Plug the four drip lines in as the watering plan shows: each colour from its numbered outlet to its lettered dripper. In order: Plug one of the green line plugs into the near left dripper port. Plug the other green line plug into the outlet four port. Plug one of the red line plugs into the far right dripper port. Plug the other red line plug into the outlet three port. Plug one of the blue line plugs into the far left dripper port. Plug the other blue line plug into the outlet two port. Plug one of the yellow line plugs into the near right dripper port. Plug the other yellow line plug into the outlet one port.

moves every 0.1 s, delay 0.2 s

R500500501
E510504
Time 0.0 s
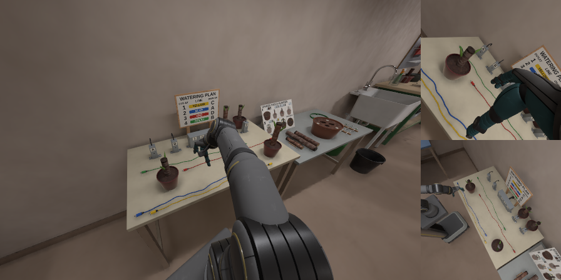C536 R493602363498600503441497581080t513490603i518589604m503589605e518552265 E463536

E535513
E569526
E600538
E617545
E613543
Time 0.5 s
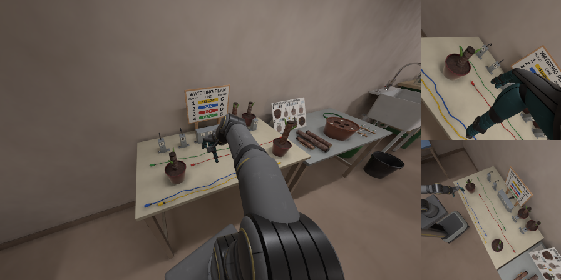C538 R501601363498600503446497584080t513490603i518589604m503589605e520551264 E469539

E588534
hold
hold
hold
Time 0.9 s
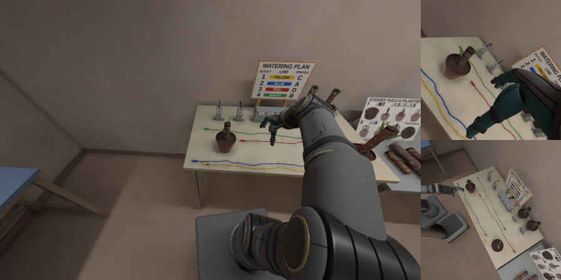C547 R557597348500600503489497599080t513490603i518589604m503589605e531548250 E495548

hold
hold
hold
hold
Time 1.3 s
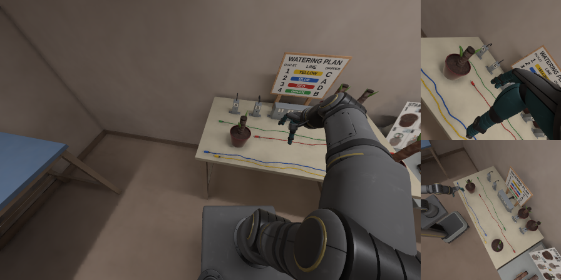C550 R573598340500600503500497600080t513490603i518589604m503589605e536548246 E500550

B502499499
B509495494
B521488486
B534480478
B544474471
B551470466
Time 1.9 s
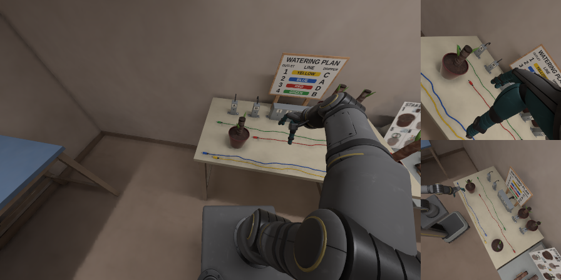C550 R574598341500600504501496600080t513490603i518589604m503589605e537548248 E500550

B555467463
B556467463
B553469465
B546473469
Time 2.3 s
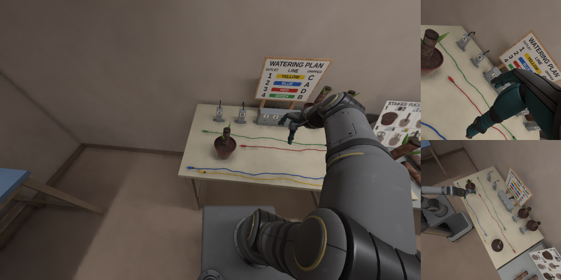C550 R578598344500600503503497600080t513490603i518589604m503589605e538548251 E500550

B537478475
B526485483
B513492492
hold
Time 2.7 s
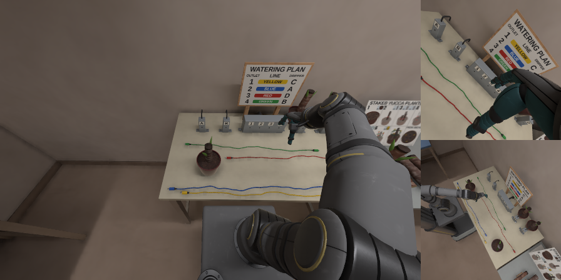C550 R578599343500600503502497600080t513490603i518589604m503589605e539550249 E500550

hold
hold
hold
hold
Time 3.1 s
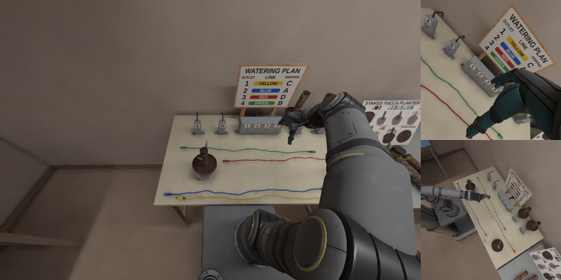C550 R574597343500600503502497600080t513490603i518589604m503589605e536548250 E500550

hold
R491501500500497500500
R480502500500494500500
R464503498500488500500
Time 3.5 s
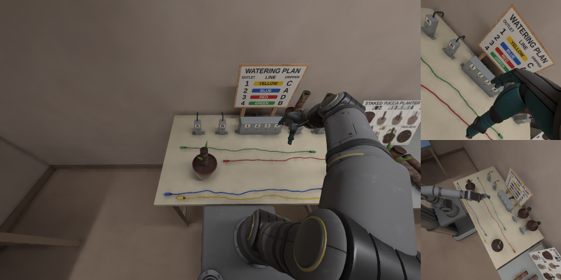C550 R574597343500600503502497600080t513490603i518589604m503589605e536548250 E500550

R452504497500483500500
R440503496500477500500
R432502496500473500500
R427500496500469500500
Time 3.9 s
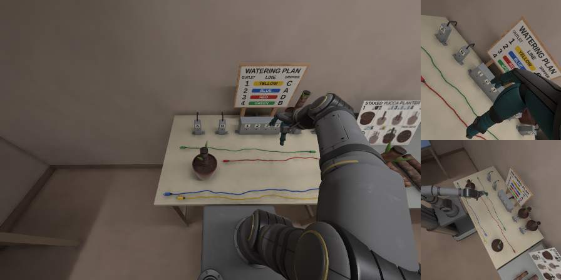C550 R564598343500600504490496599080t513490603i518589604m503589605e535548247 E500550

R426499496499467501500
R425498495499466501500
R426497495499465501500
R426496495500465501500
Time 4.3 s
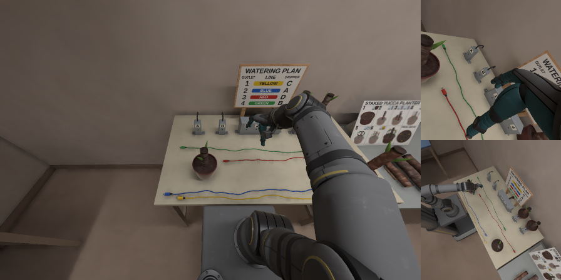C550 R543598342499600503460497592080t513490603i518589604m503589605e537549243 E500550

R427497495500465501500
R427500496500465501500
R429506497500466501500
R436515498500469501500
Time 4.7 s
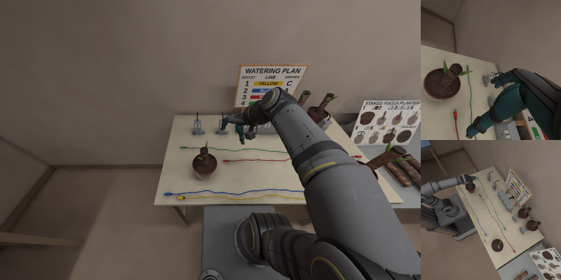C550 R520597341498600502430497572080t513490603i518589604m503589605e540549245 E500550

R446523498500474501500
R460527498500480501500
R473526499500486501500
R484519499500491500500
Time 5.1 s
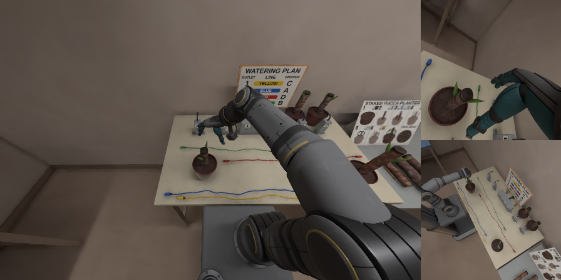C550 R501602341498600502412497547080t513490603i518589604m503589605e541547253 E500550

hold
R497505500
hold
hold
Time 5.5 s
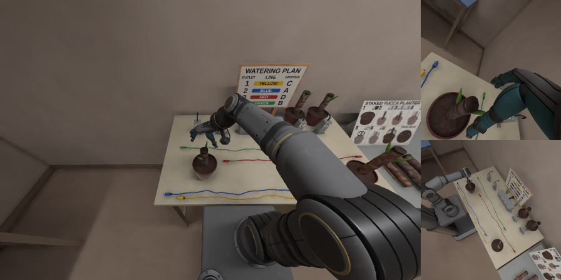C550 R495607341497600501407497537080t513490603i518589604m503589605e540546258 E500550

hold
hold
hold
R502499501
R502499502
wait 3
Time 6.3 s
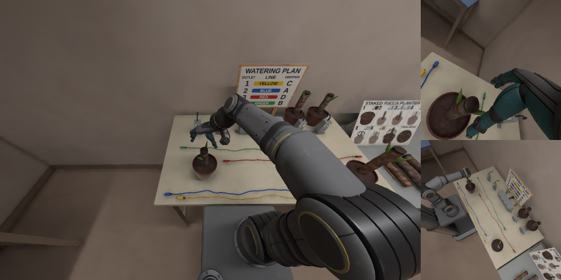C550 R495608341497600501407497537080t513490603i518589604m503589605e540546259 E500550

hold
R501506499t500505501i500495501m500495500
R500512498
R500521497i500495501m500495500
R500527497t500504500i500496500m500495500
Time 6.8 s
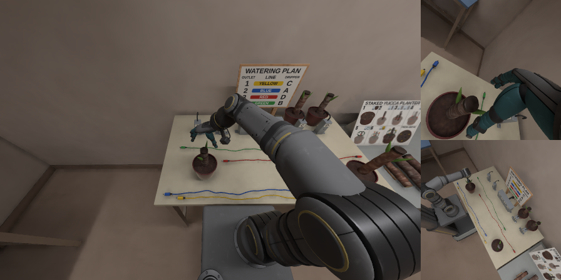C550 R495608341497600501407497537080t513491604i518587605m503588605e540546259 E500550

R500532497t500510501i500494501m500497500
R500533497500500501500t500502500i500499500
R500531498t500509501i500495501m500496500
R501527499t500497499i500501499m500499500
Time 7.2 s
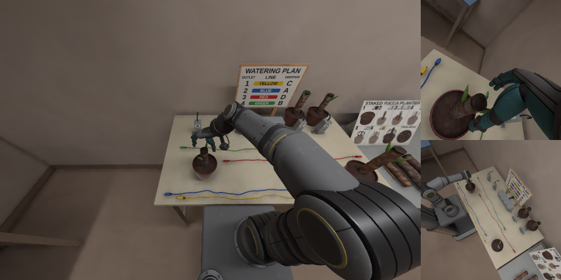C550 R495615340497600501407497537070t513498605i518580606m503582605e540546260 E500550

R501522500
R501517500t500495499
Rt500498500
hold
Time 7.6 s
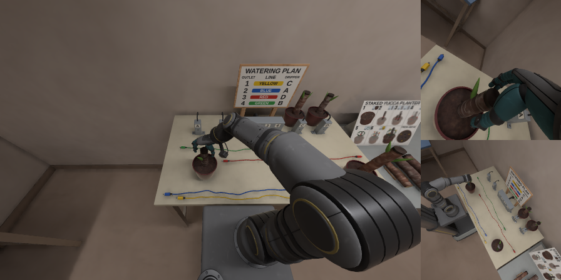C550 R495623339496600501407496537067t513500604i518579605m504580605e540546262 E500550

R501502500
hold
hold
hold
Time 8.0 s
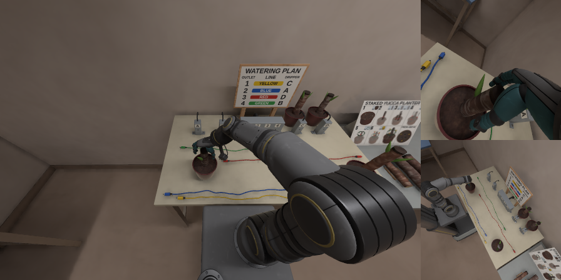C550 R495626339496600501407496537070t513498604i518580605m504581605e539546264 E500550

Rt500503500i500496500m500497500
Rt500505500i500494500m500495500
Rt500505500i500494500m500495500
Rt500505500i500494500m500495500
Rt500505500i500494500m500495500
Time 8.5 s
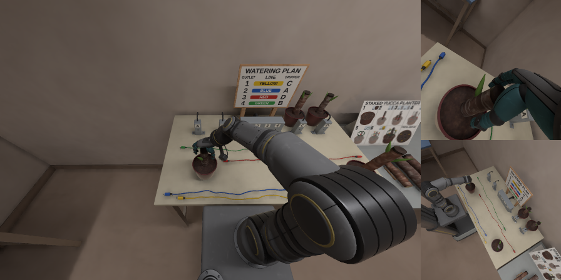C550 R495626339496600501407496537062t513501605i518576605m504577605e539546264 E500550

Rt500505500i500494500m500495500
Rt500505500i500494500m500495500
Rt500504500i500495500m500495500
Rt500504500i500495500m500495500
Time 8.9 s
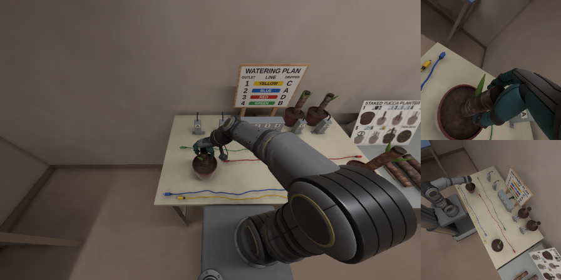C550 R495626339496600501407496537050t513507605i518569605m504571605e539546264 E500550

Rt500504500i500495500m500495500
Rt500504500i500496500m500495500
Rt500504500i500496500m500495500
Rt500504500i500496500m500495500
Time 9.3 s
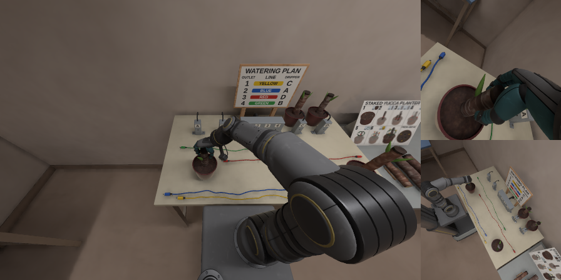C550 R495626339496600501407496537039t513512605i518562605m504565605e539546264 E500550

Rt500504500i500501500m500495500
Rt500505500m500495500
Rt500505500m499500500
Rt500502500m500500499
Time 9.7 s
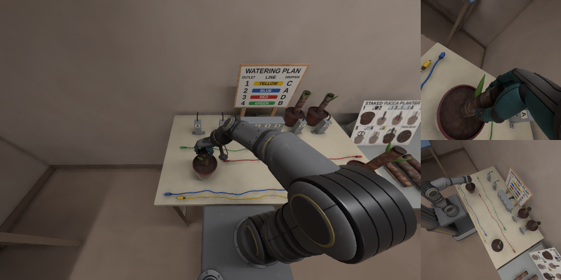C550 R495626339496600501407496537032t513516605i518561605m504560606e539546264 E500550

Rt500507498i500495499m500496498
Rt501514497i500490498m500492498
Rt501511498i500492499m500493499
R500499501t501512497i500493499m500493498
R501495501t500514497i499492499m501493498
R501491501
R501487500
R502484499t501516496i500491498
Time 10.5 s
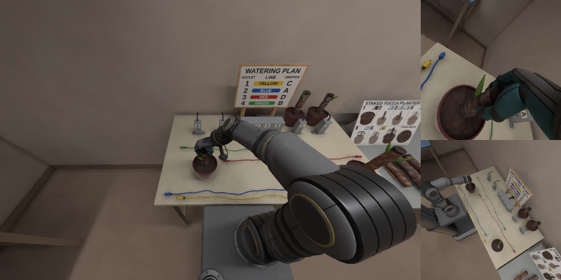C550 R495626339497600501407496537027t513519604i518560605m503559605e539546264 E500550

R503485495t501518495i500490497m500492497
R505487492t501520494i500488497m500491497
R507491487
R509494483i499489497
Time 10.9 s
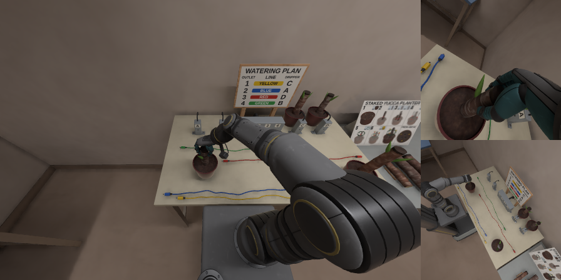C550 R495623339496600501407496537027t513519604i518559605m504559605e540546261 E500550

R509498481
R509500482
R508504485
R506506488
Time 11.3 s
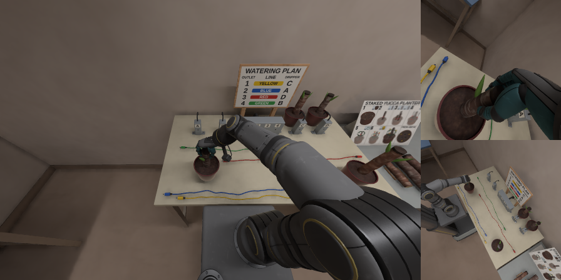C550 R497621334496600502407496537027t513519604i517559605m503559605e541546256 E500550

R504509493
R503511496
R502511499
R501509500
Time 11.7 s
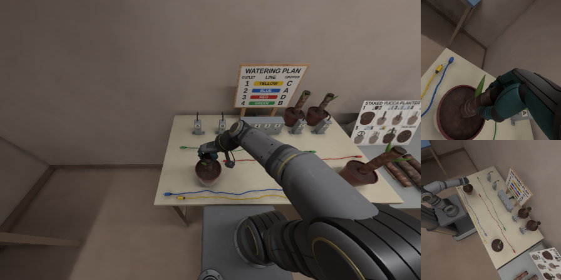C550 R499623330496600501407496537027t513519604i517559605m503559605e542547252 E500550

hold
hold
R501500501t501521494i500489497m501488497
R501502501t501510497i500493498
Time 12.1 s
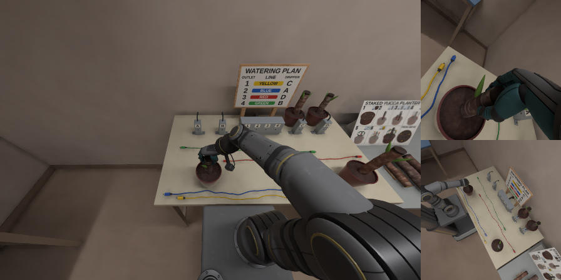C550 R499626330496600501407496537026t513520604i517557605m503559606e542547253 E500550

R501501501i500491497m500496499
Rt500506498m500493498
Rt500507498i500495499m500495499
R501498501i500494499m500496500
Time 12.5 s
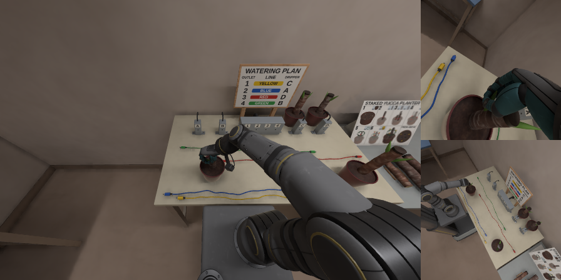C550 R499626330496600501407496537000t515538600i517547602m504550603e542547253 E500550

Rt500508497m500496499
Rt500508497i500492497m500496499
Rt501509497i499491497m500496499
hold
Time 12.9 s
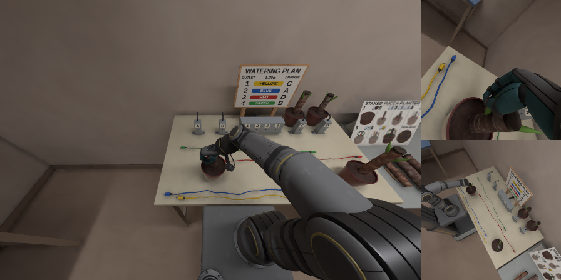C550 R499626330496600501407496537000t514539600i518547603m504545603e542547253 E500550

R501501501t501508496i499492497
Rt500496501i500502500m500507502
Rt499476504i501519502m500522503
Rt499465504i500524502m500526502
Rt499468502i500525501m500524500
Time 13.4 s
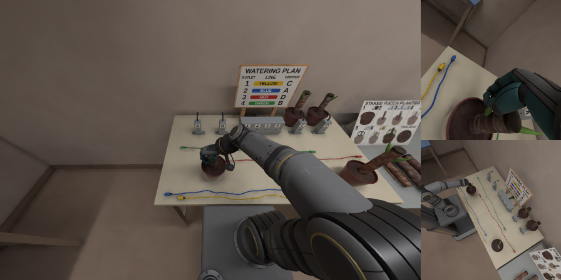C550 R499626330496600501407496537000t514539601i517547604m504545603e542547253 E500550

R500500500m500514499
Rt500492499
hold
R501498501m500501500
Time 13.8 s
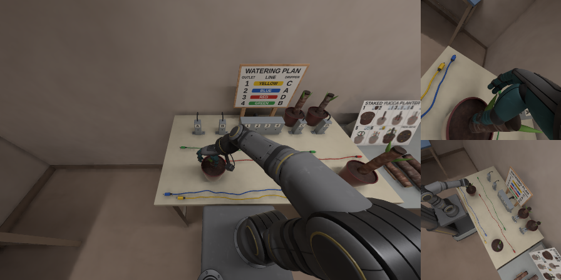C550 R499626330496600501407496537057t513505605i517574606m504574605e542547253 E500550

R501491501
R502481501
R501466500
R501456500
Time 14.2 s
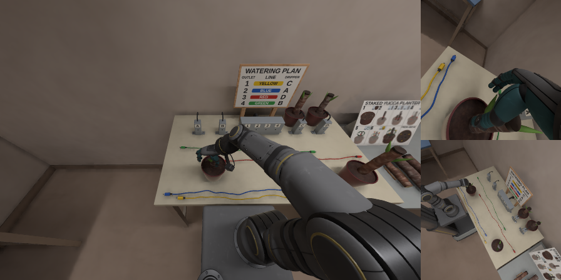C550 R499626330496600501407496537061t513502604i517576606m504576605e542547253 E500550

R501453500
R501459500
R502472500
hold
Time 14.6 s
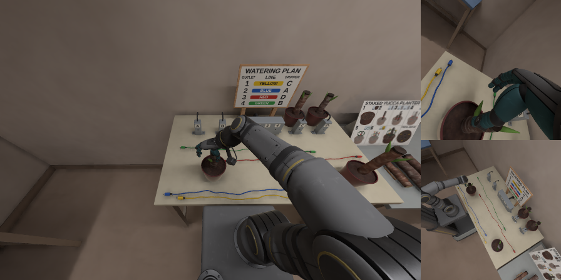C550 R499615330496600502407496537061t513502604i517576606m504576605e543548248 E500550

R501493501
hold
hold
hold
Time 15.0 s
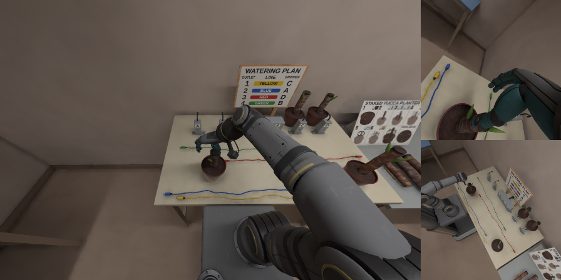C550 R500608330497600501407496537061t513502604i517576606m504576605e543548247 E500550

hold
Rt500498500i500502500m500494499
Rt500494501i498507500m500478491
Rt500490500i496510499m501467476
Rt500490499i496509498m501469466
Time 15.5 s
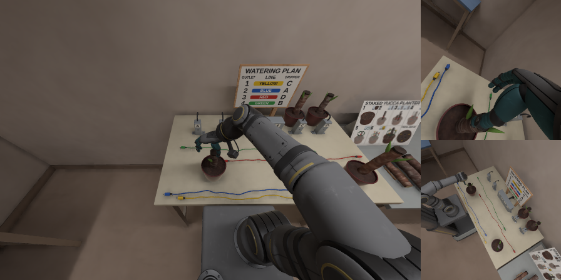C550 R499608330497600501407496537061t513501604i517578606m504572604e543548247 E500550

Rm503483468
hold
Rm500499493
Ri500501500m500500498
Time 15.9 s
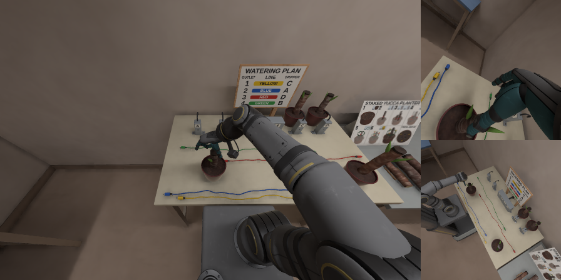C550 R499608330496600501407496537059t513490604i513588604m505537567e543548247 E500550

Rm500500499
R499501501500502500500t500508501i500492501
R493505504499506500500t500511498i500488497
R486509508498513500500t500514492i500489494
R476512516497521500500t500513487i500489487
R468513525497528499500t500510489i500490490
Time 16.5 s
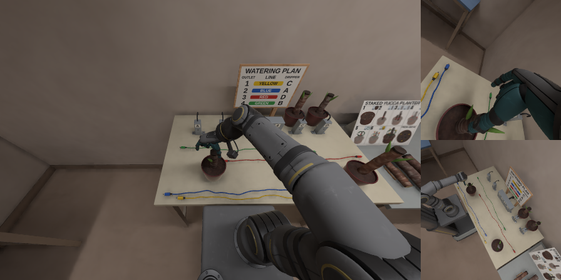C550 R499608330497600501408496539049t513497604i513581604m505537563e543548247 E500550

R462514536496534499500t500511494i500490494
R459518546496537499500t501510497i501490498
R460525552495539502500t501505499i501495499
R463533556496539504500i500495500
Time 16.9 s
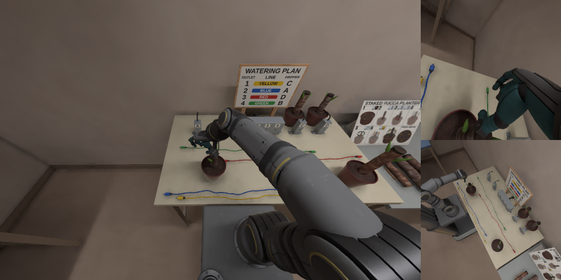C550 R492612335498600498420500560027t513512591i513567592m505537563e540547252 E500550

R467542556497539506500i501496500
R470549556498537508500t500501500
R474554555500536509500t500502500i500498500
R478559553502534509500t500504500
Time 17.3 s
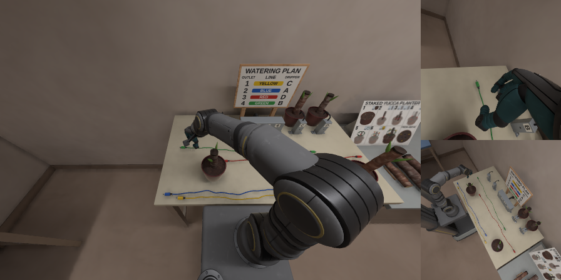C550 R481621350496600493450504587018t514517591i514559592m505537563e535547270 E500550

R481564550504533507500t500501500i500498500
R483567545505531506500i500499500
R484565538505528504500t500501500i500499500
R485559530504523503500t500506498i501495498m500500498
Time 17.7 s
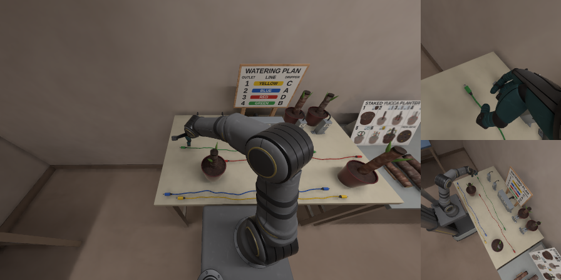C550 R474638365486599496484502599014t514520591i514557592m505537563e528553290 E500550

R488548521503518502500t500502500i500501500m500500499
R491537514503513502500m500500501
R495523508t500499501m500500501
hold
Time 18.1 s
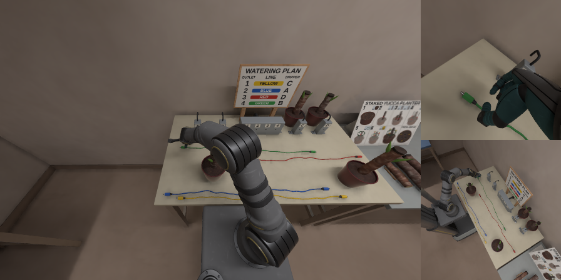C550 R469656374482598503510499599010t514523590i515554591m505537561e513563298 E500550

hold
R501501501
hold
hold
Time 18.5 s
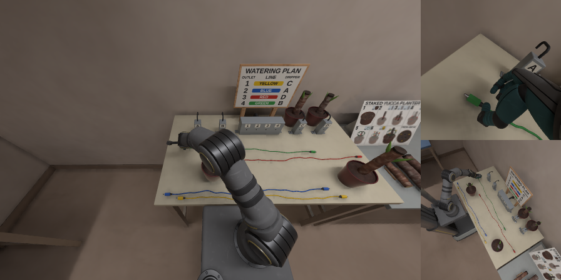C550 R467662376481598506517497599012t514522591i514557591m505537562e507568299 E500550

R500500500
R499502500500498500500
R498504500500497500500
R497505500500496500500
R496505499500496500500
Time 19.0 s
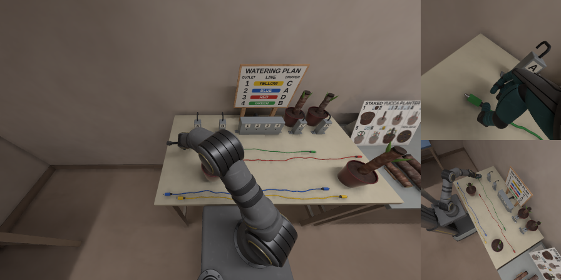C550 R467663376481598506516497599012t514522591i514557591m505537562e507568299 E500550

R496505499500496500500
R496506499500496500500
R497506500500496500500
R498507500
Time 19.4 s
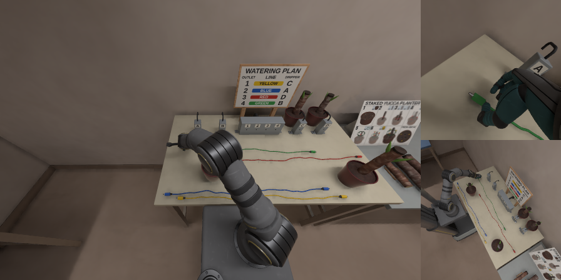C550 R466664376481598505512497599012t514522591i514557591m505537562e506569299 E500550

R498507500500497501500
R498507500
R499507500
R499507500500499500500
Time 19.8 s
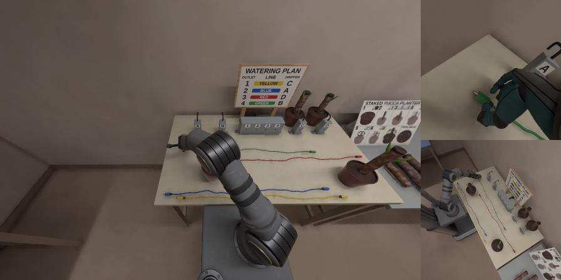C550 R465667376481598505509497600012t514522591i514557591m505537562e505570300 E500550

R500508500
R500508500
R500507500
R501507500
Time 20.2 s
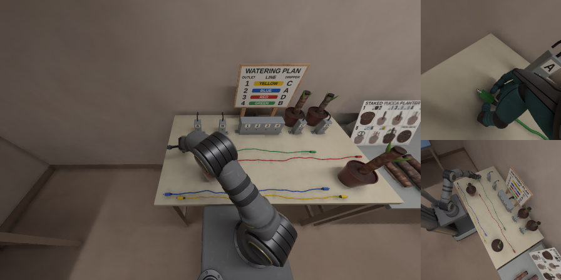C550 R464669376480598504508497600012t514522591i514557591m505537562e504572300 E500550

R501499500
hold
Ri500499501
hold
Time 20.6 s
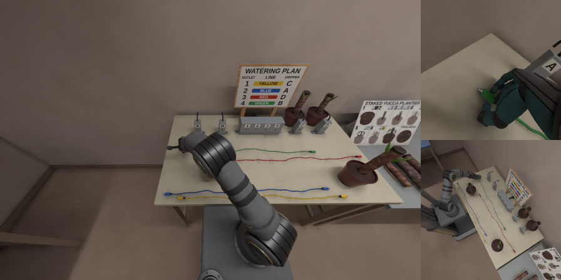C550 R464669376480598505507497600012t514522590i514557591m505537562e503572300 E500550

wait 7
Ri499500499
hold
hold
Rt500505500i500495500
hold
hold
Ri501495500
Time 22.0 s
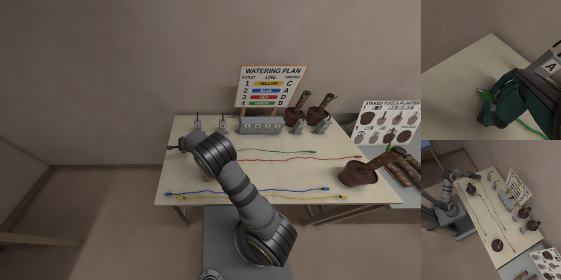C550 R464669376481598504507497600010t514523591i514556591m505537562e503572300 E500550

Rt501500500
Rt500500499i500498499
R500500499t501505497i501494496m500500498
Rt501511495i502490494m500500497
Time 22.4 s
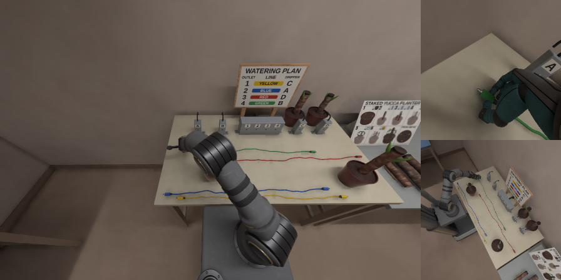C550 R464669376481598504507497600005t514526591i515551592m505537562e503572300 E500550

Rt501511494
R501499500t502513494i502490495m500500497
hold
Rm500500497
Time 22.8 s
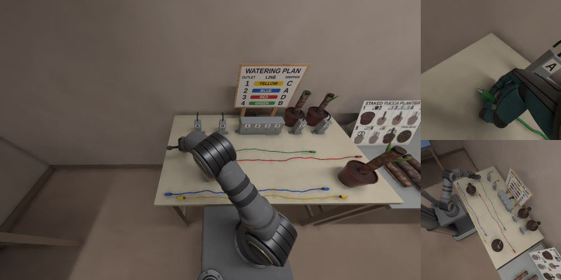C550 R464669376481598504507497600002t514527590i516548590m505537560e503572300 E500550

Ri499489495
Rm500500497
R501495500500501500500
R502488500499502500500
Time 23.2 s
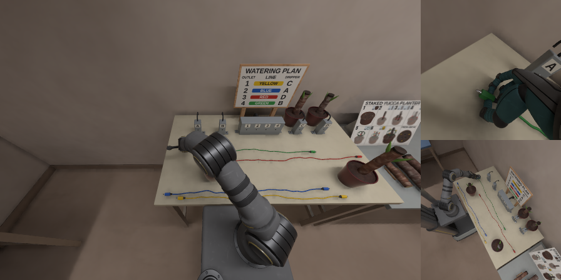C550 R464669376481598504507497600001t514528590i520548590m505537557e503572300 E500550

R505477500498505500500m500501498
R511467499496510500500
R520461498494516500500
R531458497492523499500t505512494i496490494
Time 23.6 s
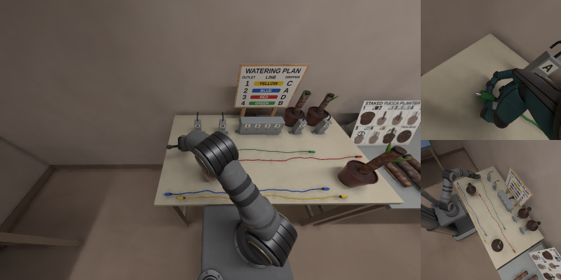C550 R464667376481598504509498600001t513528590i522547591m505537554e505571300 E500550

R541461495490529500500
R549466493488533501500
R555473492486536502500
R559479492486538503500i501490495
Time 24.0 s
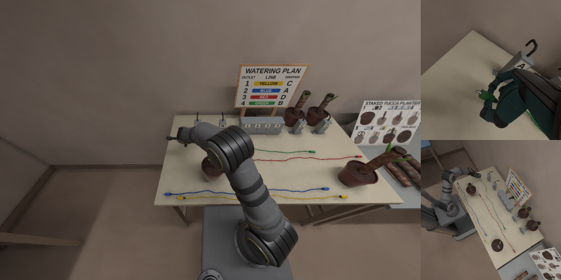C550 R471655375481598502529504596002t515528590i518548591m505538553e512564298 E500550

R561487492486539505500
R562494492487540506500
R562502492488540507500
R562508492489540508500
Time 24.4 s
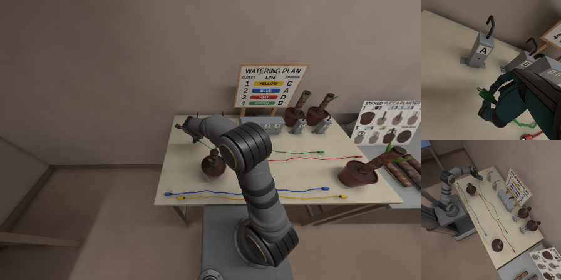C550 R487648372478597496561517577002t517528590i517548591m505538553e519559296 E500550

R561514493490539509500
R559519495491539511500
R552520504492537511500
R543521516494533510500
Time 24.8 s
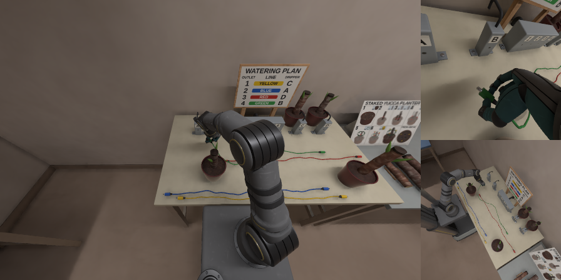C550 R504649369468595496585530544002t517528590i518548591m505538553e524558297 E500550

R531517526495527508500
R519514530497520506500
R511509526499514504500
R505505517
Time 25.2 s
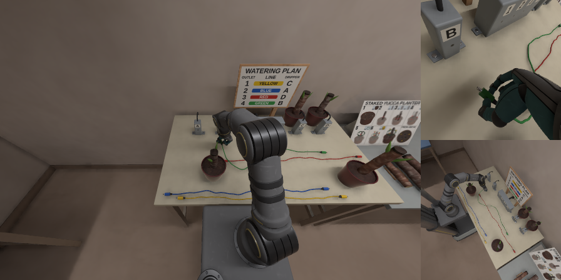C550 R517655372458591503590542510002t517528590i518548591m505538553e528561302 E500550

hold
R501500503500501501500
Ri500489493
hold
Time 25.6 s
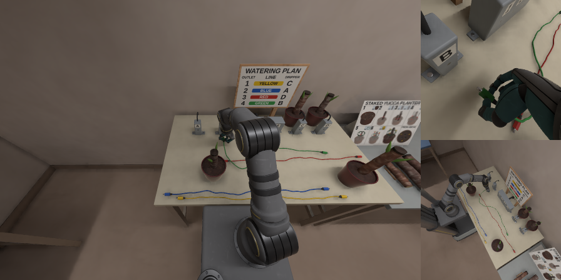C550 R519657378455589507589545498002t517528590i518548591m505538553e528565307 E500550

hold
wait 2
R500501506501501500500
R500501513502502500500
R499502521504503500500
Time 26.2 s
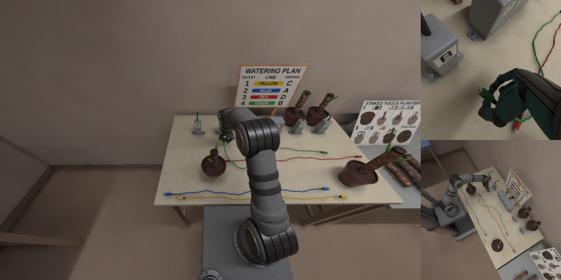C550 R519657378455589507589545498002t517528590i518548591m505538553e528565308 E500550

R498502527504504500500
R499502527
R499501525503502500500
R500500521
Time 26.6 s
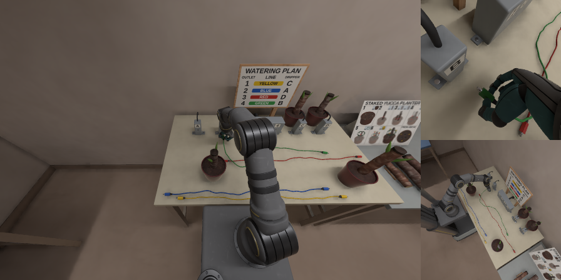C550 R519658383455589510589545497002t517528590i518548591m505538553e528568310 E500550

R501500516
R501500513
R501500510
R501500508
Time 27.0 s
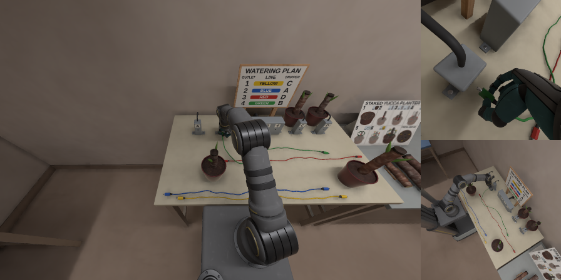C550 R518658390455589513589545497002t517528590i518548591m505538553e527572314 E500550

R500499507
hold
hold
hold
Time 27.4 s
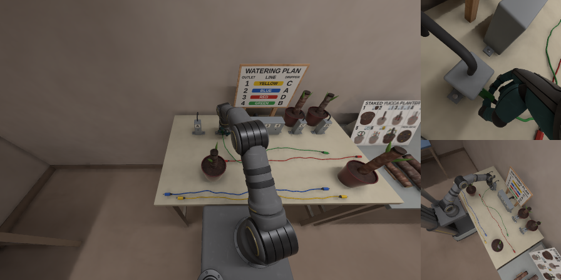C550 R519658393455589513589545497002t517528590i518548591m505538553e527574315 E500550

hold
R501499501499501500500t503514493i501487492
R500498501497503500500t503517490i501484489
R499498501494506500500t503518489
R499498502t503520489i504484490
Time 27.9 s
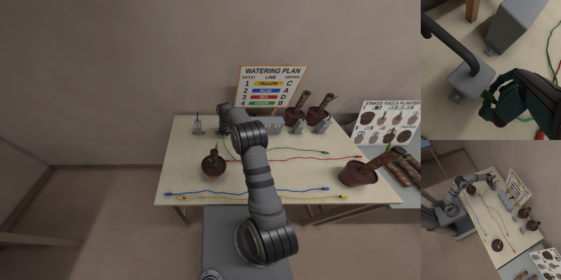C550 R518658393455589513589545496002t516528590i517548591m505538553e527575316 E500550

R500499504496504500500i503483489
R500499506
R500499507
R500499508
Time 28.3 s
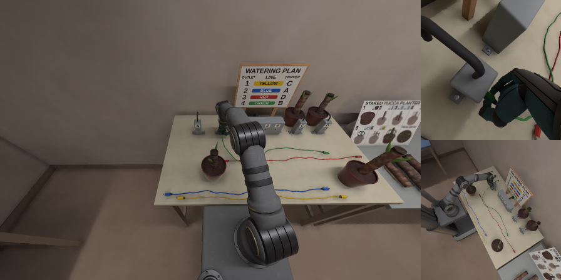C550 R518658393456589511589545490001t516529590i515548591m505538553e527577317 E500550

R500499509
R500499510
R500499510
hold
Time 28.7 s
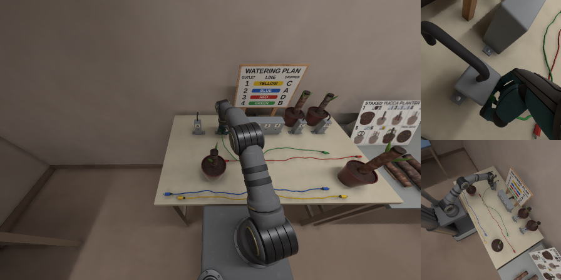C550 R518658395456589510589545489001t515529590i516548592m505538553e527579319 E500550

hold
hold
hold
Rt505518490i504482487
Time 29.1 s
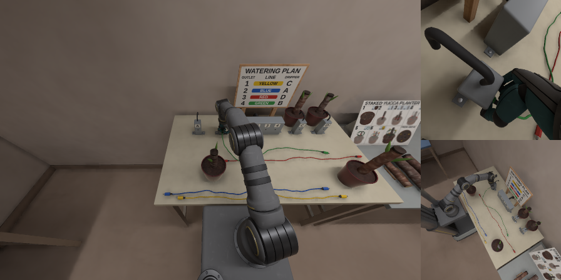C550 R518658396456589510589545488001t514530590i516548592m505538553e527581320 E500550

R500499504
R500499502
R500499499
R499499498
R499499496
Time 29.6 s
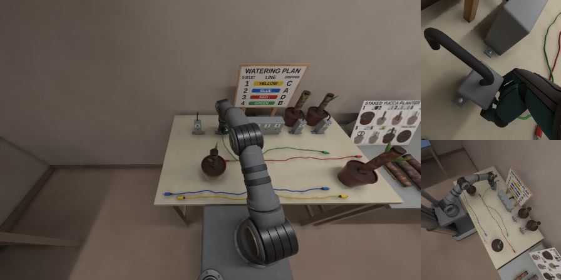C550 R518658396456589511589545489001t514530590i515548592m505538553e527581320 E500550

R499499496
R500499495
hold
hold
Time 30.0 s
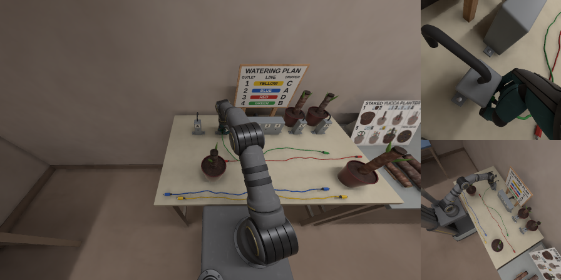C550 R518658395456589511589545489001t516529590i515548592m505538553e527579318 E500550

R500499498
hold
hold
hold
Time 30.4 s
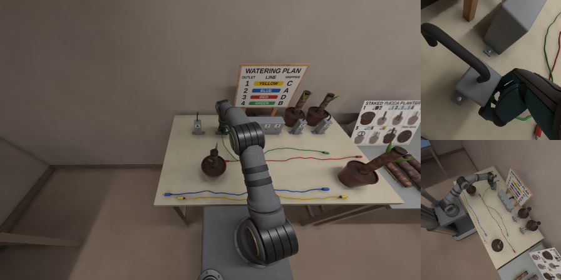C550 R519656392456589511589545489001t517529590i515548591m505538553e528577316 E500550

R501499499
hold
hold
hold
R501499499
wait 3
Rt502518490i504483488
Rt501509496i502491495
Rt501500500i500499500
Rt500499500i499501500
Rt500499500i499501500
Rt500499499i500502499
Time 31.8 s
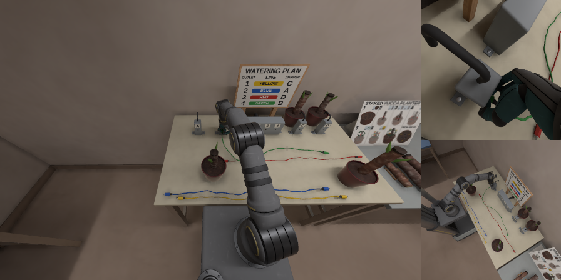C550 R518658395456589510589545489002t517528591i516548592m505538553e527579318 E500550

Rt500497499i500503499
Rt498493500i499507499m500499504
Rt498495500m500500505
Rt498498500m500500505
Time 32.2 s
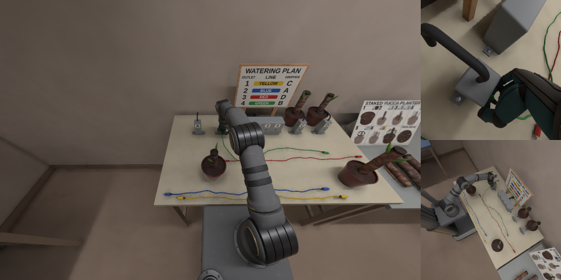C550 R518658394456589510589545489006t517526590i515551592m505538553e527579318 E500550

Rt499501500i500501500m500500505
Rm500499504
hold
R503496498m500500502
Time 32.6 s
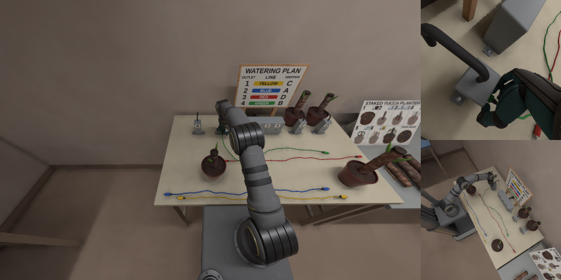C550 R518658394456589511589545489013t515522590i514557591m505537559e527579318 E500550

R507490494500499500500
R516483490499496499500
R527477486498493497500
R542476483497488495500
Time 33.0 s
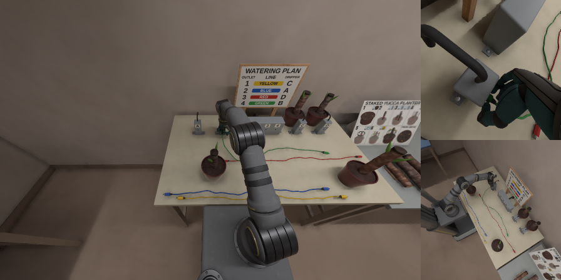C550 R518657394456589510589545489012t514522591i514557591m505536562e527578318 E500550

R556479481496483492500
R568485481495478490500
R575492481495475488500
R580498482495473487500
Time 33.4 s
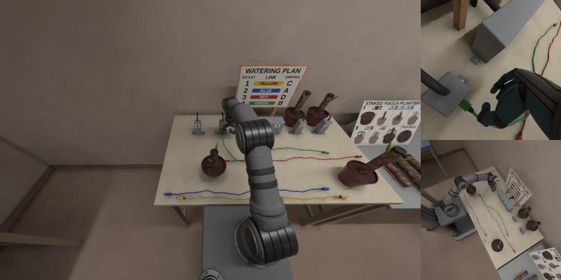C550 R528650389459591504591541497012t514522591i514557591m505537562e531571314 E500550

R583502482495472486500
R585504483496471485500
R585504483496471484500
R585504484496471484500
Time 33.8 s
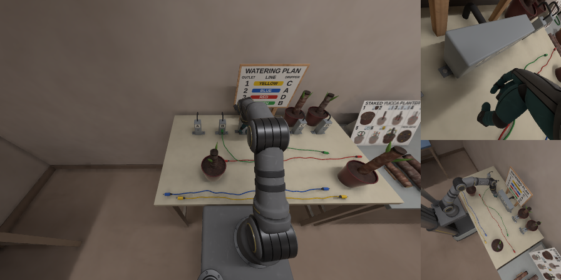C550 R552649384471595491593530520012t514522591i514557591m505537562e537566310 E500550

R585503484496471484500
R585503485496471484500
R585503486496472484500
R586502487497472485500
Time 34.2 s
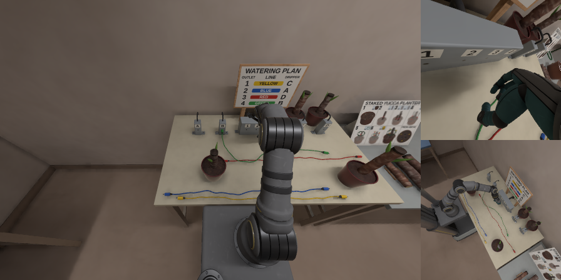C550 R578650379491598481587517547012t514522591i514557591m505537562e543564308 E500550

R587503487497473486500
R587503487497473487500
R588504487498474488500
R588505488498474488500
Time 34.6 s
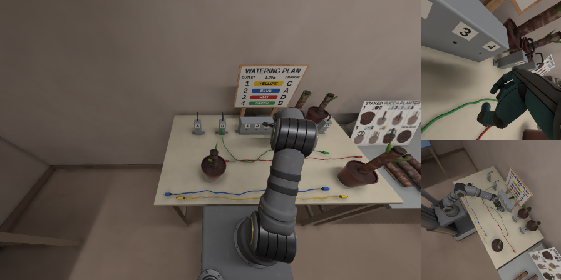C550 R604650375512597478572507570012t514522591i514557591m505537562e551565307 E500550

R588507487498475489500
R588510487498475490500
R588514487498475491500
R583517487500476491500
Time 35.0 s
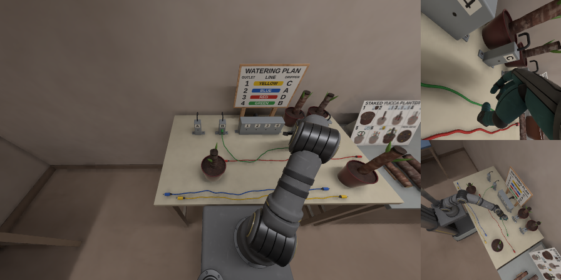C550 R631652372530594481551502586012t514522591i514557591m505537562e565569305 E500550

R574520488501478492500
R560520488503482492500
R546520490503485494500
R530516493503490495500
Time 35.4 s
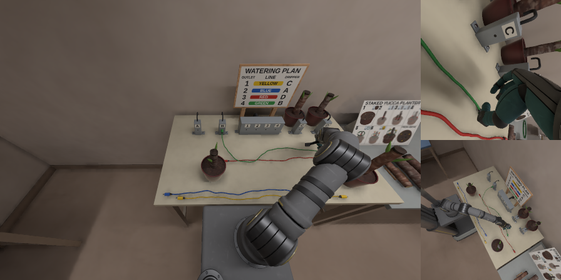C550 R656657369542590488528500596012t514522591i514557591m505537562e585580298 E500550

R517510496
hold
hold
hold
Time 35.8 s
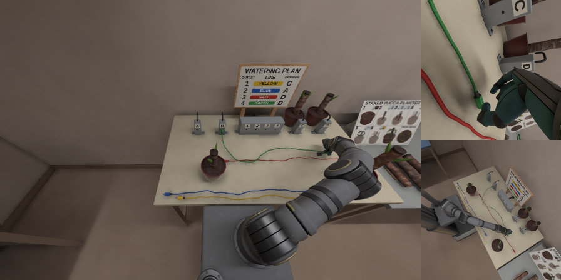C550 R668662367548588496515497599012t514522591i514557591m505537562e594590292 E500550

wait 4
R498499501
hold
hold
hold
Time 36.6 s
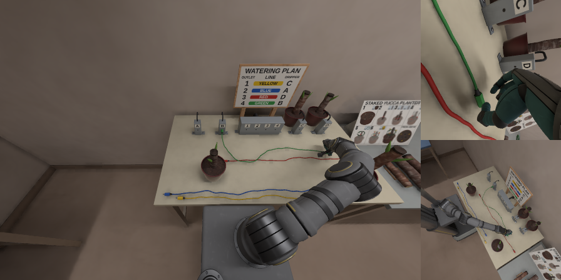C550 R668662367548587496514496599012t514522591i514557591m505537562e595591291 E500550

hold
R499501500
R499503500500503501500
R499505499500507501500
R499506499500509501500
R499506499500509500500
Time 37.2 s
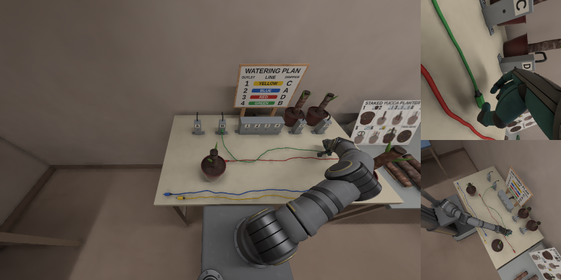C550 R668662367548588496515496599012t514522591i514557591m505537562e595591292 E500550

R500507499500508500500
R500507499500506500500
R500507500500505500500
R499508500
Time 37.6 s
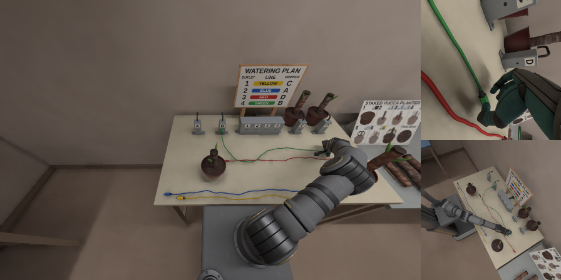C550 R668664367547588492523496597012t514522591i514557591m505537562e592590296 E500550

R499508500
R499508500
R499508500
R499508500
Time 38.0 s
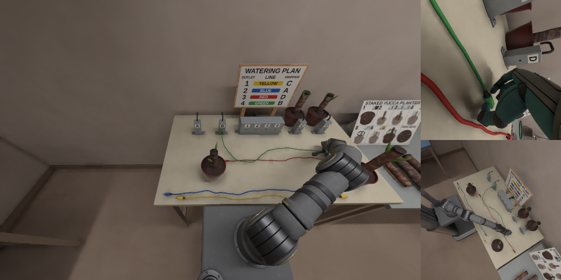C550 R668667366547588490527496596012t514522591i514557591m505537562e591591298 E500550

R500500500
Ri500500501
R500499500
hold
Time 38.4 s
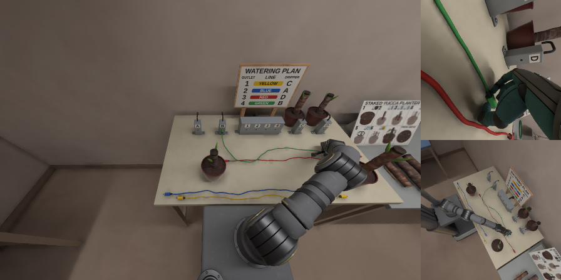C550 R668668367547588490528496596012t514522590i514557591m505537562e591591299 E500550

Ri500500501
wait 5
Rt500504500i500496500
Rt501505500i501495500
Ri501495500
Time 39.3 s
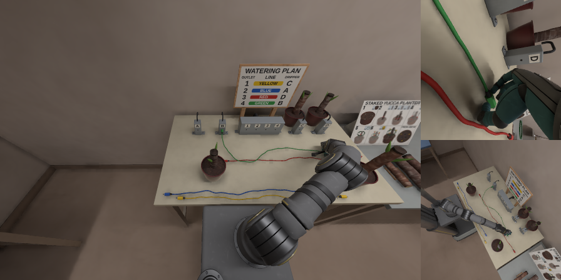C550 R668667366547588490527496596012t514522591i514557592m505537562e591591298 E500550

Ri500495500
Ri500495500
Rt500499499i501497499
Rt500505497i501494496m500500498
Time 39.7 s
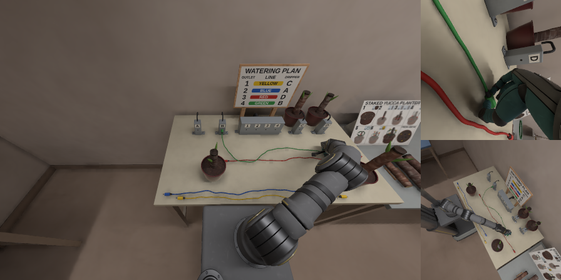C550 R668667366547588490527496596005t515526591i515552592m505537562e591591298 E500550

R499501500t501510494i502490493m500500497
Rt501509496i502492496
Rt501506498i501495499m500500497
Rt500504499i500496499
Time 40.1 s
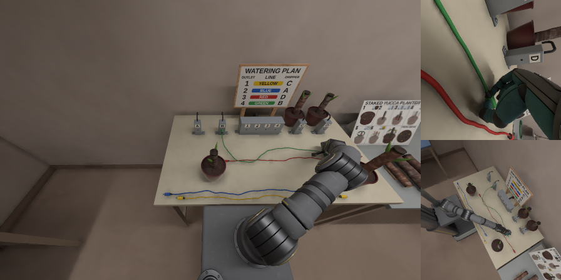C550 R667667366547588490528496596003t515527589i515549590m505537560e591591298 E500550

Ri500496499m500500497
hold
Rm500500497
R500498500t501506498i501495498
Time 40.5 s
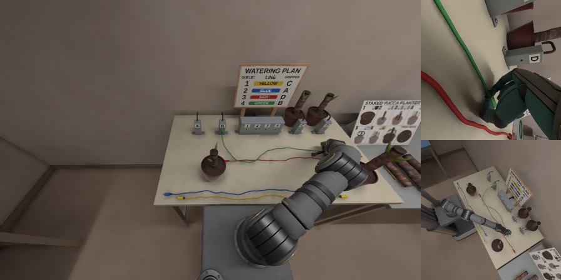C550 R667667366547588490527496596003t515527590i515549591m505537557e591591298 E500550

R499491500499498500500
R498482500498496501500m500501498
R493471501496492501500
R487465502494486502500
R477462504492479503500
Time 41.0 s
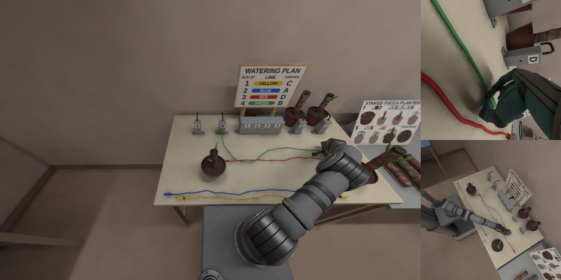C550 R667666366547588490526497596003t515527590i516549591m506537554e591590297 E500550

R468463505490473504500
R460467506487468504500t501508496i501493497
R454472506486465503500t501509496i501492497
R451478507485463501500t501510495i502491496
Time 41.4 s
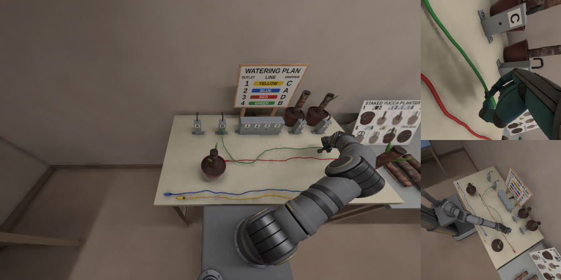C550 R662656368546588492509504599003t515527590i516549591m505538553e592585291 E500550

R449483507485462500500t501511495i502490495
R449488507484462498500t501513494i502489494
R449492506484462496500
R449496506485462494500t501513493i501488493
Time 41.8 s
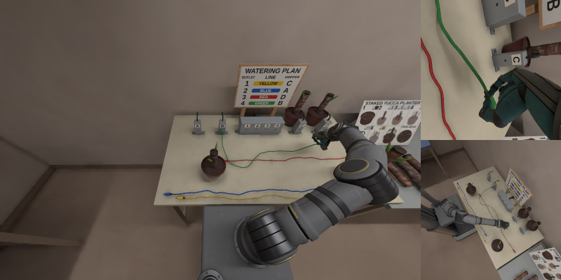C550 R648648370547588496474519595003t515528590i517548591m505538553e592581287 E500550

R448500506486462493500
R447503506486462492500
R447506506487462490500t502510495i499490494m500500499
R448509506489463489500t502506498i497493497
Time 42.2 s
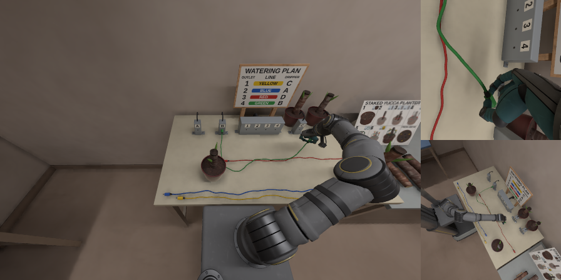C550 R633646373552585501442535573002t515528590i519548592m505538553e590578288 E500550

R449512507490463488500i496494497
R450515511492463487500t503506498e492496510
R454517516493464487500i500494497e493502514
R462517525495467487500
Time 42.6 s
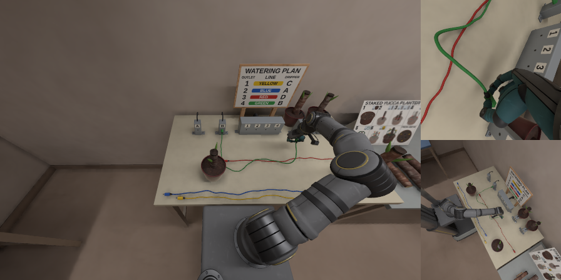C550 R617649376559580513424549541003t514528591i516548592m506538552e587575290 E500550

R472516530497472489500t501507496
R482514532498479492500
R490511528499486494500t500509496i501493497
R496507519t501510495i502492496
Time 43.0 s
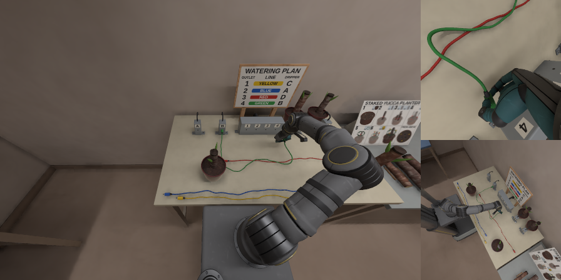C550 R604654382561573530422562510003t516527591i515548592m506538552e585577295 E500550

Rt501511495i502491495
Rt501509496i501492496
Rt500506497i500494497
hold
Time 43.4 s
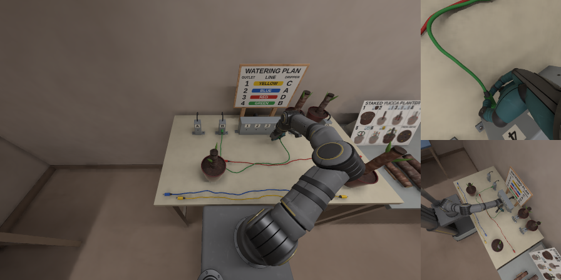C550 R601656389561570536424566500002t516528590i516548592m506538552e584581301 E500550

hold
Rt501507497
hold
hold
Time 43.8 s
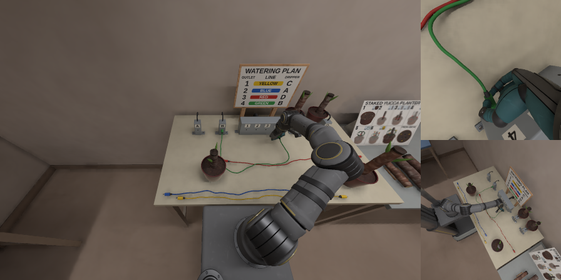C550 R601657390561570537425566500003t515527591i515548592m506538552e584581301 E500550

hold
hold
hold
hold
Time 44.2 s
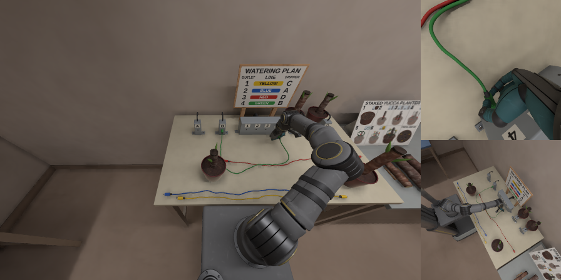C550 R601657390561570537425566500003t516527591i515548592m506538552e584581301 E500550

R500499503503499500500
R499500506507499500500
R499500509511499500500
R499500512513500500500
R499500514513500500500
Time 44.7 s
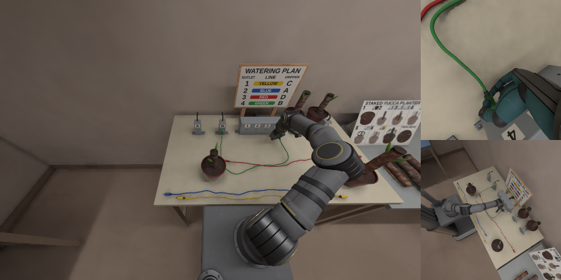C550 R601656390561569538425566501003t516527591i515548592m506538552e584581300 E500550

R499500516510500500500
R499500515507500500500
R499500514
R500500512
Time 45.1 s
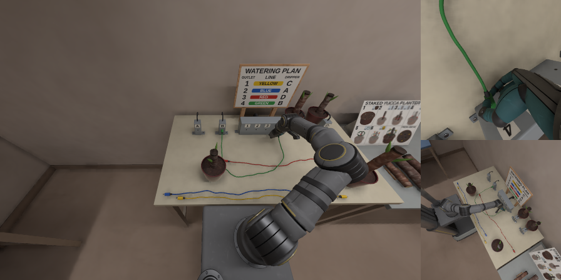C550 R601656394561564547425565509003t516527591i515548592m506538552e584580299 E500550

R500499510
R500499508
R500499507
R500500505
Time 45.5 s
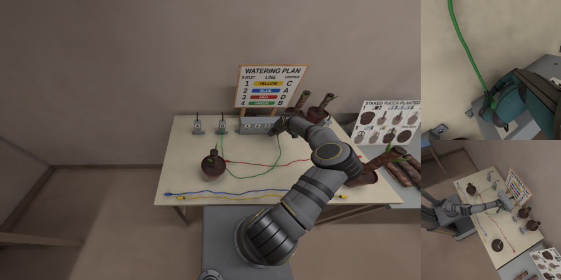C550 R601656398561562549425565511003t516527591i515548592m506538552e584582301 E500550

hold
Rt499508496i501493496
Rt499509496i502492496
Rt499510495i502491495
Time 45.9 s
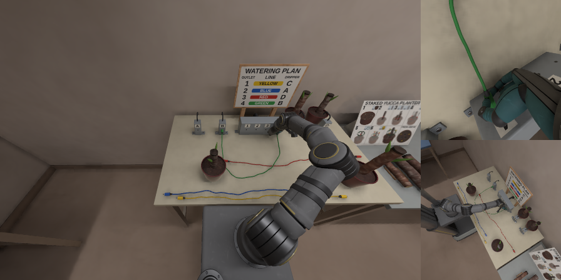C550 R601656399561563549425565511003t517527590i515548592m506538552e584583303 E500550

Rt499512494i502490494
Rt499513494i501489494
Rt500513493i502488493
R499499500
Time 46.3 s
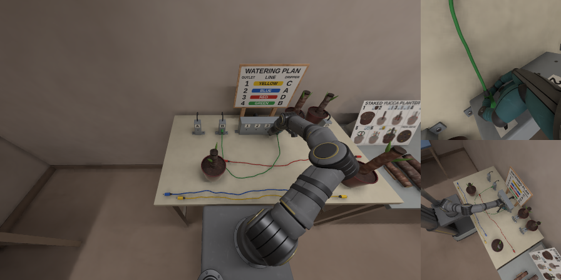C550 R601656400561562549425565512002t517528590i516548591m506538552e584583303 E500550

R499500499
R500499497
R500500496
Rt499509496i502491496
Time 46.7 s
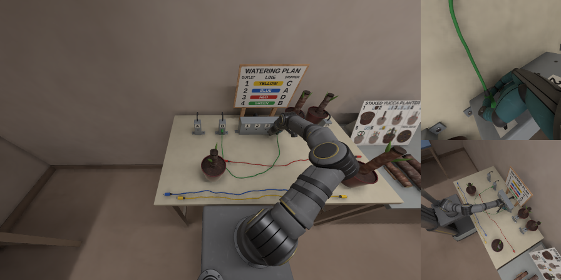C550 R601656399561562549425565512002t517528590i515548591m506538552e584583302 E500550

Rt498506498i501495498
hold
hold
R500500500498499500500t501506497i501494497
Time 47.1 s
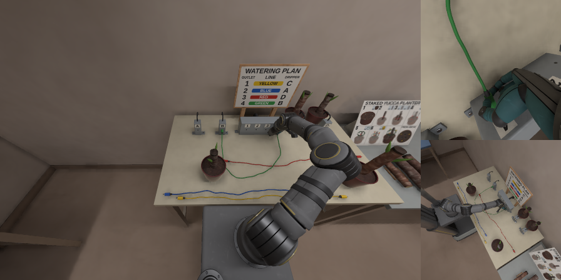C550 R601656398561562549425565512002t516528590i516548592m506538552e584582302 E500550

R500500500495499501500
R499501500491499501500
R499501500488499501500
R498501500488499500500
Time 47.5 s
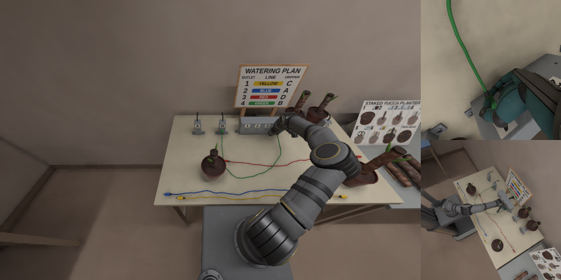C550 R601656398561563548425565510003t515528591i516549592m506538552e584583302 E500550

R499501499489500500500
R499501499491500499500
R500501498493500499500
R499500500
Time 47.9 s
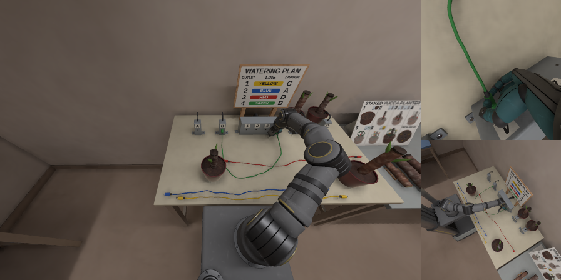C550 R600657398560569541424565502003t515528590i516549592m506538552e582586306 E500550

R500500502
R500499505499500500500
R500500506
hold
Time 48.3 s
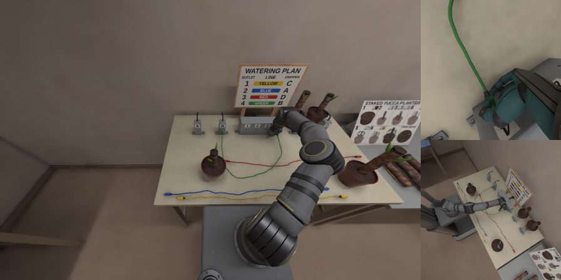C550 R600658398560571537425566498003t515528590i516549592m506538552e581588308 E500550

hold
hold
hold
Rt499508497i501492496m500500501
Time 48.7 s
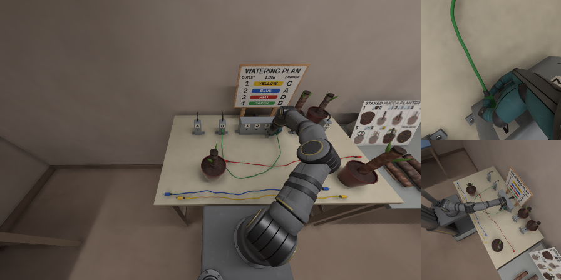C550 R600658399560571537424565498003t516528590i516549592m506538552e580589309 E500550

R500499501497498500500t500512494i502489493
R501498501494497500500t500515492i503486491
R500498503494497500500t501517491i504485490
R500498505t501518489i504483488
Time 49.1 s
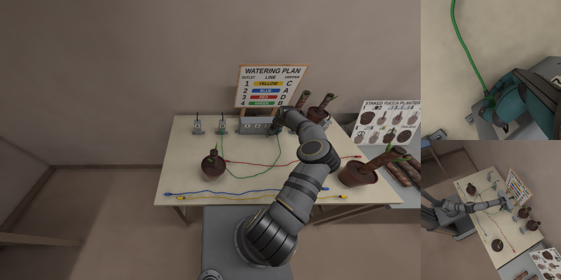C550 R600658399560571537424566497002t516528590i515548592m506538553e580589309 E500550

R501499506t501519489i504482488
R501498507499500500500
R501498508
R501498509
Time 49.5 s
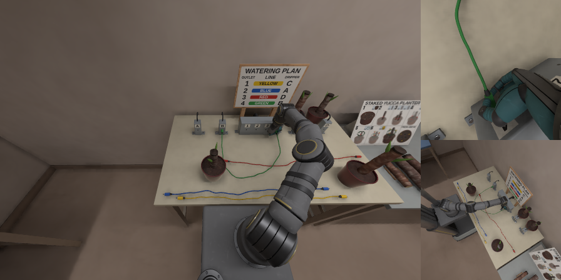C550 R600657400559573535424565492002t517529590i515548591m505538553e578592312 E500550

R501499510
R501499510
hold
hold
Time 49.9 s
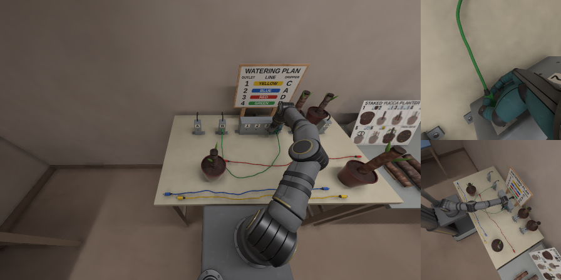C550 R600657402559573534424565492001t517529590i516548592m505538553e577594314 E500550

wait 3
R500499505
R500499503
R500499500
R500499498
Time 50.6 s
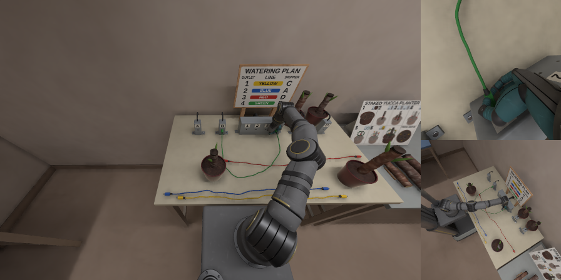C550 R601657403559573534424565491001t517529590i516549592m505538553e577595315 E500550

R500499496
R500499495
R500499495
R500499495t501516490i504483488m500500499
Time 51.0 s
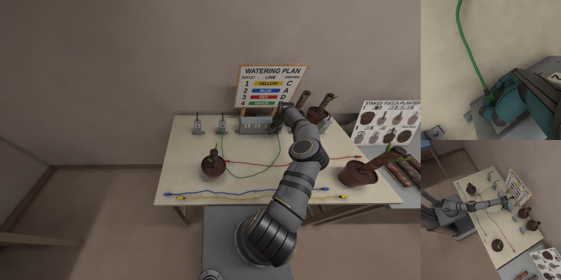C550 R601657401559573534425565492001t516529590i515549592m505538553e577593313 E500550

Rt502518488i504481486
R500500498
hold
hold
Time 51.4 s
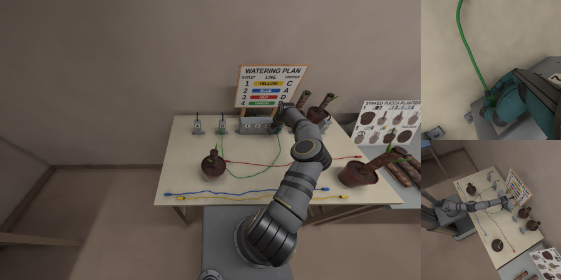C550 R602655398559573534424565492001t515529590i515549592m506538552e579590310 E500550

hold
hold
R500499499
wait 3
R500499499
hold
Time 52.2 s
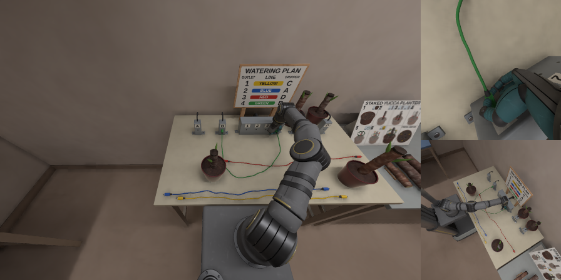C550 R601657401559573534424565492001t516529590i515549592m506538552e578593313 E500550

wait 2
Rt502513492i503486491
Rt501504498i501495498
Rt500499500i500501500
Rt500499500
Rt500498500i500502500
Rt500498500i500502500
R500500500t500494501i500506499m500499502
Rt499495500i499506499m500499505
Ri499504499m500498506
Rt499499499m500499506
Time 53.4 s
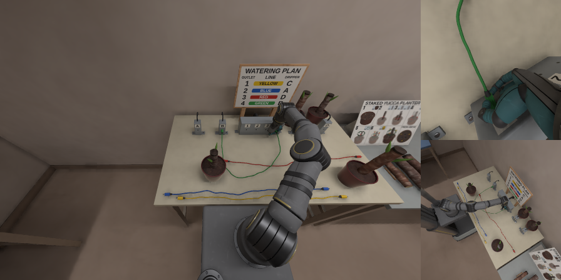C550 R601657401559573534424565492008t515525591i515553593m506537553e578592313 E500550

Rm500500505
hold
R499498499m500501502
R496493495500501500500
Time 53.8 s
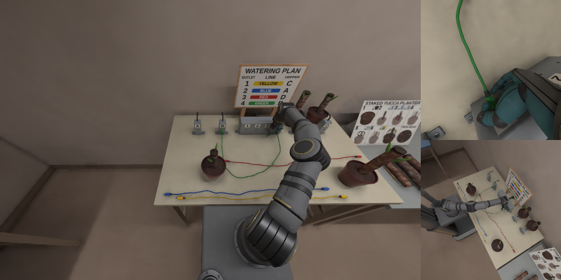C550 R601657401559573534424565492012t515522590i514557592m506536560e578593313 E500550

R492486489500503501500
R487476481499506502500
R483467474498511504500
R480458467497519506500
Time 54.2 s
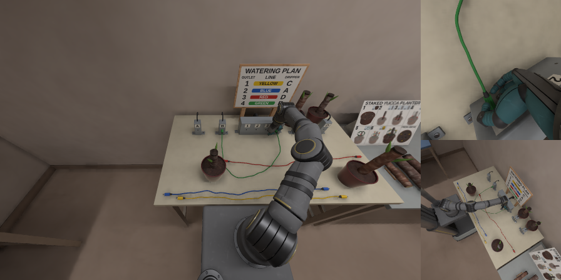C550 R600656400559573534424565493012t514522590i514557592m506537562e578591312 E500550

R480453462496527508500
R482450460497535511500
R485451460497541513500
R488452461499544515500
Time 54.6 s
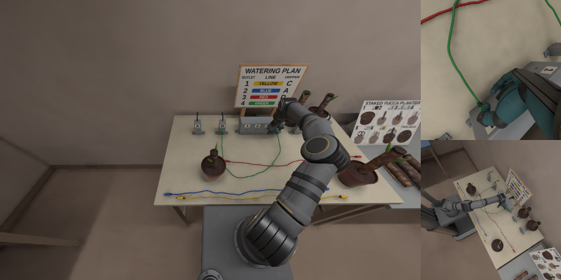C550 R595645391560576523421561503012t514522590i514557592m506537562e578579305 E500550

R490453462500545516500
R491453462502545516500
R491454461503546515500e487467459
R491454460505546515500
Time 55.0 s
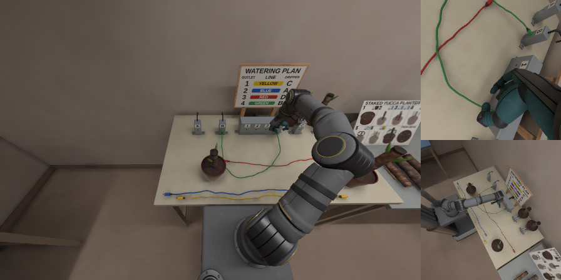C550 R592631379554584498422551536012t514522590i514557592m506537562e576568296 E500550

R492454459506546514500
R492453459508546513500
R492454459509546512500
R492454459511546511500
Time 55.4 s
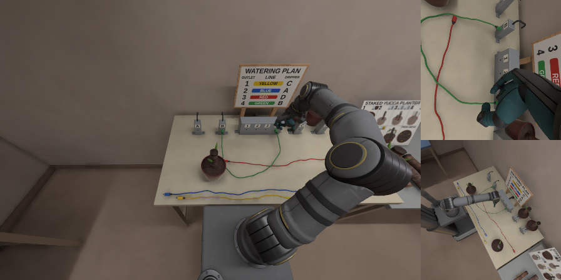C550 R590617366535592481441537571012t514522590i514557592m506537562e570557283 E500550

R492456459511546510500
R492457459513546508500
R492458459513546506500
R493460458515546504500
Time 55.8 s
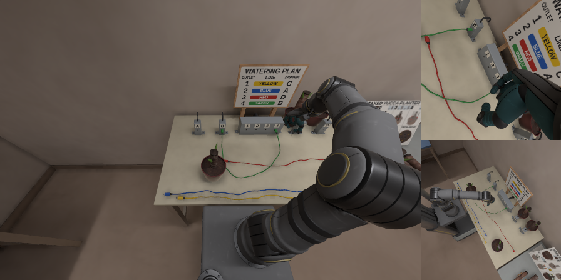C550 R587604353515597480477523594012t514522590i514557592m506537562e550547271 E500550

R495465457515545502500
R500477458515541500500
R505491461513536499500
R509505467510528499500
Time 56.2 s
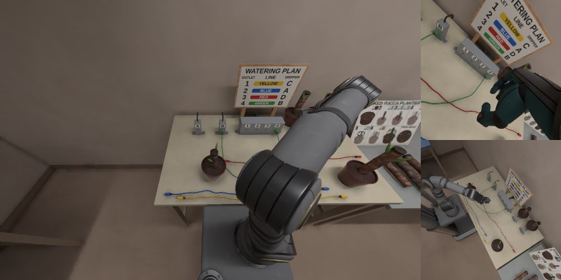C550 R585592339502599490522509597012t514522590i514557592m506537562e520550270 E500550

R511512475506520499500e475515502
R509512485e486509503
R506508493501506500500
hold
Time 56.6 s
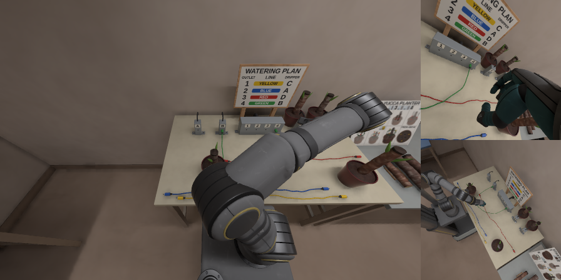C550 R586592328501600502553498585012t514522590i514557592m506537562e506556269 E500550

hold
R501500500
hold
B500499500
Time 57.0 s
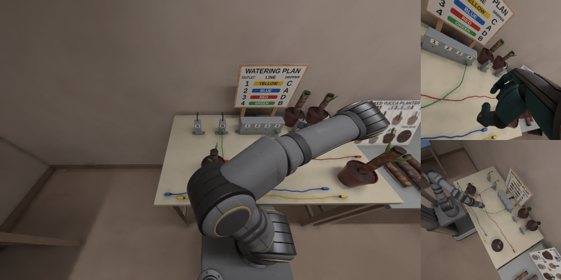C550 R587593326502600503557497582012t514522590i514557592m506537562e504557270 E500550

B500494500
B500484500
B500472500
B500461500
B500452500
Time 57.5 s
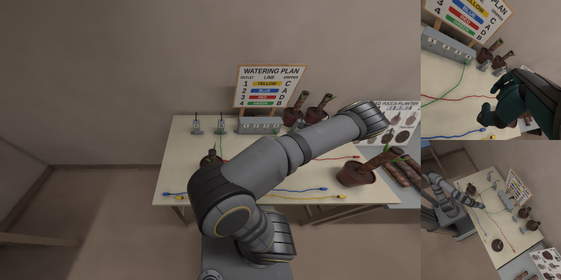C550 R589592323502600503557497582012t514522590i514557592m506537562e505556267 E500550

R501500501 B500444500
B499437499
B499431499
B500428500
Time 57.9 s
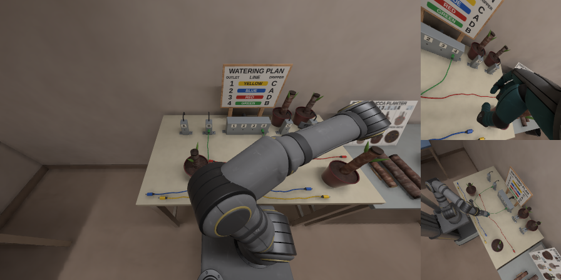C550 R589593325502600503557497582012t514522590i514557592m506537562e503557270 E500550

B500427500
B500428500
B499431500
B500435500
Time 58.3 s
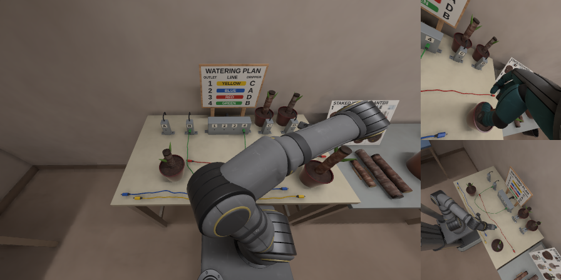C550 R590592323502600502558497582012t514522590i514557592m506537562e503556268 E500550

B500442500
B500450500
B499459500
B500469499
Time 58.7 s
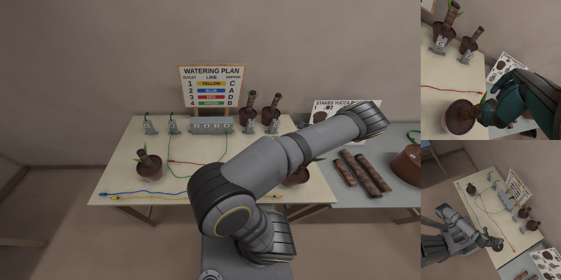C551 R590594325501600503557497582012t514522590i514557592m506537562e504557269 E500550

B500481499
hold
hold
hold
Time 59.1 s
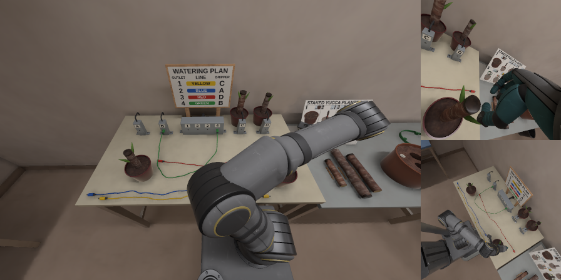C550 R587593324501600503557497582012t514522590i514557592m506537562e503557268 E500550

hold
hold
hold
hold
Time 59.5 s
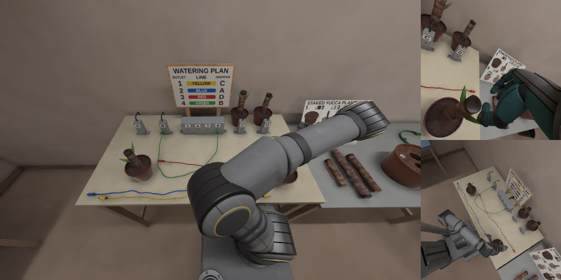C550 R587593324502600503557497582012t514522590i514557592m506537562e504557268 E500550

Rt500500501i500501502m500500501
Rt500494508i499508509m499501512
Rt500482514i501520513m498511529
Rt500474512i502527509m498536539
Rt499475505i504521503m499545529
Rt498485500m500540513
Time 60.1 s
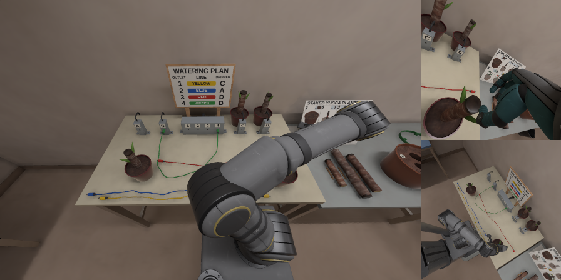C550 R587593324502600503557497582025t515515599i513567601m505538576e504557268 E500550

Rt499493498i502504499m500522501
Rm500510500
Rm500504500
hold
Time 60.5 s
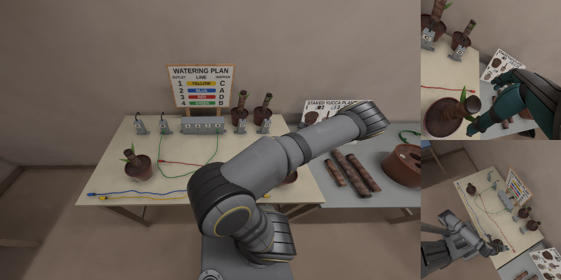C550 R587593324502600503557497582080t513491604i517588604m503585605e504557268 E500550

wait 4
R501501501t499502501i500499501
R500506501t499508502i500492502m500495500
R500512502
R499520503m500496500
R499527504i500498500m500495500
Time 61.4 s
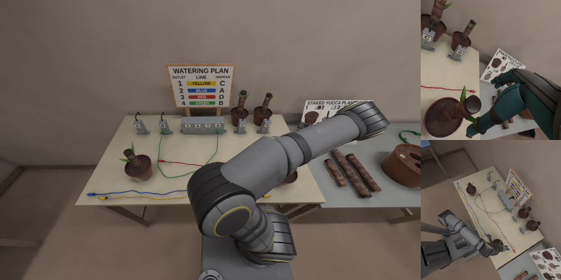C550 R587593324502600503557497582080t513492604i518587605m503588605e504557268 E500550

R499531503t500503500i500499500m500499500
R500533503t501515501i500491501m500496500e499500499
R500531502t500501500i500499500m500499500
R500528502t500511501i500492501m500494500
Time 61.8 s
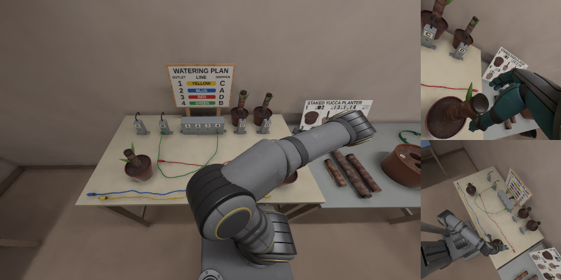C550 R587600324501600503557497582071t512498605i517581606m503582605e504557267 E500550

R501522501t500493499i500504499m500499500
R501517501m500501500
R501511501i500506499
hold
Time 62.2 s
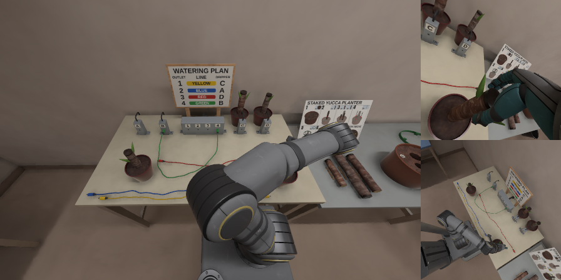C550 R587609325502600502557497582058t513506606i517575607m503579605e504556266 E500550

hold
hold
hold
hold
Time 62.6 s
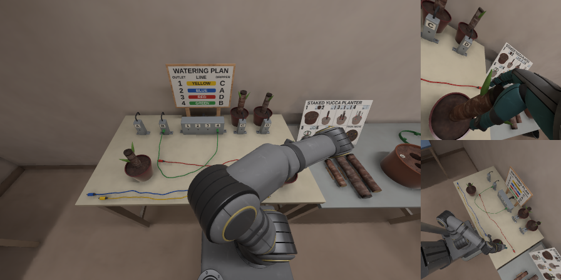C550 R587612325502600503557497582070t513498605i518581606m503581605e505556266 E500550

hold
hold
R501500501
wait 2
Rt500504500i500496500m500495500
hold
Ri500496500m500495500
Rt500503500i500496500m500495500
Rt500503500i500496500m500495500
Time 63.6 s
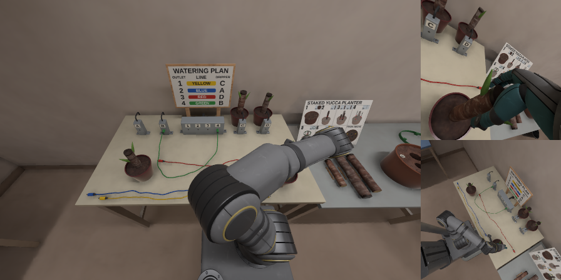C550 R587612325502600503557497582063t513502605i517577606m503577605e505556266 E500550

Rt500503500i500496500m500495500
Rt500503500i500496500m500495500
Rt500503500i500496500m500495500
Rt500503500i500496500m500495500
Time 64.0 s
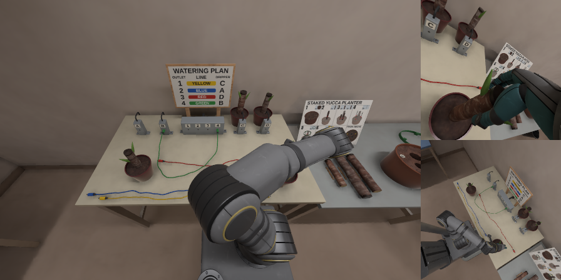C550 R587612325502600503557497582054t513505605i517573606m504571605e505556266 E500550

Rt500503500i500495500m500495500
Rt500504500i500496500m500495500
Ri500495500m500495500
Rt500504500i500495500m500494500
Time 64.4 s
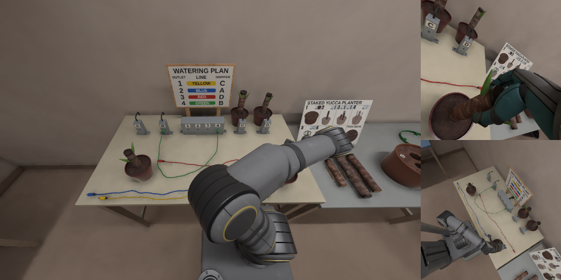C550 R587612325502600503557497582045t513508605i517567606m504565606e505556266 E500550

Rt500504500i500494500m500494500
Rt500504500i500494500m500494500
Rt500501500i500494500m500494500
Ri500494500m500499500
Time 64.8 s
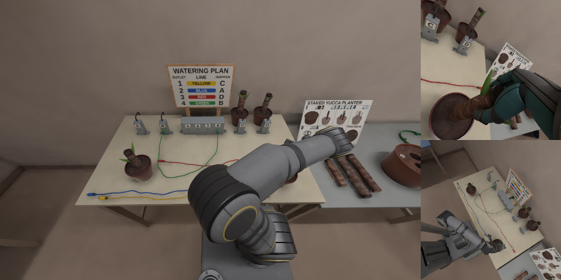C550 R587612325502600503557497582034t513512605i517561606m504558606e505556266 E500550

Ri500494500
R501498500t500506499i500497499m500497499
R501495500t501515498i500493498m500494498
R501492500t501519497i500491497m500493498
R501489501t501518496i500490496m500493497
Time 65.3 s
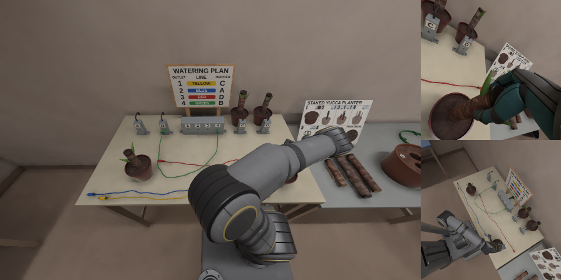C550 R587612325502600503557497582031t513512605i517556606m504556606e505556266 E500550

R501489501t501520496i499488496m500492497
Rt501521495i499487496m501491497
R500494501t501522495i499486496
Rm501491496
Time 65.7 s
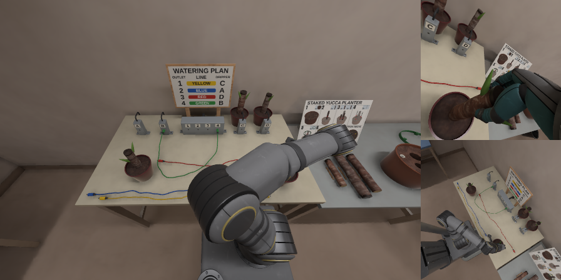C550 R587609325502600502557497582029t513514605i518556605m503555606e505556266 E500550

hold
R501498500
hold
R502498500
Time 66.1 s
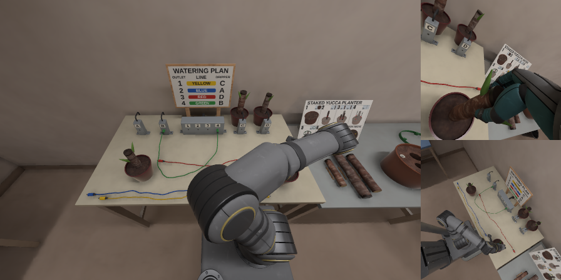C550 R587608325502600503557497582029t513514605i517555605m504555606e505556266 E500550

R502497500
R505496499
R508496497
R511497496
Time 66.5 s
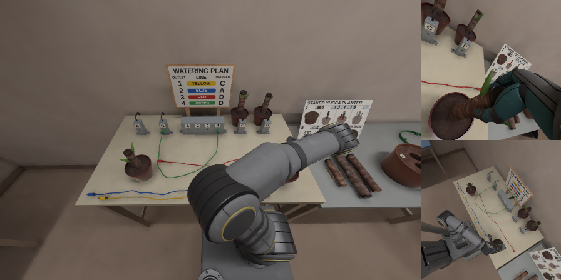C550 R587608325502600503557497582029t513514605i517555605m504555606e505556266 E500550

R514498494
R516499494
R517499493500500499500e511494504
R516500494e510495504
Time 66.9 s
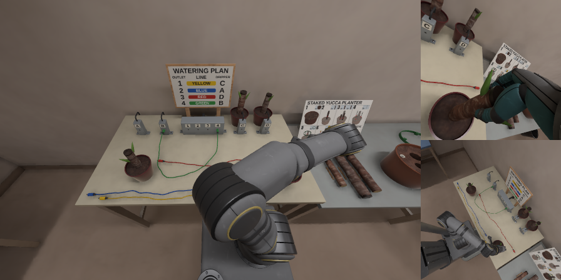C550 R590608324501600503557497582029t513514605i517555605m504555606e507555266 E500550

R514501495e509496504
R511503496
R508504497
R505506498
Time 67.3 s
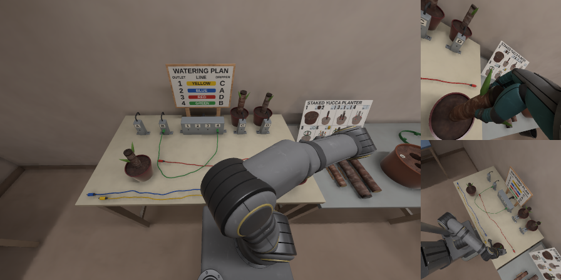C550 R595608322502600503557497582029t513514605i517555605m504555606e510553267 E500550

R503506499
R501506500
R500505501
R500504501
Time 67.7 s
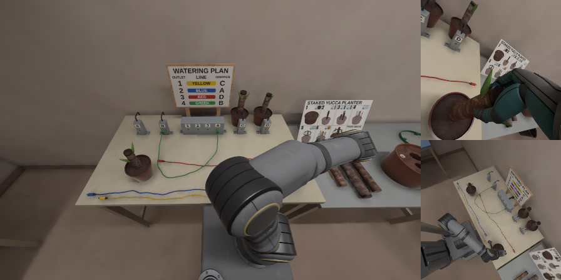C550 R596610321502600503557496582029t513514605i517555605m504555606e512552267 E500550

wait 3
R500501500t500517497i500490497m500494498
Rt500506499i500497499m500498499
Rt500499500i500501500m500501500
Rt500498500m500501500
Rt500498500i500501500m500501500
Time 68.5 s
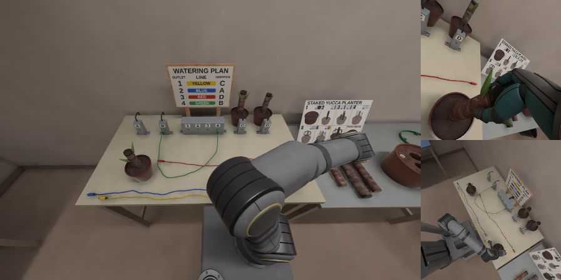C550 R596612321502600503557496582031t513513605i518557606m503556606e512552267 E500550

R501501501t500498500i500502500m500502500
Rt500495500i500507500m500507500
Rt500492500i499515499m500514499
Rt500488500i500518499m500519499
Rt500492500i500512500m500513500
Rt500498500i500505500m500506500
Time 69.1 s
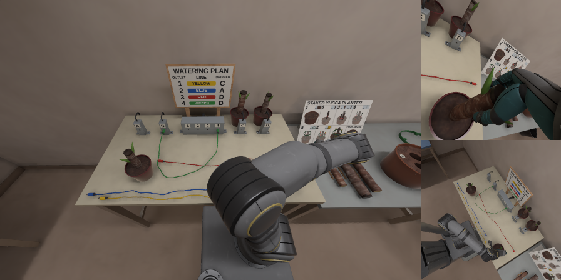C550 R596612321502600503557496582044t513508605i518565606m503564606e513552267 E500550

hold
Ri500499500
hold
R500498501
R500491501
R500481500
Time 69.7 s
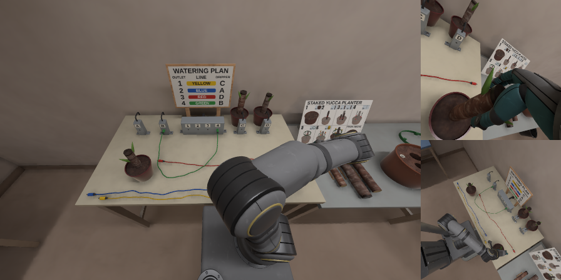C550 R597612321502600503557496582062t513502605i517576605m503577605e513552267 E500550

R501467500
R501456500e494503504
R501454500e496502505
R501458500e498502505
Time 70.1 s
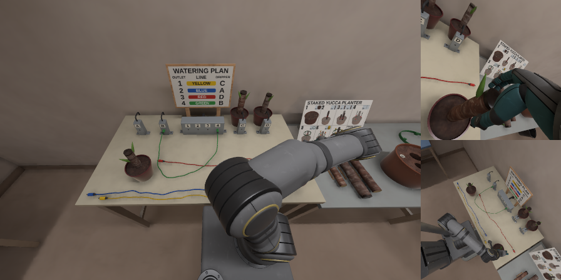C550 R596606321502600503557496582062t513502605i518576605m503577605e512552267 E500550

R501471501
R500483501
hold
hold
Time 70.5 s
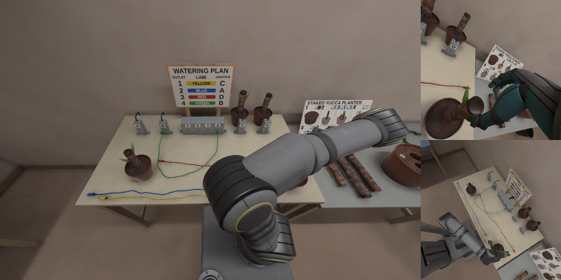C550 R597594321503600503557496582062t513502605i518576605m503577605e511553269 E500550

hold
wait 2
Rt500499500i500502500m500495499
Rt500495500i498506500m500478492
Rt500491499i497510499m501466477
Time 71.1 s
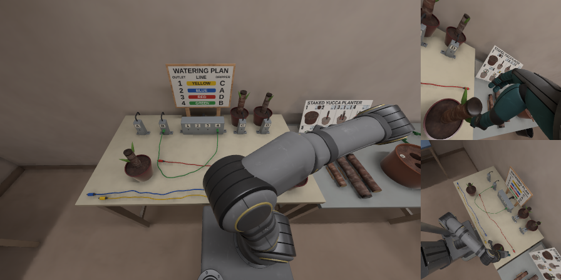C550 R596593321502600503557496582062t513502605i518576605m503577605e511553269 E500550

Rt500490498i496510498m502469464
Rt500492499m502482471
hold
Rm500498494
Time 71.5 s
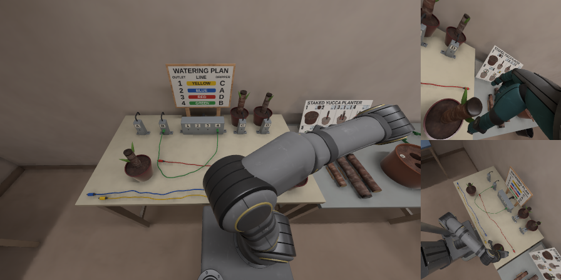C550 R596593321502600503557496582058t513493604i514587604m505540575e511553269 E500550

Rm500499495
Rm500500496
R503501501500501501500t500508501i500493501
R511503501501505502500t500511498i500486494
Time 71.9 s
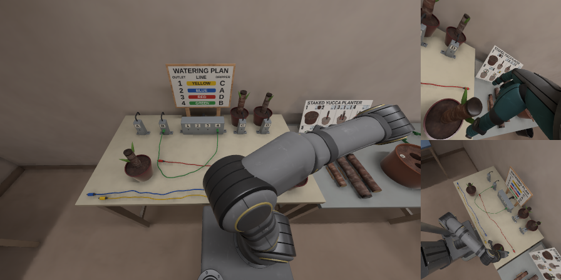C550 R596593321502600503557496582060t513489603i513589604m505536564e511553269 E500550

R522506503501510504500t500514493i500483488
R537508508502517507500t500513487i500488488
R549509515503524511500t500510489i500490493
R558508524505529515500t500510493i501490498
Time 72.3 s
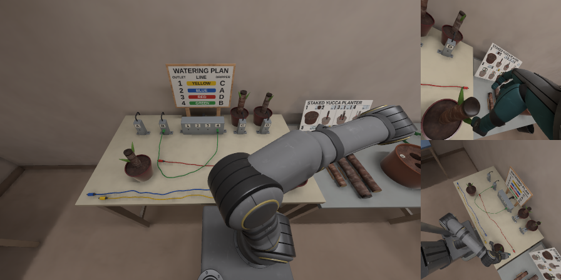C550 R600594321500600503561497579038t513503600i513571596m505537563e513552269 E500550

R562508530507534517500t500510497i501490499
R559509534510538515500t501511499i501495500
R553509535512542511500t500503500i500496500
R542512534512545506500i500498500
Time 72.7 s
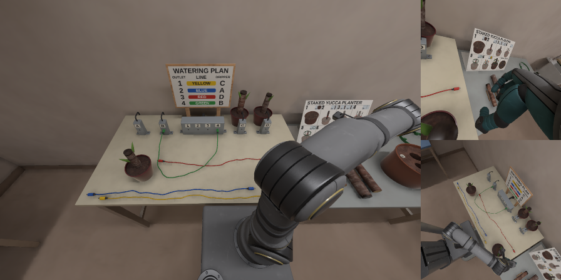C550 R615598327486599508581507558019t513516591i514559591m505537563e530547271 E500550

R532516533511547501500t500499500
R522523531508548497500t501503500
R513529528505548494500t500500499i500498500
R505533526503549493500t500504498i501494498m500500498
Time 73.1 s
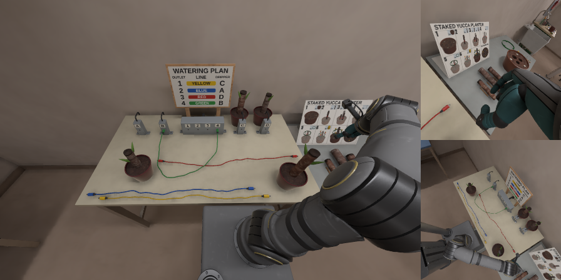C550 R626602336486596525598510517015t514519591i514557591m505537563e553547264 E500550

R500537524502549492500t500501500i500499500m500500499e529514530
R495541522502549491500t501505499i501496498m500500499e531519537
R491546519501549491500t500500501i499503501m500500501e532524543
R487551517502548491500e529529549
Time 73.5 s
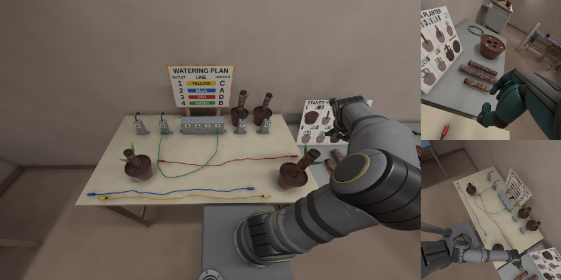C550 R628612344504595530595506468011t514522590i515554591m505536562e562550270 E500550

R483555514502547491500t500499501e525535553
R480560512502546491500e521540555
R478562510502544492500
R479556509502537493500
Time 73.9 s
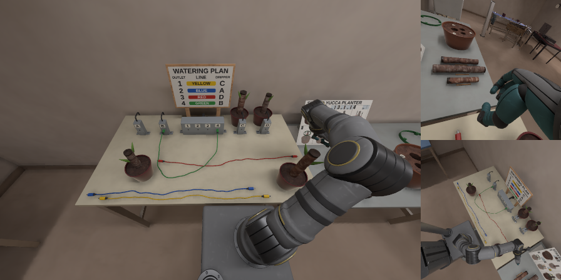C550 R624627349525593525568501427012t514522591i514556592m505536562e571558282 E500550

R481549507501530494500
R484542506500524495500e484527542
R486538505500522496500e465522545
R486539509500522496500e450526552
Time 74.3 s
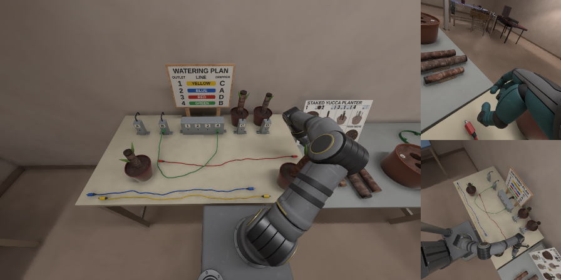C550 R618644352539591514536499407011t514522591i514557592m505536562e575570297 E500550

R486541513501523495500e447540553
R487539516502521494500e455548547
R489534517502516495500e467549536
R492523513501510496500e480537522
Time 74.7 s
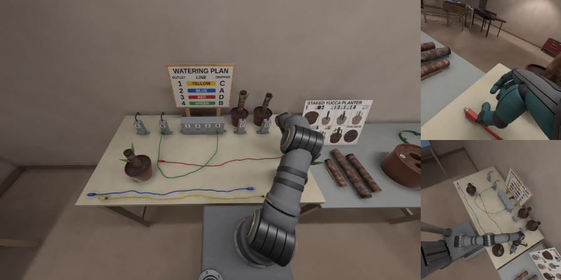C550 R613657355544590503513497401011t514522591i514557592m505536562e564578312 E500550

hold
R498506503
hold
hold
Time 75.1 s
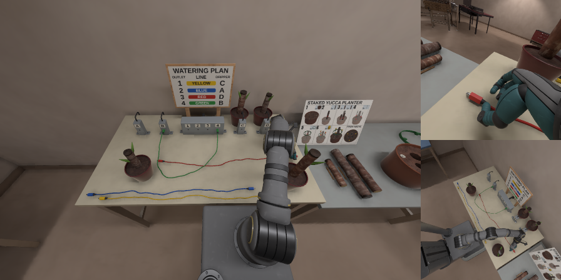C550 R611664358548588498501497400011t514522591i514557592m505536562e556591321 E500550

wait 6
R501500499
R503501499
R505502499500501500500
R506502500
R507503500
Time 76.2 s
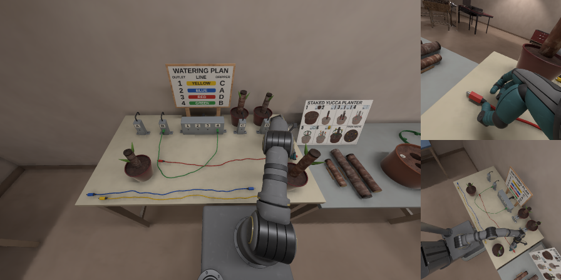C550 R611665358548588498501498400011t514522591i514557592m505536562e556591321 E500550

R507504499
R507504499
R507504500501501501500
R507505500
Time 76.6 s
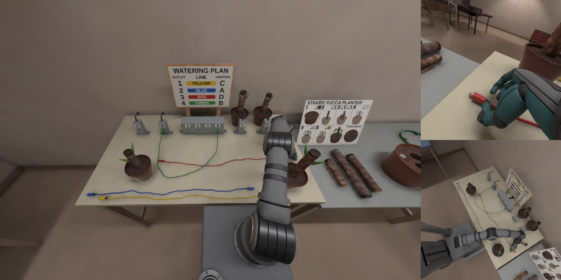C550 R613666358548588498500497400011t514522591i514557592m505536562e557593321 E500550

R506506500
R505506500500500500500
R504507500
R502507500
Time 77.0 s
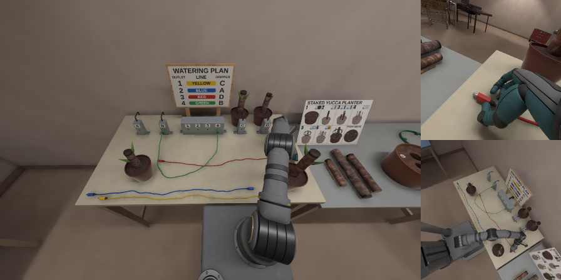C550 R615667358548588498499498400011t514522591i514557592m505536562e558595321 E500550

R501508500
R500508500
R500508500
R500499500
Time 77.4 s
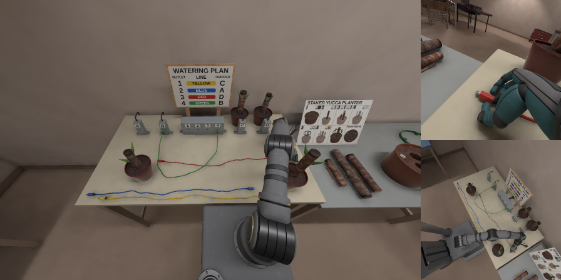C550 R616669358548588498500498400011t514522591i514557592m505536562e559597322 E500550

hold
hold
hold
hold
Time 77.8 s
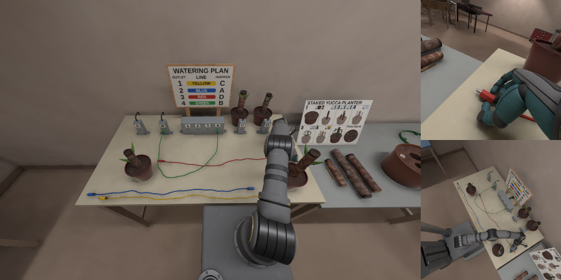C550 R616670359548588498500498400011t515522590i514556591m505536562e559597322 E500550

hold
hold
R500500500
hold
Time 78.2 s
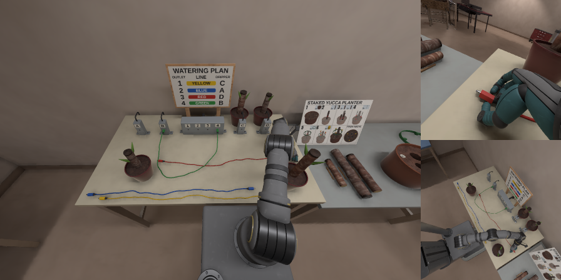C550 R616669358548588498500498400011t514522591i514557592m505536562e559597322 E500550

hold
Rt500505500i501495500
hold
Ri500495500
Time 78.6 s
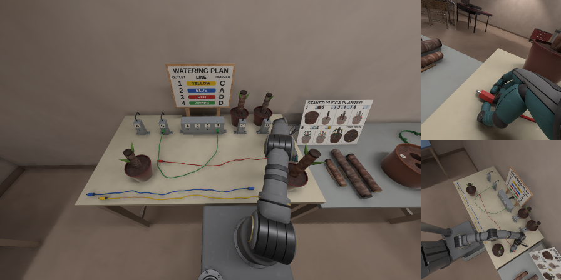C550 R616669358548588498500498400011t514522591i514557592m505536562e559597322 E500550

Ri500495500
Rt500497500i500497500
Rt500502498i501496498m500500499
Rt501508496i502492495m500500497
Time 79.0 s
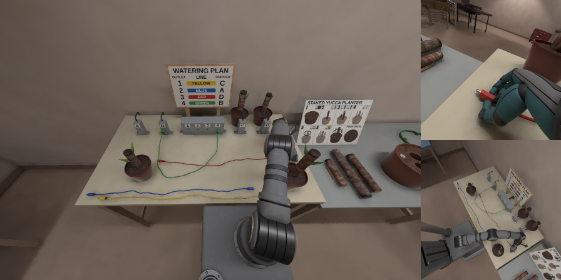C550 R616669358548588498500498400005t515526591i515551592m505536562e559597322 E500550

Rt501512494i502490493
Rm500500497
Rt501509497i501494498m500500497
Rt501505499i500497500
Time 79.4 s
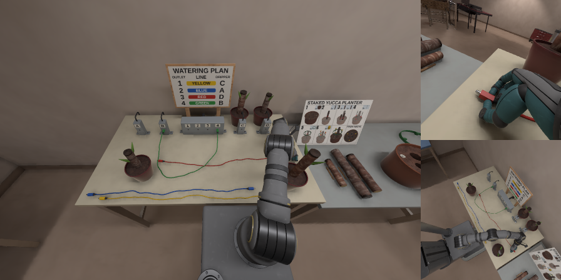C550 R616669358548588498500498400003t514527590i516548590m505537560e559597322 E500550

Rm500500497
hold
Rt501505497i501496498m500500498
R501496500500499500500t501506497i501494498m500500498
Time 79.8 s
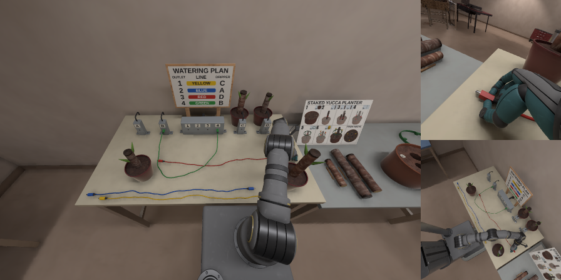C550 R616669358548588498500498400003t514527590i515549591m505537557e559597322 E500550

R501489500500497500500
R503481501500493501500
R504474504500487501500m500501499
R507471508500480502500
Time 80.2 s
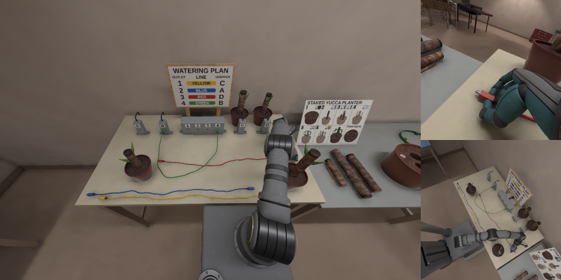C550 R616669358548588498500498400003t515527590i515548591m505537554e559596321 E500550

R508472511500473502500
R510476515499467503500
R512481517499463503500
R513485520498460503500
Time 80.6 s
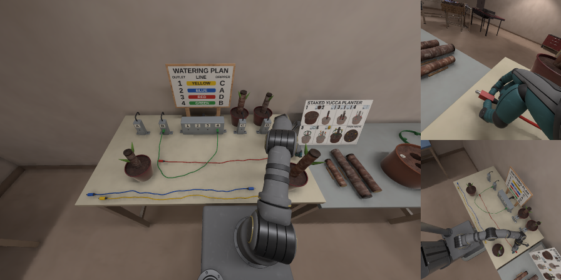C550 R617661360546589506517498401003t515527590i515548591m505538553e556588319 E500550

R513489522498459502500
R512491524498458502500t501507497
R511493526498458502500t501509497i501493497
R509495529498458502500t502510496i502492496
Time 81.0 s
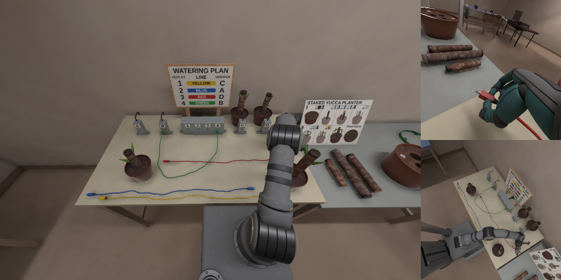C550 R621656365538590522554498416003t515527590i515548591m505538553e555579316 E500550

R507497532497459502500t502511495i502490495e514491490
R503499534497459502500t502512494i502489494e516495491
R497500537497459501500t502513493i502488493
R482501532498462501500
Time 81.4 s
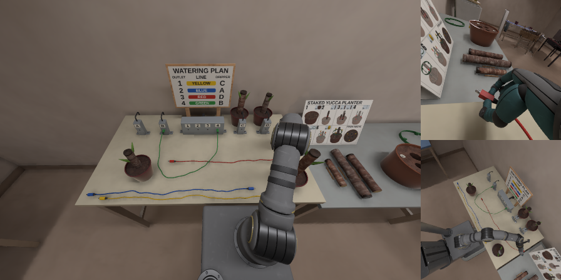C550 R624654373524592532584497446002t515528590i516548592m505538553e556575312 E500550

R462503523498467501500t501513493
R443504510499475500500
R428506499499483500500t501509496i502492496m500500499
R424506492t501505498i501495498
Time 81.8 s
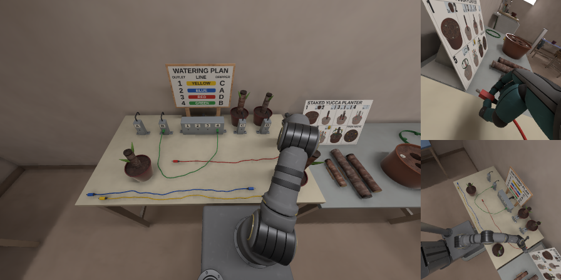C550 R621655382509593536598497483002t515528590i515548591m505538553e559573310 E500550

R428506491500495501500t501507497i501494497e463482491
R439505493t501508496i501492496e471488493
R451504496t501510495i502491495
R465503498t501509496i502492496
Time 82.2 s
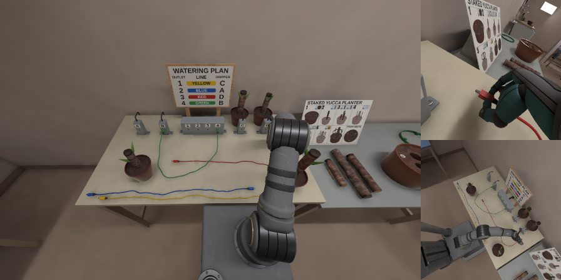C550 R600656381504593536600497498003t515528590i516548592m505538552e548567308 E500550

R480502499499500500500t501506497i500495497
hold
R497500500
hold
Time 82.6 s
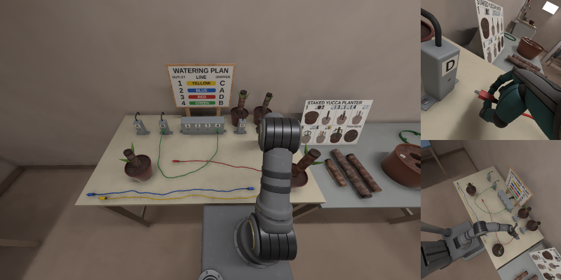C550 R588657380503593536600498499002t515528590i517548592m505538552e542565307 E500550

hold
hold
R500500505500501500500
R500501510499502500500
R499502517499504500500
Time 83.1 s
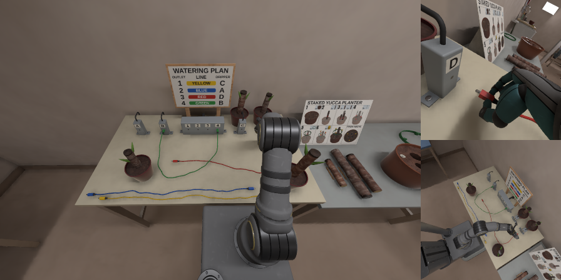C550 R587657380503593536600498499003t515527590i515548591m505538552e542565307 E500550

R499502522499504500500
R498502522499504500500
R499501520
R499500516t501507497i501493497
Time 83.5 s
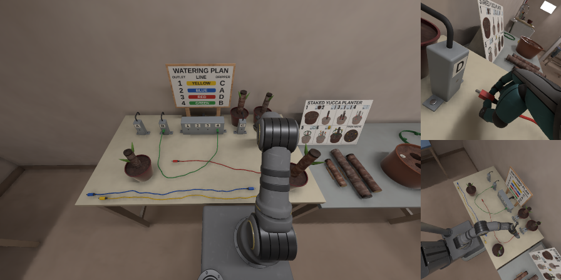C550 R586658384504594535600497496003t515528590i515548591m505538552e542567309 E500550

R500499513t501506498i501495498
R500499511
R500499509
R500500508
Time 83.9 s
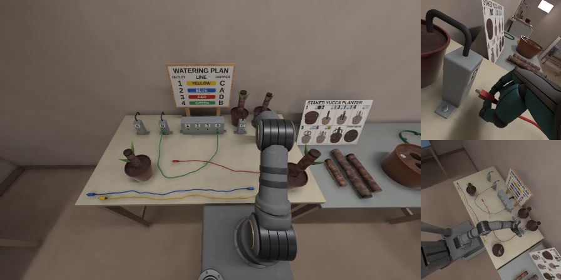C550 R586658390505594534600497493003t515528590i515548592m505538552e543571312 E500550

R500500506
R500500505
hold
hold
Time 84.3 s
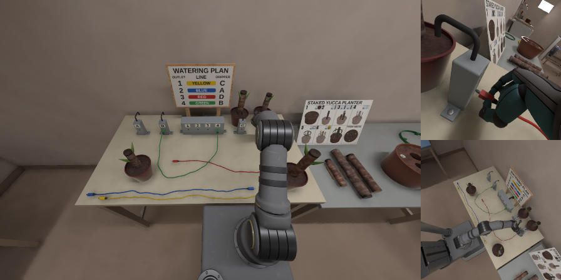C550 R586658392505594534600497493003t515527590i515548592m505538552e544573313 E500550

Rt501507497i501494497
Rt501508496i501493496
Rt502509495i502491495
Rt502512494i502489494m500500501
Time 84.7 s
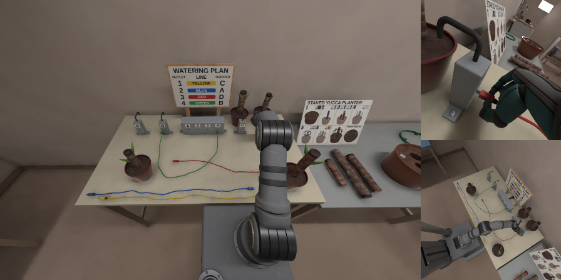C550 R586658393505594534600497493003t515528590i515548592m505538552e544573314 E500550

R500500502500501500500t503517491i503484490
R499500504t503518489i502483488
R498499506t503519489i502482487
R498499507i503482488
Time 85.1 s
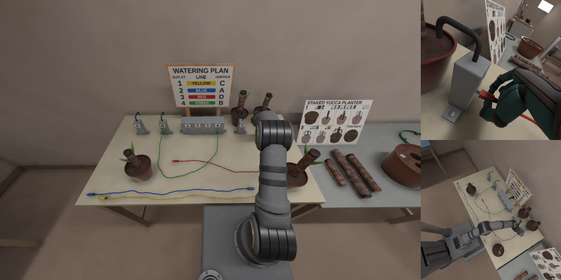C550 R586658393505594534600497493001t514529590i517548591m505538553e544573314 E500550

R499499508
R499500509
R499500509500500500500
R498499510
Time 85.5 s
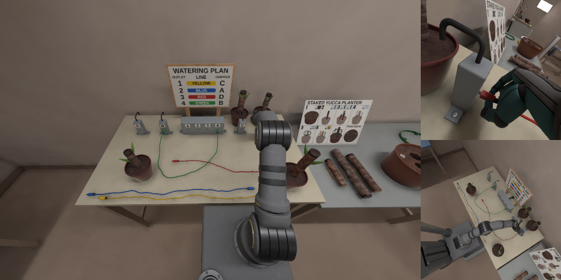C550 R586658394505594534600497492001t513529590i515548591m505538553e544574315 E500550

R498499509
hold
hold
hold
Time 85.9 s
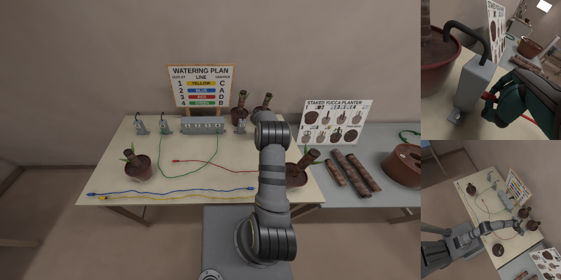C550 R586658396505594534600497492001t512529589i515548591m505538553e544576316 E500550

hold
R498499503
R498499501
R498499499
R499499498t506518490
R499499497
R499499496
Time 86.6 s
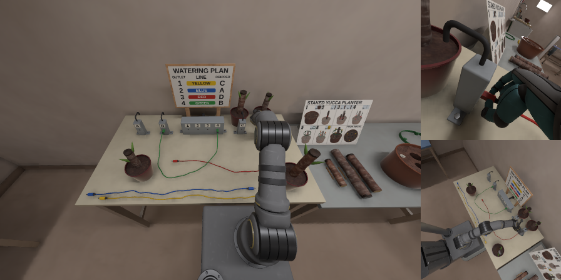C550 R586658395505594534600497492001t513530590i515548592m505538553e544575315 E500550

R499499496
R500499496
hold
R500499498
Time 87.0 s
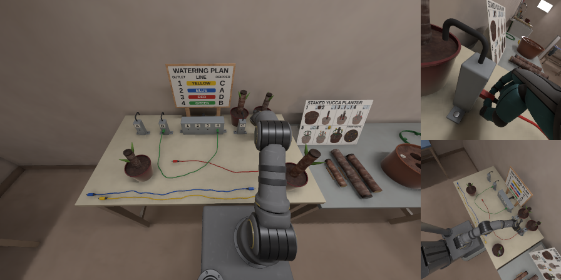C550 R585658394505594534600497492001t515529590i515548592m505538553e543574314 E500550

hold
hold
hold
R500499499
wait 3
Rt501511494i502488493
Rt500502499i500497499
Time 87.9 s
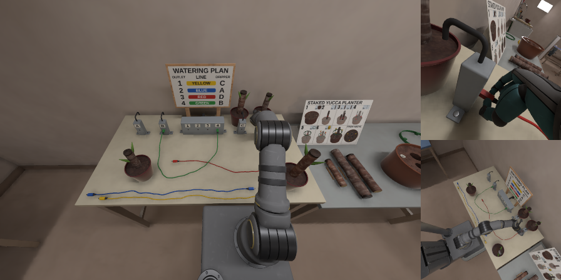C550 R585658394505594534600497493001t516529590i515548592m505538553e543574314 E500550

Rt500499500i499500500
Rt500499500i499501500
Rt500498499i499501499
Rt500498500i500502499
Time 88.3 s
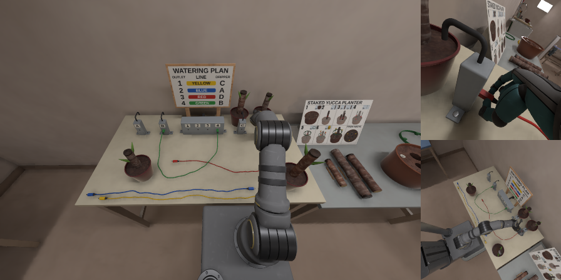C550 R585658394505594534600497492003t516528591i516550593m505538553e543574315 E500550

Rt499493501i499507499m500499503
Rt499495501i499507499m500499506
Rt499497500i499504500m500499506
Rm500500505
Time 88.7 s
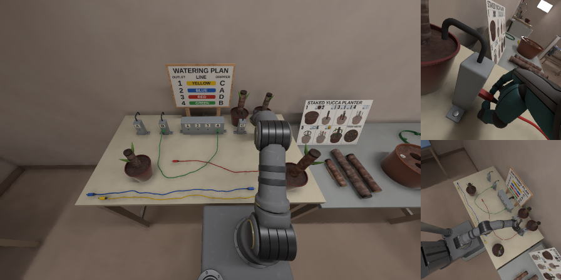C550 R585658394505594534600497492010t516523591i515555592m505537555e543574315 E500550

Rm500500504
Rt499500500
R500497499
R500492495
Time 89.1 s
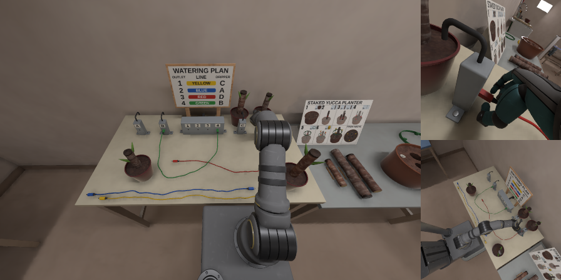C550 R585658394505594534600497492012t515522591i514557592m505536561e543574315 E500550

R499483490500498501500
R497474485499495501500
R494465480499491502500
R491458473498485503500
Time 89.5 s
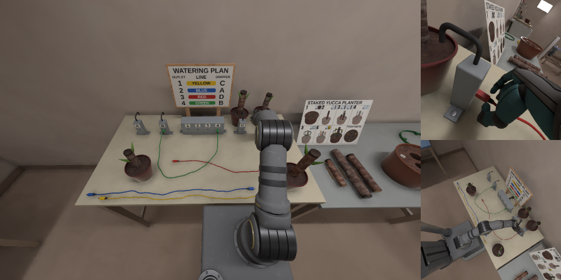C550 R585656393505594534600498493012t514522591i514557592m505536562e543573313 E500550

R488456468497478504500
R485458465495471506500
R481463464495466507500
R477469463495463507500
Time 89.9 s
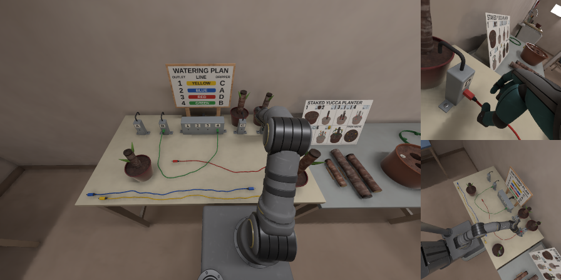C550 R583644385497595532600500509012t514522591i514557592m505536562e544562303 E500550

R475474463496463507500
R474480465498466506500
R475486469499471505500
R478491475500477504500
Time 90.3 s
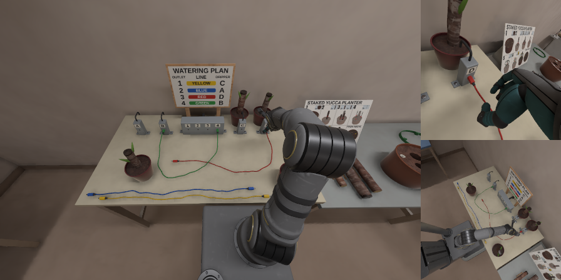C550 R576635374480595523590509543012t514522591i514557592m505536562e547552287 E500550

R483495481501483503500
hold
hold
hold
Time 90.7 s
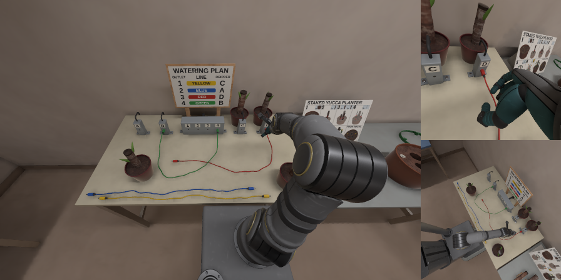C550 R570632366471594518577512563012t514522591i514557592m505536562e547548276 E500550

hold
hold
hold
R500500500
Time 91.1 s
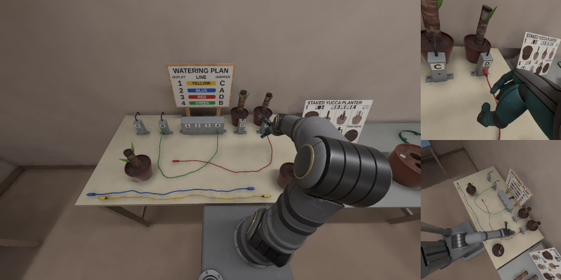C550 R570632365470594517575512565012t514522591i514557592m505536562e547548275 E500550

hold
B500504500
B500514500
B500526500
B500538501
B500548501
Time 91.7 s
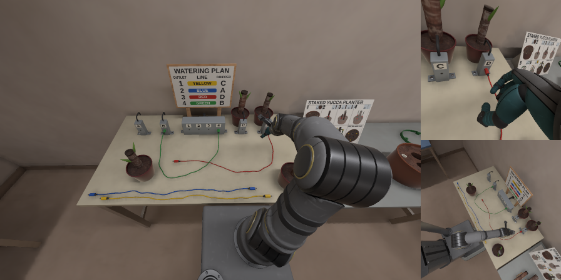C550 R568632365470594517575512565012t514522591i514557592m505536562e545548275 E500550

B500557501
B500564501
B501568501
B501571501
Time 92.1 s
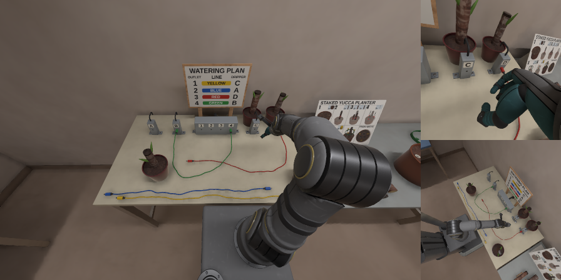C551 R568630368470594517575512565012t514522591i514557592m505536562e547546278 E500550

B500571501
B500569501
B500564501
B500558501
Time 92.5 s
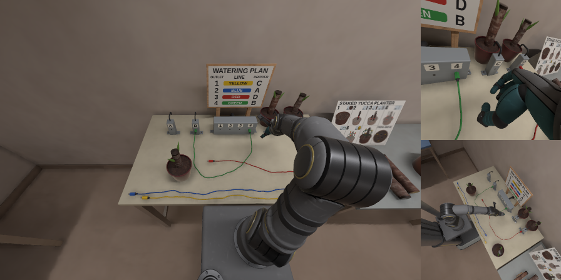C550 R565631366470594517575512565012t514522591i514557592m505536562e545547276 E500550

B500549500
B500539500
B500528500
B500516501
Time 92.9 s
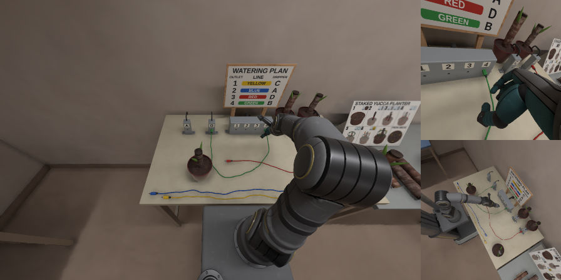C551 R568632367470594517575512565012t514522591i514557592m505536562e547549277 E500550

hold
hold
hold
hold
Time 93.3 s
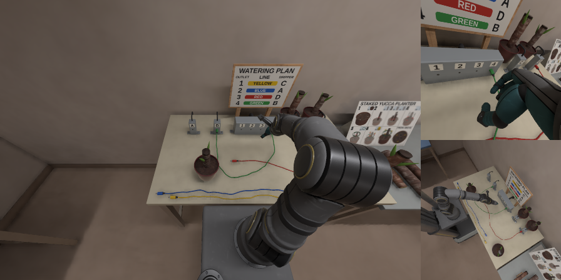C551 R570633366470594517575512565012t514522591i514557592m505536562e546549276 E500550

hold
hold
R495503493501496500500
R488507485501491501500
R479510475502482502500
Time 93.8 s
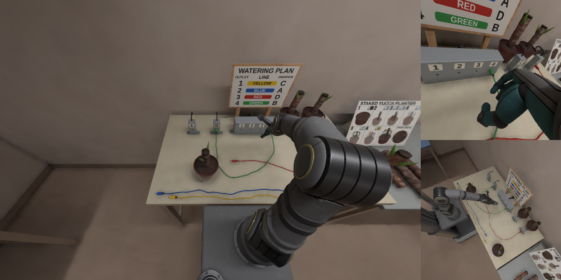C551 R569633366470594517575512565012t514522591i514557592m505536562e546549276 E500550

R472512469502475504500
R467516471505469505500
R464518475508466506500
R463529483511465505500
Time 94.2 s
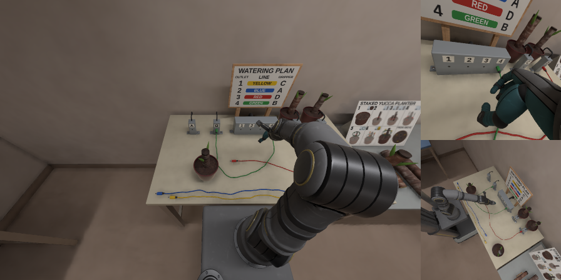C551 R564636360466593514565512575012t514522591i514557592m505536562e544548272 E500550

R462544489513465504500
R463556492513468503500
R465560493511474503500
R470555492508480502500
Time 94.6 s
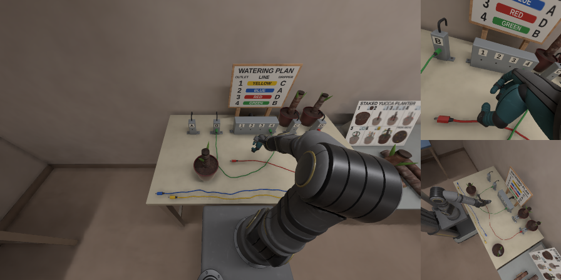C551 R553644354457590508534508593012t514522591i514557592m505536562e545548273 E500550

R475545492506486502500
R482533494503491501500
R489520496502495500500
hold
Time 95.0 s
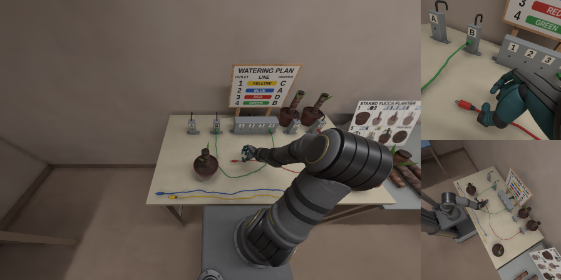C551 R543661352453588505511500599012t514522591i514557592m505536562e557554284 E500550

hold
hold
hold
hold
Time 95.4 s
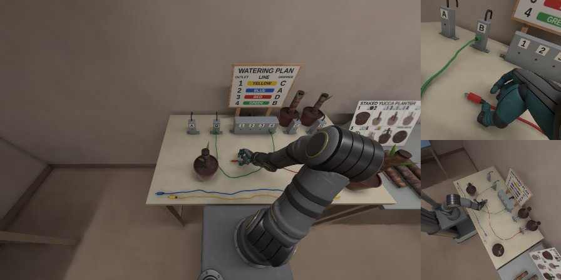C551 R541666351452588505506498600012t514522591i514557592m505536562e560557288 E500550

R499500501500499500500
R498501501
R496502501500498500500
R495503501500498500500
R494503501500498500500
R493504501500498500500
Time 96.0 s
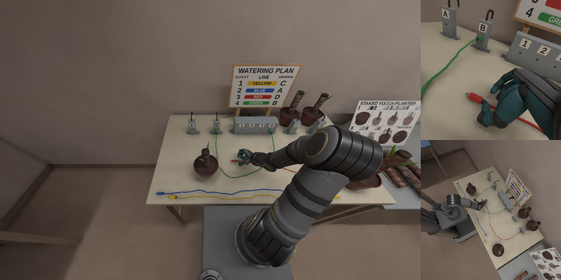C551 R540666351452588504505498600012t514522591i514557592m505536562e561557289 E500550

R493504501
R494505500500498501500
R494505500
R495505500500498501500
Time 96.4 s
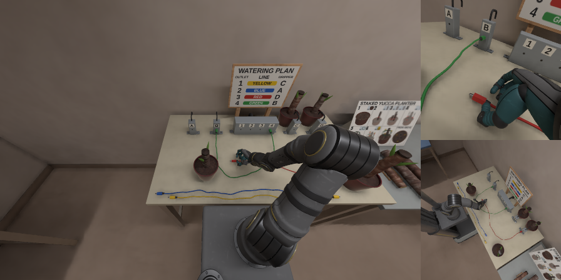C551 R538667352452588503503498600012t514522591i514557592m505536562e561558290 E500550

R495505500
R496506500
R497507500
R498507501
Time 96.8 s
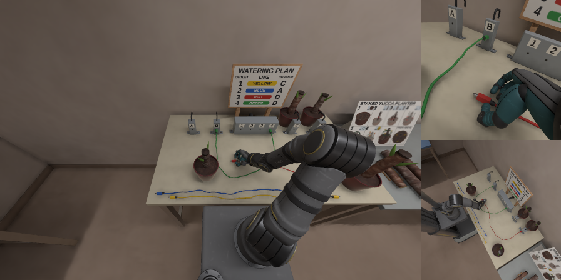C551 R536669352452588503502498600012t514522591i514557592m505536562e561559292 E500550

R499507501
R499507501
R500507501
R500500500
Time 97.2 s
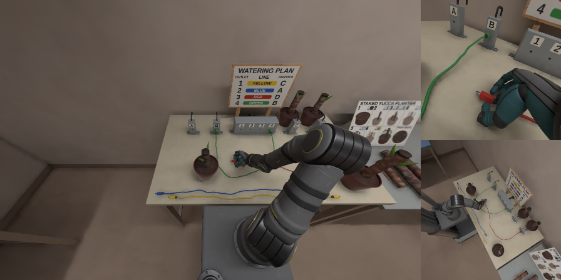C551 R535671352452587502501498600012t514522591i514557592m505536562e562560293 E500550

R500499500
hold
hold
Rt500501500
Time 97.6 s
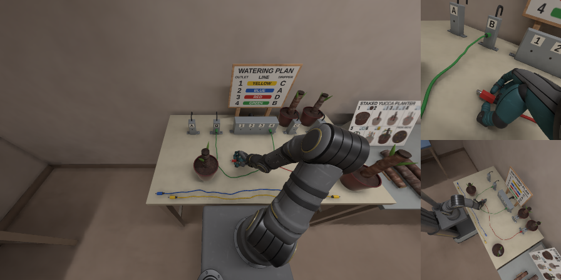C551 R535671352452588502501498600012t515522590i514557591m505536562e562561294 E500550

Rm499501501
hold
hold
hold
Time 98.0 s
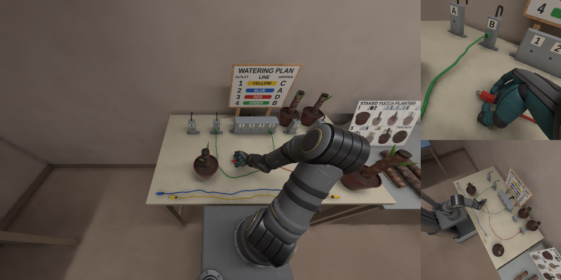C551 R535671352452588502501498600012t514522591i514557592m505536562e562560294 E500550

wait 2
Rt500503500i500496500m501500500
Rt500504500i500495500
Ri501495500
Ri501494500
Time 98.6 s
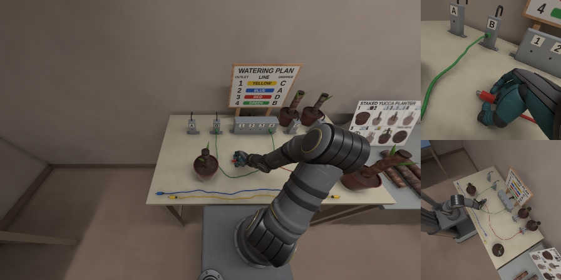C551 R535671352452588502501498600010t514524591i514556592m505537563e562560294 E500550

Rt500502500i501495500
Rt500498499i500498499
Rt501503498i501495497m500500498
Rt501509495i502491494m500500497
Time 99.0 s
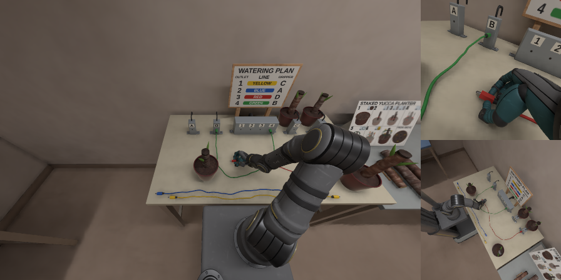C551 R535671352452587502501498600005t514526591i515550593m506537563e562560294 E500550

Rt501512494i502489493
Ri501491495m500500497
Rt502512495i502490496
Rm500500497
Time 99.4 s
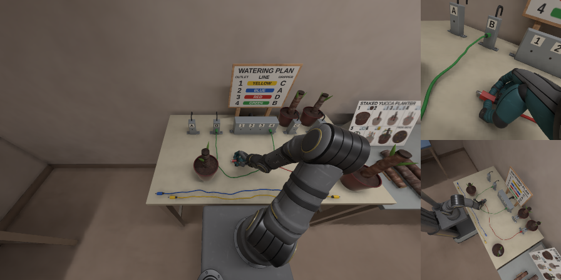C551 R535671352452587502501498600003t514527589i516548590m506537560e562560294 E500550

Ri501489495
Rt502513494m500500497
R501498501
R502491501500501499500
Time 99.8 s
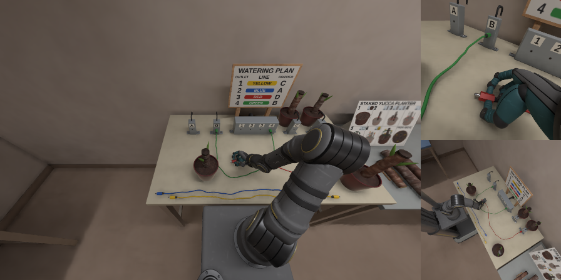C551 R535671352452587502501498600002t513527590i520547591m506537557e562560294 E500550

R504482504499503499500t504513493i499489494m500500498
R509471508498506498500
R516463514496509498500
R527457522494512496500
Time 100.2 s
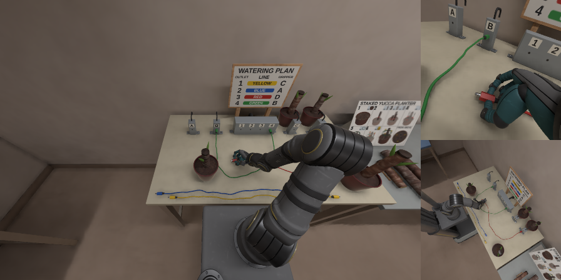C551 R536668352452588503503498600002t513528590i518547591m506537554e561559292 E500550

R538455530491516495500
R548455538489519494500
R555458542488524493500
R558463543489528492500
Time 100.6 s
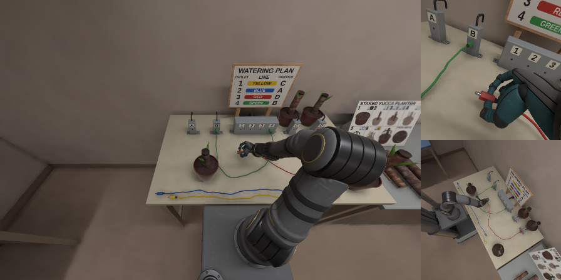C551 R544656358456590502514505599002t514528590i518547591m506537553e555554284 E500550

R557469541491533491500
R553475537494537491500t505513493m500501499
R548482533496540490500
R544489530499542490500
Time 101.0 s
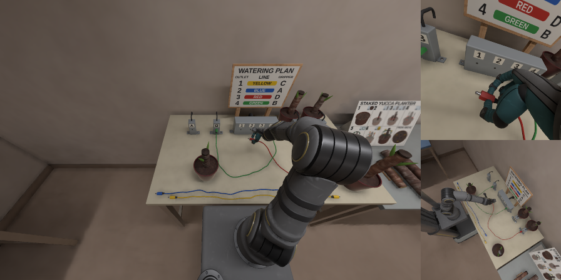C551 R560645370463593503541513590002t514528590i518547591m506537553e550553285 E500550

R540496526501542491500
R538503523504543492500
R535512519506543493500
R533522514508542494500
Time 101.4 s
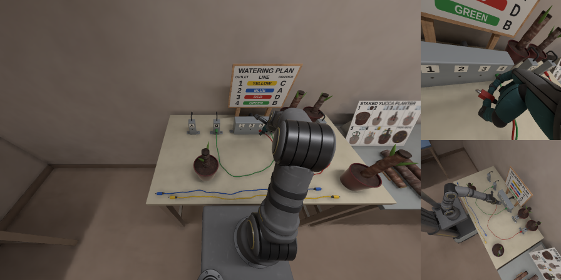C551 R573642378475596514575510565002t516528590i518548592m506538552e542555291 E500550

R529530509510541494500
R524534503510537495500
R518534500508533495500
R512530496505526496500
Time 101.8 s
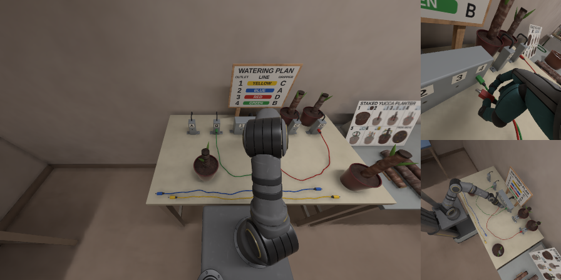C551 R582648382489595529596503528002t517528590i518548592m506538552e531562302 E500550

R507525495503520497500
R504516496
hold
R501504498
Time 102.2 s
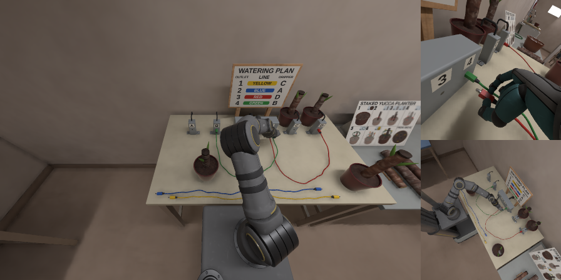C551 R585657382501593536600498501002t517528590i518548592m506538552e519574310 E500550

hold
hold
Rt502512494i500488492
R499500501499501500500
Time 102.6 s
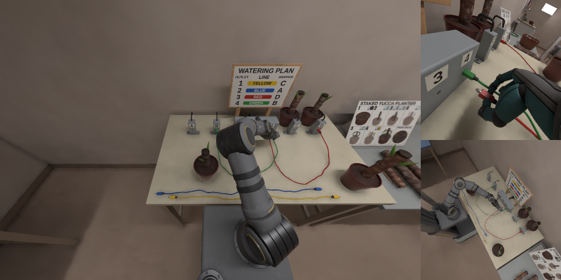C551 R585658381503593536600497498002t517528590i518548592m506538552e517576311 E500550

R496501506498501500500
R492501512496502500500i502489494
R487502519493503500500
R484503521491505500500
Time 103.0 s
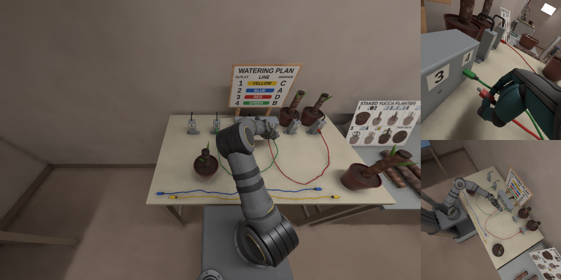C551 R584659382504594535600497497002t518528590i515547591m506538552e517577312 E500550

R482503519490505500500
R483503515491504500500
R486502512493503500500
R491501510
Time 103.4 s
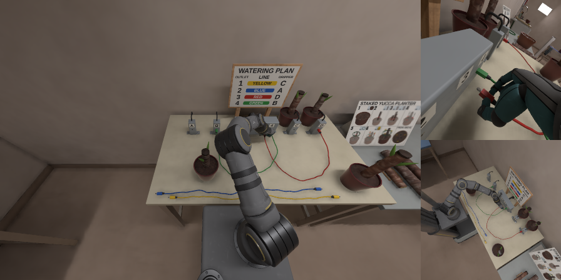C551 R580659387505596526600497493002t518528590i516548592m506538552e516582315 E500550

R495501507
R498500504499501501500
Rt500512494i502489493
hold
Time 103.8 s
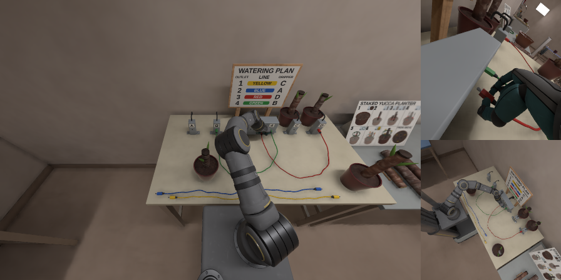C551 R577660390506597522600496491002t518528590i516548592m506538552e516586317 E500550

R500500500500500500500
hold
R501500500500499500500
R501499500501496500500
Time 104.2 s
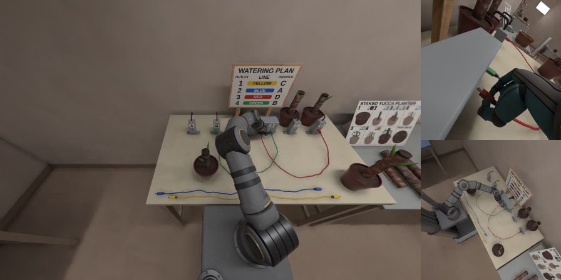C551 R577660390505598521599497490002t518528590i515548591m506538552e517586317 E500550

R501499500501492500500
R500499500502490500500
R500499499502489500500t499512494
R500499500502490500500
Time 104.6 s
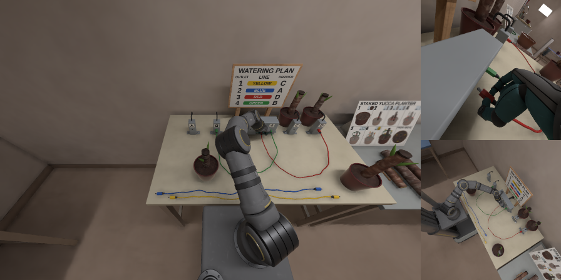C551 R577660390504597522600497495002t518528590i515548591m506538552e517585316 E500550

R501499501501492500500
R501499503
R501499505500497500500
R501499506
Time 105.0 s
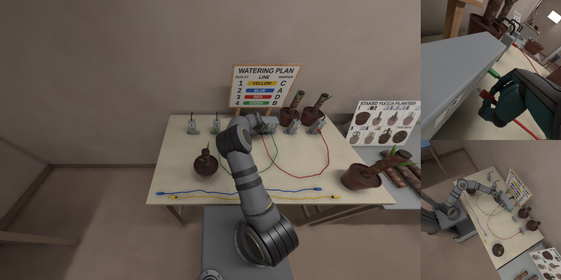C551 R577660390502597524600497505002t517528590i515548591m506538552e517582315 E500550

R501500506
hold
hold
hold
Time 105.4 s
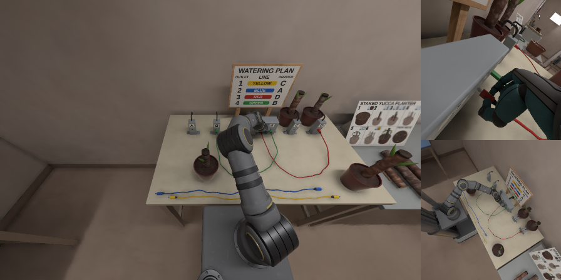C551 R577659392502597524600497506002t517528590i515548591m506538552e518583316 E500550

hold
Rt500515492i503485490
R499500503500502500500t501517491i504483488
R498500505500503500500t501518490
R498499506500503500500
R498499507
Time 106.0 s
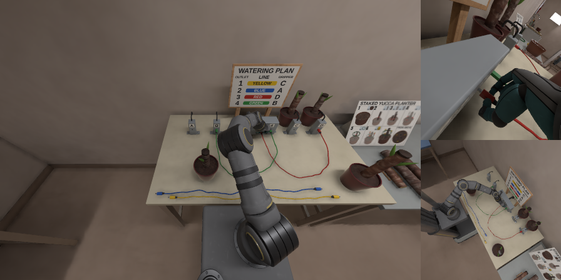C551 R577660392502597524600497506002t516528590i516548591m506538552e518583316 E500550

R499499508
R498499509
R498500510
R498500510
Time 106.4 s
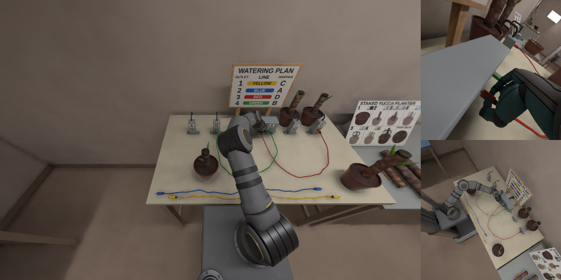C551 R577659394502597524600497503001t515529590i515548592m506538552e518585317 E500550

R498500509
hold
hold
hold
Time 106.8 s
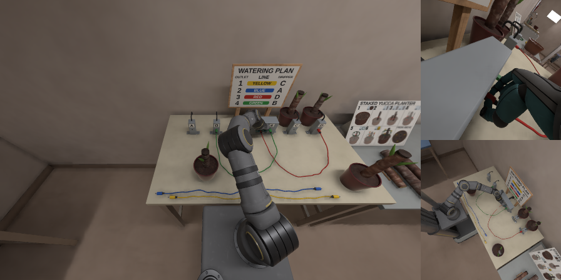C551 R577660395502597524600497503001t514529590i515548592m506538552e519586318 E500550

hold
R498499503
R498499501
R498499499
R498499497
R498499496i504482487
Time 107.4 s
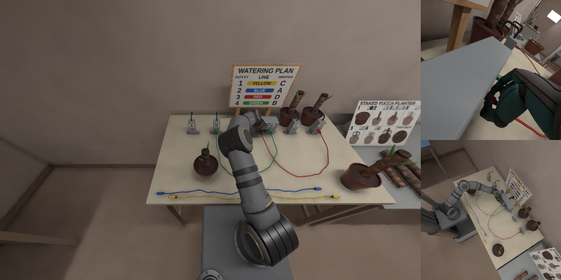C551 R577659395502597524600497503001t514529590i515548592m506538552e519586318 E500550

R498499496
R498499496
hold
R499499498
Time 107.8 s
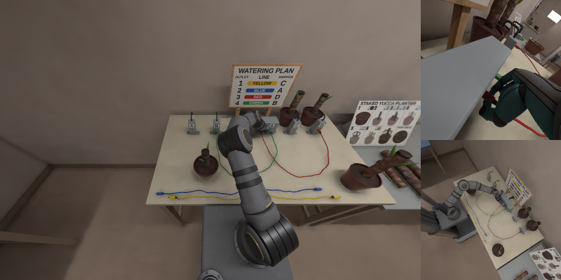C551 R576660394502597524600497503001t516529590i515548592m506538552e518585317 E500550

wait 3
R500499499
Rt500516491i504482486
hold
hold
R500499500
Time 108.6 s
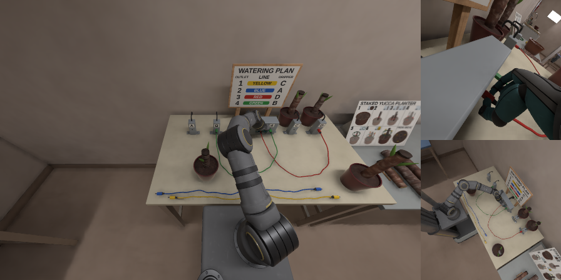C551 R576660394502597524600497503001t517529590i515548592m506538552e518585317 E500550

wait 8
Rt500508496i502490494
Rt500499500i500499500
Ri500501500
Rt500499500i500501500
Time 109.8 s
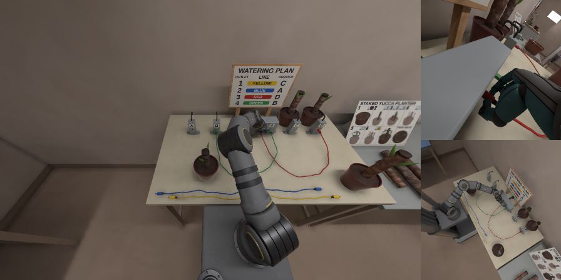C551 R577659394502597524600497503002t517529590i515549592m506538552e518585317 E500550

Rt500498499i500501499
R501500500t500497500i500502499
Rt498493501i499507499m500499504
Rt498496501i499508499m500499505
Ri499504500m500500505
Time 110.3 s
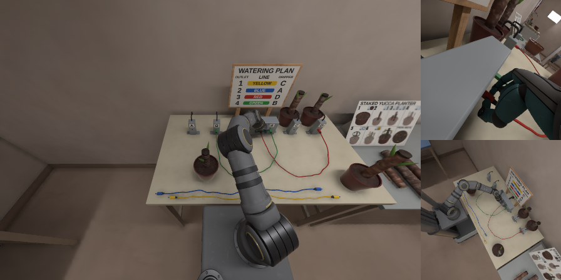C551 R576659394502597524600497504006t517526590i515552592m506538552e518585317 E500550

Rm500500505
Ri500499500m500500504
Rm500499504
Re505496500
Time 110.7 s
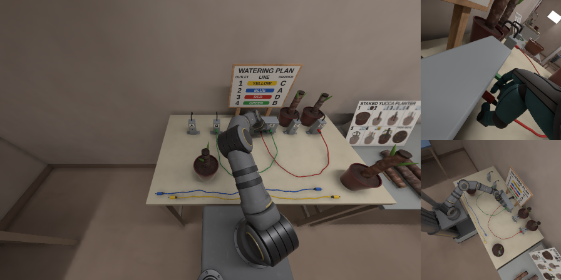C551 R577659394502597524600497504013t515522591i514558592m506537558e518585317 E500550

Re512490499
Re520485498
R501500499e525483498
Re528483498
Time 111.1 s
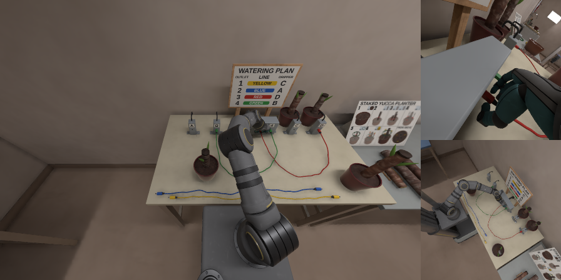C551 R577659394502597524600497504012t515522591i514557591m506536562e519584317 E500550

Re530484497
Re532486497
R500499501e533488497
R500496500e530489496
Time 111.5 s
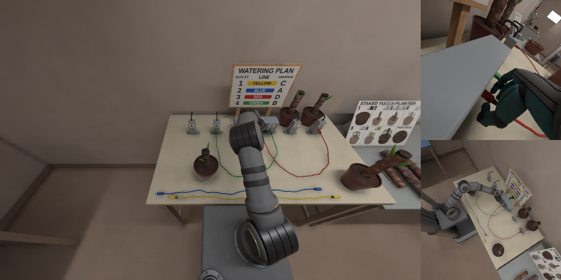C551 R577660394503597524600497503012t515522591i514557591m506536562e527579316 E500550

R498489496e521485492
R494481490500499500500
R485472484501497500500
R472466480501496499500
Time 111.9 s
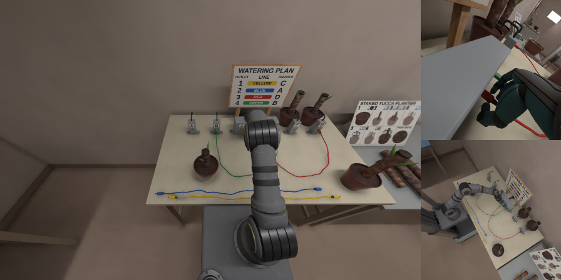C551 R577659394503597524600497503012t515522591i514557591m506536562e536575315 E500550

R455464478500495499500
R439466478500495498500
R424472479500494498500
R414479481500494498500
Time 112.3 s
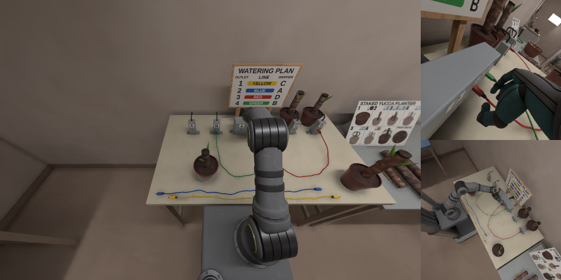C551 R570650389502597525600496507012t515522591i514557591m506536562e534567308 E500550

R408486483500494498500
R405490484500493497500
R405493482500491498500
R405495479500489498500
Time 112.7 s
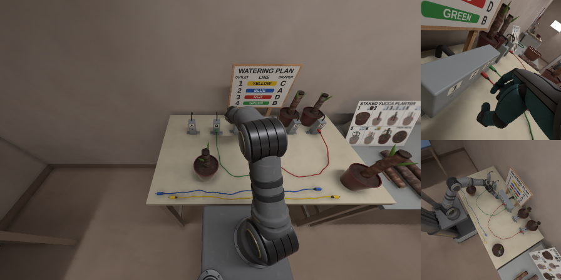C551 R547643383503597526599494513012t515522591i514557591m506536562e527561299 E500550

R407497475500486499500
R409499470499482500500
R413502463499478501500
R417504457499474502500
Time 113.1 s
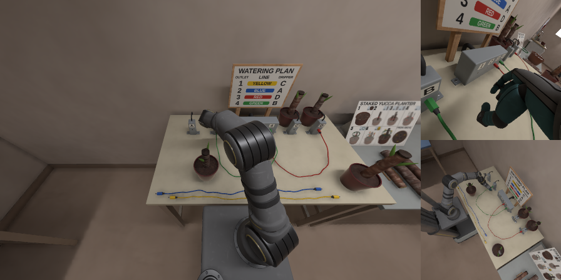C551 R518641377503596527597491523012t515522591i514557591m506536562e519560295 E500550

R423507451500471502500
R428510447500468503500
R434512443501466504500
R438515439502465506500
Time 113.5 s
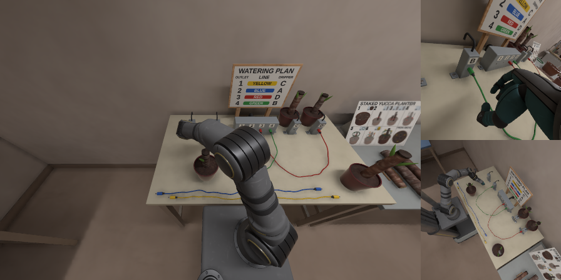C551 R493642366495596526589492546012t515522591i514557591m506536562e514559289 E500550

R444516436503464507500
R448518433503464509500
R453520431503464510500
R460521435502466510500
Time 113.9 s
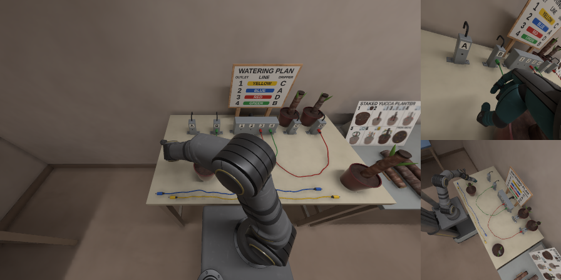C551 R474646349482595524568494573012t515522591i514557591m506536562e514555281 E500550

R471518449501474508500
R482513465500482505500
R489509478500489503500
R493507484500492502500
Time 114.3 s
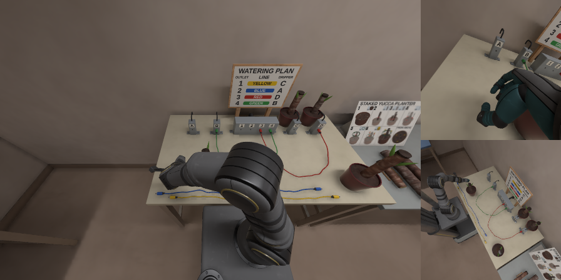C551 R461652331466592518539496592012t515522591i514557591m506536562e515553275 E500550

R494506487500494502500
R495505488500494502500
R495505489500494502500e500501503
R495505489500494502500e501501506
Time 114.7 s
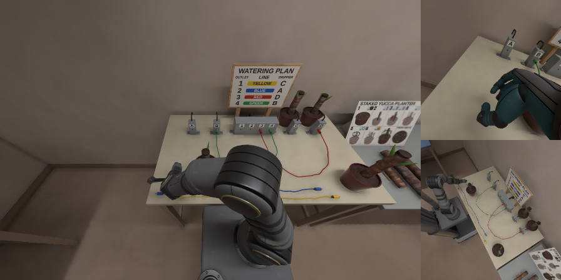C551 R457655324462591515529497596012t515522591i514557591m506536562e514553274 E500550

R495506489500494502500e502502510
R497511488500494500500e503505523
R496510487500494500500e511509541
R493510484500493502500e519517563
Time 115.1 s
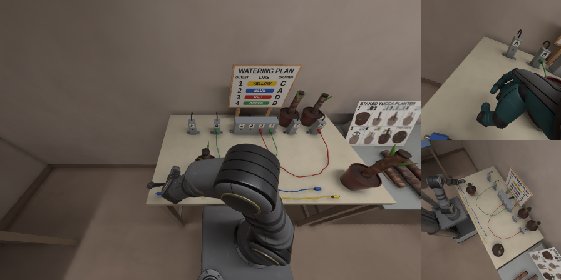C551 R456657321459590512523497597012t515522591i514557591m506536562e514554275 E500550

R487508479500490505500e522528574
R482509474499488507500e518536573
R481511472499487507500e510539562
R484513472499489506500e502538548
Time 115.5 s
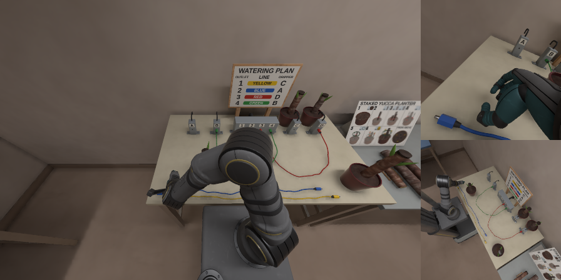C551 R454661316459591510516496599012t515522591i514557591m506536562e517558289 E500550

R489511478500492504500e498530532
R494507486
hold
hold
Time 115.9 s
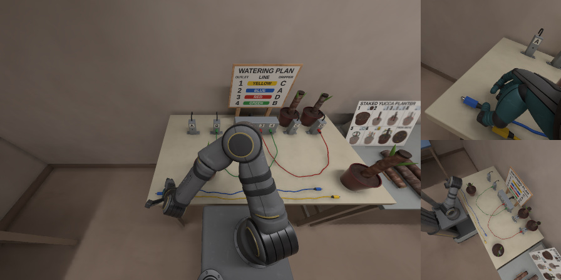C551 R449665308453588504504498600012t515522591i514557591m506536562e519569306 E500550

hold
R501500500
hold
hold
hold
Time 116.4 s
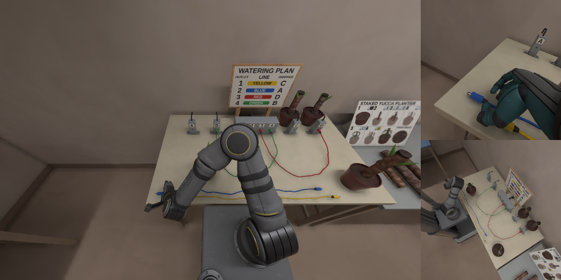C551 R448666306452588503502497600012t515522591i514557591m506536562e519571308 E500550

R502500501
hold
hold
R501500501
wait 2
R500500500
R498501501499499500500e500505505
R496502501e500509508
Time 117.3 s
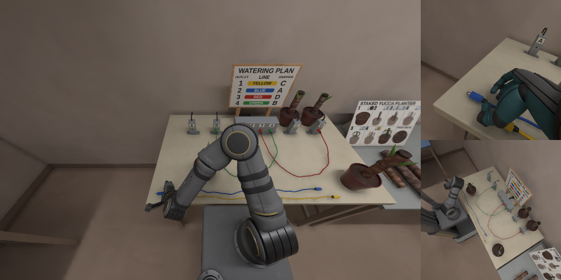C551 R448666306452588503502497600012t515522591i514557591m506536562e519571308 E500550

R494503502e500512510
R494503501500499501500e500513510
R494503501
R494504501500499501500
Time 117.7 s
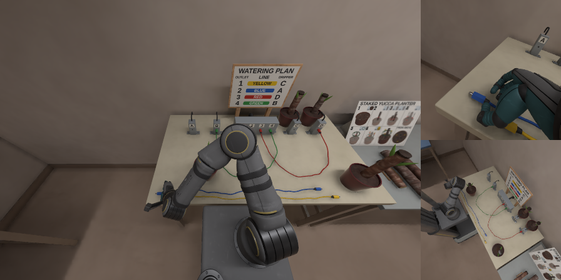C551 R447667307453588502502498600012t515522591i514557591m506536562e519573310 E500550

R494504502
R495505502
R496506501500499500500e497509505
R496506501e498512508
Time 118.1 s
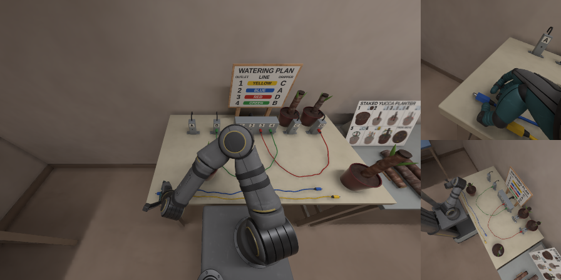C551 R445668307452588502501498600012t515522591i514557591m506536562e518576311 E500550

R497507501e499515510
R499507501e500515510
R500507501e501515510
R501507500e501515509
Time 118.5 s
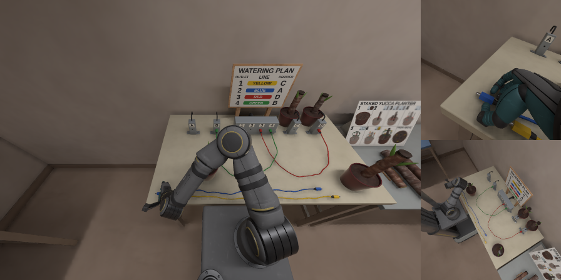C551 R444670307452588502500498600012t515522591i514557591m506536562e517579313 E500550

R501507500e501516509
R501499500e499497498
Ri500500501m499500501
Rt498500500
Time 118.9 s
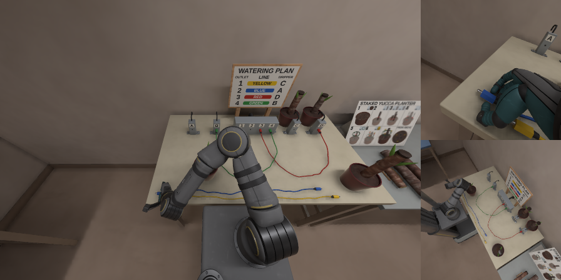C551 R443671307452588502500498600012t515522590i514557591m506536562e518583316 E500550

hold
Rt499500500m500501501
hold
hold
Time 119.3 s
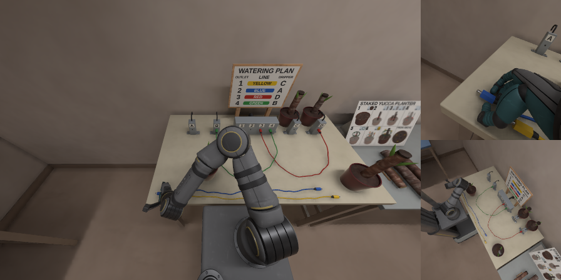C551 R443671307452588502500498600012t514522590i514557592m505536562e517582315 E500550

hold
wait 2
Rt501505500i501495500
hold
Ri501495500
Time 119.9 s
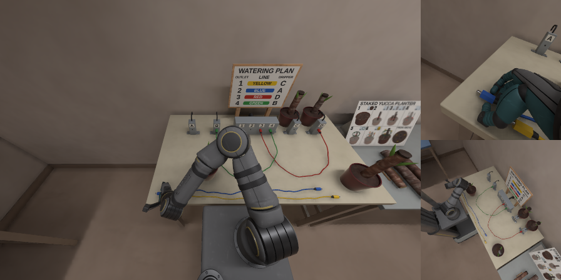C551 R444671307452588502500498600012t514522590i514557592m505537563e517581315 E500550

Ri500495500m500499500
Rt500497500i500495500
Rt500499499i500498498m500500499
Rt500506497i501494496m500500498
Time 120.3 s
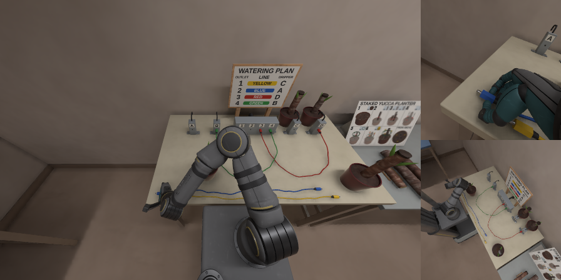C551 R444671307452588502500498600005t515526591i515552592m505537563e517581315 E500550

Rt501512494i502491494m500500497
R502496500t502512495i502491495
R504489500498499500500t502512495i502490496m500500497
R509478499497498500500
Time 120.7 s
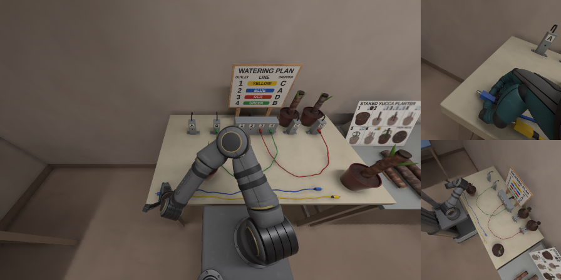C551 R444671307452588502500498600003t514526589i516548590m505536561e517582315 E500550

R514466499495496499500t502512494i500490495m500500497
R522454500493496498500t503513494i497490495
R530444502490496497500t503511495i495491496m500500497
R539437504488497496500t504512495i496490495e579461471
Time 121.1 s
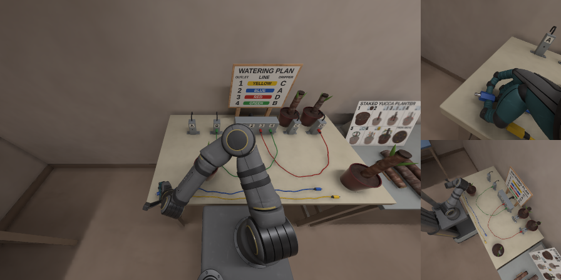C551 R445666307452588499499500600001t513528590i522546591m505536558e522577314 E500550

R546433508487498496500t504513494i500488493m500500498e590476472
R551432512486500495500m500501498e595498479
R555431515486502495500e592516484
R558432518488506495500e583525485
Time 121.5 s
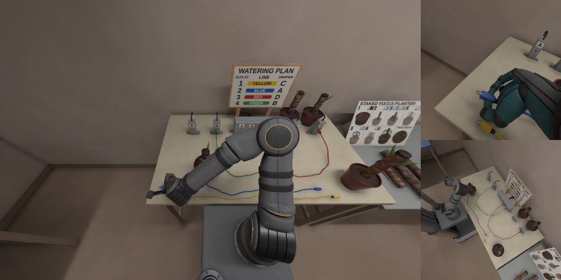C551 R455649308455589488496511599001t514528590i517548592m505537555e543565307 E500550

R560434520491510496500e571526482
R561438522496517496500e556519476
R561443524501523496500e543510471
R559450524506529495500
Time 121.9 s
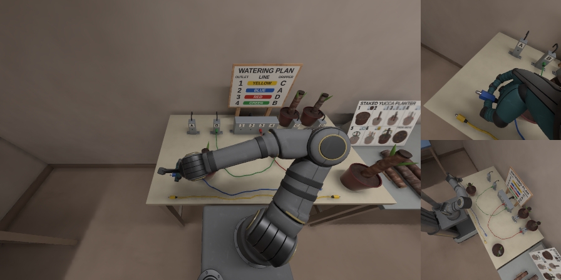C551 R471629312459589479502523597001t514529590i518548592m505537553e568570302 E500550

R555457524510533494500
R550464526513536492500
R545470531513537491500
R538477540510538491500
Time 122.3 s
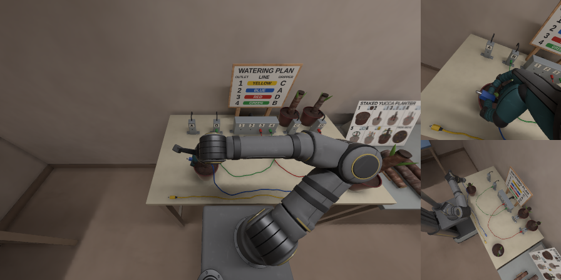C551 R488613319458591493527520594001t514529590i518548592m505537553e580572293 E500550

R530485552505538492500
R519495564499536495500t504512494i500487492
R507504574494532499500e448472508
R498513579491527504500e445482522
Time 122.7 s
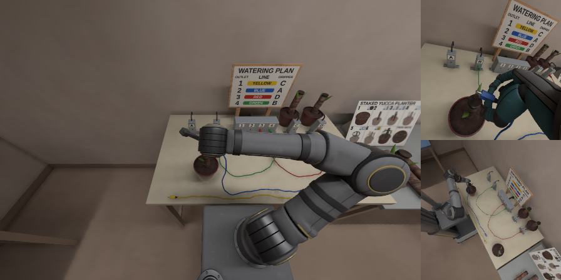C551 R500606329468593517561506579001t514529590i518548592m505537553e577565285 E500550

R491520582489523509500i502488493e450497538
R488528581489520513500e460514550
R486537578489518515500e469529559
R487549571489518517500e478539559
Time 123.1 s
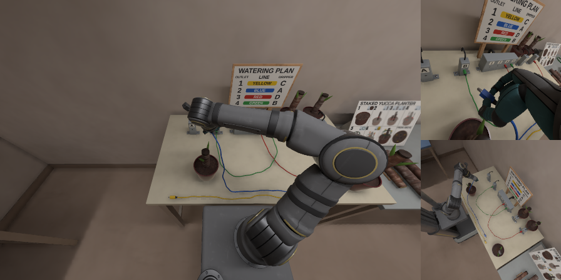C551 R500608350473595517582513556001t517528590i515548592m505537553e561558290 E500550

R488561561490517518500e486544553
R489572547492518520500e494544543
R488579533495518520500e500542534
R481580522498520520500e500539528
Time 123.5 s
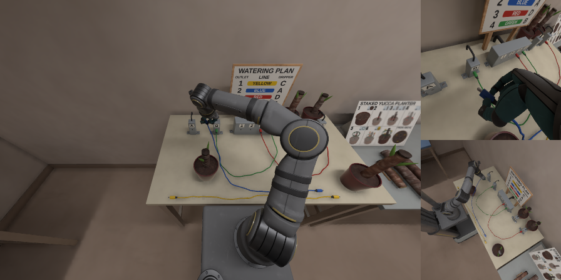C551 R495620372460591512586533538001t517528590i515548592m505537553e554567306 E500550

R471576514500522520500
R460567509501524519500
R455555505501524517500
R456542503502521513500
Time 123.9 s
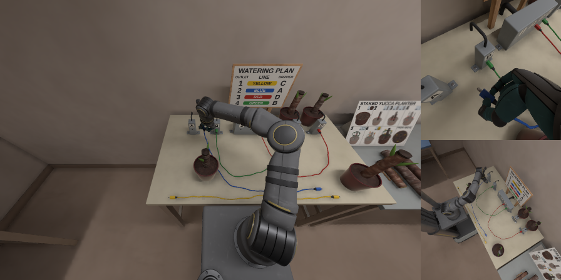C551 R489642381445582517583552519001t517528590i515548592m505537553e553579316 E500550

R462530502502517510500
R471519501502512506500e480514508
R483510501501508504500e488510505
Rt500512494
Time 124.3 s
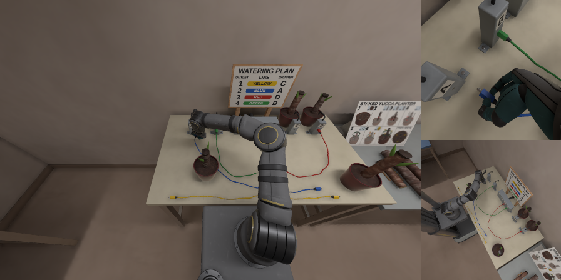C551 R476657383439573531577564502001t517528590i515548592m505537553e545586321 E500550

hold
hold
Rt500510495i502490494
Rt500506497i501493496m500501499
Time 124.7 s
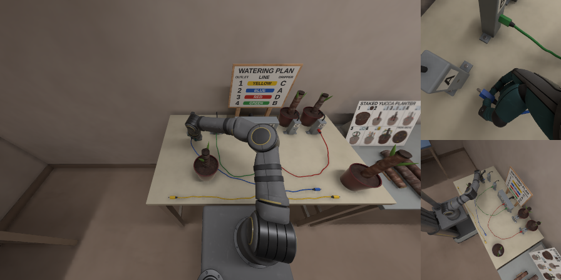C551 R472659383439570536575566497001t516529590i515548592m505537553e542589322 E500550

R500499503499499500500t500504498i501494497
R500499508498496500500t500505498
R499500514497495500500
R499500517497494500500
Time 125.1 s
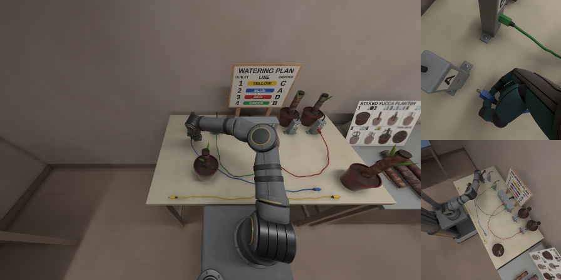C551 R471659383439570536575567497003t516528590i515548592m505538552e542589322 E500550

R500500518498495500500
R500500516
R501500513
R500500510
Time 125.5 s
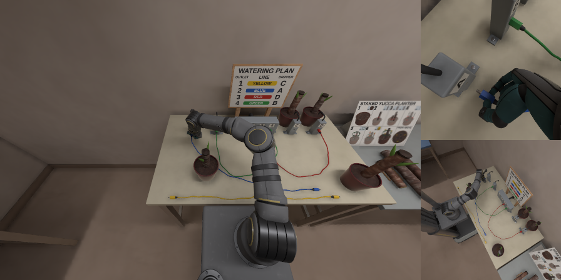C551 R471659387437571531575566499003t515527590i515548592m505538552e540592324 E500550

R500499508
R501499507
R501499506
hold
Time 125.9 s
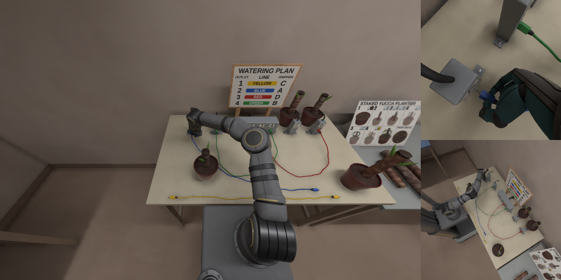C551 R471659391437571530575566500003t515527590i515548592m505538552e538594324 E500550

hold
hold
Rt501507497i501493496
Rt501509496i502492495
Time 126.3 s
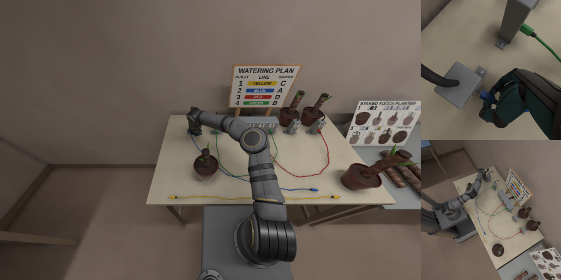C551 R471659392437571530575566500003t515527590i515548592m505538552e538595325 E500550

Rt501510496i502491495
R500499501499502500500t502515493i503486491m500499501
R499499501498506500500t503518490i503483488
R498498501498508500500t503518489
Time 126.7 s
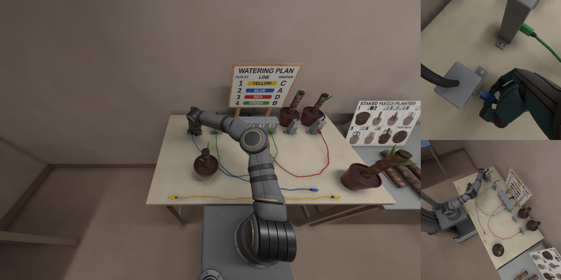C551 R471659392437571530575566500002t515528590i516548592m505538552e538595325 E500550

R498498503t503519489i504482487
R499498505
R499498507
R500498508
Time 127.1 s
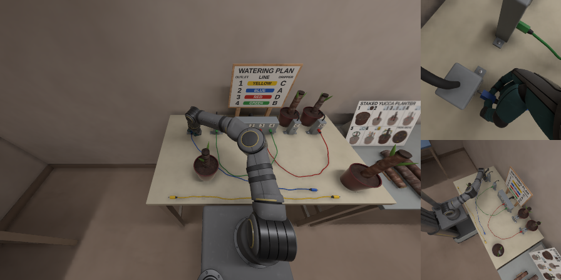C551 R470659392439572532575566494001t514529590i515548591m505537553e536595325 E500550

R500498509
R500498511
R500498512
hold
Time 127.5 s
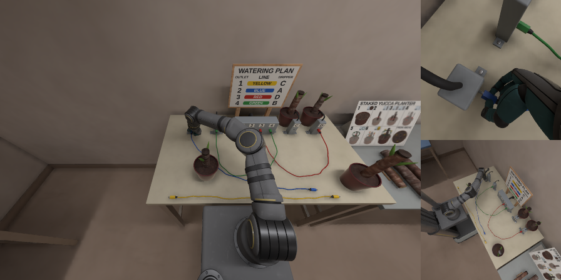C550 R470659394439572533575566493000t513530589i515548591m505537553e534596325 E500550

R501498509
R501498506t504515492
hold
hold
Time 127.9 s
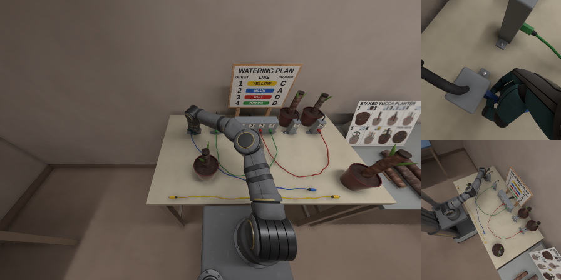C551 R470659395439572533575566493000t513532588i515548592m505537553e533597325 E500550

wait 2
R501498502
R501498501
R501498499
R501498498
R501498497
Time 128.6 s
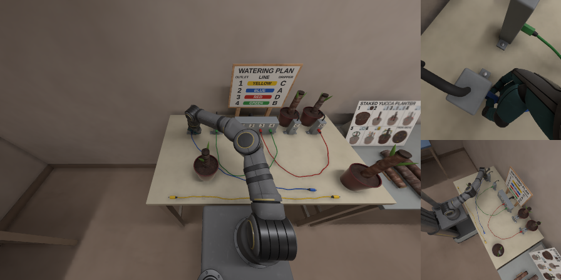C551 R470659396439572533575566493000t513531588i515548592m505537553e533597325 E500550

R500498497
R500498497
R500498497
hold
R500498498
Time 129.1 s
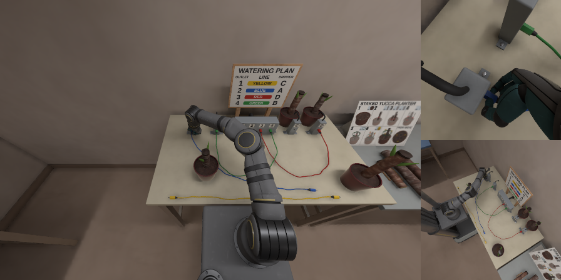C551 R470659395439572533575566493000t514531589i515548592m505537553e534597324 E500550

hold
hold
hold
R501499499
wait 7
Rt501511494i503486491
Rt500503498i501495498
Rt500499500i500501500
Rt500499500
Rt500499500i500501499
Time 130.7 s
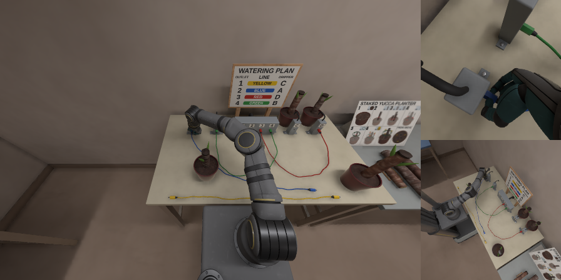C551 R470659395439572533575566494000t513530589i515548592m505537553e534597325 E500550

Rt500498500i500502499
Rt500494501i499507499m500500502
Rt500491502i499508499m500500505
Rt500495501i499505500m500500505
Rt501498500i500501500m500500505
Rm500499504
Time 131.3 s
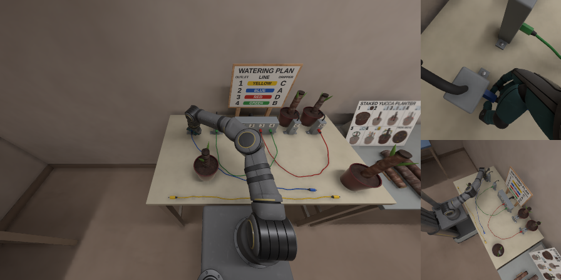C551 R470659395439572533575566494010t513524590i515556591m505537555e534596325 E500550

Rm500499504
R502498500
R506493496500501500500
R512487491500503499500
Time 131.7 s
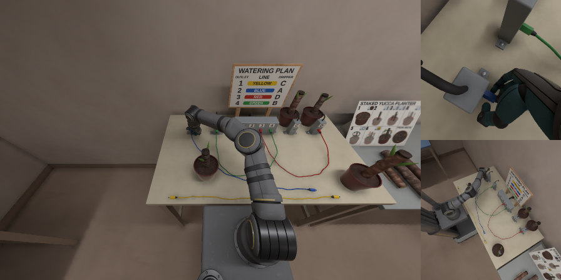C551 R470659395439572533575566494012t514522590i514557591m505536561e534596325 E500550

R522481484500505498500
R534478477499509496500
R547479470499513493500
R558481465498517491500e530452475
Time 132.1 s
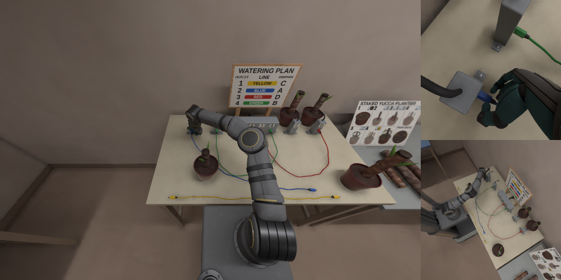C551 R473656393440572534575566492012t514522590i515557591m505536562e537593324 E500550

R568486461497520488500e512438462
R575491459495523487500e494432452
R580494459494526487500e480435447
R582495459494527487500e476447448
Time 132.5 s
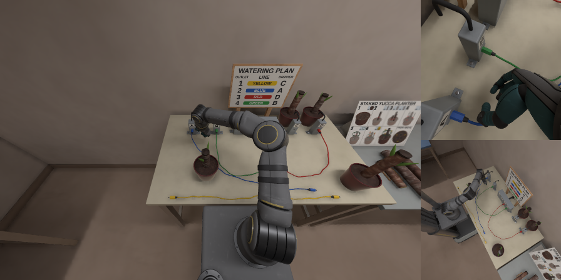C551 R487651384451577542578560481012t514522590i515557591m505536562e546579317 E500550

R583496459494528488500e478459453
R582497458494527489500e482469459
R581497457493527490500e487477465
R580497457493526490500e492482470
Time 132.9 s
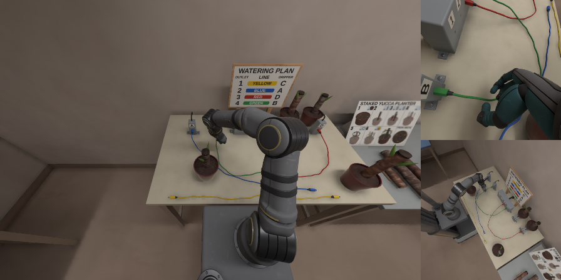C551 R510650372473584547577548458012t514522590i515557591m505536562e540562302 E500550

R580497456493526491500e497486474
R579496455493526492500e500489477
R579497454493526492500e502491481
R578499453493526492500e501493485
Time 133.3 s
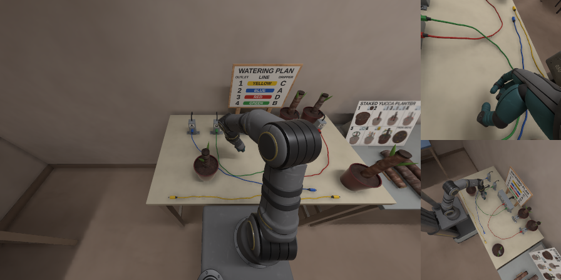C551 R534650360495589546567537436012t514522590i515557591m505536562e537555292 E500550

R578502453493526492500e499497492
R577505453493526491500e497500500
R575508452492527491500e495504508
R573510451492528490500e495508517
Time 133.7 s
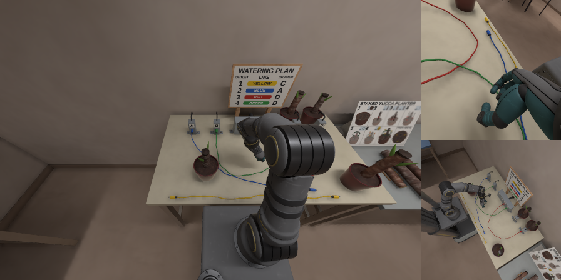C551 R558649346513591539550528418012t514522590i515557591m505536562e537552287 E500550

R572513451491528489500e495513526
R571516452491528489500e497519535
R570520453490528489500e496529547
R569522455489528490500e496541556
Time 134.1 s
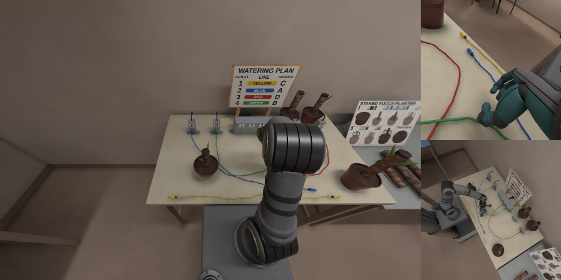C551 R580652332530592525527517405012t514522590i515557591m505536562e536554290 E500550

R565522460489526492500e498550559
R558522467491523493500e502555555
R547520476493518495500e507550545
R535517483495513496500
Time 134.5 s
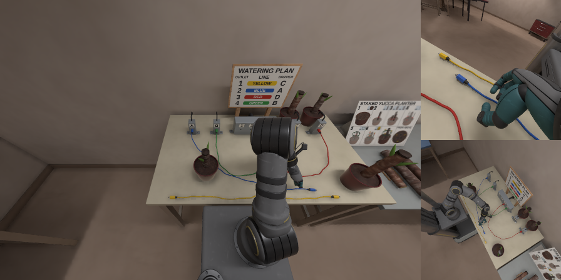C551 R600659319543590504499505400012t514522590i515557591m505536562e535564305 E500550

R522511490496508498500
R512506495498504499500
hold
hold
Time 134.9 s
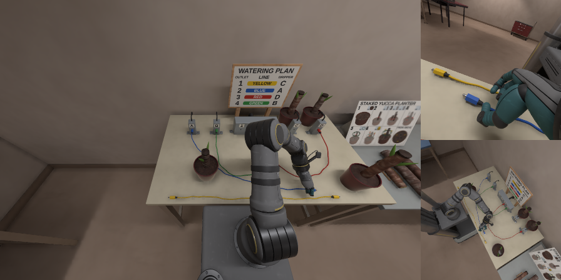C551 R613665312547588491483499402012t514522590i515557591m505536562e538577316 E500550

hold
R500500500
hold
hold
R499499500
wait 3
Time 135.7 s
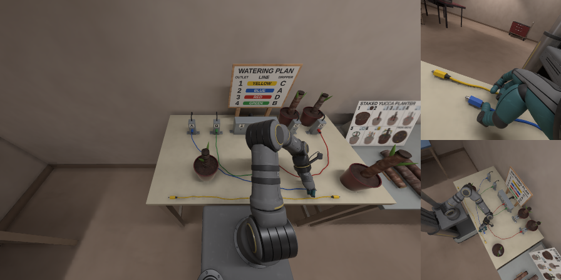C551 R614666312547588490482498402012t514522590i515557591m505536562e539578317 E500550

hold
R502501500
R504502500500498500500
R506503501
R506503501500497500500
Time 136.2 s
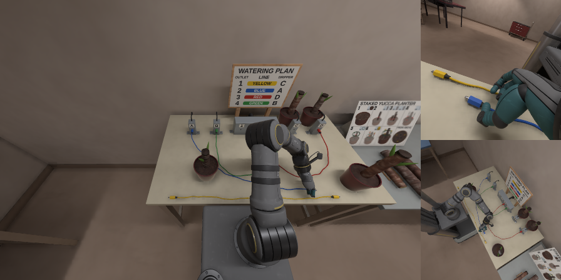C551 R614665312547588490482498402012t514522590i515557591m505536562e538578317 E500550

R506504501500497500500
R506504501500497500500
R506505501500497500500
R506505501
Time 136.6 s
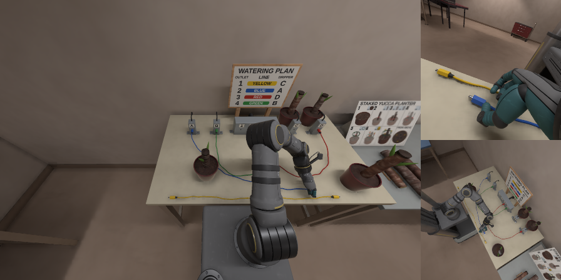C551 R616667312547588491484498401012t514522590i515557591m505536562e539579318 E500550

R506506500499498500500
R505507500
R504507500
R503508501500499499500
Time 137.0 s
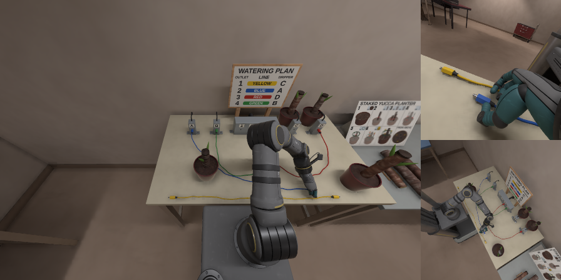C551 R617668312547588492487498401012t514522590i515557591m505536562e540580318 E500550

R502508501
R501508500
R500508500
R500508500
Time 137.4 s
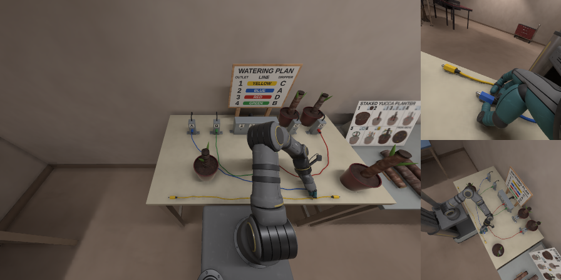C551 R618671312548587492488498401012t514522590i515557591m505536562e541582319 E500550

R500500500
Rt499500501
R501499500i499500501m500501501
hold
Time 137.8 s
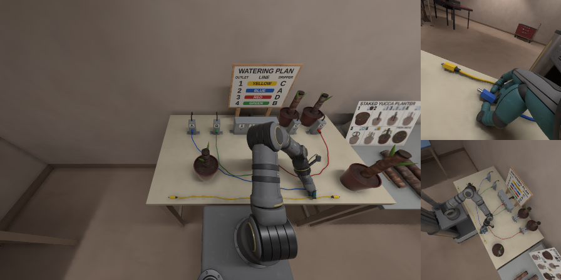C551 R618671312548587492488498401012t515522590i515557591m505536562e541583320 E500550

hold
hold
hold
Rt499501500
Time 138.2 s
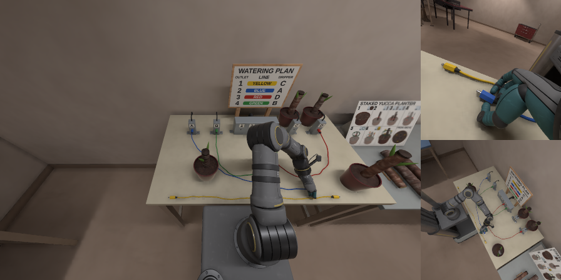C551 R618671312548587492488498401012t514522591i514557592m505537562e541583320 E500550

Rt499502500i500498500
Rt500505500i500495500
Ri501495500
Ri501495500
Rt500502500i501495500
Rt500497500i500497500
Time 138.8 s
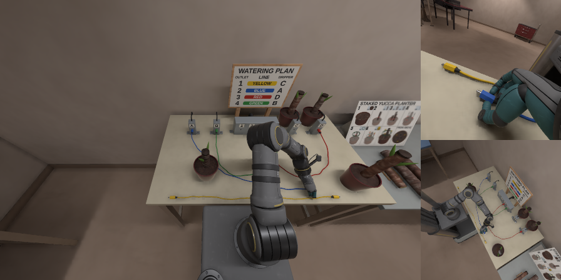C551 R618671312548587492488498401007t514525591i515553592m505537562e541583320 E500550

Rt500501498i500496498m500500499
Rt500507496i501493495m500500497
Rt501513494i502490493
R500494501500499501500t501509496i501493496m500500497
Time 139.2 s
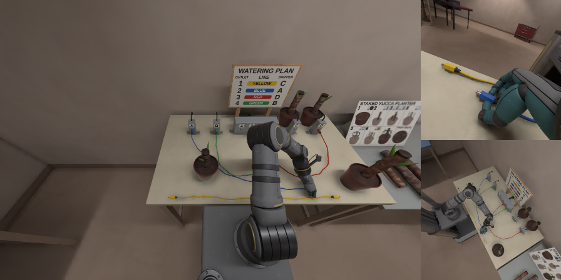C551 R618671312548587492488498401006t515524590i515550592m505537562e541583320 E500550

R499486501500497501500t501508497i501494498m500500497
R495476505500493501500i501495499
R491468509500489501500t501505499i500497500m500500497
R483463518500483501500
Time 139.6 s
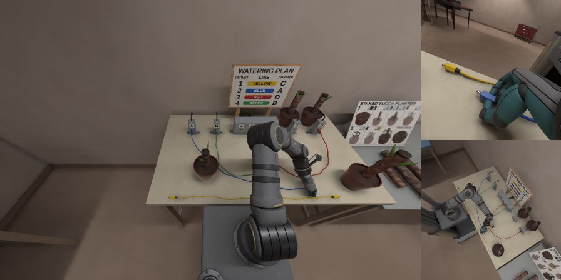C551 R618670312547588493489498401003t514527589i516548590m505537558e541582319 E500550

R475462527500478502500m500500498
R467464536500473502500t501507497i501493497m500500498
R461469543499470502500t501508496i501492496m500500498
R458475547499467502500t502510496i502491496
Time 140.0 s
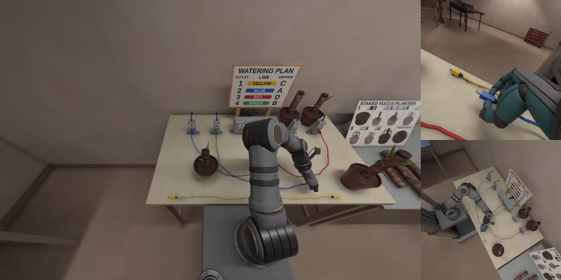C551 R614660316547588500503498400003t514527590i515549591m505537555e534574314 E500550

R456481550498466503500t502511495i502490495m500501499
R455486551498466503500t501508497i501493497m500501499
R454490552498466503500t501506497i500495497
R454494552499465502500i501495498
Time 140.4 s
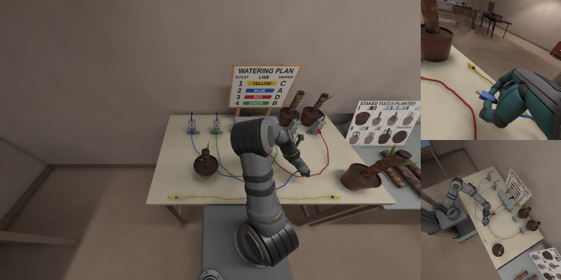C551 R602652329543589514535498406002t514527590i516548591m505537553e524566305 E500550

R453498551499465502500e489492484
R453501551498465502500
R454504552498465502500
R454507552498465502500
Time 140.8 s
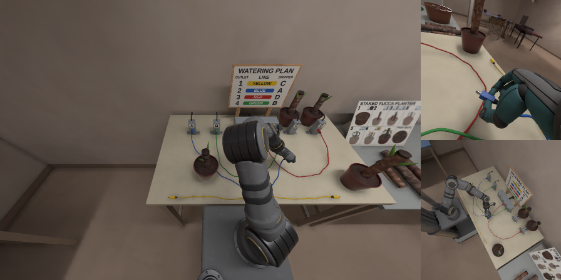C551 R589649344533591526565497424003t514527590i516548592m505538553e519563299 E500550

R455510553498465502500
R457514555498466502500t502508497i501493497
R460516557498466501500t502509496i501492496
R467518557498469501500t502510495i502491495
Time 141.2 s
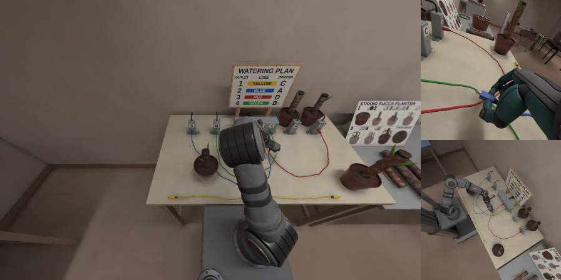C551 R575651359521592533588497452003t514527590i516548592m505538553e517563297 E500550

R475517555498473501500t502512494i502490494
R484515548499479501500t502513494i502489493
R492513539499485501500t502513494i501488493
R497509526500490500500
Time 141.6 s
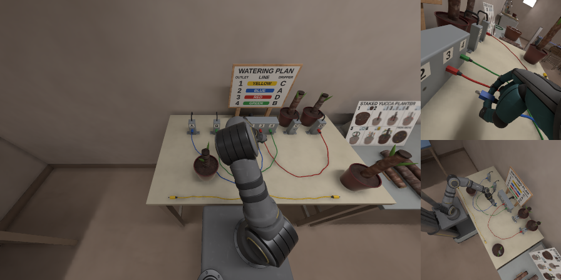C551 R565656375509593536599497484003t515528590i517548592m505538553e515567302 E500550

R500505515
Rt502510495i502491495
Rt501506498i501495498
hold
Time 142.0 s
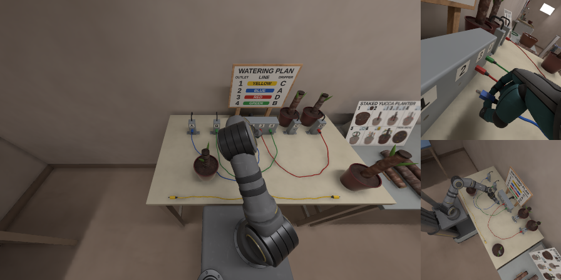C551 R563659385504593535600497497002t515528590i515548591m505538553e517572307 E500550

hold
hold
hold
hold
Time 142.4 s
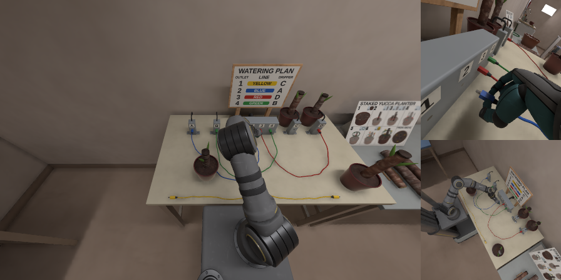C551 R563659386504593536600497498003t515527591i515548592m505538553e517572308 E500550

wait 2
R500501506499503500500
R499502511497506500500
R498502515497506501500
R498502515
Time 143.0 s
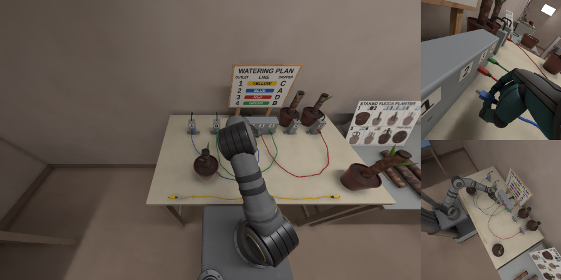C551 R563659386504593535600497497003t515527591i515548592m505538553e517572308 E500550

R499501513
R499500510500501500500
R500499508
R500499507
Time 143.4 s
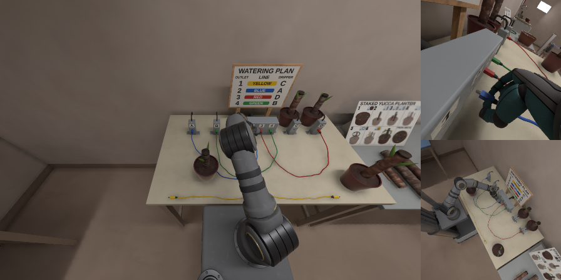C551 R562660391505594533600498492003t515527591i515548592m505538553e518576311 E500550

hold
hold
hold
hold
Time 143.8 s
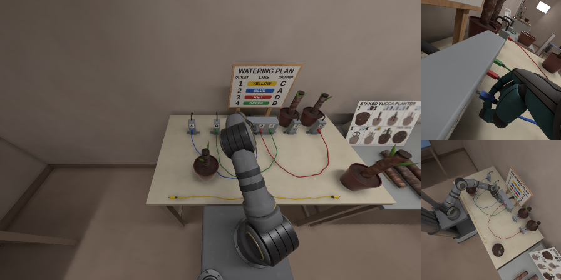C551 R562660392505594533600497492003t515527591i515548592m505538553e519577313 E500550

Rt502508496i501494497
R500500502501501500500t502509495i501492496
R499501504502501500500
R499501506t502510496i502491496
R499500507t502512495i502489494
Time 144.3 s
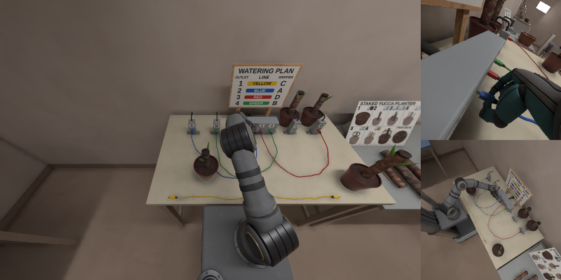C551 R562660393505594533600497492003t515527590i515548592m505538553e519577313 E500550

R499500508t503514494i503487493
R499500509t503515492i501485490
R498500510t503516491i501483489
R499500510t505518489i504482488
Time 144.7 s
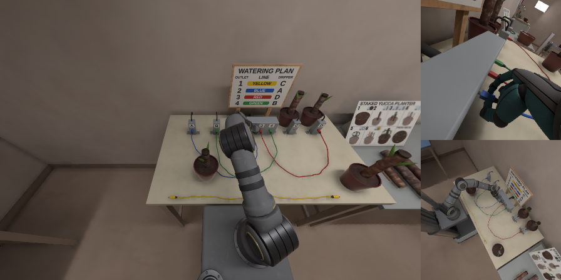C551 R562660394506594535599497490002t514529590i518548592m505538553e519578314 E500550

Ri504481487
R499499507t505518489
hold
hold
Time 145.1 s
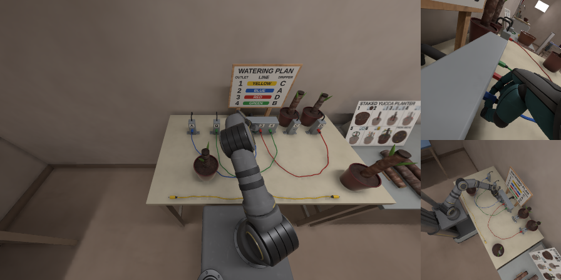C551 R561660396506594535599497490001t513529590i515548592m505538553e519580315 E500550

hold
R499499504
R499499502
R499499500
R499499498500500500500
R499499497
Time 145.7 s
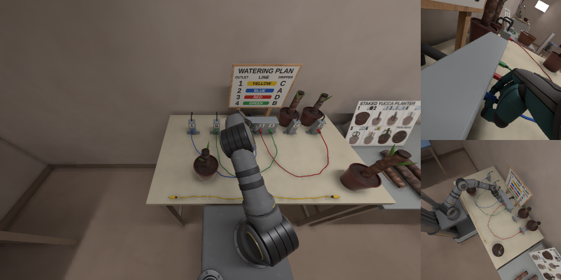C551 R561660396506594535599497490001t513529590i515548592m505538553e519580315 E500550

R499499496
R499499496
hold
R500498497
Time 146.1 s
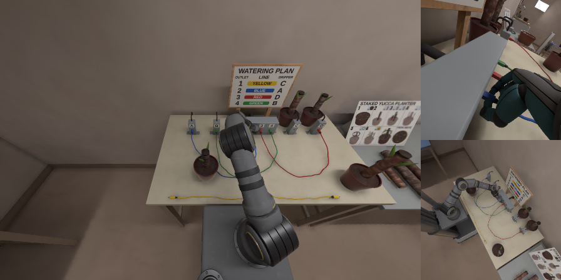C551 R561660394506594535599497490001t515529590i515548592m505538553e518579314 E500550

R500498498
hold
hold
R500499499
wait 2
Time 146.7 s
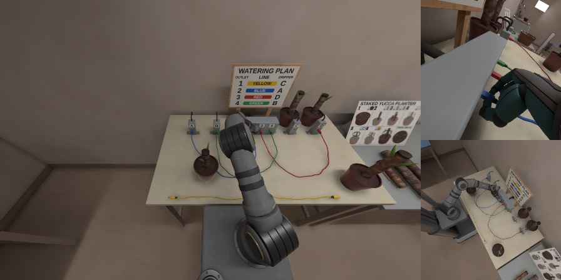C551 R561660394506594535599497490001t516529590i515548592m505538553e518579313 E500550

hold
R500499500
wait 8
Rt501511495i502489494
Rt500501500i500499500
Rt500499500i499500500
Rt500498499i498501499
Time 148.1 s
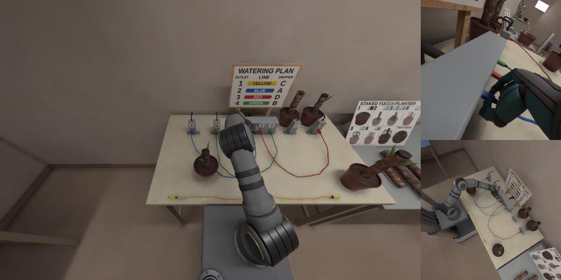C551 R561660394506594535599497490002t516529590i516548592m505538553e518579313 E500550

Rt500498499i499501499
Rt500498500i499502499
R501500500t499494500i499507499m500499503
Rt499496501i499507499m500500505
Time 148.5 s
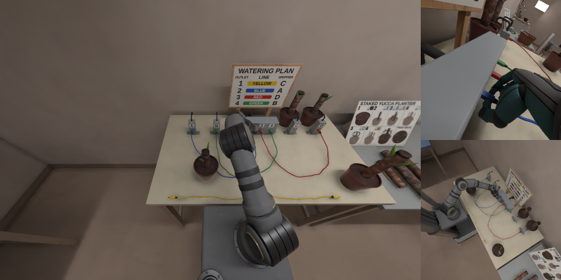C551 R561660394506594535599497490005t516526590i515551592m505538553e518579313 E500550

Ri499504499m500500505
Ri500501500m500500505
Rm500499504
Rm500499504
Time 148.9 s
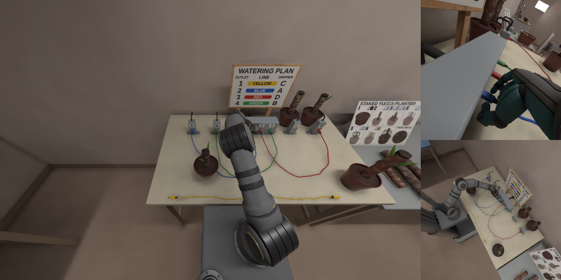C551 R561660394506594535599497490013t515522591i514557591m505538557e519579314 E500550

R501497497
R501490492500501500500
R502481484501503500500
R505471475501506500500
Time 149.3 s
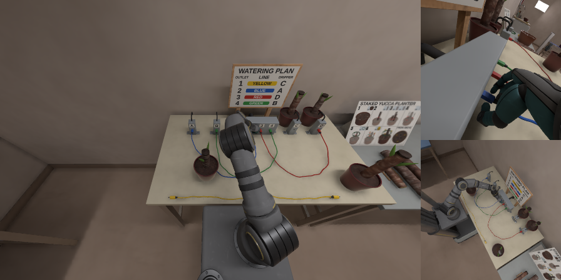C551 R561660394506594535599497490012t515522591i514557591m505537562e519579313 E500550

R513467465501510500500
R523466454501516500500
R534471444501522500500
R544478438502527500500
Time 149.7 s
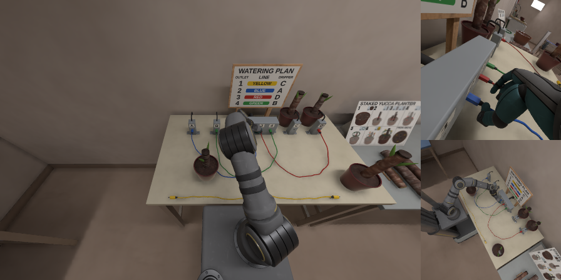C551 R562653388508593535599497486012t515522591i514557591m505537562e518573308 E500550

R551486434502530499500
R555492433502532499500
R557496432502533499500
R557498432502534498500
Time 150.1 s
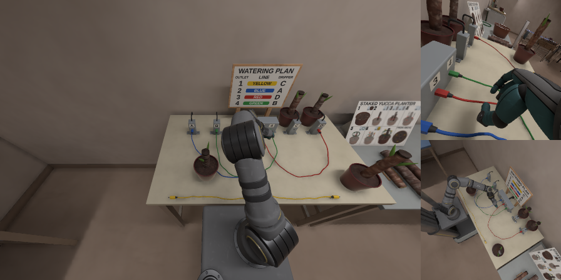C551 R573646372516592535593498463012t515522591i514557591m505537562e519564301 E500550

R557500433502534498500
R557502433502534498500
R557505433501533498500
R557509433501533498500e520506514
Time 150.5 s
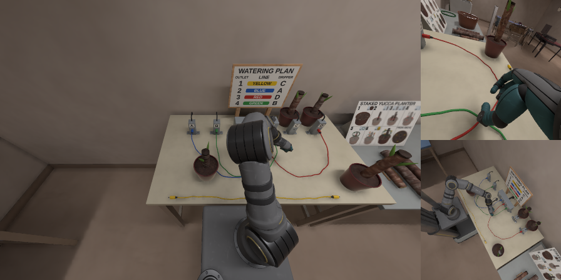C551 R589645352528591530575498434012t515522591i514557591m505537562e522562298 E500550

R556514434501532497500e524510520
R556519435501532497500
R556525437501532497500
R557529439501532497500
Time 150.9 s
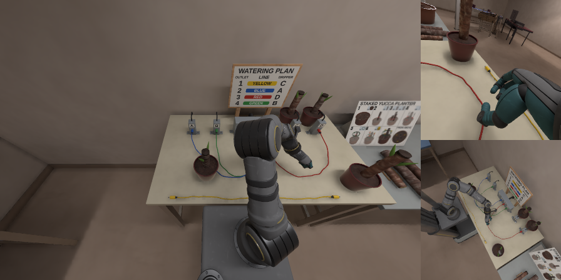C551 R606647333538590520549498413012t515522591i514557591m505537562e527563302 E500550

R555533444500530497500
R551534452500527497500
R543533461500522498500
R535529471500517499500
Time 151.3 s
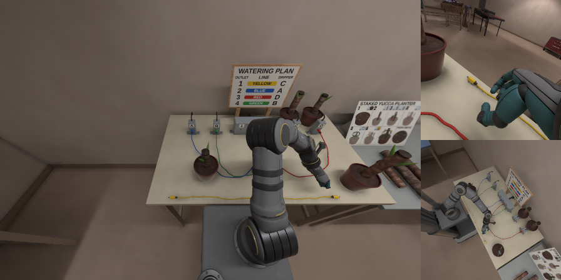C551 R623655315546589507518498402012t515522591i514557591m505537562e538570311 E500550

R525523480500512499500
R515514489
hold
hold
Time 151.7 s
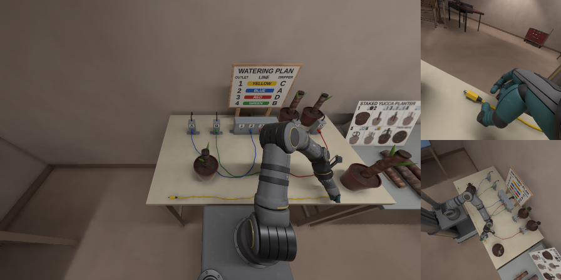C551 R635664305547588497497498400012t515522591i514557591m505537562e550580317 E500550

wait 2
R501500500
R503501500500499500500
R505502500
R507503500
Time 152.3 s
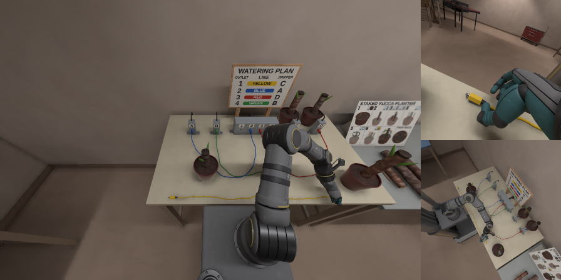C551 R637666304548588495494498400012t515522591i514557591m505537562e552582318 E500550

R507504500500499500500
R507505500
R506505500500499500500
R506505500500499500500
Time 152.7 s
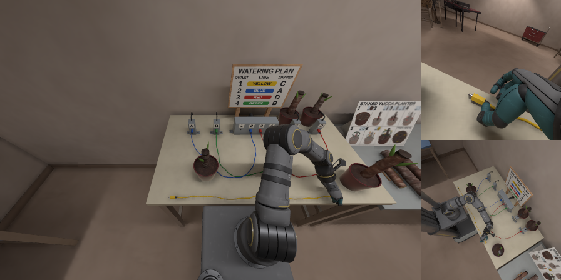C551 R638667304548588496495498400012t515522591i514557591m505537562e554583318 E500550

R506505501
R505506501500499500500
R505506501
R504507501
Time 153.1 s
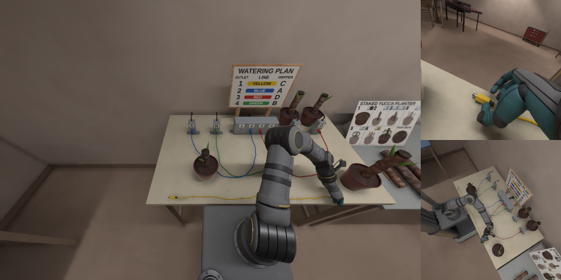C551 R640669303548588496496498400012t515522591i514557591m505537562e555584318 E500550

R503507501
R501508501
R500508500
R499508500
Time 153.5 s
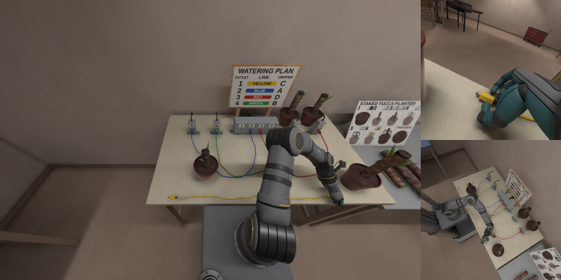C551 R642671304548588496496498400012t515522591i514557591m505537562e556586319 E500550

R500499500i500499500
R500499500t499500500
hold
Rt498500500m500500501
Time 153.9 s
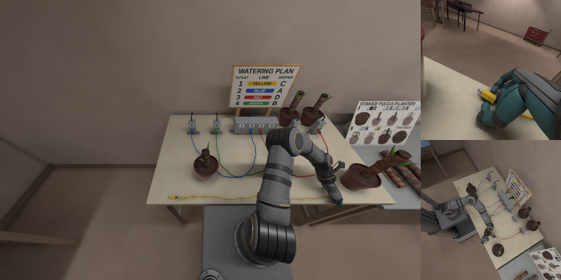C551 R642672304548588497497498400012t516522590i515557591m505537562e557587319 E500550

hold
hold
hold
hold
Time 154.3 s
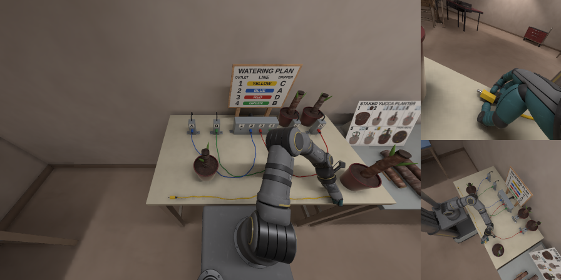C551 R642671304548588497496498400012t514522590i514557591m505536562e557586319 E500550

Rt501500500
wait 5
R499500500
hold
hold
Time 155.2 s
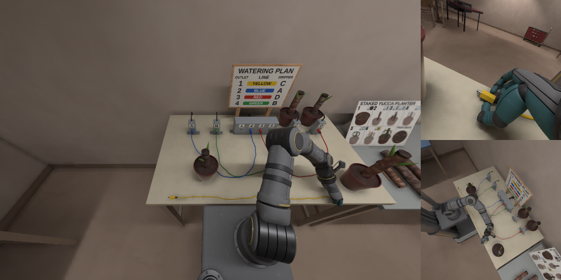C551 R642671304548588497496498400012t515522590i514557591m505536562e557586319 E500550

hold
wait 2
Rt500505500i500495500
hold
Ri501495500
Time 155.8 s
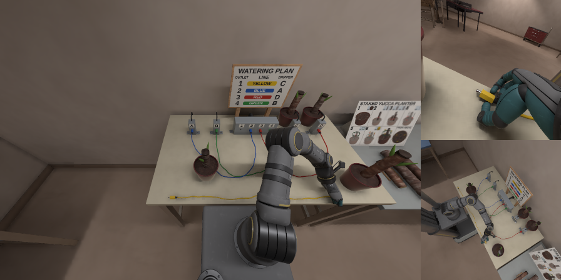C551 R641671304548588497496498400012t515522590i514557591m505537562e556586319 E500550

Ri501495500
Rt500497500i500499500
Rt500502498i500496498m500500499
Rt501508496i502492495m500500497
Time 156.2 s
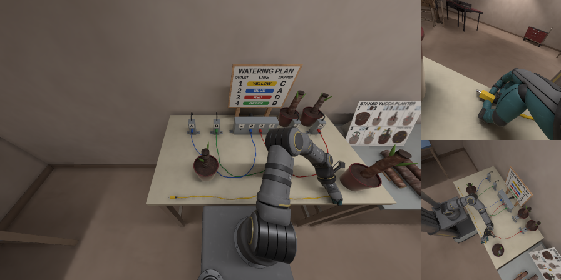C551 R641671304548588497496498400005t515526591i515551592m505536562e556586319 E500550

Rt501512494i502489493
Ri501491495m500500497
Rt502512495i502491496m500500497
Rt501510496i501492497
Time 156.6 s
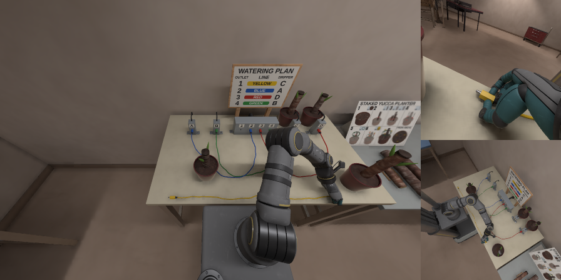C551 R641671304548588497496498400003t515527589i516548590m505537560e556586319 E500550

Rt501506498i501495499m500500497
Rt501504498i500497499
Rm500500498
R500496501500499500500m500500498
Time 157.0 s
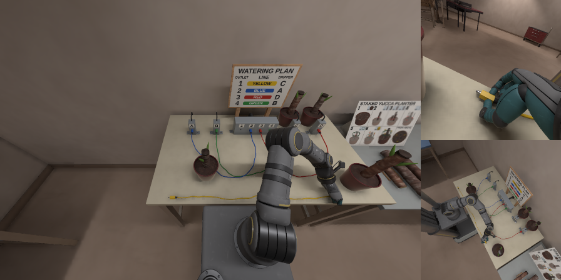C551 R641671304548588497496498400002t514528590i515548591m505537557e556586319 E500550

R500490502500498500500t501506498i501495499m500500498
R500480505499495500500
R499472511498490500500
R496467520497484500500i501494497m500501499
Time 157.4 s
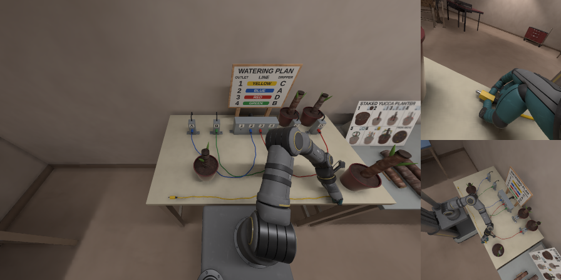C551 R641671304548588497497498400003t515527590i515549591m505537554e556586319 E500550

R493467531495478499500
R491470542494473498500
R489476551494469497500
R488482557493466497500
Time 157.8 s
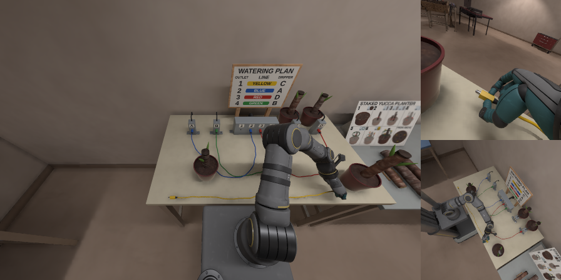C551 R640662308548588501510496401003t515527590i516548591m505537553e551580317 E500550

R488486560494465496500
R488490562494464496500
R488492563494464496500
R489495563494464496500i501495498
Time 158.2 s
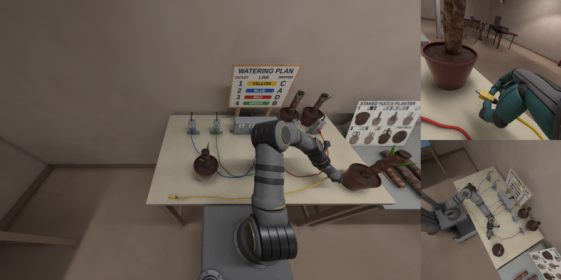C551 R638655323549587511542488410003t515527590i516548591m505538553e542578317 E500550

R490498564494464496500t501507497i501494498
R491501564494464497500i501495498e494506503
R491504564493464499500t501508497i501493497
R492507563492464500500t501509496i501492496
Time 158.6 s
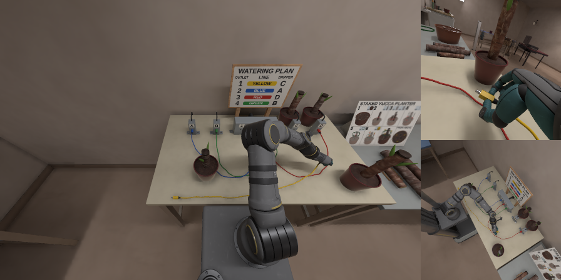C551 R635654341546586523571481432003t515527590i516548592m505538553e535579317 E500550

R493509563492464500500t501510495i501491495
R494510562493466500500t502511494i502490494
R496510559494470499500t501513494i502489494
R497510552496476499500t502513493i502489493
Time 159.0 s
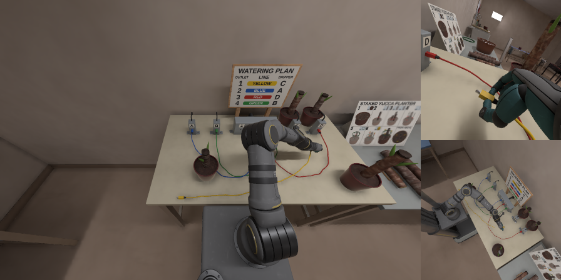C551 R633655360536588531590476464003t515527590i515548592m505538553e536580318 E500550

R498509543497482499500i499489493
R499507530498488499500
R500504518
hold
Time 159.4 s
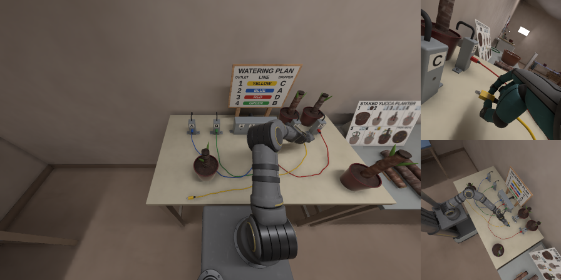C551 R632658377528589535596474491002t515528590i516548591m505538553e542584320 E500550

Rt501509496i500492496
R500500501501499500500t501505498i500495498
hold
Ri501495498
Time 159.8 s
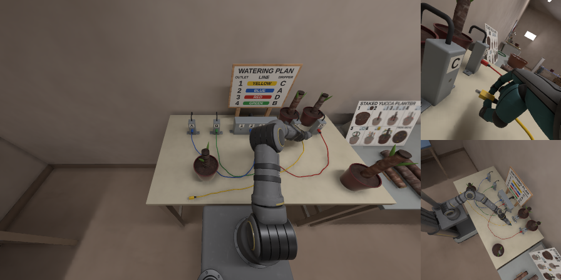C551 R632659381526590536596473497002t515528590i516548591m505538553e544586321 E500550

hold
hold
R500500507499501500500
R500501514498502500500
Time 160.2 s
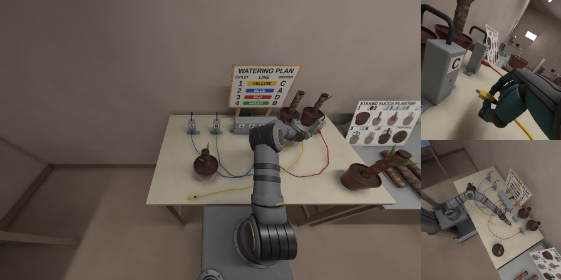C551 R632659381526589536596473498003t515527590i515548592m505538553e543586321 E500550

R499502521497503500500
R500502523
R499501521t501507497
R500500518t501509496i501493496
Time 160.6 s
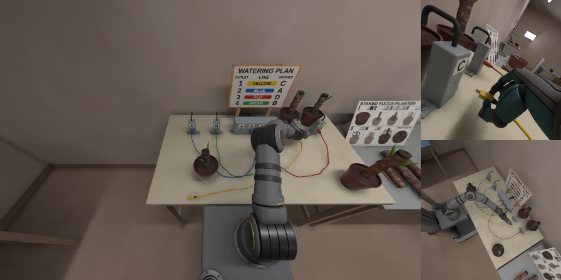C551 R632659384527590535596473497003t516527591i515548592m505538553e545587321 E500550

R500500514t501510495i501492495
R500499511t501508496i502493496
R500500508t501506497i501495498
R500499507500500500500
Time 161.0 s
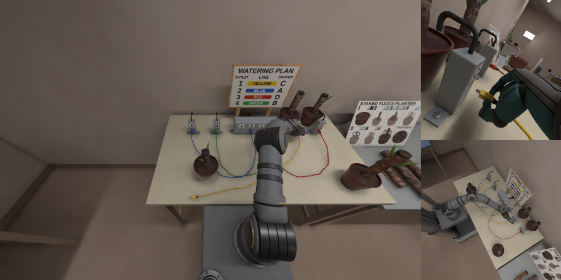C551 R631660390527590533596473496002t516527590i515548591m505538553e549590322 E500550

hold
Rt500506497
hold
Rt500508497i501494497
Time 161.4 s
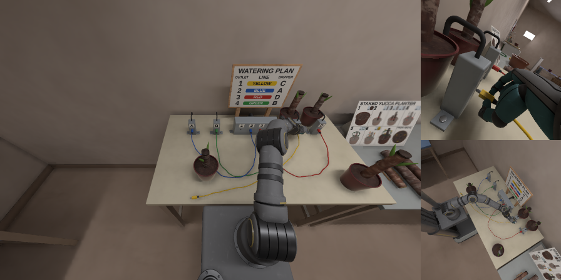C551 R631660392527590533596473496003t516527590i515548592m505538553e550592322 E500550

R500500501t501509496i501493496
Rt502510495i502491495
Rt502513493i503489493
R499500503500502500500t503519489i504484489
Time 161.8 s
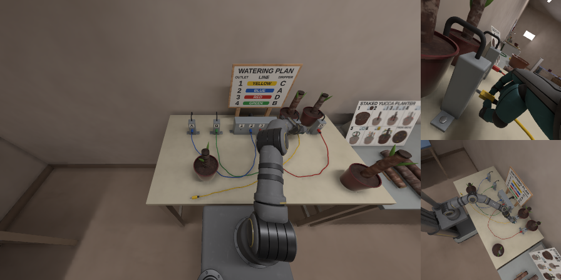C551 R631660392527590533596473496003t515528590i515548592m505538553e550592323 E500550

R499500504500503500500
R498500506501503500500i504483489
R498500508t503519489
R498501509
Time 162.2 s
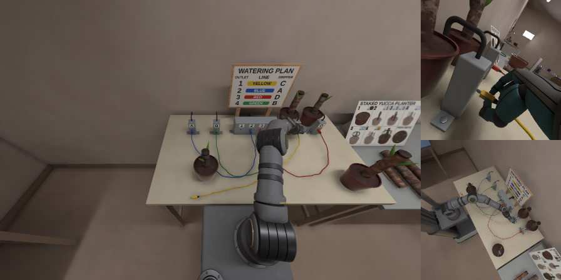C551 R631660392527590533596473494002t515528590i515548591m505538553e550592323 E500550

R498500510
R498500512
R497500512
R497500512t504517490i504482488
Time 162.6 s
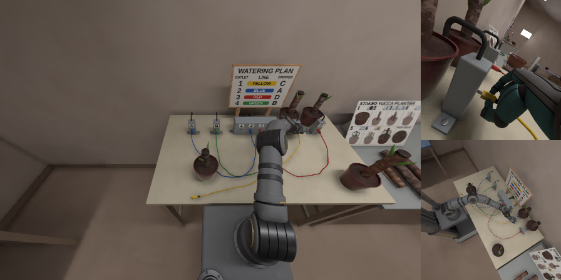C550 R631660394528590533596473492001t513529589i515548591m505538553e550594324 E500550

hold
hold
hold
hold
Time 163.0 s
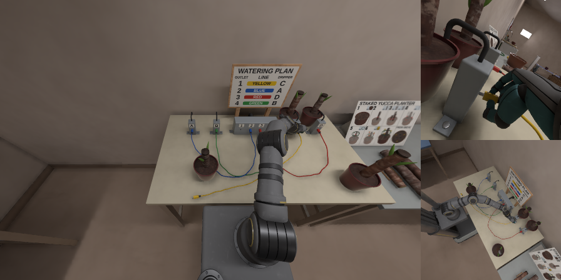C550 R632660395528590533596473492000t510530588i515548591m505538553e551594324 E500550

R495501505
R495501502
hold
R497501502
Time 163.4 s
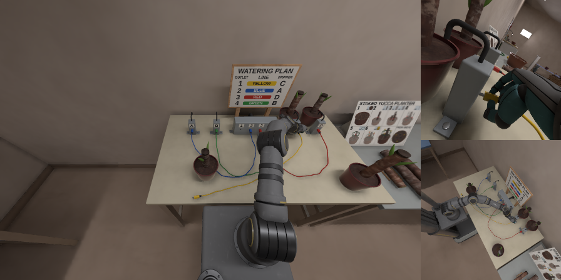C550 R632660395528590533596473492000t509531588i515548591m505538553e551594324 E500550

hold
hold
hold
R498500501
R498500500
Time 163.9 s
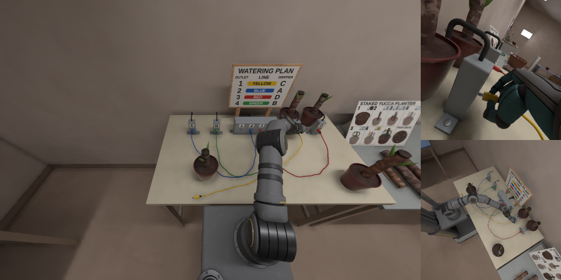C551 R631660394528590533596473492000t510530589i515548591m505538553e550594323 E500550

R498500498
R499500497
hold
Rt506513493i503486491
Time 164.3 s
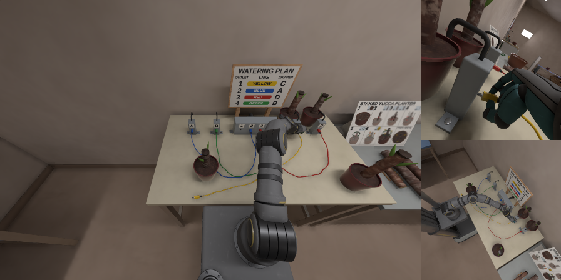C551 R631660394528590533596473493000t510530589i516548591m505538553e550593323 E500550

Rt505509496i502490494m500501499
Rt504507497i501492496
hold
Rt502509496
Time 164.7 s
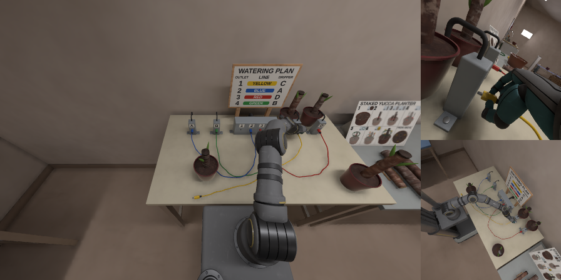C551 R631660393528590533596473493001t512529589i515548591m505538552e550593323 E500550

hold
R502501499501503500500
R503502499502505500500
R503502502502505500500
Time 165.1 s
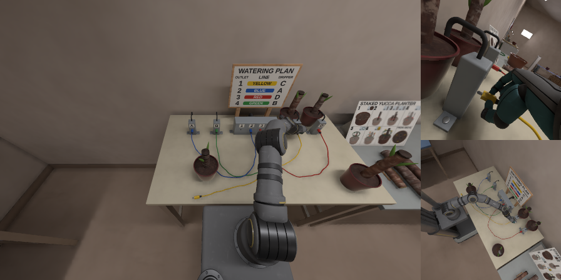C551 R631660393528590533596473493002t512528589i515548592m505539552e550593323 E500550

R502501505
hold
R500500504
Rt502510496i502491495m500499501
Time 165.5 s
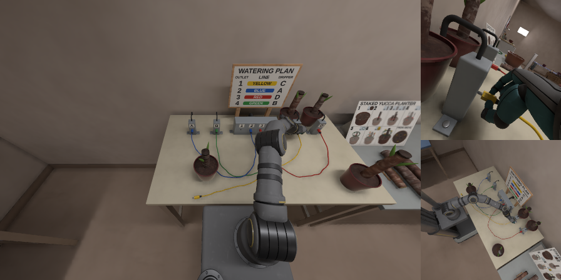C551 R632661393529590533596473488002t512528589i515548592m505539552e550594323 E500550

Rt503512495i502489494
Rt504514493i503487492
Rt504515492i502486491
Rt505516491i502484489
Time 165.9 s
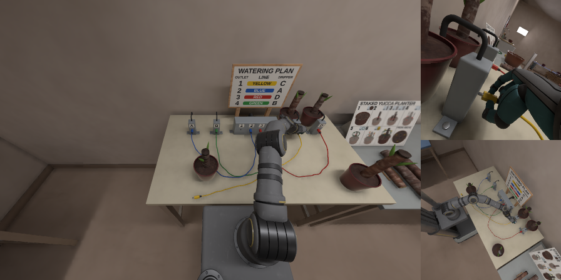C551 R632661394530590533595473487001t511529589i518548592m505538553e550595324 E500550

Rt506517490i504483488
Rt506517490
R499499500
R499499499
R499499497
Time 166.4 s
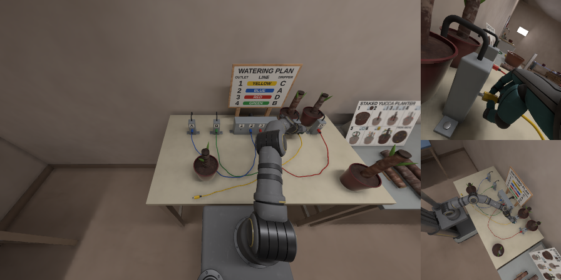C551 R632661394530590533595473487000t510530589i515548591m505538553e551595324 E500550

R500500496
Rt505513492i503486491
R500500498t504509495i502490494m500501499
Rt504507497i502492496
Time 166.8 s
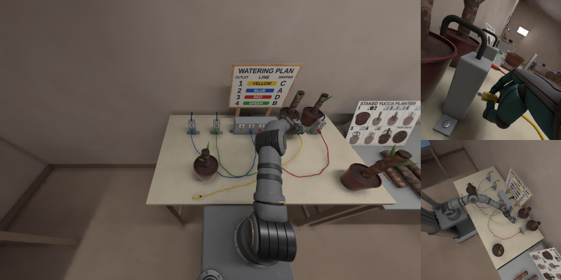C551 R632660393530589533595473488000t510530589i515548591m505538553e550594323 E500550

Rt503508497
Ri501492496
hold
hold
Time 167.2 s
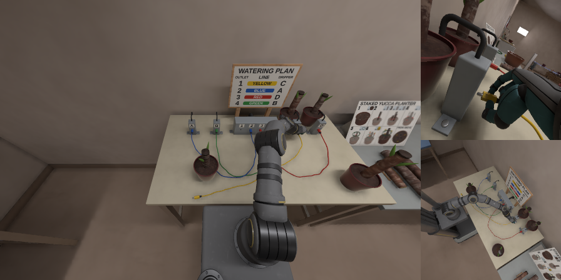C551 R631661393530590533595473488001t511529589i517548592m505539552e550594323 E500550

hold
R499498499501503500500
R498498499502505500500
R497497499503507500500
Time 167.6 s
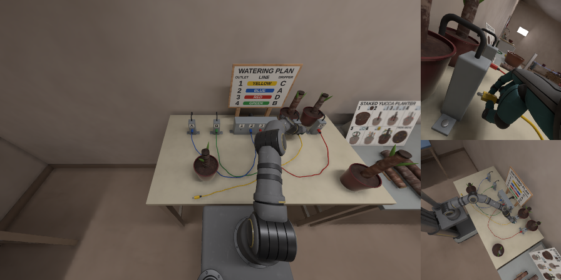C551 R631661393530590533596473488002t511529589i516548592m505539552e550594323 E500550

R497497499503508500500
R498497499502508500500
R498497499502507500500
R499498501
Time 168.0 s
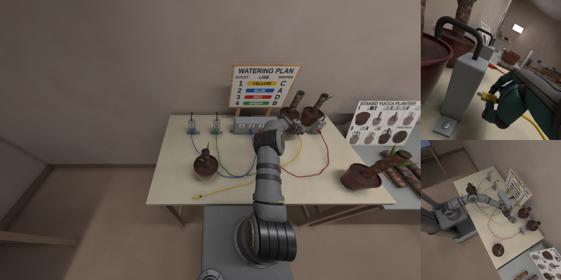C551 R631660392532589534594474480002t511529589i516548592m505539552e549595324 E500550

R499499503
R500499505
R500500506
hold
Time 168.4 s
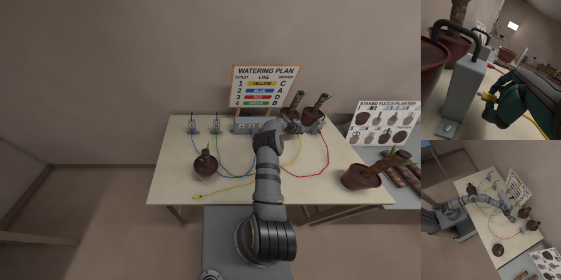C551 R630659393533588533593474475002t511529589i516548592m505539552e548596324 E500550

R500500503
Rt503509496i501491495m500499501
Rt504511495i502489494
Rt504513493i502487492
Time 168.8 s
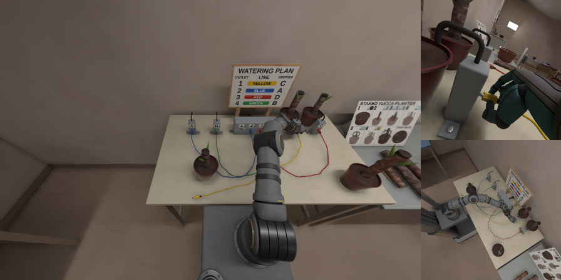C551 R630659394534588533593474475001t510529589i516548592m505539552e549597324 E500550

Rt504515492i503486491
Rt505517490i504483488
R500500500t505517490
R500499498
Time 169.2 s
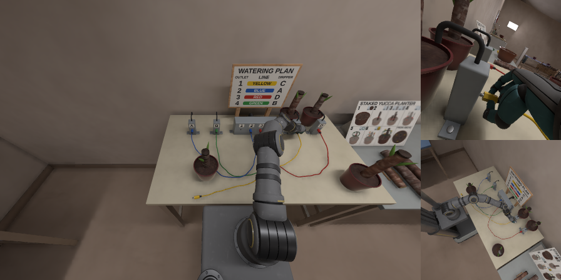C551 R630659394534588533593474475000t510530588i516548592m505538553e549597324 E500550

R500499497
R500499496t506515492i503484490
Rt505511495i502488493m500501499
Rt504507497i501492496
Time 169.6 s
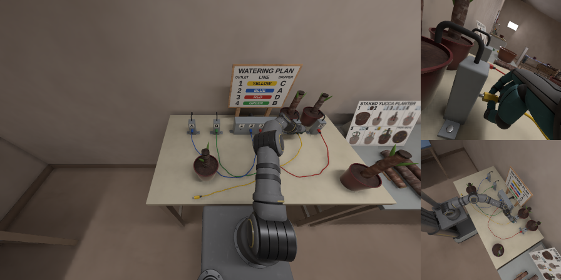C551 R630659393533588533593474475000t509530588i516547592m505538553e549596324 E500550

hold
R500500499
Rt504508496m500499501
hold
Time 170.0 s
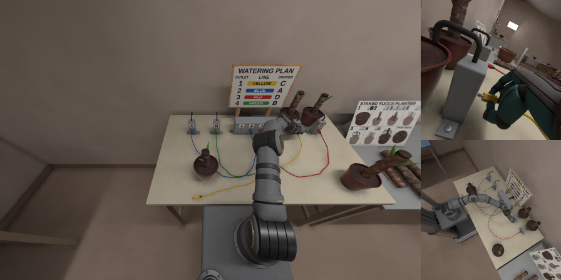C551 R630659393534588533593474475001t510529589i515548592m505539552e549596324 E500550

R500499499
R500499496e500494498
R499498491
R498497485500499501500
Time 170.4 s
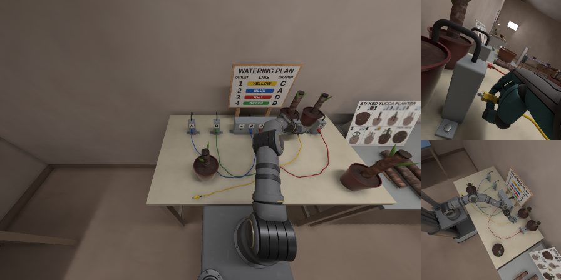C551 R630659392534588533593474475001t510529589i515548592m505538553e548596324 E500550

R495497479501499502500
R489496475502496504500
R482496473504493507500t503510495i502490494
R474499474505491509500t504512494i503488493
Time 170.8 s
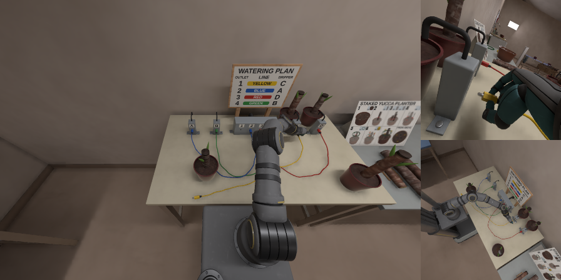C551 R629659388532588534594475476001t510529589i515548592m505538553e547592323 E500550

R469504474506489511500t504514493i503487491
R468510475505489511500t504516492i503485490
R469514474505490510500t505517491i504484489
R472514475504491509500t505518490i504483488
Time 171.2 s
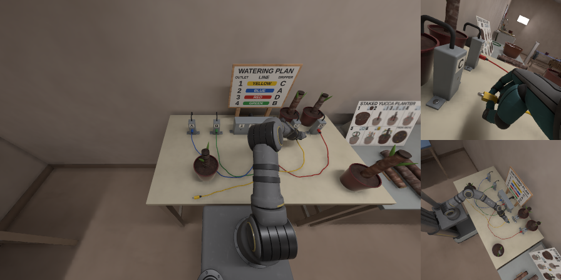C551 R622659381521589541597484484001t510529589i515547592m505538553e541582319 E500550

R476514477503492508500
R482513482502493507500
R488512487501494506500
R493509492t506513493i503487491
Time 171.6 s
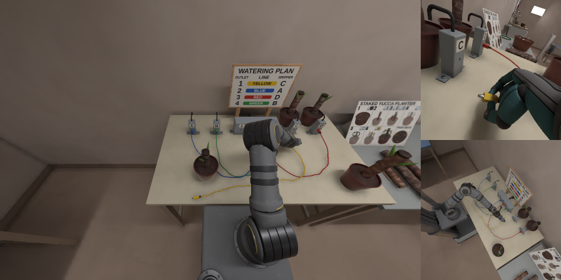C551 R614663374509588547600493493000t508530588i516547591m505538553e536577316 E500550

Rt506509496i502491495m500501499
Rt505507497i501493496
hold
hold
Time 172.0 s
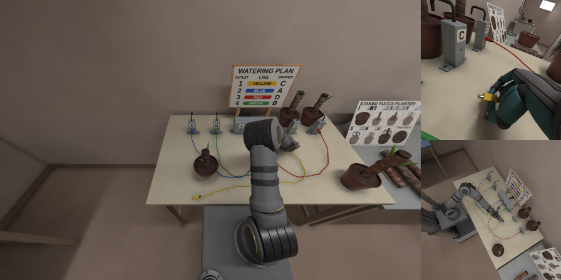C551 R611666371504588547600497497000t509530589i517547592m505538552e536575315 E500550

hold
hold
R501501502
R501502504
R501504506
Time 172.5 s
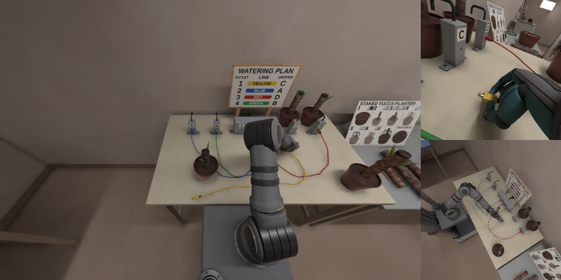C551 R611666371503588547600498497001t510529589i515548592m505539552e536575315 E500550

R501505507
R500505507501500500500
R500505507
R500505506
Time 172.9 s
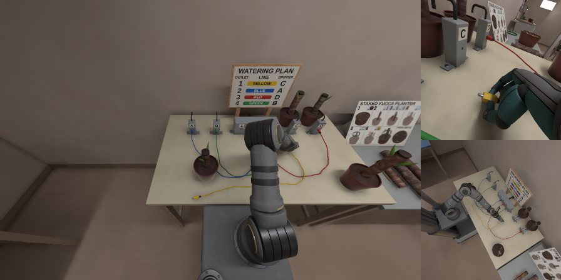C551 R611667372503588547600498497001t510529589i515548592m505539552e537576316 E500550

R500505506
R500506505
R500507505
R500507503
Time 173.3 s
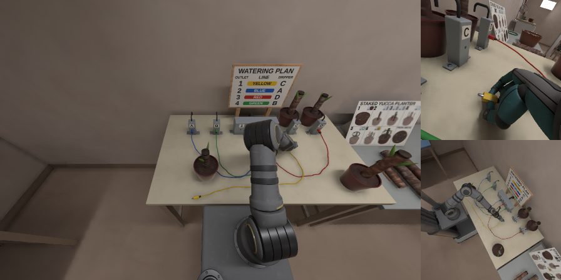C551 R611668374503588548600498497001t510529589i515548592m505539552e537578317 E500550

R501507503
R500507501
R500508501
R500509500
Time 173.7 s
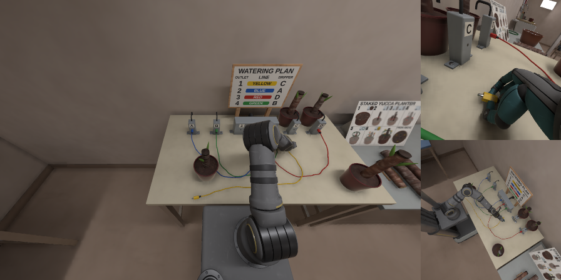C551 R611671376503588548600498497001t510529589i515548592m505539552e537580318 E500550

R500499500t503511496i502489494m500499501
hold
hold
Ri499490494
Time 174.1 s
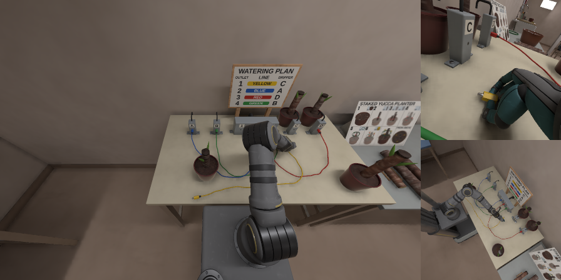C551 R611671376503588548600498497001t511529588i516548592m505538552e537581319 E500550

hold
hold
hold
Rt505507497i501492496
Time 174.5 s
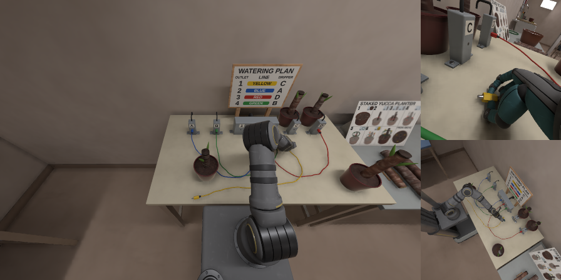C551 R611671376503588548600498497000t509530589i517547592m505538553e537581319 E500550

hold
R500501500
Ri500492495
hold
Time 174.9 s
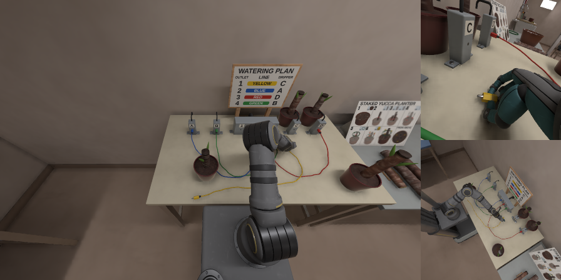C551 R611671376503588548600498497000t510530589i517548592m505538553e537581319 E500550

hold
Rt503506498i500493496
Rt501502499i500497499
Rt500499500i501500500
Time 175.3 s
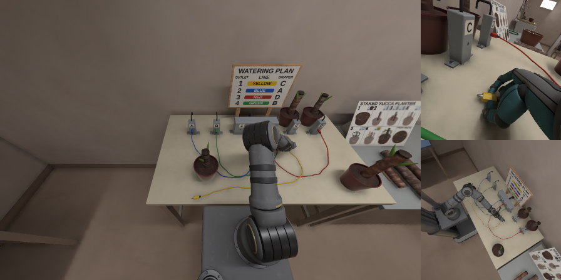C551 R611671376503588548600498497000t510530589i517548592m505538553e537581319 E500550

Rt500499500i501501500
Rt500498500i500501499
Rt500497500i500502499
Rt500494501i499506499m500500501
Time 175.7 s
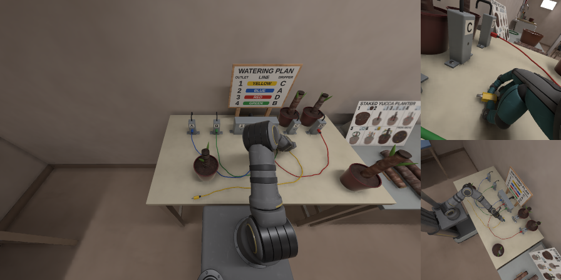C551 R611671376503588548600498497002t510529589i517550593m505538553e537581319 E500550

Rt502491503i499509499m500499505
Rt503491503i498505500m500498506
Rt504492502i498502500m500499506
Rt503495501m500500505
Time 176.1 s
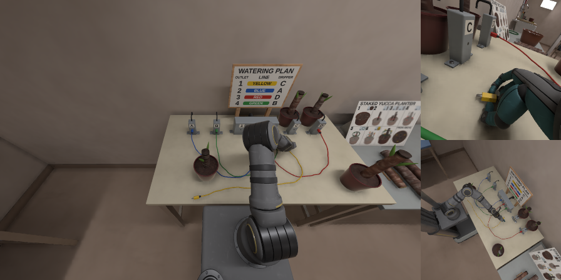C551 R611671376503588548600498497010t511524589i517555592m505537554e537581319 E500550

Rt502497501i499499500
Rt501499500
R501497498t499502499i500497499
R501494495t499508498i501493497m500500499
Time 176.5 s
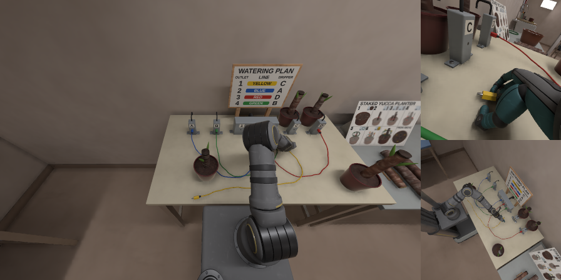C551 R611671376503588548600498497017t515517591i515557592m505536561e537581319 E500550

R501490491t500512496i502490495m500500497
R500487489t501512497i502491496
R500486489t500499501i499506502m500500502
R500488490i498509504m500500502
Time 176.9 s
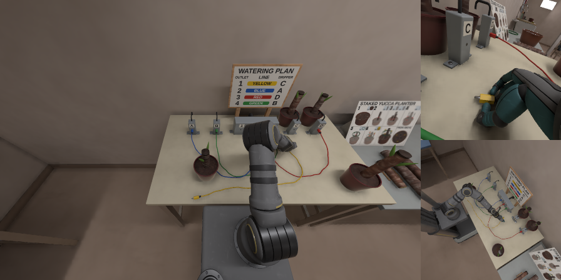C551 R611670374503588548600498497007t514523589i515551589m505536560e536580318 E500550

R500492493m500501503
hold
hold
hold
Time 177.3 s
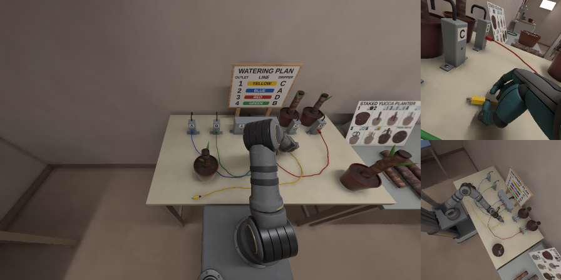C551 R611666371503588548600498497010t514523590i514556591m505536561e536576316 E500550

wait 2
R499499500 B500499500
R498499500 B500498500
R496500500 B500496500
R494500500 B500494500
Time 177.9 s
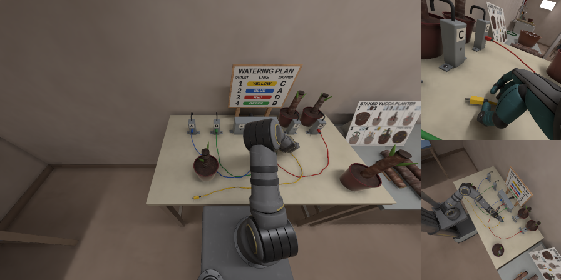C551 R611666371503588548600498497012t514522590i514557592m505537562e536576315 E500550

R492500500 B500493500
R491500500 B500492500
R489500500 B500491500
R487500500 B500489500
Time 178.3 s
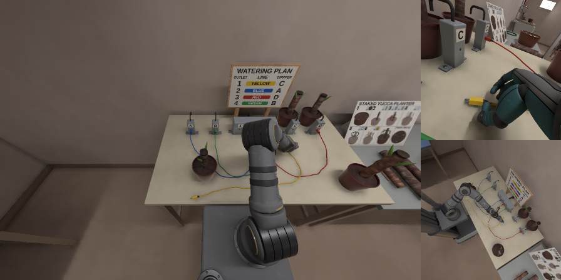C550 R612663372503588548600498497012t514522590i514557592m505537562e536573316 E500550

R486500500 B500488500
R484500500 B500487500
R483500500 B500486500
R481500500 B500485500
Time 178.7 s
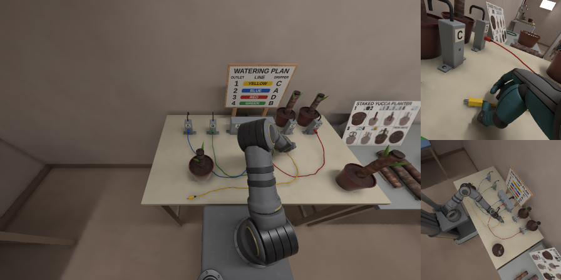C550 R605663370503588548600498497012t514522590i514557592m505537562e531572313 E500550

R480500500 B500485500
R479500500 B500484500
R478500500 B500483500
R477500501 B500482500
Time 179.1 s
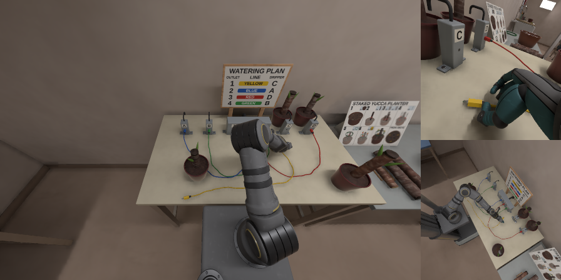C550 R603664374503588548600498499012t514522590i514557592m505537562e530574315 E500550

R477500500 B500482500
R476500500 B500482500
R476500500 B500482500
R476500500 B500482500
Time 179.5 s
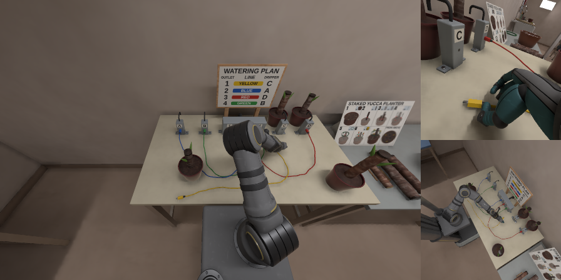C550 R596663370504588548600498496012t514522590i514557592m505537562e522572312 E500550

R477500500 B500482500
R477500500 B500482500
R477500501 B500482500
R477500500 B500483500
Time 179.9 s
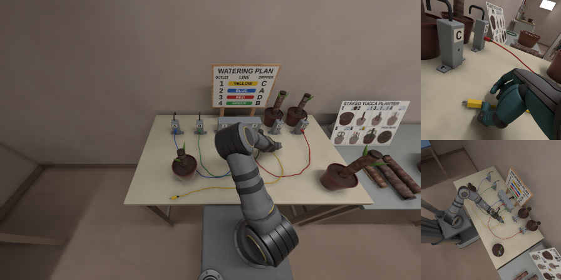C550 R586663369504588548600498496012t514522590i514557592m505537562e515572308 E500550

R478500500 B500484500
R478499500 B500484500
R479499500 B500484500
R481500500 B500485500
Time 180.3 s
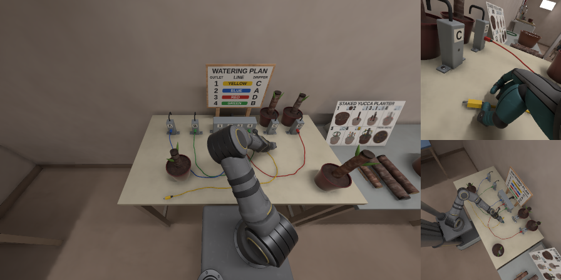C550 R580664371504588548600498496012t514522590i514557592m505537562e511574308 E500550

R482500500 B500487500
R483500500 B500488500
R485500500 B500489500
R486500500 B500490500
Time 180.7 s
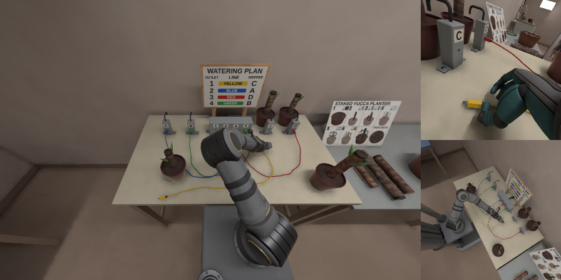C550 R574664370504588548600498496012t514522590i514557592m505537562e507574304 E500550

R488500500 B500491500
R489500500 B500492500
R492500500 B500494500
R493500500 B500495500
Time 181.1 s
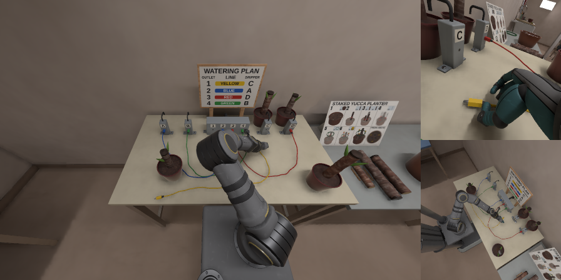C550 R571658370503588548600498497012t514522590i514557592m505537562e506569302 E500550

hold
R497500500 B500498500
hold
hold
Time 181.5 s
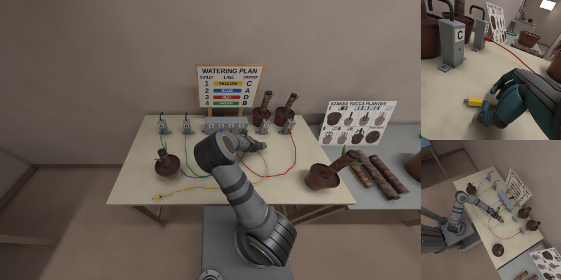C551 R564665370503588548600498497012t514522590i514557592m505537562e501575301 E500550

hold
R501500501497496500500
R502500502494491500500
R502500503488485499500
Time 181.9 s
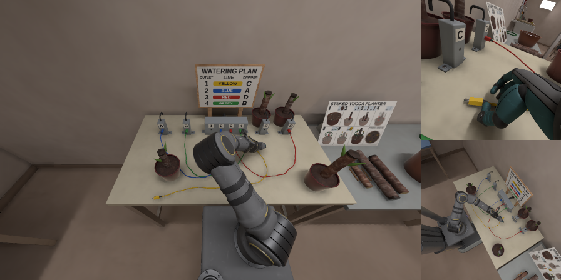C551 R564665370504588548600498497012t514522590i514557592m505537562e500575301 E500550

R502500503484480498500
R502499504482476497500
R502499504482476497500
R502499504485479497500
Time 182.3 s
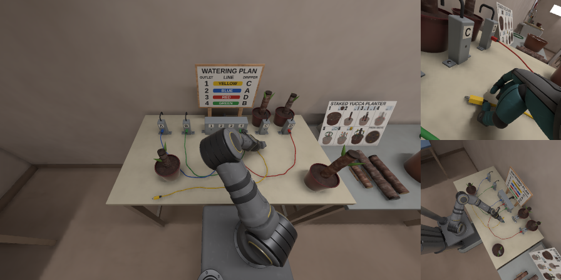C551 R564665371499592540600497509012t514522590i514557592m505537562e505572302 E500550

R502499503488483497500
hold
R501500501496494499500
R500500500
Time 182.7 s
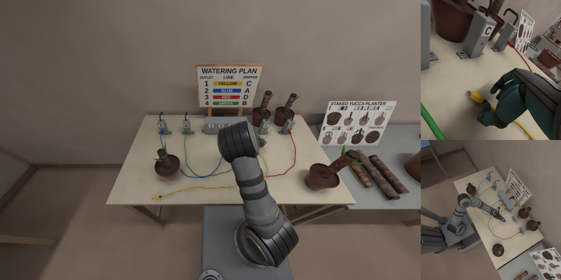C551 R565665371495597523595497532012t514522590i514557592m505537562e515567303 E500550

hold
hold
hold
R500501501
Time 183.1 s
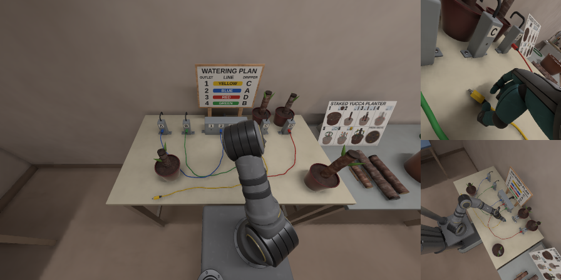C551 R565665371495598519593497537012t514522590i514557592m505537562e517566304 E500550

R500502503
R499504504500501500500
R499505505500502500500
R498506505
R498507504500502500500
R499507504
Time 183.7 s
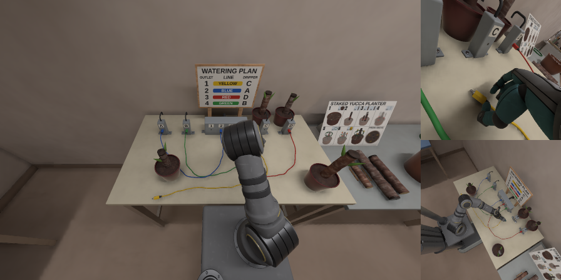C551 R565666372495598519593497536012t514522590i514557592m505537562e517567304 E500550

R499507504
R500507503
R500507502
R500508501
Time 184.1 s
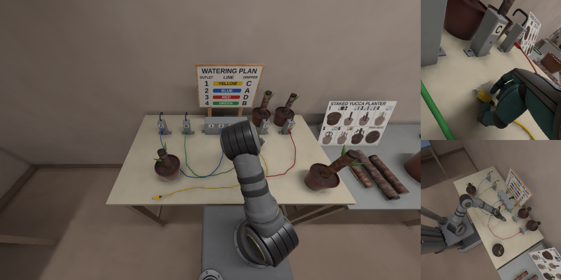C551 R564668374496598520594497534012t514522590i514557592m505537562e516569306 E500550

R500508501
R500508501
R500499500
hold
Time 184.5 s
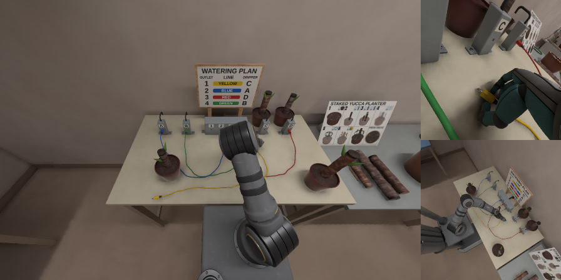C551 R564670374496598520594497534012t514522590i514556591m505537562e516570307 E500550

Rt500499501
hold
hold
hold
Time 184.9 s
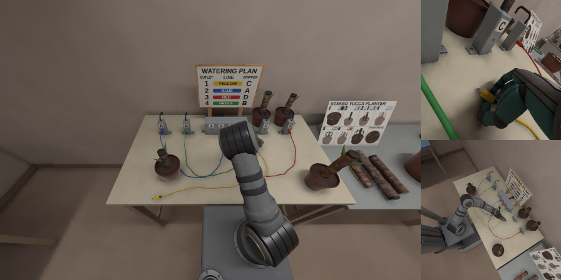C551 R564670374496598520594497534012t514522590i514557591m505537562e515570307 E500550

R501500501
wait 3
Rt500503500i500497500
Rt500505500i500495500
Ri501495500
Ri501495500
Rt500502500i501495500
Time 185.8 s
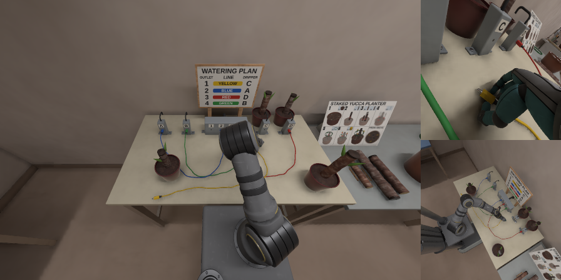C551 R564670374496598520594497534009t515524591i515554592m505537562e516570307 E500550

Rt500498500i500499500
Rt500503498i500496497m500500499
Rt501508496i501492495m500500497
R500499500t501512494i502489493
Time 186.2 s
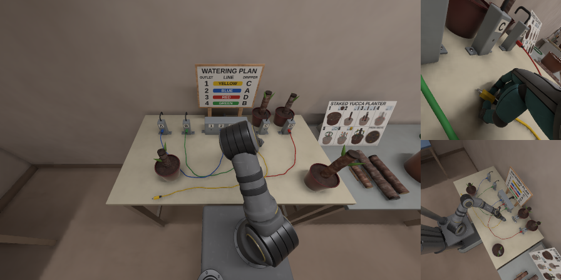C551 R564670374496598520594497534005t514526591i515550592m506537562e516570307 E500550

R501494500500501499500i502491496m500500497
R501486499t502512495i502490496m500500497
R503475498500503498500
R507467496499505496500t502512494i501489495m500500497
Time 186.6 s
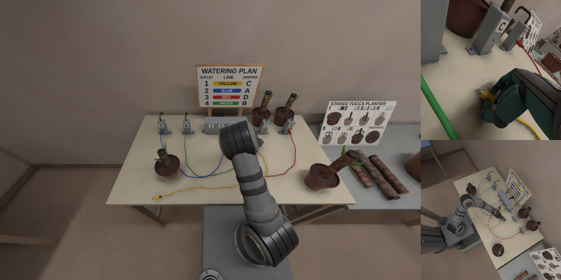C551 R564669374496598520594497534002t514527589i516548590m506537559e516570307 E500550

R516461492499510493500t502513494
R526461487498514490500
R537472483497519486500m500500498
R543485482496522484500
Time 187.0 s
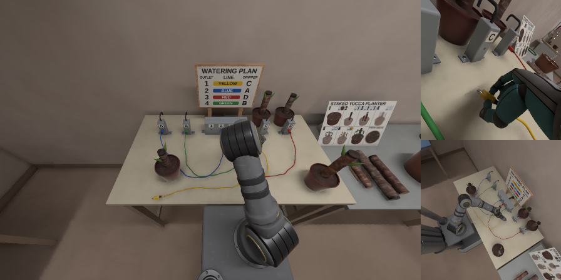C551 R566661373500598519595494530002t514527590i515547591m506537556e516566303 E500550

R541499492495522484500
R534507504495520486500t502513493m500501498
R523510515496515490500
R513510520497510494500
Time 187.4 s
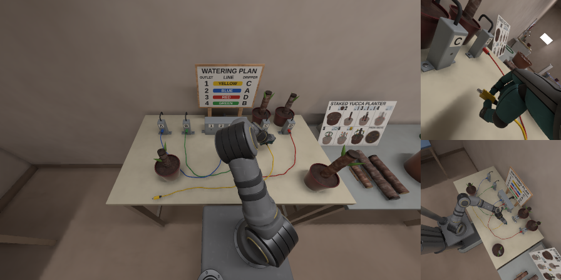C551 R577654368517597514598481511002t514528590i516547591m506537554e513568304 E500550

R506507516
hold
R501501505500500499500
hold
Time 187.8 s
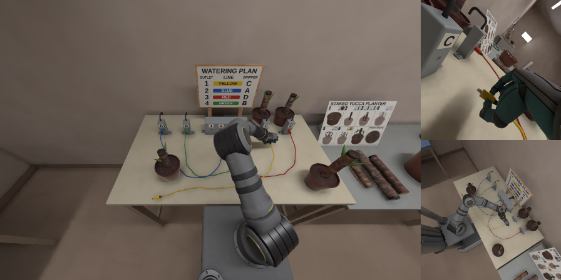C551 R582657373527596507596473499002t514528590i516547591m506538552e513577311 E500550

hold
R500500500
hold
hold
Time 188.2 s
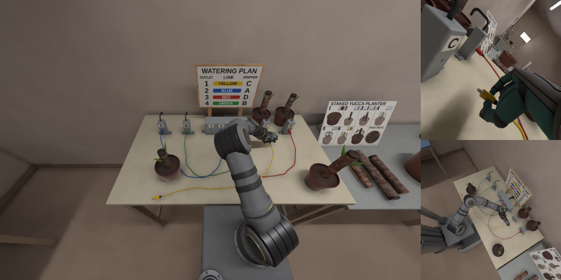C551 R582657374528596507596472499002t514528590i516547591m506538552e513578312 E500550

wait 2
R501500501
R501500507502501500500
R500501515504502500500
R499502525506504500500
R499503532507504500500
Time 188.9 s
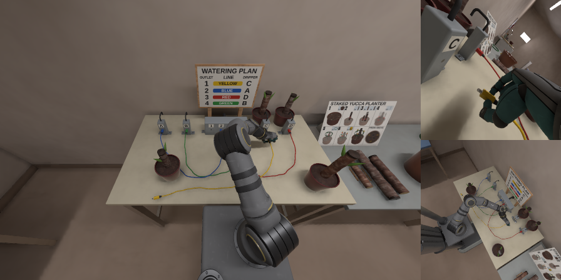C551 R582658375528596508596472498002t514528590i516547591m506538552e513579312 E500550

R499502534506503500500
R499502532
R499501526
R500501521
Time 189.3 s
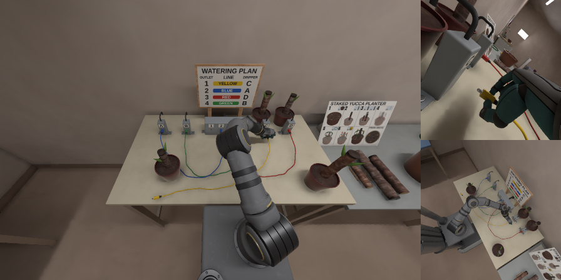C551 R582658384529595513596472493002t514528590i516547591m506538552e515583316 E500550

R500500515
R500500511501500500500
R501499509
R500499507
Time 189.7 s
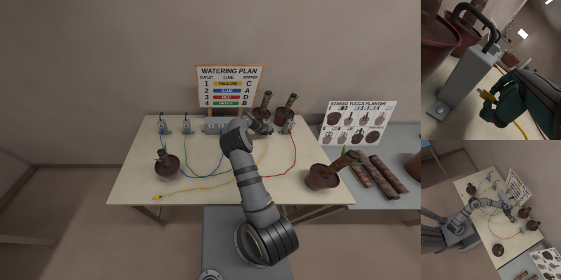C551 R582659390529595513596472492002t514528590i516547591m506538552e518588319 E500550

hold
hold
R501500502
hold
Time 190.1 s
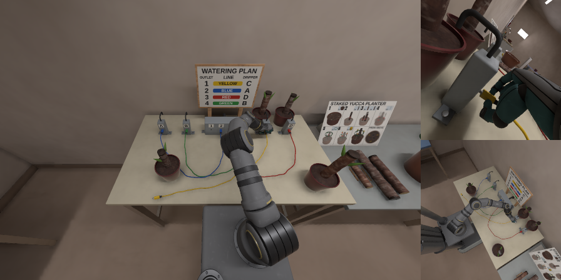C551 R582659392529595514596472492002t514528590i516548591m506538552e519589320 E500550

hold
hold
Rt504515491i503487493
R500500502502501501500t504519489i503484491
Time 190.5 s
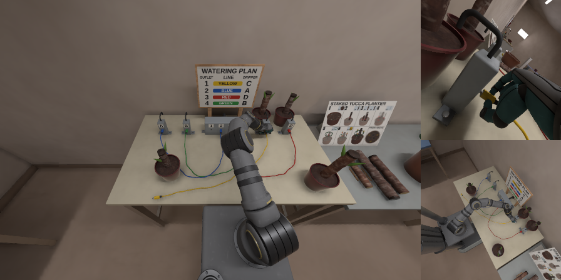C551 R582659392529595514596472492002t514528590i516548591m506538552e519590320 E500550

R499500504503502501500i503484490
R499500506t504520488i504483489
R499500507502501500500
R499500508
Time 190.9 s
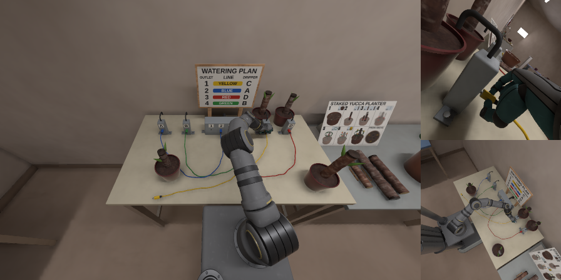C551 R581659393529595516596473490002t514528590i516547591m506538552e519590320 E500550

R499500509
R499500510
R499500511
hold
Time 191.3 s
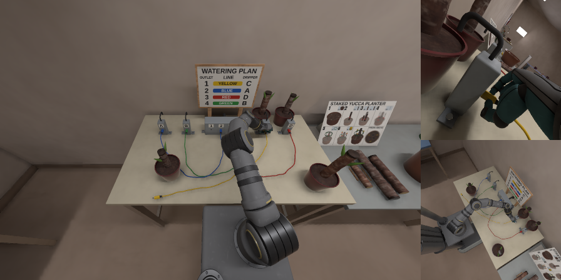C551 R581659394529594516596473489001t513529590i515548591m506538552e519591321 E500550

hold
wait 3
R499500504
R499500501
R499500499
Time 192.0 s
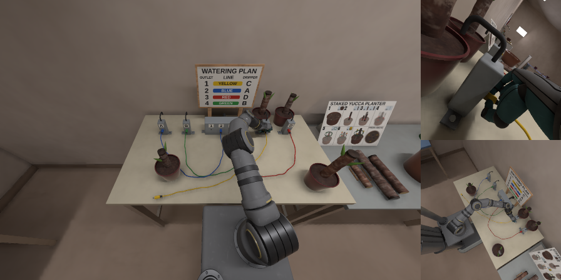C551 R581659395529594517595473489001t513529589i515548592m506538552e520592322 E500550

R499500497
R500500496500500500500
R500500495
R500500495
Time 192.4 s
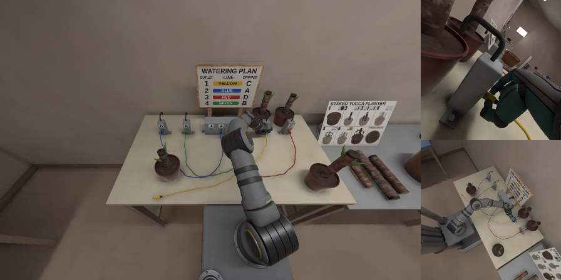C551 R581659394529594517596473489001t514529590i515548592m506538552e519591321 E500550

hold
hold
R501499498
hold
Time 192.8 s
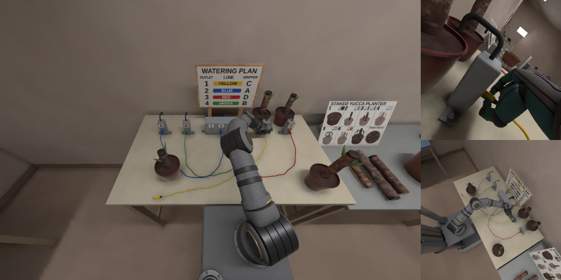C551 R581659393529594517596473489001t516529590i515548592m506538552e519590320 E500550

hold
hold
R500499499
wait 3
Rt502516491i503485490
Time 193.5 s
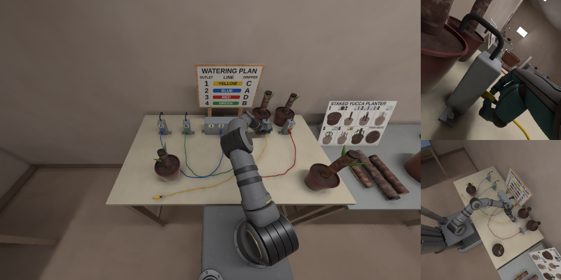C551 R581659393529594517596473489001t516529590i515548592m506538552e519590320 E500550

Rt501507497i501493497
Rt500499500i500499500
R501500499i500501500
Rt500499499i500501499
Rt500499499i500502499
Rt500496501i500504500
Rt499493501i499508500m500499504
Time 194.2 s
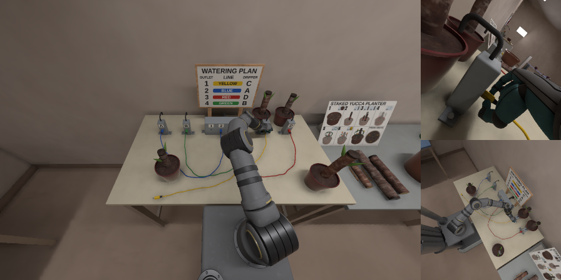C551 R581659393529594517596473489005t516526590i515550592m506538552e519590320 E500550

Rt498495500i499506500m500498506
Rt499499500m500499507
Rm500500505
Rt500502500m500500504
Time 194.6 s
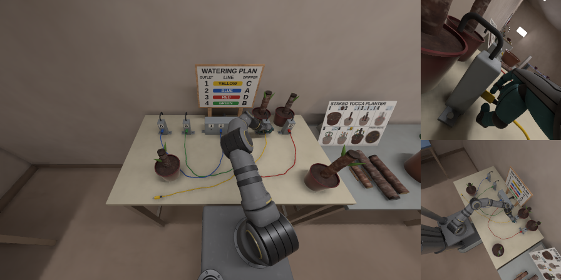C551 R581659393529594517596473489014t515520590i514557592m506536557e519590320 E500550

R500499500
R499494497500499500500
R496486494500498501500
R489475489499496502500
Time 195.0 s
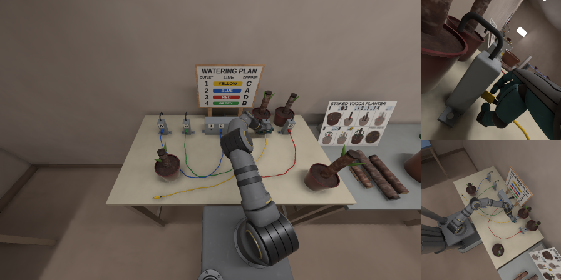C551 R581659393529594517596473489012t515522591i514557592m506536562e519590320 E500550

R480466485499493504500
R467460481497487506500
R455458476495482509500
R443459473493477511500
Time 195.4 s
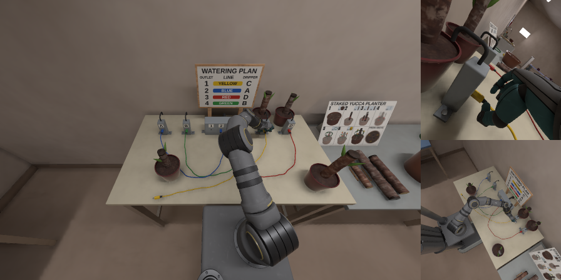C551 R577652390526595518597475493012t515522591i514557592m506536562e517584317 E500550

R434463472491474513500
R428468470490472513500
R424472469488471513500
R422476466489471512500
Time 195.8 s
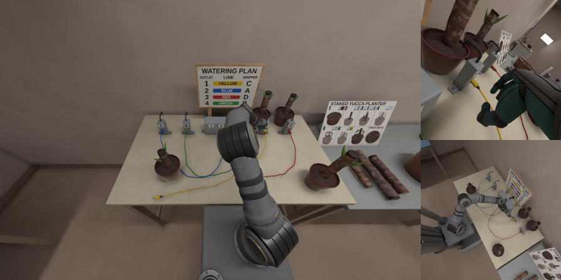C551 R561640383512598516597485517012t515522591i514557592m506536562e514567303 E500550

R420479463489472511500
R419483459491473509500
R419485455493475508500
R420489451495477506500
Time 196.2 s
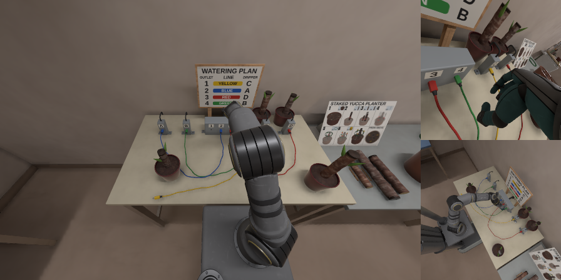C551 R538633373497600507589500545012t515522591i514557592m506536562e518555288 E500550

R422492447497479506500
R424496443499480505500
R426499440501481505500
R428503438503481505500
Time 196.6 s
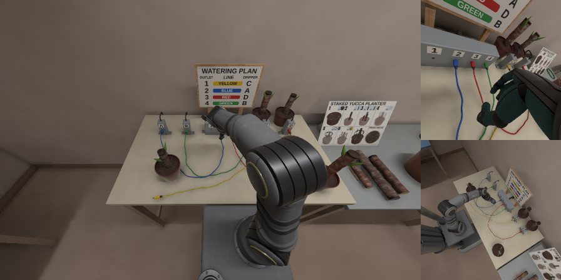C551 R515629359490599501576508565012t515522591i514557592m506536562e525549276 E500550

R430508437504481505500
R433514435505479505500
R435519434505477505500
R440524433506475505500
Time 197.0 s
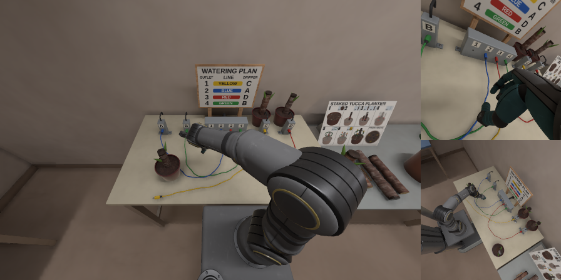C551 R493631341485599501561508579012t515522591i514557592m506536562e531547268 E500550

R445529432507474505500
R450535433507472506500
R452541434507471507500
R451546440507470508500
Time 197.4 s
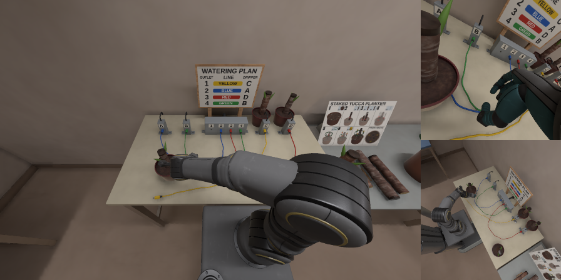C551 R475638321480598504539504592012t515522591i514557592m506536562e532547265 E500550

R448549448506469508500
R448549462504471508500
R449546477501474506500
R456539491500479505500
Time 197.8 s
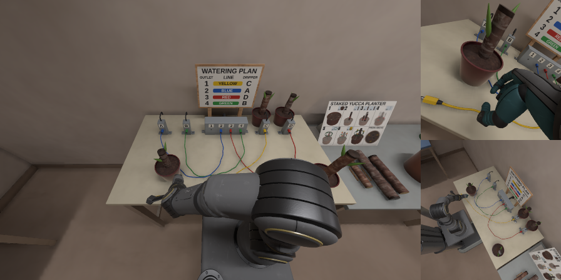C551 R460651305472596505509498600012t515522591i514557592m506536562e523548265 E500550

R464530503499485503500e462519516
R476519507499490502500e477514519
R486509507
hold
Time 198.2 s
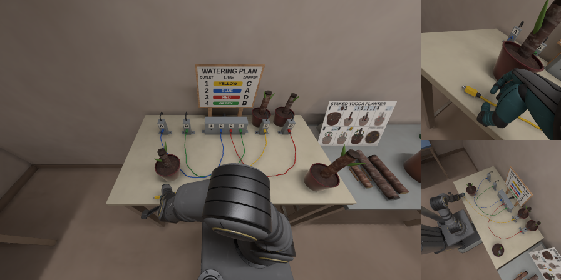C551 R447663301468595499488497599012t515522591i514557592m506536562e507554266 E500550

hold
hold
hold
hold
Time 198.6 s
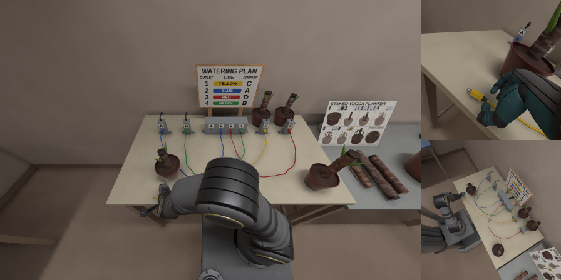C551 R444665303467594497485498599012t515522591i514557592m506536562e505555270 E500550

hold
hold
R502499502
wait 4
R500500501
R498501501500500501500
R496502501500499501500e497503508
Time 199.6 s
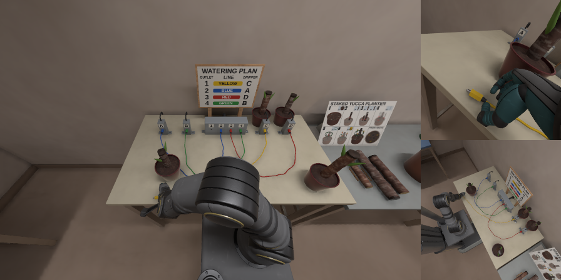C551 R444665303467594497485498599012t515522591i514557592m506536562e505555270 E500550

R495503501e497504511
R494504501500498501500e497504513
R494504500e497505513
R495504500e496505512
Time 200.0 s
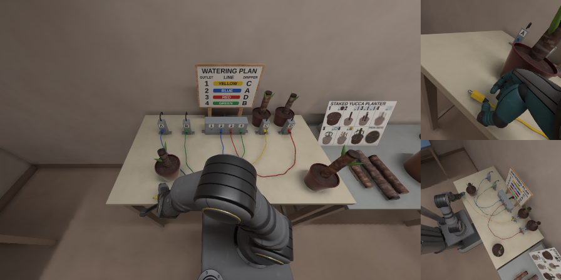C551 R443665303466594497484497599012t515522591i514557592m506536562e504556272 E500550

R495504500500499501500e496505512
R496505501e496506512
R496506501e496506513
R496507501500499500500e496507513
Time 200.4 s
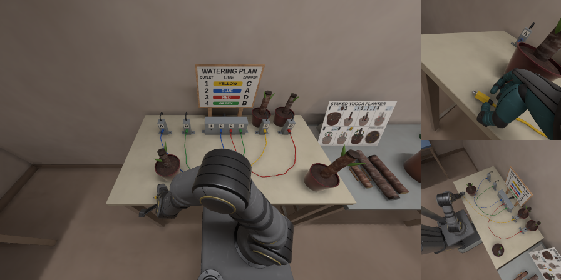C551 R441667303466594496483497598012t515522591i514557592m506536562e503557275 E500550

R498508500e496507514
R499508501e497507514
R500507501e498507515
R500507501e498507515
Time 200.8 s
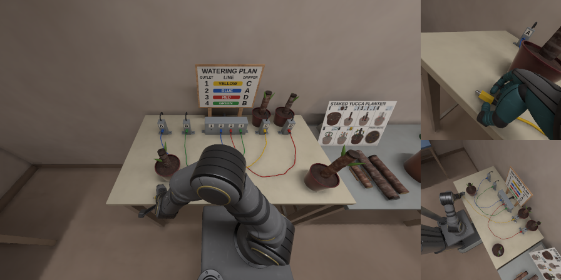C551 R440669303466594496482497598012t515522591i514557592m506536562e502559279 E500550

R501499500e500500499
hold
Rt499500501i500500501
hold
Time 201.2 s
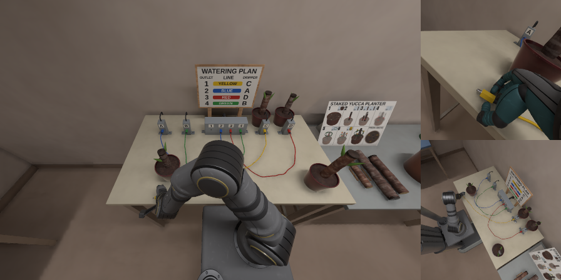C551 R440670303466594496482497598012t515522590i514557591m506536562e501561283 E500550

hold
hold
hold
R501500501
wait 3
Rt500505500i500495500
hold
Ri500495500
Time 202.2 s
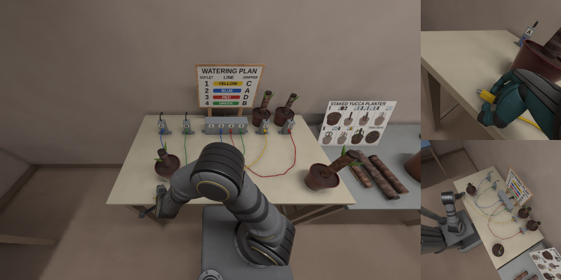C551 R440670303466594496482497598011t514522591i514557592m506536562e502560281 E500550

Ri501495500
Rt500500499i500499500
Rt500501498i501496497
Rt501507496i502492495m500500498
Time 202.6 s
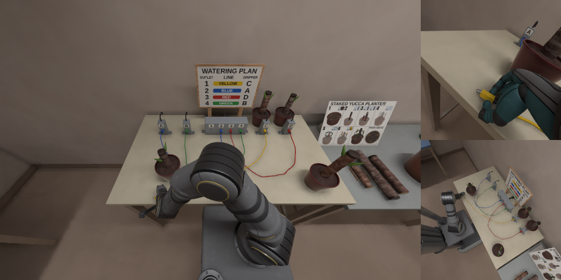C551 R440670303466594496482497598005t515526591i515551592m506536562e502560281 E500550

Rt501509496i502490495m500500497
R501495499t500505498i500496499
R502489498500502500500t501505499i500497500m500500497
R506480496500506500500t501505498
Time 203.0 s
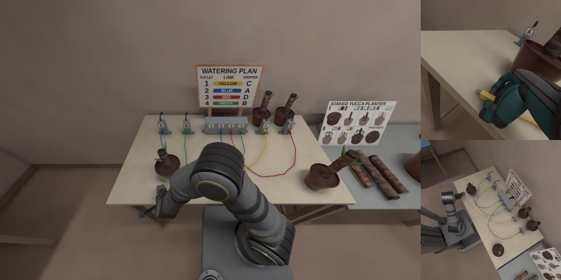C551 R440670303466594496482497598003t515527589i516548590m506536560e501560281 E500550

R512471494500510500500t501506498i501495499m500500497
R522468493500517501500
R534470493500523501500
R545475496501529502500t501508497i501493497m500500498
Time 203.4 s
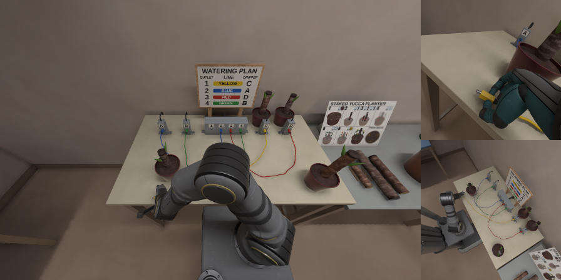C551 R441666302466594498486497599003t515527590i516549591m506536557e504558278 E500550

R553482502500534501500t501509496i501492496m500500498
R557486512499536501500t501511495i501491495
R557489525497536501500t502512494i502490494m500501499
R554490538495535502500t502513494i502489494m500501499
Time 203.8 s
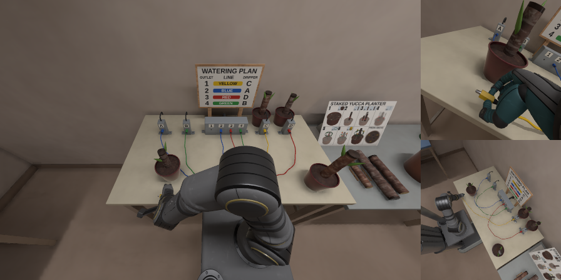C551 R452657300464593507512497599002t514527590i516548591m506536554e512552272 E500550

R551490550493534502500t502513493
R546490558491532503500i500489493
R543491565491531504500t503509496i498492496m500501499
R540492569491529505500t503505498i498495498
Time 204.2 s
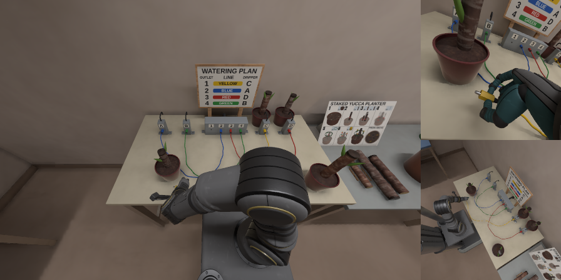C551 R467654309467593516546501589002t514528590i519547591m506537553e519549270 E500550

R539493571492529505500
R537495571492528505500i501495498
R536497571493528504500t501507497i501495497
R535499572493528503500
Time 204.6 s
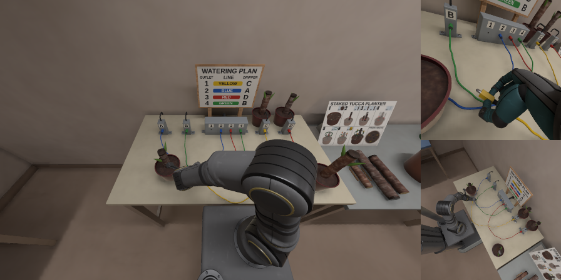C551 R479652327468593517571512569003t516527590i515548592m506538552e523549274 E500550

R534502573494529501500t500509496i501493496
R533506573494529500500t501510495i502492496
R531510572494529499500t501511495i502491495
R529513568494528499500t502512494i502490494
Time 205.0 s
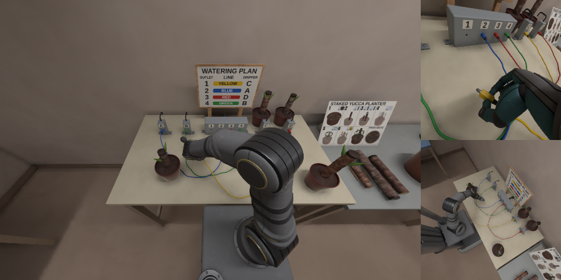C551 R488651348470594519587519545003t516527590i515548591m506538552e521552284 E500550

R524514562495526500500t502513493i502488493
R519514551496523501500
R513513540498518501500i502489494
R509510527499513501500t501512494
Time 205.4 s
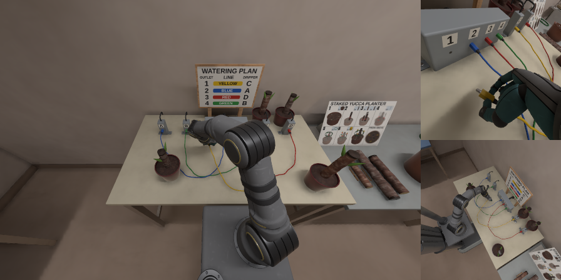C551 R496654369477595520597520516002t516528590i515548591m506538552e517562299 E500550

hold
hold
Rt502510495i499490494
R501500501t502506497i498493496
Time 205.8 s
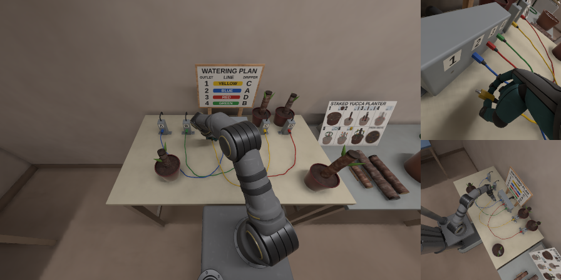C551 R499658379480596521598521500002t515528590i518548591m506538552e516570307 E500550

Rt503505498i498494497
Ri499495497
Ri500495498
hold
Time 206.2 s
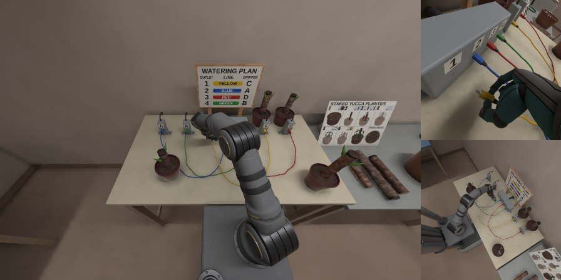C551 R500658380480595522598521499003t515527590i516548591m506538552e516571308 E500550

R500500502
R500500508500501500500
R499501515
R498501521499502500500
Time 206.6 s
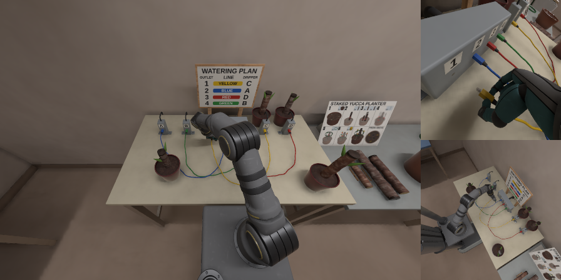C551 R499658380480595522598521499003t517527590i515548592m506538552e516571308 E500550

R498501524
R499500523
R500500519t500507497
R501499514t500508496i501493496
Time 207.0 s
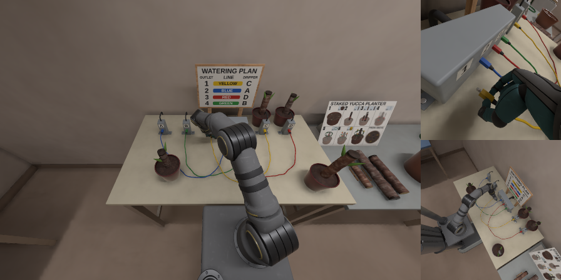C551 R499659385480596522598521497003t517527590i515548592m506538552e515576311 E500550

R501499511t500507497i501494497
R501499508501500501500t500506498i501495498
R501499507
hold
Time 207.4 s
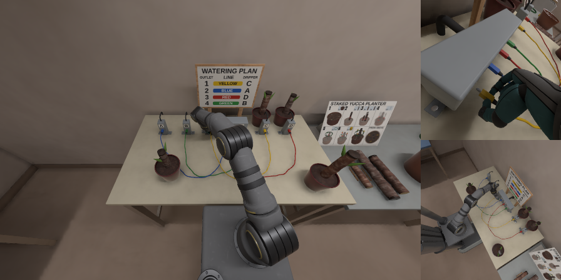C551 R499659390480596521598521497003t516527590i515548592m506538552e515580314 E500550

Ri501495497
hold
R500500501
hold
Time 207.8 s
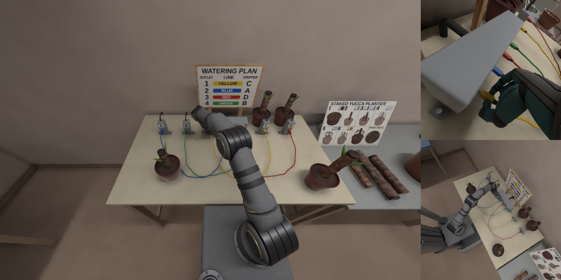C551 R499658392479595522598522497003t515527590i515548592m506538552e515581315 E500550

Rt501507497i501494497
Rt501508496i501492496
Rt501511494i502490494m500499501
R500500502501502500500t502516491i503485491
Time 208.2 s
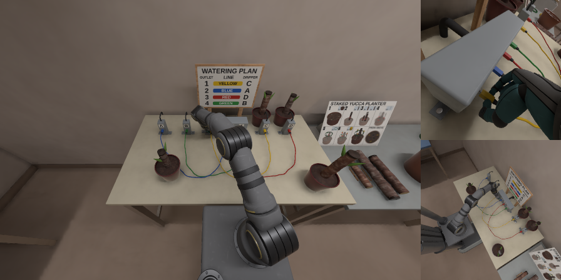C551 R498659392479595522598522497003t515527590i515548592m506538552e515581315 E500550

R500500504502503500500t503518490i504484489
R499500506t502515492i503485491
R499499507t503517491i504484490m500500499
R499499508t503517490i504483488
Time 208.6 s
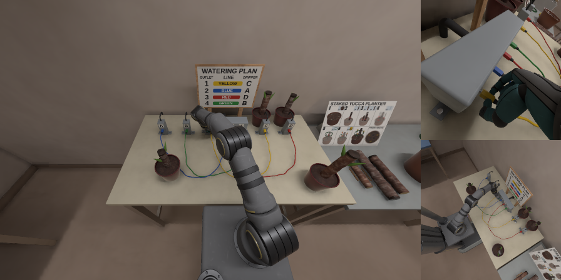C551 R498659392480595523598522496001t515529589i515548591m506537553e514582315 E500550

R500499508
R500499509
R500499510
hold
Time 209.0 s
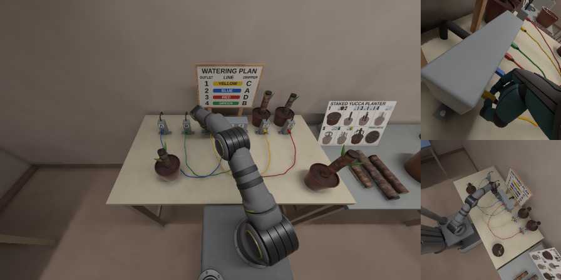C551 R498659393480595524597522494001t515529589i515548591m506537552e514584316 E500550

hold
hold
hold
hold
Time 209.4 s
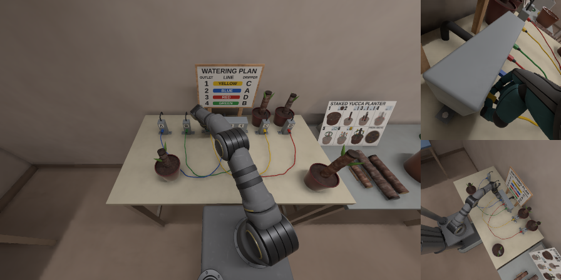C551 R498659395480595524597522494001t514530589i515548591m506537552e514585317 E500550

R500499504
R500499502
R500498500
R500498498
R500498497
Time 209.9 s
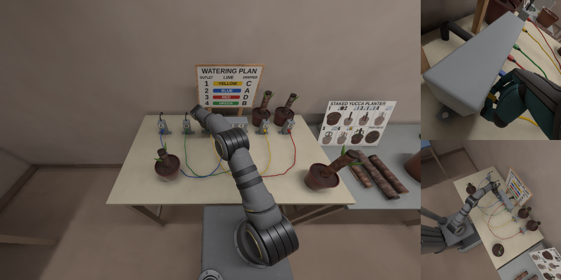C551 R498659395480595524597522494001t514530589i515548591m506537552e514585317 E500550

R500498496
R500498496
R500499495
hold
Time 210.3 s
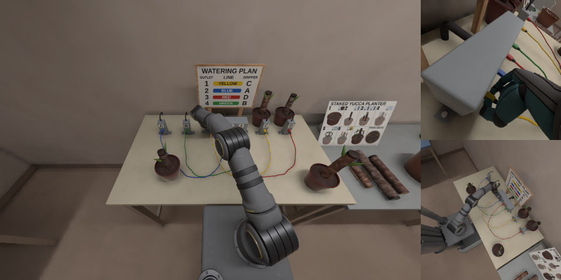C551 R498659393480595524597522495001t516529590i515548591m506537552e514583315 E500550

R500499497
hold
R501498498
hold
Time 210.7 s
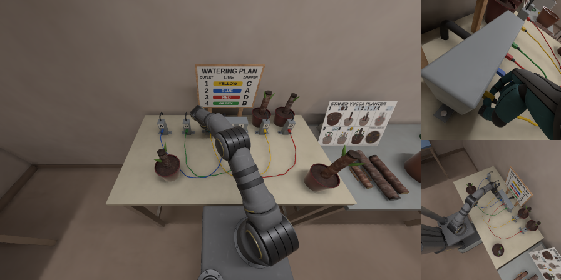C551 R498659393480595524597522495001t517529590i515548591m506537552e514583315 E500550

hold
R501499499
hold
hold
hold
R501499499
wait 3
Rt501515492i504484489
Rt500507497i502492496
Rt500499500i500499500
Ri500501500
Rt500499499i499501499
Rt500499499i499502499
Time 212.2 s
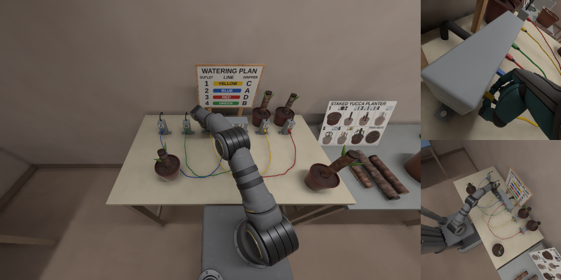C551 R498659393480595524597522495002t516528590i516549592m506537552e514583315 E500550

Rt500497499i499503499
Rt499492501i499510499m500499504
Rt498493502i499508500m500499507
Rt498496501m500499507
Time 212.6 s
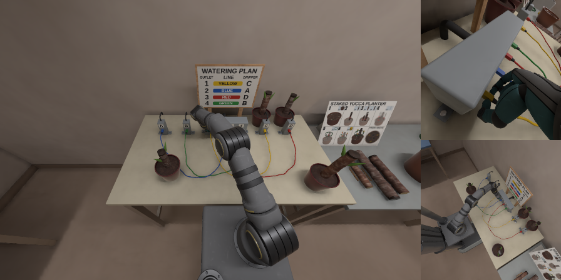C551 R498659393480595524597522495007t516525589i515552591m506537552e514583315 E500550

Rm500500505
Rm499500503
Rm499501502
R501495498
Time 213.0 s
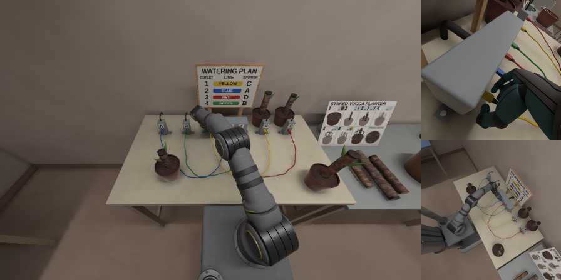C551 R498659393480595524597522495015t515519591i514559591m505536561e514583315 E500550

R502490494m500500501
R504480489
R506472486
R505462482
R503453478
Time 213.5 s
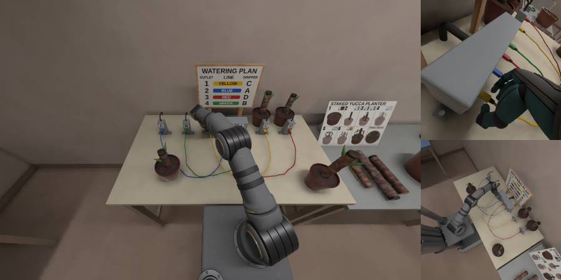C551 R498657392480595524597522495016t514519591i514559591m505536562e514580314 E500550

R499448477
R497449477
R497456480
R498465484
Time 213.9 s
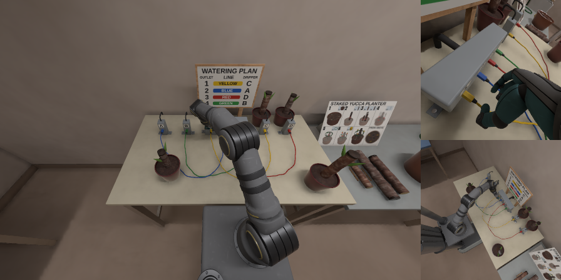C551 R499644386480595525597522495016t514519591i514559591m505536562e516571308 E500550

R499476489
R500486494
hold
hold
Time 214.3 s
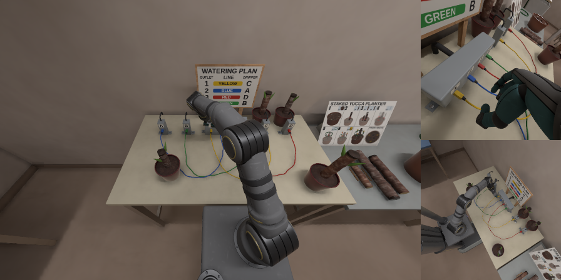C551 R498632381480595525597522495016t514519591i514559591m505536562e518564302 E500550

hold
hold
hold
hold
R501500499
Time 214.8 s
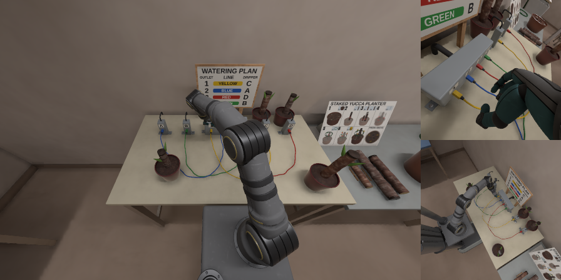C551 R498631380480595524597522495016t514519591i514559591m505536562e518564301 E500550

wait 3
R501499495t500499500i500501500
R501497489t499493500i499507500
R501495481t499489501i499512502
R501493474t499485508i499516509
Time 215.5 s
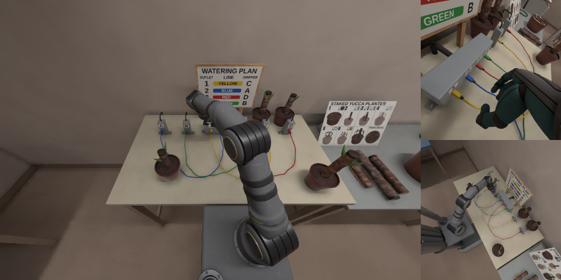C551 R498631380480595524597522495016t514519591i514560591m505536562e518563301 E500550

R501492468t499485512i500512513
R501491464t500490510
R501491465t499495505i500504504
R501491468t500499502i500502501
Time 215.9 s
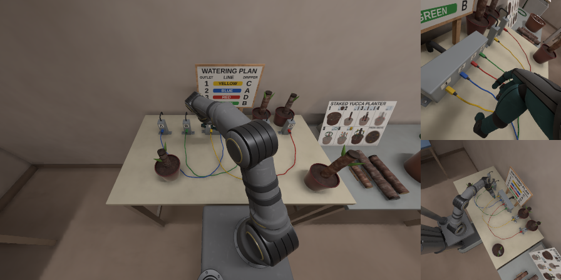C551 R498629373480595525597522495040t513504599i513577601m505536562e519559296 E500550

R501493474t500499501
R501494480
R501496487t500499500
hold
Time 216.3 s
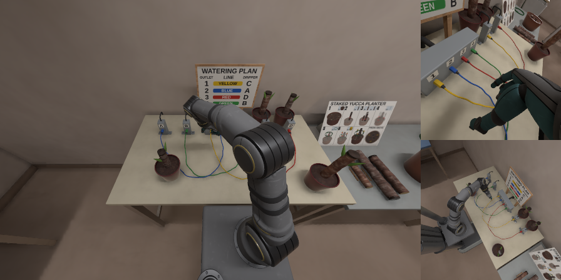C551 R498627363480595525597522495047t513499604i513581605m505536562e522554288 E500550

hold
hold
hold
hold
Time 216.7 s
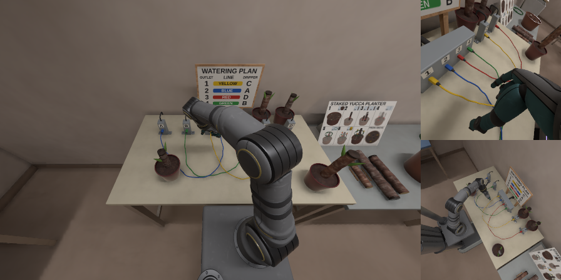C551 R498626360480595524597522495048t513498604i513581605m505536562e523553286 E500550

hold
hold
hold
hold
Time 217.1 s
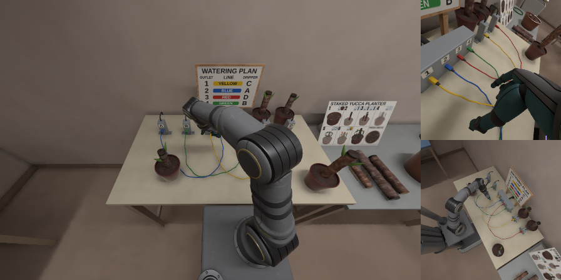C551 R498626360480595524597522495048t513498604i513581605m505536562e523553286 E500550

hold
hold
hold
hold
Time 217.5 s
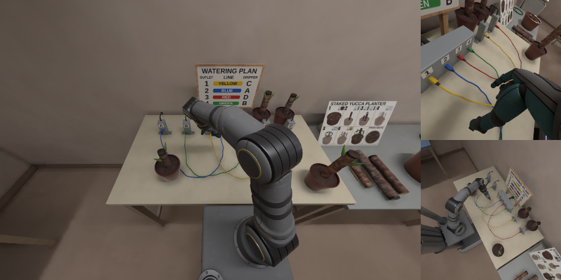C551 R498626360480595524597522495048t513498604i513581605m505536562e523553286 E500550

done
